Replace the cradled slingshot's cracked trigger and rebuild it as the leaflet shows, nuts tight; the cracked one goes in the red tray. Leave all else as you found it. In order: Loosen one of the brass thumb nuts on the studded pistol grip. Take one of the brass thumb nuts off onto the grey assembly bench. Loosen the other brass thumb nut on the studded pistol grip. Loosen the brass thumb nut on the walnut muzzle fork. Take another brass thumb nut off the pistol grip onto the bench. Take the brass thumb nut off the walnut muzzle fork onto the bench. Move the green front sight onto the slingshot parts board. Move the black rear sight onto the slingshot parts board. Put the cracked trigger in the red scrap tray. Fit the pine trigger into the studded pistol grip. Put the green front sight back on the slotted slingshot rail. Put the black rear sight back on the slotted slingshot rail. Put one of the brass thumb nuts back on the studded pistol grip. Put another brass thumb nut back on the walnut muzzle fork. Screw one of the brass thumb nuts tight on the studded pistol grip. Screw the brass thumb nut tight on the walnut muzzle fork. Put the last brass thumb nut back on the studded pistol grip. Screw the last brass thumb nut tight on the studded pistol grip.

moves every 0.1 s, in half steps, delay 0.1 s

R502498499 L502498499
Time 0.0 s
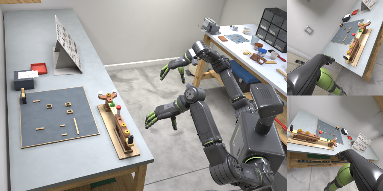C536 R560699571500600499401500517096t515488623i521606624m504606625r487607622l472604602e632691610 L540701480499600500599501484096t515512623i521394624m504394625r487393622l472396602e593691416

R502494499 L502494499
R502484499e500488500 L503484500e500486500
R503472500e501474502 L503472500e500472500
R504460499e501462502 L503460500e500462500
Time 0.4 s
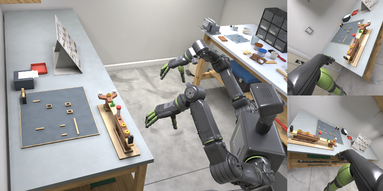C536 R560696571500600499401500517096t515488623i521606624m504606625r487607622l472604602e632690610 L540698481500600500599500484096t515512623i521394624m504394625r487393622l472396602e593690416

R503452497e499456498 L503452497e501458502
R502446499e498454494 L503446497e501454504
R502452499e499458496 L502452499e500458503
R503456500e500460500 L502458499e498460501
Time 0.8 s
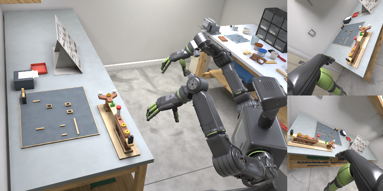C536 R560686571500600499401500517096t515488623i521606624m504606625r487607622l472604602e632681610 L540688480500600500599500484096t515512623i521394624m504394625r487393622l472396602e593681416

R503458500e500460500 L502458499e500460500
R503460500e501462502 L503460500e499462498
R502460499e500462500 L503460500e499462498
R502460499e500460500 L502460499e500460500
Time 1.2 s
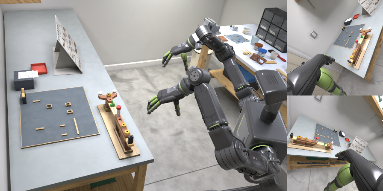C536 R560677571500600499401500517096t515488623i521606624m504606625r487607622l472604602e632672610 L540679481500600500599500484096t515512623i521394624m504394625r487393622l472396602e593672416

R502460499e500460500 L502460499e500460500
R503456500e500460500 L502458499e500460500
R503456500e498460501 L504458499e500460500
R503458497e498460501 L504458499e499460498
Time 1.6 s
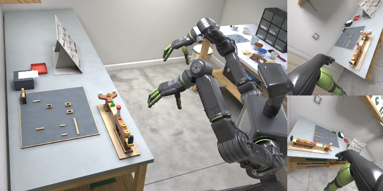C536 R560668571500600499401500517096t515488623i521606624m504606625r487607622l472604602e632663610 L540671480500600500599500484096t515512623i521394624m504394625r487393622l472396602e593663416

R503460497e498460501 L502458499e499460498
R502464499e500462503 L502464499e499462498
R503474500e501470504 L502474499e499470496
R503486500e501484504 L502486499e497484497
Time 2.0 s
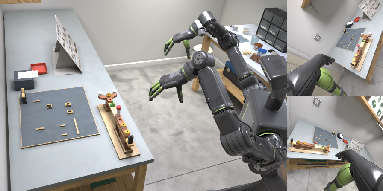C536 R560661571500600499401500517096t515488623i521606624m504606625r487607622l472604602e632654610 L540663480500600500599500484096t515512623i521394624m504394625r487393622l472396602e593654416

hold
hold
L504496499
R503496497
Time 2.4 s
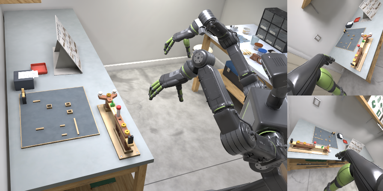C536 R560660571500600499401500517096t515488623i521606624m504606625r487607622l472604602e632652611 L540662480500600500599500484096t515512623i521394624m504394625r487393622l472396602e593652415

hold
hold
Li501500500m501500500r500516501l500505502
Li502500500r500543492l502529507
Li502500500m502500500r502562465l506558491
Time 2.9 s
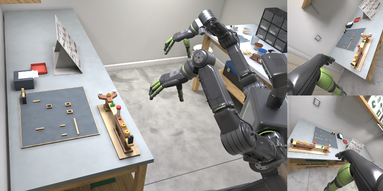C536 R560660571500600499401500517096t515488623i521606624m504606625r487607622l472604602e632652611 L540662480500600500599500484096t515512623i521394624m504394625r487394622l472396602e593652415

Lr503547448l507557463
Ll505531455
Lr501503481l501507468
Ll500500490
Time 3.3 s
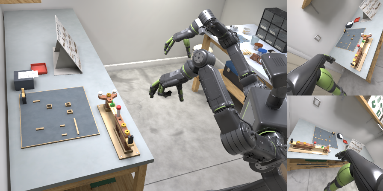C536 R560660571500600499401500517096t515488623i521606624m504606625r487607622l472604602e632652611 L540662480500600500599500484096t515512623i523394624m506394625r490461574l479462573e593652415

Lr500499496l500500495
Ri499500500m500496500 Ll500500498
Ri497500500m500476497r500484501l500495502 Lr500500498
Ri496500500m501450480r500456492l502471507 Lr500500499l500499499
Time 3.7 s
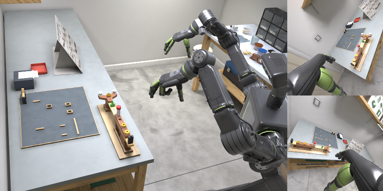C536 R560660571500600499401500517096t515488623i521606624m504606625r487607622l472604602e632652611 L540662480500600500599500484096t515512623i523394624m506394625r490460568l479462561e593652415

Ri495500500m502446456r502439465l506443491
Rm502467457r503454448l507443463
Rm501489475l504469455
Rm500497493l501493468
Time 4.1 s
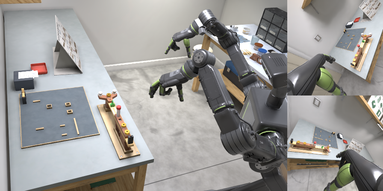C536 R560660571500600499401500517073t515488623i516605624m506546585r489543588l478546593e632652611 L540662480500600500599500484096t515512623i523394624m506394625r490460566l478461559e593652415

Rm500499495l500500490
Rr500500495l501500495
hold
Rr500500498l500500498
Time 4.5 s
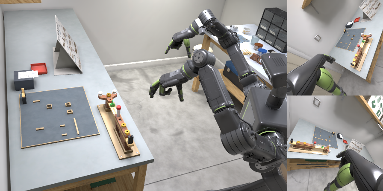C536 R560660571500600499401500517072t515488623i515605624m506544575r490540569l479538562e632652611 L540662480500600500599500484096t515512623i523394624m506394625r490460566l478461559e593652415

Rr500500499
hold
B501499501
B503495504
B508488509
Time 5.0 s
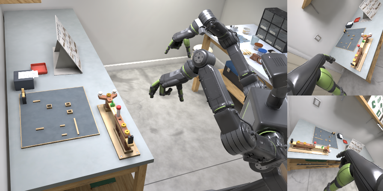C536 R560660571500600500401500517072t515488623i515605624m506544574r490540566l479539560e632652611 L540662480500600500599501484096t515512623i523394624m506394625r490460566l478461559e593652416

B513481516
B518474522
B523467527
B528461531
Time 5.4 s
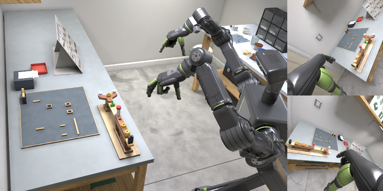C536 R553659574500600500401500512072t515488623i515605624m506544574r490540566l479539560e623652617 L538662482499600500599501488096t515512623i523394624m506394625r490460566l478461559e592652421

B531457536
B534453540
B537450542
B539447544
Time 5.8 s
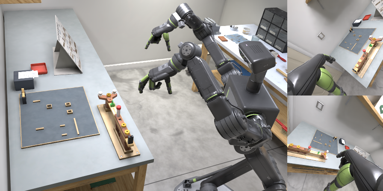C536 R532660583500600499400500500072t515488623i515605624m506544574r490540566l479539560e600652632 L528662490499600500600501501096t515512623i523394624m506394625r490460566l478461559e591652433

B540445546
B540444547
L503498500 B540444547
B539446545
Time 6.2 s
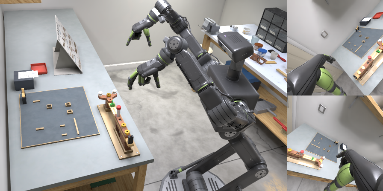C536 R507660590500600499401500486072t515488623i515605624m506544574r490540566l479539560e568652647 L516662497500600500599500515096t515512623i523394624m506394625r490460566l478461559e587652449

B538448544
B536452541
B533455538
B529459534
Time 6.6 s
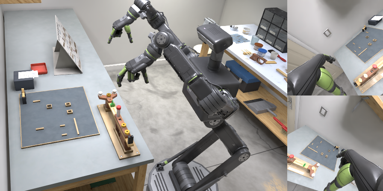C536 R483660592500600499404500473072t515488623i515605624m506544574r490540566l479539560e536652657 L504662502500600500596500528096t515512623i523394624m506394625r490460566l478461559e581652464

B525464530
B521471524
B516477519
B511484513
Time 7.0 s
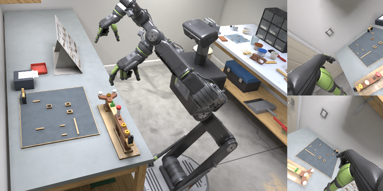C536 R468660592500600499406500465072t515488623i515605624m506544574r490540566l479539560e512652662 L497662504500600500593500536096t515512623i523394624m506394625r490460566l478461559e576652473

B506491507
hold
hold
hold
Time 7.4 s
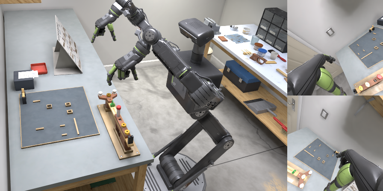C536 R465660592500600499407500463072t515488623i515605624m506544574r490540566l479539560e506652663 L495662504500600500593500537096t515512623i523394624m506394625r490460566l478461559e574652475

hold
hold
hold
hold
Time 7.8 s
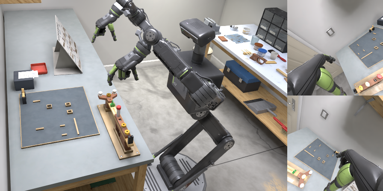C536 R465660592500600499407500463072t515488623i515605624m506544574r490540566l479539560e506652663 L495662504500600500593500537096t515512623i523394624m506394625r490460566l478461559e574652476

hold
hold
R503498500 L503498500
hold
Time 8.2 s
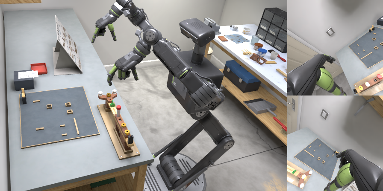C536 R465660592500600499407500463072t515488623i515605624m506544574r490540566l479539560e506652663 L495662504500600500593500537096t515512623i523394624m506394625r490460566l478461559e574652476

hold
hold
hold
hold
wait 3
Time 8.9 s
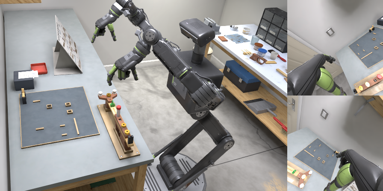C536 R465660592500600499407500463072t515488623i515605624m506544574r490540566l479539560e506652663 L495662504500600500593500537096t515512623i523394624m506394625r490460566l478461559e574652476

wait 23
R500520500t500510502i500484502 L505528509500506500500t500490501i500514501m500511500
R494544500t500512502i500483502 L507562515500512500500t500488501i500515501m500512500
R490562501t500513501i500486501 L508584519500516500500t500486501i501513500m500512500
R489572499t500510500i500489500 L508590522500520500500t500488500i501511500m500512500
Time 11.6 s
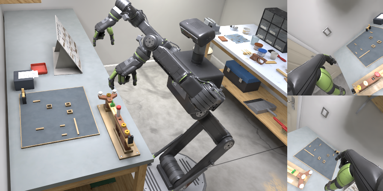C536 R464665592500600500407500463057t515496625i515592626m506544574r490540566l479539560e505655664 L496669506500600500594501533084t515504624i523407626m506403625r490460566l478461559e574655473

R486586499t500509500i500490500 L508596525500520500500t500488500i500512500m500512500
R486596499t500510500i500490500 L508596525503520500500t500488500i500512500m500512500
R486598499t500509500i500489500e491540521 L509598526503522500500t500489500i500512500m500512500e508544475
R486598499t500508500i500495500e493538519 L509596524500522500500t500490500i500505500m500511500
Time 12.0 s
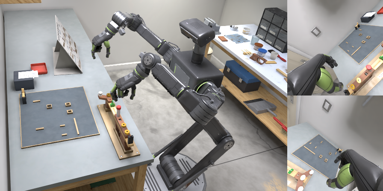C536 R460686591500600500407500463036t515510625i515578626m506544574r490540566l479539560e502664669 L497693511499600500599501517051t515487624i524423625m506419625r490460566l478461559e576666466

R486596499t500509500i500495500e492538515 L509592524500520500500t500492500i500504500m500505500
R486594499t500504500 L508588522500520500500t500498500m500504500
R487582500t500509498i501486497m500500499r500501499l500501499 L507576518500522500500t500501500i500501500m500501500
R489570499t500504499i500499499m501500500r500501500l500501500 L506562513500522500500t500493499i499505499m500505499r500500499
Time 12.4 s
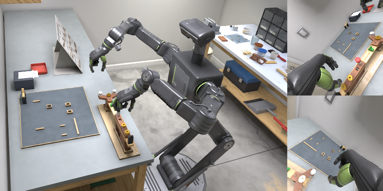C536 R457705591500600500407500463025t515518625i515572626m506544574r490540566l479539560e500672673 L498711516500600499600500503037t515479625i524428625m506427625r490460566l478461559e576675462

R492556499m500500501 L506548510501520502500t500499500i500501500m500501500r499500500
R496542498i499506501m500500501r500500501 L504538507501520502500t500492499i500504500m500504499r500500499l501500499
R500520500 L503534503500516500500t500502500i500498500m500498500r500500501l501500500
R501504502 L503530503502510499500i500498500
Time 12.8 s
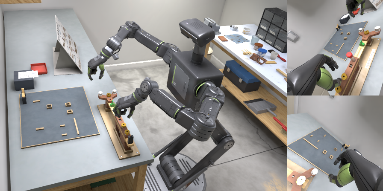C536 R454719591500600500407500463020t515522624i515571625m506544575r490540566l478539559e499678674 L498724518499600500599501485028t515475624i524431625m506431625r490460566l479461559e577682460

L503516500
R503498500 L503504500
hold
hold
hold
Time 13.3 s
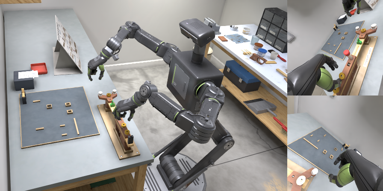C536 R454720591500600500407500463020t515522624i515571625m506544575r490540566l478539559e499678674 L498727518500600500598500482034t515478624i524429625m506428625r490460567l479461559e577684460

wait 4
R503496500 L503496500
hold
R503496500
hold
hold
L503514497
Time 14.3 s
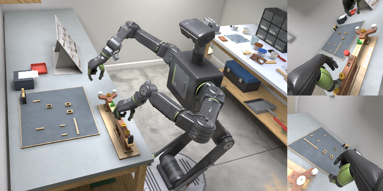C536 R454719591500600500407500463020t515522624i515571625m506544575r490540566l478539559e499678674 L498727518500600500598500482034t515478624i524429625m506428625r490460567l479461559e578684460

L503530497498500501500t501492499i500504499m500503499r500500499
L504536499t500498500i500502500m500502500
L503534500t501489498i499505499m500505499r500500498l500500499
L502528499t499502501i500499501m500499501r500499500l500500501
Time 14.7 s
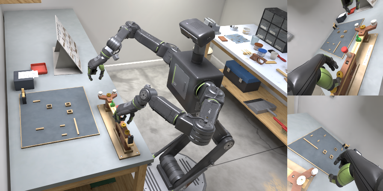C536 R454719591500600500407500463020t515522624i515571625m506544575r490540566l478539559e499678674 L499733518499600500598501482028t516474624i524431625m506430625r490460566l479461559e578687459

L503520500m500499501r500500501l500500501e500500500
L503510500r500500501e500498500
hold
Lt500501500
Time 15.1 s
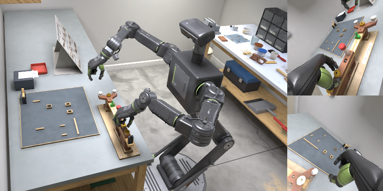C536 R454719591500600500407500463020t515522624i515571625m506544575r490540566l478539559e499678674 L499737518499600500598501482030t515475625i524431626m506430625r490460566l479461560e578688459

hold
Lt500494500i500506500m500505500
hold
Lt500494500i500507500m500505500
Lt500498500i500502500m500505500
Lt500500499m500506499
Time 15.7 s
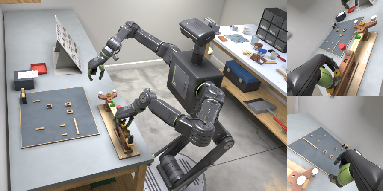C536 R454719591500600500407500463020t515522624i515571625m506544575r490540566l478539559e499678674 L499737518499600500598501482021t515471625i524435626m506435626r490460566l479461560e578688459

Lt500494499i500505499m500502499
Lt501487497i499509498m500504498r500500497l500500498
Lt501483495i499509497m500505497
L503498500500498500500m500506497r500500497l501500497
L501498502500488500500t501484495i498510497m500507497r500500497
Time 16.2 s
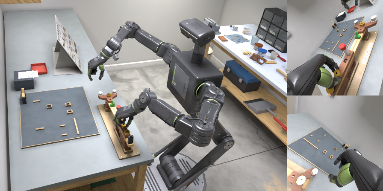C536 R454719591500600500407500463020t515522624i515571625m506544575r490540566l478539559e499678674 L499737518499600499598501482018t515470625i524437626m506437625r490460565l479461559e578688459

L501496502498474501500r500500497l501499498
L503496500498464501500r500500497l500500498
L502496499500460500500
L502496499500452500500t504485496r500500497l500500498
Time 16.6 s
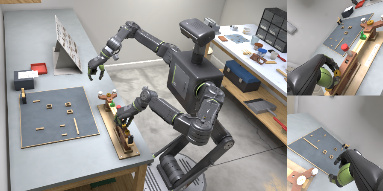C536 R454719591500600500407500463020t515522624i515571625m506544575r490540566l478539559e499678674 L499737518499600499600501499017t513469624i524437626m506437625r490460561l479460555e575688460

L502496499500442500500
L502498499500430500500r500499498l500499498
L502498499500420500500
L500498500498408501500e424484553
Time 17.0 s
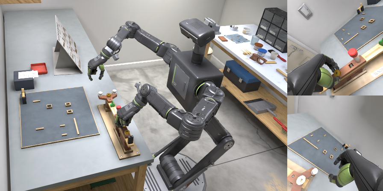C536 R454719591500600500407500463020t515522624i515571625m506544575r490540566l478539559e499678674 L499737518499600500594501535017t514470624i524437626m506437625r490460558l479460553e566686465

L502498499500398500500t504484495r499499499l500499498e423462570
L502498499499392498500t504483495e432434581
L503498497499390498500t505481494i498510497m500507497r500499499e444420589
L503498497497390500500t504480493i498511496m499508497r500499499e457420591
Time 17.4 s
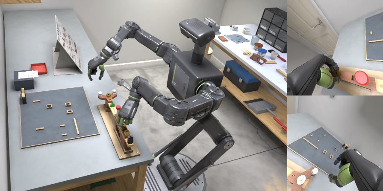C536 R454719591500600500407500463020t515522624i515571625m506544575r490540566l478539559e499678674 L499738518499600500548500588017t514470624i524438626m506437625r490459557l478459552e551677479

L503498495498392501500t504478493i498512496m499509497e466436586
L503498495500392503500r500499499e471476561
L503496495501390502500m500507497
L503498495502390499500t505478493
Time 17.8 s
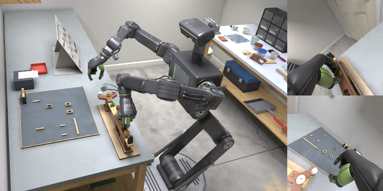C536 R454719591500600499407500463020t515522624i515571625m506544575r490540566l478539559e499678674 L498737519498600499460501592016t514470625i525438626m505439625r490458556l478458551e543665496

L503498495500392500500
R504496499 L505498496500392503500
L505498496501390502500e501520483
L503498495501392502500
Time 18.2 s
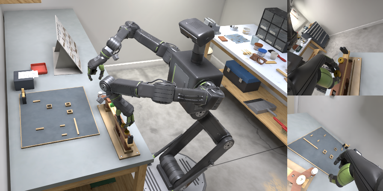C536 R454719591500600500407500463020t515522624i515571625m506544575r490540566l478539559e499678674 L498737518499600498405500533016t513470625i525439626m506438625r490457556l478459551e540672497

L503498495501392502500t507477492
L505498496501390502500
L505498496501392502500
L505498496501392502500
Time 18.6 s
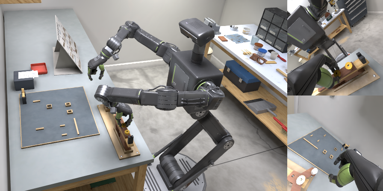C536 R454719591500600500407500463020t515522624i515571625m506544575r490540566l478539559e499678674 L498737518499600498407499463016t514469624i525439626m506438625r490457556l478459551e544674489

L505498496500390503500
L505498496500390503500
L506498498501390502500
L504498499503390503500e584480450
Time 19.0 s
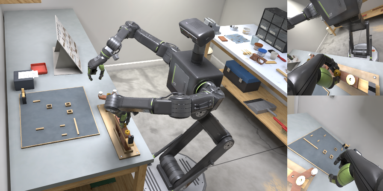C536 R454719591500600500407500463020t515522624i515571625m506544575r490540566l478539559e499678674 L498737518500600498473498404016t514469624i525438626m506437625r490457556l478459551e558671475

L504498499501392504500t506479493i497513496
L503498500500392503500
L501498502501398502500
L503498503503436503500
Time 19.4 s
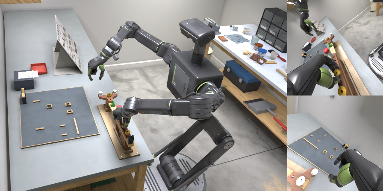C536 R454719591500600500407500463020t515522624i515571625m506544575r490540566l478539559e499678674 L499737518500600498543498410016t515469624i525437626m506438625r490457556l478459551e573661469

hold
L501498502
L502498499498500501500t505481494i497512496m500506498
Lt504483495i497511496m500505498
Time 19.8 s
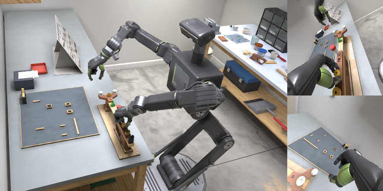C536 R454719591500600500407500463020t515522624i515571625m506544575r490540566l478539559e499678674 L499737518499600500574500433016t516469624i525438626m506438625r490457556l478459551e576653473

Lt504485495
hold
L503498500
hold
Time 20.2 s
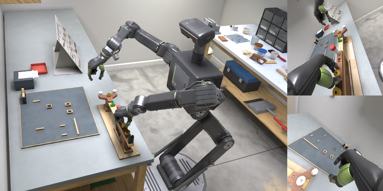C536 R454719591500600500407500463020t515522624i515571625m506544575r490540566l478539559e499678674 L499737518499600499574500433017t516469624i524437626m505438625r490457556l478459551e576653474

Lt502488497i498508498m501503499
L503498500498502501500t501496499i499503499m500501500
L503498500500510503500t500501500i500499500m500499500
L503498500498546501500t500503500i500497500m500497500
L502498499499586498500t500504500i500495500m500495500
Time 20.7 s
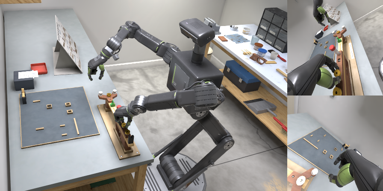C536 R454719591500600500407500463020t515522624i515571625m506544575r490540566l478539559e499678674 L499737518498600499572501430019t516471625i524436626m505437625r490457556l478459551e576654473

L500498494500604500500t499505500i500494500m500493500r500500503l500501504
L502498496500606500500r500501504l500501503
L503496500499606498500i500499499m501498500r500502507l501502505
L503498503499608498500t500500499r500501504l500500503
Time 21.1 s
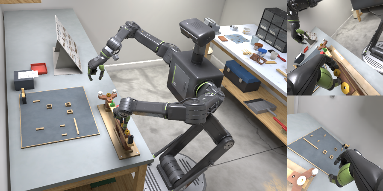C536 R454719590500600500407500463020t515522624i515571625m506544575r490540566l478539559e499678674 L498737517498600498509499400031t515476625i524430626m506430625r490458558l478459553e567671469

L503498503499610498500r499499503l500500503e418520561
L504498502499608498500r500500502l500500503
L503498500499608498500r500500502l500500502
L503500500497608500500
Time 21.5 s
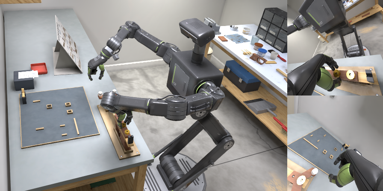C536 R454719591500600500407500463020t515522624i515571625m506544575r490540566l478539559e499678674 L498737518498600499441498419031t515476624i524431625m507430625r490458563l478460557e550676480

L503498500497608500500r500501501l501500501e458494562
L504498499497610500500r500501501
L504498499497610500500r500501501
L503496500497608500500l500501501e490476529
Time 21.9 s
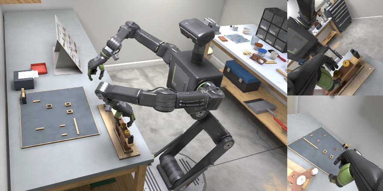C536 R454719591500600500407500463020t515522624i515571625m506544575r490540566l478539559e499678674 L499737518498600500400498498031t515476624i524431625m507430625r490459565l479460559e541676492

L502496499498606501500e502456524
L502498499500608500500
L504498499499608498500e517466499
L503498500500608500500
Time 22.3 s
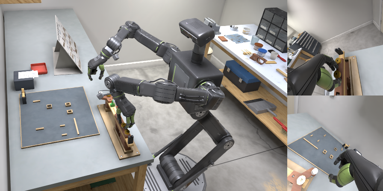C536 R454719591500600500407500463020t515522624i515571625m506544575r490540566l478539559e499678674 L499737518498600500430499572031t515476624i524431625m507430625r490460566l478461560e541669496

L503498500500606500500
L503496500500606500500
L503496500500608500500
L506498500500608500500
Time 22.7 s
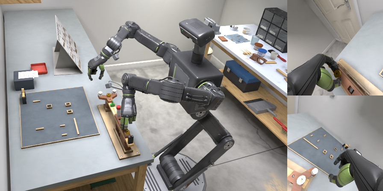C536 R454719591500600500407500463020t515522624i515571625m506544575r490540566l478539559e499678674 L499737519499600500505500600031t515476624i524431625m507430625r490460566l478461560e548663490

L504498499500606500500
L504498499500606500500
L504498499500606500500
L503498497500606500500e581528435
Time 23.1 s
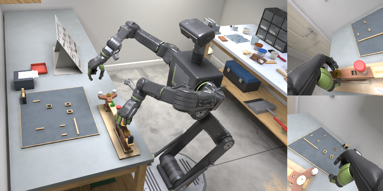C536 R454719591500600500407500463020t515522624i515571625m506544575r490540566l478539559e499678674 L499737519499600500576501565031t515476624i524431625m507430625r490460566l478461560e562664476

L503500497500598500500
L502500499501590502500
L500500497500566503500e538518476
L500500497501530502500
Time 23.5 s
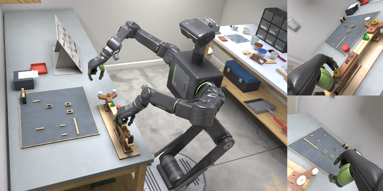C536 R454719591500600500407500463020t515522624i515571625m506544575r490540566l478539559e499678674 L499737518499600499600501495031t515476624i524431625m507430625r490460566l478461560e577670464

hold
L500498500
hold
Lt500497500i500504500m500505500
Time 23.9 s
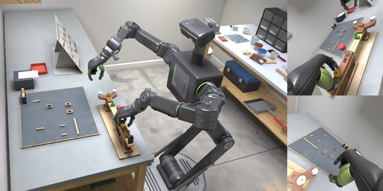C536 R454719591500600500407500463020t515522624i515571625m506544575r490540566l478539559e499678674 L499737518498600499598502481031t515476624i524431625m507430625r490460566l478461560e579671463

hold
Li500504500m500505500
Lt499498500i500504500m500505500
Lt499498501i500504500m499500500
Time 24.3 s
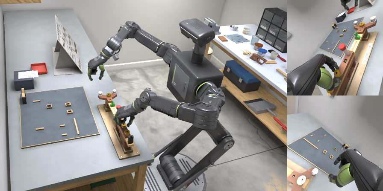C536 R454719591500600500407500463020t515522624i515571625m506544575r490540566l478539559e499678674 L499737518498600499598502482024t516473624i524434625m507435625r490460566l478461560e579671463

Lt500497501i500504500m500499500
Lt500496500i499499500
Li499502499m500503499
Lt501491497i499506498m500506498r500500498l501499498
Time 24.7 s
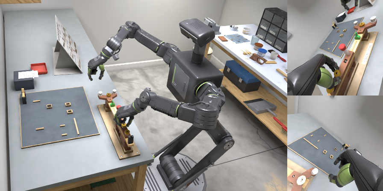C536 R454719591500600500407500463020t515522624i515571625m506544575r490540566l478539559e499678674 L499737518498600499598501482021t515471625i524435626m506435625r490460566l478461560e579671463

Lt501487496i499509497m500508497r500500497
L503500500500482500500i499509498r500500497l501500497e491504502
L503500500500446500500r500500497l501500497
L503498500500420500500m499507498r500500497
L503500500500406500500t502486496i498509498m499508498r500500497l500500498
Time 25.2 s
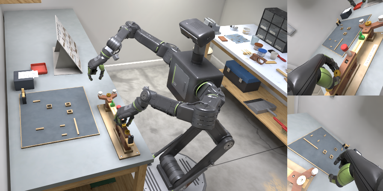C536 R454719591500600500407500463020t515522624i515571625m506544575r490540566l478539559e499678674 L499737518499600500600501493018t514470624i524437625m507436625r490460563l479461557e576671464

L502500499500396500500t502484495i498510497m499509497r500500497l500500498
L502500499500392500500t502486496i498508497m500508497l500500498
L502500499499392498500t502483495i498509497r500499498l500499498e418484574
L503500497499390498500t502485495i498508497r500499498l500499498
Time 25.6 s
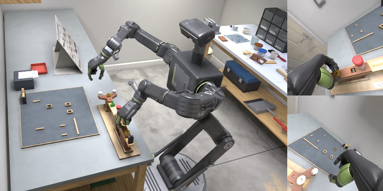C536 R454719591500600500407500463020t515522624i515571625m506544575r490540566l478539559e499678674 L499737519498600500573501568018t514470624i524438625m506437625r490460559l479460554e561666475

L503500497500390500500t503483495m499508497l500499498
L505500496500392500500t503481494i499509497m499509497r499499499e449498564
L505500496500392500500l500499499e460484565
L503500495500392500500r500499499
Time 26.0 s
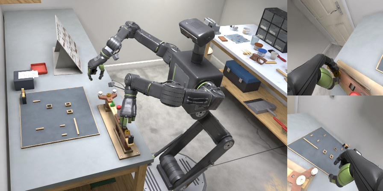C536 R454719591500600500407500463020t515522624i515571625m506544575r490540566l478539559e499678674 L499737519499600500509500600018t514470624i524438625m506437625r490459557l478459552e547665490

L503500495501392502500r500498499e472522529
L503502495501390502500
L503502495501392502500
L503502495500392500500
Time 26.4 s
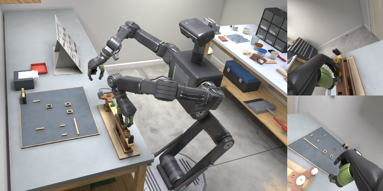C536 R454719591500600500407500463020t515522624i515571625m506544575r490540566l478539559e499678674 L499737519498600500426499567017t514471624i524439625m506438625r490457556l478458551e541668497

L503502495500392500500
L503502497501392502500e509514474
L503502497500390503500
L502502496500390503500
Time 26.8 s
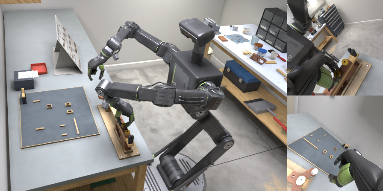C536 R454719591500600500407500463020t515522624i515571625m506544575r490540566l478539559e499678674 L499737519499600499400499493017t514470624i524439625m506437625r490457556l478458551e541673494

L503502495503392503500
L505502496503392503500
L503502497500390503500
L502500496500390503500
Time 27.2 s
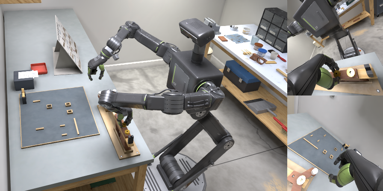C536 R454719591500600500407500463020t515522624i515571625m506544575r490540566l478539559e499678674 L499737518499600499437498422017t514470624i524439625m506437625r490457556l478458551e550672482

L503500497500390503500t505480494
L503500497500390503500e582480452
L502500496501392504500e580480461
L503500497501392504500
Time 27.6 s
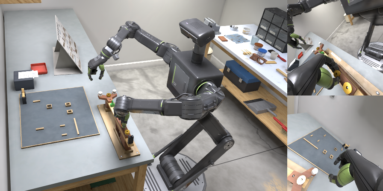C536 R454719591500600500407500463020t515522624i515571625m506544575r490540566l478539559e499678674 L499737518499600498505498400017t514470624i524439625m506437625r490457556l478458551e567667470

L503500500501400504500
L503500500501438504500
hold
hold
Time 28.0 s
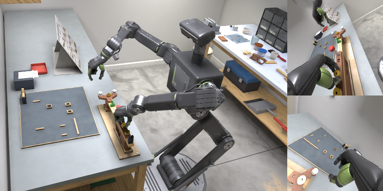C536 R454719591500600500407500463020t515522624i515571625m506544575r490540566l478539559e499678674 L499737518498600499573500432017t515470624i525438625m506437625r490457556l478458551e576654473

hold
L502498499500500500500
hold
hold
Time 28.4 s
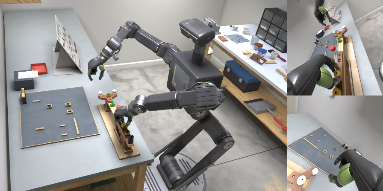C536 R454719591500600500407500463020t515522624i515571625m506544575r490540566l478539559e499678674 L498737518498600499574501433017t515470624i525438625m506437625r490457556l478458551e577654473

hold
L503498500500500500500
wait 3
Lt502482494
L503500500498502501500t501491498i499504499m500504498
L503500500498510501500t500501500i500499500m500499500
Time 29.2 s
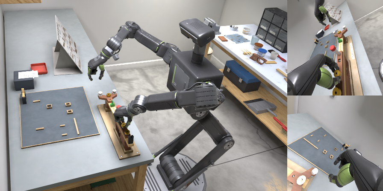C536 R454719591500600500407500463020t515522624i515571625m506544575r490540566l478539559e499678674 L498737518499600499574500433017t515470624i525438625m506437625r490457556l478458551e577654473

L503500500498548501500t500502500i500498500m500498500
L503500497500586500500t500504500i500496500m500496500
L502498493500602500500t500504500i500494500m500494500r500502502l500501502
L502498496500608500500i499495500m500495500r500501504l501503503
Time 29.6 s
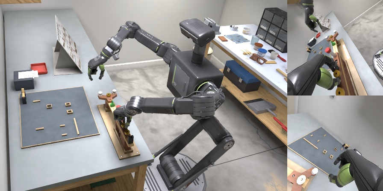C536 R454719591500600500407500463020t515522624i515571625m506544575r490540566l478539559e499678674 L499737518498600498547499412023t515473624i525435625m506434625r490457556l478458551e574665468

L501498502499610498500i499496500m500496500r500503505l501502505
L503498503499608498500i499499500m500499500r500501506l500501503e416522552
L504498502499608498500m500501500l500500502
L504498502499608498500r500499503l500500502
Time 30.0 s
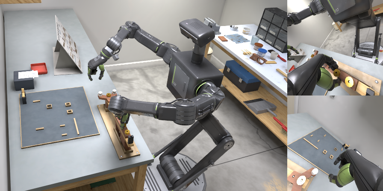C536 R454719591500600500407500463020t515522624i515571625m506544575r490540566l478539559e499678674 L498737517498600499478498402032t515476624i524430625m506429625r490460561l479461555e558675474

L503498500499608498500r500500502
L502498499497608500500r500500502l501500502
L502498499497608500500
L503498500497608500500l500500502e468488553
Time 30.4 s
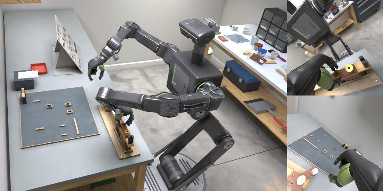C536 R454719591500600500407500463020t515522624i515571625m506544575r490540566l478539559e499678674 L499737518498600500414499449031t515476624i523430625m506430625r490460565l478461558e544678487

L503498500497608500500l500500501
L503496500498608501500l500500501e493462535
L503496497498608501500
L503496497498608501500e511464507
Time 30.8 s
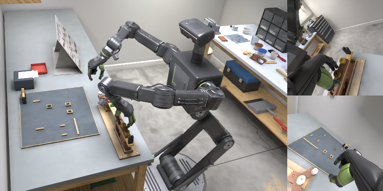C536 R454719591500600500407500463020t515522624i515571625m506544575r490540566l478539559e499678674 L499737519498600500407498538031t515476624i523430625m506430625r490460566l479461559e540673496

L503498500500608500500
L503498500499608498500
L503498500499606498500e531472474
L504498499500606500500
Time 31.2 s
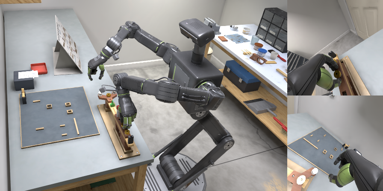C536 R454719591500600500407500463020t515522624i515571625m506544575r490540566l478539559e499678674 L499737519498600500456499590031t515476624i523430625m506430625r490460566l479461560e544666494

L506498500500606500500
L504498502500606500500
L503496500500608500500
L503498497500608500500
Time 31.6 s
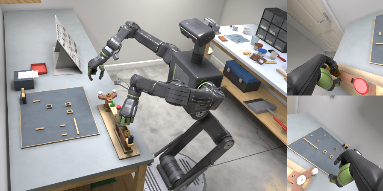C536 R454719591500600500407500463020t515522624i515571625m506544575r490540566l478539559e499678674 L499736519499600500544501590031t515476624i523430625m506430625r490460566l479461560e554662484

L503498497500606500500
L504498499500606500500
L504500499500598500500
L503502497501590502500
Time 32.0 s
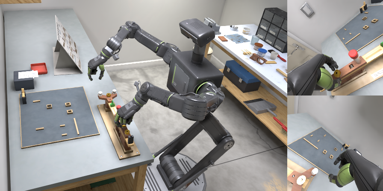C536 R454719591500600500407500463020t515522624i515571625m506544575r490540566l478539559e499678674 L499736519499600499592501539031t515476624i523430625m506430625r490460566l479461560e570667468

L500500497501566502500
L497498497501530502500e515504493
L499498498
hold
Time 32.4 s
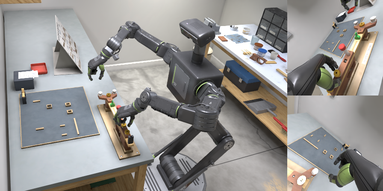C536 R454719591500600500407500463020t515522624i515571625m506544575r490540566l478539559e499678674 L499737518498600499598502482031t515476624i523430625m506430625r490460566l479461560e579672462

hold
hold
hold
L504500499
hold
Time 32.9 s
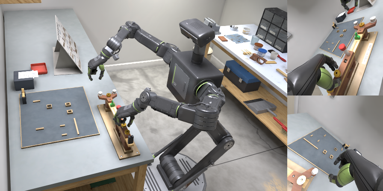C536 R454719591500600500407500463020t515522624i515571625m506544575r490540566l478539559e499678674 L499737518498600499598502482031t515476624i523430625m506430625r490460566l479461560e579672462

L503500500
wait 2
Lt500495500i500504500m500505500
hold
Lt500495500i500504500m500505500
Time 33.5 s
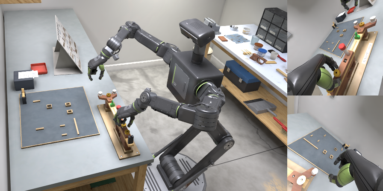C536 R454719591500600500407500463020t515522624i515571625m506544575r490540566l478539559e499678674 L499737518498600499598502482029t515475624i523431625m506432625r490460566l479461560e579672462

Lt500495500i500505500m500505500
Lt500496500i501500500m500501500
Lt500499500i500501500m500501500
Lt501492498i499504499m500505498r500500499l500500499
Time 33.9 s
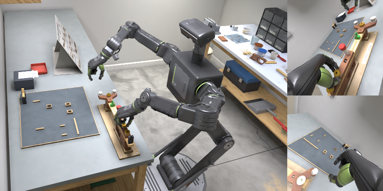C536 R454719591500600500407500463020t515522624i515571625m506544575r490540566l478539559e499678674 L499737518498600499598502482020t515470625i524434626m506435626r490460566l479461560e579672462

Lt502486495i499508498m500509496r500500497l501500497
L503498500500494500500t502481493i499510497m499511495
L503498500500464500500r500500497l501499497e481500508
L503498503500430500500t502482494i498511497m499511496r500500497l501500497
L501498502500408500500l500500498
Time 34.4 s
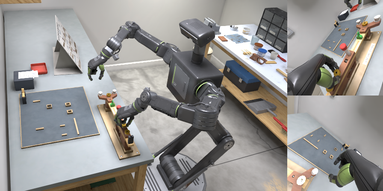C536 R454719591500600500407500463020t515522624i515571625m506544575r490540566l478539559e499678674 L499737518499600499600501493017t515468624i524435625m506437625r490460563l479461556e578672463

L500498500500398500500r500500497l500500498
L500498500500392500500
L500498500500390500500t502481494m500509496r500499497l500499498e417480572
L502498499500390500500
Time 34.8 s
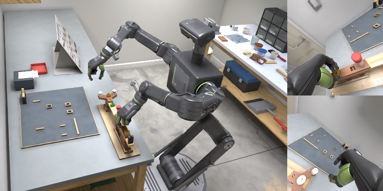C536 R454719591500600500407500463020t515522624i515571625m506544575r490540566l478539559e499678674 L499737518498600500578501562017t515469624i524436625m506438625r490460559l479460554e562668473

L503498497500392500500
L502500496500392500500t503480493r499499498l500499499
L502500496500392500500
L502500496500390500500
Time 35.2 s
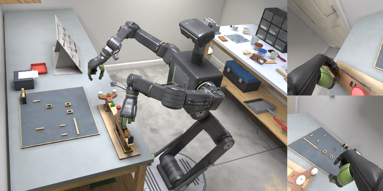C536 R454719591500600500407500463020t515522624i515571625m506544575r490540566l478539559e499678674 L499737519498600500508500600017t514469624i524437625m506438625r490459557l479459552e548668487

L503500495500390500500
L503500495501392502500
L503500495501392502500
L503500495501392502500
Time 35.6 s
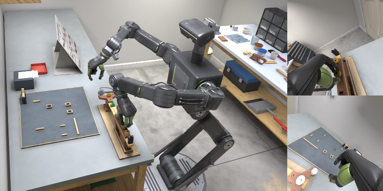C536 R454719591500600500407500463020t515522624i515571625m506544575r490540566l478539559e499678674 L499737519498600499432499573017t514469624i524437625m506438625r490458556l478459551e541674494

L503500495501390502500
L506500495501390502500
L506500495501392502500
L503500495501392502500
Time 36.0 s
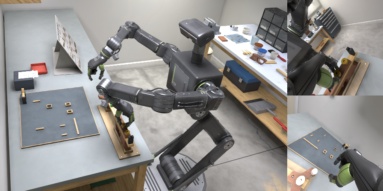C536 R454719591500600500407500463020t515522624i515571625m506544575r490540566l478539559e499678674 L499737519498600499401498510017t514469624i524437625m506438625r490458556l478459551e541679492

L503500495501390502500e542502444
L503500495501390502500
L503500495503390503500
L503500495501390504500t505480493m500509497r500499499l500499499
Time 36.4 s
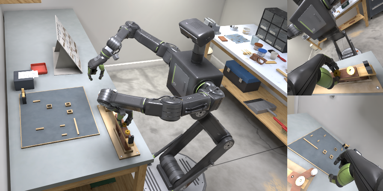C536 R454719591500600500407500463020t515522624i515571625m506544575r490540566l478539559e499678674 L499737518499600498424498435017t513469624i524437625m506438625r490458556l478459551e549679480

L503500497500390503500e582482442
L503500497501392502500
L503500497503392503500
L503500497501394504500e573446481
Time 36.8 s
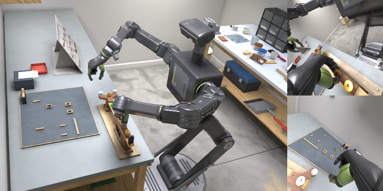C536 R454719591500600500407500463020t515522624i515571625m506544575r490540566l478539559e499678674 L499737518499600498506498400017t514469624i524437625m506438625r490457555l478458551e566676468

L503498500501400504500
L503498500501420504500
L504498502501458504500
hold
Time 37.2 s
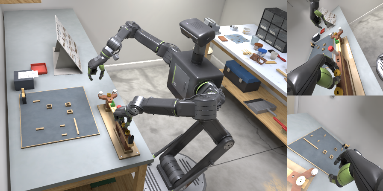C536 R454719591500600500407500463020t515522624i515571625m506544575r490540566l478539559e499678674 L499737517499600499570500429017t515469624i524436625m506438625r490457555l478458551e577662467

hold
L503498500500500500500
L503498500
hold
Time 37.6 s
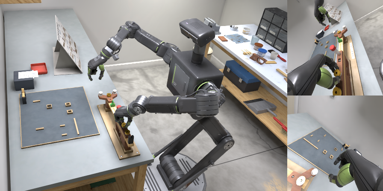C536 R454719591500600500407500463020t515522624i515571625m506544575r490540566l478539559e499678674 L499737518498600499574501433017t515469624i524436625m506438625r490457555l478458551e578659468

Lt503483495i498509497m500507497
Lt501493498i499504499m500503499
L501498502500504500500t500501500i500499500m500499500
L501498502500534500500t500503500i500497500m500497500
L502498499499570498500t500504500i500495500m500495500
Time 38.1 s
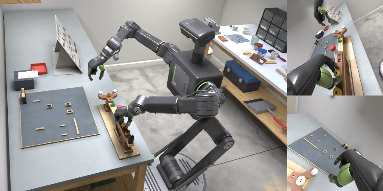C536 R454719591500600500407500463020t515522624i515571625m506544575r490540566l478539559e499678674 L499737518498600499571500429020t515471624i524435625m506437626r490457555l478458551e578660468

L502498496499592498500t500505500i500495500m500493500r500501504l501502503
L502498499500602500500t500504500m500494500l500501503
L503498500500606500500i500499500r500502507l501503504
L503498500500608500500m500500499r500501504l501501505
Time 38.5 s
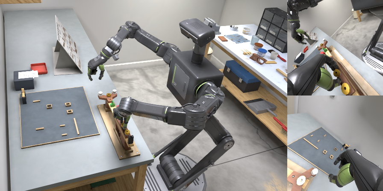C536 R454719591500600500407500463020t515522624i515571625m506544575r490540566l478539559e499678674 L499737517498600499509499400031t515476624i524430625m506429626r490459559l478459553e569675466

L501498502500608500500m500501500l500500503e416518558
L501498502497608500500r500500502l500500503
L503498500497608500500r500500502
L503498500497610500500r500500502
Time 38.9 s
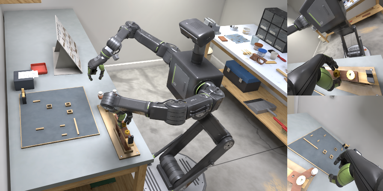C536 R454719591500600500407500463020t515522624i515571625m506544575r490540566l478539559e499678674 L499737518498600500434499425031t515476624i524430625m506430625r490460563l478460558e552680477

L503500500497608500500r500500502l501500501e450488568
L503498497497608500500e462472563
L503496497496608501500
L502496499496608501500l500500501e486464543
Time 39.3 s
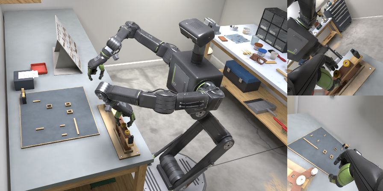C536 R454719591500600500407500463020t515522624i515571625m506544575r490540566l478539559e499678674 L499737518498600500400498498031t515476624i524430625m506430625r490460566l479461559e541678491

L502498499498608501500e496458532
L503498500500608500500
L504498499499608498500
L503498497499608498500e521470488
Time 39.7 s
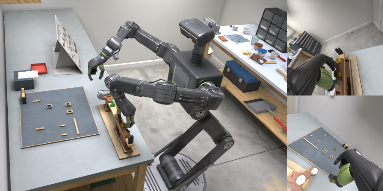C536 R454719591500600500407500463020t515522624i515571625m506544575r490540566l478539559e499678674 L499737519498600500430499572031t515476624i524430625m506430625r490460566l479461560e541670496

L503498500500608500500e527480472
L503496500500606500500
L503496500500606500500
L503498500500608500500
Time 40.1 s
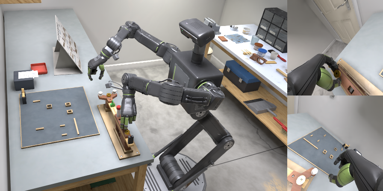C536 R454719591500600500407500463020t515522624i515571625m506544575r490540566l478539559e499678674 L499736519499600500505500600031t515476624i524430625m506430625r490460566l479461560e547666490

L504498499500608500500
L504498499500606500500
L504498499500606500500e577512433
L504498499500606500500
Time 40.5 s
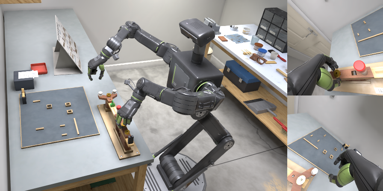C536 R454719591500600500407500463020t515522624i515571625m506544575r490540566l478539559e499678674 L499736519499600500570501572031t515476624i524430625m506430625r490460566l479461560e560666476

L504498499500602500500
L503500497500594500500
L500500497501582502500e550522469
L499500496501548502500
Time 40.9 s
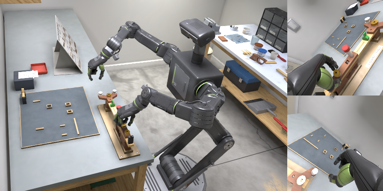C536 R454719591500600500407500463020t515522624i515571625m506544575r490540566l478539559e499678674 L499736518499600498600501495031t515476624i524430625m506430625r490460566l479461560e575671464

L499498498501516502500
hold
hold
Lt500495500i500505500m500505500
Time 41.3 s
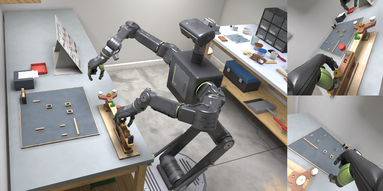C536 R454719591500600500407500463020t515522624i515571625m506544575r490540566l478539559e499678674 L499737518498600499598502481031t515476624i524430625m506430625r490460566l479461560e579672462

hold
Li500505500m500506500
Lt500496500i500506500m500506500
Lt500496500i500501500m500501500
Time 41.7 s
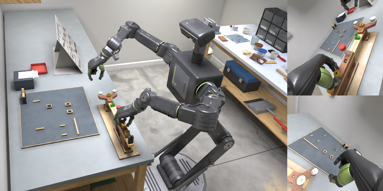C536 R454719591500600500407500463020t515522624i515571625m506544575r490540566l478539559e499678674 L499737518498600499598502482022t515472624i524435626m506435626r490460566l479461560e579672462

Lt500499500i500502499m500502499
Lt501492498i499505499m500505498r500500499l500500499
Lt502486495i499509497m499509496r500500497l500500497
L503500500500494500500t502481494i498511497m499510496l501500497
L503500500500462500500r500500497e481500508
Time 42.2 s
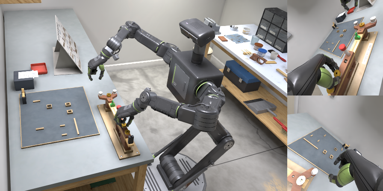C536 R454719591500600500407500463020t515522624i515571625m506544575r490540566l478539559e499678674 L499737518498600499598502482018t515470624i524437626m506437625r490460565l478461559e579672462

L503498500499428498500t502482494i498511497m500510496r500500497l501499498
L503498500500408500500l501500498
L503500500500398500500r500500497l500500498
L502500499500392500500l500500498
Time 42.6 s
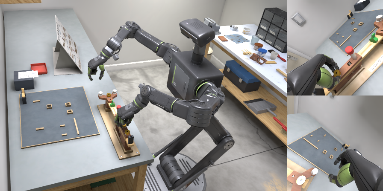C536 R454719591500600500407500463020t515522624i515571625m506544575r490540566l478539559e499678674 L499737518499600499596501527017t515469624i524437626m506437625r490460561l479460555e571670467

L502500499500390500500r500499497l500500498e417480572
L502500499500392500500
L503500497500392500500r500499498l500499498
L502500496500392500500
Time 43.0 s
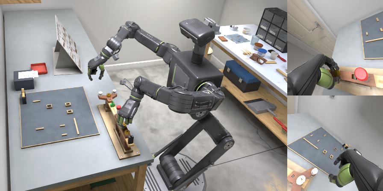C536 R454719591500600500407500463020t515522624i515571625m506544575r490540566l478539559e499678674 L499737519499600500546501589017t514469624i524438626m506438625r490459558l479460553e554666481

L502500496500392500500
L503500497501390502500t503481494m500509497r499499499l500499499
L503500497501390502500
L502500496501392502500
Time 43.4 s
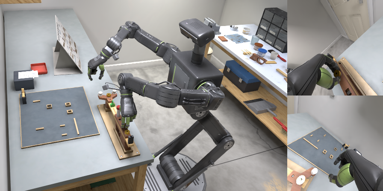C536 R454719591500600500407500463020t515522624i515571625m506544575r490540566l478539559e499678674 L499737519498600499467500594017t514470624i524438625m506438625r490459557l478459552e543671492

L502502496501392502500
L503502495501392502500
L503502495501392502500
L503502495501390502500
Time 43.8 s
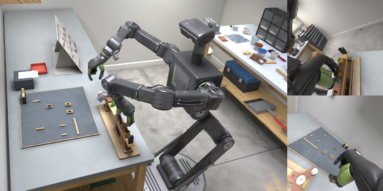C536 R454719591500600500407500463020t515522624i515571625m506544575r490540566l478539559e499678674 L499737519498600499413499549017t514470624i524438625m506438625r490458556l478458551e540677494

L503502495501392502500
L502502496501392502500e531504456
L502502496500390503500
L505502496500390503500
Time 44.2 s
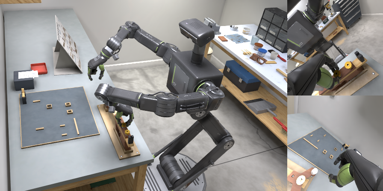C536 R454719591500600500407500463020t515522624i515571625m506544575r490540566l478539559e499678674 L499737518499600499408499461017t514470624i524438625m506438625r490458556l478458551e543680487

L503502495501390504500t505480494r500499499
L502502496501390504500
L502500496503392503500
L503500495503390503500
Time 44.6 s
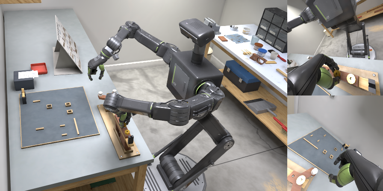C536 R454719591500600500407500463020t515522624i515571625m506544575r490540566l478539559e499678674 L499737518499600498466498406017t514470624i524438625m506438625r490457556l478458551e557678473

L505500496500390503500e583460465
L503500497500396503500
L503500497501402504500
L504500499501420504500
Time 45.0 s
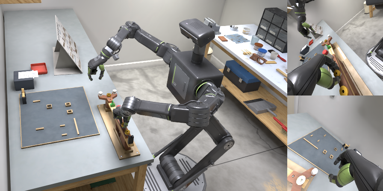C536 R454719591500600500407500463020t515522624i515571625m506544575r490540566l478539559e499678674 L498737518499600498544499410017t515469624i524438626m506438625r490457556l478458551e573670466

L504498499501456504500
hold
hold
hold
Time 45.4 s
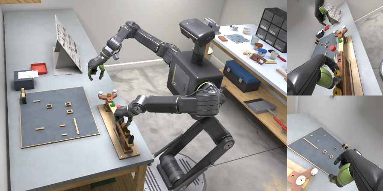C536 R454719591500600500407500463020t515522624i515571625m506544575r490540566l478539559e499678674 L499736518498600499574501433017t516469624i524438626m506438626r490457556l478458551e578660468

hold
L503500500500502500500t501488497i499507498m500506498
L503500500500510500500t500498500i500501500m500501500
L503500500499540498500t500502500i500498500m500498500
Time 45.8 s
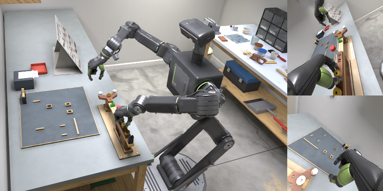C536 R454719591500600500407500463020t515522624i515571625m506544575r490540566l478539559e499678674 L498736518498600499574501433017t516469624i524437626m506438626r490457556l478458551e578660468

L503500497499574498500t500503500i500496500m500496500
L502500496500596500500t500506500i499493500m500492500r500501501l500501501
L500498497500606500500i499494500r500501502
L501496502500608500500t500503500i499496499m500496499r500500505l501502505e419530537
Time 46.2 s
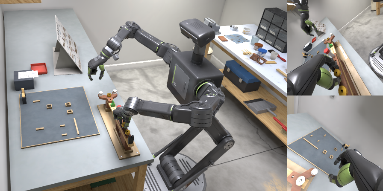C536 R454719591500600500407500463020t515522624i515571625m506544575r490540566l478539559e499678674 L499737517498600498543499410023t516472624i525434626m506434626r490457556l478458551e572673465

L503496503500608500500i500500499m500500499r500501504l501501504
L501498502499610498500t499500500i500501500r500501507l501502504
L503500500499610498500m500501500l501501504
L503498500497608500500r500501504
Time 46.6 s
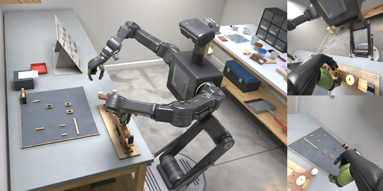C536 R454719591500600500407500463020t515522624i515571625m506544575r490540566l478539559e499678674 L499737518498600499455499411032t515476625i524430625m506430625r490459562l478461556e555679475

L503498500497608500500r500500502
L503498500497610500500l500499501e452486567
L502498499498608501500e465470561
L502496499498608501500
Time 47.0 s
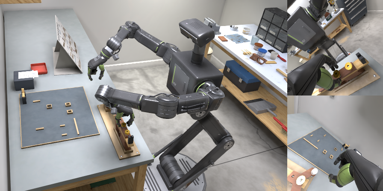C536 R454719591500600500407500463020t515522624i515571625m506544575r490540566l478539559e499678674 L499737518498600500404499473031t515476625i524430626m506430625r490460566l479461559e543679488

L503498500497608500500e489462540
L502498499499610498500
L502496499500608500500
L503498500500608500500e516470494
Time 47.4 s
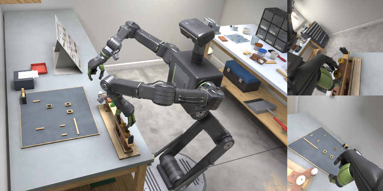C536 R454719591500600500407500463020t515522624i515571625m506544575r490540566l478539559e499678674 L499737518498600500415499552031t515476625i524430626m506430625r490459566l479461559e540671496

L503498500500608500500
L503498500500608500500
L503496500500608500500
L503496500500608500500
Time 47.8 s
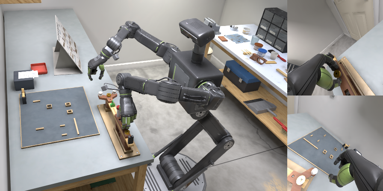C536 R454719591500600500407500463020t515522624i515571625m506544575r490540566l478539559e499678674 L499737519499600500481500598031t515476625i524430626m506430625r490459566l479461559e545665492

L504498499500606500500
L504498499500606500500
L504498499500606500500
L504500499500608500500
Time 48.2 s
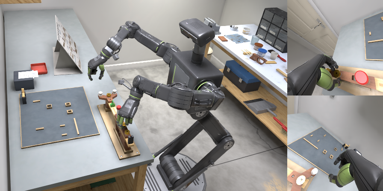C536 R454719591500600500407500463020t515522624i515571625m506544575r490540566l478539559e499678674 L499736519499600500550500587031t515476625i524430626m506430625r490459566l479461559e557664480

L504500499500606500500
L503500497500574503500e559518458
L502498499500532503500
hold
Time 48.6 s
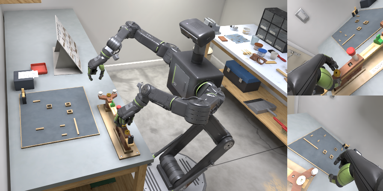C536 R454719591500600500407500463020t515522624i515571625m506544575r490540566l478539559e499678674 L499736518499600499597502522031t515476625i524430626m506430625r490459566l479461559e572669467

hold
hold
hold
Lt500497500i500503500m500502500
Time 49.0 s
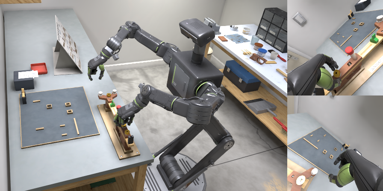C536 R454719591500600500407500463020t515522624i515571625m506544575r490540566l478539559e499678674 L499736518498600499598502519031t515476625i524430626m506430625r490459566l479461559e573669466

Lt500494500i500506500m500505500
Li500506500
Lt500495500i500506500m500505500
Lt500495500i500501500m500505500
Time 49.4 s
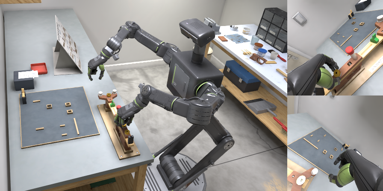C536 R454719591500600500407500463020t515522624i515571625m506544575r490540566l478539559e499678674 L499736518498600499598502519022t515472625i524435626m506434625r490459566l479461559e573669466

Lt500500499m500502500
Lt501493498i499506498m500502499
Lt501487496i499510497m500505497r500500497l500500497
L503498500500498500500t502485496m499506497l501500497
L502498499502466499500r500500497
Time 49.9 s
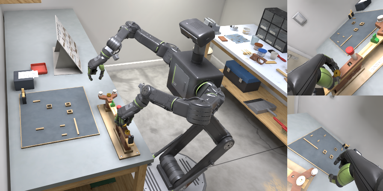C536 R454719591500600500407500463020t515522624i515571625m506544575r490540566l478539559e499678674 L499736518498600499598502520018t515470624i524437626m507437625r490459564l479461558e573669466

L500498500502422499500t502485496r500500497l501499498
L500498500500398500500i498509497l500500498
L499498498500390500500t502485495i498510497r500500497l500500498
L499498498500390500500t503482494m500506498r500500497l500500498e424490574
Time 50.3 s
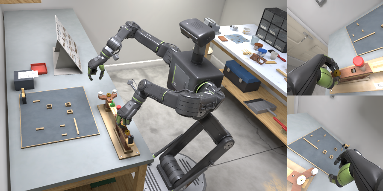C536 R454719591500600500407500463020t515522624i515571625m506544575r490540566l478539559e499678674 L499737518499600500578501563018t514470624i524437625m506437624r490460561l479460555e562666474

L500498497499390498500t503480493i498511496m500507497l500499498
L503498497499390498500r500499497l500499498e443494569
L503498497500390500500l500499498e455494564
L502498496500392500500t504481494i498511497
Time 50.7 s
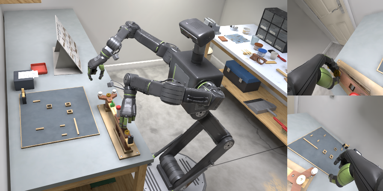C536 R454719591500600500407500463020t515522624i515571625m506544575r490540566l478539559e499678674 L499737519499600500506500600017t514469624i524437625m506438624r490459558l478459553e548665489

L502498496500392500500
L503498495500392500500r500499499l500499499
L503498495500392500500
L503498495500390500500e488524502
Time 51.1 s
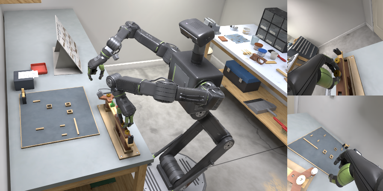C536 R454719591500600500407500463020t515522624i515571625m506544575r490540566l478539559e499678674 L499737519499600500431499572017t514470624i524438626m506438624r490459557l478459551e541669497

L503500495500390500500
L503500495498392501500
L503500497500390503500
L503500497501390502500
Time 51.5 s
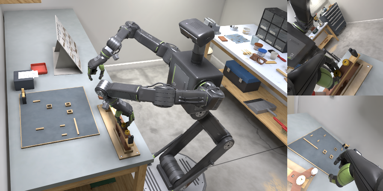C536 R454719591500600500407500463020t515522624i515571625m506544575r490540566l478539559e499678674 L499737518499600499401499488017t514470624i524437626m506438624r490458556l478458551e540673495

L503500495501392502500
L503500497501392502500
L503500497501390502500t505480493i498512496r499499500
L503500497501390502500
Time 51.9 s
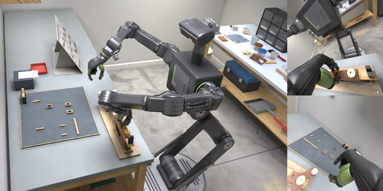C536 R454719591500600500407500463020t515522624i515571625m506544575r490540566l478539559e499678674 L498737518500600499433499426017t514470624i524437626m506438624r490458556l478458551e549674483

L503500497500390503500
L504500499500390503500
L504500499500392503500
L503498500500392503500
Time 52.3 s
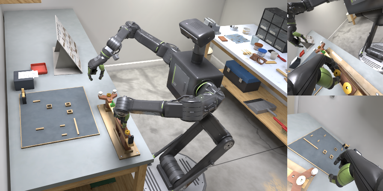C536 R454719591500600500407500463020t515522624i515571625m506544575r490540566l478539559e499678674 L498737518500600499519499402017t515469624i525437626m506438624r490457556l478458551e565669470

L501498502500392503500
L501498502501424504500
L504496502501468504500
L503494500
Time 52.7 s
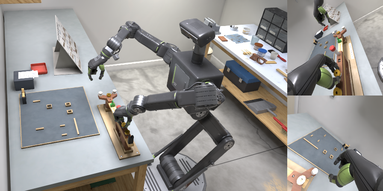C536 R454719591500600500407500463020t515522624i515571625m506544575r490540566l478539559e499678674 L498736518500600499572500431017t515469624i525437626m506438624r490457556l478458551e576654473

L500492500
L501492502
L504492502t502481494i497513496m500505499
hold
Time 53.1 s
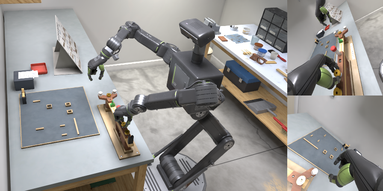C536 R454719591500600500407500463020t515522624i515571625m506544575r490540566l478539559e499678674 L498735518499600499575500433017t516469624i525437626m506438624r490457556l478458551e577652474

hold
hold
Lm500507497
hold
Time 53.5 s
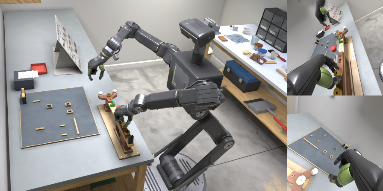C536 R454719591500600500407500463020t515522624i515571625m506544575r490540566l478539559e499678674 L498735518499600499574500433017t515469624i524437626m506438625r490457556l478458551e577652474

hold
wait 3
L500496500
hold
hold
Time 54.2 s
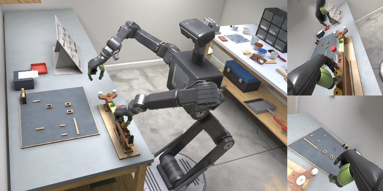C536 R454719591500600500407500463020t515522624i515571625m506544575r490540566l478539559e499678674 L498735518499600499574501433017t515469624i524437626m506438625r490457556l478458551e577652474

L503488500500508500500
L503478500500518500500
L503478500500534500500e499550467
L503484500500548500500e486576459
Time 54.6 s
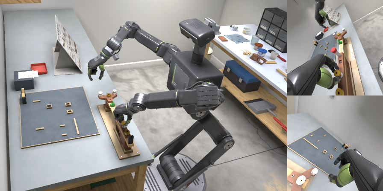C536 R454719591500600500407500463020t515522624i515571625m506544575r490540566l478539559e499678674 L498733518499600499570500429017t515469624i524437626m506438625r490457556l478458551e577654473

L502488496500560500500e472570473
L500488497500572500500
L500490500500588500500
L500490500500598500500
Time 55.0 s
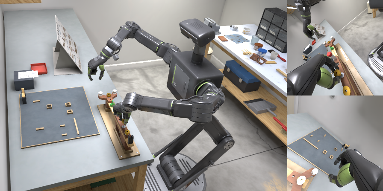C536 R454719591500600500407500463020t515522624i515571625m506544575r490540566l478539559e499678674 L498730517499600499532500405017t515469624i524437626m506438625r490457556l478458551e572668467

L500490500500604500500t501481494i498514495m500506498
L498490501500606500500
L497492500499604498500e417506572
L497494497497604500500e427498577
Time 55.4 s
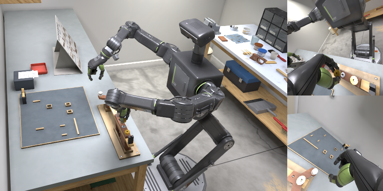C536 R454719591500600500407500463020t515522624i515571625m506544575r490540566l478539559e499678674 L498728518498600500457499410017t514469624i524437626m506438625r490457556l478458551e555674476

L496494495497604500500
L495494494497606500500
L493494495498606501500e462472573
L493496495498604501500e478450571
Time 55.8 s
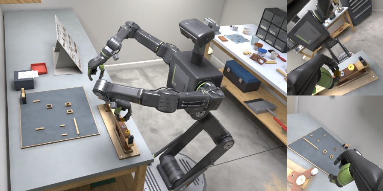C536 R454719591500600500407500463020t515522624i515571625m506544575r490540566l478539559e499678674 L496728517499600501406499467017t514469624i524438626m506438625r490457556l478458551e542675491

L494494492497600500500e490458553
L494496492497596500500e496474529
L492498491498586501500t504481494e503480513
L488498489500576500500
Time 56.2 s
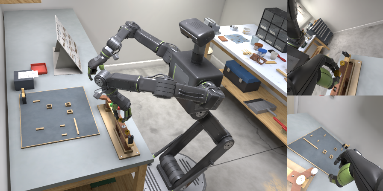C536 R454719591500600500407500463020t515522624i515571625m506544575r490540566l478539559e499678674 L494727516499600500409499541017t514469624i524438626m506438625r490457556l478458551e540666501

L485498489500562500500
L478498487500548500500
L461508475500528500500
L443526467500512500500
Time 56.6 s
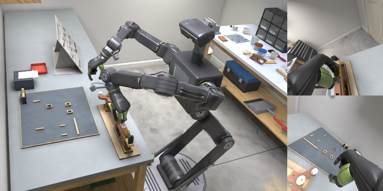C536 R454719591500600500407500463020t515522624i515571625m506544575r490540566l478539559e499678674 L491727514499600500435499576017t514469624i524437626m506438625r490457556l478458551e541664502

L449556470
L465580477
L477592485500500503500
L485590489
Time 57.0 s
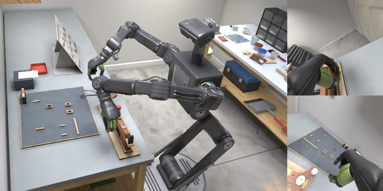C536 R454719591500600500407500463020t515522624i515571625m506544575r490540566l478539559e499678674 L479738508500600500443500582017t514469624i524437626m506438625r490457556l478458551e535674505

L494580492
L499568496
L502552499
L502536499
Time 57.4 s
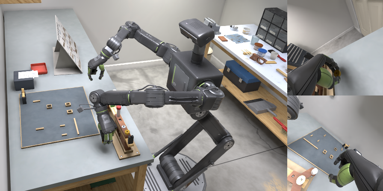C536 R454719591500600500407500463020t515522624i515571625m506544575r490540566l478539559e499678674 L476755506499600500443500582017t514469624i524437626m506438625r490457556l478458551e532685507

L502518499
hold
hold
hold
hold
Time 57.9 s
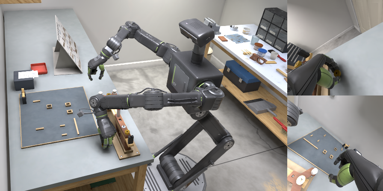C536 R454719591500600500407500463020t515522624i515571625m506544575r490540566l478539559e499678674 L476762506499600500443500582017t514469624i524437626m506438625r490457556l478458551e531689507

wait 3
L504498499
L504502499
L503506497
L503506497
L503506500
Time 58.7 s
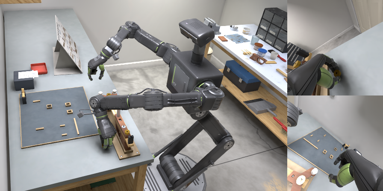C536 R454719591500600500407500463020t515522624i515571625m506544575r490540566l478539559e499678674 L476763506499600500443499582017t514469624i524437626m506438625r490457556l478458551e531689507

L503506500
L503504500t504481494i497514495m500506497
L504498499
hold
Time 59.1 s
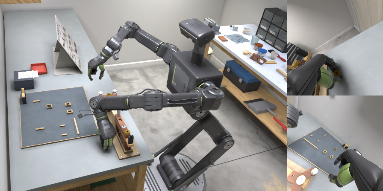C536 R454719591500600500407500463020t515522624i515571625m506544575r490540566l478539559e499678674 L476764506499600500443500582017t515470624i524437626m506438625r490457556l478458551e531690507

hold
hold
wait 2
Lt502485496i498510497m500504499
Lt501495499i499504499m500501500
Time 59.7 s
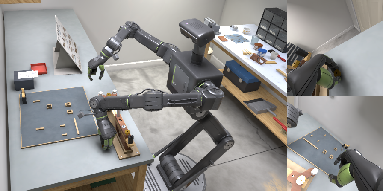C536 R454719591500600500407500463020t515522624i515571625m506544575r490540566l478539559e499678674 L476764506499600500443500582017t515470624i523437626m506438624r490457556l478458551e531690507

Lt500501500i500499500m500499500
Lt500503500i500497500m500497500
Lt500504500i500495500m500495500
Lt500508499i500490499m500490500r500501502l501502504
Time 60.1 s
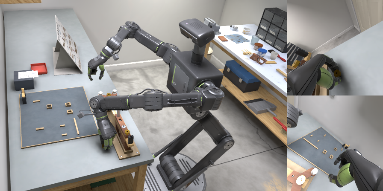C536 R454719591500600500407500463020t515522624i515571625m506544575r490540566l478539559e499678674 L476764506499600500443500582021t515472625i523435626m506437625r490457556l478458551e531690507

Lt500506500i500493500m500493501r500502506l500501503
Lr500501504l501502506
Lm500499500l500501503
Li500501500r500500502l500500503
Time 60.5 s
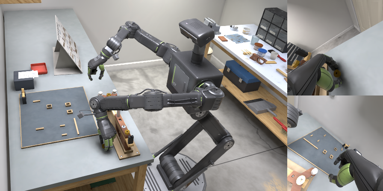C536 R454719591500600500407500463020t515522624i515571625m506544575r490540566l478539559e499678674 L476764506499600500443500582037t515479624i523427626m506428626r490459561l478460556e531690507

L502494499l500500502
L502478499r500500502
L503460500r500500502
L504446499r500500502l501500501
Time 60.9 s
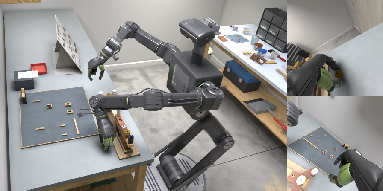C536 R454719591500600500407500463020t515522624i515571625m506544575r490540566l478539559e499678674 L476761506499600500443500582037t515479624i523428626m506428625r490459563l478460558e531689507

L504436499r500500502l501500501
L502426499
L502420499r500501501
L503422497
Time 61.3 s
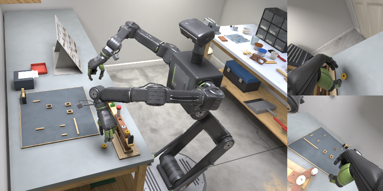C536 R454719591500600500407500463020t515522624i515571625m506544575r490540566l478539559e499678674 L476747506499600500443499582037t515479624i523428626m506428625r490459565l479460559e533681506

L504430499
L504440499
L503450500
L502470499
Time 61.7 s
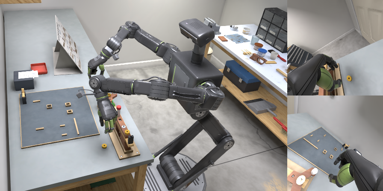C536 R454719591500600500407500463020t515522624i515571625m506544575r490540566l478539559e499678674 L476732506499600500443499582037t515479624i523428626m506428625r490460566l479460559e535674506

hold
hold
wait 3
L504500499
hold
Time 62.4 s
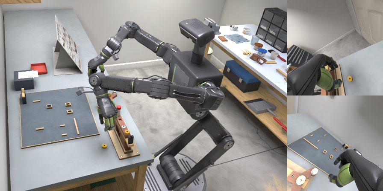C536 R454719591500600500407500463020t515522624i515571625m506544575r490540566l478539559e499678674 L476730506499600500443499582037t515479624i523428626m506428625r490460566l479460559e535672507

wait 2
Li500498500m500501500
Lt500507501i499490501m499508496
Lt500519501i496478501m499522479
Lt500528500i493473499m500527459
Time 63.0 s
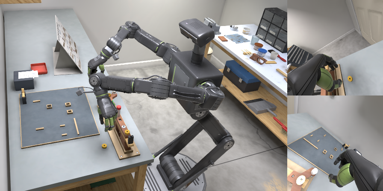C536 R454719591500600500407500463020t515522624i515571625m506544575r490540566l478539559e499678674 L476730506499600500443499582038t515481625i523424626m506430624r490460566l479460559e535672507

Lt500525498i494478497m501518460
Lt500515497i496489497m501506476
Lm501500489
hold
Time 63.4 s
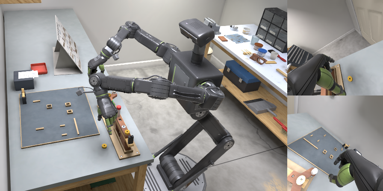C536 R454719591500600500407500463020t515522624i515571625m506544575r490540566l478539559e499678674 L476730506499600500443499582069t515510624i516395624m506457579r490460566l479460559e535672507

Lm500500497
R507498496500512500500 L510496499500512500500t500489501i499511501
R516498491500536500500 L523492499500534500500i499511502
R524498488500560500500 L536486499500556500500t500486501i500513501
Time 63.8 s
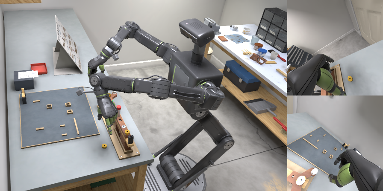C536 R454719591500600499407500465020t515522624i515571625m506544575r490540566l478539559e499678673 L476730506499600500444500583071t515512623i516395624m506457575r490460566l479460559e536671506

R525498487501578502500 L540486498500574500500t500488500i500512500
R527500485501588502500 L543486498500586500500t500488500i500511500e563452439
R527500485502592499500e484460406 L545484501502588499500t500488500i500510500e572458437
R528500487502592499500e499440402 L547484503502588499500t500489500i500512500e578470432
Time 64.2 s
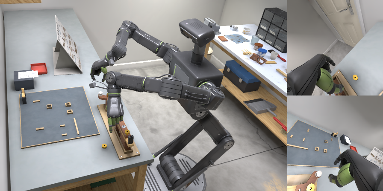C536 R459720588500600499402500520020t515522624i515571625m506544575r490540566l478539559e494672660 L484728506499600499495501600042t515492624i515415626m506457574r490460566l479460559e548661493

R527500488502592499500e513428400 L547484503500588500500t500490500i500511500
R527500488500592500500e523430400 L548484501500588500500t500492500i500506500
R525498489501594502500e524450407 L545486501502586499500t500498500i500503500
R522498492501594502500e512482422 L540490501502588499500t500498500
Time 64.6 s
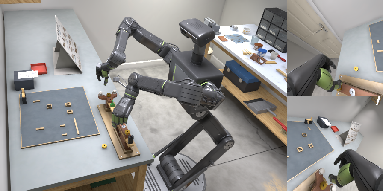C536 R465721585500600499438501578020t515522624i515571625m506544575r490540566l478539559e496658639 L494724506499600499559501581023t515480625i515427626m506457574r490460566l479460559e566656477

R519500492500592500500e499508440 L535494502500588500500t500497499i500507499
R518502493499590498500 L529502504500588500500t500500499i500502500
R518502493500590500500 L522510505500588500500t500499500i500499500
R517504496500590500500 L515516503500576500500i500498500
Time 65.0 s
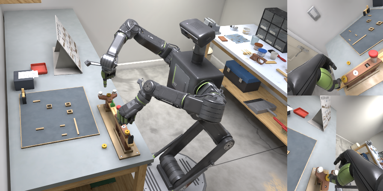C536 R469721583500600499504501600020t515522624i515571625m506544575r490540566l478539559e497657625 L502724505499600500596501527018t515477624i515431625m506457574r490460566l479460559e585664463

R514504498500590500500 L508516501500554500500t500500501
R512504498500592500500e491520502 L504512502500532500500
R510504499498592501500e492514515 L501504504500514500500
R508504501498592501500e489516530
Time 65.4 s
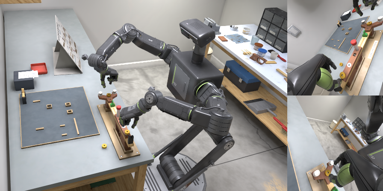C536 R472722581499600500567500574020t515522624i515571625m506544575r490540566l478539559e495662622 L503727505499600500599501485020t515478625i515429625m506457574r490460566l479460559e591672459

R508504501497592500500
R507504502499592498500 L501496502
R506502500500590500500
R506504500498590501500e501502575 L501498502
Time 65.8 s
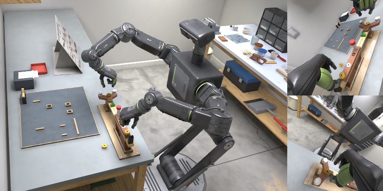C536 R474723581499600500597501522020t515522624i515571625m506544575r490540566l478539559e493664632 L503727505499600500599501483020t515478625i515429625m506457574r490460566l479460559e592673459

R506504500498592501500e501514591
R504502502497592500500
R504504505497592500500e517504588
R505504503500592500500e523502583
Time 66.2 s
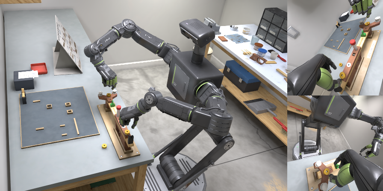C536 R474724580499600500585501447020t515522624i515571625m506544575r490540566l478539559e494665650 L503727505499600500599501483020t515478625i515429625m506457574r490460566l479460559e592673458

R504504502500590500500e526506577
R503504500498590501500e528506571
R503504500498592501500e530496558
R504502499497576500500
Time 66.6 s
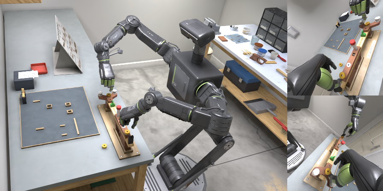C536 R475726581499600500532501405020t515522624i515571625m506544575r490540566l478539559e500666667 L503727505499600500599501483020t515478625i515429625m506457574r490460566l479460559e591673459

R504504499497546500500
R502504499500522500500
hold
hold
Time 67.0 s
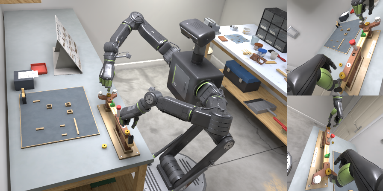C536 R475727580499600500493499400020t515522624i515571625m506544575r490540566l478539559e504662671 L503727505499600500599501483020t515478625i515429625m506457574r490460566l479460559e591673459

hold
hold
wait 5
L503498503
L501498504
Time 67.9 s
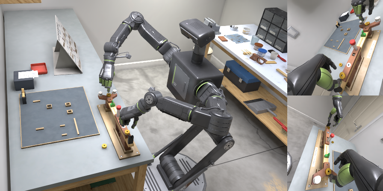C536 R475727580499600500493500400020t515522624i515571625m506544575r490540566l478539559e504662671 L503727505499600500599501483020t515478625i515429625m506457574r490460566l479460559e591673459

hold
hold
hold
R501514502t500504500i500496500m500500499 L503514500t500495499i500503500
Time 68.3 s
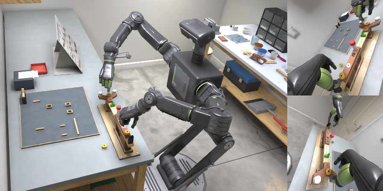C536 R475727580499600500493500400020t515522624i515571625m506544575r490540566l478539559e504662671 L503727506499600500599501483020t515478625i515429625m506457574r490460566l479460559e591672459

R501530502t501514497i502486497m500500497r500500498l501500498 L503530500t501490498i501508499m500500498r500500499l500500499e496506498
R501538502t500507499i501493499m500500499r500500499l501500500 L501536502t500495499i500503499m500499500r501500500l500501500e496506498
R500534500t499497501i499503501m500500501r499500500 L503532503t500503500i499498500m500500501r500500501
R501528502t499492502r500500501 L504526502m500500501r500500501l500500501
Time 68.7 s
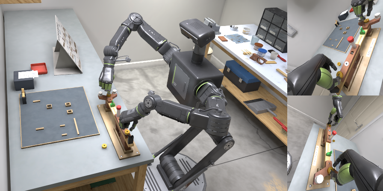C536 R475734580499600500492500400007t516531623i516562624m506544573r490540565l479539559e503663671 L503734506499600500599501483011t515471623i516434625m506456573r490460565l478461559e590673458

R501518502498500501500 L503518500500502503500t500504501
R504510502i500502500
L503502500500500500500
R501498502 L501498502
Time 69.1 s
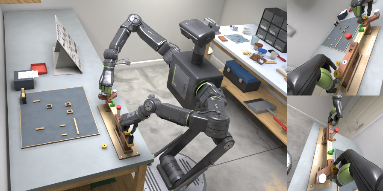C536 R474738580499600499493499400017t515524624i515569626m506544574r490540566l479539559e502665670 L503737506498600499598502482018t515476624i515431625m506457574r490460566l478461560e590676458

hold
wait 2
Rt500506500i500495500 Lt500494500i500504500
hold
Rt500506500i500495500 Lt500494500i500504500
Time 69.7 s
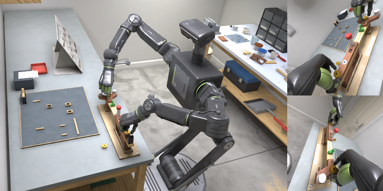C536 R474738580499600499493499400016t515525624i515568626m506544574r490540566l479539559e502665670 L503737506499600500598501482016t515475625i515431625m506457574r490460566l478461560e590675458

Rt500505500i500494500 Lt500500499i500504500
Rt501505498i501494498m500500499 Li500505500
Rt502511496i502488496m500500497r500500497l500500498 Lt500496499i500502499
Rt502517494i503483494 Lt501489498i501507498m500500498r500500498l501500499
Rm500500497r500500497l500500497 Lt501482496i502513496m500500497r500500497l501500497
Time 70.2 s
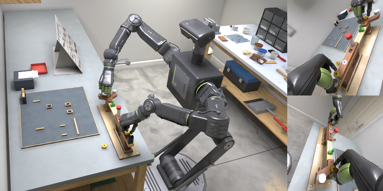C536 R474738580499600499493499400009t515529624i515564625m507544573r490540565l479539559e502665670 L503737506499600500598501482012t515473624i515436626m506457574r490460566l478461560e590675458

R503496500500492500500m500500497r500500497 L503498500500492500500t502482495i503515495m500500497r500500497
R503496500500480500500m500500497l501501498 L501498502500480500500t501483495i503516495m500500497r500500497l501500497
R501498502500470500500m500500497r500500497l501501498 L501498502500470500500m500500497r500500497
R501498502500462500500 L501498502500462500500m500500497r500500497l501500498
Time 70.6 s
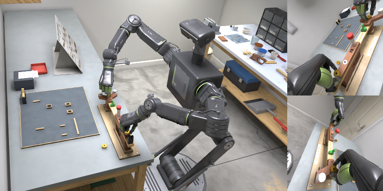C536 R475738580499600499500499400009t515530624i516563625m507544569r490540561l479540556e501667670 L503737506499600500599501489009t515470624i516436625m506457571r490460563l479461556e589675458

R503498500500454500500m500500497r500500497l500500498 L501498502500456500500t503483495m500500497r500500497l500500498
R503498500500448500500 L500498500500448500500e464478517
R503498500500438500500t500516495m500500497r499501498l500500498 L502498499500436500500t505483495m500500497r500499497l500500498
R502498499500426500500 L503498500499424498500
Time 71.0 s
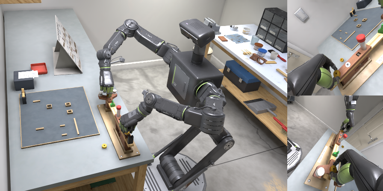C536 R474738580499600499533500405009t516530624i516564625m507544566r491540558l479540553e497674668 L503737506499600500597501522008t513470624i516436625m506456567r490460559l479461554e584672461

R502498499501412502500 L501498502499412498500t505483495m500500497l500499498
R503498500501402502500m500501498r500501499l500501499 L500498500500402500500
R503498500501394502500 L502498499500394500500m500499498r499499499l500499499e414480562
R503498500501392502500 L503498500500392500500
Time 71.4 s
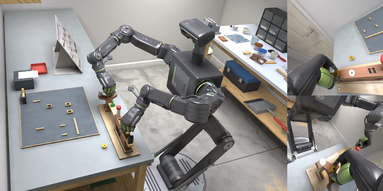C536 R474738580499600499583500444009t516530624i516563625m507544563r490541557l479541552e490679654 L503737506499600500564501577009t514470624i516436625m506456564r490459557l479460552e569667469

R503498500501392502500r500501499e489500402 L503498500500392500500
R503498500501392502500 L503498500500392500500m500499500r500498499l500499499e440494559
R502498499503390503500e504488421 L503498500500390500500e450494555
R503498500503392503500e513468429 L503498500500390500500e459506542
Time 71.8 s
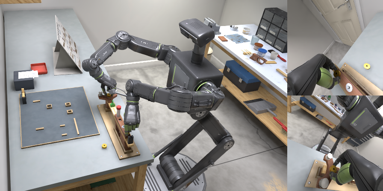C536 R474738580500600498598501522009t516530624i516563625m507545562r490542556l478542551e487680635 L503737506498600500488500599009t514470624i516436625m506455563r490458556l478459551e553665482

R503498500503392503500e518456443 L503498500502392499500e468504537
R501498502503392503500e522450458 L502498499501394502500
R501498502501390504500e521454475 L502498499501392502500t505483495i501515495
R501498502501390504500 L503498500500392500500
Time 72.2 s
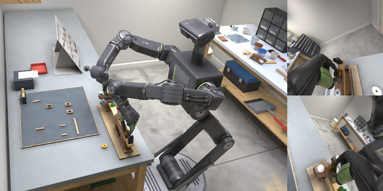C536 R475738580500600499551501586009t516530624i516564625m507545562r490542556l478542551e491671623 L503737506498600500419499559009t515470624i516436625m506455563r490457556l478458550e547666490

R501498502501392502500 L503498500500392500500e500522484
R500498500501392502500 L503498500500392500500
R500498500500392503500e508472540 L503498500501394502500
R501498502498392501500 L503498500501394502500
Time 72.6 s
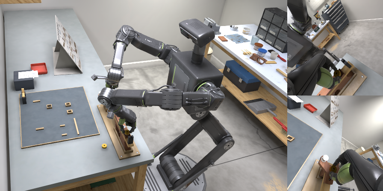C536 R474738580500600500472500596009t516530624i516564625m507545562r490542556l478542551e493665625 L503737506499600499402499481009t516470624i515436625m507455563r490457556l478458550e547671486

R504498502500392500500 L503498500501392502500
R503498500500392500500 L503498500500392500500e567510436
R503498500500392500500 L503498500500394500500
R503498500500392500500 L503498500500392503500
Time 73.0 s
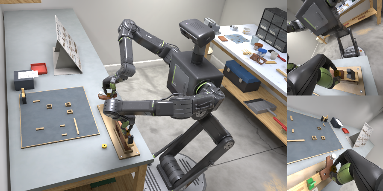C536 R474737580499600499416500554009t516530624i516564625m507545562r490542556l478542551e494662640 L503737506499600499438499421009t516470624i515436625m507455563r490457556l478458550e558672475

R504496502498392501500 L504498502500392503500e591500447
R504498502498392501500 L504498502500392503500e589506454
R501498502501398502500 L503498500501398502500
R501498502501410502500 L503498503501410502500
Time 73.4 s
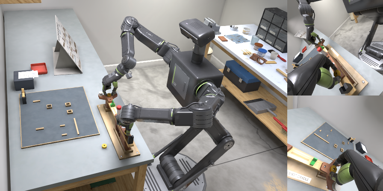C536 R475737580499600499406499465009t515530624i516564625m507545562r490542556l478542551e497667663 L503737506499600499525499403009t517470624i515436625m507455563r490457556l478458550e577672463

R501498502500422500500 L503498503500422503500t502484495
R500498503497448500500 L503498503500448503500
R500498503497478500500
hold
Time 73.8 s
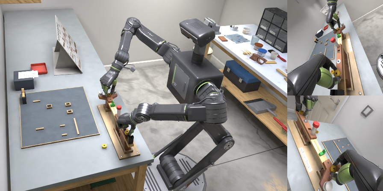C536 R475737580499600499439499421009t515530624i516564625m507545562r490542556l478542551e501672674 L503737505499600499573501432009t516470624i515436625m507455563r490457556l478458550e586663464

L503498500500500500500
hold
hold
R501496502501502502500t500510497i501490497 Lt501490497i502510497
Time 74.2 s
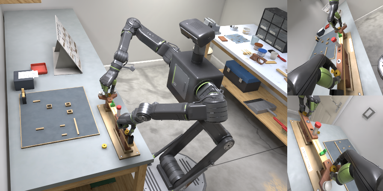C536 R474737580499600499441499419009t515530624i516564625m507545562r490542556l478542551e501673674 L503737506499600499574501433009t516470624i515436625m507455563r490457556l478458550e587662464

R503498500501510502500t500502500i500498500 L501498502498508501500t500498500i500502500
R503496500500538500500t500498500i500502500e488506486 L501498502498536501500t500502500i500498500e489546483
R502496499499566498500t500496500i500503500 L503496500500566500500t500503500i500496500
R500496497499584498500i501503500 L502498496500586500500t500503500i500496500
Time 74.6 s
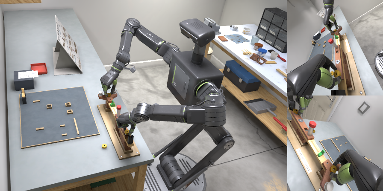C536 R475737581499600499426499433012t514528624i515566626m507545562r490542556l478542551e500673673 L503737506498600498561500420013t517472625i515434625m507455563r490457556l478458550e585666462

R502496499500598500500t501498500i500502500 L502498499500598500500
R501496502500606500500 L501498502500606500500
R501498502500608500500m500499503r500499502l500499501 L503496503500608500500t499502500m500501505r500502504l500501503
R501498502500608500500t500499500i500501500m500498507r500497503l500499504 L503496503499608498500m500502507r500501504e412508551
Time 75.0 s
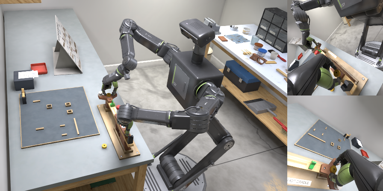C536 R474737580499600499400499500016t515526624i516568625m507545562r490542556l478542551e495669658 L503737506498600500490499400017t516474625i515431625m506455563r490457556l478458551e572676464

R501498502500608500500m500498507r500499506l500499503 L503498500497608500500m500502507r500502507l501502506
R503500503500610497500t500499500m500500506r500499504l501498503e495494407 L503498500497608500500m500500506r500500504l501501503e424496562
R504500502500610497500m499501505r500500503l501498503e506484414 L501498502497608500500m500500504r500500503
R503498500500608500500r500500502l501499503e509486424 L501496502497608500500r500500502l500500502
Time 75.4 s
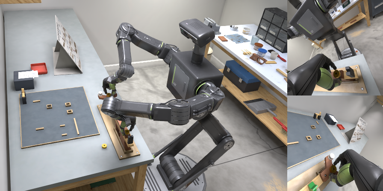C536 R474737580499600499432500573016t515525624i516569626m507543571r490540562l479539555e492667636 L503737506498600500421499439017t516476625i515430625m507457572r490459563l478461556e555678475

R503498500500608500500i499500500r500500502e510490437 L504498502497608500500m500500502r500500502e462482551
R501498502499606498500m500500501r500500502l500500502e507500452 L503498500497608500500r500500502e473460549
R501496502499606498500m500500501r500500502 L503496500497608500500l500500502
R503500503499606498500r500500502 L501496502498606501500r500501501
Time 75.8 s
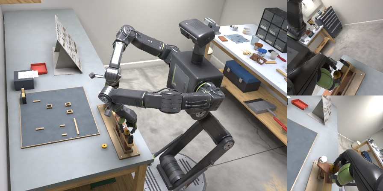C536 R474737580499600499497501600017t515525624i515570626m506544573r490540564l479539558e494664623 L503737506498600500400498506017t516476625i515430625m507457574r490459565l478461558e547673486

R503500503500606500500 L501498502500608500500r500501501l501500501
R501498502500608500500 L501498502499608498500
R501498502500608500500 L501496502500606500500
R503498503499606498500 L501498502500606500500
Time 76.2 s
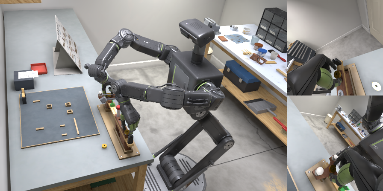C536 R474737580499600500577501563017t515525624i515570626m506543574r490540566l479539559e491670623 L503737506499600500445499583017t516476625i515430625m507457574r490460566l479461559e548668487

R503498503499606498500 L503498500500606500500e543480467
R503498503500606500500 L504498502500606500500
R503498500498606501500 L504498502500608500500
R503498500498606501500e510498593 L503498500498606501500e571502445
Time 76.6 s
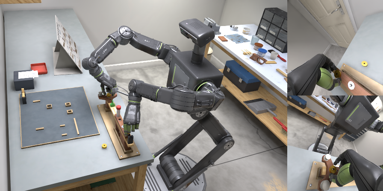C536 R474737580500600500600500497017t515525624i515570626m506543574r490540566l479539559e490672636 L503737506499600500513500599017t516476625i515430625m507457574r490460566l479461559e557664479

R503498500500608500500e517504601 L503498500498606501500
R503496500500608500500 L501498502500608500500
R503496500498606501500e530496592 L503498500500606500500
R503498500498602501500 L503500497500602500500
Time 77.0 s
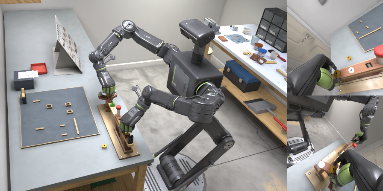C536 R474737580500600500559501419017t515525624i515570626m506543574r490540566l479539559e494670657 L503737506499600499586501550017t516476625i515430625m507457574r490460566l479461559e574667466

R503500500497590500500 L502500499501592502500
R503500500498582501500 L502502499501582502500e544524481
R503498500498556501500 L500500497501554502500
L499498498501522502500
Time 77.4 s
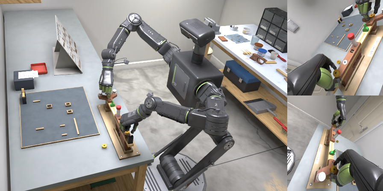C536 R475737580499600500498500400017t515525624i515570626m506543574r490540566l479539559e502663668 L504737506499600499599501487017t516476625i515430625m507457574r490460566l479461559e589673459

L500498500
R500500503500500500500
hold
hold
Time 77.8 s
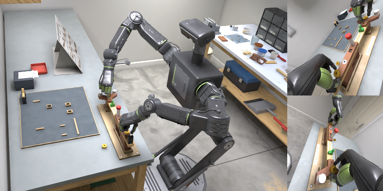C536 R474737580499600499493499400017t515525624i515570626m506543574r490540566l479539559e503660668 L503737506498600499598502482017t516476625i515430625m507457574r490460566l479461559e590674458

Rt500501501i500497500 Lt499497500i500503500
Rt500504501i500494500 Lt499494500i500505500
Rt500504500i500494500 Lt500494500i500505500
Rt500506500i501494500 Lt500494500i500501500
Rt500502499i500497499 Lt500498499i500504499
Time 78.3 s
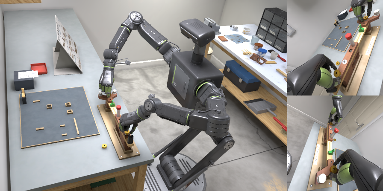C536 R475737580499600499493499400012t515527625i515566626m506543574r490540566l479539559e503660668 L503737506498600500598502482012t515472625i515433626m507457574r490460566l479461559e590674458

Rt500509498i501491497m500500499r500500499 Lt501492497i502510497m500500499r500500499l500500499
Rt501515495i502485495m500500497r500500497l501501498 Lt501486495i502517495m500500497r500500497l500500497
Rt502518494i503483494 Lt502483495i503518495
Rm500500497r500500497l501501497 Lm500500497r500500497l501500497
R503496500500476500500t502517495m500500497r500500497 L503498503499476498500m500500497r500500497e487506500
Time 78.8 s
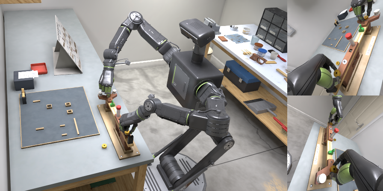C536 R474738580499600499493499400009t515529624i516563625m506544571r490540563l479539557e503660668 L503737506498600500598502482009t515470624i515435625m507457572r490460563l479461557e590674458

R502498499503444500500m500500497r500500497l500500498 L501498502499442498500m500500497l501499498e471510503
R500498500500424500500m500500497r500500497l500500498 L500498500499422498500t502483495m500500497r500500497l500500498
R500498500500408500500e458562462 L500498500500408500500
R503498500500396500500m500500497r500501497l500501498 L500498500500398500500t504483495m500500497r500499497l500500498
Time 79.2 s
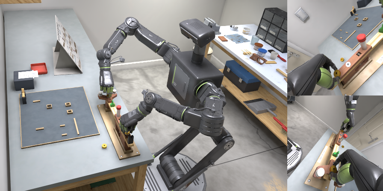C536 R474737580499600500536500407009t516529624i516563625m506544567r490540560l479540554e498669666 L503737506500600499596501527009t514470624i516436625m507457568r490460560l479460554e585675459

R503498500502392499500 L500498500500392500500
R503498500502392499500t500517495m500500497l500501498 L502498499500390500500m500500497r500499498l500499498
R503498500501392502500m500501498r499501498 L503498500498392501500e414486562
R503498500501392502500e489498400 L503498500499390498500e422486566
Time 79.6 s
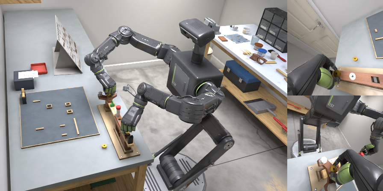C536 R474738580500600499592500462009t517529624i516563625m506544564r491541557l479541552e490678650 L503737506499600500548501588009t513470624i516436625m507457564r490459557l479460552e566670470

R504498499501392502500 L503498500499390498500t505483495i501515495m500499499r499499499l500499499e435478568
R503496500501390502500m500500499r500502499l500501499 L504498499500392500500e447468571
R503498500503392503500 L502496499500392500500e458480559
R503498500503392503500e514470439 L502496499500390500500m500499499r500498499
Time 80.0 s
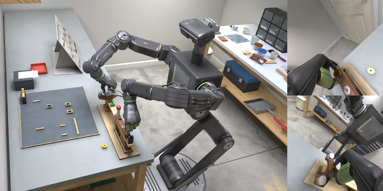C536 R474737580500600498591501541010t517529624i516563625m506545563r490542556l478542551e488678632 L503737506499600499468500595010t514470624i515436625m507456563r490458556l478459551e552665484

R503496500503392503500e520456449 L503498500500392500500
R501496502503390503500 L504498499500394503500
R501498502503390503500 L503498500500394503500
R501498502501392502500 L502498499500392500500e497522490
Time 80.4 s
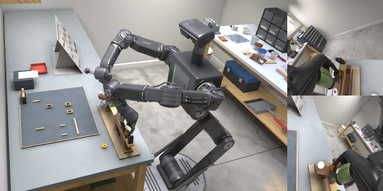C536 R475737580500600499532501595009t517529624i516563625m506545563r490543556l478542551e491671623 L503737506499600499409499541010t514470624i515436625m507455562r490457556l478458551e546668489

R501496502501392502500 L503498500500392500500
R501496502500392503500 L503498500498394501500
R501496502500392503500 L504498499500392503500
R501498502500392500500 L503498500501392502500
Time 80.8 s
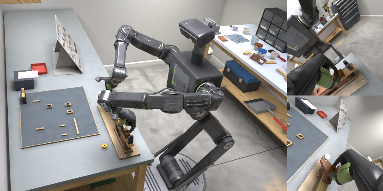C536 R474737580499600500463500593009t517529624i516563625m506545563r490543556l478542551e492666627 L503737506499600499404499471010t515470624i515436625m507455562r490457556l478458551e548672485

R503496500500392500500t498517495i502483495 L503498500501392502500
R503496500500392500500 L503498500498392501500
R501498502500392500500e512504595 L503498500498392501500
R503498503500394500500 L503498500500394503500e587500445
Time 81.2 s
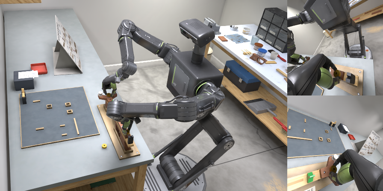C536 R474737580499600499407500535009t516530624i515564625m506545563r490543556l478542551e493665643 L503737506499600498456498410010t515470624i515436625m507455562r490457556l478458551e560672473

R503498503500394500500 L503498500500394503500e590508448
R501498502500394500500 L503498500500394503500e589502459
R501498502500404500500 L504498502500404503500
R500498503500414500500 L503496503500414503500
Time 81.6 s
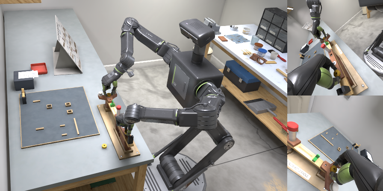C536 R474737580499600500410499457009t515530624i515564626m506545562r490543556l478542551e498669665 L503737506500600498535499406010t515470624i515436625m507455562r490457556l478458551e579671463

R500498503499432498500 L503496503500432503500
R500498503497464500500 L503496503500464503500
hold
hold
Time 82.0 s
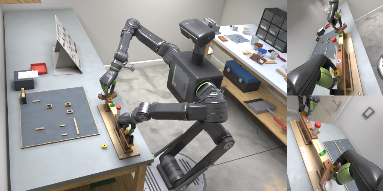C536 R474737580499600499441499420009t515530624i515564626m506545562r490543556l478542551e501674674 L503737506499600499575500434010t515470624i515436625m507455562r490457556l478458551e587663464

Rt500513496i502485495 L501498502500502500500t504485496i502513496
R503498500502508499500t500506498i501494498 L501498502500508500500t502494499i501506499e498520491
R503498500502536499500t500499500i500501500e489504483 L501496502500536500500t500501500i500499500e487548482
R502496499500566500500t500498500i500503500e480504467 L503496500500566500500t500502500i500497500
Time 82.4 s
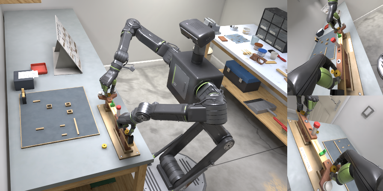C536 R474737580500600500436500423010t515529624i515564625m506545562r490543556l478542551e500674674 L503737506499600499571500429011t515471625i515435625m507455562r490457556l478458551e586665463

R502496499498586501500t501496500i500504500 L502496499500586500500t499504500i500496500
R500496500500598500500t501496500i500505500m500499504r500498504l500498503 L502496499500598500500
R500496500500604500500i500503500m500498507l500499503 L503498500500604500500m500500501
R503498500501608502500m500499509r500498507l501498506e475472390 L503498503499608498500m500501505r500501502l500501501
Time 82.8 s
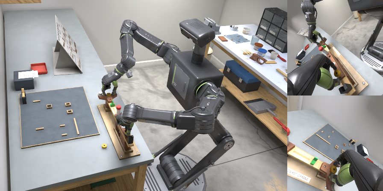C536 R474737580500600499402499480017t515525624i515570626m506544565r490542558l478541552e495672664 L503737506499600499512499401017t515475625i515431626m507455562r490457556l478458551e577675462

R503498500501610502500l500500504 L501498502499608498500m500501506r500502506l501502505
R503498503500610500500i500499500m500501504r500500504l500500503e489488397 L503498500500610500500m499500506r500502504l500501504e416502558
R503500503502608499500r500500502l500500502e501478405 L504500502499608498500m499500503r500502506l500501503
R503498503502608499500m500500502r500500502e512468409 L503498503497608500500m500500502r500501505l501501504
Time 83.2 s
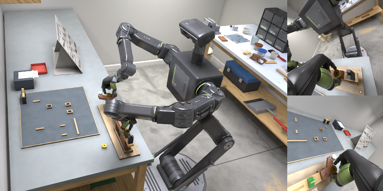C536 R474737580499600499418500557018t515524624i515570626m506543573r490541564l478540557e491668641 L503737506499600500435499424018t515476625i515431626m506456569r490459560l478460555e558678472

R503496500500608500500r500500502e517472421 L503498500497608500500m500500502r500501505l501501504
R503496500500608500500m500500501l501500501 L503498500497608500500m500500502r500500502e461476553
R501498502500608500500 L501496502497608500500m500500502r500500501e473458552
R503500503500606500500l500499501 L501496502499608498500m500500502l500500501e485452544
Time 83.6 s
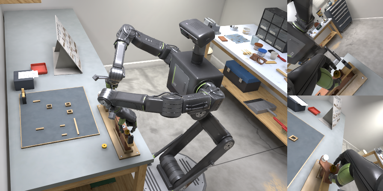C536 R474737580499600500487500599018t515524624i515570626m506543574r490541566l479540559e494664625 L503737506499600500400498495018t515476625i515430626m506456571r490460566l479461559e547676483

R503500503498606501500l500499501 L501498502499608498500m500500502e497454531
R503498503498606501500 L503498500500606500500m500500502
R501498502500608500500 L503496500500608500500
R501498502500606500500 L503496500500608500500m500500501e525474487
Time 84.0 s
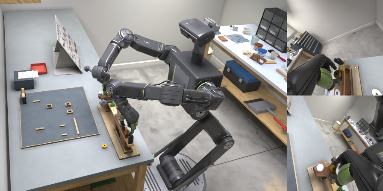C536 R474737580499600500562501578018t515524624i515570626m506543574r490541566l479539560e491670622 L503737506499600499428500570017t515476625i515430626m506456573r490460566l479461559e547666489

R503498500498606501500 L501498502500606500500
R503498503498608501500 L501498502499606498500
R503498503497608500500 L503498503500606497500
R501498502497606500500 L503498500502606499500
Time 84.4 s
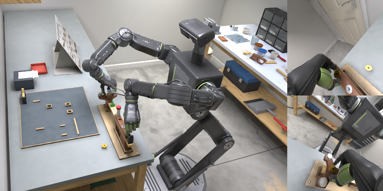C536 R474737580499600500598501518018t515524624i515570626m506543574r490541566l479539560e489672632 L503737506499600499492501600017t515476625i515430626m506456574r490460566l479461559e554661484

R503498500500606500500 L503498500501608502500
R503498500500608500500 L503498500501608502500
R503498500498608501500e526496599 L503498500500606500500
R504498502500608503500e530500595 L503500500500606500500
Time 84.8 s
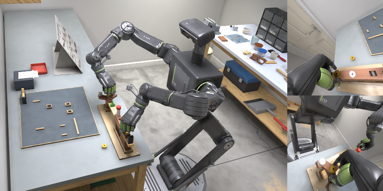C536 R474737580500600501574501433018t515524624i515570626m506543574r490541566l479539560e492671651 L503736506500600500574501567017t515476625i515430626m506456574r490460566l479461559e569663471

R504498502498600501500e533492577 L503500500500602500500
R503498500498588501500 L502500499501590502500
R502498499498580501500 L500500497503578500500
R502498499498556501500 L499500496502556499500e524516488
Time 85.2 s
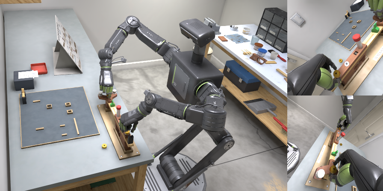C536 R474737580499600501511501401018t515524624i515570626m506543574r490541566l479539560e499668667 L504737507499600499600501501017t515476625i515430626m506456574r490460566l479461559e586671460

R503498500497524500500 L500498497500524500500
hold
R500498503
Rt500501500i500498500 L501498502500500500500t500497500i500502500
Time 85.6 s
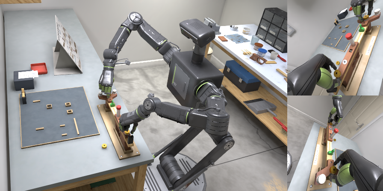C536 R474737580500600499493499400018t515524624i515570626m506543574r490541566l479539560e503661668 L503737506499600499599500483017t515476625i515430626m506456574r490460566l479461559e589673459

Rt500505500i500494500 Lt500494500i500506500
Lt500494500
Rt500504500i500494500 Lt500494500i500506500
Rt500499500i501494500 Lt500495499i500505499
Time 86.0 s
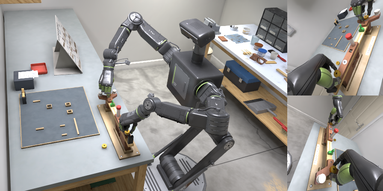C536 R474737580500600499493499400012t515527625i515565626m506543574r490541566l479539560e503662668 L503737506499600499599500483012t515472625i515434626m506456574r490460566l479461559e589673459

Rt500505499i501494498l500500499 Lt501489496i502512496m500500498r500500498l500499498
Rt501512497i502489496m500500497r500500497l500500498 Lt502483494i503517494m500500497r500500497l501500497
Rt501519495i502484494l501500497 Lt502482494i503518494m500500497r500500497l501499497
Rm500500497r500500497 Lm500500497r500500497l501499497
R503498500501480502500t502518495i502484495m500500497r500500497l501501497 L503498500500478500500m500500497r500500497e494504500
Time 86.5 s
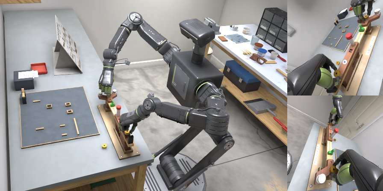C536 R474737580500600499493499400010t515528624i516563625m506543572r490541564l479539558e503662668 L503737506500600499599500483010t515471624i516436625m507456571r490460563l479461557e589673459

R503498500501446502500m500500497r500500497 L503498500500444500500m500500497r500500497l500500498e476512502
R501498502502422499500t502515496i502486496m500500497r500500497l500500498 L501498502498422501500m500500497r500500497l500500498
R500498500502406499500t500509498i502491498m500500497r500500497l500500498 L498498501498408501500
R501498502500396500500t498507498i501492498m500500497l500501498 L500498500500396500500m500500497r500499497l500499498
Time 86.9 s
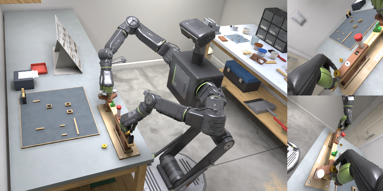C536 R474737580499600501528501404009t517529624i515563626m507543568r490540560l479540555e498670667 L504737506500600499598501518010t515470624i516436625m507456568r490460560l479460554e585673460

R503498500500392500500i501491497m500500497r500501498l500501498 L500498500500392500500e406464559
R503500500500392500500t498510497i501489496m500500497r500501498l500501498 L501498502498392501500m500500497l500499498
R503500500500392500500t499512497i502488496m500501498 L503498500498392501500
R503498500503392500500t499514496i502487496m500501498r499501499l500501499e487504401 L503498500500390500500m500499498r499499499l500499499
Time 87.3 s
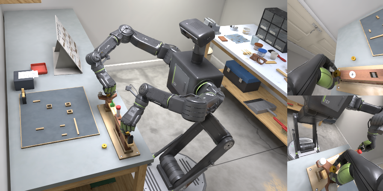C536 R474737580499600500583501444010t516528624i515563625m507544565r490541558l479540552e490677650 L503737506499600499564501577010t515470624i515436625m507456565r490459557l479459552e566667471

R503498500503392500500t499515495i502485495m500501499r499501499 L503498500502390499500e435486565
R503498500501392502500t499517495i503483495 L503498500502392499500e446482564
R503498500501392502500r500501499 L503496500500392500500r500498499e456496550
R503498500503392503500e514468439 L503498500500392500500e462504542
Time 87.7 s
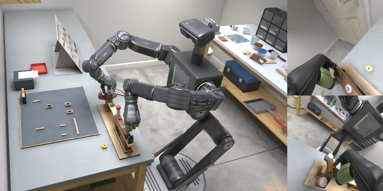C536 R474737580500600499598500522010t517529624i515563625m507545563r490542556l478542551e488678632 L503737506499600500488500599010t515470624i515436625m507455563r490458556l478458551e552665484

R503498500503390503500i503483494e523448449 L502498499500392500500e471506534
R501498502503390503500 L502496499498392501500
R501498502501390502500e514468491 L504498499498392501500
R500498500500392503500 L503498500500392500500
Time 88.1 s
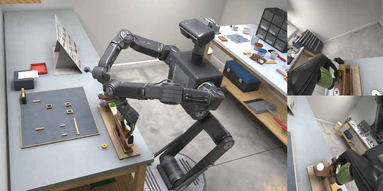C536 R475737580500600500542500591010t517529624i516563625m507545563r490543556l478542551e491671622 L503737506499600499413500550010t515470624i515436625m507455562r490457555l478458551e546666491

R500498500500392503500 L503498500501392502500
R501498502500390503500 L503498500500392503500
R501498502500392503500e507474546 L503498500498394501500
R501498502500392500500 L503498500500394500500
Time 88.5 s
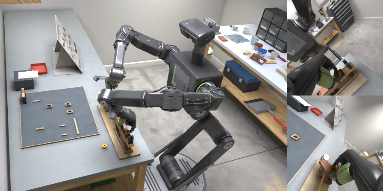C536 R474737580500600500472500596010t516529624i516563625m507545563r490543556l478542551e493665627 L503737506499600499402499481010t515470624i515436625m507455562r490457555l478458551e548671485

R503498500500392500500 L503498500501392502500
R503498500500392500500e501510591 L503498500500392503500e572504437
R501498502500392500500 L503498500500392503500e579510436
R501498502500392500500 L503498500500392503500
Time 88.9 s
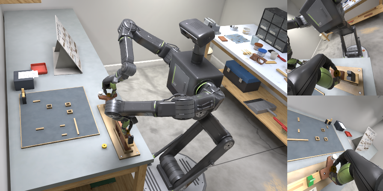C536 R474737580499600500407499536010t516529624i516563625m507545563r490543556l478542551e494663643 L503737506499600498456498410010t515470624i515436625m507455562r490457555l478458551e560671473

R503498503500394500500 L503498500500394503500e588500452
R503498503500398500500 L501498502498398501500e583504462
R501498502500406500500 L501498502500406503500
R501498502500416500500 L503498503500416503500
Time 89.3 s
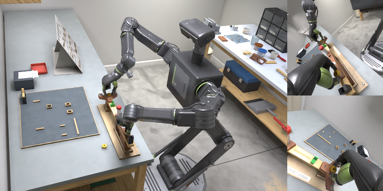C536 R474737580499600500409499458010t516529624i516563625m507545563r490543556l478542551e497669665 L503737506500600498534498406010t515470624i515436625m507455562r490457555l478458551e579672463

R500498503500430500500e514516538 L503496503501430502500
R500498503500460500500 L501496502501460502500
hold
Rt500515496
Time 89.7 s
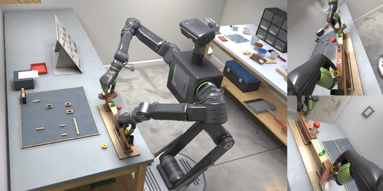C536 R474737580499600500440499420010t516529624i516563625m507545563r490543556l478542551e501673674 L503737506499600499574500433010t515470624i515436625m507455562r490457555l478458551e587664463

Rt499510498i501489497
Rt499507499i500493498
Rt499505499i500495499 Lt501489497i501511497
Rt500502500i501498500 L503498500500502500500t500497499i500503499
R501498502500512500500t501499500i501501500 L501498502500512500500t500502500i500499500
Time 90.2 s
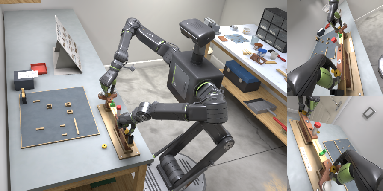C536 R474737580499600500440499420011t515528625i515564626m507545563r490543556l478542551e501673674 L503737506498600499574500433010t515471624i515435625m507455562r490457555l478458551e587663463

R503498500500544500500t501497500i501503500e487512485 L501496502499544498500t500503500i500497500
R502498499500574500500t500496499i500504499 L503496500499574498500t500503500i501496500
R502498499500592500500 L502498499502592499500i500497500
R502494499498602501500t500499500 L500498500502600499500t500502500m500501505r500501502l500501501
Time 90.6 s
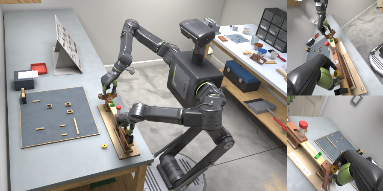C536 R474737580499600500414500449017t516525624i516568625m507545563r490543556l478542551e498674670 L503736506499600498543499410016t515474624i515431625m507455562r490457555l478458551e583670462

R502496499498606501500i500501500m500499504r500498502l500499502 L501498502500606500500m500502507r500502506l501502505
R501498502500608500500m500499506r500498506l500499503 L504498502500608500500m500501508r500502504l500502504
R503498503500608500500t499500500i499501500m500500506r500500505l501497504 L504498502499608498500t500501500m500500506r500501507l501502506
R503498500500608500500m499500506r500500503l501499505e490492398 L503498500499608498500m500500502r500501505e418504558
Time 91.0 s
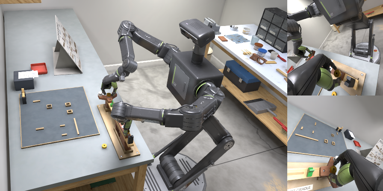C536 R474736580499600499401499516017t516524624i516569625m507544566r490541559l478541553e493669650 L503736506499600499475499403016t515475624i515431625m507457569r490459560l478460554e566677467

R503500500500608500500m499500505r500500502e503478404 L501498502499608498500m499500502r500501504l501500504
R504500502502610499500m500499503r500500502l500500503e513470410 L503496503499608498500m499500502r500500502l500500502
R504496502500608500500m500500502r500500502e517476423 L504498502497608500500r500500501e453486556
R503496500498608501500r500500502l500500502 L503498500498608501500e466468552
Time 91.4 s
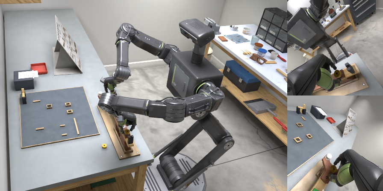C536 R474737580499600500444500583018t515524624i515570625m506543573r490541563l479539558e493664630 L503736506499600500412499452017t515476624i515431625m506457573r490460565l479461559e551678479

R501496502498608501500r500500502 L503496500498608501500e475458547
R501500504499606498500 L501498502499608498500
R501500504499606498500m500500501r500499501 L501498502499608498500
R501500502500608500500r500499501e491522502 L501498502500608500500
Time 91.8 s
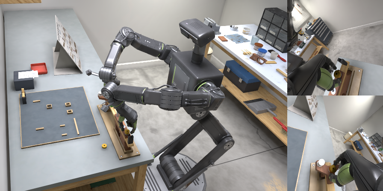C536 R474737580499600500532501595018t515524624i515570625m506543574r490541565l478539560e493667622 L503736506499600500409499541017t515476624i515430625m506457573r490460566l478461559e546671488

R503498500500606500500 L503496500500606500500
R503498500498606501500 L503496500500606500500
R503498503498608501500 L501498502500608500500
R503498503500606500500 L501498502499608498500
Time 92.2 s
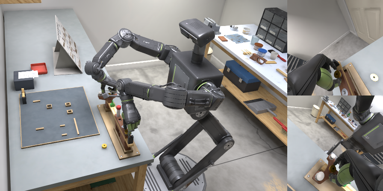C536 R474737580499600500586501550018t515524624i515570625m506543574r490540566l478539560e490671626 L503736506499600500458500591017t515476624i515430625m506457573r490460566l478461559e550666485

R501498502500606500500 L501498502499606498500
R503498500498608501500 L504498502502606499500e564496449
R503496500498606501500e513496596 L503498500502606499500
R504496502498606501500e518504602 L503498500500606500500
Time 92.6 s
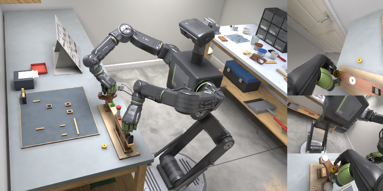C536 R474737580499600501596501471018t515524624i515570625m506543574r490540566l478539560e491671642 L503736506500600499538501593017t515476624i515430625m506457573r490460566l478461559e562664476

R503498500498606501500e524502597 L503498500501606502500
R503498500498606501500e531496589 L503500500503608500500
R503498500498598501500 L502500499500598500500
R503498500498586501500 L502502499500584500500
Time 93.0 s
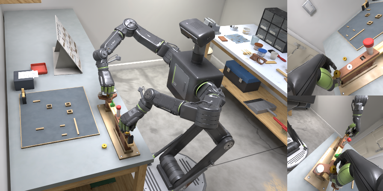C536 R474737580499600501537501407018t515524624i515570625m506543574r490540566l478539560e496670663 L503736506500600499596501527017t515476624i515430625m506457573r490460566l478461559e580670463

R501500502498576501500 L502502499503574500500
R501498502497548500500 L500500497501548502500e522510492
hold
L500498500500502500500
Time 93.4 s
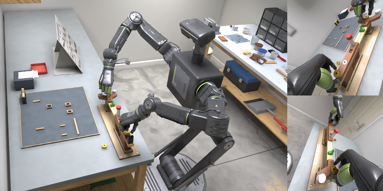C536 R475737580499600500494500400018t515524624i515570625m506543574r490540566l478539560e503661668 L503737506499600499599501484017t515476624i515430625m506457573r490460566l478461559e589674458

R501500502
hold
hold
Rt500505500i500496500 Lt500496500i500505500
hold
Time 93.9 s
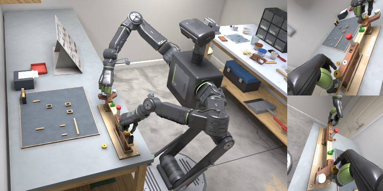C536 R474737580500600500493500400018t515524624i515570625m506543574r490540566l478539560e503661668 L503737506499600499599501483017t515476624i515430625m506457573r490460566l478461559e589674458

Rt500505500i500496500 Lt500496500i500505500
Rt500499500i500496500 Lt500496500i500506500
Rt500499500i500496500 Lt500496500i500506500
Rt500504499i500497499 Lt500496499i500506498
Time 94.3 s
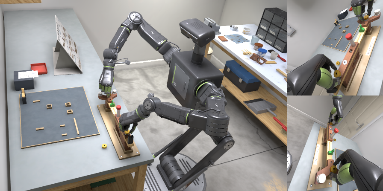C536 R474737580500600500493500400012t515527625i515566625m506543574r490540566l478539560e503661668 L503737506499600499599501483011t515472624i515435626m506457574r490460566l478461559e589674458

Rt501510498i501492498m500500498r500500498l501500498 Lt501490497i502511496m500500498r500500497l501499498
Rt501511498m500500497r500500497 Lt502483495i503517494m500500497
R501498502500496500500i502491498m500500497r500500497l501500497 L504498502500496500500r500500497l501500497
R503498500501468502500t500510497i501490497m500500497r500500497 L504498502500470500500t501483495m500500497r500500497l500500498e489514499
R502498499501438502500m500500497r500500497l501500498 L503498500500438500500i502517494m500500497l500500498e471514503
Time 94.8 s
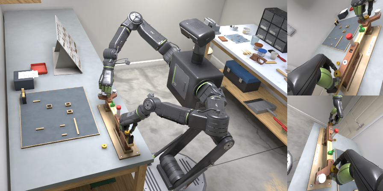C536 R474737580500600500494500400010t515529624i516565625m506543572r490540563l479539557e503661668 L503737506499600499599501484009t515471624i516437625m506457571r490460563l479460557e589674458

R500500500500418500500t500508498i501493498m500500497r500500497l500500498 L500498500500416500500t502483495m500500497r500500497l500500498
R500498500500404500500i501493498m500500497r500500497l500500498 L500498500500402500500m500500497l501499498
R503498500502394499500t500510498i502491498m500500497l500500498 L500498500498396501500m500500497r500499497l501499498
R503500500502390499500t499512497i501489497m500500497r500501497l500501498e465522409 L502498499498392501500e406470556
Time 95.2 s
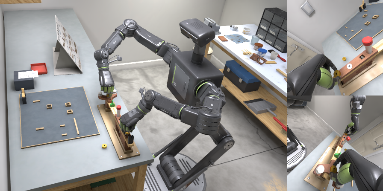C536 R474737580499600500541501409010t516529624i515564625m506543568r490540560l479540555e495673663 L503737506500600500595500532009t514471624i515437625m506456568r490460560l479460555e579674461

R503500500500392500500t499514496i502487496m500500497l500501498 L503498500500390500500m500500497r500499498l500500498
R504498499500392500500t499515496i502485496l500501498 L503496500500390500500
R503498497503392500500t500517495i503484495m500501498r499501499 L503498500500392500500e429478568
R503500497503392500500l500501499 L503498500499392498500t503483495m500499499r499499499l500499499e441464573
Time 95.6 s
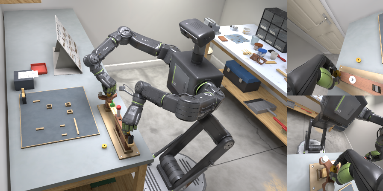C536 R474737581499600499594501467010t516529624i515564625m507544565r490541557l479540552e489677644 L503737506499600500542501591009t514471624i515437625m506456564r490459558l479459552e561670474

R504500499501390502500m500501499r500502499 L503496500500390500500e450468571
R503498500503390503500t499517495e509480430 L503498500500390500500
R503498500503390503500e517460439 L503498500500392500500
R502498499503392503500e521452454 L503498500501392502500
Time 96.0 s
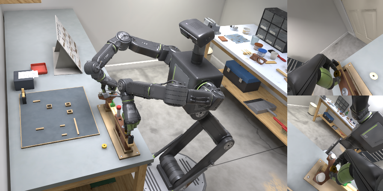C536 R474737580500600499583501555010t516529624i516564625m507545563r490542556l478542551e489676628 L503737506499600499453500588009t514471624i515437625m506455563r490458557l478458551e550665487

R503498500501392502500 L503498500501392502500
R503498500501392502500e513470494 L503498500500394500500
R501500502501390502500 L503498500500394500500
R501500502501390502500 L503498500500392500500e510514478
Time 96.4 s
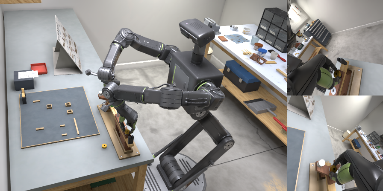C536 R475737580500600499527501596010t516529624i516564625m507545563r490543556l478542551e492668622 L504737506499600500406499535009t514471624i515437625m506455563r490458557l478458551e546670488

R501498502500392503500 L503498500500392500500
R501498502500392503500 L501498502498394501500e537514453
R503498500500392500500 L503498500498392501500
R503498500502392499500 L503498500500392503500
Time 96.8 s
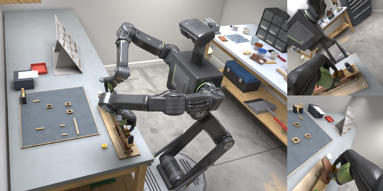C536 R474737580499600500439500579010t516530624i516564625m507545563r490543556l478542551e493663631 L503737506499600499415499447009t514471624i515437625m506455563r490458557l478458551e551673481

R503498500500392500500 L502498499500392503500
R501498502500392500500 L503498500501392502500
R501498502500392500500 L503500500501394502500e587494451
R501498502500396500500 L503498500500396503500e586498456
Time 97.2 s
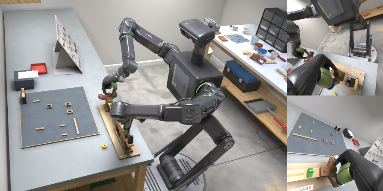C536 R474737580499600500400499510010t515530624i516564625m507545563r490543556l478542551e495664650 L503737506499600499481499402009t514471624i515437625m506455563r490458557l478458551e566672469

R501498502500400500500 L503498500498400501500e581498466
R500498503500408500500 L503498500500408503500
R500498503500418500500 L503498500500418503500
R500498503499440498500 L503498500500440503500
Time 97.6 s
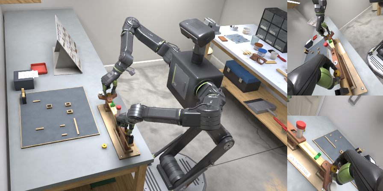C536 R474737580499600501421499439010t515530624i516564625m507545563r490543556l478542551e499670670 L503737506500600499553499415009t514470624i515437625m506455563r490458557l478458551e583670462

R498498501499472498500e506504513 L503498500500472503500
hold
R500498500500500500500 L503498500498500501500
hold
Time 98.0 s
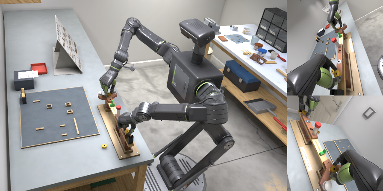C536 R474737580499600500441500420010t515530624i516564625m507545563r490543556l478542551e501672674 L503736506499600500574501433009t515470624i515437625m506455563r490458557l478458551e587664463

hold
Rt501508498i501492498 Lt502491498i501509498
R503498500500508500500t500499500i500499500 L503498500500508500500t500499500i500500501e498518491
R503498500500536500500t500498500i500502500e488512489 L503498500500538500500t500502500i500498500e486548483
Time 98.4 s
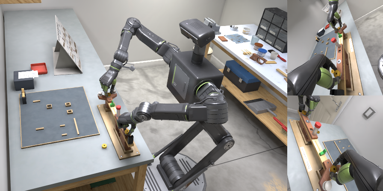C536 R474737580499600500441499420010t515529624i516564625m507545563r490543556l478542551e501672674 L503736506498600499574501433009t515470624i515437625m506455563r490458557l478458551e587664463

R502498499500566500500t500496500i500504500 L503498500499566498500t500504500i500496500
R502498499498586501500 L500498500499584498500t500504500i500497499
R502494499498598501500m500500501 L501496502500598500500
R503496500500606500500m500499505r500498503l500499504 L503496500500606500500i500499500m500500501
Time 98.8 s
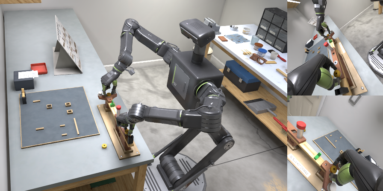C536 R474737580499600500412499452016t515525624i516568625m507545563r490543556l478542551e497672667 L503736506499600498539499408015t515474624i515432626m506455563r490458557l478458551e581673461

R503498500500610500500t500499500m500500506r500498506l500499503 L503498500500608500500i500499500m500501505r500500503l500502504
R503498500500610500500i499501500m500500506r500499504l501498506 L501498502500610500500i500499500m500502507r500501504l500501503
R501498502500608500500m500500506r500500502 L503498503499610498500m500501506r501503504l500501506e414500559
R504500502500608500500m500499504r500500502l500500503e500484403 L503498503499608498500m500499504r500501505l501501504
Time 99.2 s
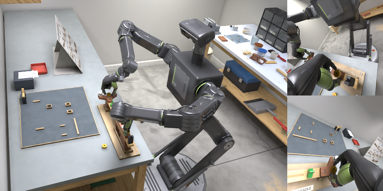C536 R474736580499600499405499530017t515524624i516569625m507544569r490541561l478540555e492668646 L503736506498600500461499408017t515475624i515431625m506457568r490458559l478460554e563679469

R504498502500608500500m500499503l500500502e511474410 L501496502497608500500m500499504r500500504l501501504
R504496502500608500500r500500502e515476422 L503498500497608500500m500500502r500499503e448488557
R503498503500610500500m500500501r500500502e511492436 L503498500497610500500m500500502r500500502e461468556
R501498502500608500500l500500501 L503496500497610500500m500500502r500500502e473462549
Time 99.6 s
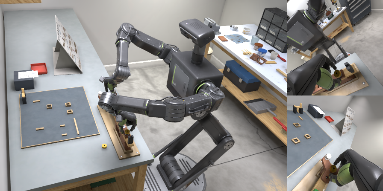C536 R475737580499600500457500590017t515524624i515570625m507543573r490541563l478539559e493663627 L503736506498600500406499466017t515475624i515430625m506457572r490460564l479461559e549677481

R501498502500608500500r500500502 L501496502499608498500e488454542
R501500502498608501500 L501498502499606498500
R503500503498606501500 L501498502500608500500e509466511
R503498503497606500500 L503498500500608500500
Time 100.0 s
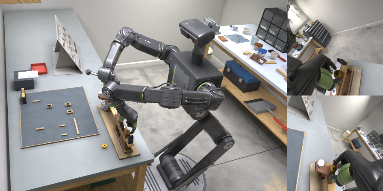C536 R474736580499600500528500596017t515524624i515570625m507543574r490541565l478539560e493667621 L503736506499600500407499537017t515475624i515430625m506457574r490460566l479461559e546668489

R503498500497606500500 L503496500500606500500
R501498502500608500500 L503496503500608500500
R501498502500608500500 L501498502500608500500e543480467
R503498503498608501500 L503498500500608500500e553496451
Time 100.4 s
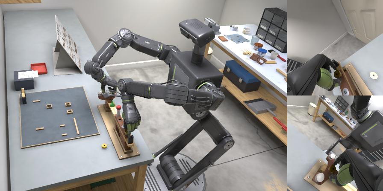C536 R475737580499600500589501546017t515524624i515570625m507543574r490541565l478539560e490671628 L503736506499600500464500593017t515475624i515430625m506457574r490460566l479461559e552663486

R503498503498608501500 L504498502500606500500
R503498500498608501500e510496593 L504498502500606500500
R503498500498608501500e515506602 L503498500500608500500
R503498500498608501500e522506601 L502500499500608500500
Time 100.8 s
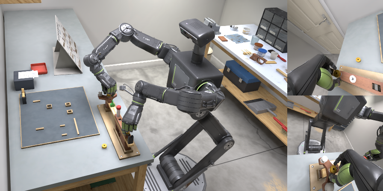C536 R474737580499600501590501457017t515524624i515570625m507543574r490541565l478539560e491670646 L503736506499600500552501585017t515475624i515430625m506457574r490460566l479461559e566663474

R503498500498606501500e532498594 L503502500500608500500
R503498500497586500500 L502500499501588502500
R503498500497544500500 L500500497501544502500
hold
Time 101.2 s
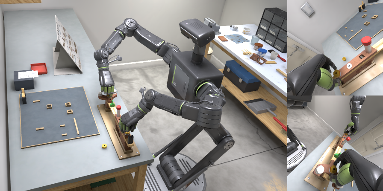C536 R474737580499600500536501407017t515524624i515570625m507543574r490541565l478539560e497670665 L504736506499600499597501525017t515475624i515430625m506457574r490460566l479461559e583670462

hold
L500498500
hold
hold
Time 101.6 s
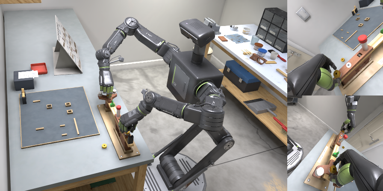C536 R474737580500600500531500405017t515524624i515570625m507543574r490541565l478539560e498669666 L503737506499600499598501521017t515475624i515430625m506457574r490460566l479461559e584670461

hold
hold
Rt500505500i500495500 Lt500495500i500505500
hold
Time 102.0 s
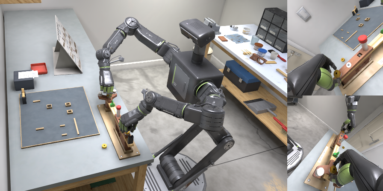C536 R474737580499600500531500405017t515524624i515570625m507543574r490541565l478539560e498669666 L503736506499600499598501521017t515475624i515430625m506457574r490460566l479461559e584670461

Rt500505500i500494500 Lt500495500i500505500
Rt500499500i500494500 Lt500501500i500506500
Rt500501500i500498500 Lt500497499i500504499
Rt501507498i501494498l501500499 Lt501490497i501510497m500500498r500500498l500500499
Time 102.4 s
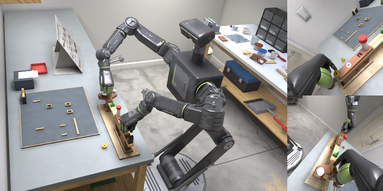C536 R474737580499600500531500405012t515527625i515564626m507543574r490541565l478539560e498669666 L503736506499600499598501521012t515473625i515435626m506457574r490460566l479461559e584670461

Rt501515496i502488496m500500497r500500497l501500497 Lt502482495i503514495m500500497r500500497l501500497
Rt502519494i503484494 Lt502482495i503516495m500500497r500500497
R503498500501480502500m500500497l501500497 L504498502500480500500t502482495m500500497r500500497l501499497e483504504
R503498500501438502500i503484495m500500497r499500497l500500498 L503498503500438500500m500500497r500500497
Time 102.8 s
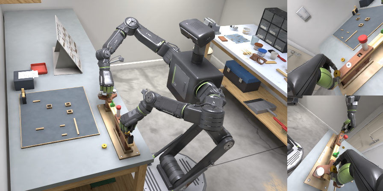C536 R474737580499600500533500406009t515529624i516563625m507543571r491541563l479539557e498669666 L503736506499600499597501523009t515471624i516436625m506457571r490460563l479461557e584670461

R501498502500404500500t501517495i502484495m500500497l500500498 L500498500500404500500m500500497r500500497l500500498
R501498502500394497500m500500497r500500497l500500498 L500498500499392498500i502516494m500500497r500500497l500500498
R503498500502392499500 L501498502499392498500
R503498500501390502500m500500497r500501497l500501498 L503498500498392501500t503483495m500500497r500499497l500499498e416480568
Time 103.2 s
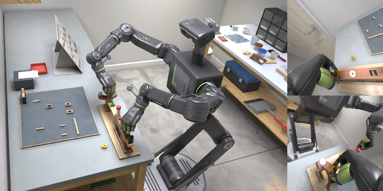C536 R474737580499600500586500449009t516530624i515563625m507544568r490540560l479540554e491675654 L503737506500600500560500580009t514470624i516436625m507457567r490460559l479460554e570667469

R503498500501392502500 L503498500498390501500
R504498502503392500500i503483494m500500497l500501498e496500409 L503498500499390498500i502516495m500500497l500499498e437496561
R503498500503392500500m500501498r500501498 L503498500499392498500m500499498r499499499e448494557
R503496500501392502500 L503498500500392500500e460492552
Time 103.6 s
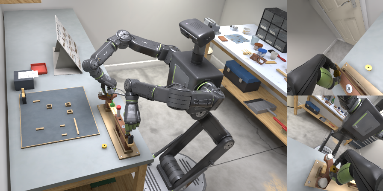C536 R474737580500600500596501528009t516529624i515563625m507544564r490541557l478541552e488677634 L503737506499600500482500598009t514470624i516436625m507456564r490459557l478459552e554665482

R503498500501390502500t499517495m500501499r500501499l500501499e515472446 L503498500500390500500
R503498500501390502500e521454456 L503498500500392500500t503483495m500499499r500498499l500499500
R503496500503392503500e521452472 L502498499500392500500
R503498500503392503500 L502498499498392501500
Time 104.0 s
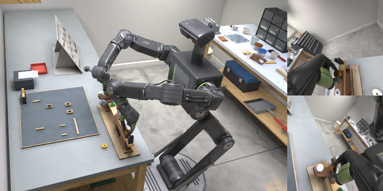C536 R475737580500600499545501589009t516529624i515563625m507545563r490542556l478542551e491671623 L503737506499600500415499553010t515470624i516436625m507455563r490457556l478458551e547666490

R501498502501392502500 L503498500498394501500
R501496502500390500500e509472526 L503498500501394502500
R501498502500390500500 L503498500501392502500
R503498500500392500500 L504498499498392501500
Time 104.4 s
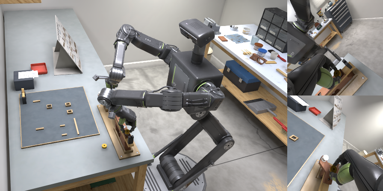C536 R474737580499600500465500594009t515529624i515563625m507545563r490542556l478542551e493664625 L503737506499600500403499475010t516470624i515436625m507455563r490457556l478458551e547671486

R503498500500392500500 L503500500498392501500
R501498502500392500500 L503500500501392502500
R501498502500392500500 L503498500501392502500
R503498503501394502500 L503498500500392503500e585502439
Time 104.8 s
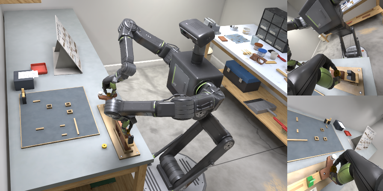C536 R474737580499600499407500538009t515529624i515563625m507545563r490542556l478542551e494662639 L503737506499600499453499412010t516470624i515436625m507455563r490457556l478458551e558672475

R503498503500394500500 L503498500500392503500
R501498502500392500500 L503498500500392503500e592502454
R501498502500396500500 L504498502500396503500
R500498503500410500500 L503498503500408503500t500484495
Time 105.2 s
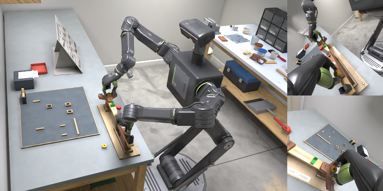C536 R474737580499600500409499459009t514529624i515563625m507545563r490542556l478542551e497667662 L503737505500600499532499405010t516470624i515436625m507455563r490457556l478458551e576671464

R500498503499418498500e518522553 L503498503500418503500
R498498501500444500500 L503496503501444502500
R498494501498476501500 L501494502e511486504
R501494502 L501494502500496500500e503508495
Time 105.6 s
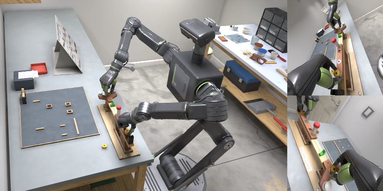C536 R474737580499600500440499420009t514529624i515563625m507545563r490542556l478542551e501672673 L503736506499600499574500433010t516470624i515436625m507455563r490457556l478458551e587662464

R501492502t503517495r499501500 L503494500e502510493
L503492500e503502497
R501494502 Le502502499
hold
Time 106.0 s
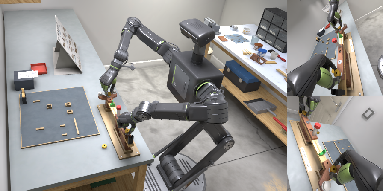C536 R474736580499600500441499419010t516529624i515563625m507545563r490543556l478542551e501672674 L503735505499600499574500433010t516470624i515436625m507455563r490457556l478458551e587663463

L501496502
hold
hold
hold
R503480500 L503486500500508500500
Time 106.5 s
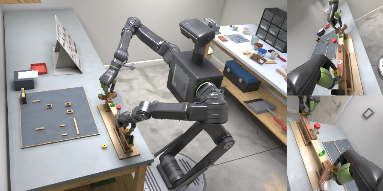C536 R474735580499600500441499419010t516529624i515563625m507545563r489543556l478542551e501672674 L503735506499600499574500433010t516470624i515436625m507455563r490457556l478458551e587663463

R501462504500502500500 L503478500500520500500e499522490
R490458519500508500500 L503478500500536500500e488540486
R476468536502514499500 L503484500500552500500
R461482556502518499500 L500488500500564500500
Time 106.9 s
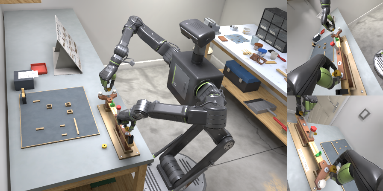C536 R472729583499600500438499422010t516529624i515563625m507545563r489543556l478542551e503670676 L504732505499600499559500420010t516470624i515436625m507455563r490457556l478458551e587668461

R449494569500522500500 L498488501500576500500
R447518573500524500500e519524539 L498488501500592500500
R453540568500524500500 L498490501500604500500
R467564548500524500500e503540519 L500492500499608498500
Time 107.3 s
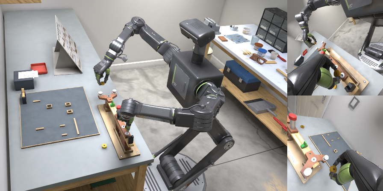C536 R462730598499600500425500433010t516529624i515563625m507545563r489543556l478542551e508674684 L503729506498600499501499400010t516470624i515436625m507455563r490457556l478458551e575674463

R480582530501524502500e492542506 L499492498499610498500e410500560
R487586519501524502500 L497492497497610500500e415494566
R492580515498522501500e486540496 L498492494497610500500e426498565
R496570508498520501500e486538493 L498494494499610498500e442488565
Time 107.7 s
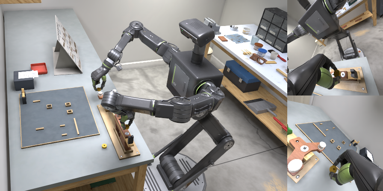C536 R456748604500600500414500448010t516529624i515563625m507545563r489543556l478542551e507682686 L502728506498600500427499432010t516470624i515436625m507455563r490457556l478458551e556675475

R501560504501516502500 L496492495497610500500e454466567
R501546502501508502500 L495492494497612500500e469456563
R503532500 L495496491497610500500e483458548
R503516497 L494496492500608500500e497456537
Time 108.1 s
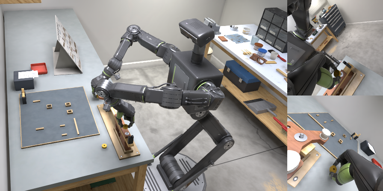C536 R456761606499600500410499457010t516529624i515563625m507545563r489543556l478542551e504688685 L501727505499600500400499509010t516470624i515436625m507455563r490457556l478458551e546669488

R503502497 L492496491500604500500e507462520
L492498491500594500500t499484495e512474505
L491498489500582500500
Rt500517495 L488498489500568500500
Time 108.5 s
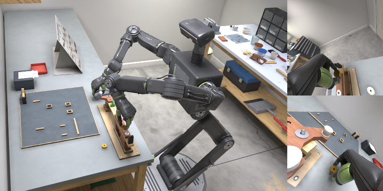C536 R456763606499600500410499456010t516529624i515563625m507545563r489543556l478542551e504689684 L498727503499600500433499574009t515470624i515436625m507455563r490457556l478458551e548661492

L481498487500556500500
L465504477500538500500
L452516467500520500500
L452548467500508500500
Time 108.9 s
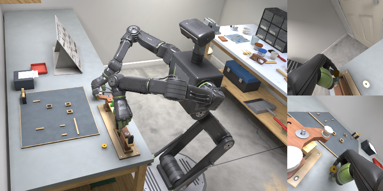C536 R456762606499600500410499456009t515529624i515563625m507545563r489543556l478542551e504689684 L492728499499600500464500593009t514470624i515436625m507455563r490457556l478458551e550660490

L458578472
L472594479
L484596484t502484495i502517494
L492586491
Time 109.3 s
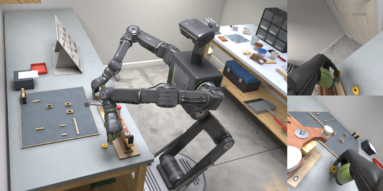C536 R456763606499600500410499456009t515529624i515563625m507545563r489543556l478542551e504689684 L483742494500600500466500594009t514470624i515436625m507455563r490457556l478458551e543671492

L496572495e485556497
L500556497e491554492
L503540497
L504520499
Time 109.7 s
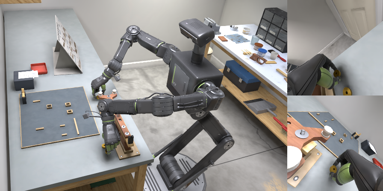C536 R456763606499600500410499456009t515529624i515563625m507545563r489543556l478542551e504689684 L482760493500600499466500594009t515470624i515436625m507455563r490457556l478458551e540683491

hold
hold
hold
L502498499
hold
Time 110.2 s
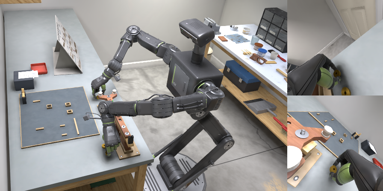C536 R456762606499600500410499456009t515529624i515563625m507545563r489543556l478542551e504689684 L482762493499600499466500594009t515470624i515436625m507455563r490457556l478458551e539685491

hold
R503498497
hold
hold
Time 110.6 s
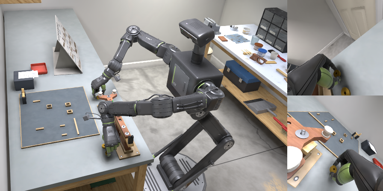C536 R456763605499600500410499456009t515529624i515563625m507545563r489543556l478542551e504689684 L482762493499600499466500594009t515470624i515436625m507455563r490457556l478458551e539685491

hold
R502498499 L503500500
R502502499t502517495 L503504500
R502506499500502500500 L502506499
R503506500 L502504499
R503504500 L503504497
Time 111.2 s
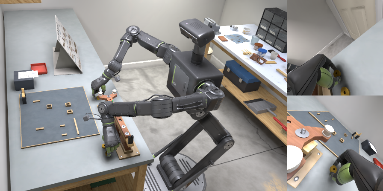C536 R456763605499600500410499457009t515529624i515563625m507545563r489543556l478542551e503690684 L482763493499600499466500594009t515470624i515436625m507455563r490457556l478458551e539686491

R503504500 L504504499
R502504499 L504504499
R502496499 L502498499
R503496500
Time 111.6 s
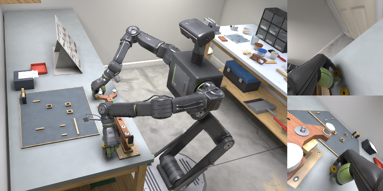C536 R456765605499600500410499457009t515529624i515563625m507545563r489543556l478542551e503690684 L482764493499600499466500594009t515470624i515436625m507455563r490457556l478458551e539686491

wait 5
L503500500
hold
L503504500
L503506500
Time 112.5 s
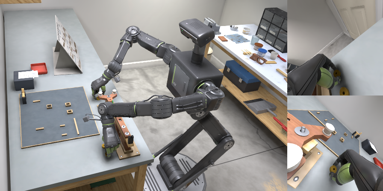C536 R456764606499600500410499457010t515529624i515563625m507545563r489543556l478542551e503690684 L482764493499600499466500594009t515470624i515436625m507455563r490457556l478458551e539686491

L502498499
hold
L503498497
L504498499
hold
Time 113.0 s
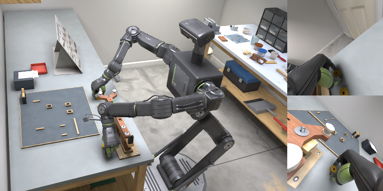C536 R456764605499600500410499457010t515529624i515563625m507545563r489543556l478542551e503690684 L481764493499600499466500594009t515470624i515436625m507455563r490457556l478458551e539686491

hold
Rt501512497i501488497 Lt501489497i502512497
Rt500503499i500497499 Lt500497499i500504499
Rt500499500i500501500 Lt500501500i500499500
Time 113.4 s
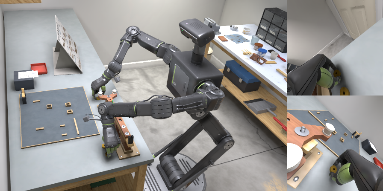C536 R456764605499600500410499457010t515529624i515563625m507545563r489543556l478542551e503690684 L482764493499600499466500594010t515470624i515436625m507455563r490457556l478458551e539686491

Rt500497500i500503500 Lt500503500i500497500
Rt500495500i500505500m500500501 Lt500506500i500495500m500500501
Rt500492500i500508500m500501504r500500503l500500503 Lt500508500i500493500m500501505r500500503l500500503
Rt500495500i500506500m500500506r501497506l500499504 Lt500506500i500495500m500501506r500502506l501502505
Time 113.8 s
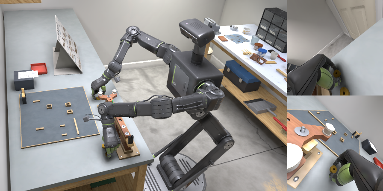C536 R456764605499600500410499457017t515525624i515568625m507545564r489543556l478542551e503690684 L482764493499600499466500594017t515475624i515431625m507455563r490457556l478458551e539686491

Ri500503500m499500506r500499504l501498506 Lt500502500i500498500m500500506r500504505l501503506
Rm499499505r500497504l501499503 Lm500500506r500502505
Rm500499505r500498503l500500502 Lm500501505r500501504l500500502
R502492499m500500502r500499503l500500502 L502492499m500500502r500499503l500500502
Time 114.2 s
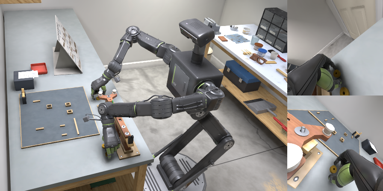C536 R456764605499600500410499457023t515521624i515573625m506544571r490540562l478540557e503690684 L482764493499600499466500594022t515479624i515428625m507456571r490460563l479461557e539686491

R503474500m500500502 L503474500m500500502r500500502
R503452500r500501502 L503452500500506500500
R504432499 L503434500498524501500
R505420496m500500501l501499501 L504422499498544501500
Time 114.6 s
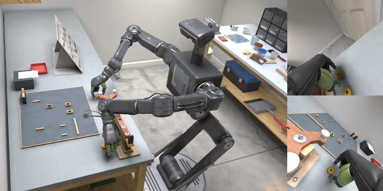C536 R456759606499600500410499457022t515521624i515573625m506544573r490540565l478540558e505689685 L482759493499600499468500595022t515478624i515428625m507456574r490460566l478461559e540683491

R505410493500502503500 L509410498500564503500
R511406485500504503500 L517406499500578503500
R524412467e495458481 L535410502498584501500
R534426448500502500500 L556420505497586500500
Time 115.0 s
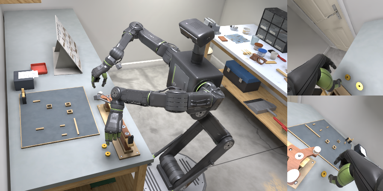C536 R457741604498600500409498459022t515521624i515573625m506544574r490540566l479539559e507683686 L483740493497600499513502599022t515478624i515428625m507456574r490460566l478461559e552669482

R543446430500504503500 L575434505498586501500
R550466419500504503500 L583452506498584501500e632494430
R551474415 L579472507496584501500e629516439
R553476417498502501500 L568490506496578501500e615536450
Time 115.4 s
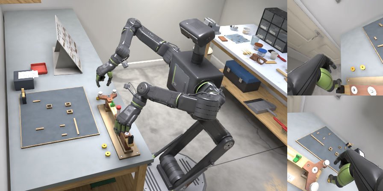C536 R465729590496600499408496461022t515521624i515573625m506544574r490540566l479539559e502674676 L498726494495600498570505572022t515478624i515428625m507456574r490460566l478461559e578663467

R552476419497504503500 L548514504497552500500
R548480423 L527526504499524498500
R541490431498502501500e487468419 L510518502
R535506445498502501500
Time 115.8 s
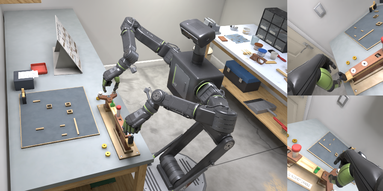C536 R477724569495600498407495463022t515521624i515573625m506544574r490540566l479539559e496666658 L508728494494600497593507537022t515478624i515428625m507456574r490460566l478461559e595670459

R524520467 L503498503500500500500
R516528484
R507518496
hold
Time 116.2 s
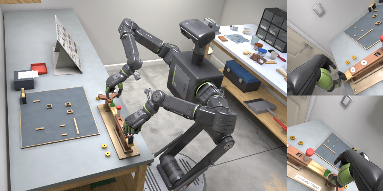C536 R482728562494600498407494464022t515521624i515573625m506544574r490540566l479539559e494664647 L508728494494600497593506537022t515478624i515428625m507456574r490460566l478461559e595670459

hold
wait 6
R501500504
R500500506
hold
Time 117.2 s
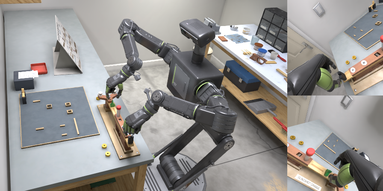C536 R481729562494600498407494463022t515521624i515573625m506544574r490540566l479539559e494665647 L508728494494600497593506537022t515478624i515428625m507456574r490460566l478461559e595670459

hold
R503500503t500501500i500499500 L501500502t500499500i500501500
R501518504t500503500i500496500 L501516502t501496500i501504500
R501538504t500509499i501491498m500500498r500500498l500500498 L501532502t500499500i500501500
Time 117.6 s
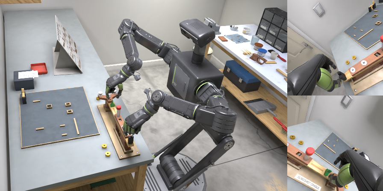C536 R481729563494600498407494463022t515521624i515572625m506544574r490540566l479539559e494665647 L508729494494600497593506537021t515478624i515428625m507456574r490460566l478461559e595670459

R501546504t500501500i500499500m500500501r500500501l500500501 L500540503
R500544503t500498500i500503500m500500501r500500501l500500501 L500538503t500502500
R501536502 L501530502
R503526503 L501520502
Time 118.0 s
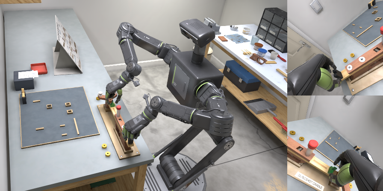C536 R481739563494600498407494463018t515524624i516570625m506544574r490540566l479539560e491670646 L508738494494600497593506537020t515477624i515429625m507456574r490460566l478461559e593673458

R501510502 L503510503
R501502502 L503502503
hold
hold
hold
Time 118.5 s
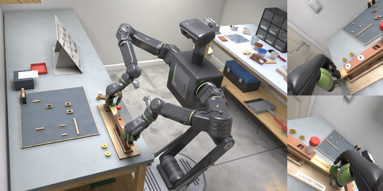C536 R481742563494600498407494464020t515522624i516571625m506544574r490540566l479539560e491672645 L508740494494600497593506537020t515478624i515429625m507456574r490460566l478461559e592675458

Rt500504500i500496500 Lt500495500i500505500
hold
Rt500504500 Li500505500
Rt500503500i500496500 Lt500496500i500505500
Rt500503500 Li500505500
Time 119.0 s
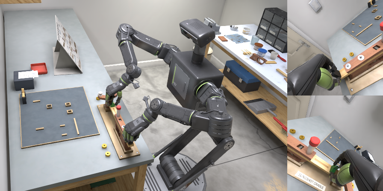C536 R481742563494600498407494464015t515526624i516568625m506544574r490540566l479539560e491672645 L508740494494600497593506537014t515474624i515433625m507456574r490460566l478461559e592675458

Rt500503500i500496500 Lt500497500i500503500
Rt500503500i500496500 Lt500497499i500505498
Rt500499500i499500500 Lt501488497i502513496m500500498r500500498l501500499
Rt501508498i501492498m500500499r500500498l500500499 Lt502480493i504521492m500500497r500500497l501500497
Rt501517495i502484494m500500497r500500497l500500497 Lt502478493i504522492m500500497
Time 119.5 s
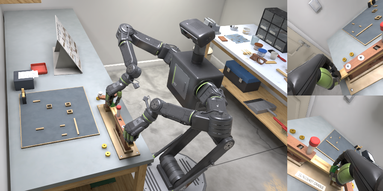C536 R481742563494600498407494464011t515528624i516565626m506544574r490540566l479539560e491672645 L508740494494600497593506537011t515472624i515436625m507456574r490460566l478461559e592675458

Rt502522493i504479492r500500497l501500497 Lm500500497r500500497l501500497
Rm500500497r500500497 Lm500500497r500500497
Rt501515496i502486496m500500497r500500497l501501497 Lm500500497l500500498
Rt501517495i501484495m500500497r500500497 Lm500500497r500500497l500500498
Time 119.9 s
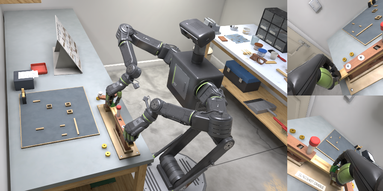C536 R481742563494600498407494464008t516530624i517563625m506544570r490540563l479539557e491672645 L508740494494600497593506537009t515470624i516437625m507456570r490460561l479461555e592675458

Rt501519494i501482494m500500497r500500497l500500498
Rt502521493i503479492m500500497r500501497l500500498 Lm500500497r500499497l500499498
Rt502517495i503482494m500500497l500500498
Rt501511497i502489497m500500497r500501497l500501498 Lm500500497
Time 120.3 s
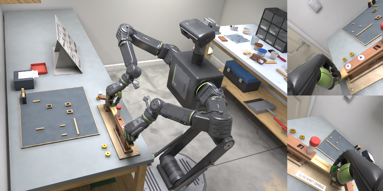C536 R481742563494600498407494464008t515530624i515563625m507544566r490540559l479540554e491672645 L508740494494600497593506537009t515470624i516437625m507456566r490460558l479460553e592675458

Rt501509497i501490497l500501498 L500496503r499499499l500499499
Rt502512497i502487496m500501498r500501498
Rt501510498i501490497l500501499
Rt501509498i501491498r499502499 Lm500499499r500498499l500499499
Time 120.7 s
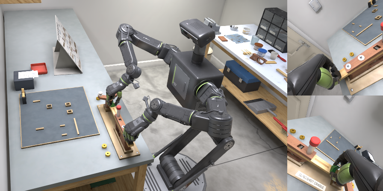C536 R481742563494600498407494464009t515530624i515564625m507545563r490541556l478541551e491672645 L508740494494600497593506537009t515470624i516437625m507456564r490459557l478459551e592675458

Rt501511497i502489497
Rt502515495i503485495
Rt502517495i503483494
Rt502519494i503481493
Rt502521493i503479492
Rt501514496i502486495
Rt501508498i501491498
Lt503478492
R503498503 L501496504
R500496503t501511497i502488496 L501492504
R500490503t501509498i502490497 L500488503
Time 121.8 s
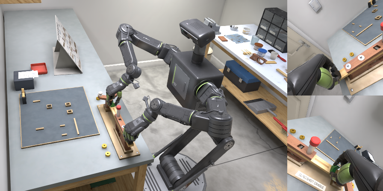C536 R481742563494600498407494463010t515530624i515564625m507545563r490543556l478542551e491672645 L508740494494600497593506537009t516470624i516437625m507455563r490457556l478458551e592675458

R501484502 L501484502
R501478502t501510497i501490497 L503480503
R501474502t501509497i501491497 L503476503
R501470502e508480504 L501472502
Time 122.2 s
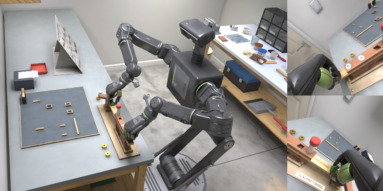C536 R481739563494600498407494463010t515529624i515564625m507545563r490543556l478542551e491671646 L508737494494600497593506537009t516470624i516437625m507455563r490457556l478458551e593674458

R501470502t501512497i502489497 L501470502
R501470502t501514496i502487496 L503470503e502486506
R501472502t502516495i503484495 L500472503e504484505
R503478503t502518495i503482494 L500478503e503488503
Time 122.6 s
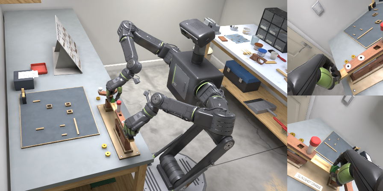C536 R481734563494600498407494463010t515530624i515564625m507545563r490543556l478542551e493667647 L508732494494600497593507537009t516470624i516437625m507455563r490457556l478458551e594671458

Rt502520494i503480493
Rt502521493i503479492
R503498500
hold
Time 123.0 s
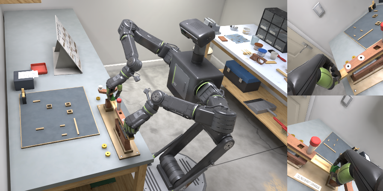C536 R481731563494600498407494464009t515530624i515563625m507545563r490543556l478542551e493666647 L508729494494600497593506537009t516470624i516437625m507455563r490457556l478458551e595670459

hold
hold
R486492512 L485492513
R467488523 L467488523
R449490533 L450490534
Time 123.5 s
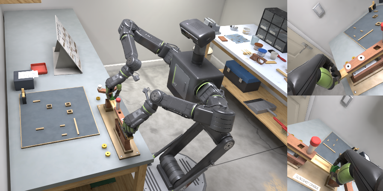C536 R479730564494600498407494463009t515530624i515563625m507545563r490543556l478542551e493666648 L506728496494600497593506537009t516470624i516437625m507455563r490457556l478458551e593669459

R438494539 L440494540
R432496544 L432496544
R431496545 L430496544
R428496545 L428498545e424486546
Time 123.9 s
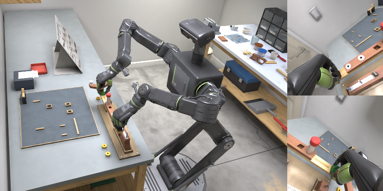C536 R465729573495600498407494464009t515530624i515563625m507545563r490543556l478542551e495669658 L492727504495600497593506537009t516470624i516437625m507455563r490457556l478458551e578665465

R428496545 L428498545
R428498545e508512528 L428498545
R428498545e505510522 L428498545
R430504544e502514514 L430506544
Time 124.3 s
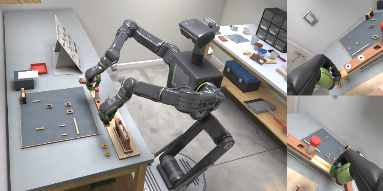C536 R449730583495600498407495463009t515530624i515563625m507545563r490543556l478542551e496673666 L475727514495600497593506537009t516470624i516437625m507455563r490457556l478458551e562663476

R431514542 L431514542
R437530537 L438532539
R448544531 L448546531
R466562521 L466564521
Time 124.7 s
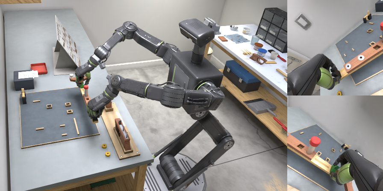C536 R435734591495600498407495463009t515530624i515563625m507545563r490543556l478542551e496677669 L462731523495600497593506537009t516470624i516437625m507455563r490457556l478458551e548667487

R479570512 L479572512
R491566505 L491568505
R500558500 L500558500
R504544499 L504546499
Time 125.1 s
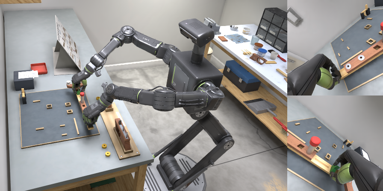C536 R429750595495600498407494463009t515530624i515563625m507545563r490543556l478542551e494684668 L455748526495600497593506537009t516470624i516437625m507455563r490457556l478458551e541676492

R504532499 L503534500e493538495
R504516499 L503516500e496532493
hold
hold
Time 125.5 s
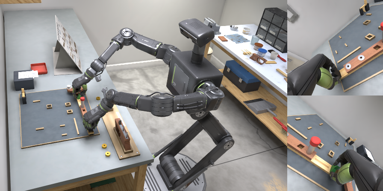C536 R429757595495600498407494464009t515530624i515563625m507545563r490543556l478542551e493688667 L456755526494600497593506537009t516470624i516437625m507455563r490457556l478458551e540683491

hold
R502496499
R502496499
L503498497
L505498496
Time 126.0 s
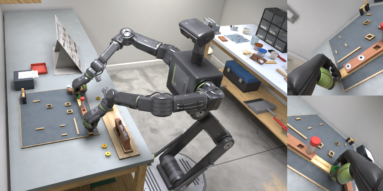C536 R429757595495600498407494464009t515530624i515563625m507545563r490543556l478542551e493688667 L456755526494600497593506537009t516470624i516437625m507455563r490457556l478458551e540683491

L505496496
hold
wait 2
R503498500 L503500497
R503502500 L503504497
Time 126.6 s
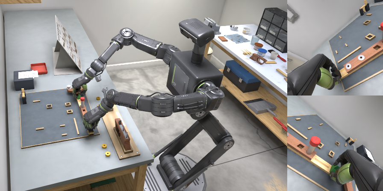C536 R429757595495600498407494464009t515530624i515563625m507545563r490543556l478542551e493688667 L456755526494600497593506537009t516470624i516437625m507455563r490457556l478458551e540683491

R503504500 L503506497
R503504500 L502506499
R503502500 L504504499
R502502499 L504504499
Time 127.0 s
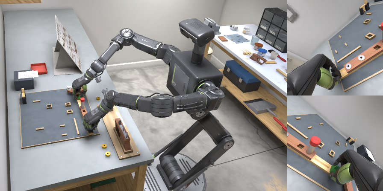C536 R429758595495600498407494464009t515530624i515563625m507545563r490543556l478542551e493688667 L456756526494600497593506537009t516470624i516437625m507455563r490457556l478458551e540684491

R502502499 L503504497
R503504500 L503504497
R502496499 L502498499
hold
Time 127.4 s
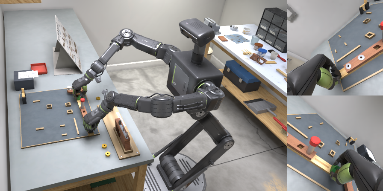C536 R429759595494600498407494464009t515530624i515563625m507545563r490543556l478542551e493689667 L456757526494600497593507537009t516470624i516437625m507455563r490457556l478458551e539684491

hold
L504498499
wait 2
R503498500t501517495i503483494 Lt502483495i502518494
Rt500506498i501493498 Lt501494498i501507498
Rt500499500i500501500 Lt500501500i500499500
Rt500497500i500503500 Lt500503500i500497500
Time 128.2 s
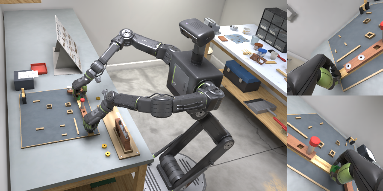C536 R429759595494600498407494464009t515530624i515564625m507545563r490543556l478542551e493689667 L456757526494600497593506537010t516470624i516437625m507455563r490457556l478458551e539684491

Rt500495500i500504500 Lt500504500i500495500
Rt500494500i500506500m500499505r500499502l500499501 Lt500506500i500493500m500501505r500501502l500501501
Rm500498507r500498506l501498505 Lt499505500i499495500m500502507r500502506l501502505
R504496499m500498508r500499504l500499504 Lm500502507r500501504l500502504
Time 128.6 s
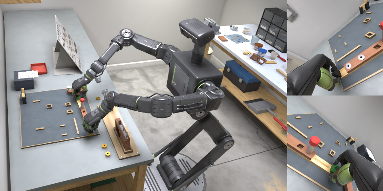C536 R428759595495600498407494464015t515526624i515568625m507545563r490543556l478542551e493689667 L456757526494600497593506537015t516474624i516432625m507455563r490457556l478458551e539684491

Rm500500506r500499507l501498504 Lm499500506r500501503l501502506
Rm500501504l501498503 Lm499500504r500502504
R503494497r500499504l501499503 L503494500l501500504
R503476497m499500502r500500502 L503476500m500500502r500501503
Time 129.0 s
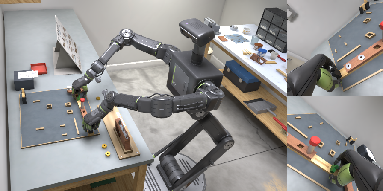C536 R429759595494600498407494464020t515522624i515572625m507543572r490540564l479539557e493689667 L456757526494600497593506537020t515478624i515428625m506457572r490460562l479461557e539684491

R502454499l500500501 L502456499l500500501
R503430500m500500501l500500501 L503436497r500499501
R507416499502500499500 L504424499r500499501
R519408497503500497500 L517416501
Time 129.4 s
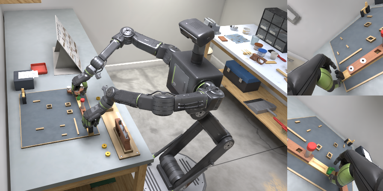C536 R429750595494600498407494464020t515522624i515572625m506543574r490540566l479538559e494685668 L456749526494600497593506537021t515478624i515428625m506457574r490461565l478461559e541680491

R535406494502500496500 L531414503
R556416492502500496500 L555426506
R575432489e519466516 L577444511
R576448488502500496500e516468510 L590460513
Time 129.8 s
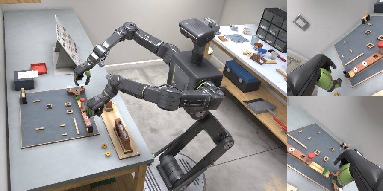C536 R434733594496600499407496464020t515522624i515572625m506543574r490540566l478539559e497678671 L460733527494600497593507537021t515478624i515428625m506457574r490460566l478461559e547670488

R569458489 L594468512
R558468491 L579478510502492499500
R543474492502500499500 L559484508502484499500
R525484495 L539492506503466500500
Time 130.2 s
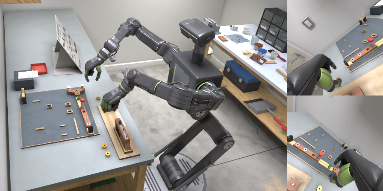C536 R449722592498600499407498463020t515522624i515572625m506543574r490540566l478539559e501672674 L479725529494600497592507538021t515478624i515428625m506457574r490460566l478461559e556663482

L524496503503448500500e481478537
L515498503504434499500e467480551
L515500503504424499500e461488556
L514502501504416499500
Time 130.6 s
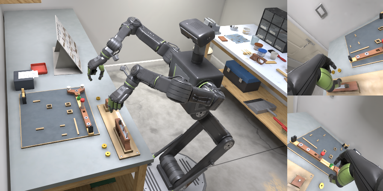C536 R454720591499600500407499464020t515522624i515572625m506543574r490540566l478539559e501671674 L487724531494600498572505569021t515478624i515428625m506457574r490460566l478461559e553659488

L513502500506408500500
L510502499506402500500
L510502499504406499500e465510555
L507500499503438500500e481502540
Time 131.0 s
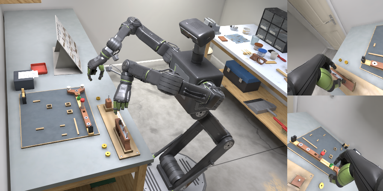C536 R454720592499600500407499464020t515522624i515572625m506543574r490540566l478539559e501671674 L489724531495600500521501598021t515478624i515428625m506457574r490460566l478461559e544660500

L504498499
R504496499
hold
L502498499500500500500
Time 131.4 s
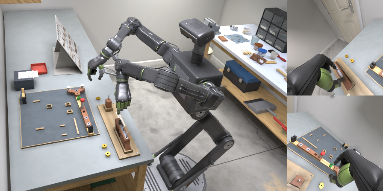C536 R454720592499600500407499464020t515522624i515572625m506543574r490540566l478539559e501671674 L490725531495600500484499599021t515478624i515428625m506457574r490460566l478461559e542660505

hold
hold
R505498496
R505498496 L504498499
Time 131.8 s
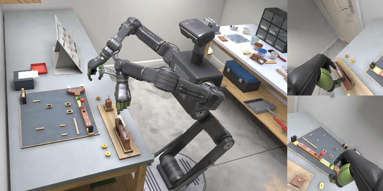C536 R454720592499600500407499463020t515522624i515572625m506543574r490540566l478539559e501671674 L490725531495600500484499599021t515478624i515428625m506457574r490460566l478461559e542660505

hold
hold
hold
L506500498503456500500e488502523
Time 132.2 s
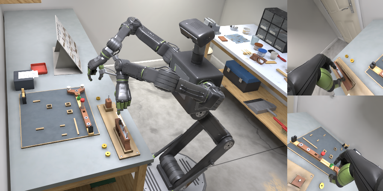C536 R454720591499600500407499463020t515522624i515572625m506543574r490540566l478539559e501671673 L490725531495600500484499599021t515478624i515428625m506457574r490460566l478461559e542660505

L509504498506410500500e478510539
L508504501506394500500e475524532
L508504501506392498500
L507504499506392498500
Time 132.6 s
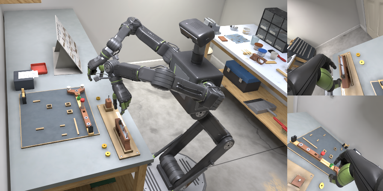C536 R454720591499600500407499464020t515522624i515572625m506543574r490540566l478539559e501671673 L491726532495600501436496577021t515478624i515428625m506457574r490460566l478461559e539662511

L507504496504394499500
L507504496504394499500
L507506499506392498500
L507506499506392498500
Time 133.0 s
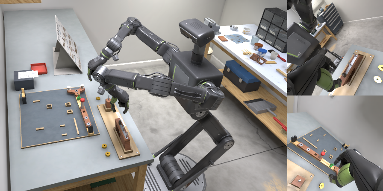C536 R454720591499600500407499463020t515522624i515572625m506543574r490540566l478539559e501671673 L492727531495600501400495505021t515478624i515428625m506457574r490460566l478461559e536669507

L507504499506392498500
L507504499506394498500
L506504498504394499500
L504504499504398499500e561478433
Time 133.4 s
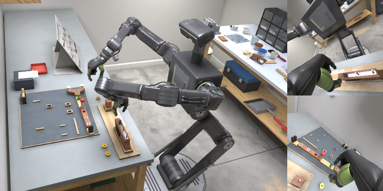C536 R454720591499600500407499463020t515522624i515572625m506543574r490540566l478539559e501671673 L492729531496600502435499424021t515478624i515428625m506457574r490460566l478461559e543670492

L506504500506404498500
L506506500505414496500
L504506499503424497500
L504508499502434499500
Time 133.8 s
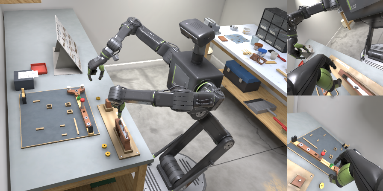C536 R454720591499600500407499463020t515522624i515572625m506543574r490540566l478539559e501671674 L493731531497600503500503400021t515478624i515428625m506457574r490460566l478461559e556665480

L504508499502446499500e536486480
L503514500503462500500e521500482
L503518500501478502500e508508488
L503512500500490500500
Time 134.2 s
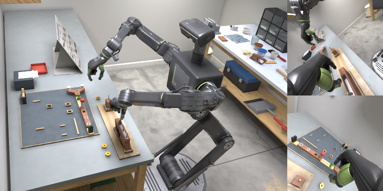C536 R454720591499600500407499464020t515522624i515572625m506543574r490540566l478539559e501671673 L493733531496600504533505406021t515478624i515428625m506457574r490460566l478461559e564662475

hold
hold
hold
hold
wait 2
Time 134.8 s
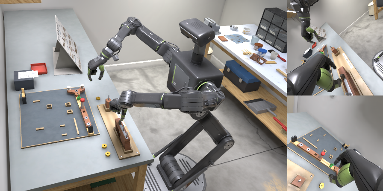C536 R454720591499600500407499463020t515522624i515572625m506543574r490540566l478539559e501671673 L493734531496600504537505407021t515478624i515428625m506457574r490460566l478461559e564662475

hold
hold
L503500500
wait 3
L503518500500498500500t500496501i500505500
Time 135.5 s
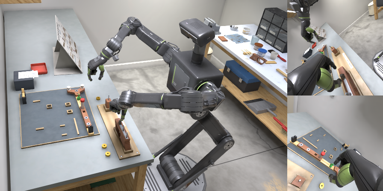C536 R454720591499600500407499463020t515522624i515572625m506543574r490540566l478539559e501671673 L493735531496600504537505407021t515478624i515428625m506457574r490460566l478461559e564662474

L503538500500496500500
L503540500500496500500t500496500i500505500
L503532500t500499500i500502500
L503516500498498501500t500493498i501507498m500499499
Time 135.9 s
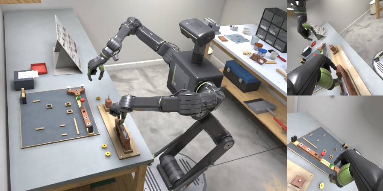C536 R454720591499600500407499464020t515522624i515572625m506543574r490540566l478539559e501671673 L493741531496600504539505408015t516474625i515433626m506457574r490460566l478461559e563665474

L503504500t500497500i500503500m500499500
Lt500493498i501507498m500500499r500500499l501500499
Lt501487496i502514496m500500497r500500497l501500497
Lt500498500i500502500m500500501r500500501l501500500
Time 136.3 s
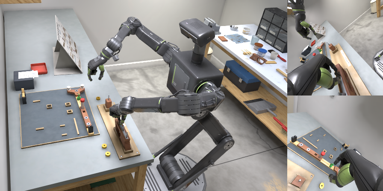C536 R454720591499600500407499463020t515522624i515572625m506543574r490540566l478539559e501671673 L493744531496600503540504409005t516468623i516440624m506456573r490460565l479461559e562665474

L502500499t500494499i500505499m500500499r500500499l500500499
L502504499t499508502i498491502m500500502r500500502l500500502
L503504500t499507502
L503504500t499508502i498491502m500500502
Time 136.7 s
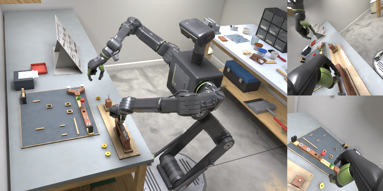C536 R454720591499600500407499464020t515522624i515572625m506543574r490540566l478539559e501671673 L493744531496600503540504409004t515467623i516439625m506456573r490460565l479461559e562666474

L503504500t500502501i500498501
L502504499
L503498500
L503498500
hold
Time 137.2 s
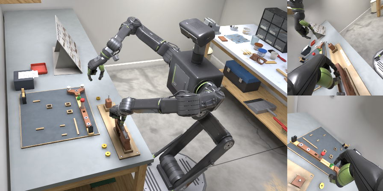C536 R454720591499600500407499463020t515522624i515572625m506543574r490540566l478539559e501671673 L493745531496600503540504409010t515471625i515435626m506456574r490460566l479461560e562666474

hold
Lt500499499
hold
hold
Li500503499
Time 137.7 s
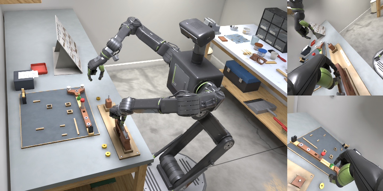C536 R454720591499600500407499463020t515522624i515572625m506543574r490540566l478539559e501671673 L493745531496600503540504408009t515470624i515435626m506456574r490460566l479461560e562666474

Lt500497501i501507500
hold
Lt500496500i501506500
Lt499494500i500507500
Lt500494500i500504500
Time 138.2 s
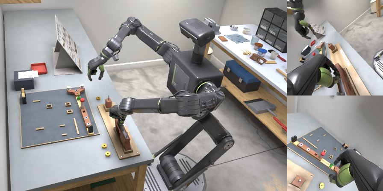C536 R454720591499600500407499463020t515522624i515572625m506543574r490540566l478539559e501671673 L493745531496600503540504409003t515467625i516442626m506456574r490460566l479461560e562666474

Lt500495500i500501499
Lt501495498i502509497m500500499
Lt501489496i502514495m500500497r500500497l500500498
Lt502482493i503519492
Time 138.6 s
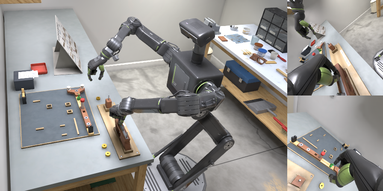C536 R454720591499600500407499463020t515522624i515572625m506543574r490540566l478539559e501671673 L493745531496600503540504409000t515465625i516444627m506456574r490460566l479461560e562666474

Li503517493m500500497r500500497l501500497
Lm500500497r500500497l501499497
Lm500500497r500500497
Lm500500497r500500497l500500498
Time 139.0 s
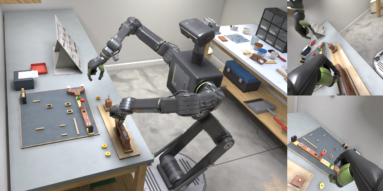C536 R454720591499600500407499464020t515522624i515572625m506543574r490540566l478539559e501671673 L493745531496600503540504409000t516464625i518445627m506456570r490460562l479461556e562666474

Lm500500497r500500497l500500498
hold
Lt501484494m500500497r500499498l500499498
hold
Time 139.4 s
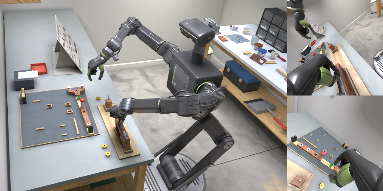C536 R454720591499600500407499463020t515522624i515572625m506543574r490540566l478539559e501671673 L493745531496600503540504409000t516464624i518445627m506456567r490460559l479460554e562666474

hold
L503496500499500498500i501519492m500499498r499499499l500499499
L501494502
L501492502496500498500
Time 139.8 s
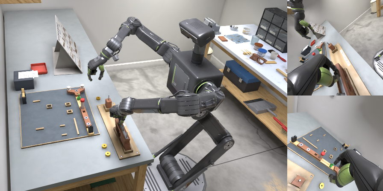C536 R454720591499600500407499463020t515522624i515572625m506543574r490540566l478539559e501671673 L493745531496600503540504409000t516464624i518445626m506456564r490459557l478459552e562666474

L501490502493500498500t503483494i503517493r500499499l500499499
L501488502492500496500e493490511
L501486502492500496500e495496507
L502484499
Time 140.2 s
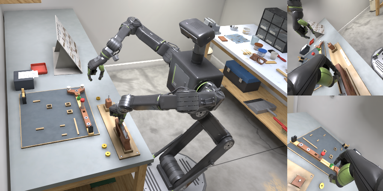C536 R454720591499600500407499463020t515522624i515572625m506543574r490540566l478539559e501671673 L493743531498600498540499409000t516465624i517446626m506455563r490458556l478458551e561663477

L505482496
L505480496
L503478497
L502484499
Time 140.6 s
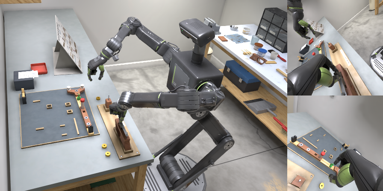C536 R454720591499600500407499463020t515522624i515572625m506543574r490540566l478539559e501671673 L493740531499600496540497409000t516465624i517446626m506455563r490458556l478458551e562662477

L503492500
hold
hold
hold
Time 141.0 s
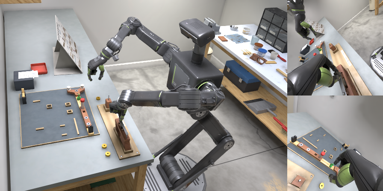C536 R454720591499600500407499463020t515522624i515572625m506543574r490540566l478539559e501671673 L493738531499600496540497409000t516465624i517446626m506455563r490458556l478458551e562661477

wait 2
L503490497508500504500
L503482495516500507500
L506478492521500509500
L506478492521500509500
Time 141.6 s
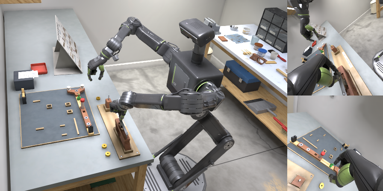C536 R454720591499600500407499463020t515522624i515572625m506543574r490540566l478539559e501671673 L493736531496600504540506409000t516465624i517446626m506455563r490458556l478458551e565664474

L506480492519500507500
L505484493519500507500
L505488493519500507500
L505490491518500509500
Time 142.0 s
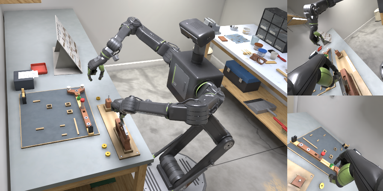C536 R454720591499600500407499463020t515522624i515572625m506543574r490540566l478539559e501671673 L494732530490598519539522411000t516465624i517446626m506455563r490458556l478458551e570670467

L506494492515500508500
L506498495512500505500
L501498504
L495494512503500500500
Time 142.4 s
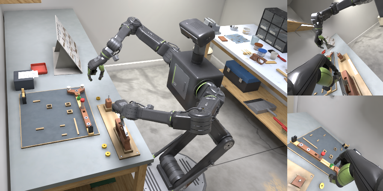C536 R454720591499600500407499463020t515522624i515572625m506543574r490540566l478539559e501671673 L494731528486595529538532413000t516465624i517446626m506455563r490458556l478458551e574677463

L492494522
L492498528
L492496531
L490494529
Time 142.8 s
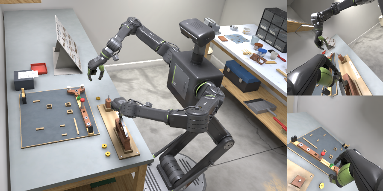C536 R454720591499600500407499464020t515522624i515572625m506543574r490540566l478539559e501671673 L492731532486594530538533414000t516465624i517446626m506455563r490458556l478458551e571677464

L494494518
L500498506501500502500
hold
hold
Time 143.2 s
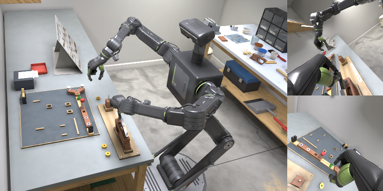C536 R454720591499600500407499463020t515522624i515572625m506543574r490540566l478539559e501671673 L491730537485594530538533414000t516465624i517446626m506455563r490458556l478458551e569676466

hold
hold
hold
L496482514
L492462528t504483494r500499499
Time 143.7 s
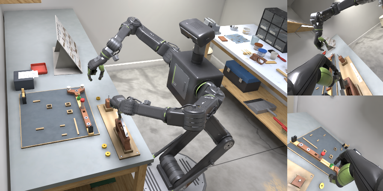C536 R454720591499600500407499463020t515522624i515572625m506543574r490540566l478539559e501671673 L491730537485594530538534414000t516465624i517446626m506455563r490458556l478458551e569676466

L490442532497500500500
L492426525496498498500
L493408511491494495500
L495398494485492492500
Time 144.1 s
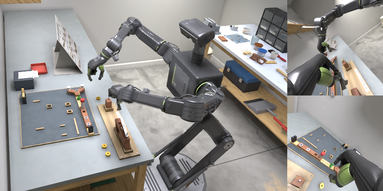C536 R454720591499600500407499464020t515522624i515572625m506543574r490540566l478539559e501671673 L488717543486595528539531413000t517465624i517446626m506455563r490457555l478458551e567668470

L497394484482490491500
L496396480482490491500
L496404480481490490500
L497414481482490491500
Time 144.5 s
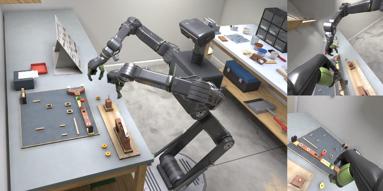C536 R454720591499600500407499464020t515522624i515572625m506543574r490540566l478539559e501671673 L487694539491599515547517414000t517465624i517446626m506455563r490457555l478458551e569652478

L498428486484492493500
L500444487488494495500
L501468492493496498500
L502488496
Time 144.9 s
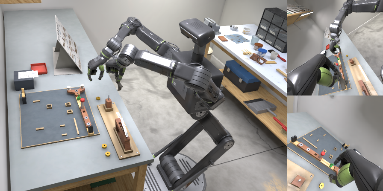C536 R454720591499600500407499464020t515522624i515572625m506543574r490540566l478539559e501671673 L487680536495600504553506415000t517465624i517446626m506455563r490457555l478458551e570643487

hold
hold
B500499499
B502494493
B505484482
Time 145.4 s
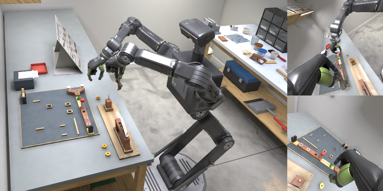C536 R454720591499600500407499464020t515522624i515572625m506543574r490540566l478539559e501671674 L486679535495600503553505415000t517465624i517446626m506455563r490457555l478458551e569643488

B507472469
L495500512499500498500 B510462457
B512453447
B513447440
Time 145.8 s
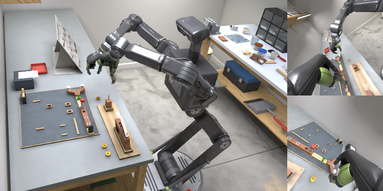C536 R448720612499600501404499472020t515522624i515572625m506543574r490540566l478539559e502671691 L476680553496600504546506411000t517465624i517446626m506455563r490457555l478458551e554643500

B513443436
B513442434
B513444436
B512447439
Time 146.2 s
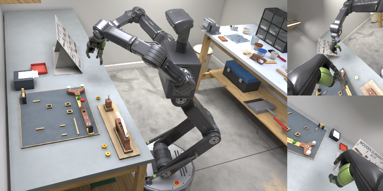C536 R441720661499600500400499491020t515522624i515572625m506543574r490540566l478539559e510671727 L458680599497600504528505404000t517465624i517446626m506455563r490457555l478458551e525643530

B511452446
B510461455
B508471466
B505482478
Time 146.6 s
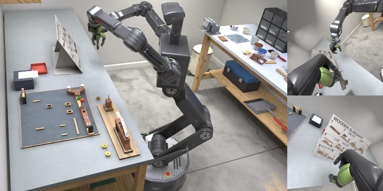C536 R444720705499600500400499507020t515522624i515572625m506543574r490540566l478539559e523671758 L450680641498600504511505401000t517465624i517446626m506455563r490457555l478458551e504643560

Lt502482493i502516493 B502492491
B505495492
B513489481
B524480465
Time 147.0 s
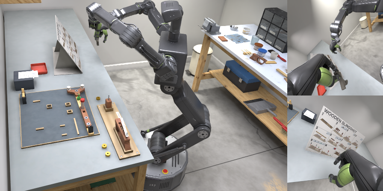C536 R446720714499600501401499512020t515522624i515572625m506543574r490540566l478539559e526671765 L449679650497600505507505400000t516464624i518445626m506455563r490457555l478458551e499643568

B532471452
B539464443
B543460436
B545458431
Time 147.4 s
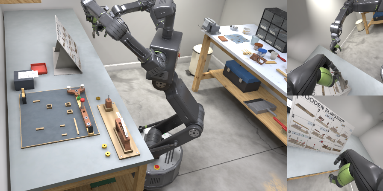C536 R445720738499600501403499523020t515522624i515572625m506543574r490540566l478539559e532671783 L441679674498600506496506400000t516464624i518445626m506455563r490457555l478458551e478643593

B545457429
B544458432
B541462437
B536467445
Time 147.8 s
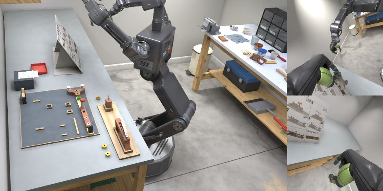C536 R452720789499600501411499545020t515522624i515572625m506543574r490540566l478539559e545671809 L432680728500600505472505404000t516464624i518445626m506455563r490457555l478458551e452643634

B529473455
B521481468
B511490483
hold
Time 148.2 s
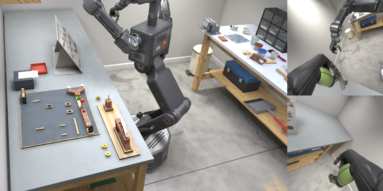C536 R461721817499600500418499557020t515522624i515572625m506543574r490540566l478539559e557671824 L434680759500600505460505409000t516464624i518445626m506455563r490457555l478458551e440642664

hold
hold
hold
hold
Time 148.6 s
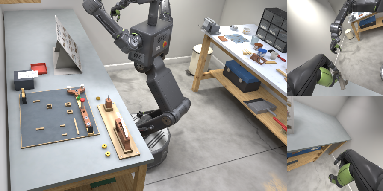C536 R463719818499600502418498558020t515522624i515572625m506543574r490540566l478539559e558671825 L435679760500600506458505409000t516464624i518445626m506455563r490457555l478458551e440643665

hold
hold
hold
hold
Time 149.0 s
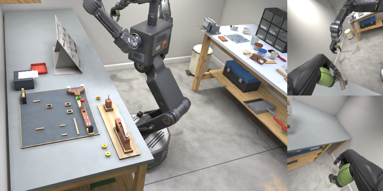C536 R463720820500600501419499558020t515522624i515572625m506543574r490540566l478539559e558671825 L434680762500600505458505409000t516464624i518445626m506455563r490457555l478458551e440643666

hold
L478498477
L457498455
L442498437
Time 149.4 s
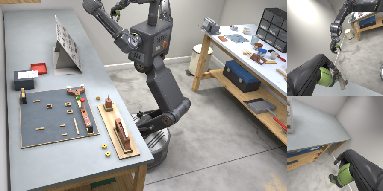C536 R463720820499600501419499558020t515522624i515572625m506543574r490540566l478539559e558671825 L433679760500600505458505409000t516464624i518445626m506455563r490457555l478458551e439643665

L434496428
L428496424501500502500
L427496423501498504500
L427496423502498509500
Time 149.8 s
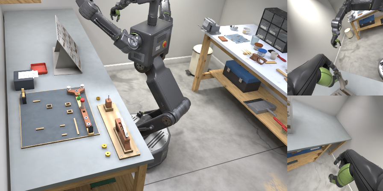C536 R463720820499600501419499558020t515522624i515572625m506543574r490540566l478539559e558671825 L420679748500600506458505409000t516464624i518445626m506455563r490457555l478458551e435648655

L428496424503498513500i501518493
L430496423503496516500
L430496423503496516500t503484494
L430496423506496516500
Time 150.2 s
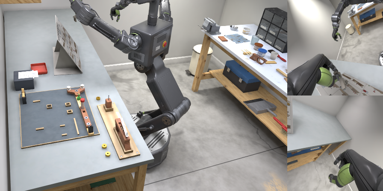C536 R463720820499600501419499558020t515522624i515572625m506543574r490540566l478539559e558671825 L403679731493599508460504409000t516463624i516444626m506455563r490457555l478458551e434652645

L430498423506496516500
L430496423504496515500
L430496426504496515500
L430496426503496516500
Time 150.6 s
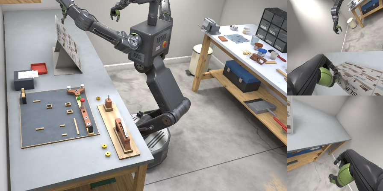C536 R463720819499600501419499558020t515522624i515572625m506543574r490540566l478539559e558671825 L384679712480597512463504407000t517464624i516444626m506455563r490457555l478458551e433657637

L430496426504496517500
L431498425506496516500
L431502425504496515500
L431512427504496515500t501484495
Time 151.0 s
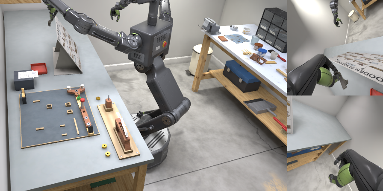C536 R463720820499600501419499558020t515522624i515572625m506543574r490540566l478539559e558671825 L368678696468594515465503406000t517464624i516444626m506455563r490457555l478458551e432661634

L433526433506496516500
L441548440506496516500
L450568450504496515500
L466584466506496516500
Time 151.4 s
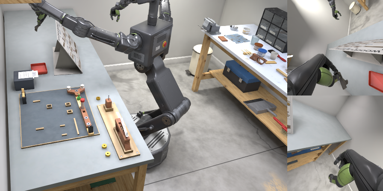C536 R463720820499600501419499558020t515522624i515572625m506543574r490540566l478539559e558671825 L352685681458589518467503406000t517464624i516445626m506455563r490457555l478458551e429667633

L480596483507496515500
L493600495505498509500
L500602503502500506500e504538471
L501600507
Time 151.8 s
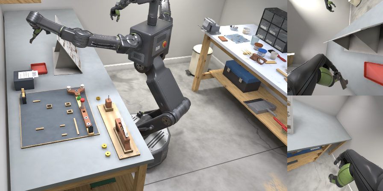C536 R463720819499600501419499558020t515522624i515572625m506543574r490540566l478539559e558671825 L346706676449584520469504405000t516464624i516445626m506455563r490457555l478458551e430678623

L500598506t500484494i503519493
L500588503
L501574502500500500500
L503558503
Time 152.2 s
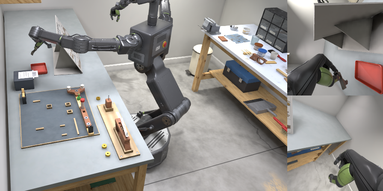C536 R463720819499600501419499558020t515522624i515572625m506543574r490540566l478539559e558671825 L345727677448583520469504405000t516464624i516445626m506455563r490457555l478458551e430685620

L503542503
L503520503
L503504500
hold
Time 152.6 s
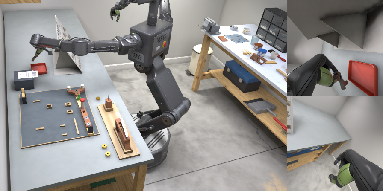C536 R463720819500600501419499558020t515522624i515572625m506543574r490540566l478539559e558671825 L345738677448583520469504405000t515464624i516445626m506455563r490457555l478458551e429689620

L503496500
hold
hold
hold
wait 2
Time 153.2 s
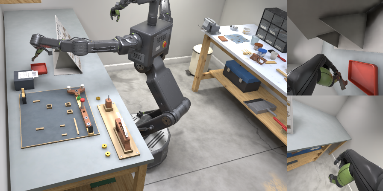C536 R463720819499600501419499558020t515522624i515572625m506543574r490540566l478539559e558671825 L345738677448583520469504405000t515464624i516445626m506455563r490457555l478458551e429689621

L504494502
L505494503
hold
hold
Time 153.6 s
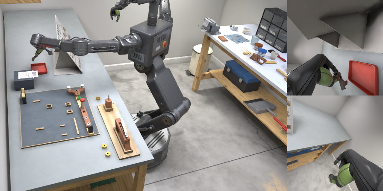C536 R463720819500600501419499558020t515522624i515572625m506543574r490540566l478539559e558671825 L345737678448583520469504405000t515464624i516445626m506455563r490457555l478458551e429689620

hold
L506520500
L509544498
L509554498
L507550499
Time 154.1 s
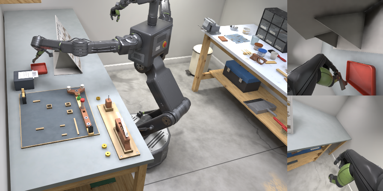C536 R463720819499600501419499558020t515522624i515572625m506543574r490540566l478539559e558671825 L345741678448583520469504405000t515464624i516445626m506455563r490457555l478458551e429691620

L506540500
L503528500
L503512500498500501500
hold
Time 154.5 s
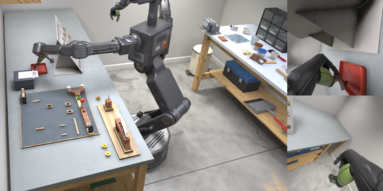C536 R463720819500600501419499558020t515522624i515572625m506543574r490540566l478539559e558671825 L346752677448583520469504405000t515464624i516445626m506455563r490457555l478458551e429694620

hold
Lt501488496i502514495
L503498500t501496499i501505499
Lt500501500i500499500
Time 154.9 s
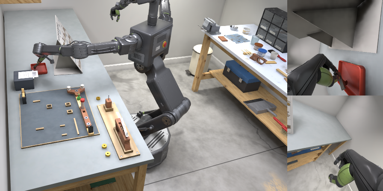C536 R463720819499600501419499558020t515522624i515572625m506543574r490540566l478539559e558671825 L346753677448583520469503405000t515464624i516445626m506455563r490457555l478458551e429694620

Lt500503500i500497500
Lt500505500i499495500
Lt500507500i498487499m500501505r500502504l501502503
Lt500507499i498485497m500502507r500501503l501503504
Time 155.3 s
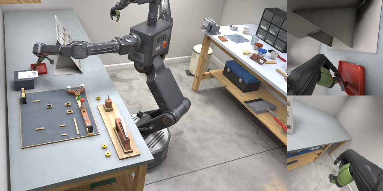C536 R463720819500600501419499558020t515522624i515572625m506543574r490540566l478539559e558671825 L346753677448583520469503405005t515469625i516444627m506455563r490457556l478458551e429694620

Lt500501500i500494498m500501504r500502507l500501503
Lt500498500i500500499m500502504r500501504l500501502
Lt500497500i500503501m500501503l500500502
Lm500500502r500500502
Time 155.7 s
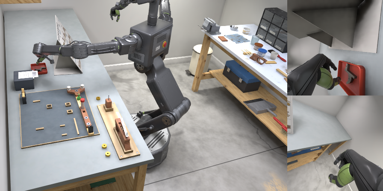C536 R463720819500600501419499558020t515522624i515572625m506543574r490540566l478539559e558671825 L346753677448583520469503405012t515472624i515434625m506457569r490460562l478460555e429694620

Lm500499502r500500502l500500502
L501498502r500500502
Lm500500502r500500502l500500502
L503496500m500499502r500500502
L503476497
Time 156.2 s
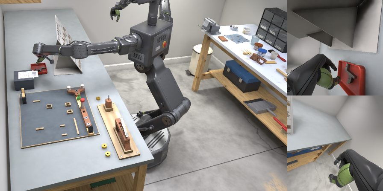C536 R463720819500600501419499558020t515522624i515572625m506543574r490540566l478539559e558671825 L346753678448583520469503405009t515471624i515435626m507458572r490460565l478460558e428694621

L502452496l501500501
L499432493e503474497
L501422489e505470496
L505412478l500501501e509470489
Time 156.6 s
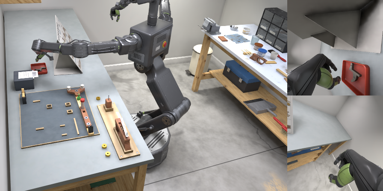C536 R463720819500600501419499558020t515522624i515572625m506543574r490540566l478539559e558671825 L346745676448583520469503405009t515471624i515436626m507457574r490460566l479460559e429691619

L510412463
L518422443
L525438427
L531452416
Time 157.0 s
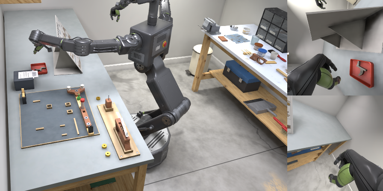C536 R463720819500600501419499558020t515522624i515572625m506543574r490540566l478539559e558671825 L347727668448583520469503405009t515471624i515436626m507457574r490460566l479461560e433686615

L536460415500500497500
L545462420497500490500
L556460430495500481500
L571462448492500472500
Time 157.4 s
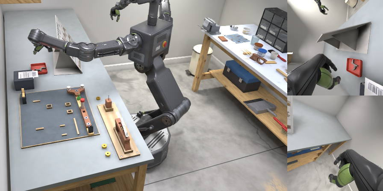C536 R463720819499600501419499558020t515522624i515572625m506543574r490540566l478539559e558671825 L355718649450585519470504405009t515471624i515436626m507457574r490460566l478461560e440688606

L582466467489500465500
L592470488489500462500
L595474504489500462500
L588480512488500461500
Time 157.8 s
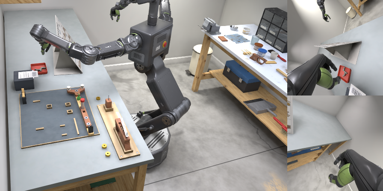C536 R463720819500600501419499558020t515522624i515572625m506543574r490540566l478539559e558671825 L370712641468594514471505405009t515471624i515436626m507457574r490460566l478461560e444690601

L577482514489500462500
L566486513491500471500
L553488510496500483500
L532492507498502491500
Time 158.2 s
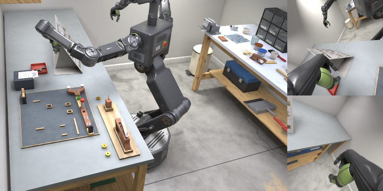C536 R463720819500600501419499558020t515522624i515572625m506543574r490540566l478539559e558671825 L389708643495600507472505404009t515471624i515436626m507457574r490460566l478461560e446692600

hold
L504496502
hold
hold
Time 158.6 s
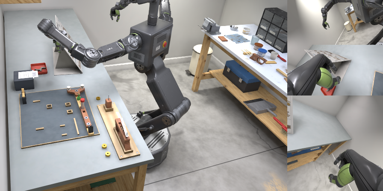C536 R463720819500600501419499558020t515522624i515572625m506543574r490540566l478539559e558671825 L394708643501600505472505404009t515471624i515436626m507457574r490460566l478461560e447693599

B497502507
B492505518
B487508531
B481511543
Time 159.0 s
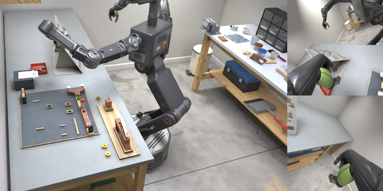C536 R459721815500600501417499555020t515522624i515572625m506543574r490540566l478539559e555671824 L397707637501600505475505403009t515471624i515436626m507457574r490460566l478461560e450693595

B476513553
B473515561
B470517568
B468518573
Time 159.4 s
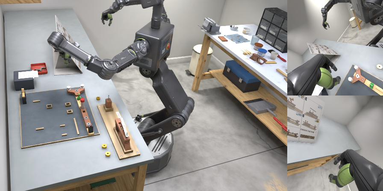C536 R447720788499600501408499540020t515522624i515572625m506543574r490540566l478539559e541671815 L416707602499600505492505400009t515471624i515436626m507457574r490460566l478461560e472693573

B467518575
B467518574
B468517572
B470516567
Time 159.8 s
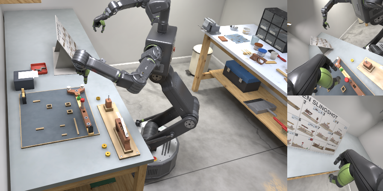C536 R438720756499600501402499521020t515522624i515572625m506543574r490540566l478539559e523671799 L444708567499600505512505401009t515471624i515436626m507457574r490460566l478461560e510693547

B474514560
B478513551
B482511541
B487508529
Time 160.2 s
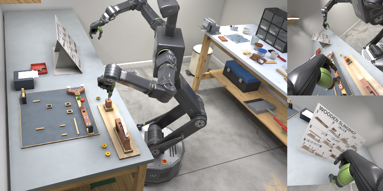C536 R436720725499600501400499502020t515522624i515572625m506543574r490540566l478539559e511671783 L477707540497600505530505405009t515471624i515436626m507457574r490460566l478461560e546693533

B493504517
B498501507
B501500507
B503501515
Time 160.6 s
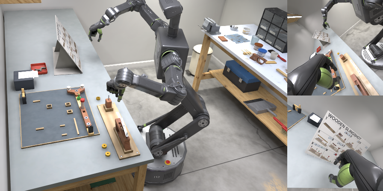C536 R436720714499600501400499496020t515522624i515572625m506543574r490540566l478539559e508671777 L489707533497600504536505407009t515471624i515436626m507457574r490460566l478461560e558693530

B504501526
B504502535
B505503543
L504498502 B506504551
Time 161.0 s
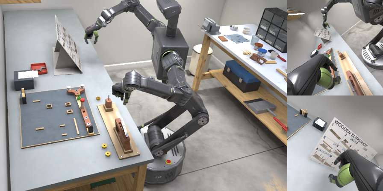C536 R431720705499600500401499489020t515522624i515572625m506543574r490540566l478539559e498671772 L496708527497600504543505410009t515471624i515436626m507457574r490460566l478461560e566693529

B507504558
B508504564
B509504569
B509504573
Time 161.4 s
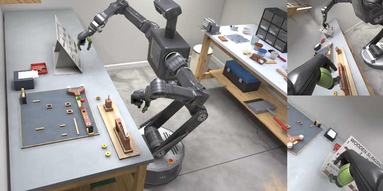C536 R423720674499600500405499470020t515522624i515572625m506543574r490540566l478539559e478671756 L522708514496600503560505420009t515471624i515436626m507457574r490460566l478461560e586693529

B510504577
B510505579
B510506580
B510505580
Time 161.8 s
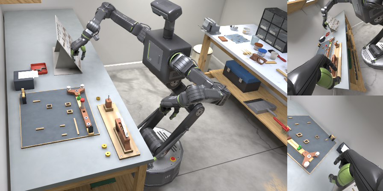C536 R420720642499600500413499451020t515522624i515572625m506543574r490540566l478539559e455671731 L550708506496600503575505434009t515471624i515436626m507457574r490460566l478461560e613693535

B510505579
B509505576
B509505572
B509504568
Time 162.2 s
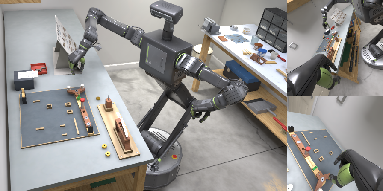C536 R426720605499600500427499431020t515522624i515572625m506543574r490540566l478539559e438671699 L585708503495600502589505454009t515471624i515436626m507457574r490460566l478461560e639693547

B508504563
B507503557
B506503550
B505503542
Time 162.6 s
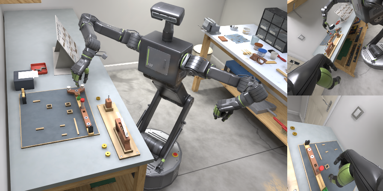C536 R438720573499600500444499417020t515522624i515572625m506543574r490540566l478539559e431671671 L615708509495600500596505474009t515471624i515436626m507457574r490460566l478461560e657693561

B504502533
B503501524
B502501515
hold
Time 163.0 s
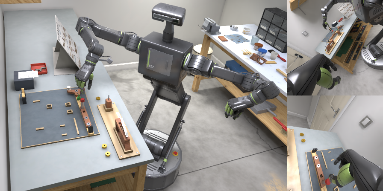C536 R446720561499600500452499412020t515522624i515572625m506543574r490540566l478539559e429671655 L628708513495600500598505483009t515471624i515436626m507457574r490460566l478461560e666693570

hold
hold
hold
hold
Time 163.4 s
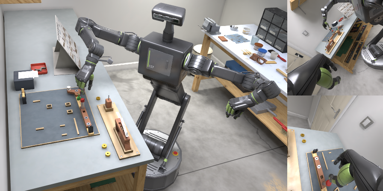C536 R446720560499600499452499412020t515522624i515572625m506543574r490540566l478539559e429671654 L629708513495600500599505484009t515471624i515436626m507457574r490460566l478461560e667693571

hold
R471500512497504500500t500501500i500498500
R438500523496510498500t501509499i501491499m500500498r500500499l500501499
R415502530496516498500t500502500i500498500m499500500r501500500l500501500
R405502533493518498500t501510498i501490498m500500498r500500498l501501499
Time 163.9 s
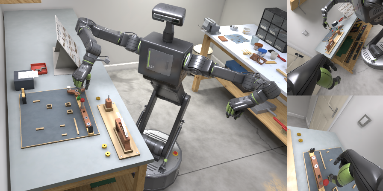C536 R440720562499600498449498414017t515525624i516569625m506543574r490540566l478539559e428673658 L629708513495600500599505484009t515471624i515436626m507457574r490460566l478461560e667693571

R402502533493518498500t500501500i500499500m500500501r500500501l501500501
R399500532493518498500t501509498i501491498m500500498r500500499l500500499e495520544
R398502534493520498500t499495501i499505501m500500502r500500501l500500501e498514538
R398502534493520498500l500500501
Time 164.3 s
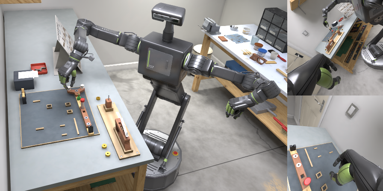C536 R418721569501600493438495422007t516531623i516563624m506543573r490540565l479539559e426679668 L629708513495600500599505484009t515471624i515436626m507457574r490460566l478461560e667693571

R398502534493518498500m500500502
R398502534493518498500
R399502532493518498500t500499501
R398502534493520498500
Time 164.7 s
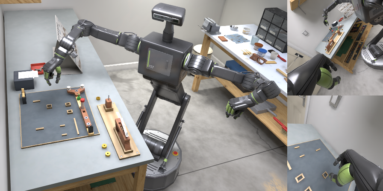C536 R396722576502599488427493432014t515526624i515568625m506543575r490540566l479539559e425683674 L629708513495600500599505484009t515471624i515436626m507457574r490460566l478461560e667693571

R398502534495520497500
R399502532495518497500
R399502532493518498500e498500486
R399504532492518496500e498496476
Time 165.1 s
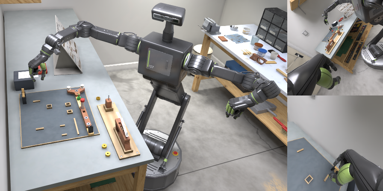C536 R373723583503599483418493443015t515525625i515568625m506543575r490540566l479539559e425685674 L629708513495600500599505484009t515471624i515436626m507457574r490460566l478461560e667693571

R402506533493518495500
R405516533495520497500
R424532525495520497500
R445546518493518495500
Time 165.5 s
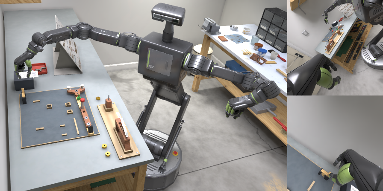C536 R352725590504598478411494456015t515526625i515568625m506543575r490540566l479539559e424685667 L629708513495600500599505484009t515471624i515436626m507457574r490460566l478461560e667693571

R468548511495516497500
R485542507496512498500
R498524504499508498500
hold
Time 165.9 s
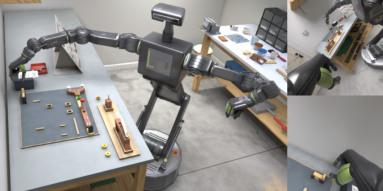C536 R344736593504596474406495466015t515526625i515568625m506543575r490540566l479539559e424690661 L628708513495600500599505484009t515471624i515436626m507457574r490460566l478461560e667693571

R501498502
hold
hold
hold
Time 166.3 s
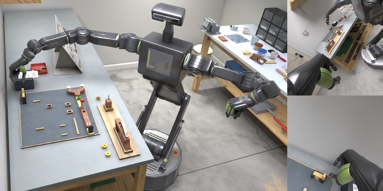C536 R344737593504596474405496468015t515526625i515568625m506543575r490540566l479539559e424690661 L629707513495600500599505484009t515471624i515436626m507457574r490460566l478461560e667693571

hold
R514514498498498501500
R527530495
R526540497
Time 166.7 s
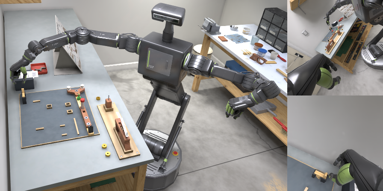C536 R345739592504596474406495467015t515526625i515568625m506543575r490540566l479539559e424690662 L629708513495600500599505484009t515471624i515436626m507457574r490460566l478461560e667693571

R517542499500498500500
R508538501
R501528502
R501514502
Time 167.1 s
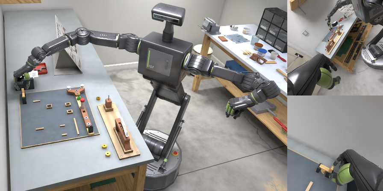C536 R348747592504596474406495466015t515526625i515568625m506543575r490540566l479539559e424693665 L629708513495600500599505484009t515471624i515436626m507457574r490460566l478461560e667693571

hold
hold
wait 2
Rt500506500i500497501
hold
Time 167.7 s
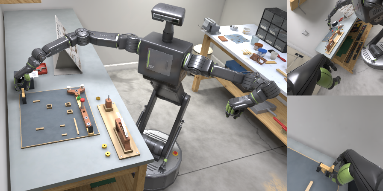C536 R348749592504596474406495466015t515526625i515568625m506543575r490540566l479539559e424694665 L629708513495600500599505484009t515471624i515436626m507457574r490460566l478461560e667693571

Rt500506500i500495500
Rt500505500i500493500
Rt500505500i500493500
Rt500505500i501493500
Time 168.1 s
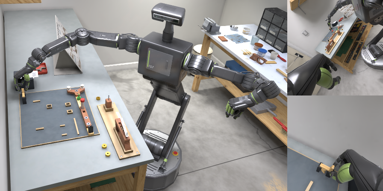C536 R348749592504596474406495466005t515532625i516563626m506543575r490540566l479539559e424694665 L629708513495600500599505484009t515471624i515436626m507457574r490460566l478461560e667693571

Rt500505500i501493500
Rt500505498i501494498m500500499
Rt501511496i502487495m500500497r500500498l500500498
Rt502517493i503482492r500500497
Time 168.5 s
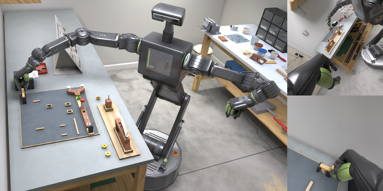C536 R348749592504596474406495466001t515535625i516558627m506543574r490540566l479539559e424694665 L629708513495600500599505484009t515471624i515436626m507457574r490460566l478461560e667693571

Rt502518493m500500497r500500497l501500497
Rm500500497r500500497
Rt501515495i502486495m500500497r500500497l501501498
Rt501509497i502491496m500500497r500500497l501500498
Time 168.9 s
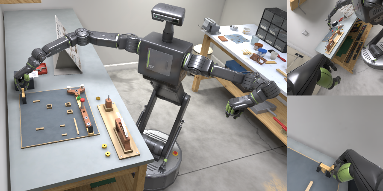C536 R348749592504596474406495466000t515536624i516557626m506544570r490540562l479539556e424694665 L628708513495600500599505484009t515471624i515436626m507457574r490460566l478461560e667693571

Rt501508498i501492497m500500497r500500497l500500498
Rt501506498i501494498l500500499
Rt500502500i500498500m500500501r500500501
Rt500499500i500501500l500500501
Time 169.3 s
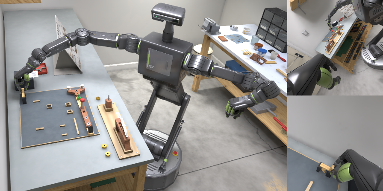C536 R348749592504596474406495466000t515535624i516558626m506544567r490540559l479540554e424694665 L629708513495600500599505484009t515471624i515436626m507457574r490460566l478461560e667693571

Rt500497500i500502500
Rt500495500i499504500
Rt500494499i499507499m500500502r500500502l500500502
Rt500497500i499505500m500499503r500501503l501499502
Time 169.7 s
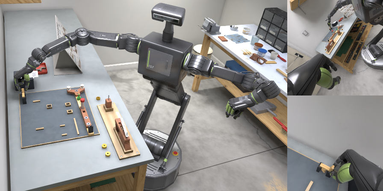C536 R348749592504596474406495466004t515533625i516560626m506544569r490540561l479540555e424694665 L629708513495600500599505484009t515471624i515436626m507457574r490460566l478461560e667693571

Ri500502500m500499503r500501503l501499503
Rm500500502r500500502l500500502
Rm500500502r499500502l500500502
hold
Rm500500502
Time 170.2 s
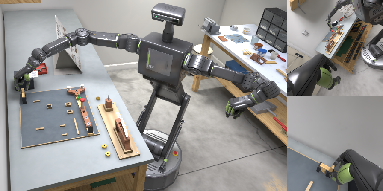C536 R348749592504596474406495466010t515529624i515565626m507543572r491540564l479539558e424694665 L629708513495600500599505484009t515471624i515436626m507457574r490460566l478461560e667693571

Rr500500501
R503496497
R505494493
R503494495
hold
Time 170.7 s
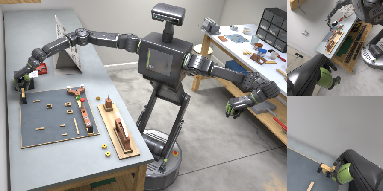C536 R349749590504596474406495466010t515529625i515564626m507543574r490541566l479539559e424693665 L629708513495600500599505484009t515471624i515436626m507457574r490460566l478461560e667693571

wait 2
Rt500505500i500494500
hold
Rt500505500i501493500
Rt500505500i501493500
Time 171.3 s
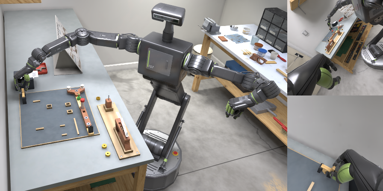C536 R349749590504596474406495466004t515532625i515560626m507543574r490541566l479539559e424693664 L629708513495600500599505484009t515471624i515436626m507457574r490460566l478461560e667693571

Rt500501500i501496500
Rt500507498i501492497m500500499r500500499
Rt501513495i502486494m500500497r500500497l500500498
Rt502519493i503483492l501500497
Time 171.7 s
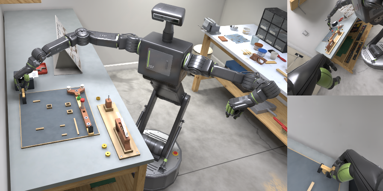C536 R349749590504596474406495466001t515533625i516557626m507543574r490540566l479539559e424693664 L629708513495600500599505484009t515471624i515436626m507457574r490460566l478461560e667693571

Ri503484493m500500497r500500497
Ri503483493m500500497r500500497l501501497
Rm500500497
Rm500500497r500500497l500500498
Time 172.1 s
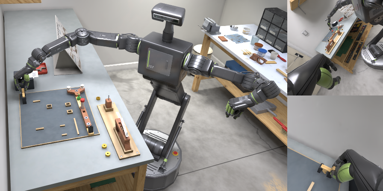C536 R349749590504596474406495466000t515535624i516556625m507543570r490540562l479539556e424693664 L628708513495600500599505484009t515471624i515436626m507457574r490460566l478461560e667693571

Rm500500497l500500498
R501488502m500500497r500501497l500500498
R501474502
R501456502m500500497r500501498l500501498
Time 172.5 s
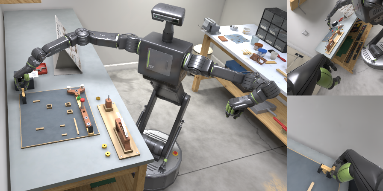C536 R349747590504596474406495466000t515535624i516556625m507543566r490541558l479540553e424693665 L628708513495600500599505484009t515471624i515436626m507457574r490460566l478461560e667693571

R501440502
R519436497
R548442489m500501499r500501499l500501499e503474529
R571456482e505476537
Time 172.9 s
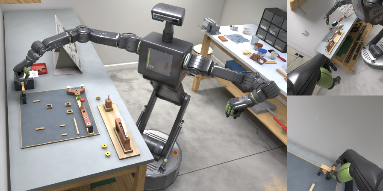C536 R352735589504596474406495466000t515535624i516556625m507544564r490541557l478541551e424689666 L628708513495600500599505484009t515471624i515436626m507457574r490460566l478461560e667693571

R587472476e504484533
R593484474500496500500e504494530
R595484473498490501500e503498526
R595484473497484503500e502498521
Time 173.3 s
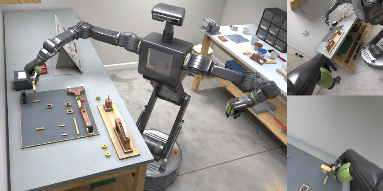C536 R370730584503596474407494465000t515535624i516556625m507544563r490542556l478541551e425686674 L629708513495600500599505484009t515471624i515436626m507457574r490460566l478461560e667693571

R596484474497480503500
R596484474500480503500
R595486473500482503500
R595484473498482504500
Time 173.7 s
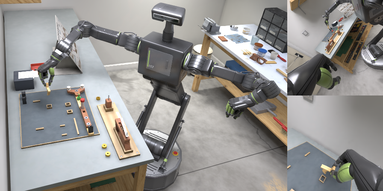C536 R391727577504596473413490452000t515535624i516556625m507544563r490542556l478541551e425686678 L629708513495600500599505484009t515471624i515436626m507457574r490460566l478461560e667693571

R595484473498480504500
R595486473498480504500
R595484473497480503500e501480483
R593484474498480501500
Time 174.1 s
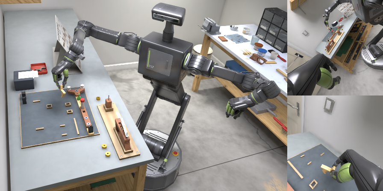C536 R410724571504596472420487442000t515535624i516556625m507544563r490542556l478541551e425685676 L629708513495600500599505484009t515471624i515436626m507457574r490460566l478461560e667693571

R593484474498482504500
R596486474498482504500
R593484474498480504500
R593484474498480504500
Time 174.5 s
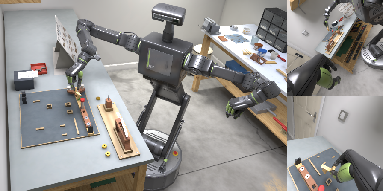C536 R433720564505596472430483430000t515535624i516556625m507544563r490542556l478541551e426680670 L629708513495600500599505484009t515471624i515436626m507457574r490460566l478461560e667693571

R593484474498482504500e508470454
R593484474497482503500t503518494m500501499r499501499e512468448
R593484474497480503500e513472447
R587486476498480504500e516474447
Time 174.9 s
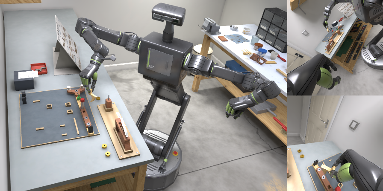C536 R454717557506595471442480421001t515535624i516556625m507545563r490543556l478542551e427674660 L629707513495600500599505484009t515471624i515436626m507457574r490460566l478461560e667693571

R575488481498484504500
R562488484497488503500
R552490487
R535492492
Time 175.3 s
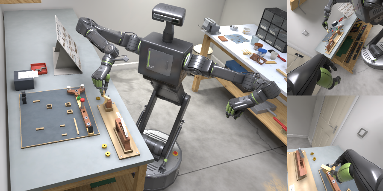C536 R470715552506595470451477416001t515535624i516556625m507546562r490543556l478542551e431669649 L629708513495600500599505484009t515471624i515436626m507457574r490460566l478461560e667693571

R514496498
hold
hold
hold
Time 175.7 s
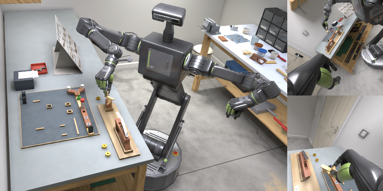C536 R473714551507595470451477416001t515535624i516556625m507546562r490543556l478542551e432668645 L629708513495600500599505484009t515471624i515436626m507457574r490460566l478461560e667693571

hold
hold
R497498503
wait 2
R498498504
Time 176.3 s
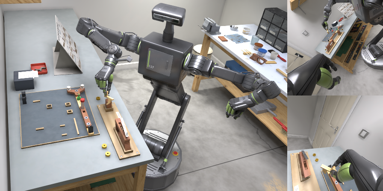C536 R473714551507595470451477416001t515535624i516556625m507546562r490543556l478542551e432668645 L629708513495600500599505484009t515471624i515436626m507457574r490460566l478461560e667693571

hold
hold
B501505494
B502513483
B504522470
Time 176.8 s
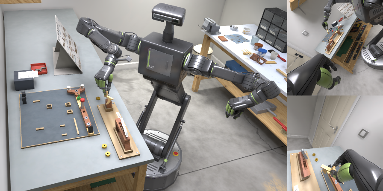C536 R472714552507595470450477416001t515535624i516556625m507546562r490543556l478542551e432668646 L628707512495600500598505482009t515471624i515436626m507457574r490460566l478461560e667693570

B506530458
B508537448
B509543440
B510548434
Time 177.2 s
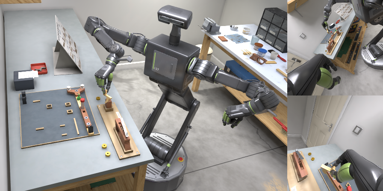C536 R471714555502595469439477424001t515535624i516556625m507546562r490543556l478542551e443668652 L620707494495600500595505469009t515471624i515436626m507457574r490460566l478461560e666693549

B511552429
B513554425
B513554424
B512554425
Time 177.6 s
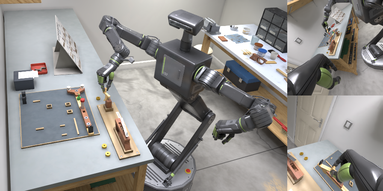C536 R470714559495595470424477439001t515535624i516556625m507546562r490543556l478542551e463668661 L602708468495600502586505449009t515471624i515436626m507457574r490460566l478461560e659693512

B511551429
B511547434
B510542441
B507536451
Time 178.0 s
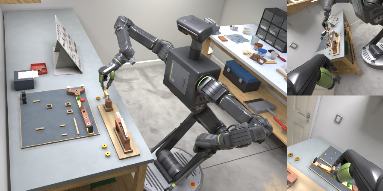C536 R470714564489595472413477457001t515535624i516556625m507546562r490543556l478542551e485668666 L579708446496600503573505432009t515471624i515436626m507457574r490460566l478461560e644693477

B505528461
B504520472
B502512484
hold
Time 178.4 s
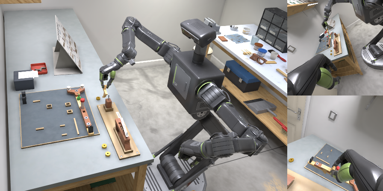C536 R470714566486595473409477466001t515535624i516556625m507546562r490543556l478542551e498668666 L565708438496600503565505424009t515471624i515436626m507457574r490460566l478461560e632693459

hold
hold
hold
hold
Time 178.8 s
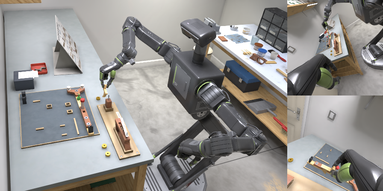C536 R470714567486595473409477467001t515535624i516556625m507546562r490543556l478542551e499668666 L565707438496600503565505424009t515471624i515436626m507457574r490460566l478461560e631693458

R502498499
hold
hold
R524502482505502503500 L501496504
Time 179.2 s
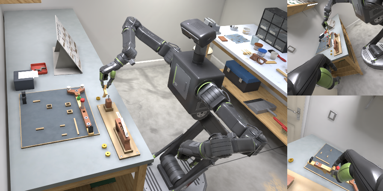C536 R470714566486595473409477467001t515535624i516556625m507546562r490543556l478542551e499668665 L565708437496600503565505424009t515471624i515436626m507457574r490460566l478461560e631693457

R549506459512502508500
R566506439516502513500
R573508431519504513500
R571516432520504515500e508458360
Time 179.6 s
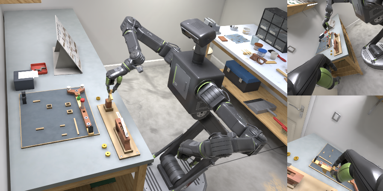C536 R480716556479596482410474466001t515535624i516556625m507546562r490543556l478542551e496663651 L565708437496600503565505424009t515471624i515436626m507457574r490460566l478461560e631693457

R565526437520504515500e518470362
R548536452519504513500e519490380
R530542461516504510500e516504401
R517538473508502506500
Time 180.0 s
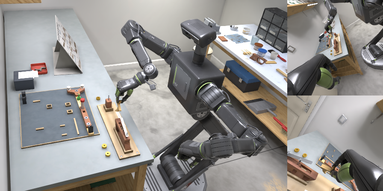C536 R491721545471595496411471465001t515535624i516556625m507546562r490543556l478542551e499657622 L565708437496600503565505424009t515471624i515436626m507457574r490460566l478461560e631693457

R510530484
R505516493
hold
hold
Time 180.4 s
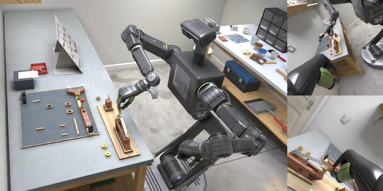C536 R494728540468595500411470465001t515535624i516556625m507546562r490543556l478542551e500659612 L565708437496600503565505424009t515471624i515436626m507457574r490460566l478461560e631693457

R501496504
hold
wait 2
R506504498498500501500
R510508494497500503500
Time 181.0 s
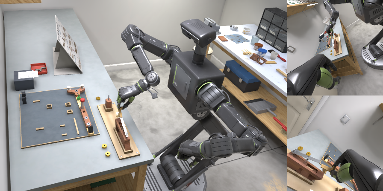C536 R494728540468595500411470465001t515535624i516556625m507546562r490543556l478542551e500659613 L565708437496600503565505424009t515471624i515436626m507457574r490460566l478461560e631693457

R512508490497502505500
R514508488498502507500
R512506487498500504500
R508504488
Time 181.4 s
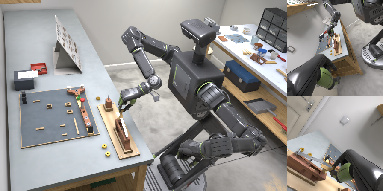C536 R495730538465594498412467466001t515535624i516556625m507546562r490543556l478542551e501660608 L565708437496600503565505424009t515471624i515436626m507457574r490460566l478461560e631693457

hold
hold
hold
hold
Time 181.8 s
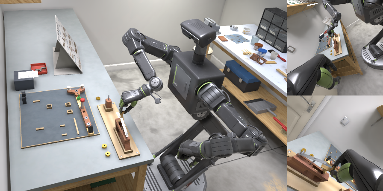C536 R497731535464593498413466466001t515535624i516556625m507546562r490543556l478542551e502661605 L565708437496600503565505424009t515471624i515436626m507457574r490460566l478461560e631693457

hold
R503500497500500497500
R505502493500502497500t504518494i503484494
R506502492
R506502495
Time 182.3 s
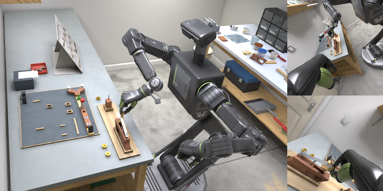C536 R497731535466594498412467466001t516535624i516557626m507546562r490543556l478542551e502661605 L565708437496600503565505424009t515471624i515436626m507457574r490460566l478461560e631693457

R506502498499500498500
R506502500496498498500t502517494i502482493
R504502502493498495500
R501502502494498492500
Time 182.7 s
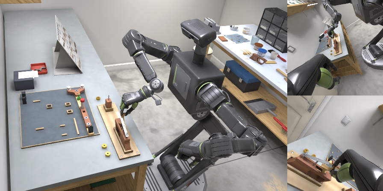C536 R498732533466594497412467466000t517536624i516557626m507545562r490543556l478542551e502662603 L565708437496600503565505424009t515471624i515436626m507457574r490460566l478461560e631693457

R496500501493496485500
R490500501492496475500
R486500499491496471500
R485500497491496471500
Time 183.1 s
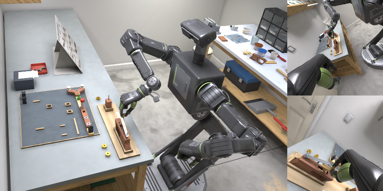C536 R498733533475596492410473466000t517536624i516557626m507545562r490543556l478542551e498664609 L565708437496600503565505424009t515471624i515436626m507457574r490460566l478461560e631693457

R486504499490496472500
R487506503487498475500
R490512506486498480500
R491514508487500485500
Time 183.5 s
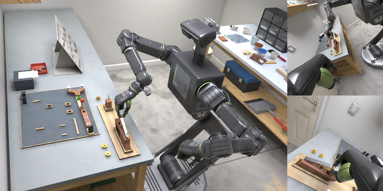C536 R495734532496599484407491465000t517536624i516557626m507545562r490543556l478542551e493669619 L565708437496600503565505424009t515471624i515436626m507457574r490460566l478461560e631693457

R492514506491500489500
R495514504496500493500
R498512504
R501508504
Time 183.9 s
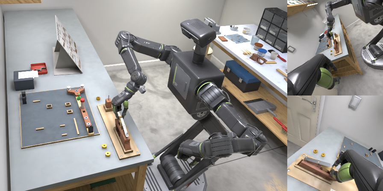C536 R493738532507597477406498465000t516536624i516557626m507545562r490543556l478542551e491674624 L565708438496600503565505424009t515471624i515436626m507457574r490460566l478461560e631693457

R501504504501500502500
hold
Rt501517494
hold
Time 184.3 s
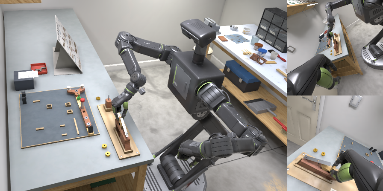C536 R493739532507597477406498465000t516536624i516557626m507545562r490543556l478542551e490675624 L565708437496600503565505424009t515471624i515436626m507457574r490460566l478461560e631693457

hold
R503500500508496506500
R506504500517494511500
R506506498520496512500
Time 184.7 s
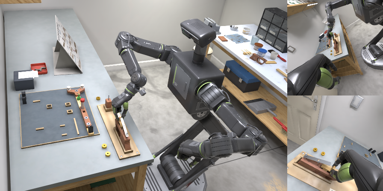C536 R493740532504598482407497463000t516536624i516557626m507545562r490543556l478542551e491674623 L565708438496600503565505424009t515471624i515436626m507457574r490460566l478461560e631693457

R503504497518498509500
R503504497515500506500
R502504499512500505500
R503504500
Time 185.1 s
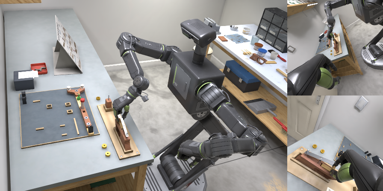C536 R494741532499600495408497461000t516536624i516557626m507545562r490543556l478542551e493672615 L565708437496600503565505424009t515471624i515436626m507457574r490460566l478461560e631693457

R503502500
R503500500497500500500
R503500500493500498500
R500506506485500494500
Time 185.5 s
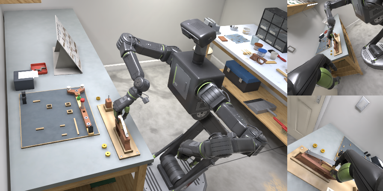C536 R494742531498600495408496461000t516536624i516557626m507545562r490543556l478542551e494672613 L565708437496600503565505424009t515471624i515436626m507457574r490460566l478461560e631693457

R496510511477500491500
R496512514475500489500
R499510511479500491500
R500504506
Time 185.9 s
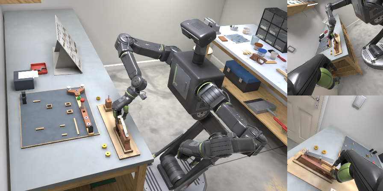C536 R493745532504598480408496462000t516536624i516557626m507545562r490543556l478542551e490676621 L565708438496600503565505424009t515471624i515436626m507457574r490460566l478461560e631693457

hold
hold
hold
hold
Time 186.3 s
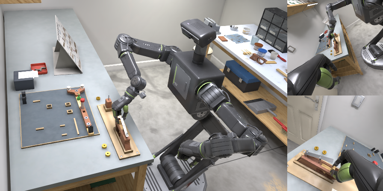C536 R493745532505597477408496462000t516536624i516557626m507545562r490543556l478542551e490678623 L565708437496600503565505424009t515471624i515436626m507457574r490460566l478461560e631693457

Rt501513496i503486495
Rt500504499i501495499
Rt500499500i500501500
Rt500497500i499503500
Rt500495500i499505500
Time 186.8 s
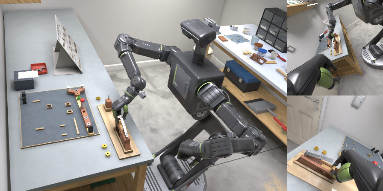C536 R493745532505597477408496462002t516535625i516558626m507545562r490543556l478542551e490678623 L565708437496600503565505424009t515471624i515436626m507457574r490460566l478461560e631693457

Rt500493500i499508499m500499505r500498504l500499504
Rt499495500i499506499m500498507r500499503l500499503
Rt500498500i500503500m500497506r500498506l501498505
Rm499500505l501500503
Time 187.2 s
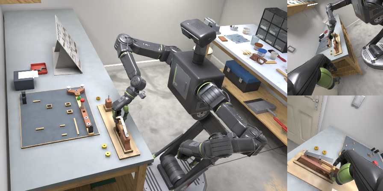C536 R493745532505597478408496462012t515528625i515565625m507544567r490541558l478541553e490678623 L565708437496600503565505424009t515471624i515436626m507457574r490460566l478461560e631693457

Ri500499500m499500505l500500503
Rm499501504r500500502l500500503
Rm500500502r500500502l500500502
R501494504m500500501r500500502
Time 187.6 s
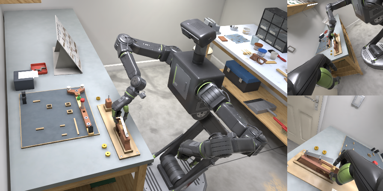C536 R493745532505597478408496462011t515528624i515566626m506543572r490540562l478540557e490678623 L565708437496600503565505424009t515471624i515436626m507457574r490460566l478461560e631693457

R501480504m500500501r500500502l501500501
R500466506r500500502
R497458503502502506500
R496454498506502513500l500499501
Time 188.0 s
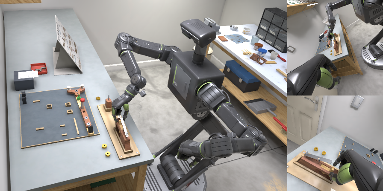C536 R493741533505597477408496462011t515528624i515566625m506543574r490540565l479540559e490676624 L565708437496600503565505424009t515471624i515436626m507457574r490460566l478461560e631693457

R494454492511504519500
R493456488515504524500e527454454
R496460485515504527500e532456447
R497466484513504525500
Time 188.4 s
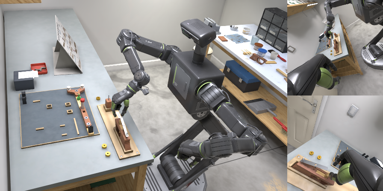C536 R491732531492599485408487463011t515528624i515566625m506543574r490540566l478539560e494668618 L565708437496600503565505424009t515471624i515436626m507457574r490460566l478461560e631693457

R502484480509504516500
R506500479
R506510485
R502512493
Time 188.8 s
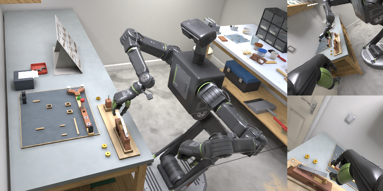C536 R491728527479598492409478465011t515528624i515566625m506543574r490540566l478539560e499664609 L565708437496600503565505424009t515471624i515436626m507457574r490460566l478461560e631693457

R503512500
R504512502
R504514502
R501512502
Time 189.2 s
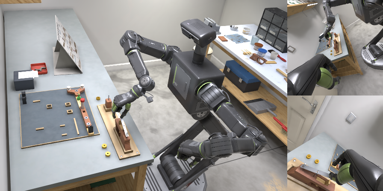C536 R491731525479598492409478465011t515528624i515566625m506543574r490540566l478539560e499665607 L565708437496600503565505424009t515471624i515436626m507457574r490460566l478461560e631693457

R500506503
hold
hold
hold
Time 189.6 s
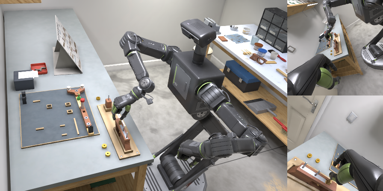C536 R491733525479598492409478465011t515528624i515566625m506543574r490540566l478539560e498666606 L565708437496600503565505424009t515471624i515436626m507457574r490460566l478461560e631693457

hold
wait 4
R501476502t500492500i500508500 L487502519t500509500i500491500
R501454504 L470510536
R490442516 L457514549
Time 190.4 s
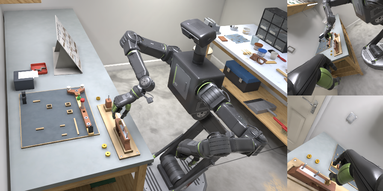C536 R491730525479598492409478465017t515524625i515570625m506543574r490540566l478539560e499665607 L563708440496600503565505424016t515475624i515431626m507457574r490460566l478461560e631693457

R479442528 L447516558
R457462549500498497500 L438518566
R440486566 L431522571
R432498575500500497500 L430524575
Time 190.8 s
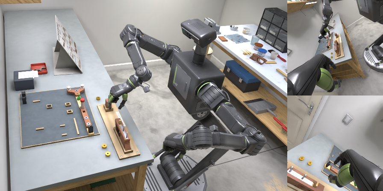C536 R486721531480598492409479464023t515520624i515573625m506543574r490540566l478539560e498661616 L552712450496600503565505424023t515479624i515427626m507457574r490460566l478461560e629692457

R434500577502500496500 L433522572501502502500
R435498575502500496500 L444518560500516503500
R436498573502500496500 L458514546498536504500e448466494
R434498574502500496500 L469510534497558503500e431462495
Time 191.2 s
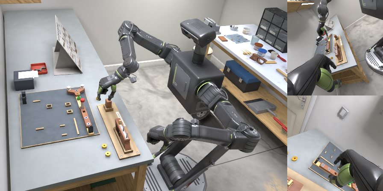C536 R470721549483598493409482464023t515520624i515573625m506543574r490540566l478539560e494663635 L536718466496600503558504418023t515479624i515427626m507457574r490460566l478461560e622688456

R432498575502500496500 L475506526497576503500e415462498
R432498575502500496500 L478506526497588503500e405464505
R435498575502500496500 L478506526495594504500
R435498575502500496500 L479506525495594504500
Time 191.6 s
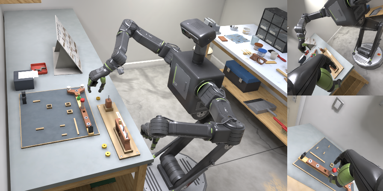C536 R455721566487599495408486463023t515520624i515573625m506543574r490540566l478539560e494667652 L530720472496600502502502400023t515479624i515427626m507457574r490460566l478461560e605680456

R435496575502500496500e510514549 L481504524495594504500
R435498575e510514543 L480506522495594504500
R434498574500500497500e509518539 L478506524494594502500
R436508573502500496500e506522529 L479506525494596502500e423468539
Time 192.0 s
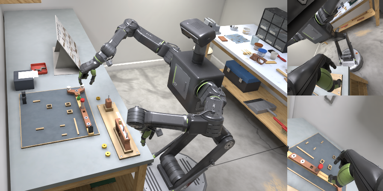C536 R441721582490599496408489463023t515520624i515574625m506543574r490540566l478539560e497671664 L525722477495600502436498424023t515479624i515427626m507457574r490460566l478461560e585676460

R442522567502500496500e502522521 L479506525496596501500e434454545
R459550550502500496500 L481504524496594501500e445458544
R476572528503500497500 L481506524494594502500e457468539
R491576511502500499500 L480506522494594502500e465464540
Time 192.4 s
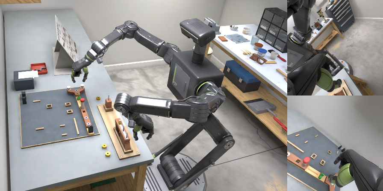C536 R429730595494600497408493463023t515520624i515574625m506543574r490540566l478539560e498676669 L520724483495600501401495486023t515479624i515427626m507457574r490460566l478461560e571668469

R501568502502500499500 L480506522496594501500e474468535
R504554499 L480504522496596501500e484478524
R503540497 L481506521496596501500e493486514
R503522497 L480506522496594501500e498490507
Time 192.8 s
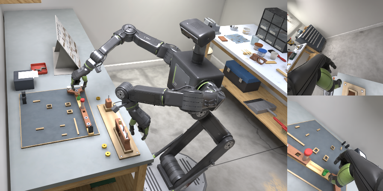C536 R429744596495600498408495462023t515520624i515574625m506543574r490540566l478539560e496682669 L515725488495600500417496555023t515479624i515427626m507457574r490460566l478461560e565662476

L481506521496588501500e503492503
R503498500 L489502512497554500500
L498498504500518500500
hold
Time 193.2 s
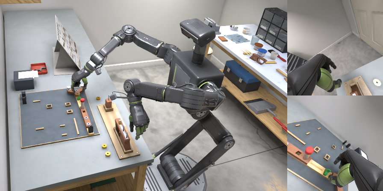C536 R429746596495600498407494462023t515520624i515574625m506543574r490540566l478539560e495683668 L512726491495600499455498589023t515479624i515427626m507457574r490460566l478461560e566660477

hold
hold
hold
R504496499 L506500498
R503496497 L505500496
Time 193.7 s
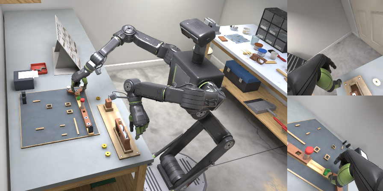C536 R429746595495600498407494462023t515520624i515574625m506543574r490540566l478539560e495683668 L512726491495600500455498589023t515479624i515427626m507457574r490460566l478461560e566660476

R503496497 L505500496
hold
hold
hold
L492500509497540500500
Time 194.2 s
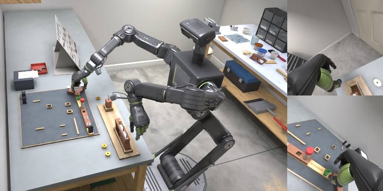C536 R429746595495600498407494462023t515520624i515574625m506543574r490540566l478539560e495683668 L512727491495600500455498589023t515479624i515427626m507457574r490460566l478461560e566660476

L481502518494580500500
L478502521494594500500
L477502519496596501500e533500480
L477502519496596501500
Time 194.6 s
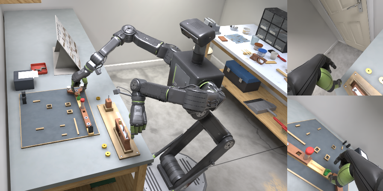C536 R429746595495600498407494462023t515520624i515574625m506543574r490540566l478539560e495683668 L509727494495600499500501600023t515479624i515427626m507457574r490460566l478461560e569660474

L477502519494594500500
L474502519494594500500
L474500519494590500500
L470500520497574500500e526518481
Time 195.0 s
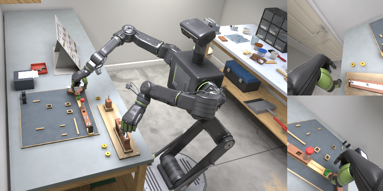C536 R429746595495600498407494462023t515520624i515574625m506543574r490540566l478539560e495683668 L503728498495600497567505574023t515479624i515427626m507457574r490460566l478461560e578663468

L461500525497558500500e500508497
L442500536498534501500e462498517
L425500547500514500500
L414502554
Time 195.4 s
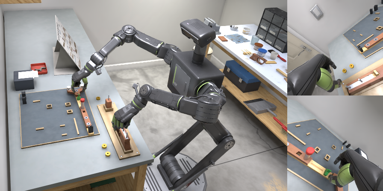C536 R429746595495600498407494462023t515520624i515574625m506543574r490540566l478539560e495683668 L493728504494600496592507539023t515479624i515427626m507457574r490460566l478461560e578665467

L412502553
L413500555
L416502552
L418512551
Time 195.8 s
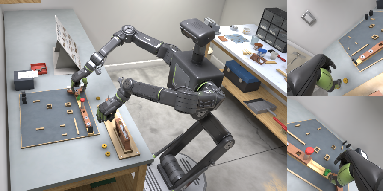C536 R429746595495600498407494462023t515520624i515574625m506543574r490540566l478539560e495683668 L474729516495600497593506537023t515479624i515427626m507457574r490460566l478461560e559665479

L426526546
L449546533
L473560515
L491558502
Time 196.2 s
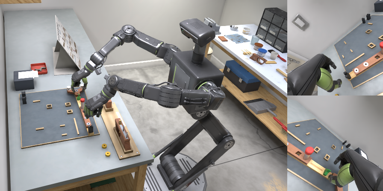C536 R429746595495600498407494463023t515520624i515574625m506543574r490540566l478539560e495683668 L458735526495600497593506537023t515479624i515427626m507457574r490460566l478461560e545671492

L502544499
L504524499
L503506500
hold
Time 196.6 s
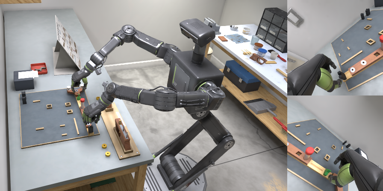C536 R429746595495600498407494462023t515520624i515574625m506543574r490540566l478539560e495683668 L456745527495600497593506537023t515479624i515427626m507457574r490460566l478461560e542676493

hold
L503498497
hold
hold
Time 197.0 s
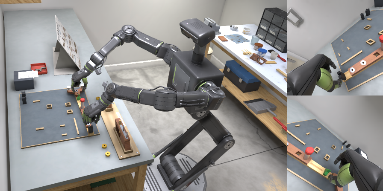C536 R429746595495600498407494463023t515520624i515574625m506543574r490540566l478539560e495683668 L456745527494600497593506537023t515479624i515427626m507457574r490460566l478461560e542677493

hold
R503518497t500502500i500499500 L503516497t500499500i500502500
R503538497t500507499i500494499m500500499r500500499l501500499 L502534496501500502500t501494500i501507499r500500499l500500499
R503548497500502500500t500501500i500499500m500501500r501500500l501500500 L499542496t500499500i500502500r499500500e491520505
R503546497t500507499i500494499m500500499r500500499l500500499 L500538497r499500500
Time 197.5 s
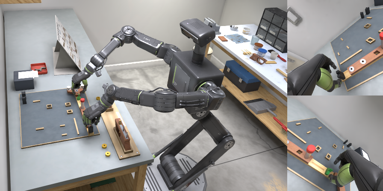C536 R429749595495600498408494462022t515521624i515573625m506543574r490540566l478539560e495684668 L456748527494600497593507537022t515479624i515428626m507457574r490460566l478461560e541679493

R503536497t500498500i500501500m500500501r500500501l500500501 L503530500t500502500r500500501l501500500
R503526500498500501500l500500501 L504522499e498528494
R504512499l501500500 Le499518496
L503502497
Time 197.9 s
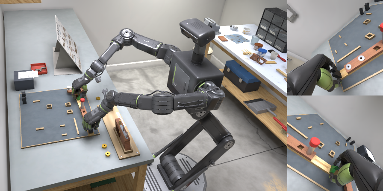C536 R429759595494600498407494463018t515524624i516570625m506543573r490540566l479539560e494688667 L456757526494600497593507537020t515478624i515429626m507457574r490460566l479461559e540683493

hold
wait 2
Rm500500502
Rt500505500i500497500m500500501 Lt500495500i500506500
hold
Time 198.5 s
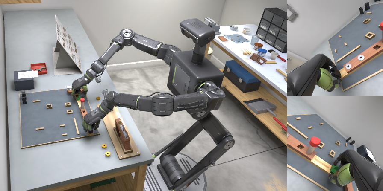C536 R429759595494600497407493463020t515523624i516571625m506543573r490540566l479539560e494688667 L456757526494600497593507537020t515478624i515429626m507457574r490460566l479461559e540683493

Ri500497500 Li500506500
Rt500503500i500497500 Lt500496500i500506500
Rt500503500i500497500 Li501507500
Ri499497500 Lt500496500i500501499
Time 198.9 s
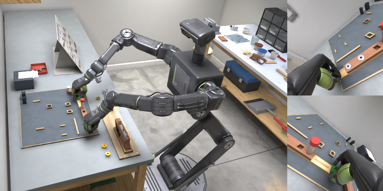C536 R428759595494600497407493463014t515527624i516568625m506543573r490540566l479539560e494688667 L456757526494600497593507537012t515473624i515435626m507457574r490460566l479461559e540683493

Rt500498500i500496500 L504498499t500496499i501508498r500500499
Ri500496500 Lt501487496i502516494m500500497r500500497l500499498
Ri500496500 Lt502480493i504524491l500500497
Rt500506499i500496499r500500499 Lt502478493i504524491m500500497r500500497l501500497
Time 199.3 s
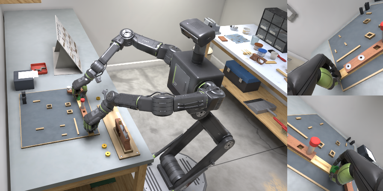C536 R429759595494600497407493463012t515527624i515565625m506543573r490540566l479539560e494688667 L456757526494600497593507537010t515472624i515437626m507457574r490460566l479461559e540683493

Rt501515497i502488496m500500499r500500497l500500498 Lt502477492m500500497r500500497l501499498
Rt502522494i503481493m500500497l500500497 Lm500500497r500500497l501499498
Rt502522493i503480492r500500497 Lm500500497r500500497l500500498
Rt502522493i504479492m500500497r500500497l501500497 Lm500500497r500500497l500500498
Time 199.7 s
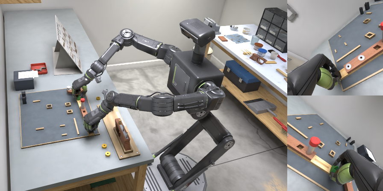C536 R429759595494600497407494463009t515529624i516563625m506544571r490540564l479539558e494689667 L456757526494600497593507537009t515471624i515438626m507456569r490460562l479460555e540683493

Ri504479492m500500497r500500497
Rm500500497r500500497l501501498 Lm500500497r500499497l500499498
Rm500500497r500500497l500500498
Lm500500497l500499498
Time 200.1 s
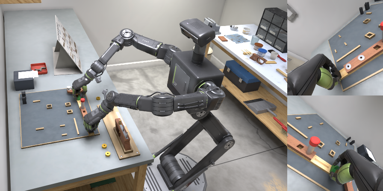C536 R429759595494600497407494463008t516530624i517563625m506544568r490540561l479539555e494689667 L456757526494600497593507537009t515471624i515438626m507456566r490460559l479460553e540683493

Rm500500497r500501497l500500498
L502496499m500499498r499499499l500499499
hold
Rm500501499r499501499l500501499
L502496499r500498499
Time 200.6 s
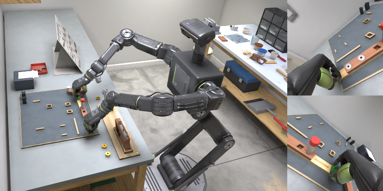C536 R429759595494600497407494464008t516530624i517563625m506544564r491541557l479539552e494689667 L456757526494600497593507537009t515471624i515438626m507456563r490459556l478458551e540683493

hold
R504498499m500501499r500502499l500501499
R504490499 L503488500
R504480499 L503476500
R503466497500500500500 L504464499
R503454497 L504458499
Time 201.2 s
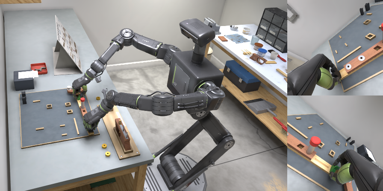C536 R429758595495600498407494463009t516530624i517563625m506545562r490543556l478541551e494688667 L455755526494600497593507537009t515471624i515438626m507455562r490457556l478458551e541682492

R504442499 L504448499
R504434499 L504438499
R507426496 L509428495
R515422490 L518424490
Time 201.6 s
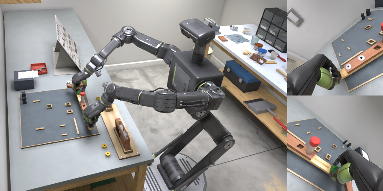C536 R429747595495600498407494464009t516530624i517563625m506545562r490543556l478541551e495684668 L456744526494600497593507537009t515471624i515438626m507455562r490457556l478458551e543677492

R534426479e507464496 L533428480
R552436469 L551438470
R567454462 L567456462
R573474457 L575476458
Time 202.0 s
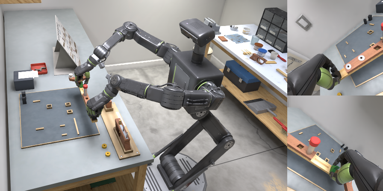C536 R434733592495600497407494464009t516530624i517563625m506545562r490543556l478541551e497676669 L461731523494600497592507537009t515471624i515438626m507455562r490457556l478458551e550668486

R576490454 L576492454
R578494453t502522492 L576498454
R579496454 L579498454
R579496454e494478465 L579498454e572500455
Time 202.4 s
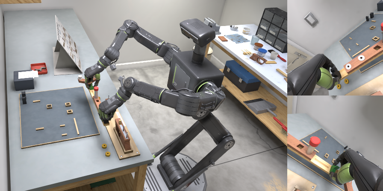C536 R451729581494600497407494464009t516530624i517563625m506545562r490543556l478541551e497673665 L478726512493600497592507537009t515471624i515438626m507455562r490457556l478458551e564666474

R578496456e493476461 L576500457e573504459
R575496458e492480457 L573498459e573510462
R567498462e492484457 L567498462e571514469
R558498467e495486460 L560500468
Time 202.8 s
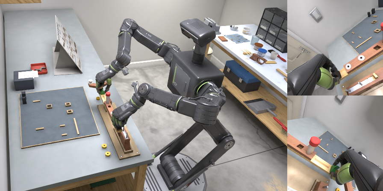C536 R468728571494600497407494464009t516530624i517563625m506545562r490543556l478541551e495668657 L495726502493600497592507537009t515471624i515438626m507455562r490457556l478458551e581667465

R548502473e495492463 L549504474
R539506478e496494467 L539506481
R531508484 L530506486
R522506489 L521506490
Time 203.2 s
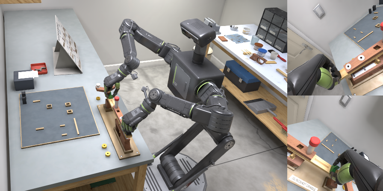C536 R478729564494600498407494464009t516530624i517563625m506545562r490543556l478541551e494666649 L506727496494600497592507537009t515471624i515438626m507455562r490457556l478458551e593671460

R512502495t503522492 L510504497
hold
L501498504
hold
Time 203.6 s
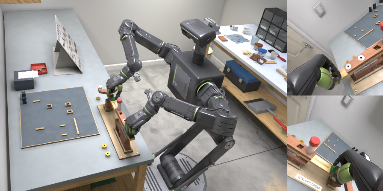C536 R481731562494600498407494463009t516530624i517563625m506545562r490543556l478541551e494666647 L509729494494600497592507537009t515471624i515438626m507455562r490457556l478458551e596673458

hold
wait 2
R501500502 L500500503
R503502503500502500500 L498504504501502502500
R503504503 L498508504
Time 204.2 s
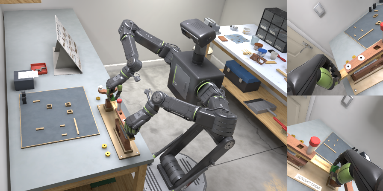C536 R481731563494600498407494464009t516530624i517563625m506545562r490543556l478541551e494666647 L508729494494600497593507537009t515471624i515438626m507455562r490457556l478458551e596673458

R501506502 L500508503
R501508502 L501506502
R503506500 L501506502
R503506500 L503508503
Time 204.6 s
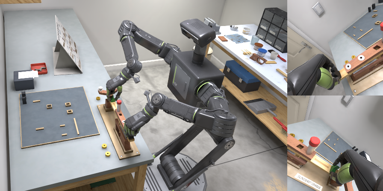C536 R481733563495600498407494464009t516530624i517563625m506545562r490543556l478541551e494667646 L508731494493600498593507537009t515471624i515438626m507455562r490457556l478458551e596674458

R501508502 L501508504
R501508502 L500506503
R503506503 L500506503
R503506503 L503506503
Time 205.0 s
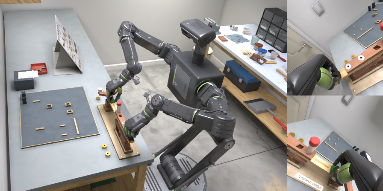C536 R481735563495600498407494464009t516530624i517563625m506545562r490543556l478541551e493668646 L508734494493600498593507537009t515471624i515438626m507455562r490457556l478458551e595675458

R501506502 L503506503
R503506500 L500504503
Rt504522492 L500504503
R500496503i502480493 L501498502
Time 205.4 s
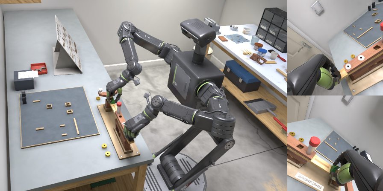C536 R481736563494600497407494464009t516530624i516563625m506545562r490543556l478541551e493669646 L508735494493600498593507537009t515471624i515438626m507455562r490457556l478458551e595675458

hold
R501496502
hold
hold
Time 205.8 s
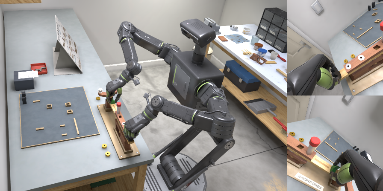C536 R481736563494600498407494464009t516531624i515564625m506545562r490543556l478541551e493669646 L508735494493600498593507537009t515471624i515438626m507455562r490457556l478458551e595675458

hold
hold
R501498502
R501500502 L501500502
R501502502 L501502502
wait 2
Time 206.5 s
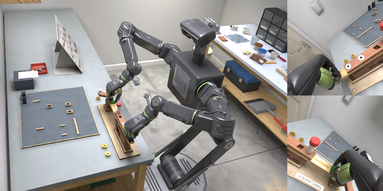C536 R481736563494600498407494464009t516531624i515564625m506545562r490543556l478541551e493669646 L508735494493600498593507537009t515471624i515438626m507455562r490457556l478458551e595676458

R503498503
hold
hold
hold
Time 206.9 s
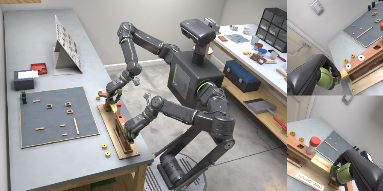C536 R481737563494600498407494464009t516531624i515564625m506545562r490543556l478541551e492669646 L508735494493600498593507537009t515471624i515438626m507455562r490457556l478458551e595676458

hold
L501498504
R498498504
L502498506t503478492i504523491
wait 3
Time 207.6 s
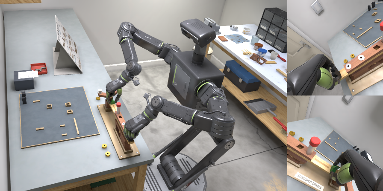C536 R481737563494600498407494464009t516531624i515564625m506545562r490543556l478541551e492669646 L508735494493600498593507537009t516471624i516438626m507455562r490457556l478458551e595676458

R503498503 L500500503
R503504503 L500504503
R501508502 L501506504
R501508502 L503506503
R501506502 L503508503
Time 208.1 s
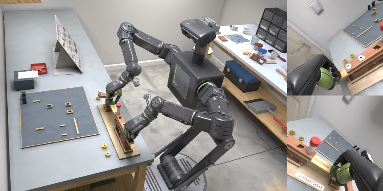C536 R481738563494600498407494464009t516531624i515564625m506545562r490543556l478541551e492670646 L508737494493600498593507537009t516471624i516438626m507455562r490457556l478458551e594676458

R501506502 L501508502
R501506502 L501508502
R501506502 L503506503
R501506502t503521493i504479492 L503506503
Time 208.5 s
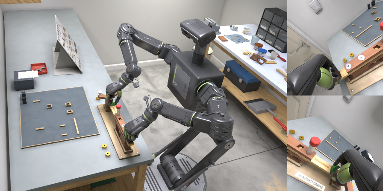C536 R481740563494600498407494464009t516531624i515564625m506545562r490543556l478541551e492671645 L508739494493600498593507537009t516471624i516438626m507455562r490457556l478458551e594677457

R503506503 L501506502
R503504503 L500506503
R501502502
R501496502 L501496502
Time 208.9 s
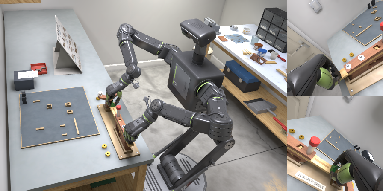C536 R481742563494600498407494464009t516531624i516564625m506545562r490543556l478541551e491672645 L508740494493600498593507537009t516471624i516438626m507455562r490457556l478458551e594678457

R501496502
hold
hold
L503498503
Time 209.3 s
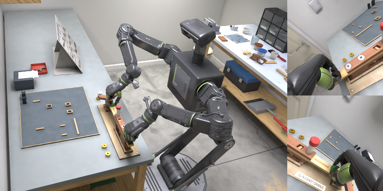C536 R481742563495600498407494464009t516530624i516563625m506545562r490543556l478541551e491672645 L508740494493600498593507537009t516471624i516438626m507455562r490457556l478458551e594678457

hold
R501498502t502511497i501489497 Lt501489497i501512496
Rt500501500i500499500 Lt501500500i500501500
Rt500498500i500502500 Lt500502500i500498500
Rt500496500i500504500 Lt500504500i500496500
Rt500493500i500507500m500499503r500499502l500499501 Lt500508500i500490499m500500502r500501502l500501501
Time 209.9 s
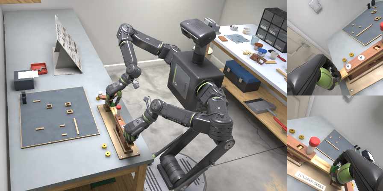C536 R481742563494600498407494464011t516529624i516565626m506545562r490543556l478541551e491672645 L508740494493600498593507537011t516472624i515437626m507455562r490457556l478458551e594678457

Rm500499506r500497503l501498505 Lm500501507r500504504l501503503
Ri499503500r500498506 Lt500503500i500495499m499502508r500501505l500501504
Rt499499500i499501500m500500506r500499504 Li500499500m499501507r500501503l500501503
Rm500500506l500500502 Lt500499500i500501500m499500505r500499505l500499504
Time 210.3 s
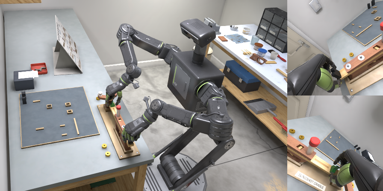C536 R481742563494600498407494464020t516522624i516571626m506544567r490541558l478540554e491672645 L508740494493600498593507537023t516480624i515428625m507456567r490459559l478460553e594678457

Rm500499505r500500502l500500502 Ll501501504
R501488502m500500502 L501488502l501501504
R501472502m500500502r500500502l500500502 L501472502m500500501r500500502
R500454503r500500502 L501454502500496500500
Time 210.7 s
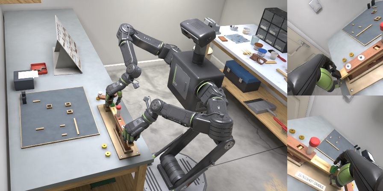C536 R481741563494600498407494464021t515522624i515572626m506543573r490540563l478539557e492671645 L508739494493600498593507537022t516479624i515428625m506457573r490459564l479461558e594677457

R501440504r500500502l501500502 L501438502500488500500r500501501
R494438518r500500502 L486436502502468499500r500501501
R478444539500498500500 L456446500504442499500e423444539
R462462563500498497500 L429468500504424499500
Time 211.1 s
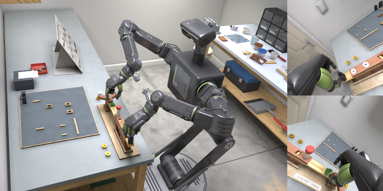C536 R481729564494600498407494464021t515522624i515572626m507544574r490540565l479539559e494666649 L507728494494600498588506548022t516479624i515428625m506457574r490459566l479461559e592672459

R452486580500498497500 L411492499503420497500
R451502585500496497500 L412522498503420497500
R453506584e528528583 L428550495502420499500
R455506583502498499500 L452570496502420499500
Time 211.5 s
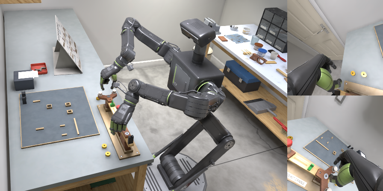C536 R471725580496600498408496462021t515522624i515572626m507544574r490540566l479539560e499670667 L489726494496600500547502588022t516479624i515428625m506457574r490460566l479461559e566665473

R456506581502496499500 L476580497502420499500
R458520577 L492582496502424499500
R461540569502498499500 L499572498500432500500
R470560551502498499500 L502560499500450500500
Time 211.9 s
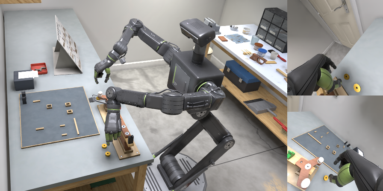C536 R461729599498600498408497460021t515522624i515572626m507544574r490540566l479539560e506678683 L482743494498600500488500599022t516479624i515428625m506457574r490460566l479461559e547676486

R483574530502496499500 L502548499500478500500
R493578511e496522501 L503530497500496500500
R501572502500498500500e491518492 L503512497
R503558497e491514492
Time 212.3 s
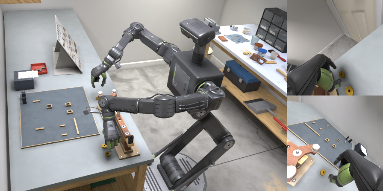C536 R456742607499600499409499458021t515522624i515572626m507544574r490540566l479539560e508685687 L482754494499600500466500594022t516479624i515428625m506457574r490460566l479461559e542684490

R504546499500500500500
R504530499
hold
R502500499
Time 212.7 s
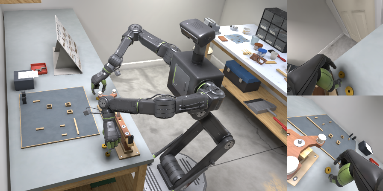C536 R456755606500600499409499457021t515522624i515572626m507544574r490540566l479539560e506688686 L482755493499600500466500594022t516479624i515428625m506457574r490460566l479461559e542684490

hold
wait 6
R505496496 L505498496
hold
hold
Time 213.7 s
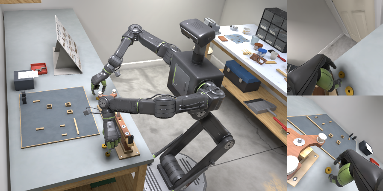C536 R456756606499600499409499458021t515522624i515572626m507544574r490540566l479539560e506688686 L482755493499600500467500594022t516479624i515428625m506457574r490460566l479461559e542684490

hold
R502520496t500501500i500498500 L502520496i500499500
R500540494t500506499i500494499m500500499r500500499l500500499 L502542496t500495499i500505499r500500499
R502542496t500501500i500498500m499500500r500500501l499500500 L502544496t499498500i499502500r499500500
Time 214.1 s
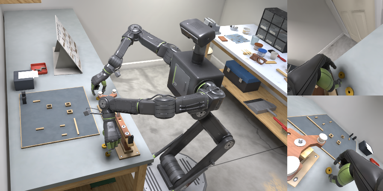C536 R456757606499600499409499458020t515522624i515572626m507544574r490540566l479539560e506688686 L482756493499600499467500594022t516479624i515427625m506457574r490460566l479461559e542685490

R502530499i500501500l500500501 L502530499t500493499i501507499m500499500r500500499l500500499
R502514499500500500500m500500501r500500501l500500501 L503516500t500501501i500500501m500499501r500500501l500499500
R504502499 Lt501494499i501506499m500499500r500500499l500500499
Lt499503501i499498501m500500501r500500501l500500501
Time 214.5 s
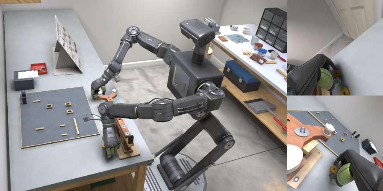C536 R456765605500600499409499458018t515524624i516570625m506543574r490540567l479539560e504691684 L482764493499600500467500594015t515474624i516432625m506456574r490460566l479461559e541689490

hold
Lt499504501
hold
R502498499t500505500i499495500 Lt500494500i500506500
L503500497
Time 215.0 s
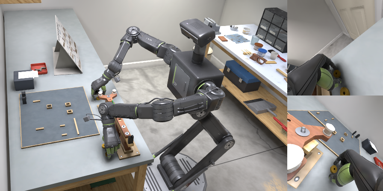C536 R456765605500600499409499458019t515523624i515571625m506543575r490540566l478539560e504691684 L482764493499600499467500594018t515476625i515430626m506457574r490460566l478461560e541689490

R502500499t500505500i500495500 Lt500494500i500507500
Rt500504500i500494500 Lt500500499i500507500
Rt500504500i501494500 L503500500t501496499i501506499m500500499r500500499l501500499
Rt500501500i500498500 Lt501488497i502511496m500500497r500500497l501500498
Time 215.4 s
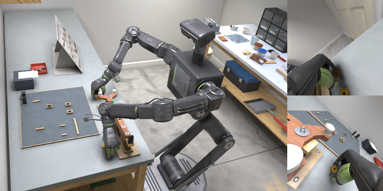C536 R456765605499600499409499458011t515528625i515566626m506543575r490540567l478539560e504691684 L482764492499600499467500594011t515472625i515436626m506457574r490460566l478461560e541689490

Rt501507498i502492497m500500499r500500499l501500499 Lt502481495i503515494l501500497
Rt501514496i502486495m500500497r500500497l501500497 Lt501481494i502515494m500500497r500500497
Rt502518494i503483494 Lt501481494i502517494m500500497r500500497l501500497
Rm500500497r500500497l501500497 Lt501482495m500500497r500500497
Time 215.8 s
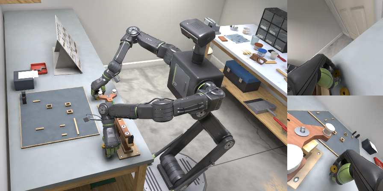C536 R456765605499600499409499458009t515529624i516564625m506544573r490540565l479539559e504691684 L482764493499600499467500594009t515471624i516437625m506456571r490460563l479461557e541689490

Ri503483495m500500497r500500497l501500497 Lt501483495m500500497r500500497l500500498
Rm500500497r500500497 Lm500500497r500500497l500500498
Rm500500497r500500497l500500498
Rm500500497r500500497l500500498 Lm500500497r500499497l500499498
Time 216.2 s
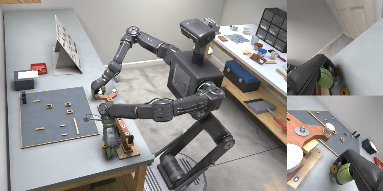C536 R456765605499600499409499458009t515530624i516563625m507544570r490540561l480539555e504691684 L482764493499600499467500594009t515471624i515437625m506456568r490460560l479461554e541690490

hold
Ri502483494m500500497r500501497l500501498 Lm500500497
R504488499 L503486497m500499498r500499499l500499499
R505468496m500500497 L504464499
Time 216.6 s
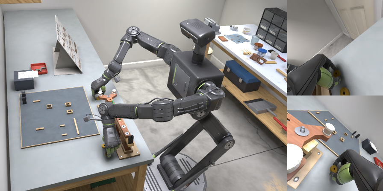C536 R456765605499600499409499458009t515530624i516563626m507544566r491540558l479539553e504691684 L482764493499600499467500594009t515471624i515437625m506456565r490459557l479460552e541690490

R506444495500498500500m500501498r499501499l500501499 L507438502e504458502
R506430495500494500500 L508420504m500500499r499499499l500499499e508452501
R506418495500486500500 L511408504
R508408491500480500500r500502499l500501499 L514400507
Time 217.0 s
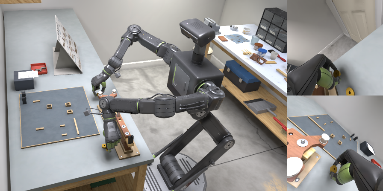C536 R456755605500600499410499456009t515530624i516563625m507545563r490542557l479541551e506687685 L482753493498600499466500594010t515471624i515437625m506455563r490458556l478459551e543682490

R513404484501478502500e510466502 L516404507500494500500
R518406477501476502500e505464496 L521422509500482500500e507452515
R529418463500476500500 L522444510500466500500e498458528
R545440444502476499500 L523462512502446499500e487472537
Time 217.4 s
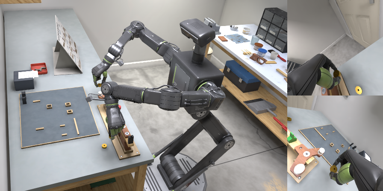C536 R458738602499600500417499444009t515530624i516563625m507545563r490543556l478542550e508681687 L485735495498600499463500593010t515471624i515437625m506455562r490458556l478458551e546671490

R553466432502476499500 L522476513502428499500e480494535
R553486429500476500500 L522484510500414500500e479508528
R549502438499476498500 L525490511500406500500e482504528
R540514451499478498500 L526492512500404500500e488496526
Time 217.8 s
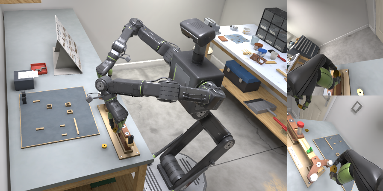C536 R469727588500600500431500428009t515530624i516563625m507545563r490543556l478542550e504675680 L490727498498600500420499561010t515471624i515437625m506455562r490458556l478458551e543668497

R528522468498482501500 L523490515500404500500e496496514
R514526486 L523492515501404502500e506510479
R505522496500498500500 L523496512501404502500e520518452
L523500509503404500500
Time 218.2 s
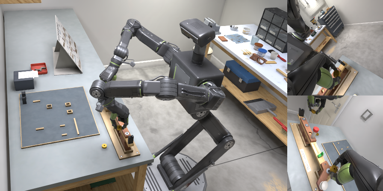C536 R474731581499600500441499419009t515530624i516563625m507545563r490543556l478542550e501675675 L495726501498600499400498492010t515471624i515437625m506455562r490458556l478458551e543667498

L523500509503404500500
L522500510501404502500e557496431
L522502510501404502500e569502424
L519502510501402502500e581508422
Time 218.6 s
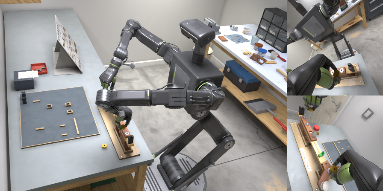C536 R474733580500600500441500419009t515530624i516563625m507545563r490543556l478542550e501676675 L499726503498600499431498428010t515471624i515437625m506455562r490458556l478458551e552667484

L518502509501402502500e587504429
L516502510501404502500e590504440
L515504508500404503500e591502450
L511508507500404503500e586502459
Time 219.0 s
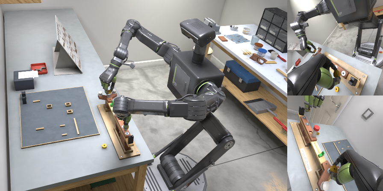C536 R474733580500600500441500419009t515530624i516563625m507545563r490543556l478542550e501676675 L502727504499600498498498400010t515471624i515437625m506455562r490458556l478458551e571668469

L508508506501410502500e574506469
L507510505501420502500e557508478
L504512505501440502500
L501514504501462502500
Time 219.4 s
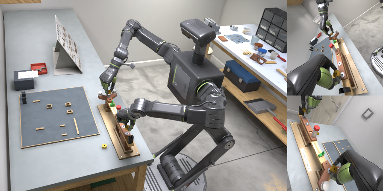C536 R474733580500600500441500420009t515530624i516563625m507545563r490543556l478542550e501676675 L503729505499600498555499416010t515471624i515437625m506455562r490458556l478458551e587669462

L501514502501480502500
L501506502500492500500
hold
hold
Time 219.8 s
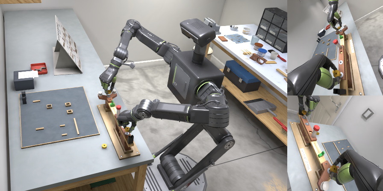C536 R474733580500600500441500420009t515530624i516563625m507545563r490543556l478542550e501676675 L503733505498600499574501433010t515471624i515437625m506455562r490458556l478458551e589667462

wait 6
R501498502 L501498502
hold
hold
R501500502
R501502502 L501502502
R501506502 L501508504
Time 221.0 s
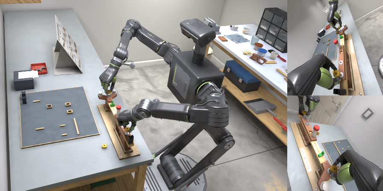C536 R474733581500600500441500419009t515530624i516563625m507545563r490543556l478542550e501676675 L503733506499600499574500433010t515471624i515437625m506455562r490458556l478458551e589667462

R501508502498498501500 L501510504
R501506502 L503508503
R501504502 L503504500
R501504502 L503504500
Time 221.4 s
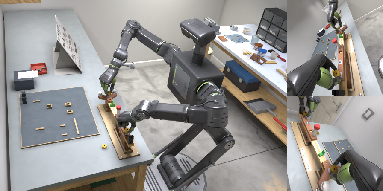C536 R474735581499600499441499419009t515530624i516563625m507545563r490543556l478542550e501677676 L503735506499600499574500433010t515471624i515437625m506455562r490458556l478458551e588667462

R501504502 L501504502
R503504500 L501504502
R503504500 L501504502
R503504500t503517495 L503504500
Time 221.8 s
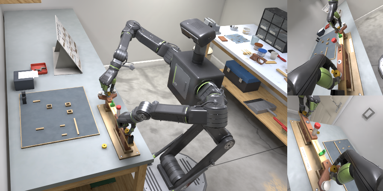C536 R474736581499600499441499419009t515530624i516563625m507545563r490543556l478542550e501677676 L503736506499600499574500433010t515471624i515437625m506455562r490458556l478458551e588668462

R501498502 L503496500
hold
L501496502
R503496500
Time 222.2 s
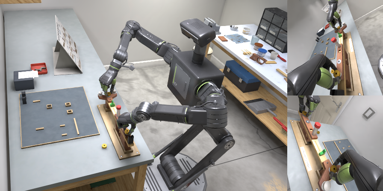C536 R474737581499600499441499419009t517530624i516563625m507545563r490543556l478542550e501678676 L503737506499600499574500433010t515471624i515437625m506455562r490458556l478458551e588668462

hold
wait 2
L501498502
Rt500517495 L501502502
L501504502
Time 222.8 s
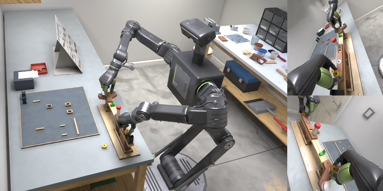C536 R474736581499600499441499419009t517530624i516563625m507545563r490543556l478542550e501678676 L503737506499600499574500433010t515471624i515437625m506455562r490458556l478458551e588668462

L501498502
hold
hold
hold
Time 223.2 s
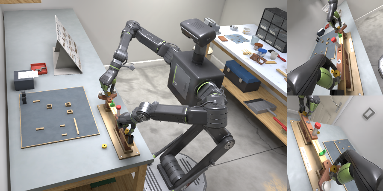C536 R474736581499600499441499419009t516530624i516563625m507545563r490543556l478542550e501678675 L503737506499600499574500433010t515471624i515437625m506455562r490458556l478458551e587668462

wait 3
R501500502
R500500500
hold
R502498499
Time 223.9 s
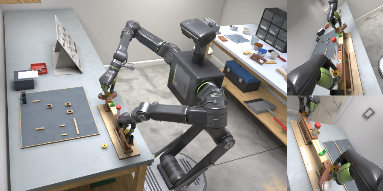C536 R474737581499600499441499419009t516530624i516563625m507545563r490543556l478542550e501678675 L503737506499600499574500433010t515471624i515437625m506455562r490458556l478458551e587668462

R504498499
R504498502 Lt500483495r500499500
R505498503
R504498505
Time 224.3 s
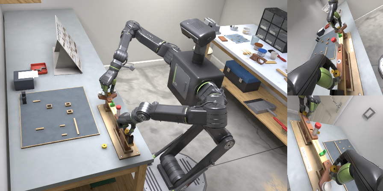C536 R474737580499600499441499419009t516530624i516563625m507545563r490543556l478542550e500678675 L503737506499600499574500433010t515471624i515437625m506455562r490458556l478458551e587668462

R501498504
R498498504
R497498503
R498498501
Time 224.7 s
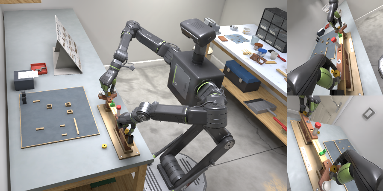C536 R474737581499600499441499419009t516530624i516563625m507545563r490543556l478542550e501678676 L503737506499600499574500433010t515471624i515437625m506455562r490457556l478458551e587668462

R499498498
R500498497
R502498496
R506498498
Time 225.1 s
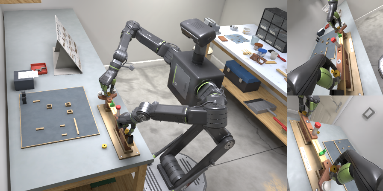C536 R473737581499600499441499419009t516530624i516563625m507545563r490543556l478542550e500678675 L503737506499600499574500433010t514471624i515437625m506455562r490457556l478458551e587668462

hold
R507498502
R507498505
R502498506
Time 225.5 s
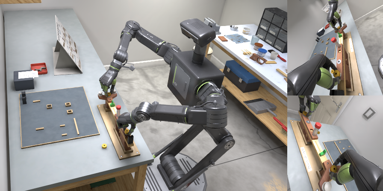C536 R474737580499600499441499419009t516530624i516563625m507545563r490543556l478542550e500678675 L503737506499600499574500433010t514471624i515437625m506455562r490457556l478458551e587668462

R500498506
R498498504
R497500503
R496500501
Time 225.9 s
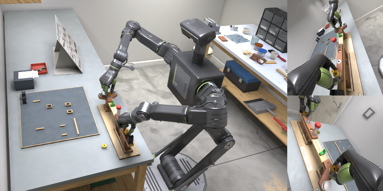C536 R474737581499600499441499419009t516530624i516563625m507545563r490543556l478542550e501678676 L503737506499600499574500433010t515471624i515437625m506455562r490457556l478458551e587668462

R497498500
R500498497t500517495
R503498495
R506498498 L503498500
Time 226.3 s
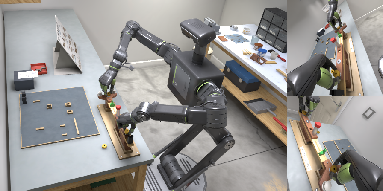C536 R473737581499600499441499419009t516530624i516563625m507545563r490543556l478542550e500678675 L503737506499600499574500433010t514471624i515437625m506455562r490457556l478458551e587668462

hold
R503498503
R503500503
hold
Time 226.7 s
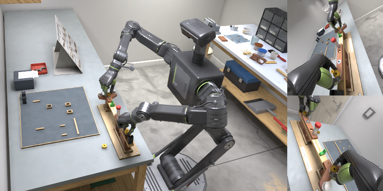C536 R474737580499600499441499419009t515530624i516563625m507545563r490543556l478542550e500678675 L503737506499600499574500433010t514471624i515437625m506455562r490457556l478458551e588668462

R501502502
hold
hold
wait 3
R501500502500536500500 L501498502498536501500
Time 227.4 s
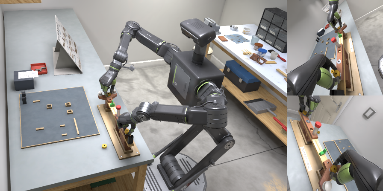C536 R474737581499600499441499419009t515530624i516563625m507545563r490543556l478542550e500678675 L503737506499600499574500433009t514471624i515437625m506455562r490457556l478458551e587668462

R501500502500572500500 L501498502498572501500
R502500499500590500500 L502500499500590500500t501482495
R502500499500602500500 L503500500500600500500
R500500500500608500500 L501498502500606500500
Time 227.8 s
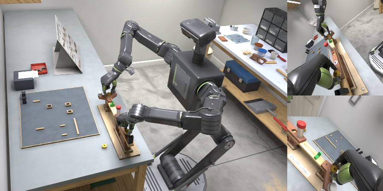C536 R474737580499600499413499451009t514530624i516563625m507545563r490543556l478542550e498676669 L503737506498600498539499408009t515470624i515437625m506455562r490457556l478458551e581676461

R500500500500608500500 L501498502499608498500
R501500502500610500500 L503500503499610498500e409508553
R503500503500610500500t504517495e491482393 L504500502497610500500
R503500503502610499500e505464397 L504498502497608500500
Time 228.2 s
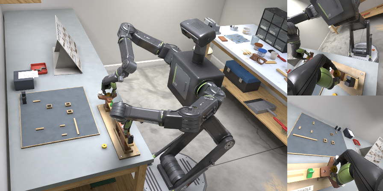C536 R473737580499600498405500530009t513530624i516563625m507545563r490543556l478542550e492672648 L503737506498600500460499408009t515471624i515437625m506455562r490457556l478458551e563680470

R503500503502610499500e514460405 L504498502497608500500
R501500502500610500500e511482420 L501500502497608500500e447484558
R500500503500608500500e508494435 L501500502497608500500e461462559
R501500504502608499500 L501498502496610498500e473452554
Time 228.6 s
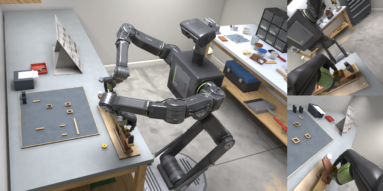C536 R474738580499600499457501590009t514529624i516563625m507545563r490543556l478542550e493665629 L504737507498600501406498466009t515471624i515437625m506455562r490457556l478458551e550679481

R503498503500608500500 L503498500497610500500e486450543
R503500503500608500500 L502500499496608501500
R503500503499608498500 L502500499496608501500
R501500502499608498500e489522512 L502498499497610500500e517472496
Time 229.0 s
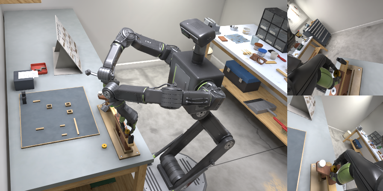C536 R474738581499600500536501593009t514529624i516563625m507545563r490543556l478542550e493669622 L504737507498600500411498545009t515471624i515437625m506455562r490457556l478458551e547669489

R501500502499608498500 L502498499500608500500
R503500500498608501500 L502500499500606500500
R503500500498610501500 L502500499498608501500e544478468
R501500502497610500500t504518495i502484495 L503500500498608501500e552492453
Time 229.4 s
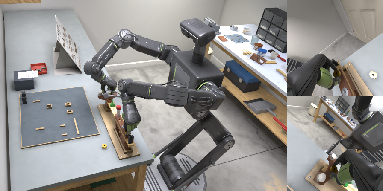C536 R474738581499600500588501547009t514529624i516563625m507545563r490543556l478542550e491672628 L503737506499600500463499593009t515471624i515437625m506455562r490457556l478458551e553664486

R501500502497608500500 L503498500499608498500
R503500500499608498500e509500597 L502500499499608498500
R503500500499610498500e517502604 L502500499500608500500
R501500502498610501500e524502603 L503500500500608500500
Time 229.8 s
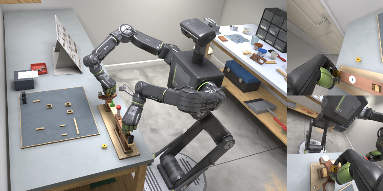C536 R474738581499600500595501468009t515530624i515563625m507545563r490543556l478542550e491672646 L503737506499600499543501590009t515471624i515437625m506455562r490457556l478458551e566663475

R501500502498608501500e530502598 L503500500501608502500
R503500500498602501500 L503500500501600502500
R503500500498590501500 L501500502501588502500
R503498500498578501500 L500500500500578500500
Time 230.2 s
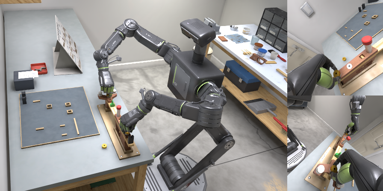C536 R474738581500600501533501406009t516530624i515564625m507545563r490543556l478542550e498670665 L503737506499600498597502523009t515470624i515437625m506455562r490457556l478458551e584670462

R503498500497554500500 L500498500500554500500e524510491
R503496500e509488505 L500496500501522502500
R501494502e499508508
R501494502e498510507 L501494502
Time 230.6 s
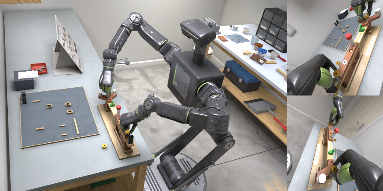C536 R474738580500600500494500400009t516530624i515564625m507545563r490543556l478542550e503662668 L503737506499600498599501483009t515470624i515437625m506455562r490457556l478458551e590673460

Re498506504 L503494500500500500500
L503494500
hold
R503496500500502500500
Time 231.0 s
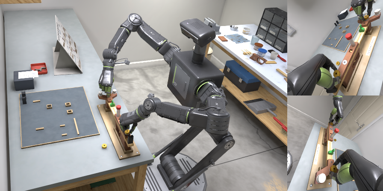C536 R474737580500600499494499400009t516530624i515564626m507545563r490543556l478542550e503664669 L503737506499600499599501483009t515470624i515437625m506455562r490457556l478458551e590672460

Rt501516494
hold
R501496502
hold
Rt501515496i503485495 Lt500484495i503516495
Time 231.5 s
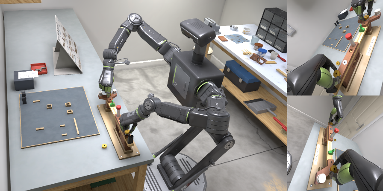C536 R474737580500600499494499400009t516530624i515564626m507545563r490543556l478542550e503664669 L503737506498600499599501483009t515470624i515437625m506455562r490457556l478458551e590672460

Rt500507498i501493498 Lt500493498i501507498
R503496500501496502500t500499500i500501500 L501496502500498500500t500501500i500499500
R501496502501472502500t500498500i499503500 L503496500500474500500t500503500i500498500e490508501
R501496502500440500500t500496500i500504500 L503496500500440500500t500504500i500496500e474510503
R500496503500420500500t500496500i500504500 L503496503500420500500t501505500i500495500m500500502r500501502l500501501
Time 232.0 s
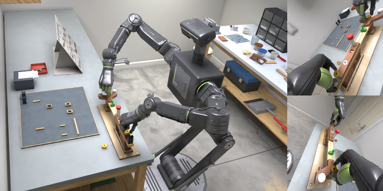C536 R474737580499600500502500400012t516528624i515566626m507545563r490543556l478542550e502666669 L503736506499600499600501491013t515472624i515435626m506455562r490457556l478458551e589673460

R498498501500408500500t500497500m500500502r500499501l500499501 L500496503500406500500t500503500m500502507r500501504l501502505
R500498500500396500500m500499505r500500503l500499503 L501498502500396500500t500501500m500502508r500503505l500501504
R503498500500392500500t499499500m500498507r500499505l501497504 L503498500500392500500m500501507r500501506l501502504
R503498500500392500500m500499507r500497505l501498505 L503498500500392500500i500501500m500500503l501502503e409476563
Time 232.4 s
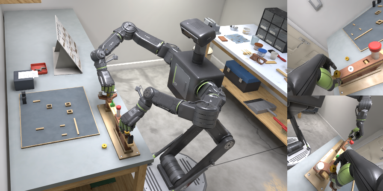C536 R474737581499600500565500424017t516525624i515570626m507544565r490543557l478541552e493676659 L503736506499600500583501556018t515476624i515430626m506457568r490459560l478460554e576670465

R503498500501392502500m500500505r500498505l500499503 L503498500500392500500m500500502r500499503l501501503
R504498502501392502500r500500503l500500502e489502402 L503498500500392500500m500500502r500500502
R503498500501392502500m500500502r500501503l500500502 L504500502500390500500r500500502e435486565
R501498502503392503500r500500502 L504500502500392500500m500499502l500500501e446482564
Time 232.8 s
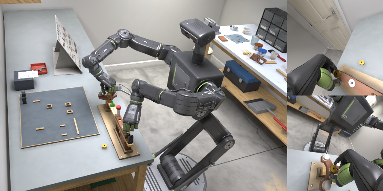C536 R474737581500600498600500495017t515524624i515570626m507543573r490541563l478539556e489679640 L503736506498600500516501599017t515476624i515430626m506458572r490459565l479461558e559667478

R501498502503392503500l501500502e510478429 L503496500500392500500l500500501e456498550
R501498502503392503500r500499501l501500502e519456439 L503498500502392499500r500501501e465502542
R501498502503392503500 L504500499502394499500
R501496502501392502500r500500501 L503498500501394502500e479520512
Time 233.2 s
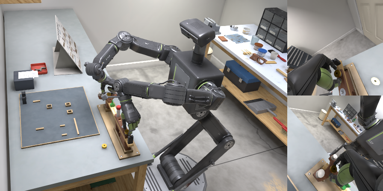C536 R474737581500600499572501570017t515524624i515570626m507543574r490540565l479539559e491674625 L503736507499600499438500578018t515476624i515430626m506457574r490459566l478461559e549665490

R503496500501392502500 L503500500501394502500
R503496500501394502500 L503498500500392500500
R503498500500394500500 L503498500500394500500
R503498500500392500500 L503498500501394502500
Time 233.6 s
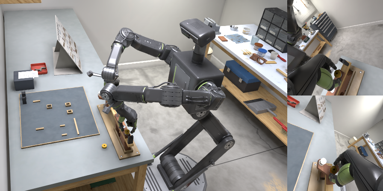C536 R474736581499600499499501600017t515524624i515570626m507543574r490540566l479539560e492669625 L504736507498600499400498509018t515476624i515430626m506457574r490460567l478461559e547669490

R501498502501394502500 L503498500501394502500
R503498503501394502500e506482560 L503498500500392500500
R503498500500394500500 L504498502500394500500
R503498500500394500500 L503498503500394503500e572500439
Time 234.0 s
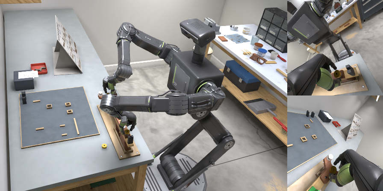C536 R474737580499600499426500567017t515524624i515570626m507543574r490540566l479539560e494664636 L503737506499600499426498433018t515476624i515430626m506457574r490460567l478461559e554671480

R503498503500392500500 L501498502500392503500e582508436
R503498503500394500500 L501498502501392502500
R501498502501394502500 L504498502501394502500e589498454
R500500503500396500500 L503498503500398503500
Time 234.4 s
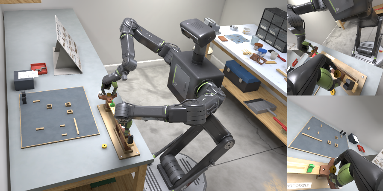C536 R474736580500600499400500502017t515524624i515570626m507543574r490540566l479539560e496667657 L503737506499600498488498401018t515476624i515430626m506457574r490460567l478461559e571671468

R500500503500406500500e522530573 L503498503500406503500
R500502503500416500500 L503498503501416502500
R498500501497434500500 L501498502501434502500
R498500501497468500500 L500498500501468502500
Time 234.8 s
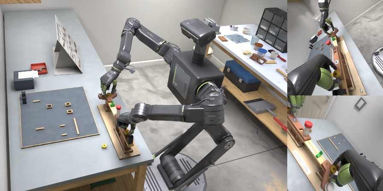C536 R474737580499600500430500428017t515524624i515570626m507543574r490540566l479539560e500673673 L504737506499600498564500423018t515476624i515430626m506457574r490460567l478461559e585664464

hold
hold
L503498500500500500500
hold
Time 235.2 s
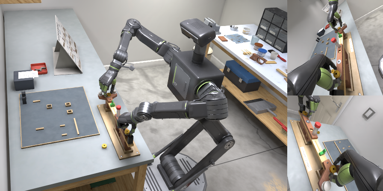C536 R474737580499600499441499419017t515524624i515570626m507543574r490540566l479539560e501675675 L503737506498600499574501433018t515476624i515430626m506457574r490460567l478461559e587661466

R503498503
hold
hold
Rt500504500i500494499 Lt500495500i500506500
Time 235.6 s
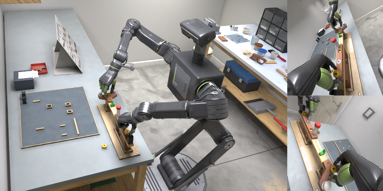C536 R474737581499600499441499419017t515524624i515570626m507543574r490540566l479539560e501675675 L503737506498600499574501433018t515476624i515430626m506457574r490460567l478461559e587661466

hold
Rt500504500i500494500 Lt500495500i500507500
Rt500503500i500496500 Lt500499500i500503500
Rt500501500i500499500 Lt501495499i501508498m500500499r500500499
Rt500507498i501493497m499501499r500500498l500500499 Lt501489497i502513496m500500497r500500497l501499498
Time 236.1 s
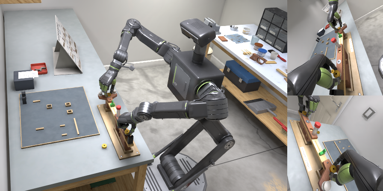C536 R474737581499600499441499419012t515527624i515565626m507543574r490540566l479539560e501675675 L503737506498600499574501433012t515473625i515435626m506457574r490460567l478461559e587661466

Rt501514496i502487495m500500497r500500497l500500497 Lt501484495i502517494
Rt501516495i503485495l501500497 Lt501484495m500500497r500500497l501499497
R503498500500516500500i503485496m500500497r500500497 L503498500500516500500t501483495i503517494m500500497r500500497
R503498500502548499500m500500497r500500497l501501497e486508480 L502498499499548498500m500500497r500500497l500500498
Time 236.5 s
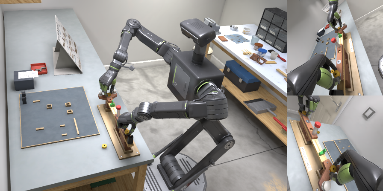C536 R474737581499600499441499419009t516529624i515563625m507543571r490540564l479539557e501675675 L503737506498600499574501433010t515471624i515437626m507456571r490460564l479460557e587661466

R502498499502574499500m500500497 L502498499499574498500m500500497r500500497l500500498
R502498499500592500500t503514496i501485495m500500497r500500497l500500498 L500498500500590500500t501482495i503518494m500500497r500500497l500500498
R503498500501602502500m500500497r500500497l500500498 L500498500500602500500m500500497l500499498
R503498500501606502500 L502498499500606500500m500500497r500499497l500499498
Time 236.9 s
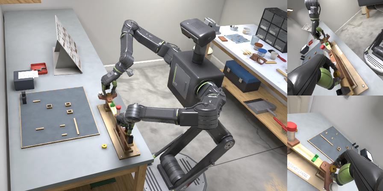C536 R474737581500600500409500458009t513530624i516563625m507543568r491540560l479540554e497674667 L503737506499600498533499406010t515472624i516437626m507456567r490460560l479460554e579671463

R503498500500608500500t504515496m500500497r499501498l500501498e478476390 L500500500499608498500m500500497l500499498
R503498500500610500500 L501500502499610498500
R501498502502608499500e493486399 L501498502499608498500m500499498r500499499l500499499
R503498503502608499500t504515495m500501499r500501499l500501499e505476404 L500498503499608498500
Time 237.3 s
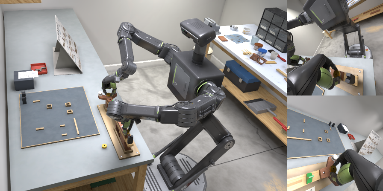C536 R474737580499600499411500545009t514529624i515563625m507544564r490541557l479540552e492669645 L504737506498600499446499416009t516471624i517437626m507456563r490459557l478459552e561677472

R504498502502610499500e515466409 L501498504497610500500
R501498502500610500500e512482424 L501498504497608500500r499499499e453490556
R501498502500608503500t504515496m500501499r500501499 L500498503497608500500e464472554
R503498503500608500500 L500498503497608500500e478464545
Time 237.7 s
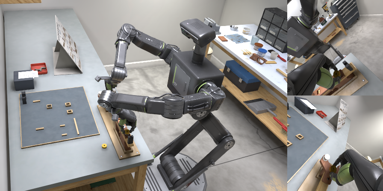C536 R474737580499600500473500596009t515529624i515563625m507544563r490542557l478541551e494664627 L504737506499600500402499482010t516471624i517437626m507455562r490458556l478458551e549677483

R501498502500608500500 L501498504497610500500e490456537
R500498503500608500500 L503498503497610500500
R503498503498606501500 L501498502498610501500e512464508
R503500503498606501500 L501498502500608500500
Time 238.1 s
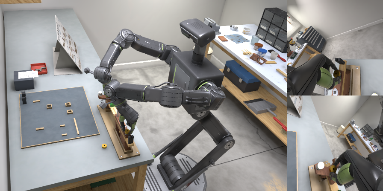C536 R474737580500600500543500590010t515529624i515563625m507545562r490542556l478541551e492670622 L503737506499600500414499551010t516471624i517437626m507455562r490458556l478458551e547669490

R501500502498608501500 L503498500499608498500
R500498503500608500500 L501498502498608501500
R500498503500608500500 L501498502500608500500
R501500502498608501500 L503498500500610500500
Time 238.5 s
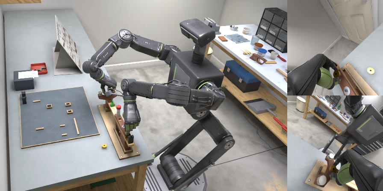C536 R474737581500600501595500531010t515529624i515563625m507545562r490542556l478541551e490674629 L503737507499600499478500598010t516471624i517438626m507455562r490458556l478458551e553663486

R503500503498606501500 L503498500500608500500
R503498503498608501500 L503498500500608500500
R503500503500608503500 L503498500500606500500
R504500502500606503500e527494597 L504498499500604500500e588524439
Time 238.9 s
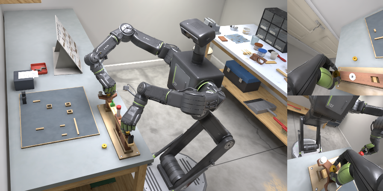C536 R474737581500600501582500443010t515529624i515563625m507545562r490542556l478541551e492672648 L503737507500600499565501576010t516471624i517438626m507455562r490458556l478458551e567663474

R504500502498604501500e530500592 L504498499500604500500
R503500500497596503500e532490572 L502500499501596502500
R503498500498584504500 L502500499503584500500
R504498502498574501500 L503498497502576499500
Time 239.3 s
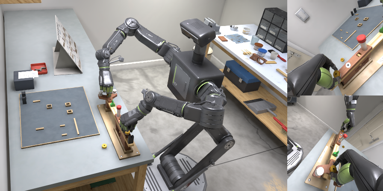C536 R474737581500600501522500402010t515529624i515563625m507545562r490542556l478541551e498670666 L503737506499600498599501512010t516471624i517438626m507455562r490458556l478458551e584669463

R504498502498546501500 L500498497501548502500
R504498502498518501500
L502498499502502499500
Lt501485495i501515495r500499500
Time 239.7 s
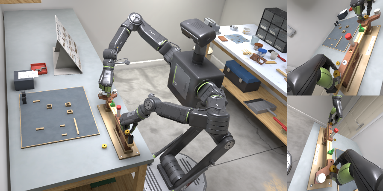C536 R474737580500600499493500400010t516529624i515563625m507545562r490542556l478541551e503663669 L503737506498600498598501483010t516471624i517437626m507455562r490458556l478458551e590673460

Lt501487496i501513496
Rt503512497i502489497 Lt501488497i501511497
R503498500501498502500t501505499i501496499 L502498499500498500500t500495499i501505499
R503498500501494502500t500499500i500501500 L502498499500492500500t500501500i501499500r500501500
R503498500500466500500t500497500i500503500 L503498500500466500500t500503500i500497500e487506500
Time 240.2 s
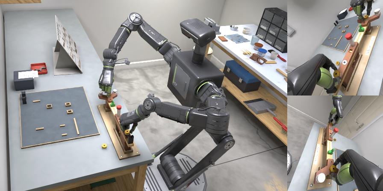C536 R474737581500600499493499400010t516529624i516563625m507545562r490542556l478541551e503663669 L503737506499600499598501482010t516471624i516437626m507455562r490457556l478458551e590673460

R501498502502436499500t500496500i500503500 L501498502500436500500t500505500i500496500e470508504
R498498501502416499500 L500496500500416500500i499495499m500501505r500500503l500500502
R500498500500404500500t500499500 L500496500498404501500t500502500m500502507r500501504l501502505
R503496500500396500500 L501496502498396501500i499498500m500501509l500501503e413466549
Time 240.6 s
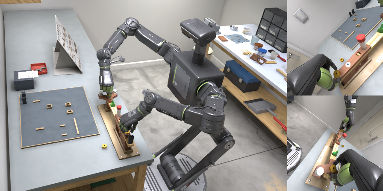C536 R474737581500600501535501406016t516525624i515568625m507545562r490542556l478541551e497672666 L503737506500600499597500524017t516476624i516432626m507456563r490458557l478458552e584673461

R504496502500392500500m500499502r500499502l500499501 L503496503500392503500t499500500i499500500r500501506l501502505
R503498500500392500500t500499500i500501500m500499505r500500503l500500503 L501496502500392500500m499499504
R503498500500392500500m500499506r500500504l500499503e482508400 L501498502500392500500r500500504e415488564
R503498500503392500500m500500506r500500504 L503498500500392500500t500499500m500500502r500500502l500500502e425490566
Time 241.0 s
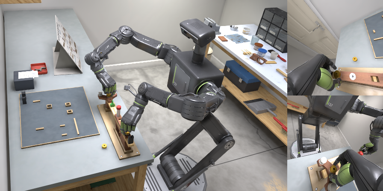C536 R474737581499600500587500450016t516525624i515568625m507545563r490542557l478541552e490678648 L503736506498600499559502581018t515477624i515430626m507457572r490460563l478460557e566667472

R501498502503392500500m500500506r500500503l501498503 L504498502500392500500e438486566
R501498502501392502500i500501500r500500502l501498503 L504500502500392500500m500500501e448490559
R504498502501392502500m499499503r500500502l501499503e510480434 L503498500500392500500
R503496500501392502500m499500502r500500502e519456442 L503498500500392500500e465504542
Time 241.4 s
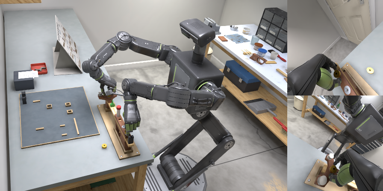C536 R474737581500600499592500538017t515524624i515569625m507544572r490542562l479539556e489678630 L503737506498600499471500596017t515476624i515430625m506457574r490460566l478461559e552665486

R501496502501392502500r500500502l500500502 L503498500500392500500
R501496502501392502500m500500501 L501496502501394502500e482518513
R503498500501392502500r500499501 L503500500501394502500
R503498500500392500500l500501501 L503498500500392500500
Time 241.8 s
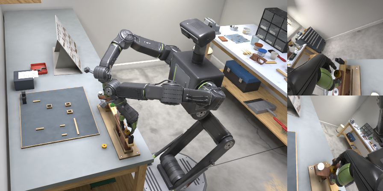C536 R474737581499600500535500594017t515524624i516570625m506544574r490542564l479538559e492671623 L503737506499600499410499544017t515476624i515430625m506457574r490460566l478461559e547667492

R501498502500392500500r500499501 L503498500500392500500
R501498502502394499500 L503498500500394503500
R503496500500394500500e506478550 L504498502500394503500
R503498500500394500500 L504498502500392500500
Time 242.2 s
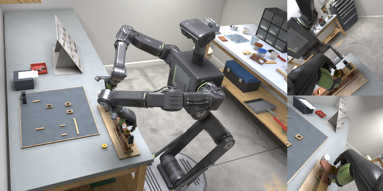C536 R474737581499600500465500594017t515524624i516570625m506543574r490541565l479539559e493666629 L503737506499600499403499475017t515476624i515430625m506457574r490460566l478461559e549671486

R504498502500394500500 L503498500500392500500
R501498502500392500500 L501498502500394503500e573502438
R501498502500392500500 L503498503500394503500e584508435
R503498503500394500500 L503498503500394503500
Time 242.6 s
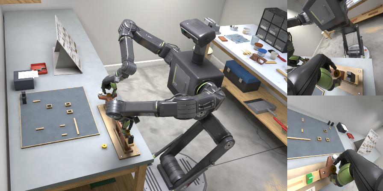C536 R474737580500600500404500529017t515524624i516570625m506543574r490541566l479539560e494664646 L503737506499600498461498408017t515476624i515430625m506457574r490460566l478461559e562671474

R503498503500396500500e521526600 L501498502500396503500e588500455
R500500503500400500500 L503498500500400503500e581506463
R500500503500412500500 L503498503501410502500
R498500501499420498500 L503498503501420502500
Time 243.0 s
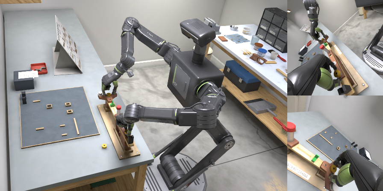C536 R474737581499600501412500452017t515524624i516570625m506543574r490541566l479539560e499669667 L503737506499600498538498408017t515476624i515430625m506457574r490460566l478461559e580671463

R498500501499438498500 L501498502501438502500
R498500501497470500500 L500498503501470502500
L501498502
R501498502500500500500
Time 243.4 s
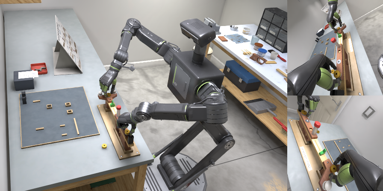C536 R474737581499600500440500420017t515524624i516570625m506543574r490541566l479539560e501674674 L503737506499600498573500432017t515476624i515430625m506457574r490460566l478461559e587664464

L503498500500500500500
R503498500
hold
hold
Rt500504500i500496500 Lt500495500i500505500
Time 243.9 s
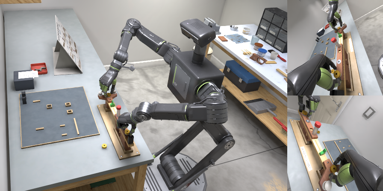C536 R474737581499600500441499419017t515524624i516570625m506543574r490541566l479539560e501674674 L503737506499600499574500433017t515476624i515430625m506457574r490460566l478461559e587664464

hold
Ri499496500 Lt500495500i500505500
Rt500503500i500495500 Lt500501500i500505500
Rt500503500i499500500 Li500505500
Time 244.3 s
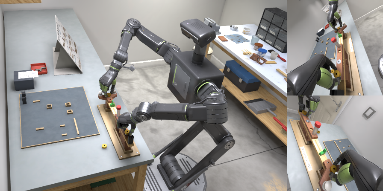C536 R474737581499600500441500419012t515528624i515567626m506543574r490541566l479539560e501674674 L503737506499600499574500433012t515473625i515435626m506457574r490460566l478461559e587664464

Rt499500500i500497499 Lt500496499i500503499
R501498502t500506498i501491497m500500498r500500499l500500499 Lt501488497i502509497m500500498r500500499l501500499
Rt501513496i503484495m500500497r500500497l501500497 Lt501483495i502514495m500500497r500500497l501500497
R501498502500504500500t501516495i502483495m500500497 L503498500500504500500t501484496m500500497
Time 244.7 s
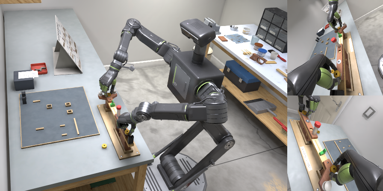C536 R474737581499600500441500419011t515528624i515565625m506543573r490541565l478539559e501674674 L503737506499600499574500433011t515472624i516437625m506457573r490460565l479461559e587664464

R503498500500530500500m500500497r500500497l501501497e491506489 L503498500500530500500m500500497r500500497l501500497
R503498500500562500500m500500497r500500497e482506473 L503498500500562500500m500500497r500500497l501500498
R502498499500584500500t502515496m500500497l500500498 L502498499500584500500t501485496i503514495m500500497l500500498
R502498499500598500500t503515496m500500497r500500497l500500498 L502498499500598500500t501484496i503516495m500500497r500500497l500500498
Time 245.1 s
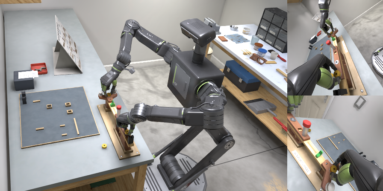C536 R474737581500600500419500442009t514529624i515564625m506544569r490541561l479540555e499675672 L503737506499600499550499413010t516471624i515437625m506456569r490460561l479461555e584670462

R501498502500606500500 L502498499500604500500t501484495i503517494m500500497l500500498
R501498502501608502500m500500497r500501497l500501498 L503498500499608498500m500500497r500499497l500499498
R501498502501608502500e483478389 L503498500499608498500m500500497l500499498
R503496500500608500500i502486496m500500497l500501498 L503498500500608500500
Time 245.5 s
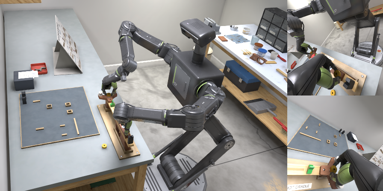C536 R474737580499600500400500507009t514529624i515563625m506544567r491541558l479540553e493670653 L503737506499600499484499401009t516470624i516436625m506456566r490460559l479460553e568678467

R503498500500608500500t504516496m500501498r499501499e495488405 L503498500500608500500m500499498r500499499l500499499e427504559
R503498503500610500500e508476410 L503498500497610500500
R503498503500610500500e516470416 L504498502497608500500
R501498502500608500500m500501499r500501499 L504498502499608498500r499499499l500499499e460480552
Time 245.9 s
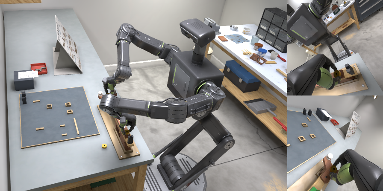C536 R474738580500600500445500584010t515529624i515564625m506544563r490542557l478541552e493666633 L503737506498600499411498454010t515471624i516437625m506455563r490458557l478459552e552679479

R501498502500608500500e500516453 L503498500499608498500e471456553
R501498502500608500500 L501498502499608498500e484456543
R501498502500606500500 L501498502500608500500
R501498502500606500500 L501498502500608500500
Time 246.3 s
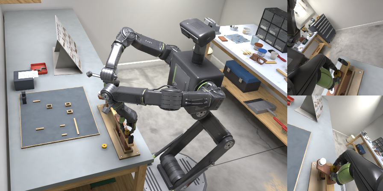C536 R474737580500600500524500597010t515529624i515564625m506545563r490543556l478541551e493667622 L504737506499600499406499533010t515471624i516437625m506455563r490458556l478458551e547671489

R504498502498606501500 L501498502500606500500
R503498503498608501500 L501498502499606498500
R501498502500608500500 L503498503499608498500
R501498502500606500500 L503498503500608500500
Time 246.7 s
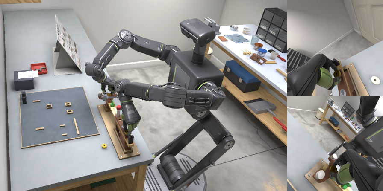C536 R474738581500600500587500549010t515530624i515564625m506545563r490543556l478541551e491673625 L503737506499600499460500591010t515471624i516437625m506455563r490458556l478458551e550667487

R501498502498608501500 L503498500500608500500i502516495r500499500
R503498503498608501500 L503498500500606500500
R503498503498608501500 L503498500500606500500e570498446
R503498500498608501500 L503498500500608500500
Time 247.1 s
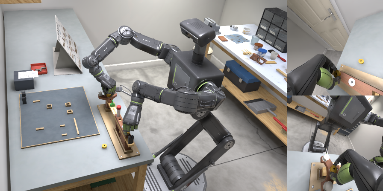C536 R474738581500600500595500470010t515530624i515564625m506545563r490543556l478541551e490673640 L503737506499600499539501592010t516471624i515437625m506455563r490457556l478458551e561664477

R503498500498606501500e525492594 L504498502499606498500
R503498500498608501500e529502596 L503498500500608500500
R503498500498602501500e531498584 L502498499502602499500
R503498500498590501500 L502498499500590500500
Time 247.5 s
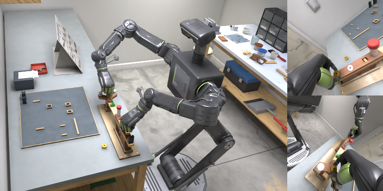C536 R474738580500600501553501415010t515530624i515564625m506545563r490543556l478541551e496671661 L504737506499600498590501544010t516471624i515436625m506455563r490457556l478458551e579668465

R503498500498580501500 L502500499500580500500
R503498500498560501500t504515495 L502498499503560500500
R504496502500530500500 L500498497503528500500
L500498500500506500500
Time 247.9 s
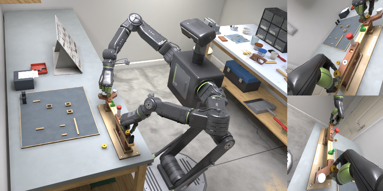C536 R474738580499600500494500400010t515530624i515564625m506545563r490543556l478541551e502663668 L504737506499600499599501484010t516471624i515436625m506455563r490457556l478458551e590674459

R501498502 L501498502
L503498500500500500500
L503498500
hold
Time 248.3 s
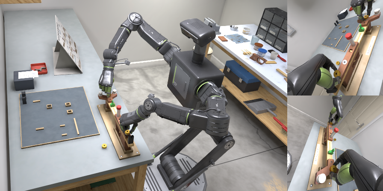C536 R474738580500600500493500400010t516530624i515564625m506545563r490543556l478541551e503662668 L503737506499600499599501483010t516471624i515436625m506455563r490457556l478458551e590674459

Rt501508498i501493498 Lt500492498i501509498
R501498502500498500500t500501500i500499500 L503498500500498500500t501500500i500501500
R501498502500478500500t500498500i500502500 L503498500500480500500t500502500i500498500
R501496502500446500500t500496500i500504500 L503498500500448500500t500504500i500496500e475508505
R501496502500424500500t500497500 L501496502500424500500t500504500
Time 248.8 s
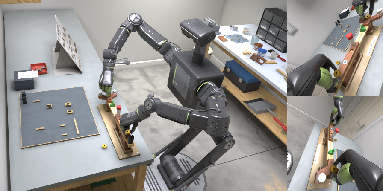C536 R474738580499600500500500400013t516528624i515566626m506545563r490543556l478541551e502664669 L504737506499600499599501489012t516472624i515435626m506455563r490457556l478458551e590674459

R500498500500410500500 L498496501500408500500
R500498500500398500500m500499503r500499502l500499502 L498494501498398501500t500501500m500500501
R501498502500392500500t500499500m500498507r500497503l501497503 L501496502498392501500i500499500m500501505r500500503l500501501
R503498500500392500500m500498507r500498506l500498505e471514404 L503498500500390500500m500500506r500501504l501502505e405474561
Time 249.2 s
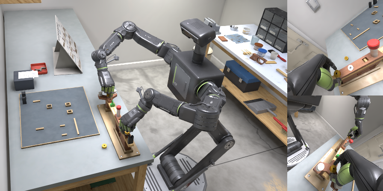C536 R474737581499600500561500421017t515525624i515569625m506545563r490542557l478541552e494675660 L503737506499600499585501552017t516475624i515432626m506455563r490457556l478458551e577672464

R503498500501392502500m500498505r500499504 L503498500500392500500m500501504r501504505l500502504
R503496500503392500500m500499503l500500502 L503496500500392500500m500500502r500502506l501502506e422492563
R504498502503392500500m500500502r500500502l501500502 L504498502500392500500m500500502r500500504e433480569
R504498502501392502500m500500502r500500502 L503500500499392498500m500500502r500499503l501500504e444478568
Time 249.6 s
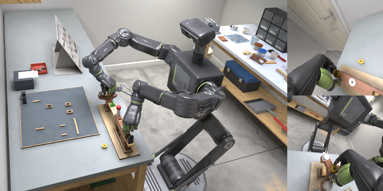C536 R474737581499600499598500480016t515525624i515569625m506542570r490540562l478539556e489678640 L503737506498600500530501595017t516476624i515430626m506456569r490460561l478460555e559668477

R503498500501392502500r500500502l501500502e508486428 L503496500500392500500m500500502r500500502l500500502e455482561
R503498500501392502500m500501502r500500502l500500502e514470439 L501496502500392500500m500500502l500500501
R501496502503392503500r500500502e520456452 L503496500501392502500m500500502
R501496502501392502500 L504500499501392502500m500500502
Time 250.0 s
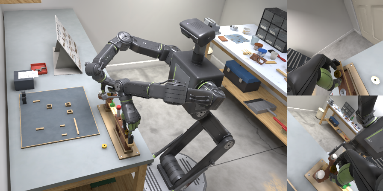C536 R474737580500600499582501558016t515525624i515569625m507542572r490540564l479539558e490675625 L503737506499600499450500587017t516476624i515430626m507456571r490459565l479461559e549665489

R503496500501392502500m500501501e512470490 L503500500500394500500m500500502
R501498502500392500500 L501500502500394500500m500500502
R501498502502394499500 L503498500500394500500e506516482
R503498500500394500500 L503498500500394503500
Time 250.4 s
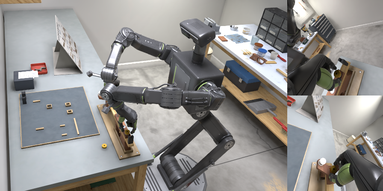C536 R474737580499600500513501599017t515525624i515569625m507543574r490540566l478539560e493668624 L504737506499600499403499523017t516476624i515430626m507457573r490460566l478461559e547671489

R503498500500392500500 L501498502500392503500
R503498500500394500500 L504498502501392502500
R503498500500394500500 L504498502500394500500
R501496502500394500500 L503498500500394500500
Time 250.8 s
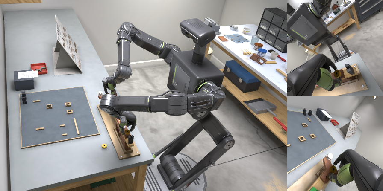C536 R474737580500600500437500577017t515525624i515569625m507544574r490540566l478539560e494664634 L503737506498600499417498445017t516476624i515430626m507457574r490460566l478461559e553672480

R503498503500394500500 L501498502501392502500e579498442
R503498503500392500500 L503496503500392503500e589506441
R501498502500392500500 L504496502500394503500
R501500502500394500500e523532598 L504498502500396503500e586498459
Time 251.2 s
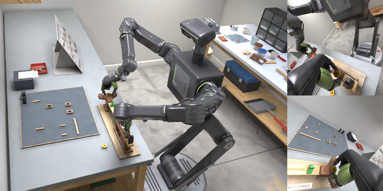C536 R474737580500600500400500497017t515525624i515569625m507544574r490540566l478539560e496665654 L503737506499600498494498400017t516476624i515430626m507457574r490460566l478461559e570672468

R500500503498404501500 L501498502500404503500
R500500503500416500500 L500500503501414502500
R498502504500430500500 L500500503501428502500
R497500503497460500500 L501498502501460502500
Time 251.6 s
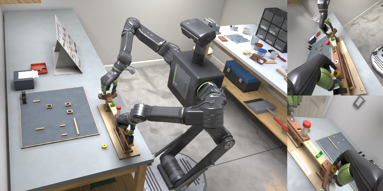C536 R474737580499600501428500431017t515525624i515569625m507544574r490540566l478539560e500672672 L504737505499600498562499421017t516476624i515430626m507457574r490460566l478461559e585667463

hold
L503498500
hold
R503498500
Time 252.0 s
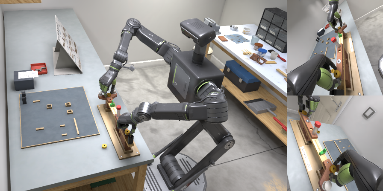C536 R474738581499600499441499419017t515525624i515569625m507544574r490540566l478539560e501674674 L503737506498600499574500433017t516476624i515430626m507457574r490460566l478461559e587663464

Rt500501500i500497500 Lt499498500i500503500
Rt500504500i500495500 Lt499496500i500506500
Ri500495500 Li500506500
Rt499504500i500494500 Lt500496500i500506500
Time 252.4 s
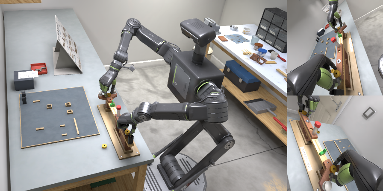C536 R474738581499600499441499420016t515525624i515568626m507544574r490540566l478539560e501674674 L504737506498600499574500433015t515475624i515432626m507457574r490460566l478461559e587663464

Rt499500500i500497499 Lt500496500i500502499
Rt500507498i501491497m500500499r500500499l500500499 Lt500499500i500504499
Rt501514496i502486495m500500497r500500497l501500497 Lt501493498i502511497m500500499r500500499l500500499
Rt502517495i503484495 Lt502487496i503517495m500500497r500500497l501500497
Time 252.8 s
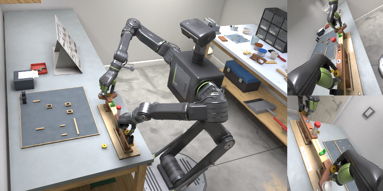C536 R474737580499600499441499420012t515527624i515565625m507544574r490540566l478539559e501674674 L504737506498600499574500433011t515471625i515435626m507457574r490460566l478461559e587663464

Rm500500497r500500497l501501497 Lt501484495i503519494
R503498500502524499500t501513497i502487497m500500497r500500497l501501497e492506491 L503498500500524500500t501484495m500500497r500500497l501499497
R504498499500558500500t501507498i501492498m500500497e484508474 L503498500499558498500t501483495i503518494m500500497r500500497l501499497
R503498497500580500500t501506499i500493498m500500497r500500497l500500498 L502500499500580500500m500500497
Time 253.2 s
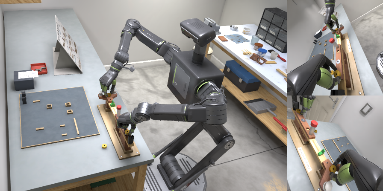C536 R474738581500600500430500428010t514529624i516564625m507544570r490540561l479540555e501674674 L504737506499600498565500424009t515471624i515437626m507456571r490460562l479460556e587665463

R502498499500594500500t503507499i501492498m500500497l500500498 L502500499500594500500m500500497r500500497l500500498
R502498499501604502500t503510498i501491498m500500497r500501497l500500498 L502500499500604500500
R503498500501608502500t503512497i501489497m500500497l500501498 L502500499499608498500t501484495m500500497r500499497l500500498
R503498500500610500500t504514496i502487496m500500497e481478390 L503498500499608498500e409514548
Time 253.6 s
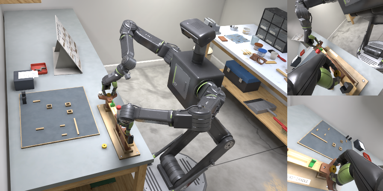C536 R474737580499600499400499492011t514528624i515564625m507544566r490541558l479540553e495671660 L503737506498600499498499400009t515470624i516437626m507456567r490460559l479460553e574675464

R501498502500608500500t503515496i502486496m500501498r499501499 L503498500499608498500m500500497l500499498
R503498500503608500500t504517495i503484495l500501499e494490400 L503500500499608498500
R503500500502610499500m500501499r500501499e505478404 L503500500499608498500m500499498r499499499l500499499
R503498500502610499500r500502499e513474416 L503498500499608498500
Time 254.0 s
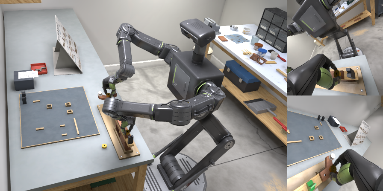C536 R474738580499600499426500567010t515529624i516564625m507545563r490542557l478541551e492668638 L504737506499600499426498433009t515470624i516437626m507456564r490459557l478459551e556678475

R501498502500608500500e512486430 L503498500499608498500e457480554
R501498502500608500500 L501498502498610501500e470466549
R501498502500608500500 L501498502498608501500e484456543
R501498502500608500500 L501498502499608498500
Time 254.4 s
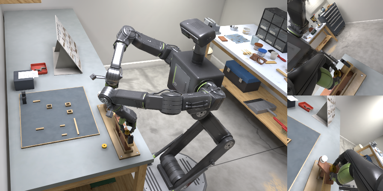C536 R474738580499600500499500600011t515529624i516564625m507545563r490543556l478542551e494666624 L504737506498600499400498509009t515471624i516437626m507455563r490458556l478459551e547675486

R501498502498608501500 L503498500499608498500e503470513
R501500502498608501500 L503498500500606500500
R501498502500606500500e491516521 L501498502500606500500
R501498502500606500500 L501498502499608498500
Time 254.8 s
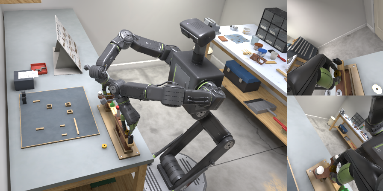C536 R474738580499600500565500576011t515529624i516564625m507545563r490543556l478542551e492671623 L504737506498600499431499572009t515471624i516437626m507455563r490458556l478459551e548667489

R501498502498608501500 L501498502499608498500e539476472
R501498504498608501500 L501498502502606499500
R501498504498608501500t505516495 L503498503502606499500e557502444
R501500502498608501500 L503498503500608500500
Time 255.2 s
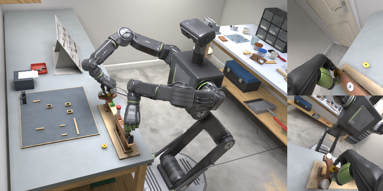C536 R474738580500600501600500495011t515529624i516564625m507545563r490543556l478542551e490673634 L503737506499600500516501599009t515471624i516437626m507455563r490458556l478459551e557662483

R501500502498608501500e514496601 L503498500500608500500
R503500503498608501500e519506607 L503498500500608500500
R503498503500608503500e527506603 L503500500500608500500
R504498502498604504500 L503500500500604500500
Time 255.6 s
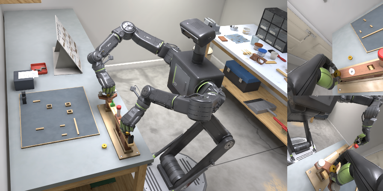C536 R474738580500600501564500423011t516529624i516564625m507545563r490543556l478542551e493672654 L503737506499600499583501556009t516471624i516437626m507455563r490458556l478459551e573666468

R504498502497594503500e534476563 L503498500500592500500e568528466
R504498502497582503500 L503500500500580500500
R504498502498564501500 L500500500500564500500
R504498502498534501500 L500498497503536500500
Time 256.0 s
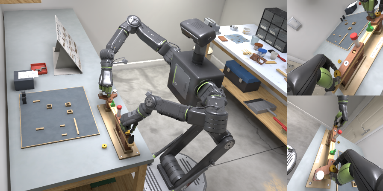C536 R474738580500600500502500400011t516529624i516564625m507545563r490543556l478542551e501667668 L504737506499600498600501492009t515471624i516437626m507455563r490458556l478459551e588672460

R503498500
L500498500500500500500
hold
hold
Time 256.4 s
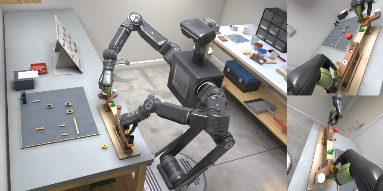C536 R474738580500600499493499400011t516529624i516564625m507545563r490543556l478542551e503663668 L503737506498600499599501483009t516471624i516437626m507455563r490458556l478459551e590674459

hold
hold
Rt503514496i501487496 Lt502486496i502515495r500499499
R503498500500492500500t501506499i500494499e493518504 L503498500500492500500t501494498i501506498
R503498500500464500500t500499500i500501500e477550504 L504498502500464500500t500501500i500499500r500501500e486506502
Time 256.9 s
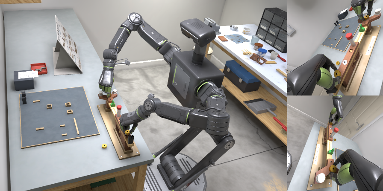C536 R474738580500600499494499400011t517529624i515564625m507545563r490543556l478542551e503662668 L503737506499600499599501484010t516471624i516437626m507455563r490458556l478459551e590673459

R501498502501434502500t500497500i501503500 L501496502500434500500t500503500i500497500r500501500e467506507
R500498503500416500500t500496500i501504500 L500496500500414500500t500505500i500496500
R501498502502402499500t500497500 L500496500500402500500t500505500i499494500m500501504r500501502l500500503
R500496500500394500500t500499500i500502500m500500501r500499501l500500501 L501498502500394500500t500502500m500500506r500501506l500501503
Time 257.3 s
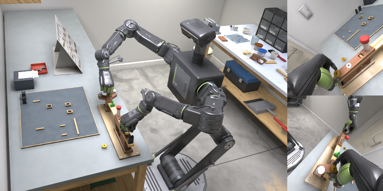C536 R474738581499600500536500407015t517526624i516567626m507545563r490543556l478542551e497673666 L504737506499600499597501526015t515474624i516433626m507455563r490458556l478459551e584673461

R502496499500392500500t499500500m500499505r500498504l501498502 L501498502500392500500m500500506r500500505l501502506e404470560
R503498500500392500500i499501500m500499506l501498505 L503498500498392501500i500500499m499500506r500500503l500501503
R504498502501392502500m499500506r500497504l500499503e485498398 L503496500500392500500m499501505r500500502l500500503
R504498502503392500500m499500506r500499505l500499502 L503498500502390499500i500501500r500500502l500500502e428492563
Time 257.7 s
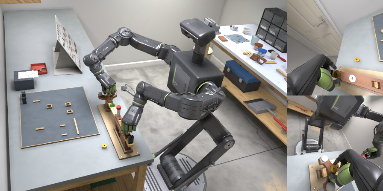C536 R474738581500600499595500470017t516524624i516569626m507544568r490541560l479540554e490679648 L503737506498600499540501592018t515476624i515430625m506456571r490459562l478460556e565668472

R503496500503392500500m500500502l500500502 L503500500499390498500m500500502r500500502e437480568
R503498500501392502500t499500500m500500502r500501503 L503498500499392498500r500500502l501500502e449486561
R501498502503392503500m500500502r500500502e511478436 L503496500500392500500r500500502e460492552
R501498502503392503500r500500502l500500502e519460448 L503498500501394502500
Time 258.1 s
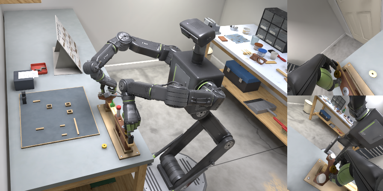C536 R474738580500600499587500549017t515524624i515570626m506544572r490540564l478540557e489678630 L503737506499600499459500591018t515476624i515430626m506457574r490459564l479461559e552665486

R503496500501392502500m500500502e520458462 L503498500500394503500r500500501e473518520
R503496500501392502500e520456478 L503500500500394500500
R501496502500392500500l501500501 L501498502500392500500
R501498502502392499500e510468512 L503498500501392502500l500501500
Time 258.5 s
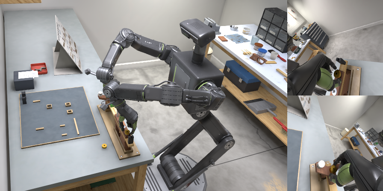C536 R474737580499600500523501597017t515524624i515570626m506544574r490540566l478539558e493669622 L503737506499600499406499533018t515476624i515430626m506457574r490459566l479460559e547668491

R501498502500394500500 L503498500501394502500
R503498500500394500500l500500501 L503498500501394502500
R504498502500392500500 L504500502500392500500
R504496502500394500500 L504498502500392500500
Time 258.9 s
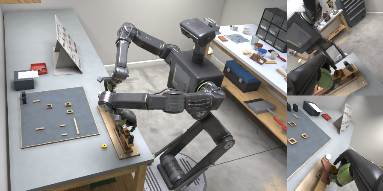C536 R474737580500600500445500583017t515524624i515570626m506544574r490540566l479539559e495663628 L503737506498600499412498453018t515476624i515430626m506457574r490459566l479461559e549672485

R501498502500394500500 L504498502498394501500
R501498502500394500500 L503498500500394503500
R501498502500394500500 L501498502500394503500e583504440
R501498502500394500500 L503498503501394502500
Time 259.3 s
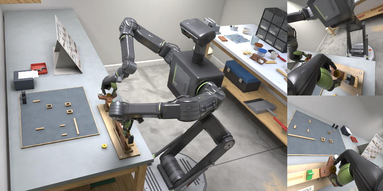C536 R474737580500600500402500518017t515524624i515570626m506544574r490540566l479539560e495662645 L503737506499600498473498404018t515476624i515430626m506457574r490459566l479461559e563671473

R503500503500392500500 L503498503501392502500e589504454
R501500504498398501500 L501496502500398503500
R500500503498412501500e520526567 L501498502500412503500
R500502503500422500500 L503498503501420502500
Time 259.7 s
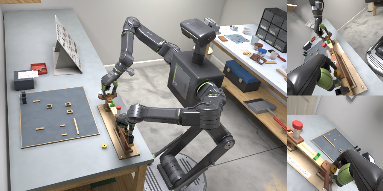C536 R474737580499600500413499450017t515524624i515570626m506544574r490540566l479539560e499669667 L503737506499600498541499409018t515476624i515430626m506457574r490459566l479461559e581670463

R498500501500444500500 L501498502501442502500
R498500501499474498500
R500498500 L500498500500496500500
R502498499500500500500
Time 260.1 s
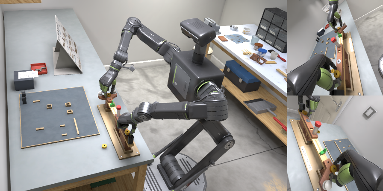C536 R474738581499600500441500419017t515524624i515570626m506544574r490540566l479539560e501672673 L503737506498600498574500433018t515476624i515430626m506457574r490459566l479461559e587662465

hold
Ri500497499 L504498502i500502500
Rt500504500i500494499 Lt500496500i500506500
hold
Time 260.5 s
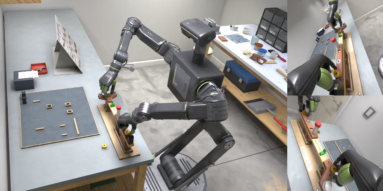C536 R474738580499600500441499419017t515524624i515568625m506544574r490540566l479539560e501672673 L504737506498600499574500433017t515476624i515431626m506457574r490459566l479461559e587662465

Rt500504500i500496500 Lt500496500i500506499
Rt500504500i500502500 Lt500497500i500504499
Rt500503499i500497499 Lt500497500i500501499
Rt501510497i501489497m500500498r500500498l500500498 Li500504499
Rt502517495i503481494m500500497r500500497 Lt501490497i502512497m500500498r500500498l500499498
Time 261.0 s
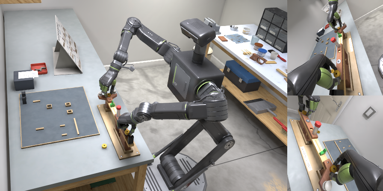C536 R474738580499600500441500419012t515529624i515566625m506544574r490540566l479539560e501672673 L503737506498600499574500433011t515472624i515435625m506456574r490459566l479461559e587662465

R501498502t502517495i503481494m500500497r500500497l501500497 Lt502483495i503519494m500500497r500500497l501500497
R501498502500522500500t502518494m500500497r500500497e495508497 L501498502500520500500t502482494i503520493m500500497l501499497
R503498500500554500500m500500497r500500497l501501498e483522483 L501498502500554500500t501482494m500500497r500500497l501499497
R503498500500576500500m500500497r500500497l501500498 L502500499500576500500t501481494m500500497r500500497
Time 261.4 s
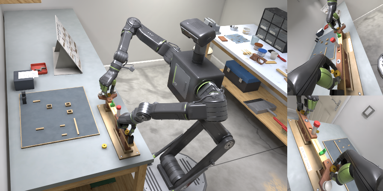C536 R474738581499600500439500421009t515529624i516564625m506544571r490540563l479539557e501672673 L503737506498600498573500431009t516471624i516437625m506456572r490459563l479461557e586664464

R502498499500590500500m500500497r500500497l500500498 L502500499500588500500m500500497l500500498
R502498499500598500500 L502498499499598498500t500482494m500500497r500500497l500500498
R503498500500600500500m500500497r500501497l500500498 L503498500499602498500
R501498502500602500500 L503500500500602500500i503519493m500500497r500499497l500499498
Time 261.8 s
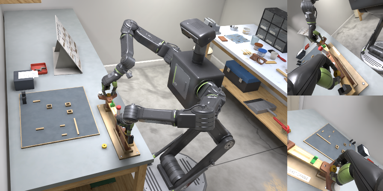C536 R474738580500600499403500477009t515530624i516564625m507544567r490540559l479540554e496671661 L503737506499600498513499401009t516470624i515437625m506456568r490460560l479460554e575674464

R501498502501604502500m500500497l500501498e489474394 L503498500500602500500
R503498500501602502500 L501498502499602498500m500500497l500499498e423504557
R503498500500602500500m500501498r499501499l500501499 L501498502499602498500m500499498r500499499
R501498502500602497500e504490421 L501498502497602500500
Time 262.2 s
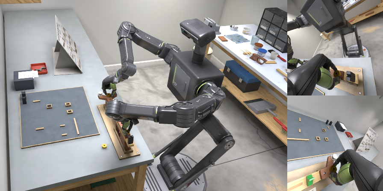C536 R474738580498600499414499552009t515530624i516564625m507544564r490541557l479541552e493667640 L504738506498600500440499420009t516470624i515437625m506456565r490459557l478459552e558678474

R501498502500602497500e512480424 L501498502497602500500
R501498502500602500500r500502499l500501499 L503498503497602500500r499499499e463480549
R501498502498602501500 L504498502497602500500e472470544
R501498502500602500500 L501498502497602500500e485460538
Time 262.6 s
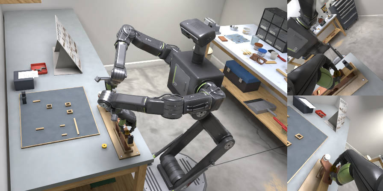C536 R474738580499600500474500597010t515530624i516564625m507545563r490542556l478541551e493666625 L504738506498600500401499484009t517470624i515437625m506455563r490458556l478459551e548676485

R501498502500602500500 L501498502497602500500e496458529
R501498502498600501500 L503498500498602501500
R503498503498600501500 L503498500498602501500t497482494m500500499
R501498502500596500500 L503498500498598501500e520472493
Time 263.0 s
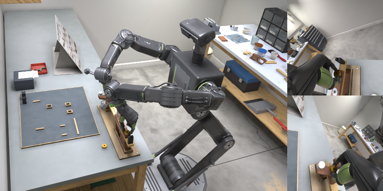C536 R474738580499600500549500587010t514530624i516564625m507545563r490543556l478542551e492671622 L504738506499600500418499557009t518470624i515437625m506455563r490457556l478459551e547668490

R501498502500580500500 L501498502500582500500
R503498500498562501500e497502524 L501498502499564498500
R503498500498554501500t505518495 L503498500500556500500
R503498500500554500500 L503498500500554500500
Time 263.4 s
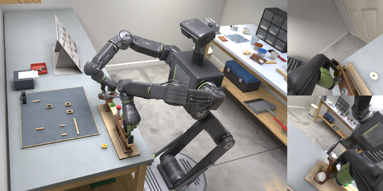C536 R474738581500600500588500548010t513530623i516564625m507545563r490543556l478542551e490674627 L503738506499600500461500592009t518470624i515437625m507455562r490457556l478459551e551664487

R503498500500554500500 L504498502500554500500
R501498502498552501500 L501498502500552500500
R503498500500496500500t507518494 L503498500500496500500t494483494i504520493
hold
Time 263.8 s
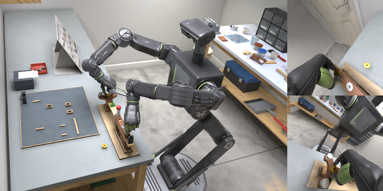C536 R474738581500600501600500509010t512530624i516564625m507545563r490543556l478542551e490674635 L504737506500600499501501600009t519469624i515437625m507455562r490457556l478459551e557662483

hold
hold
hold
hold
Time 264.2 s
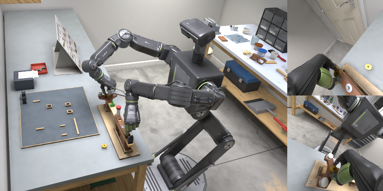C536 R474738581500600501599500516010t513529624i516564625m507545563r490543556l478542551e490674632 L503737506500600499494501600009t518470624i517437625m506455562r490457556l478459551e555663484

L503498500501522502500
Rt507519494 L503498500501544502500
L503498500501554502500
L501498502500554500500t493483494
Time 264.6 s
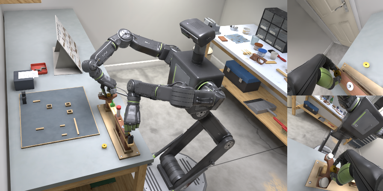C536 R474738581500600501599500516010t514529624i516564625m507545563r490543556l478542551e490674632 L504737506499600500510501600009t518470624i516437625m506455562r490457556l478459551e558662482

L503498503500554500500e533496474
L503498503500554500500
R501498502500500500500 L501498502500490500500
hold
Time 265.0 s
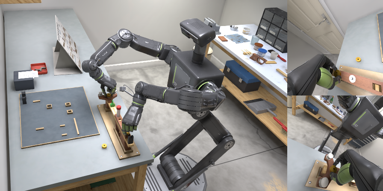C536 R474738580500600501599500516010t514529624i516564625m507545563r490543556l478542551e490674632 L504737506499600499543501590009t518470624i516436625m506455562r490457556l478459551e565662476

hold
hold
hold
Rt508519494
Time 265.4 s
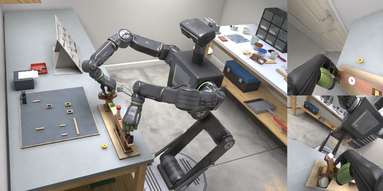C536 R474738581500600501599500517010t514529624i516564625m507545563r490543556l478542551e490674632 L503737506499600499534501594009t516470624i516436625m506455562r490457556l478459551e562662478

Rt506514496i501487496 Lt496487496i502516495
Rt502505499i500495499 Lt499496499i501506499
Rt499499500i500501500 Lt500501500i500499500
Rt500497500i501503500 Lt500503500i500497500
Lt499504500i500496500
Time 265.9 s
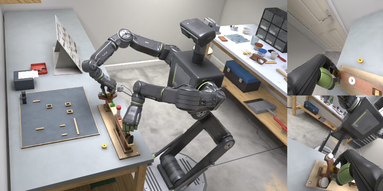C536 R474738581500600501599500516013t513528624i516565625m507545563r490543556l478542551e490674632 L504737506499600499534501594012t517471624i516434626m506455562r490457556l478459551e562662478

Rt501498500i500502500
Lm500500502r500501501l500501501
Rt500498500i499501500m500499505r500499502l500499501 Lt499501500m500501506r501503503l501502503
Ri499501500m500499506r500498506l501498505 Li499499499m500502507r500502506l501502505
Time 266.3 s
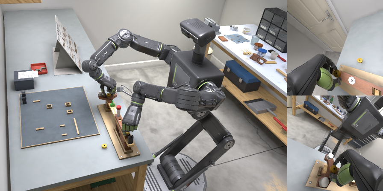C536 R474738581500600501599500516016t514526624i516568625m507545563r490543556l478542551e490674632 L503737506499600500535501594016t516475624i516431626m506455563r490458557l478459551e562662478

Rt501499500i499501500m500500506r500498504l500498504 Lt499501500m500501507r500501504
Rm500500506r500497504l501499506 Lm500500506r500500503
Ri500501500m500500502r500498504 Lm500500502r500500502l500500502
Rm500500502l501499504 Lm500500502r500500502
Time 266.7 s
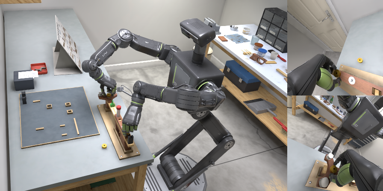C536 R474738581500600501599500516017t515524624i515569625m507544571r490540562l478540557e490674632 L503737506499600500535501594017t515475624i515430625m507457572r490460562l479461556e562662478

Rm499500502l500500502 Lm500500502r500500502l500500502
Rr500500502l500500501 Lr500500502
Rt500504500i500496500m500500503r500501502 Lt500497500i500503500r500500503l501500502
Lr500500502
Rm500500501 Lt500497500i500503500
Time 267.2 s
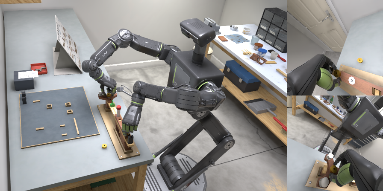C536 R474738581500600501599500516016t515525624i515569625m506544573r490539565l478539560e490674632 L503737506499600500535501594016t515475624i515430625m507457574r490460565l478461558e562662478

Rt500503500i500496500 Lt500497500i500503500
Rt500501500i500498500 Li500503500
Rt501507498i501492498m500500498r500500498l500500498 Lt500497500i500503500
Rt501512497i502487496m500500497r500500497l501500497 Lt500499500i500502500
R503498500t501513496m500500497r500500497 Lt500491498i501509498m500499498r500500498l500500499
Rt501514496i502486496m500500497r500500497l501501497 Lt501484495i502516495m500500497r500500497l500500497
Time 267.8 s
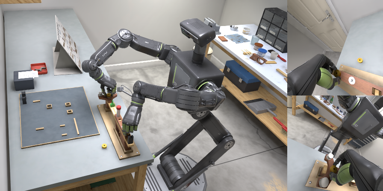C536 R474738581500600501599500516010t515529624i516565625m506544572r490540564l479539557e490674632 L503737506499600500535501594011t516472624i515434625m507457574r490460566l479461559e562662478

Ri501487496m500500497r500500497 Lt501482494i502518494m500500497r500500497l501500497
R503496500500502500500m500500497r500500497l500500498 Lt501481494i503519494m500500497r500500497
R503496500498512501500m500500497r500500497l500500498 Lm500500497r500500497l501499498
R503498500497522500500 Lm500500497r500500497l500500498
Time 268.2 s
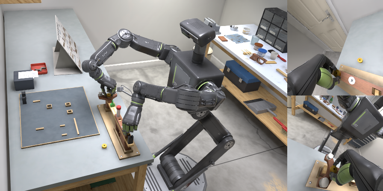C536 R474738581500600501599500514010t515529624i515564625m506544568r490540560l479540555e490674632 L503737506499600499535501594009t516470624i515436625m507456570r490460562l479461556e562662478

R503498500497526500500t501516496i502485496m500500497r500501497l500501498 Lm500500497r500500497l500500498
R503498500498528501500t502518495i502483495m500500497l500501498 Lm500500497r500500497l500500498
R502498499500528500500t503519494i503482494m500500497
R502498499500528500500m500501498r499501499l500501499 Lm500500497r500499498l500499498
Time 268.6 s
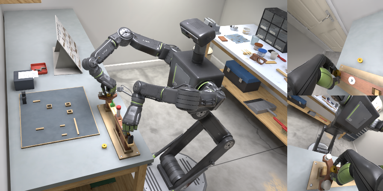C536 R474738581500600499600500495010t513529624i515564625m506544565r490541557l478541552e490674637 L503737506499600499535501594009t516470624i515436625m507456566r490460559l479461553e562662478

R503498500500528500500t504516495i502486495m500501498l500501499
R501498502500528500500t505517495i502484495r500501499
R501496502500528500500t506519494i502483494r500502499 Lm500499499r499499499l500499499
R503496500498526501500
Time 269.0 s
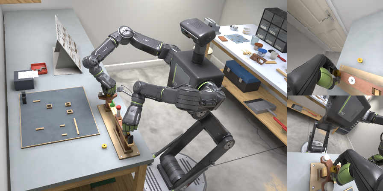C536 R474738581500600500597500474009t512530624i516563625m506545562r490542556l478542551e490674642 L503737506499600499535501594009t516470624i515436625m507456564r490459557l479460552e562662478

R503498500498516501500t508518494
Lm500499499r500498499l500499500
hold
hold
Rt505509498i501492498 Lt500491497i501510497
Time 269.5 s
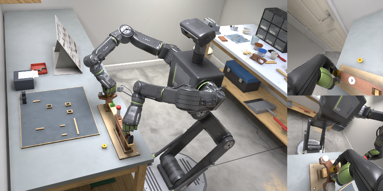C536 R474738581500600499594500465010t511529624i517564625m506545562r490543556l478542551e491674645 L503737506499600499535501594011t516471624i515435625m507455562r490457556l478458551e562662478

Rt499500500i500499500 Lt500499500i500501500r500501500
Rt500498500i500502500 Lt500502500i500498500
Rt500497500i500503500 Lt500504500i500496500
L503498500
hold
Rt502498500i500501500m500499504r500499502l500499501 Lm500501505r500502503l501502502
Rt503498500i499502500m500499506r500498506l501498505 Lt500501500m500501506r500502506l500501503
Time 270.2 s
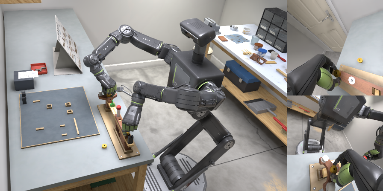C536 R474738581500600499594500465014t511526623i517567625m506545562r490543556l478542551e491674645 L503737506499600500535501594016t515474624i515431625m507455563r490458556l478458551e562662478

Rt503498501i499502500m500500506r500499504l500498504 Lm499500506r500500505l501502505
Rt502499501i499502500m500500506r500497504l501498504 Lt500501500i500499500m499500503r500500503l500501503
Rm500500502r500498504l501498503 Lm500500502r500500502
Rt501500500m500500502l501499503 Lm500500502r500500502l500500502
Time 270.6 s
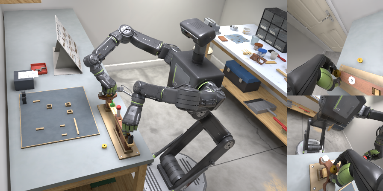C536 R474738581499600499594500465017t514524624i516569625m506544570r490540562l478539556e491674645 L504737506499600499535501594017t515475624i515430625m506456569r490459562l478460556e562662478

Rm500500502 Lm500500502r500500502
Rr500500502l500500501 Lm500500502r500500502
Rm500500502r500501501l500500501 Lm500500502r500500502l500500502
Rt501505500i500496500m500500502r500501502l500501501 Lt500497501i500505500m500500503r500500502l501501502
Rr500501501
Lt500496500i500505500
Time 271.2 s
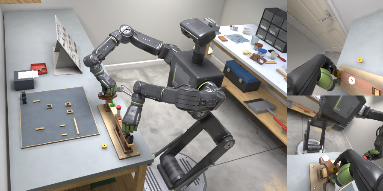C536 R474738581500600499594500465016t515525624i515569625m507544573r490540565l479539559e491674645 L503737506499600499535501594016t515475624i515431625m506456573r490460566l478461559e562662478

Rt500504500i500496500 Lt499495500i500505500m500500501
Rt500499500i500496500 Lt500495500i500501500
Rt499500500i499500500 Lt500497499i501505499
Rt501508498i501494498m500500499r500500499 Lt501489496i502512496m500500498r500500498l500499498
R500498500t501516496i502487496m500500497r500500497l500500497 Lt501483494i503519493m500500497r500500497l501500497
Rt502521493i503482494l501500497 Lt501481494i503520493m500500497r500500497l501500497
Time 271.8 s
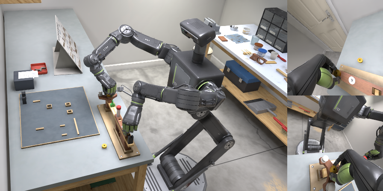C536 R474738581500600499594500465012t515527625i515565625m507544574r490540566l479539559e491674645 L504737506499600499535501594011t515471625i515434626m506456574r490460566l479461560e562662478

Rt502519494m500500497r500500497 Lm500500497r500500497l501500497
R503496500500506500500t502519494i503481494m500500497r500500497l501501498 Lt501481494m500500497r500500497
R503496500500516500500m500500497l500500498 Lm500500497r500500497l500500498
R503496500500524500500m500500497r500500497l500500498 Lm500500497r500500497l500500498
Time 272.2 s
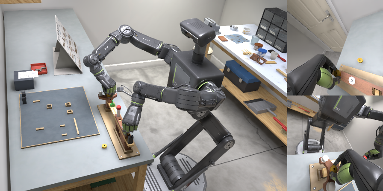C536 R474738581500600499593500463008t515530624i516564625m507544570r490540562l479540556e491674646 L504737506499600499535501594009t516470624i515436625m507456570r490460562l479461555e562662478

R503498500500526500500m500500497r500500497l500500498
R501498502500526500500 Lm500500497r500499497l500499498
R503496500500526500500t505519494m500500497r500501497l500501498
R502496499500526500500e509488516 Lm500500497
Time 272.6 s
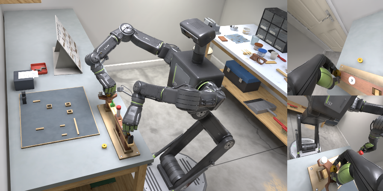C536 R474738581500600500585500447008t512530624i517563625m507544566r490540559l479540553e492673650 L504737506499600499535501594009t516470624i515436625m507456567r490460559l479460553e562662478

R502498499500526500500 Lm500500497r499499499l500499499
R503498500500522500500t508520494m500501498r499501499l500501499e504504520
R501496502498516501500
R500498500498512501500t510520494r499501499e500508513 Lm500499500r500499499l500499499
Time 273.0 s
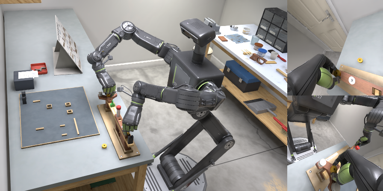C536 R474738581500600500574500432009t510530624i517563625m507544564r490541557l478541552e493672654 L504737506499600499535501594009t516470624i515436625m507456563r490458557l479459552e562662478

R502498499501510502500
R502498499501510502500t511520493r500501499
R503498500500510500500
R503498500500498500500
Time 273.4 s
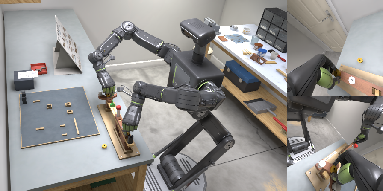C536 R474738581500600500568500427009t511530624i517563625m507545562r490542556l478542551e494672657 L503737506499600499535501594009t516470624i515436625m507455563r490458556l478458551e562662478

Rt512521493i501483493r500501500
hold
hold
hold
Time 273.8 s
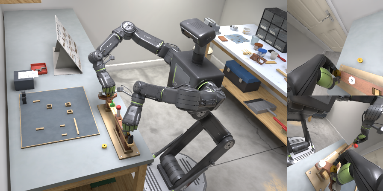C536 R474738581500600500569500428009t512530624i517563625m507545562r490543556l478542551e494672656 L503737506499600499535501594009t516470624i515436625m507455563r490458556l478458551e562662478

Rt509516496i501487496 Lt500486496i502515496r500499500
Rt503505499i500496499 Lt500495499i501505499r500499500
Rt500499500i500501500 Lt500501500i500499500r500501500
Rt500497500i500503500 Lt500503500i500497500r500501500
Rt501497500i500504500 Lt500504500i500497500
hold
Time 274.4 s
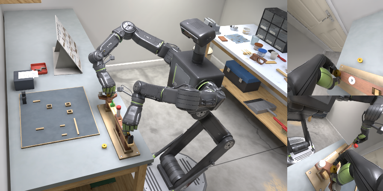C536 R474738581500600500569500428013t512528624i517566625m507545562r490543556l478542551e494672656 L503737506499600499535501594013t516472624i515433625m507455563r490458556l478458551e562662478

Rt501497500i500501500m500500501r500499501l500500501 Lm500501503r500501502l500501501
Rt501498500i499500500m500499505r500498503l501498503 Lt500502500i500499500m500501507r500503503l501502505
Rt502499500i499501500m500498507r500499503l501498505 Lm500502507r500501506l500501504
Rm500498508r500499506l500499504 Lm499501506l501502504
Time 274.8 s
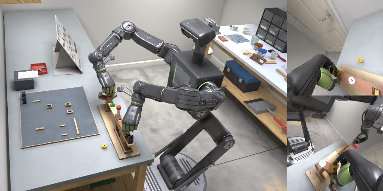C536 R474738581500600500569500428017t513525624i517568625m507545563r490542557l478542552e494672656 L503737506499600499535501594016t515474624i515431626m507456565r490459557l478459551e562662478

Ri499501500m500500506r500499505 Lm499500505r500500503l500501504
Rm499501504r500500504l500500502 Lm500500502r500500502l501501504
Rm499500502r500500502 Lm500499502r500500502l500500503
Rm500500502r500500502l501500502 Lr500500502
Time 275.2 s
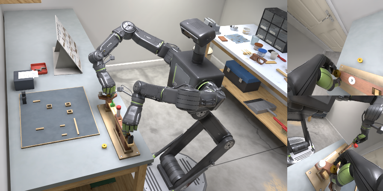C536 R474738581500600500569500428017t514524624i515569625m506543573r490541563l478540557e494672657 L503737506499600499535501594017t515476624i515430626m506457573r490460563l479461558e562662478

Rm500500501 Lr500500502
L502496499m500500501
Rr500499501l500499501 L503482500
L503466500
L503454500
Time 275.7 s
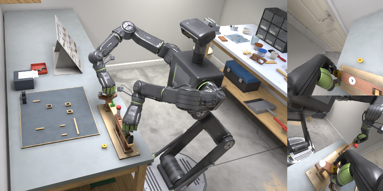C536 R474738581500600500569500428017t514524624i515569625m506543574r490540566l479540559e494672657 L504736506499600500535501594017t515476624i515430626m506457574r490460566l478461559e563661478

L503450500
L501450502
L500456500
L502474499
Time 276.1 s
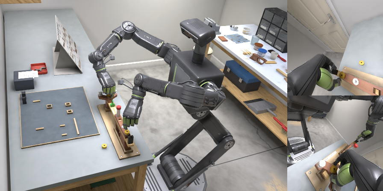C536 R474738581500600500569500428017t514524624i515569625m506543574r490540566l478539559e494672657 L504726506499600500535501594017t515476624i515430626m506457574r490460566l478461559e566657478

hold
hold
hold
Lt500501500i500498500m500500501
Lt499509502i501489502m499499512
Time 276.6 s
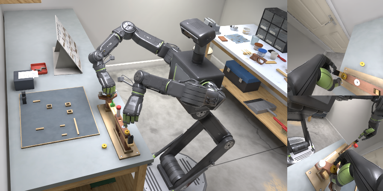C536 R474738581500600500569500428017t514524624i515569625m506543574r490540566l478539559e494672656 L504723506499600500535501594017t515476624i515430626m506457574r490460566l478461559e567656478

Lt499521502i501478502m498489532
Lt500530499i505471499m498460546
Lt501527497i508477496m501440536
Li507487497m502452517
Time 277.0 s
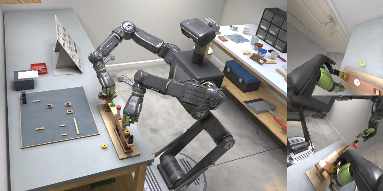C536 R474738581500600500569500428017t514524624i515569625m506543574r490540566l478539559e494672656 L504723506499600500535501594068t515501626i518403627m504433618r490460566l478461559e567656478

Lt500507498m502473502
hold
Lm500497499
hold
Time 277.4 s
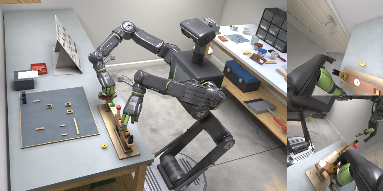C536 R474738581500600500569500428017t514524624i515569625m506543574r490540566l478539559e494672656 L504723506499600500535501594096t515512623i524395624m506394625r490460566l478461559e567656478

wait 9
R503492500t501497500i500503500 L474502501500486500500t500494501i500503501m500504500
R503486500 L443504501500470500500t500483501i500512501m500512500
R500484500t500498500i500502500 L422510500500458500500t500484501m500513500
R498484501 L413516500498450501500t500487500i500511499m500512500
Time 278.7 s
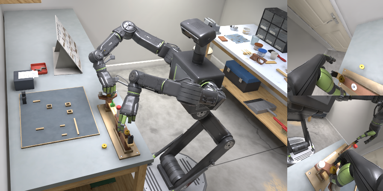C536 R475737581500600500569500428020t515522624i515571625m506543574r490540566l478539559e494672657 L498723506499600500524500597090t515505624i524400626m506399625r490460566l478461559e561657483

R501482502500494500500 L419536500498446501500t500486500i500510499m500512500
R503480500500484500500 L432554500498446501500t500485500i500512500m500512500
R504480499500454500500 L456572498500446503500t500487500i500513500m500512500
R504480499500424500500 L479582497500446503500t500496500i500512500m500512500
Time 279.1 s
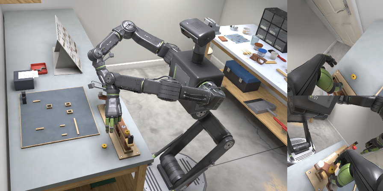C536 R474733581500600500573500432021t515522624i515572625m506543574r490540566l478539559e494671655 L480731507500600499485501599055t515486624i524415625m506415625r490460566l478461559e543667498

R505480496501412502500 L493580495500448503500t500498500i500505500m500505500
R503478497501408502500 L502570496500452503500t500498500i500505500m500505500
R500476500502408499500e496498414 L504554499500468500500t500501500i500501500m500501500
R498474501502408499500 L503540500500486500500t500494499i500504500m500504499r500500499l501500499
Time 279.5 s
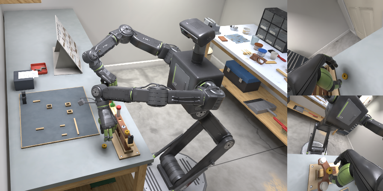C536 R474729581499600500599501487021t515522624i515572625m506543574r490540566l478539559e491672641 L476749506499600499448500585039t515480624i524426625m506426625r490460566l478461559e534682505

R497476503501408502500 L503522500t500497500i500501500m500501500r500500501l501500500
R492478506501410502500e517468439 Lt501490498i500505499m500505499r500500499l500500498
R486480509501408502500e529446441 Lt500502500i500499500m500500501r500500501l500500501
R482482510500408500500e528452458 Ll500500501
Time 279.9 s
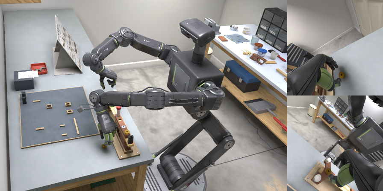C536 R473725582500600500584500554021t515522624i515572625m506543574r490540566l478539559e492668627 L476755506499600499442500582031t515475624i524429625m506429625r490460566l479461559e533687507

R481488511502408499500e517470480 Li500498501
R479492512501408502500 Lt500502501
R479494512500410500500
R479494512500410500500
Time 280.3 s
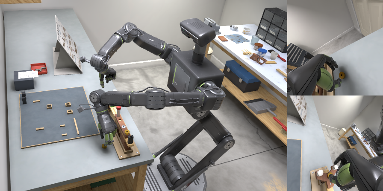C536 R468722584500600500530500595021t515522624i515572625m506543574r490540566l478539559e497660623 L477755506499600499443500582035t515478624i524428626m506429626r490460566l479461560e533687507

R481496511500408500500
R483494511500408500500e508480550
R485494510500408500500e511482559
R485496510500408500500e508490569
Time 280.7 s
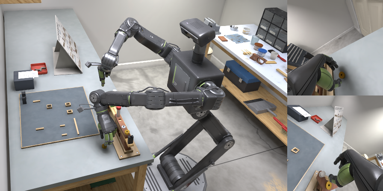C536 R463721586500600500462500593021t515522624i515572625m506543574r490540566l478539559e498656632 L477755506499600499443500582035t515478625i524428626m506428626r490460566l479461560e533687507

R485496507500410500500
R486494509500410500500
R486496509500410500500
R488496507498410501500
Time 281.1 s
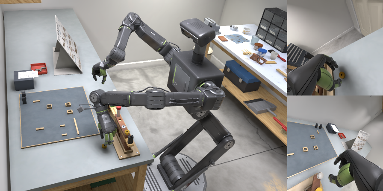C536 R459721588500600500412500547021t515522624i515572625m506543574r490540566l478539559e500655649 L477755506499600499443500582035t515478625i524428626m506428626r490460566l479461560e533687507

R490496506498408501500e514534588
R491496505500412500500
R492496506501436502500
R491496505498462501500 L503498497
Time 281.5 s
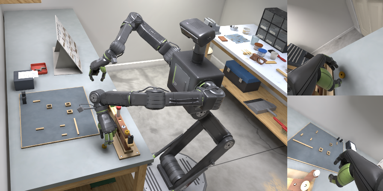C536 R456720590500600500402500481021t515522624i515572625m506543574r490540566l478539559e503662668 L477755506499600499443500582035t515478625i524428626m506428626r490460566l479461560e533687507

R493496504500482500500
R494496502
hold
hold
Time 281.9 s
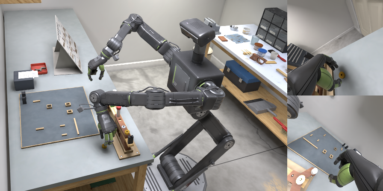C536 R454720591499600500407499463021t515522624i515572625m506543574r490540566l478539559e504665673 L476755506499600499443500582035t515478625i524428626m506428626r490460566l479461560e533687507

R503498500500500500500
hold
hold
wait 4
R505496496 L503498497
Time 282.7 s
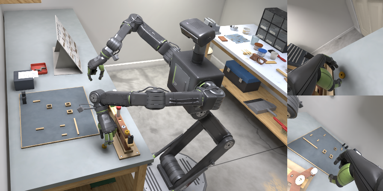C536 R454720591499600500407499463021t515522624i515572625m506543574r490540566l478539559e504666673 L477755506499600499443500582035t515478625i524428626m506428626r490460566l479461560e533687507

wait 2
L504498499
hold
L504500499t500498500i500502500m500501500
L503512497t500499500i500501500
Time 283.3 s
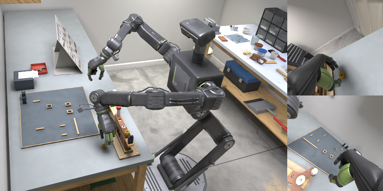C536 R454720591499600500407499463021t515522624i515572625m506543574r490540566l478539559e504665672 L477755506499600499443500582035t515478625i524428626m506428626r490460566l479461560e533687506

L502526496t500499500
L502532499
L502530499
L502524499
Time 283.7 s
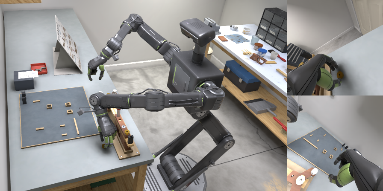C536 R454720591499600500407499463021t515522624i515572625m506543574r490540566l478539559e504665672 L477760506499600499443500582033t515477625i524429626m506429626r490460566l479461560e532690507

L503516500
L504508499
hold
hold
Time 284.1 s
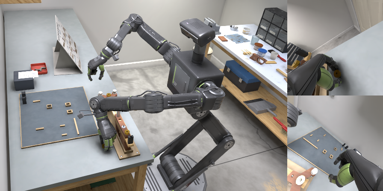C536 R454720591499600500407499463021t515522624i515572625m506543574r490540566l478539559e504665672 L477764506499600499443500582033t515477625i524429626m506429626r490460566l479461560e532693507

L503498500
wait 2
L502500499t500495500i500506500m500506500
hold
L504500499t500495500i500506500m500506500
Lt500495500i500506500m500506500
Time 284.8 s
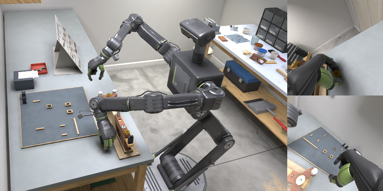C536 R454720591499600500407499463021t515522624i515572625m506543574r490540566l478539559e504665672 L476765506499600499443500582024t515473625i524435626m506435626r490460566l479461560e532693508

Lt500495500i500506500m500506500
Lt500500499i500502499m500506499
Lt500493498i499504498m500502498
Lt501485495i499507497m500504497r500500497l500500498
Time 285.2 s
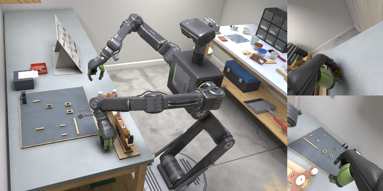C536 R454720591499600500407499463021t515522624i515572625m506543574r490540566l478539559e504665672 L477765506499600499443500582020t515473625i524438626m506440626r490460566l479461560e532693507

R503498500 Lt502477493i499510497m500507496l501500497
Lt502478493r500500497
Lm499508497r500500497l501499497
L502498499t502480494i497511497r500500497
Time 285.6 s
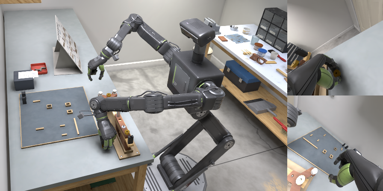C536 R454720591499600500407499463021t515522624i515572625m506543574r490540566l478539559e504666672 L477765506499600499443500582017t515470624i525438625m506439625r490460563l479461557e532693507

Lr500500497l500500498
Lm500509496r500500497l500500498
L504494499
L506476500r500499497l500499498
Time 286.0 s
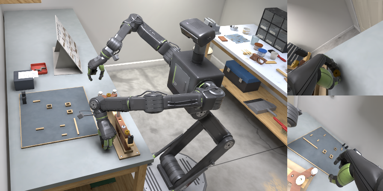C536 R454720591499600500407499463021t515522624i515572625m506543574r490540566l478539559e504666672 L476765506499600499443500582017t515470624i523438626m506439625r491460559l479460554e532693508

L506452500
L507432502e506456498
L510416502i499512496r499499499l500499499
L511406504
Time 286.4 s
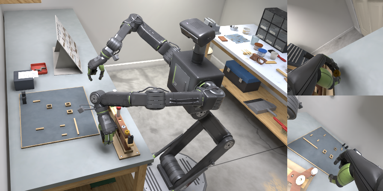C536 R454720591499600500407499463021t515522624i515572625m506543574r490540566l478539559e504665673 L477753506499600499443500582017t515470624i523438626m506439625r491459557l479459552e533687506

L515400506
L526402512t503480494r500498499
L541410521500498500500
L556436529
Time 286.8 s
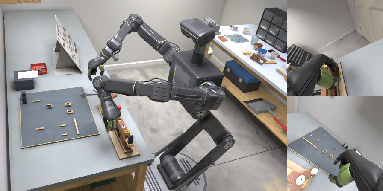C536 R454720591499600500407499463021t515522624i515572625m506543574r490540566l478539559e504665673 L481733509499600499443500582017t515470624i525438626m506439625r490458556l478459551e537674504

L565466534500494500500e528452487
L552486527502478499500e515466503
L531496515502460499500e499492508
L518502509502444499500e491512508
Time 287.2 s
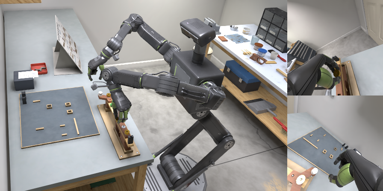C536 R454720591499600500407499463021t515522624i515572625m506543574r490540566l478539559e504665673 L493726515498600499433499575017t515470624i525438626m506439625r490457556l478459551e543663501

L515504506500432500500
L514502504500418500500
L514500504501408502500e495518491
L513500503501402502500
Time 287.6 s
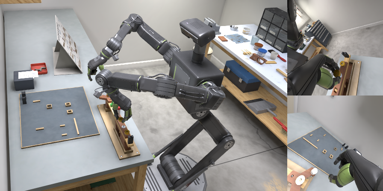C536 R454720591499600500407499463021t515522624i515572625m506543574r490540566l478539559e504665672 L495727516499600499404499528017t515470624i525438626m506439625r490457556l478459551e541667502

L513500503500398500500
L511502504500396500500
L510502502501396502500
L510500502501396502500
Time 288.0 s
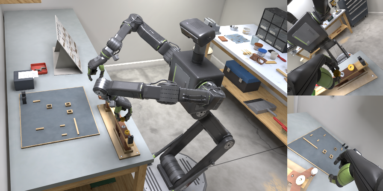C536 R454720591499600500407499463021t515522624i515572625m506543574r490540566l478539559e504665673 L497727517499600499408498462017t515470624i525438626m506439625r490457556l478459551e544669494

L511500501501396502500m500508497l500500499
L510502502501396502500
L507504502501396502500
L507504502501396502500e582490442
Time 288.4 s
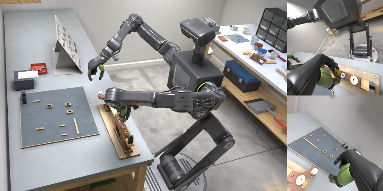C536 R454720591499600500407499463021t515522624i515572625m506543574r490540566l478539559e504666673 L498728518499600499471499404017t515470624i525438626m506439625r490457556l478458551e557666480

L507504502500400503500e581494447
L507504502500410503500e568494463
L504504502501420502500t503480494i497512496e554490478
L503504503501432502500e539488488
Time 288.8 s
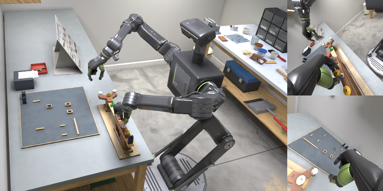C536 R454720591499600500407499463021t515522624i515572625m506543574r490540566l478539559e504666673 L499730518499600499542499409017t515470624i525438626m506439625r490457556l478459551e573664470

L503506503500444500500
L503510500500460500500
L503512500500474500500
hold
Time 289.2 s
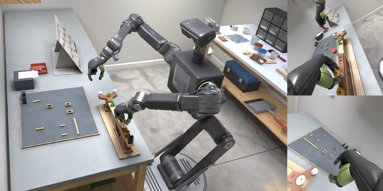C536 R454720591499600500407499463021t515522624i515572625m506543574r490540566l478539559e504666672 L499732518498600499572500431017t516471624i524438626m506439625r490457556l478459551e580658470

hold
L503498500
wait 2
L501498502
hold
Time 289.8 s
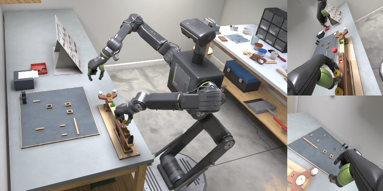C536 R454720591499600500407499463021t515522624i515572625m506543574r490540566l478539559e504666672 L499733518499600499574500433017t516471624i524438626m506439625r490457556l478459551e580657471

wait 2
L502500499
L500504500
L497508500498498501500
L497508500
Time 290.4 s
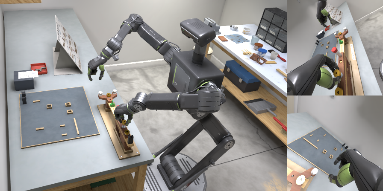C536 R454720591499600500407499463021t515522624i515572625m506543574r490540566l478539559e504666672 L498733518498600499574500433017t516471624i524438626m506439625r490457556l478459551e579657471

L500504503
L501504502
L503504500
L503506500
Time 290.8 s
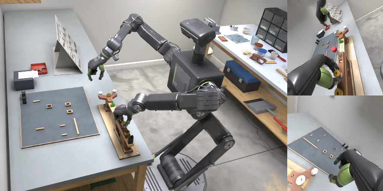C536 R454720591499600500407499463021t515522624i515572625m506543574r490540566l478539559e504666672 L498735518498600498575500434017t516471624i524438626m506439625r490457556l478459551e578657471

L503506500
L503504500
L503504500
L502504499
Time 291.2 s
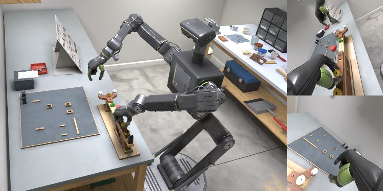C536 R454720591499600500407499463021t515522624i515572625m506543574r490540566l478539559e504666672 L498736518498600498575500433017t516471624i524438626m506440625r490457556l478459551e577657471

L502504499
L503498500
hold
hold
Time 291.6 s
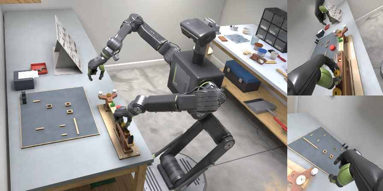C536 R454720591499600500407499463021t515522624i515572625m506543574r490540566l478539559e504666672 L498737518498600498575500433017t516471624i524438626m506440625r490457556l478459551e577658471

hold
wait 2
L501498502500542500500
L501498502500586500500
L502500499502604499500t501479493m500505498
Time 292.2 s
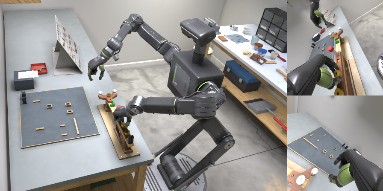C536 R454720591499600500407499463021t515522624i515572625m506543574r490540566l478539559e504666672 L498737518498600498559499419017t516471625i524438626m506440625r490457556l478459551e576662469

L501500502500608500500
L501500502500608500500
L504500502499608498500e416524552
L504500502499608498500
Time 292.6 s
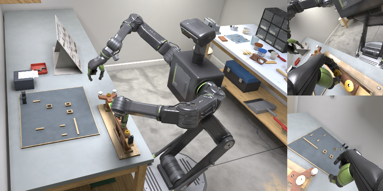C536 R454720591499600500407499463021t515522624i515572625m506543574r490540566l478539559e504666672 L498737518498600499482499402017t516470624i524438626m507439625r490457556l478459551e563677470

L503500500499608498500
L503500500498608501500
L503500500498610501500i498513495m499507497
L503500500497608500500e454486567
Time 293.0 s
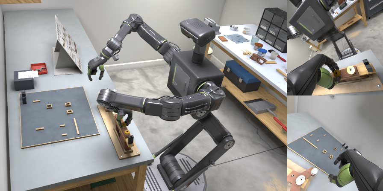C536 R454720591499600500407499463021t515522624i515572625m506543574r490540566l478539559e504665673 L498738519498600500416498446017t516470624i524438626m507439625r490457556l478459551e547680484

L504500499497608500500e468470561
L503498497497608500500
L503498497497610500500e490474532
L503498497498608501500e502456524
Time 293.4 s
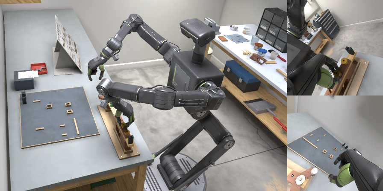C536 R454720591499600500407499463021t515522624i515572625m506543574r490540566l478539559e504666673 L499738519499600500403499524017t516470624i524438626m506440625r490457556l478459551e541676495

L503498497498608501500
L503498497498608501500e517462496
L502498496500608500500
L502500496500608500500
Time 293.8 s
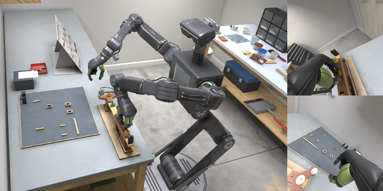C536 R454720591499600500407499463021t515522624i515572625m506543574r490540566l478539559e504665672 L499737519498600500443499582017t516470624i524438625m506440625r490457556l478459551e543668497

L500500497500606500500
L500498497500606500500
L502498499500608500500
L502500499500608500500
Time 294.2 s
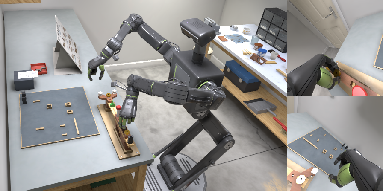C536 R454720591499600500407499463021t515522624i515572625m506543574r490540566l478539559e503665672 L499737518499600500531501595017t515470624i524438625m506440625r490457556l478459551e551663488

L502500499500608500500
L500498500500608500500
L500500500500606500500
L501500502498598501500e570526449
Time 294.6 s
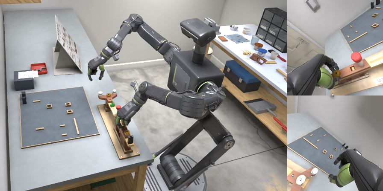C536 R454720591499600500407499463021t515522624i515572625m506543574r490540566l478539559e503665672 L498737518499600500586501551017t515470624i524438625m506440625r490457556l478459551e566666473

L501500502498588501500
L500498500500572500500
L500496500501538502500
hold
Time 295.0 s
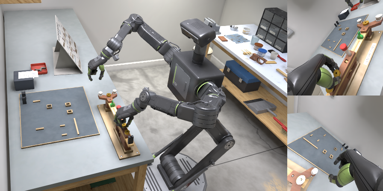C536 R454720591499600500407499463021t515522624i515572625m506543574r490540566l478539559e504666672 L498737518499600499599501488017t515470624i524438625m506440625r490457556l478459551e578671464

L501494502500502500500
hold
L501494502
hold
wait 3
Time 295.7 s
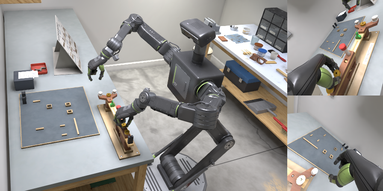C536 R454720591499600500407499463021t515522624i515572625m506543574r490540566l478539559e504666672 L498737518499600499599501483017t515470624i524438625m506440625r490457556l478459551e579671464

L501494502500498500500t500488497i499508498m500504499
L501496502500492500500t500498500i500501500m500501500
L503494500500460500500t500502500i500498500m500498500
L504494502500428500500t500503500i500496500m500496500
L503494503500408500500t501505499i500493499m500492499r500501501l500501501
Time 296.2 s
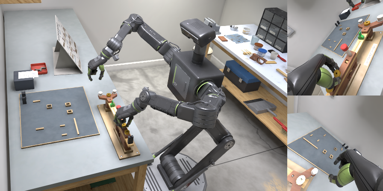C536 R454720591499600500407499463021t515522624i515572625m506543574r490540566l478539559e504666672 L498737518499600499599501490019t515472625i524437626m506439626r490457556l478459551e577670465

L501498502500398500500t501505499m500492499r500501502l501503503
L501498502500394500500t500502500m500495500r500502506l500501504
L501500502499392498500m500499500r500501504l501501503
L503500500499390498500r500501507l501500505
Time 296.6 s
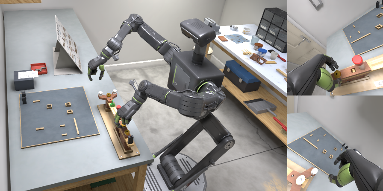C536 R454720591499600500407499463021t515522624i515572625m506543574r490540566l478539559e504666672 L498736518498600500577501564032t515477624i524430625m506430625r490458559l478461553e563665475

L504500499499390498500t500499500e431500571
L504500499499392498500m501500500r500501503l500500503e443500566
L504500499500392500500i499501501r500500502l500500502
L503500500500392500500r500500501e459520545
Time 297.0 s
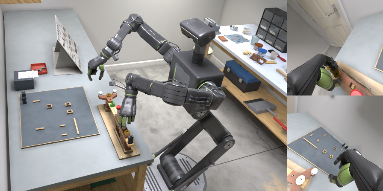C536 R454720591499600500407499463021t515522624i515572625m506543574r490540566l478539559e504665672 L498736519499600500505500600031t515476624i524430625m506430625r490460565l479461558e549664490

L502500499500394500500
L503498497500394500500
L505500496500392500500
L503500497501394502500
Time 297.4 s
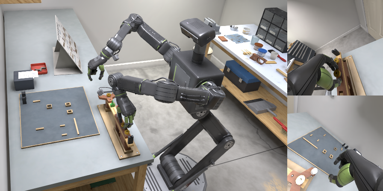C536 R454720591499600500407499463021t515522624i515572625m506543574r490540566l478539559e504665672 L498736519499600500430499572031t515476624i523431626m507430625r490460566l479461559e542670498

L503498497501394502500
L503498497500392500500e507516481
L503500497500392500500
L503498497501394502500
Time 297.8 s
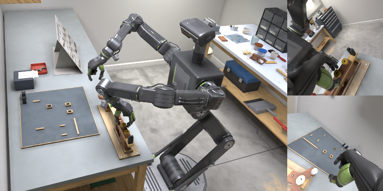C536 R454720591499600500407499463021t515522624i515572625m506543574r490540566l478539559e504665672 L498737518499600500400499498031t515476624i523431626m507430625r490460566l479461559e541675495

L504498499501394502500
L504498499501394502500
L504498499501392502500
L504498499501392502500e572476439
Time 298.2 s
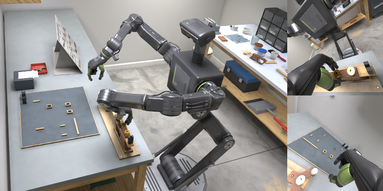C536 R454720591499600500407499463021t515522624i515572625m506543574r490540566l478539559e504666673 L498737518498600499433498426031t515476624i523431626m507430625r490460566l479461559e549675483

L504496499500394500500
L504498499498394501500
L504500502500392503500e580470461
L504500502500394503500
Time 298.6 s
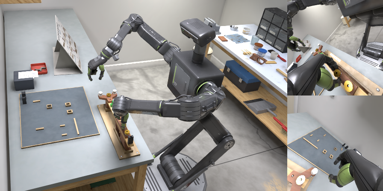C536 R454720591499600500407499463021t515522624i515572625m506543574r490540566l478539559e504666673 L498737518499600499498499400031t515476624i523431626m507430625r490460566l479461559e566669471

L503500503500394503500
L503498503501422502500
L503496503501464502500
hold
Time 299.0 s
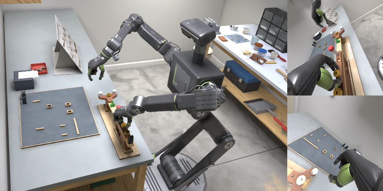C536 R454720591499600500407499463021t515522624i515572625m506543574r490540566l478539559e504665672 L498737518499600499572500431031t515476624i523431626m507430625r490460566l479461559e577655473

hold
hold
hold
hold
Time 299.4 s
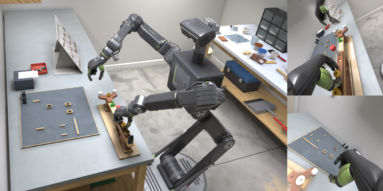C536 R454720591499600500407499463021t515522624i515572625m506543574r490540566l478539559e503665672 L498737518498600499575500434031t515476624i523431626m507430625r490460566l479461559e577654474

hold
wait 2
Lt500495500i500506499m500505500
L503498500
Lt500495500i500506500m500505500
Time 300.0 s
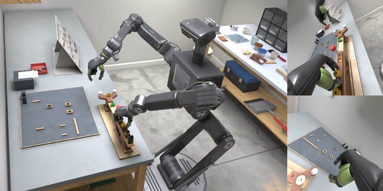C536 R454720591499600500407499463021t515522624i515572625m506543574r490540566l478539559e504665672 L498737518498600498575500434029t515475624i523432626m507431625r490460566l479461559e577654474

Lt500495500i500504500m500505500
Lt500501500i500499500m500505500
Lt500499500i500501500m499500500
Lt500490497i499505498m499503498r500500499l500500499
Lt501484495i499508498m499505497r500500497l501500497
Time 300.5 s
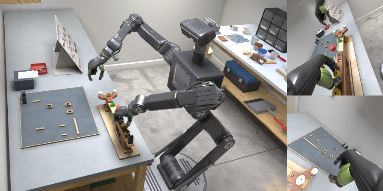C536 R454720591499600500407499463021t515522624i515572625m506543574r490540566l478539559e504665672 L498737518498600498575500434021t515473625i524437626m506437626r490460566l479461559e577654474

L503498500500510500500t501487496m500505498
L501498502500550500500t501486496i499507498m500506498r500500497l501499497
L502498499500590500500i499508498r500500497l500500498
L502498496501606502500t501484496r500500497l500500498
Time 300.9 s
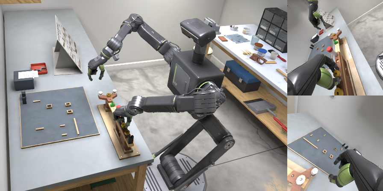C536 R454720591499600500407499463021t515522624i515572625m506543574r490540566l478539559e504665672 L498737518499600498556499417018t516471624i523438625m506437625r490460563l479460556e576660470

L502498499501608502500t501483495i499509497m500507497r500500497l500500498
L501498502500610500500t500482494i498511496m500509496r500500497l500499498
L501498502499610498500t500482494l500499498
L503498500499608498500r500499498l500499498
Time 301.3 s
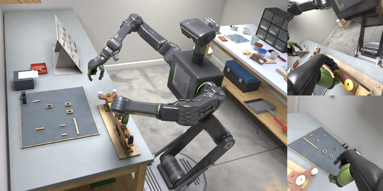C536 R454720591499600500407499463021t515522624i515572625m506543574r490540566l478539559e504665672 L498737518498600500488499401017t516470624i524438625m506437625r490460559l479460553e562675471

L503498500498608501500i499510497e425510569
L503498500498608501500
L503498500497608500500r499499499l500499499
L503498500497610500500
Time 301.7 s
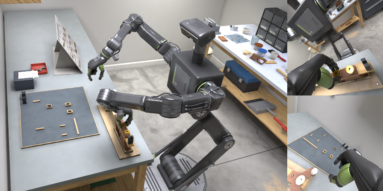C536 R454720591499600500407499463021t515522624i515572625m506543574r490540566l478539559e504665673 L499737518498600501414498450017t515470624i524438625m506437625r491459557l478459552e547678485

L503498500497608500500
L503496500497608500500t501481494r500499499e482478541
L503496500500608500500e494456536
L503498500500608500500
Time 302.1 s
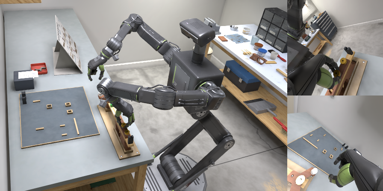C536 R454720591499600500407499463021t515522624i515572625m506543574r490540566l478539559e504666673 L499737518498600500404498529017t515470624i524438625m506437625r490458556l478458551e541676495

L504498499500608500500
L504496499500608500500e519468492
L503496497500606500500
L502496499500608500500
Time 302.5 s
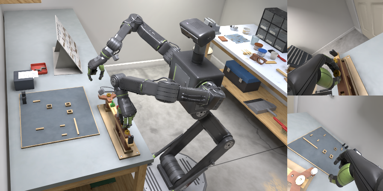C536 R454720591499600500407499463021t515522624i515572625m506543574r490540566l478539559e504666672 L498737519499600500456499590017t515470624i524439625m506437625r490458556l478458551e543668496

L503496500500608500500
L504498499498608501500
L504496499498606501500
L502496499500606500500
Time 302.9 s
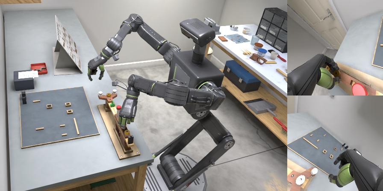C536 R454720591499600500407499463021t515522624i515572625m506543574r490540566l478539559e504666672 L498737519499600500536501593017t515470624i524439625m506437625r490458556l478458551e552664487

L502498499500608500500
L504496499500608500500
L504496499500606500500
L502498499501596502500e570528449
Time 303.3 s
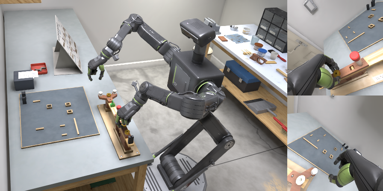C536 R454720591499600500407499463021t515522624i515572625m506543574r490540566l478539559e504666673 L499737518499600499593501538017t515470624i524438625m506437625r490458556l478458551e567667472

L502498499501586502500
L502496499501564502500
L502496499501530502500
hold
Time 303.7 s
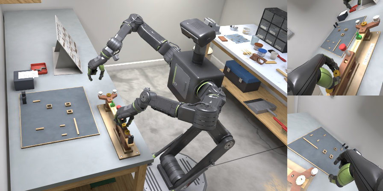C536 R454720591499600500407499463021t515522624i515572625m506543574r490540566l478539559e504666673 L499737518498600499599502486017t515470624i524438625m506437625r490458556l478458551e579672463

L500496500
hold
Lt501490497i499505498m500504498
L503496500500498500500t501500500i500500501m500501500
L503496500500478500500t500502500i500498500m500498500
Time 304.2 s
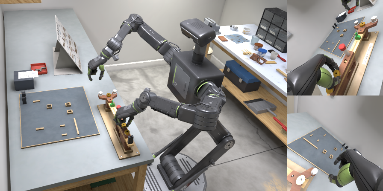C536 R454720591499600500407499463021t515522624i515572625m506543574r490540566l478539559e504666672 L498737518498600500598502483018t515470624i524438625m506437625r490458556l478458551e579672463

L503496500500442500500t500504500i500496500m500496500
L503496500499416498500t500505500i500493499m500495500r500501502l500501501
L501496502500402500500i499493500m500495500r500503503l501503503
L501496502500396500500t500502500m500498500r500501506l501502505
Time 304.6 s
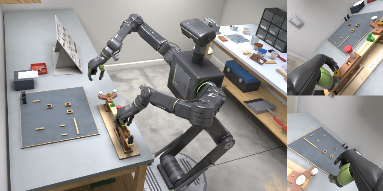C536 R454720591499600500407499463021t515522624i515572625m506543574r490540566l478539559e504666672 L499737518499600500599501512024t515473624i524435626m507433625r490458556l478458551e573669467

L501498502500394500500i500499500r500501504
L501498502500392500500i500501500r500500503l500500502
L503500500502390499500r500500502l500500502
L503500500500392497500r500500502e437498568
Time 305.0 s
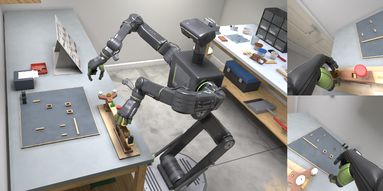C536 R454720591499600500407499463021t515522624i515572625m506543574r490540566l478539559e504666672 L498736518498600500554501584031t515476624i524430625m507430625r490460562l479461556e557666480

L503500500500392497500r500500502l500500502e450484574
L503500500500392500500r500500502e459490566
L502498499500392500500r500500502l500500502
L503498497500394500500
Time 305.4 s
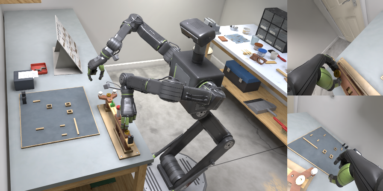C536 R454720591499600500407499463021t515522624i515572625m506543574r490540566l478539559e504666672 L498737519499600500475500597031t515476624i524430625m507430625r490460564l478461558e546664495

L503500497500394500500l501500501
L503500497500392500500e484528509
L503498497501392502500
L503498497501394502500
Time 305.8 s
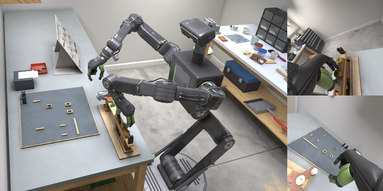C536 R454720591499600500407499463021t515522624i515572625m506543574r490540566l478539559e504665672 L498737519499600500418499557031t515476624i524430625m507430625r490460566l479461559e541670499

L503498497501394502500
L504500499500394500500
L503498497500394500500
L503498497501394502500
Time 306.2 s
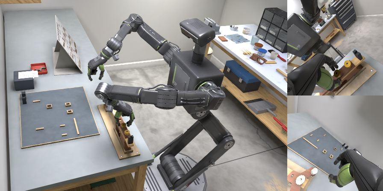C536 R454720591499600500407499463021t515522624i515572625m506543574r490540566l478539559e504666672 L498737518498600499405498469031t515476624i524430625m507430625r490460566l479461559e543675492

L504498499501392502500
L504498499501392502500
L504496499501392502500
L504496499501394502500e579468451
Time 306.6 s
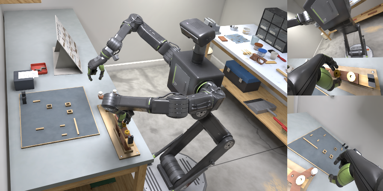C536 R454720591499600500407499463021t515522624i515572625m506543574r490540566l478539559e504666673 L498737518499600499449498414031t515476624i524430625m507430625r490460566l479461559e555673478

L506500500500394500500e580470459
L504500502500394500500e575474465
L504500502500394503500
L503498503500404503500
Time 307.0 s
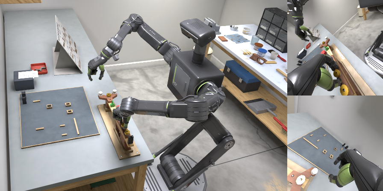C536 R454720591499600500407499463021t515522624i515572625m506543574r490540566l478539559e504666673 L498737517499600499537499407031t515476624i524430625m507430625r490460566l479461559e572667469

L503496503501442502500
hold
hold
L502500499
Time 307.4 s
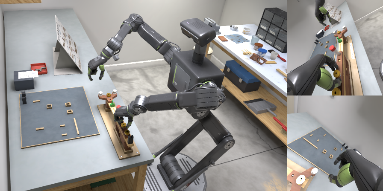C536 R454720591499600500407499463021t515522624i515572625m506543574r490540566l478539559e504665672 L499737518498600499574501433031t515476624i524430625m507430625r490460566l479461559e577655473

hold
hold
hold
L503498503
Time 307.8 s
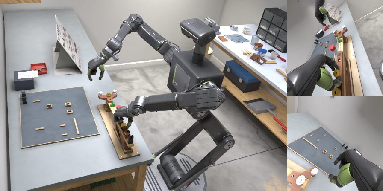C536 R454720591499600500407499463021t515522624i515572625m506543574r490540566l478539559e503665672 L499737518498600499574501433031t515476624i524430625m507430625r490460566l479461559e577655473

hold
hold
Lt500499500i500502500m500501500
Lt500495500i500505500m500505500
Li500505500
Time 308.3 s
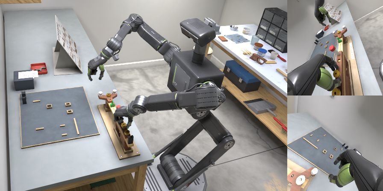C536 R454720591499600500407499463021t515522624i515572625m506543574r490540566l478539559e504665672 L499737518498600499574501433030t515476624i524431626m507431625r490460566l479461559e577655473

Lt500495500i500506500m500505500
Lt500496500i500506500m500505500
Lt500501500i500506500m499500500
Lt500499500i500501500m500501500
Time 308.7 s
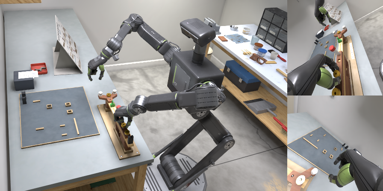C536 R454720591499600500407499463021t515522624i515572625m506543574r490540566l478539559e504665672 L499737518498600499574501433020t515471625i524437626m507435626r490460566l479461559e577655473

Lt500491498i499504499m500505498r500500499l500500499
Lt501483495i499506497m500509496r500500497l500500497
Lt501485496m499508497
Li499508498m499509497r500500497l501500497
L502498499500528500500t501486496r500500497
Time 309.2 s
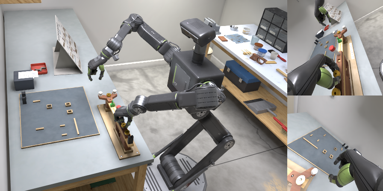C536 R454720591499600500407499463021t515522624i515572625m506543574r490540566l478539559e504665672 L499737518498600499574501433017t515470624i524439625m506436625r490460563l479461557e577655473

L502498499500572500500t501485496l501499498
L500498497500598500500t501484495r500500497l500500498
L502498499500606500500t500482495i498508497m500508497l500500498
L503500500500608500500t500481494i498510496m500510496r500499497l500500498
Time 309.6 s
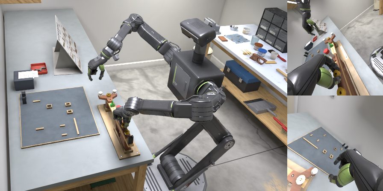C536 R454720591499600500407499463021t515522624i515572625m506543574r490540566l478539559e504665672 L499737518499600499537500407016t517470624i524440626m506437626r490460560l479460554e572669468

L501500502500608500500t499480493l500499498
L501498502500608500500e417520560
L501498502498608501500r499499499l500499499
L501498502498608501500r499499499l500499499
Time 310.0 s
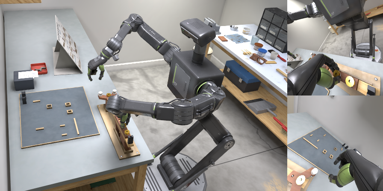C536 R454720591499600500407499463021t515522624i515572625m506543574r490540566l478539559e504665672 L499737518498600500468499405016t517469624i524440625m506437625r490459558l479460552e556677476

L501498502497610500500
L501498502497610500500
L503498503497608500500r500499499e462492558
L503498503498608501500
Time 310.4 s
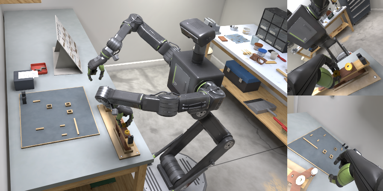C536 R454720591499600500407499463021t515522624i515572625m506543574r490540566l478539559e504665672 L499737518498600501405499468016t517469624i524440625m506437625r490458557l478459551e543679489

L503498503498610501500e486464543
L501498502497610503500
L503498503497610503500e504460517
L501498502498610501500t498481494r500499500
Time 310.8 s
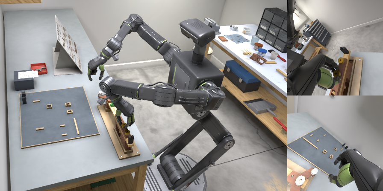C536 R454720591499600500407499463021t515522624i515572625m506543574r490540566l478539559e504666673 L499737518499600501412498548016t517469624i524440625m506437625r490458556l478459551e541673497

L501498502498610501500
L503498500498608501500
L503498500498608501500
L503498500500610503500e545476457
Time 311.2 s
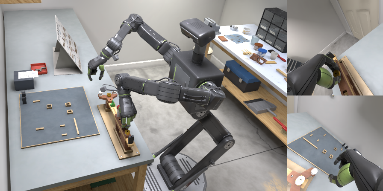C536 R454720591499600500407499463021t515522624i515572625m506543574r490540566l478539559e504666673 L499737519499600501465499594016t516469624i524440625m506437626r490457556l478459551e545666494

L503498500500610503500
L504498499498610501500e560504431
L504498499500610500500
L504498499501610502500
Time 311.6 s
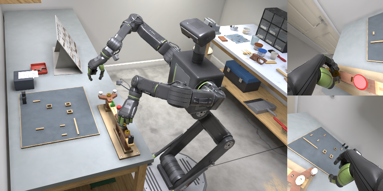C536 R454720591499600500407499463021t515522624i515572625m506543574r490540566l478539559e504665673 L498737519499600500544500590016t516470624i524440625m506437626r490457556l478459551e556664482

L506498500501610502500
L506498500500604503500t498480493i498509497e577522446
L504498499500592503500
L504498499501580502500
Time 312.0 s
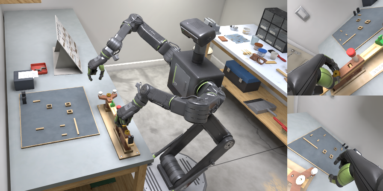C536 R454720591499600500407499463021t515522624i515572625m506543574r490540566l478539559e504666673 L498737519499600499598501520016t516470624i524440625m506437626r490457556l478459551e572669467

L503498497501550502500
hold
hold
hold
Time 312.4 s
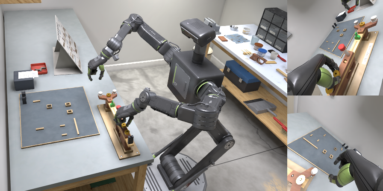C536 R454720591499600500407499463021t515522624i515572625m506543574r490540566l478539559e504666672 L498737518499600499599501483016t516469624i524440625m506437626r490457556l478459551e579672463

L503498500500500500500
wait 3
L503498497t498488496i499506498m500506497
L503498497501492502500t500498500i500501500m500501500
L503496497501460502500t500502500i500498500m500498500e484502506
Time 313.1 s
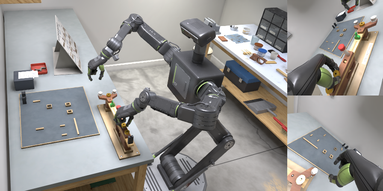C536 R454720591499600500407499463021t515522624i515572625m506543574r490540566l478539559e504666672 L498737518499600499598501483016t515469624i524440625m506437626r490457556l478459551e579672463

L504496499500428500500t500504500i500496500m500497500
L503496500500408500500t500507499i500492499m500494499r500501501l500501501
L501496502500398500500t500506500i499492500r500500503l501502503
L501496502500394500500t500503500i499495500m500498500r500501504l501502505e419470568
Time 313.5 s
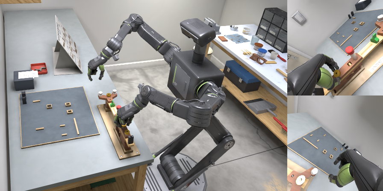C536 R454720591499600500407499463021t515522624i515572625m506543574r490540566l478539559e503665672 L499737518499600500596501529025t516474624i524434626m506433626r490457556l478459551e571670467

L501496502500392500500t499500500i500499500r500501503
L501496502500392500500i500501500r500503504
L504498502499392498500r500502504l500500502
L504500502499392498500r500502503e444486576
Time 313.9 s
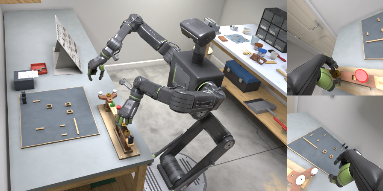C536 R454720591499600500407499463021t515522624i515572625m506543574r490540566l478539559e504666672 L498736519498600501545500589031t515476624i524430625m506430626r490459561l479461556e555667482

L503500500500392500500r500500502l500500502e455480574
L502496499500392500500r500500502
L503498497500392500500l500500502
L502500496500394500500r500499501
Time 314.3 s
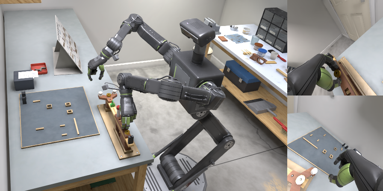C536 R454720591499600500407499463021t515522624i515572625m506543574r490540566l478539559e504666672 L499737519499600500465499594031t515476624i524430626m506430626r490460565l478461558e545665496

L502500496500394500500
L503498497500394500500e488526502
L504498499501394502500
L504498499501392502500
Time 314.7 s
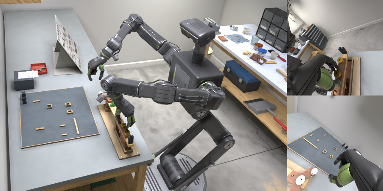C536 R454720591499600500407499463021t515522624i515572625m506543574r490540566l478539559e504666672 L498737519499600500408499539031t515476624i524430626m506430626r490460566l478461559e541672498

L503500497500392500500
L503498497500394500500e526506457
L503498497501394502500
L504498499501394502500
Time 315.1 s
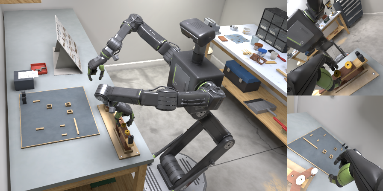C536 R454720591499600500407499463021t515522624i515572625m506543574r490540566l478539559e504666673 L498737518499600499405499469031t515476624i524430626m506430626r490460566l478461559e544675490

L504498499501394502500
L504496499501392502500
L504498499500392500500
L504498499500392500500
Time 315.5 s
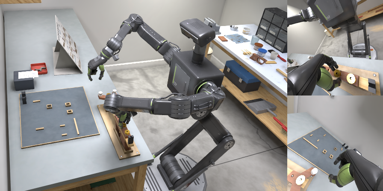C536 R454720591499600500407499463021t515522624i515572625m506543574r490540566l478539559e504666673 L498737518498600499467499406031t515476624i524430626m506430626r490460566l478461559e557673476

L504498502500394503500
L504500502500394503500
L503500503501394502500
L503498503501420502500
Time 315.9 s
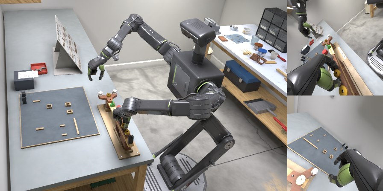C536 R454720591499600500407499463021t515522624i515572625m506543574r490540566l478539559e504666673 L498737517499600499546499411031t515476624i523430626m506430626r490460566l478461559e573663470

L503496503501464502500
hold
hold
hold
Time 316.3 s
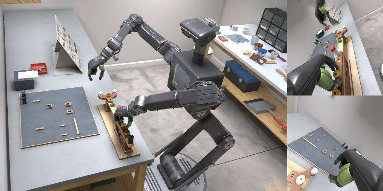C536 R454720591499600500407499463021t515522624i515572625m506543574r490540566l478539559e504666672 L499737518498600500574501433031t515476624i523430626m506430626r490460566l478461559e577653474

hold
L503498500t500496501i500506500m500505500
hold
Lt500495500i500506500m500506500
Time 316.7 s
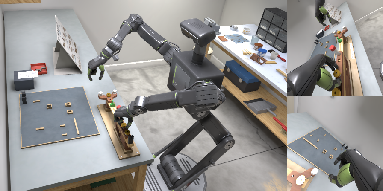C536 R454720591499600500407499463021t515522624i515572625m506543574r490540566l478539559e504666672 L499737518498600500574501433029t515476624i524432626m506432626r490460566l478461559e577653474

Lt500494500i500506500m500506500
Lt500494500i500502500m500501500
Lt500496499i500503499m500503499
Lt501488496i499506498m500506497r500500498l501500498
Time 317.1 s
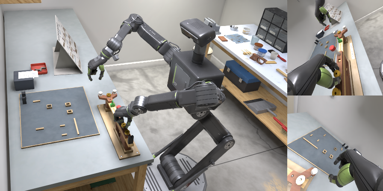C536 R454720591499600500407499463021t515522624i515572625m506543574r490540566l478539559e504666672 L498737518498600500574501433020t515471625i524437626m506436626r490460566l478461559e577653474

Lt502482493i498510496m500510495r500500497
L503498500498510501500t502480493i498511496m500511495l501499497
L501498502498550501500m499511496r500500497
L503498500499588498500r500500497l501500498
L502498499500604500500r500500497l500500498
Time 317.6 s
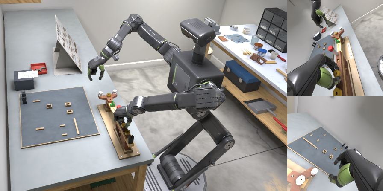C536 R454720591499600500407499463021t515522624i515572625m506543574r490540566l478539559e504666672 L499737518498600498562500422017t515470624i524439625m506438625r490460563l479460556e576659471

L502498499500608500500r500500497l500500498
L503498500500608500500
L503498500500608500500i498511497r500499497l500499498
L503498500500608500500
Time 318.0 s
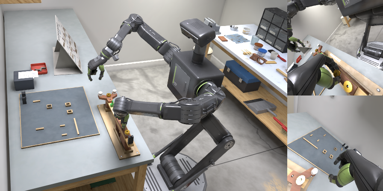C536 R454720591499600500407499463021t515522624i515572625m506543574r490540566l478539559e504666672 L498738518498600499487499401016t516469624i524438625m505438625r490460559l479460554e562674472

L503498500499608498500
L503498500497608500500t500480493m501509496r499499499l500499498e433506572
L503498500497608500500
L503498500497608500500
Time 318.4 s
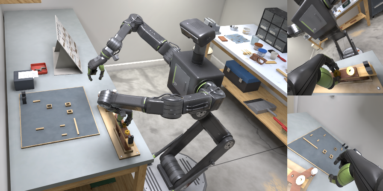C536 R454720591499600500407499463021t515522624i515572625m506543574r490540566l478539559e504666672 L499738518498600501419499441017t516470624i524438626m505438625r490459557l479459552e547678485

L502498499498610501500r500499499
L502498499498610501500e483480538
L503498500498608501500
L503498500498608501500e504456523
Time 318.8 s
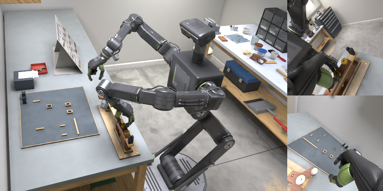C536 R454720591499600500407499463021t515522624i515572625m506543574r490540566l478539559e504666672 L499738518499600501402499520017t516470624i524438626m506438625r490458556l478458551e541676495

L502498499498608501500
L502498499498608501500e520460496
L502498499498608501500
L503498497500608500500
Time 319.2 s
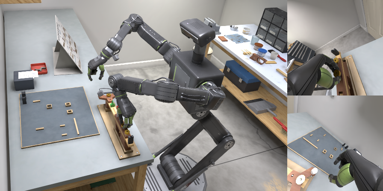C536 R454720591499600500407499463021t515522624i515572625m506543574r490540566l478539559e504666673 L499738519499600500439499579017t516469624i524438626m506437625r490457556l478458551e543667497

L504498499500608500500
L503498500501608502500
L503498500501606502500
L503498500500606500500
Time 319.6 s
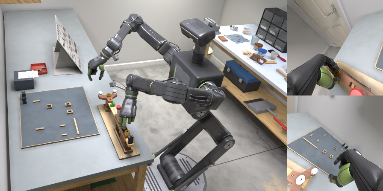C536 R454720591499600500407499463021t515522624i515572625m506543574r490540566l478539559e504666672 L498738519499600500526500596017t515470624i524438626m506437625r490457556l478458551e552663488

L503498500500608500500
L503498500500608500500
L503498500500604500500
L503498500500594500500e567524452
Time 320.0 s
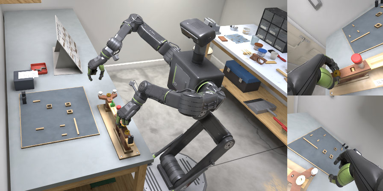C536 R454720591499600500407499463021t515522624i515572625m506543574r490540566l478539559e504666672 L498737518499600500588501547017t515470624i524438626m506437625r490457556l478458551e567666472

L503498500501586502500
L503496500501566502500
L503496500500532500500
hold
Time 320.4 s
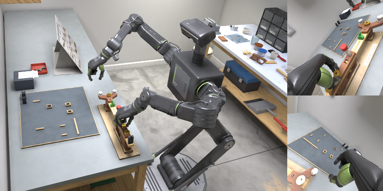C536 R454720591499600500407499463021t515522624i515572625m506543574r490540566l478539559e504666673 L499737518499600500599501486017t515469624i524438626m506437625r490457556l478458551e579671464

L501498502500500500500
hold
hold
hold
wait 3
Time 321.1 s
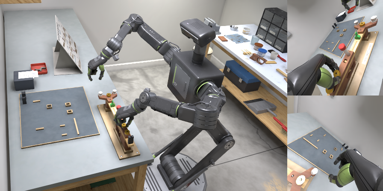C536 R454720591499600500407499463021t515522624i515572625m506543574r490540566l478539559e504666672 L499737518499600500598501483017t515470624i524438626m506437625r490457556l478458551e579671464

hold
Lt500485496i499508497m500508497
L503496500500492500500t500495499i500503499m500503499
L503496500500460500500t500501500i500499500m500499500
L503496500500428500500t500503500i499497500m500497500
L501496502500408500500t500505500i499495500m500495500
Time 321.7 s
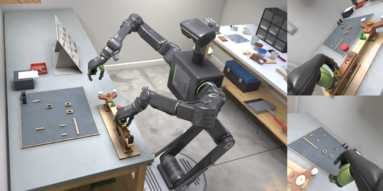C536 R454720591499600500407499463021t515522624i515572625m506543574r490540566l478539559e504666672 L499737518499600500600501503020t514471624i524437626m506436626r490457556l478458551e577670465

L501496502500398500500t501506500i499493500m500494500r500500503l500501504
L501496502500394500500t501503500m500496500r500501504l500501503
L500498500500392500500i500498500r500502507l501502505
L501500502499392498500r500501504l500500503
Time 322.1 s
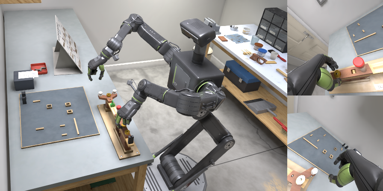C536 R454720591499600500407499463021t515522624i515572625m506543574r490540566l478539559e504666672 L498737518498600500570501571032t515476624i523430626m506430626r490458559l478459554e563666475

L503498500499392498500r500499503l500500503e431500571
L503500500502390499500r500500502l500500502e444496568
L504500499502390499500r500500502e456488569
L502498499500392500500l500500501
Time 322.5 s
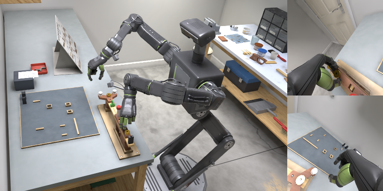C536 R454720591499600500407499463021t515522624i515572625m506543574r490540566l478539559e504666672 L498737519499600500505500600031t515476624i524430626m506430626r490458563l478460557e549665490

L502496499500394500500r500501501l500500501e468518537
L503500497500394500500r500501501
L503500497500394500500r500501501
L503500497500394500500l501500501
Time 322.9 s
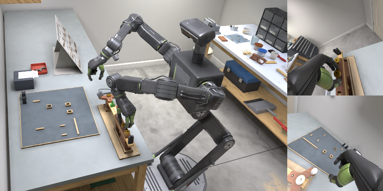C536 R454720591499600500407499463021t515522624i515572625m506543574r490540566l478539559e504666672 L498737519499600500424499565031t515476624i524430626m506430626r490460565l478460559e542667499

L503498497501394502500
L503498497501394502500l501501501
L503498497501394502500
L504498499500392500500
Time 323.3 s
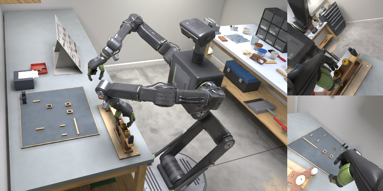C536 R454720591499600500407499463021t515522624i515572625m506543574r490540566l478539559e504666672 L498737519498600500401498489031t515476624i524430626m506430626r490460566l479461560e541673496

L504498499500392500500
L503498497501394502500
L503498497501394502500e562484437
L504498499501394502500
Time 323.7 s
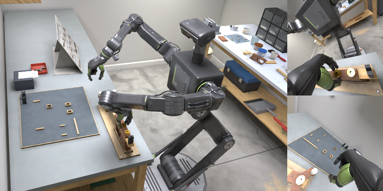C536 R454720591499600500407499463021t515522624i515572625m506543574r490540566l478539559e504666673 L498737518498600499432498426031t515476624i524430626m506430626r490460566l479461560e549674484

L506498500501392502500
L506498500500392500500
L503498500500394500500e579478460
L504500502500394503500
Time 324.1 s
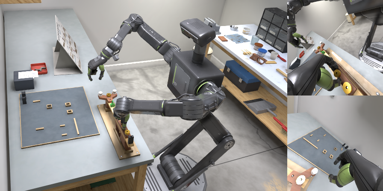C536 R454720591499600500407499463021t515522624i515572625m506543574r490540566l478539559e504666673 L498737518499600499517499402031t515476624i524430626m506430626r490460566l479461560e566668472

L504500505500394503500
L503496503501422502500
L501496502501464502500
hold
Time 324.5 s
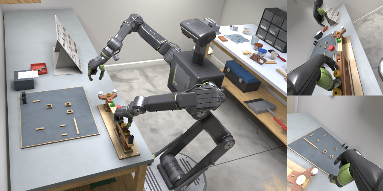C536 R454720591499600500407499463021t515522624i515572625m506543574r490540566l478539559e504666672 L499737518498600499573501432031t515476624i524430626m506430626r490460566l479461560e577656473

hold
hold
hold
L504498502t500495500i500506500m500506500
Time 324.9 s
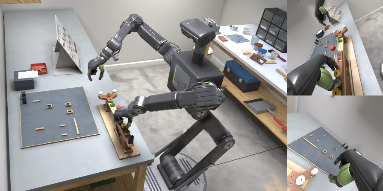C536 R454720591499600500407499463021t515522624i515572625m506543574r490540566l478539559e504666672 L498737518498600499574501433031t515476624i524430626m506430626r490460566l479461560e577654474

hold
Lt500495500i500506500m500506500
Lt500496500i500506500m500506500
Lt500500499i500502499m500502499
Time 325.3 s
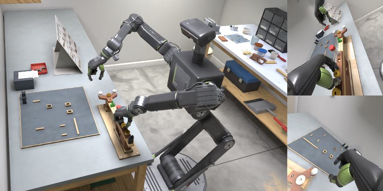C536 R454720591499600500407499463021t515522624i515572625m506543574r490540566l478539559e504666672 L498737518498600499574501433020t515472625i524437626m507436626r490460566l479461560e577654474

Lt500492498i499504498m500504498r500500499l500500499
Lt501484495i499507497m499507496r500500497l500500497
Lt502480494i498510497m499509496
L503498500500510500500r500500497l501500497
L501498502500546500500m500509496r500500497l501499497
L500498500500582500500i499510497r500500497
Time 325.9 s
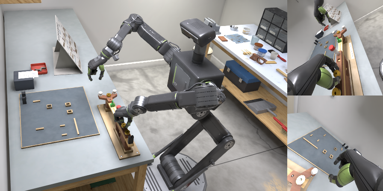C536 R454720591499600500407499463021t515522624i515572625m506543574r490540566l478539559e504666672 L499737518498600499572500430017t515470624i523438625m506437625r490460563l479461557e577655473

L500498497500598500500t501481494m500508497r500500497l500500498
L502498499500602500500r500499497l500500498
L503498500500602500500
L503498500500602500500
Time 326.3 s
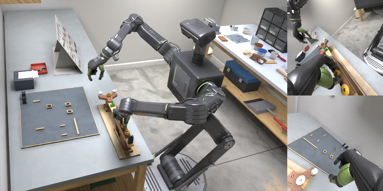C536 R454720591499600500407499463021t515522624i515572625m506543574r490540566l478539559e504666672 L498738518499600499522499402017t517469624i524438625m506438625r490460560l479460554e567672469

L503498500500602500500t499482494r499499498l500499499e423518557
L503498500498602501500
L503498500498602501500
L503498500497602500500r500498499l500499499
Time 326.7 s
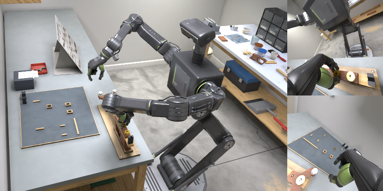C536 R454720591499600500407499463021t515522624i515572625m506543574r490540566l478539559e504666672 L498738518498600500448499415017t516469624i524438625m506437625r490459557l479460552e552677480

L503498500497600500500
L503498500497600500500
L503498500498602501500e473486546
L503496500498602501500
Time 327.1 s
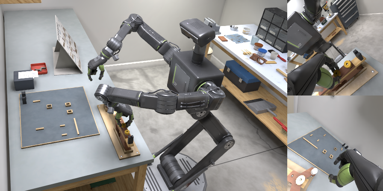C536 R454720591499600500407499463021t515522624i515572625m506543574r490540566l478539559e504666672 L499738518499600501401499484017t516469624i524438625m506437625r490457556l478458551e542678492

L503496500498604501500e495470525
L503498500498604501500e505454522
L503498497498602501500
L504496499498598501500
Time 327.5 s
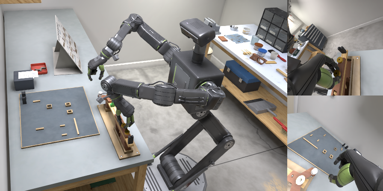C536 R454720591499600500407499463021t515522624i515572625m506543574r490540566l478539559e504665673 L498738519499600501418499557017t516469624i524438625m506437625r490457556l478458551e541671498

L504496499498580501500
L502498499498562501500
L502498499498556501500
L502496499500554500500e520482483
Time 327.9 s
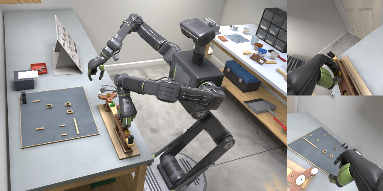C536 R454720591499600500407499463021t515522624i515572625m506543574r490540566l478539559e504666672 L499738519499600500462500592017t516469624i524438625m506437625r490457556l478458551e544666495

L504496499501554502500
L504498499501554502500
L503498500500554500500
L502496499500554500500
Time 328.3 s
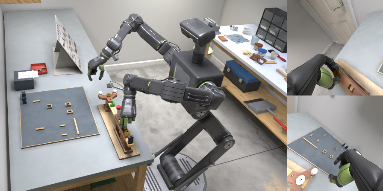C536 R454720591499600500407499463021t515522624i515572625m506543574r490540566l478539559e504666672 L499738519499600500508500600017t516469624i524438625m506438625r490457556l478458551e549663491

L502496499500554500500
L503498500500554500500
L503498500501554502500
L503498500501554502500t496483494
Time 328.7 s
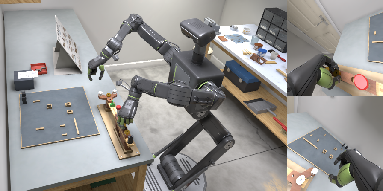C536 R454720591499600500407499463021t515522624i515572625m506543574r490540566l478539559e504666673 L498738519499600500547501588016t518469624i524438625m506438625r490457556l478458551e555663484

L503498500500554500500
L503496500500550500500
L503496500500538500500
L503498500500524500500t493483494
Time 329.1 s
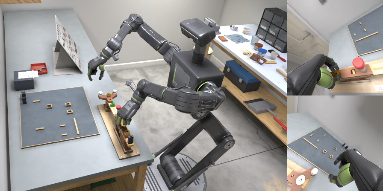C536 R454720591499600500407499463021t515522624i515572625m506543574r490540566l478539559e504666673 L498738519499600500577501563016t519469624i524438625m505438625r490457556l478458551e563664476

L503498500501518502500
L504498499501518502500
L504496499500520500500
L503498500500496500500t491483494i498510497m501508497
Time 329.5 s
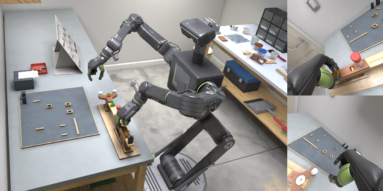C536 R454720591499600500407499463021t515522624i515572625m506543574r490540566l478539559e504666673 L498738518498600500587501550016t519469624i524438625m505438625r490457556l478458551e566666473

hold
hold
hold
hold
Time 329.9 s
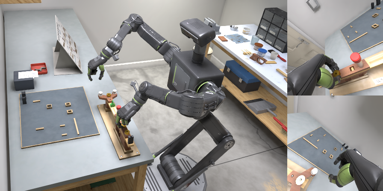C536 R454720591499600500407499463021t515522624i515572625m506543574r490540566l478539559e504666672 L498738519499600500585501552016t518469624i523439625m506438625r490457556l478458551e566666473

L502498499500522500500t491483494m500508497
L502498499500542500500
L504498499500548500500
L505498496500548500500
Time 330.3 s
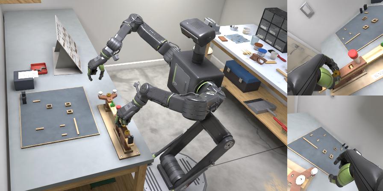C536 R454720591499600500407499463021t515522624i515572625m506543574r490540566l478539559e504666672 L498738519499600500594501535016t518469624i523439625m506438625r490457556l478458551e569667470

L503498497500548500500
L503498497500548500500e530508483
L503498500500496500500
hold
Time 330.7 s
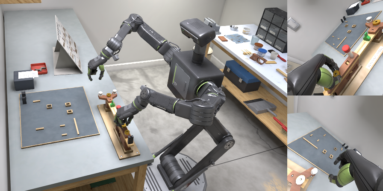C536 R454720591499600500407499463021t515522624i515572625m506543574r490540566l478539559e504666673 L498738518499600499600501505015t520469624i523439625m506438625r490457556l478458551e576669466

hold
hold
hold
L502498496500520500500
L503498495500538500500
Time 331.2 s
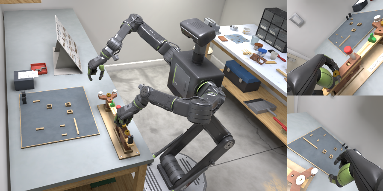C536 R454720591499600500407499463021t515522624i515572625m506543574r490540566l478539559e504666672 L498737519499600499599501516015t518469624i524439625m506437626r490457556l478458551e574668467

L503498495500544500500
L503500495500542500500t489484494i499508497m500509496
L502498499500494500500
hold
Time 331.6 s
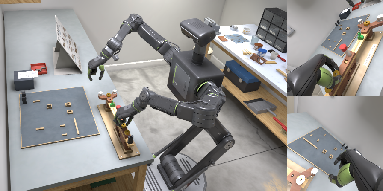C536 R454720591499600500407499463021t515522624i515572625m506543574r490540566l478539559e504666672 L498738518499600499600501490015t521468624i523439625m506438625r490457556l478458551e578671464

hold
L503498497
hold
Lt493488496i499505498m500507497
Lt496495499i500502500m500503499
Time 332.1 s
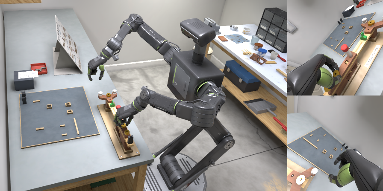C536 R454720591499600500407499463021t515522624i515572625m506543574r490540566l478539559e504666672 L498738518499600499600501497015t520468624i524440625m506437625r490457556l478458551e577670465

Lt500501500i500499500m500499500
Lt499503500i500497500m500497500
Lt499505500i500496500m500495500
Lt496507500i499493500m500494500r500502504l500500502
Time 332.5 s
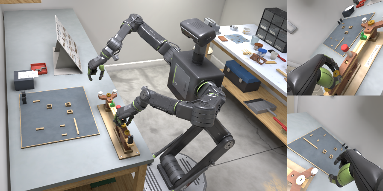C536 R454720591499600500407499463021t515522624i515572625m506543574r490540566l478539559e504666672 L498738518499600499600501497020t521471624i524437625m506435625r490457556l478458551e577670465

Lt495506500i499493500r500501504l500501503
Lt496502500i500496500m501498500r500503504l501503504
Lt497500500i500499500r500501505l501502505
Ll500500503
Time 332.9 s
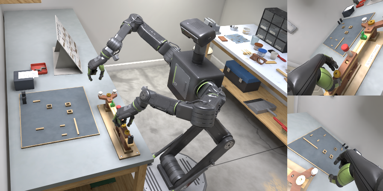C536 R454720591499600500407499463021t515522624i515572625m506543574r490540566l478539559e504666672 L498738518499600499600501497032t517477624i524430625m506430625r490459560l478460554e577670465

Lr500499503l500500503
Lr500500502
Lr500500502
Ll501500501
hold
L503496500t500505500i500495500m500495500
L503480500
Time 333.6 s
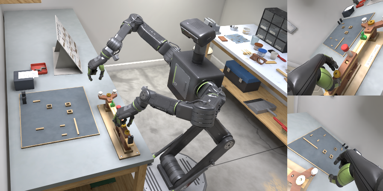C536 R454720591499600500407499463021t515522624i515572625m506543574r490540566l478539559e504666672 L498738518499600499600501497031t515476624i524431625m507430625r490460566l479461559e577670465

L503460500
L503442500m500499500
L505432496
L515430480
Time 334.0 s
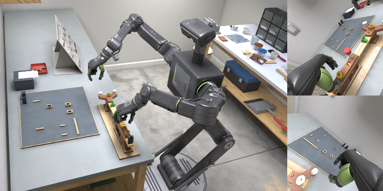C536 R454720591499600500407499463021t515522624i515572625m506543574r490540566l478539559e504666672 L498730518499600499600501497040t515481624i524426625m507425625r490460566l479461559e579667465

L527434461e555486488
L539446444500502500500
L544460437
L542470441
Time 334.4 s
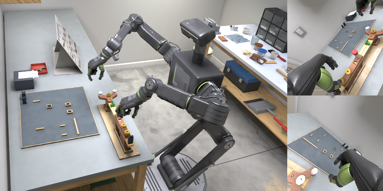C536 R454720591499600500407499463021t515522624i515572625m506543574r490540566l478539559e504666672 L503716510499600499600501497040t515481624i524426625m507425625r490460566l479461559e590665463

L536474449
L527478461
L521484469498500501500
L514490483
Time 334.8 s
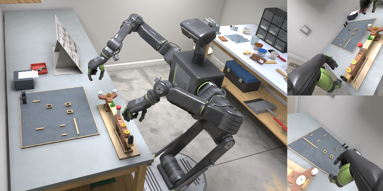C536 R454720591499600500407499463021t515522624i515572625m506543574r490540566l478539559e504666672 L511711499499600500600501496041t515481624i524426625m507425625r490460566l479461559e602670459

hold
hold
hold
hold
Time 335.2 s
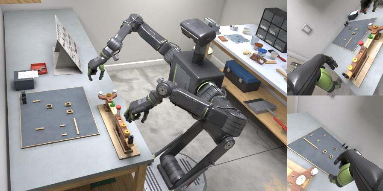C536 R454720591499600500407499463021t515522624i515572625m506543574r490540566l478539559e503666672 L513710496498600499600502496041t515481624i524426625m507425625r490460566l479461559e604671458

hold
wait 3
L500498500
hold
L501498502
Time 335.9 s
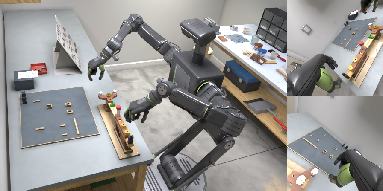C536 R454720591499600500407499463021t515522624i515572625m506543574r490540566l478539559e504666672 L513710496499600499600501496041t515481624i524426625m507425625r490460566l479461559e604671458

hold
hold
hold
hold
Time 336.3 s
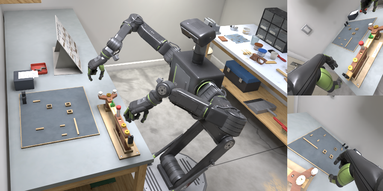C536 R454720591499600500407499463021t515522624i515572625m506543574r490540566l478539559e504666672 L513710496499600499600501496041t515481624i524426625m507425625r490460566l479461559e604671458

hold
hold
hold
hold
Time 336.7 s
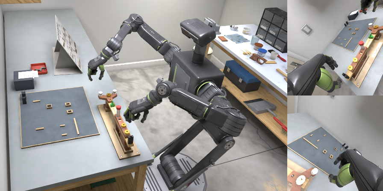C536 R454720591499600500407499463021t515522624i515572625m506543574r490540566l478539559e504666672 L513710496499600499600501496041t515481624i524426625m507425625r490460566l479461559e604671458

done
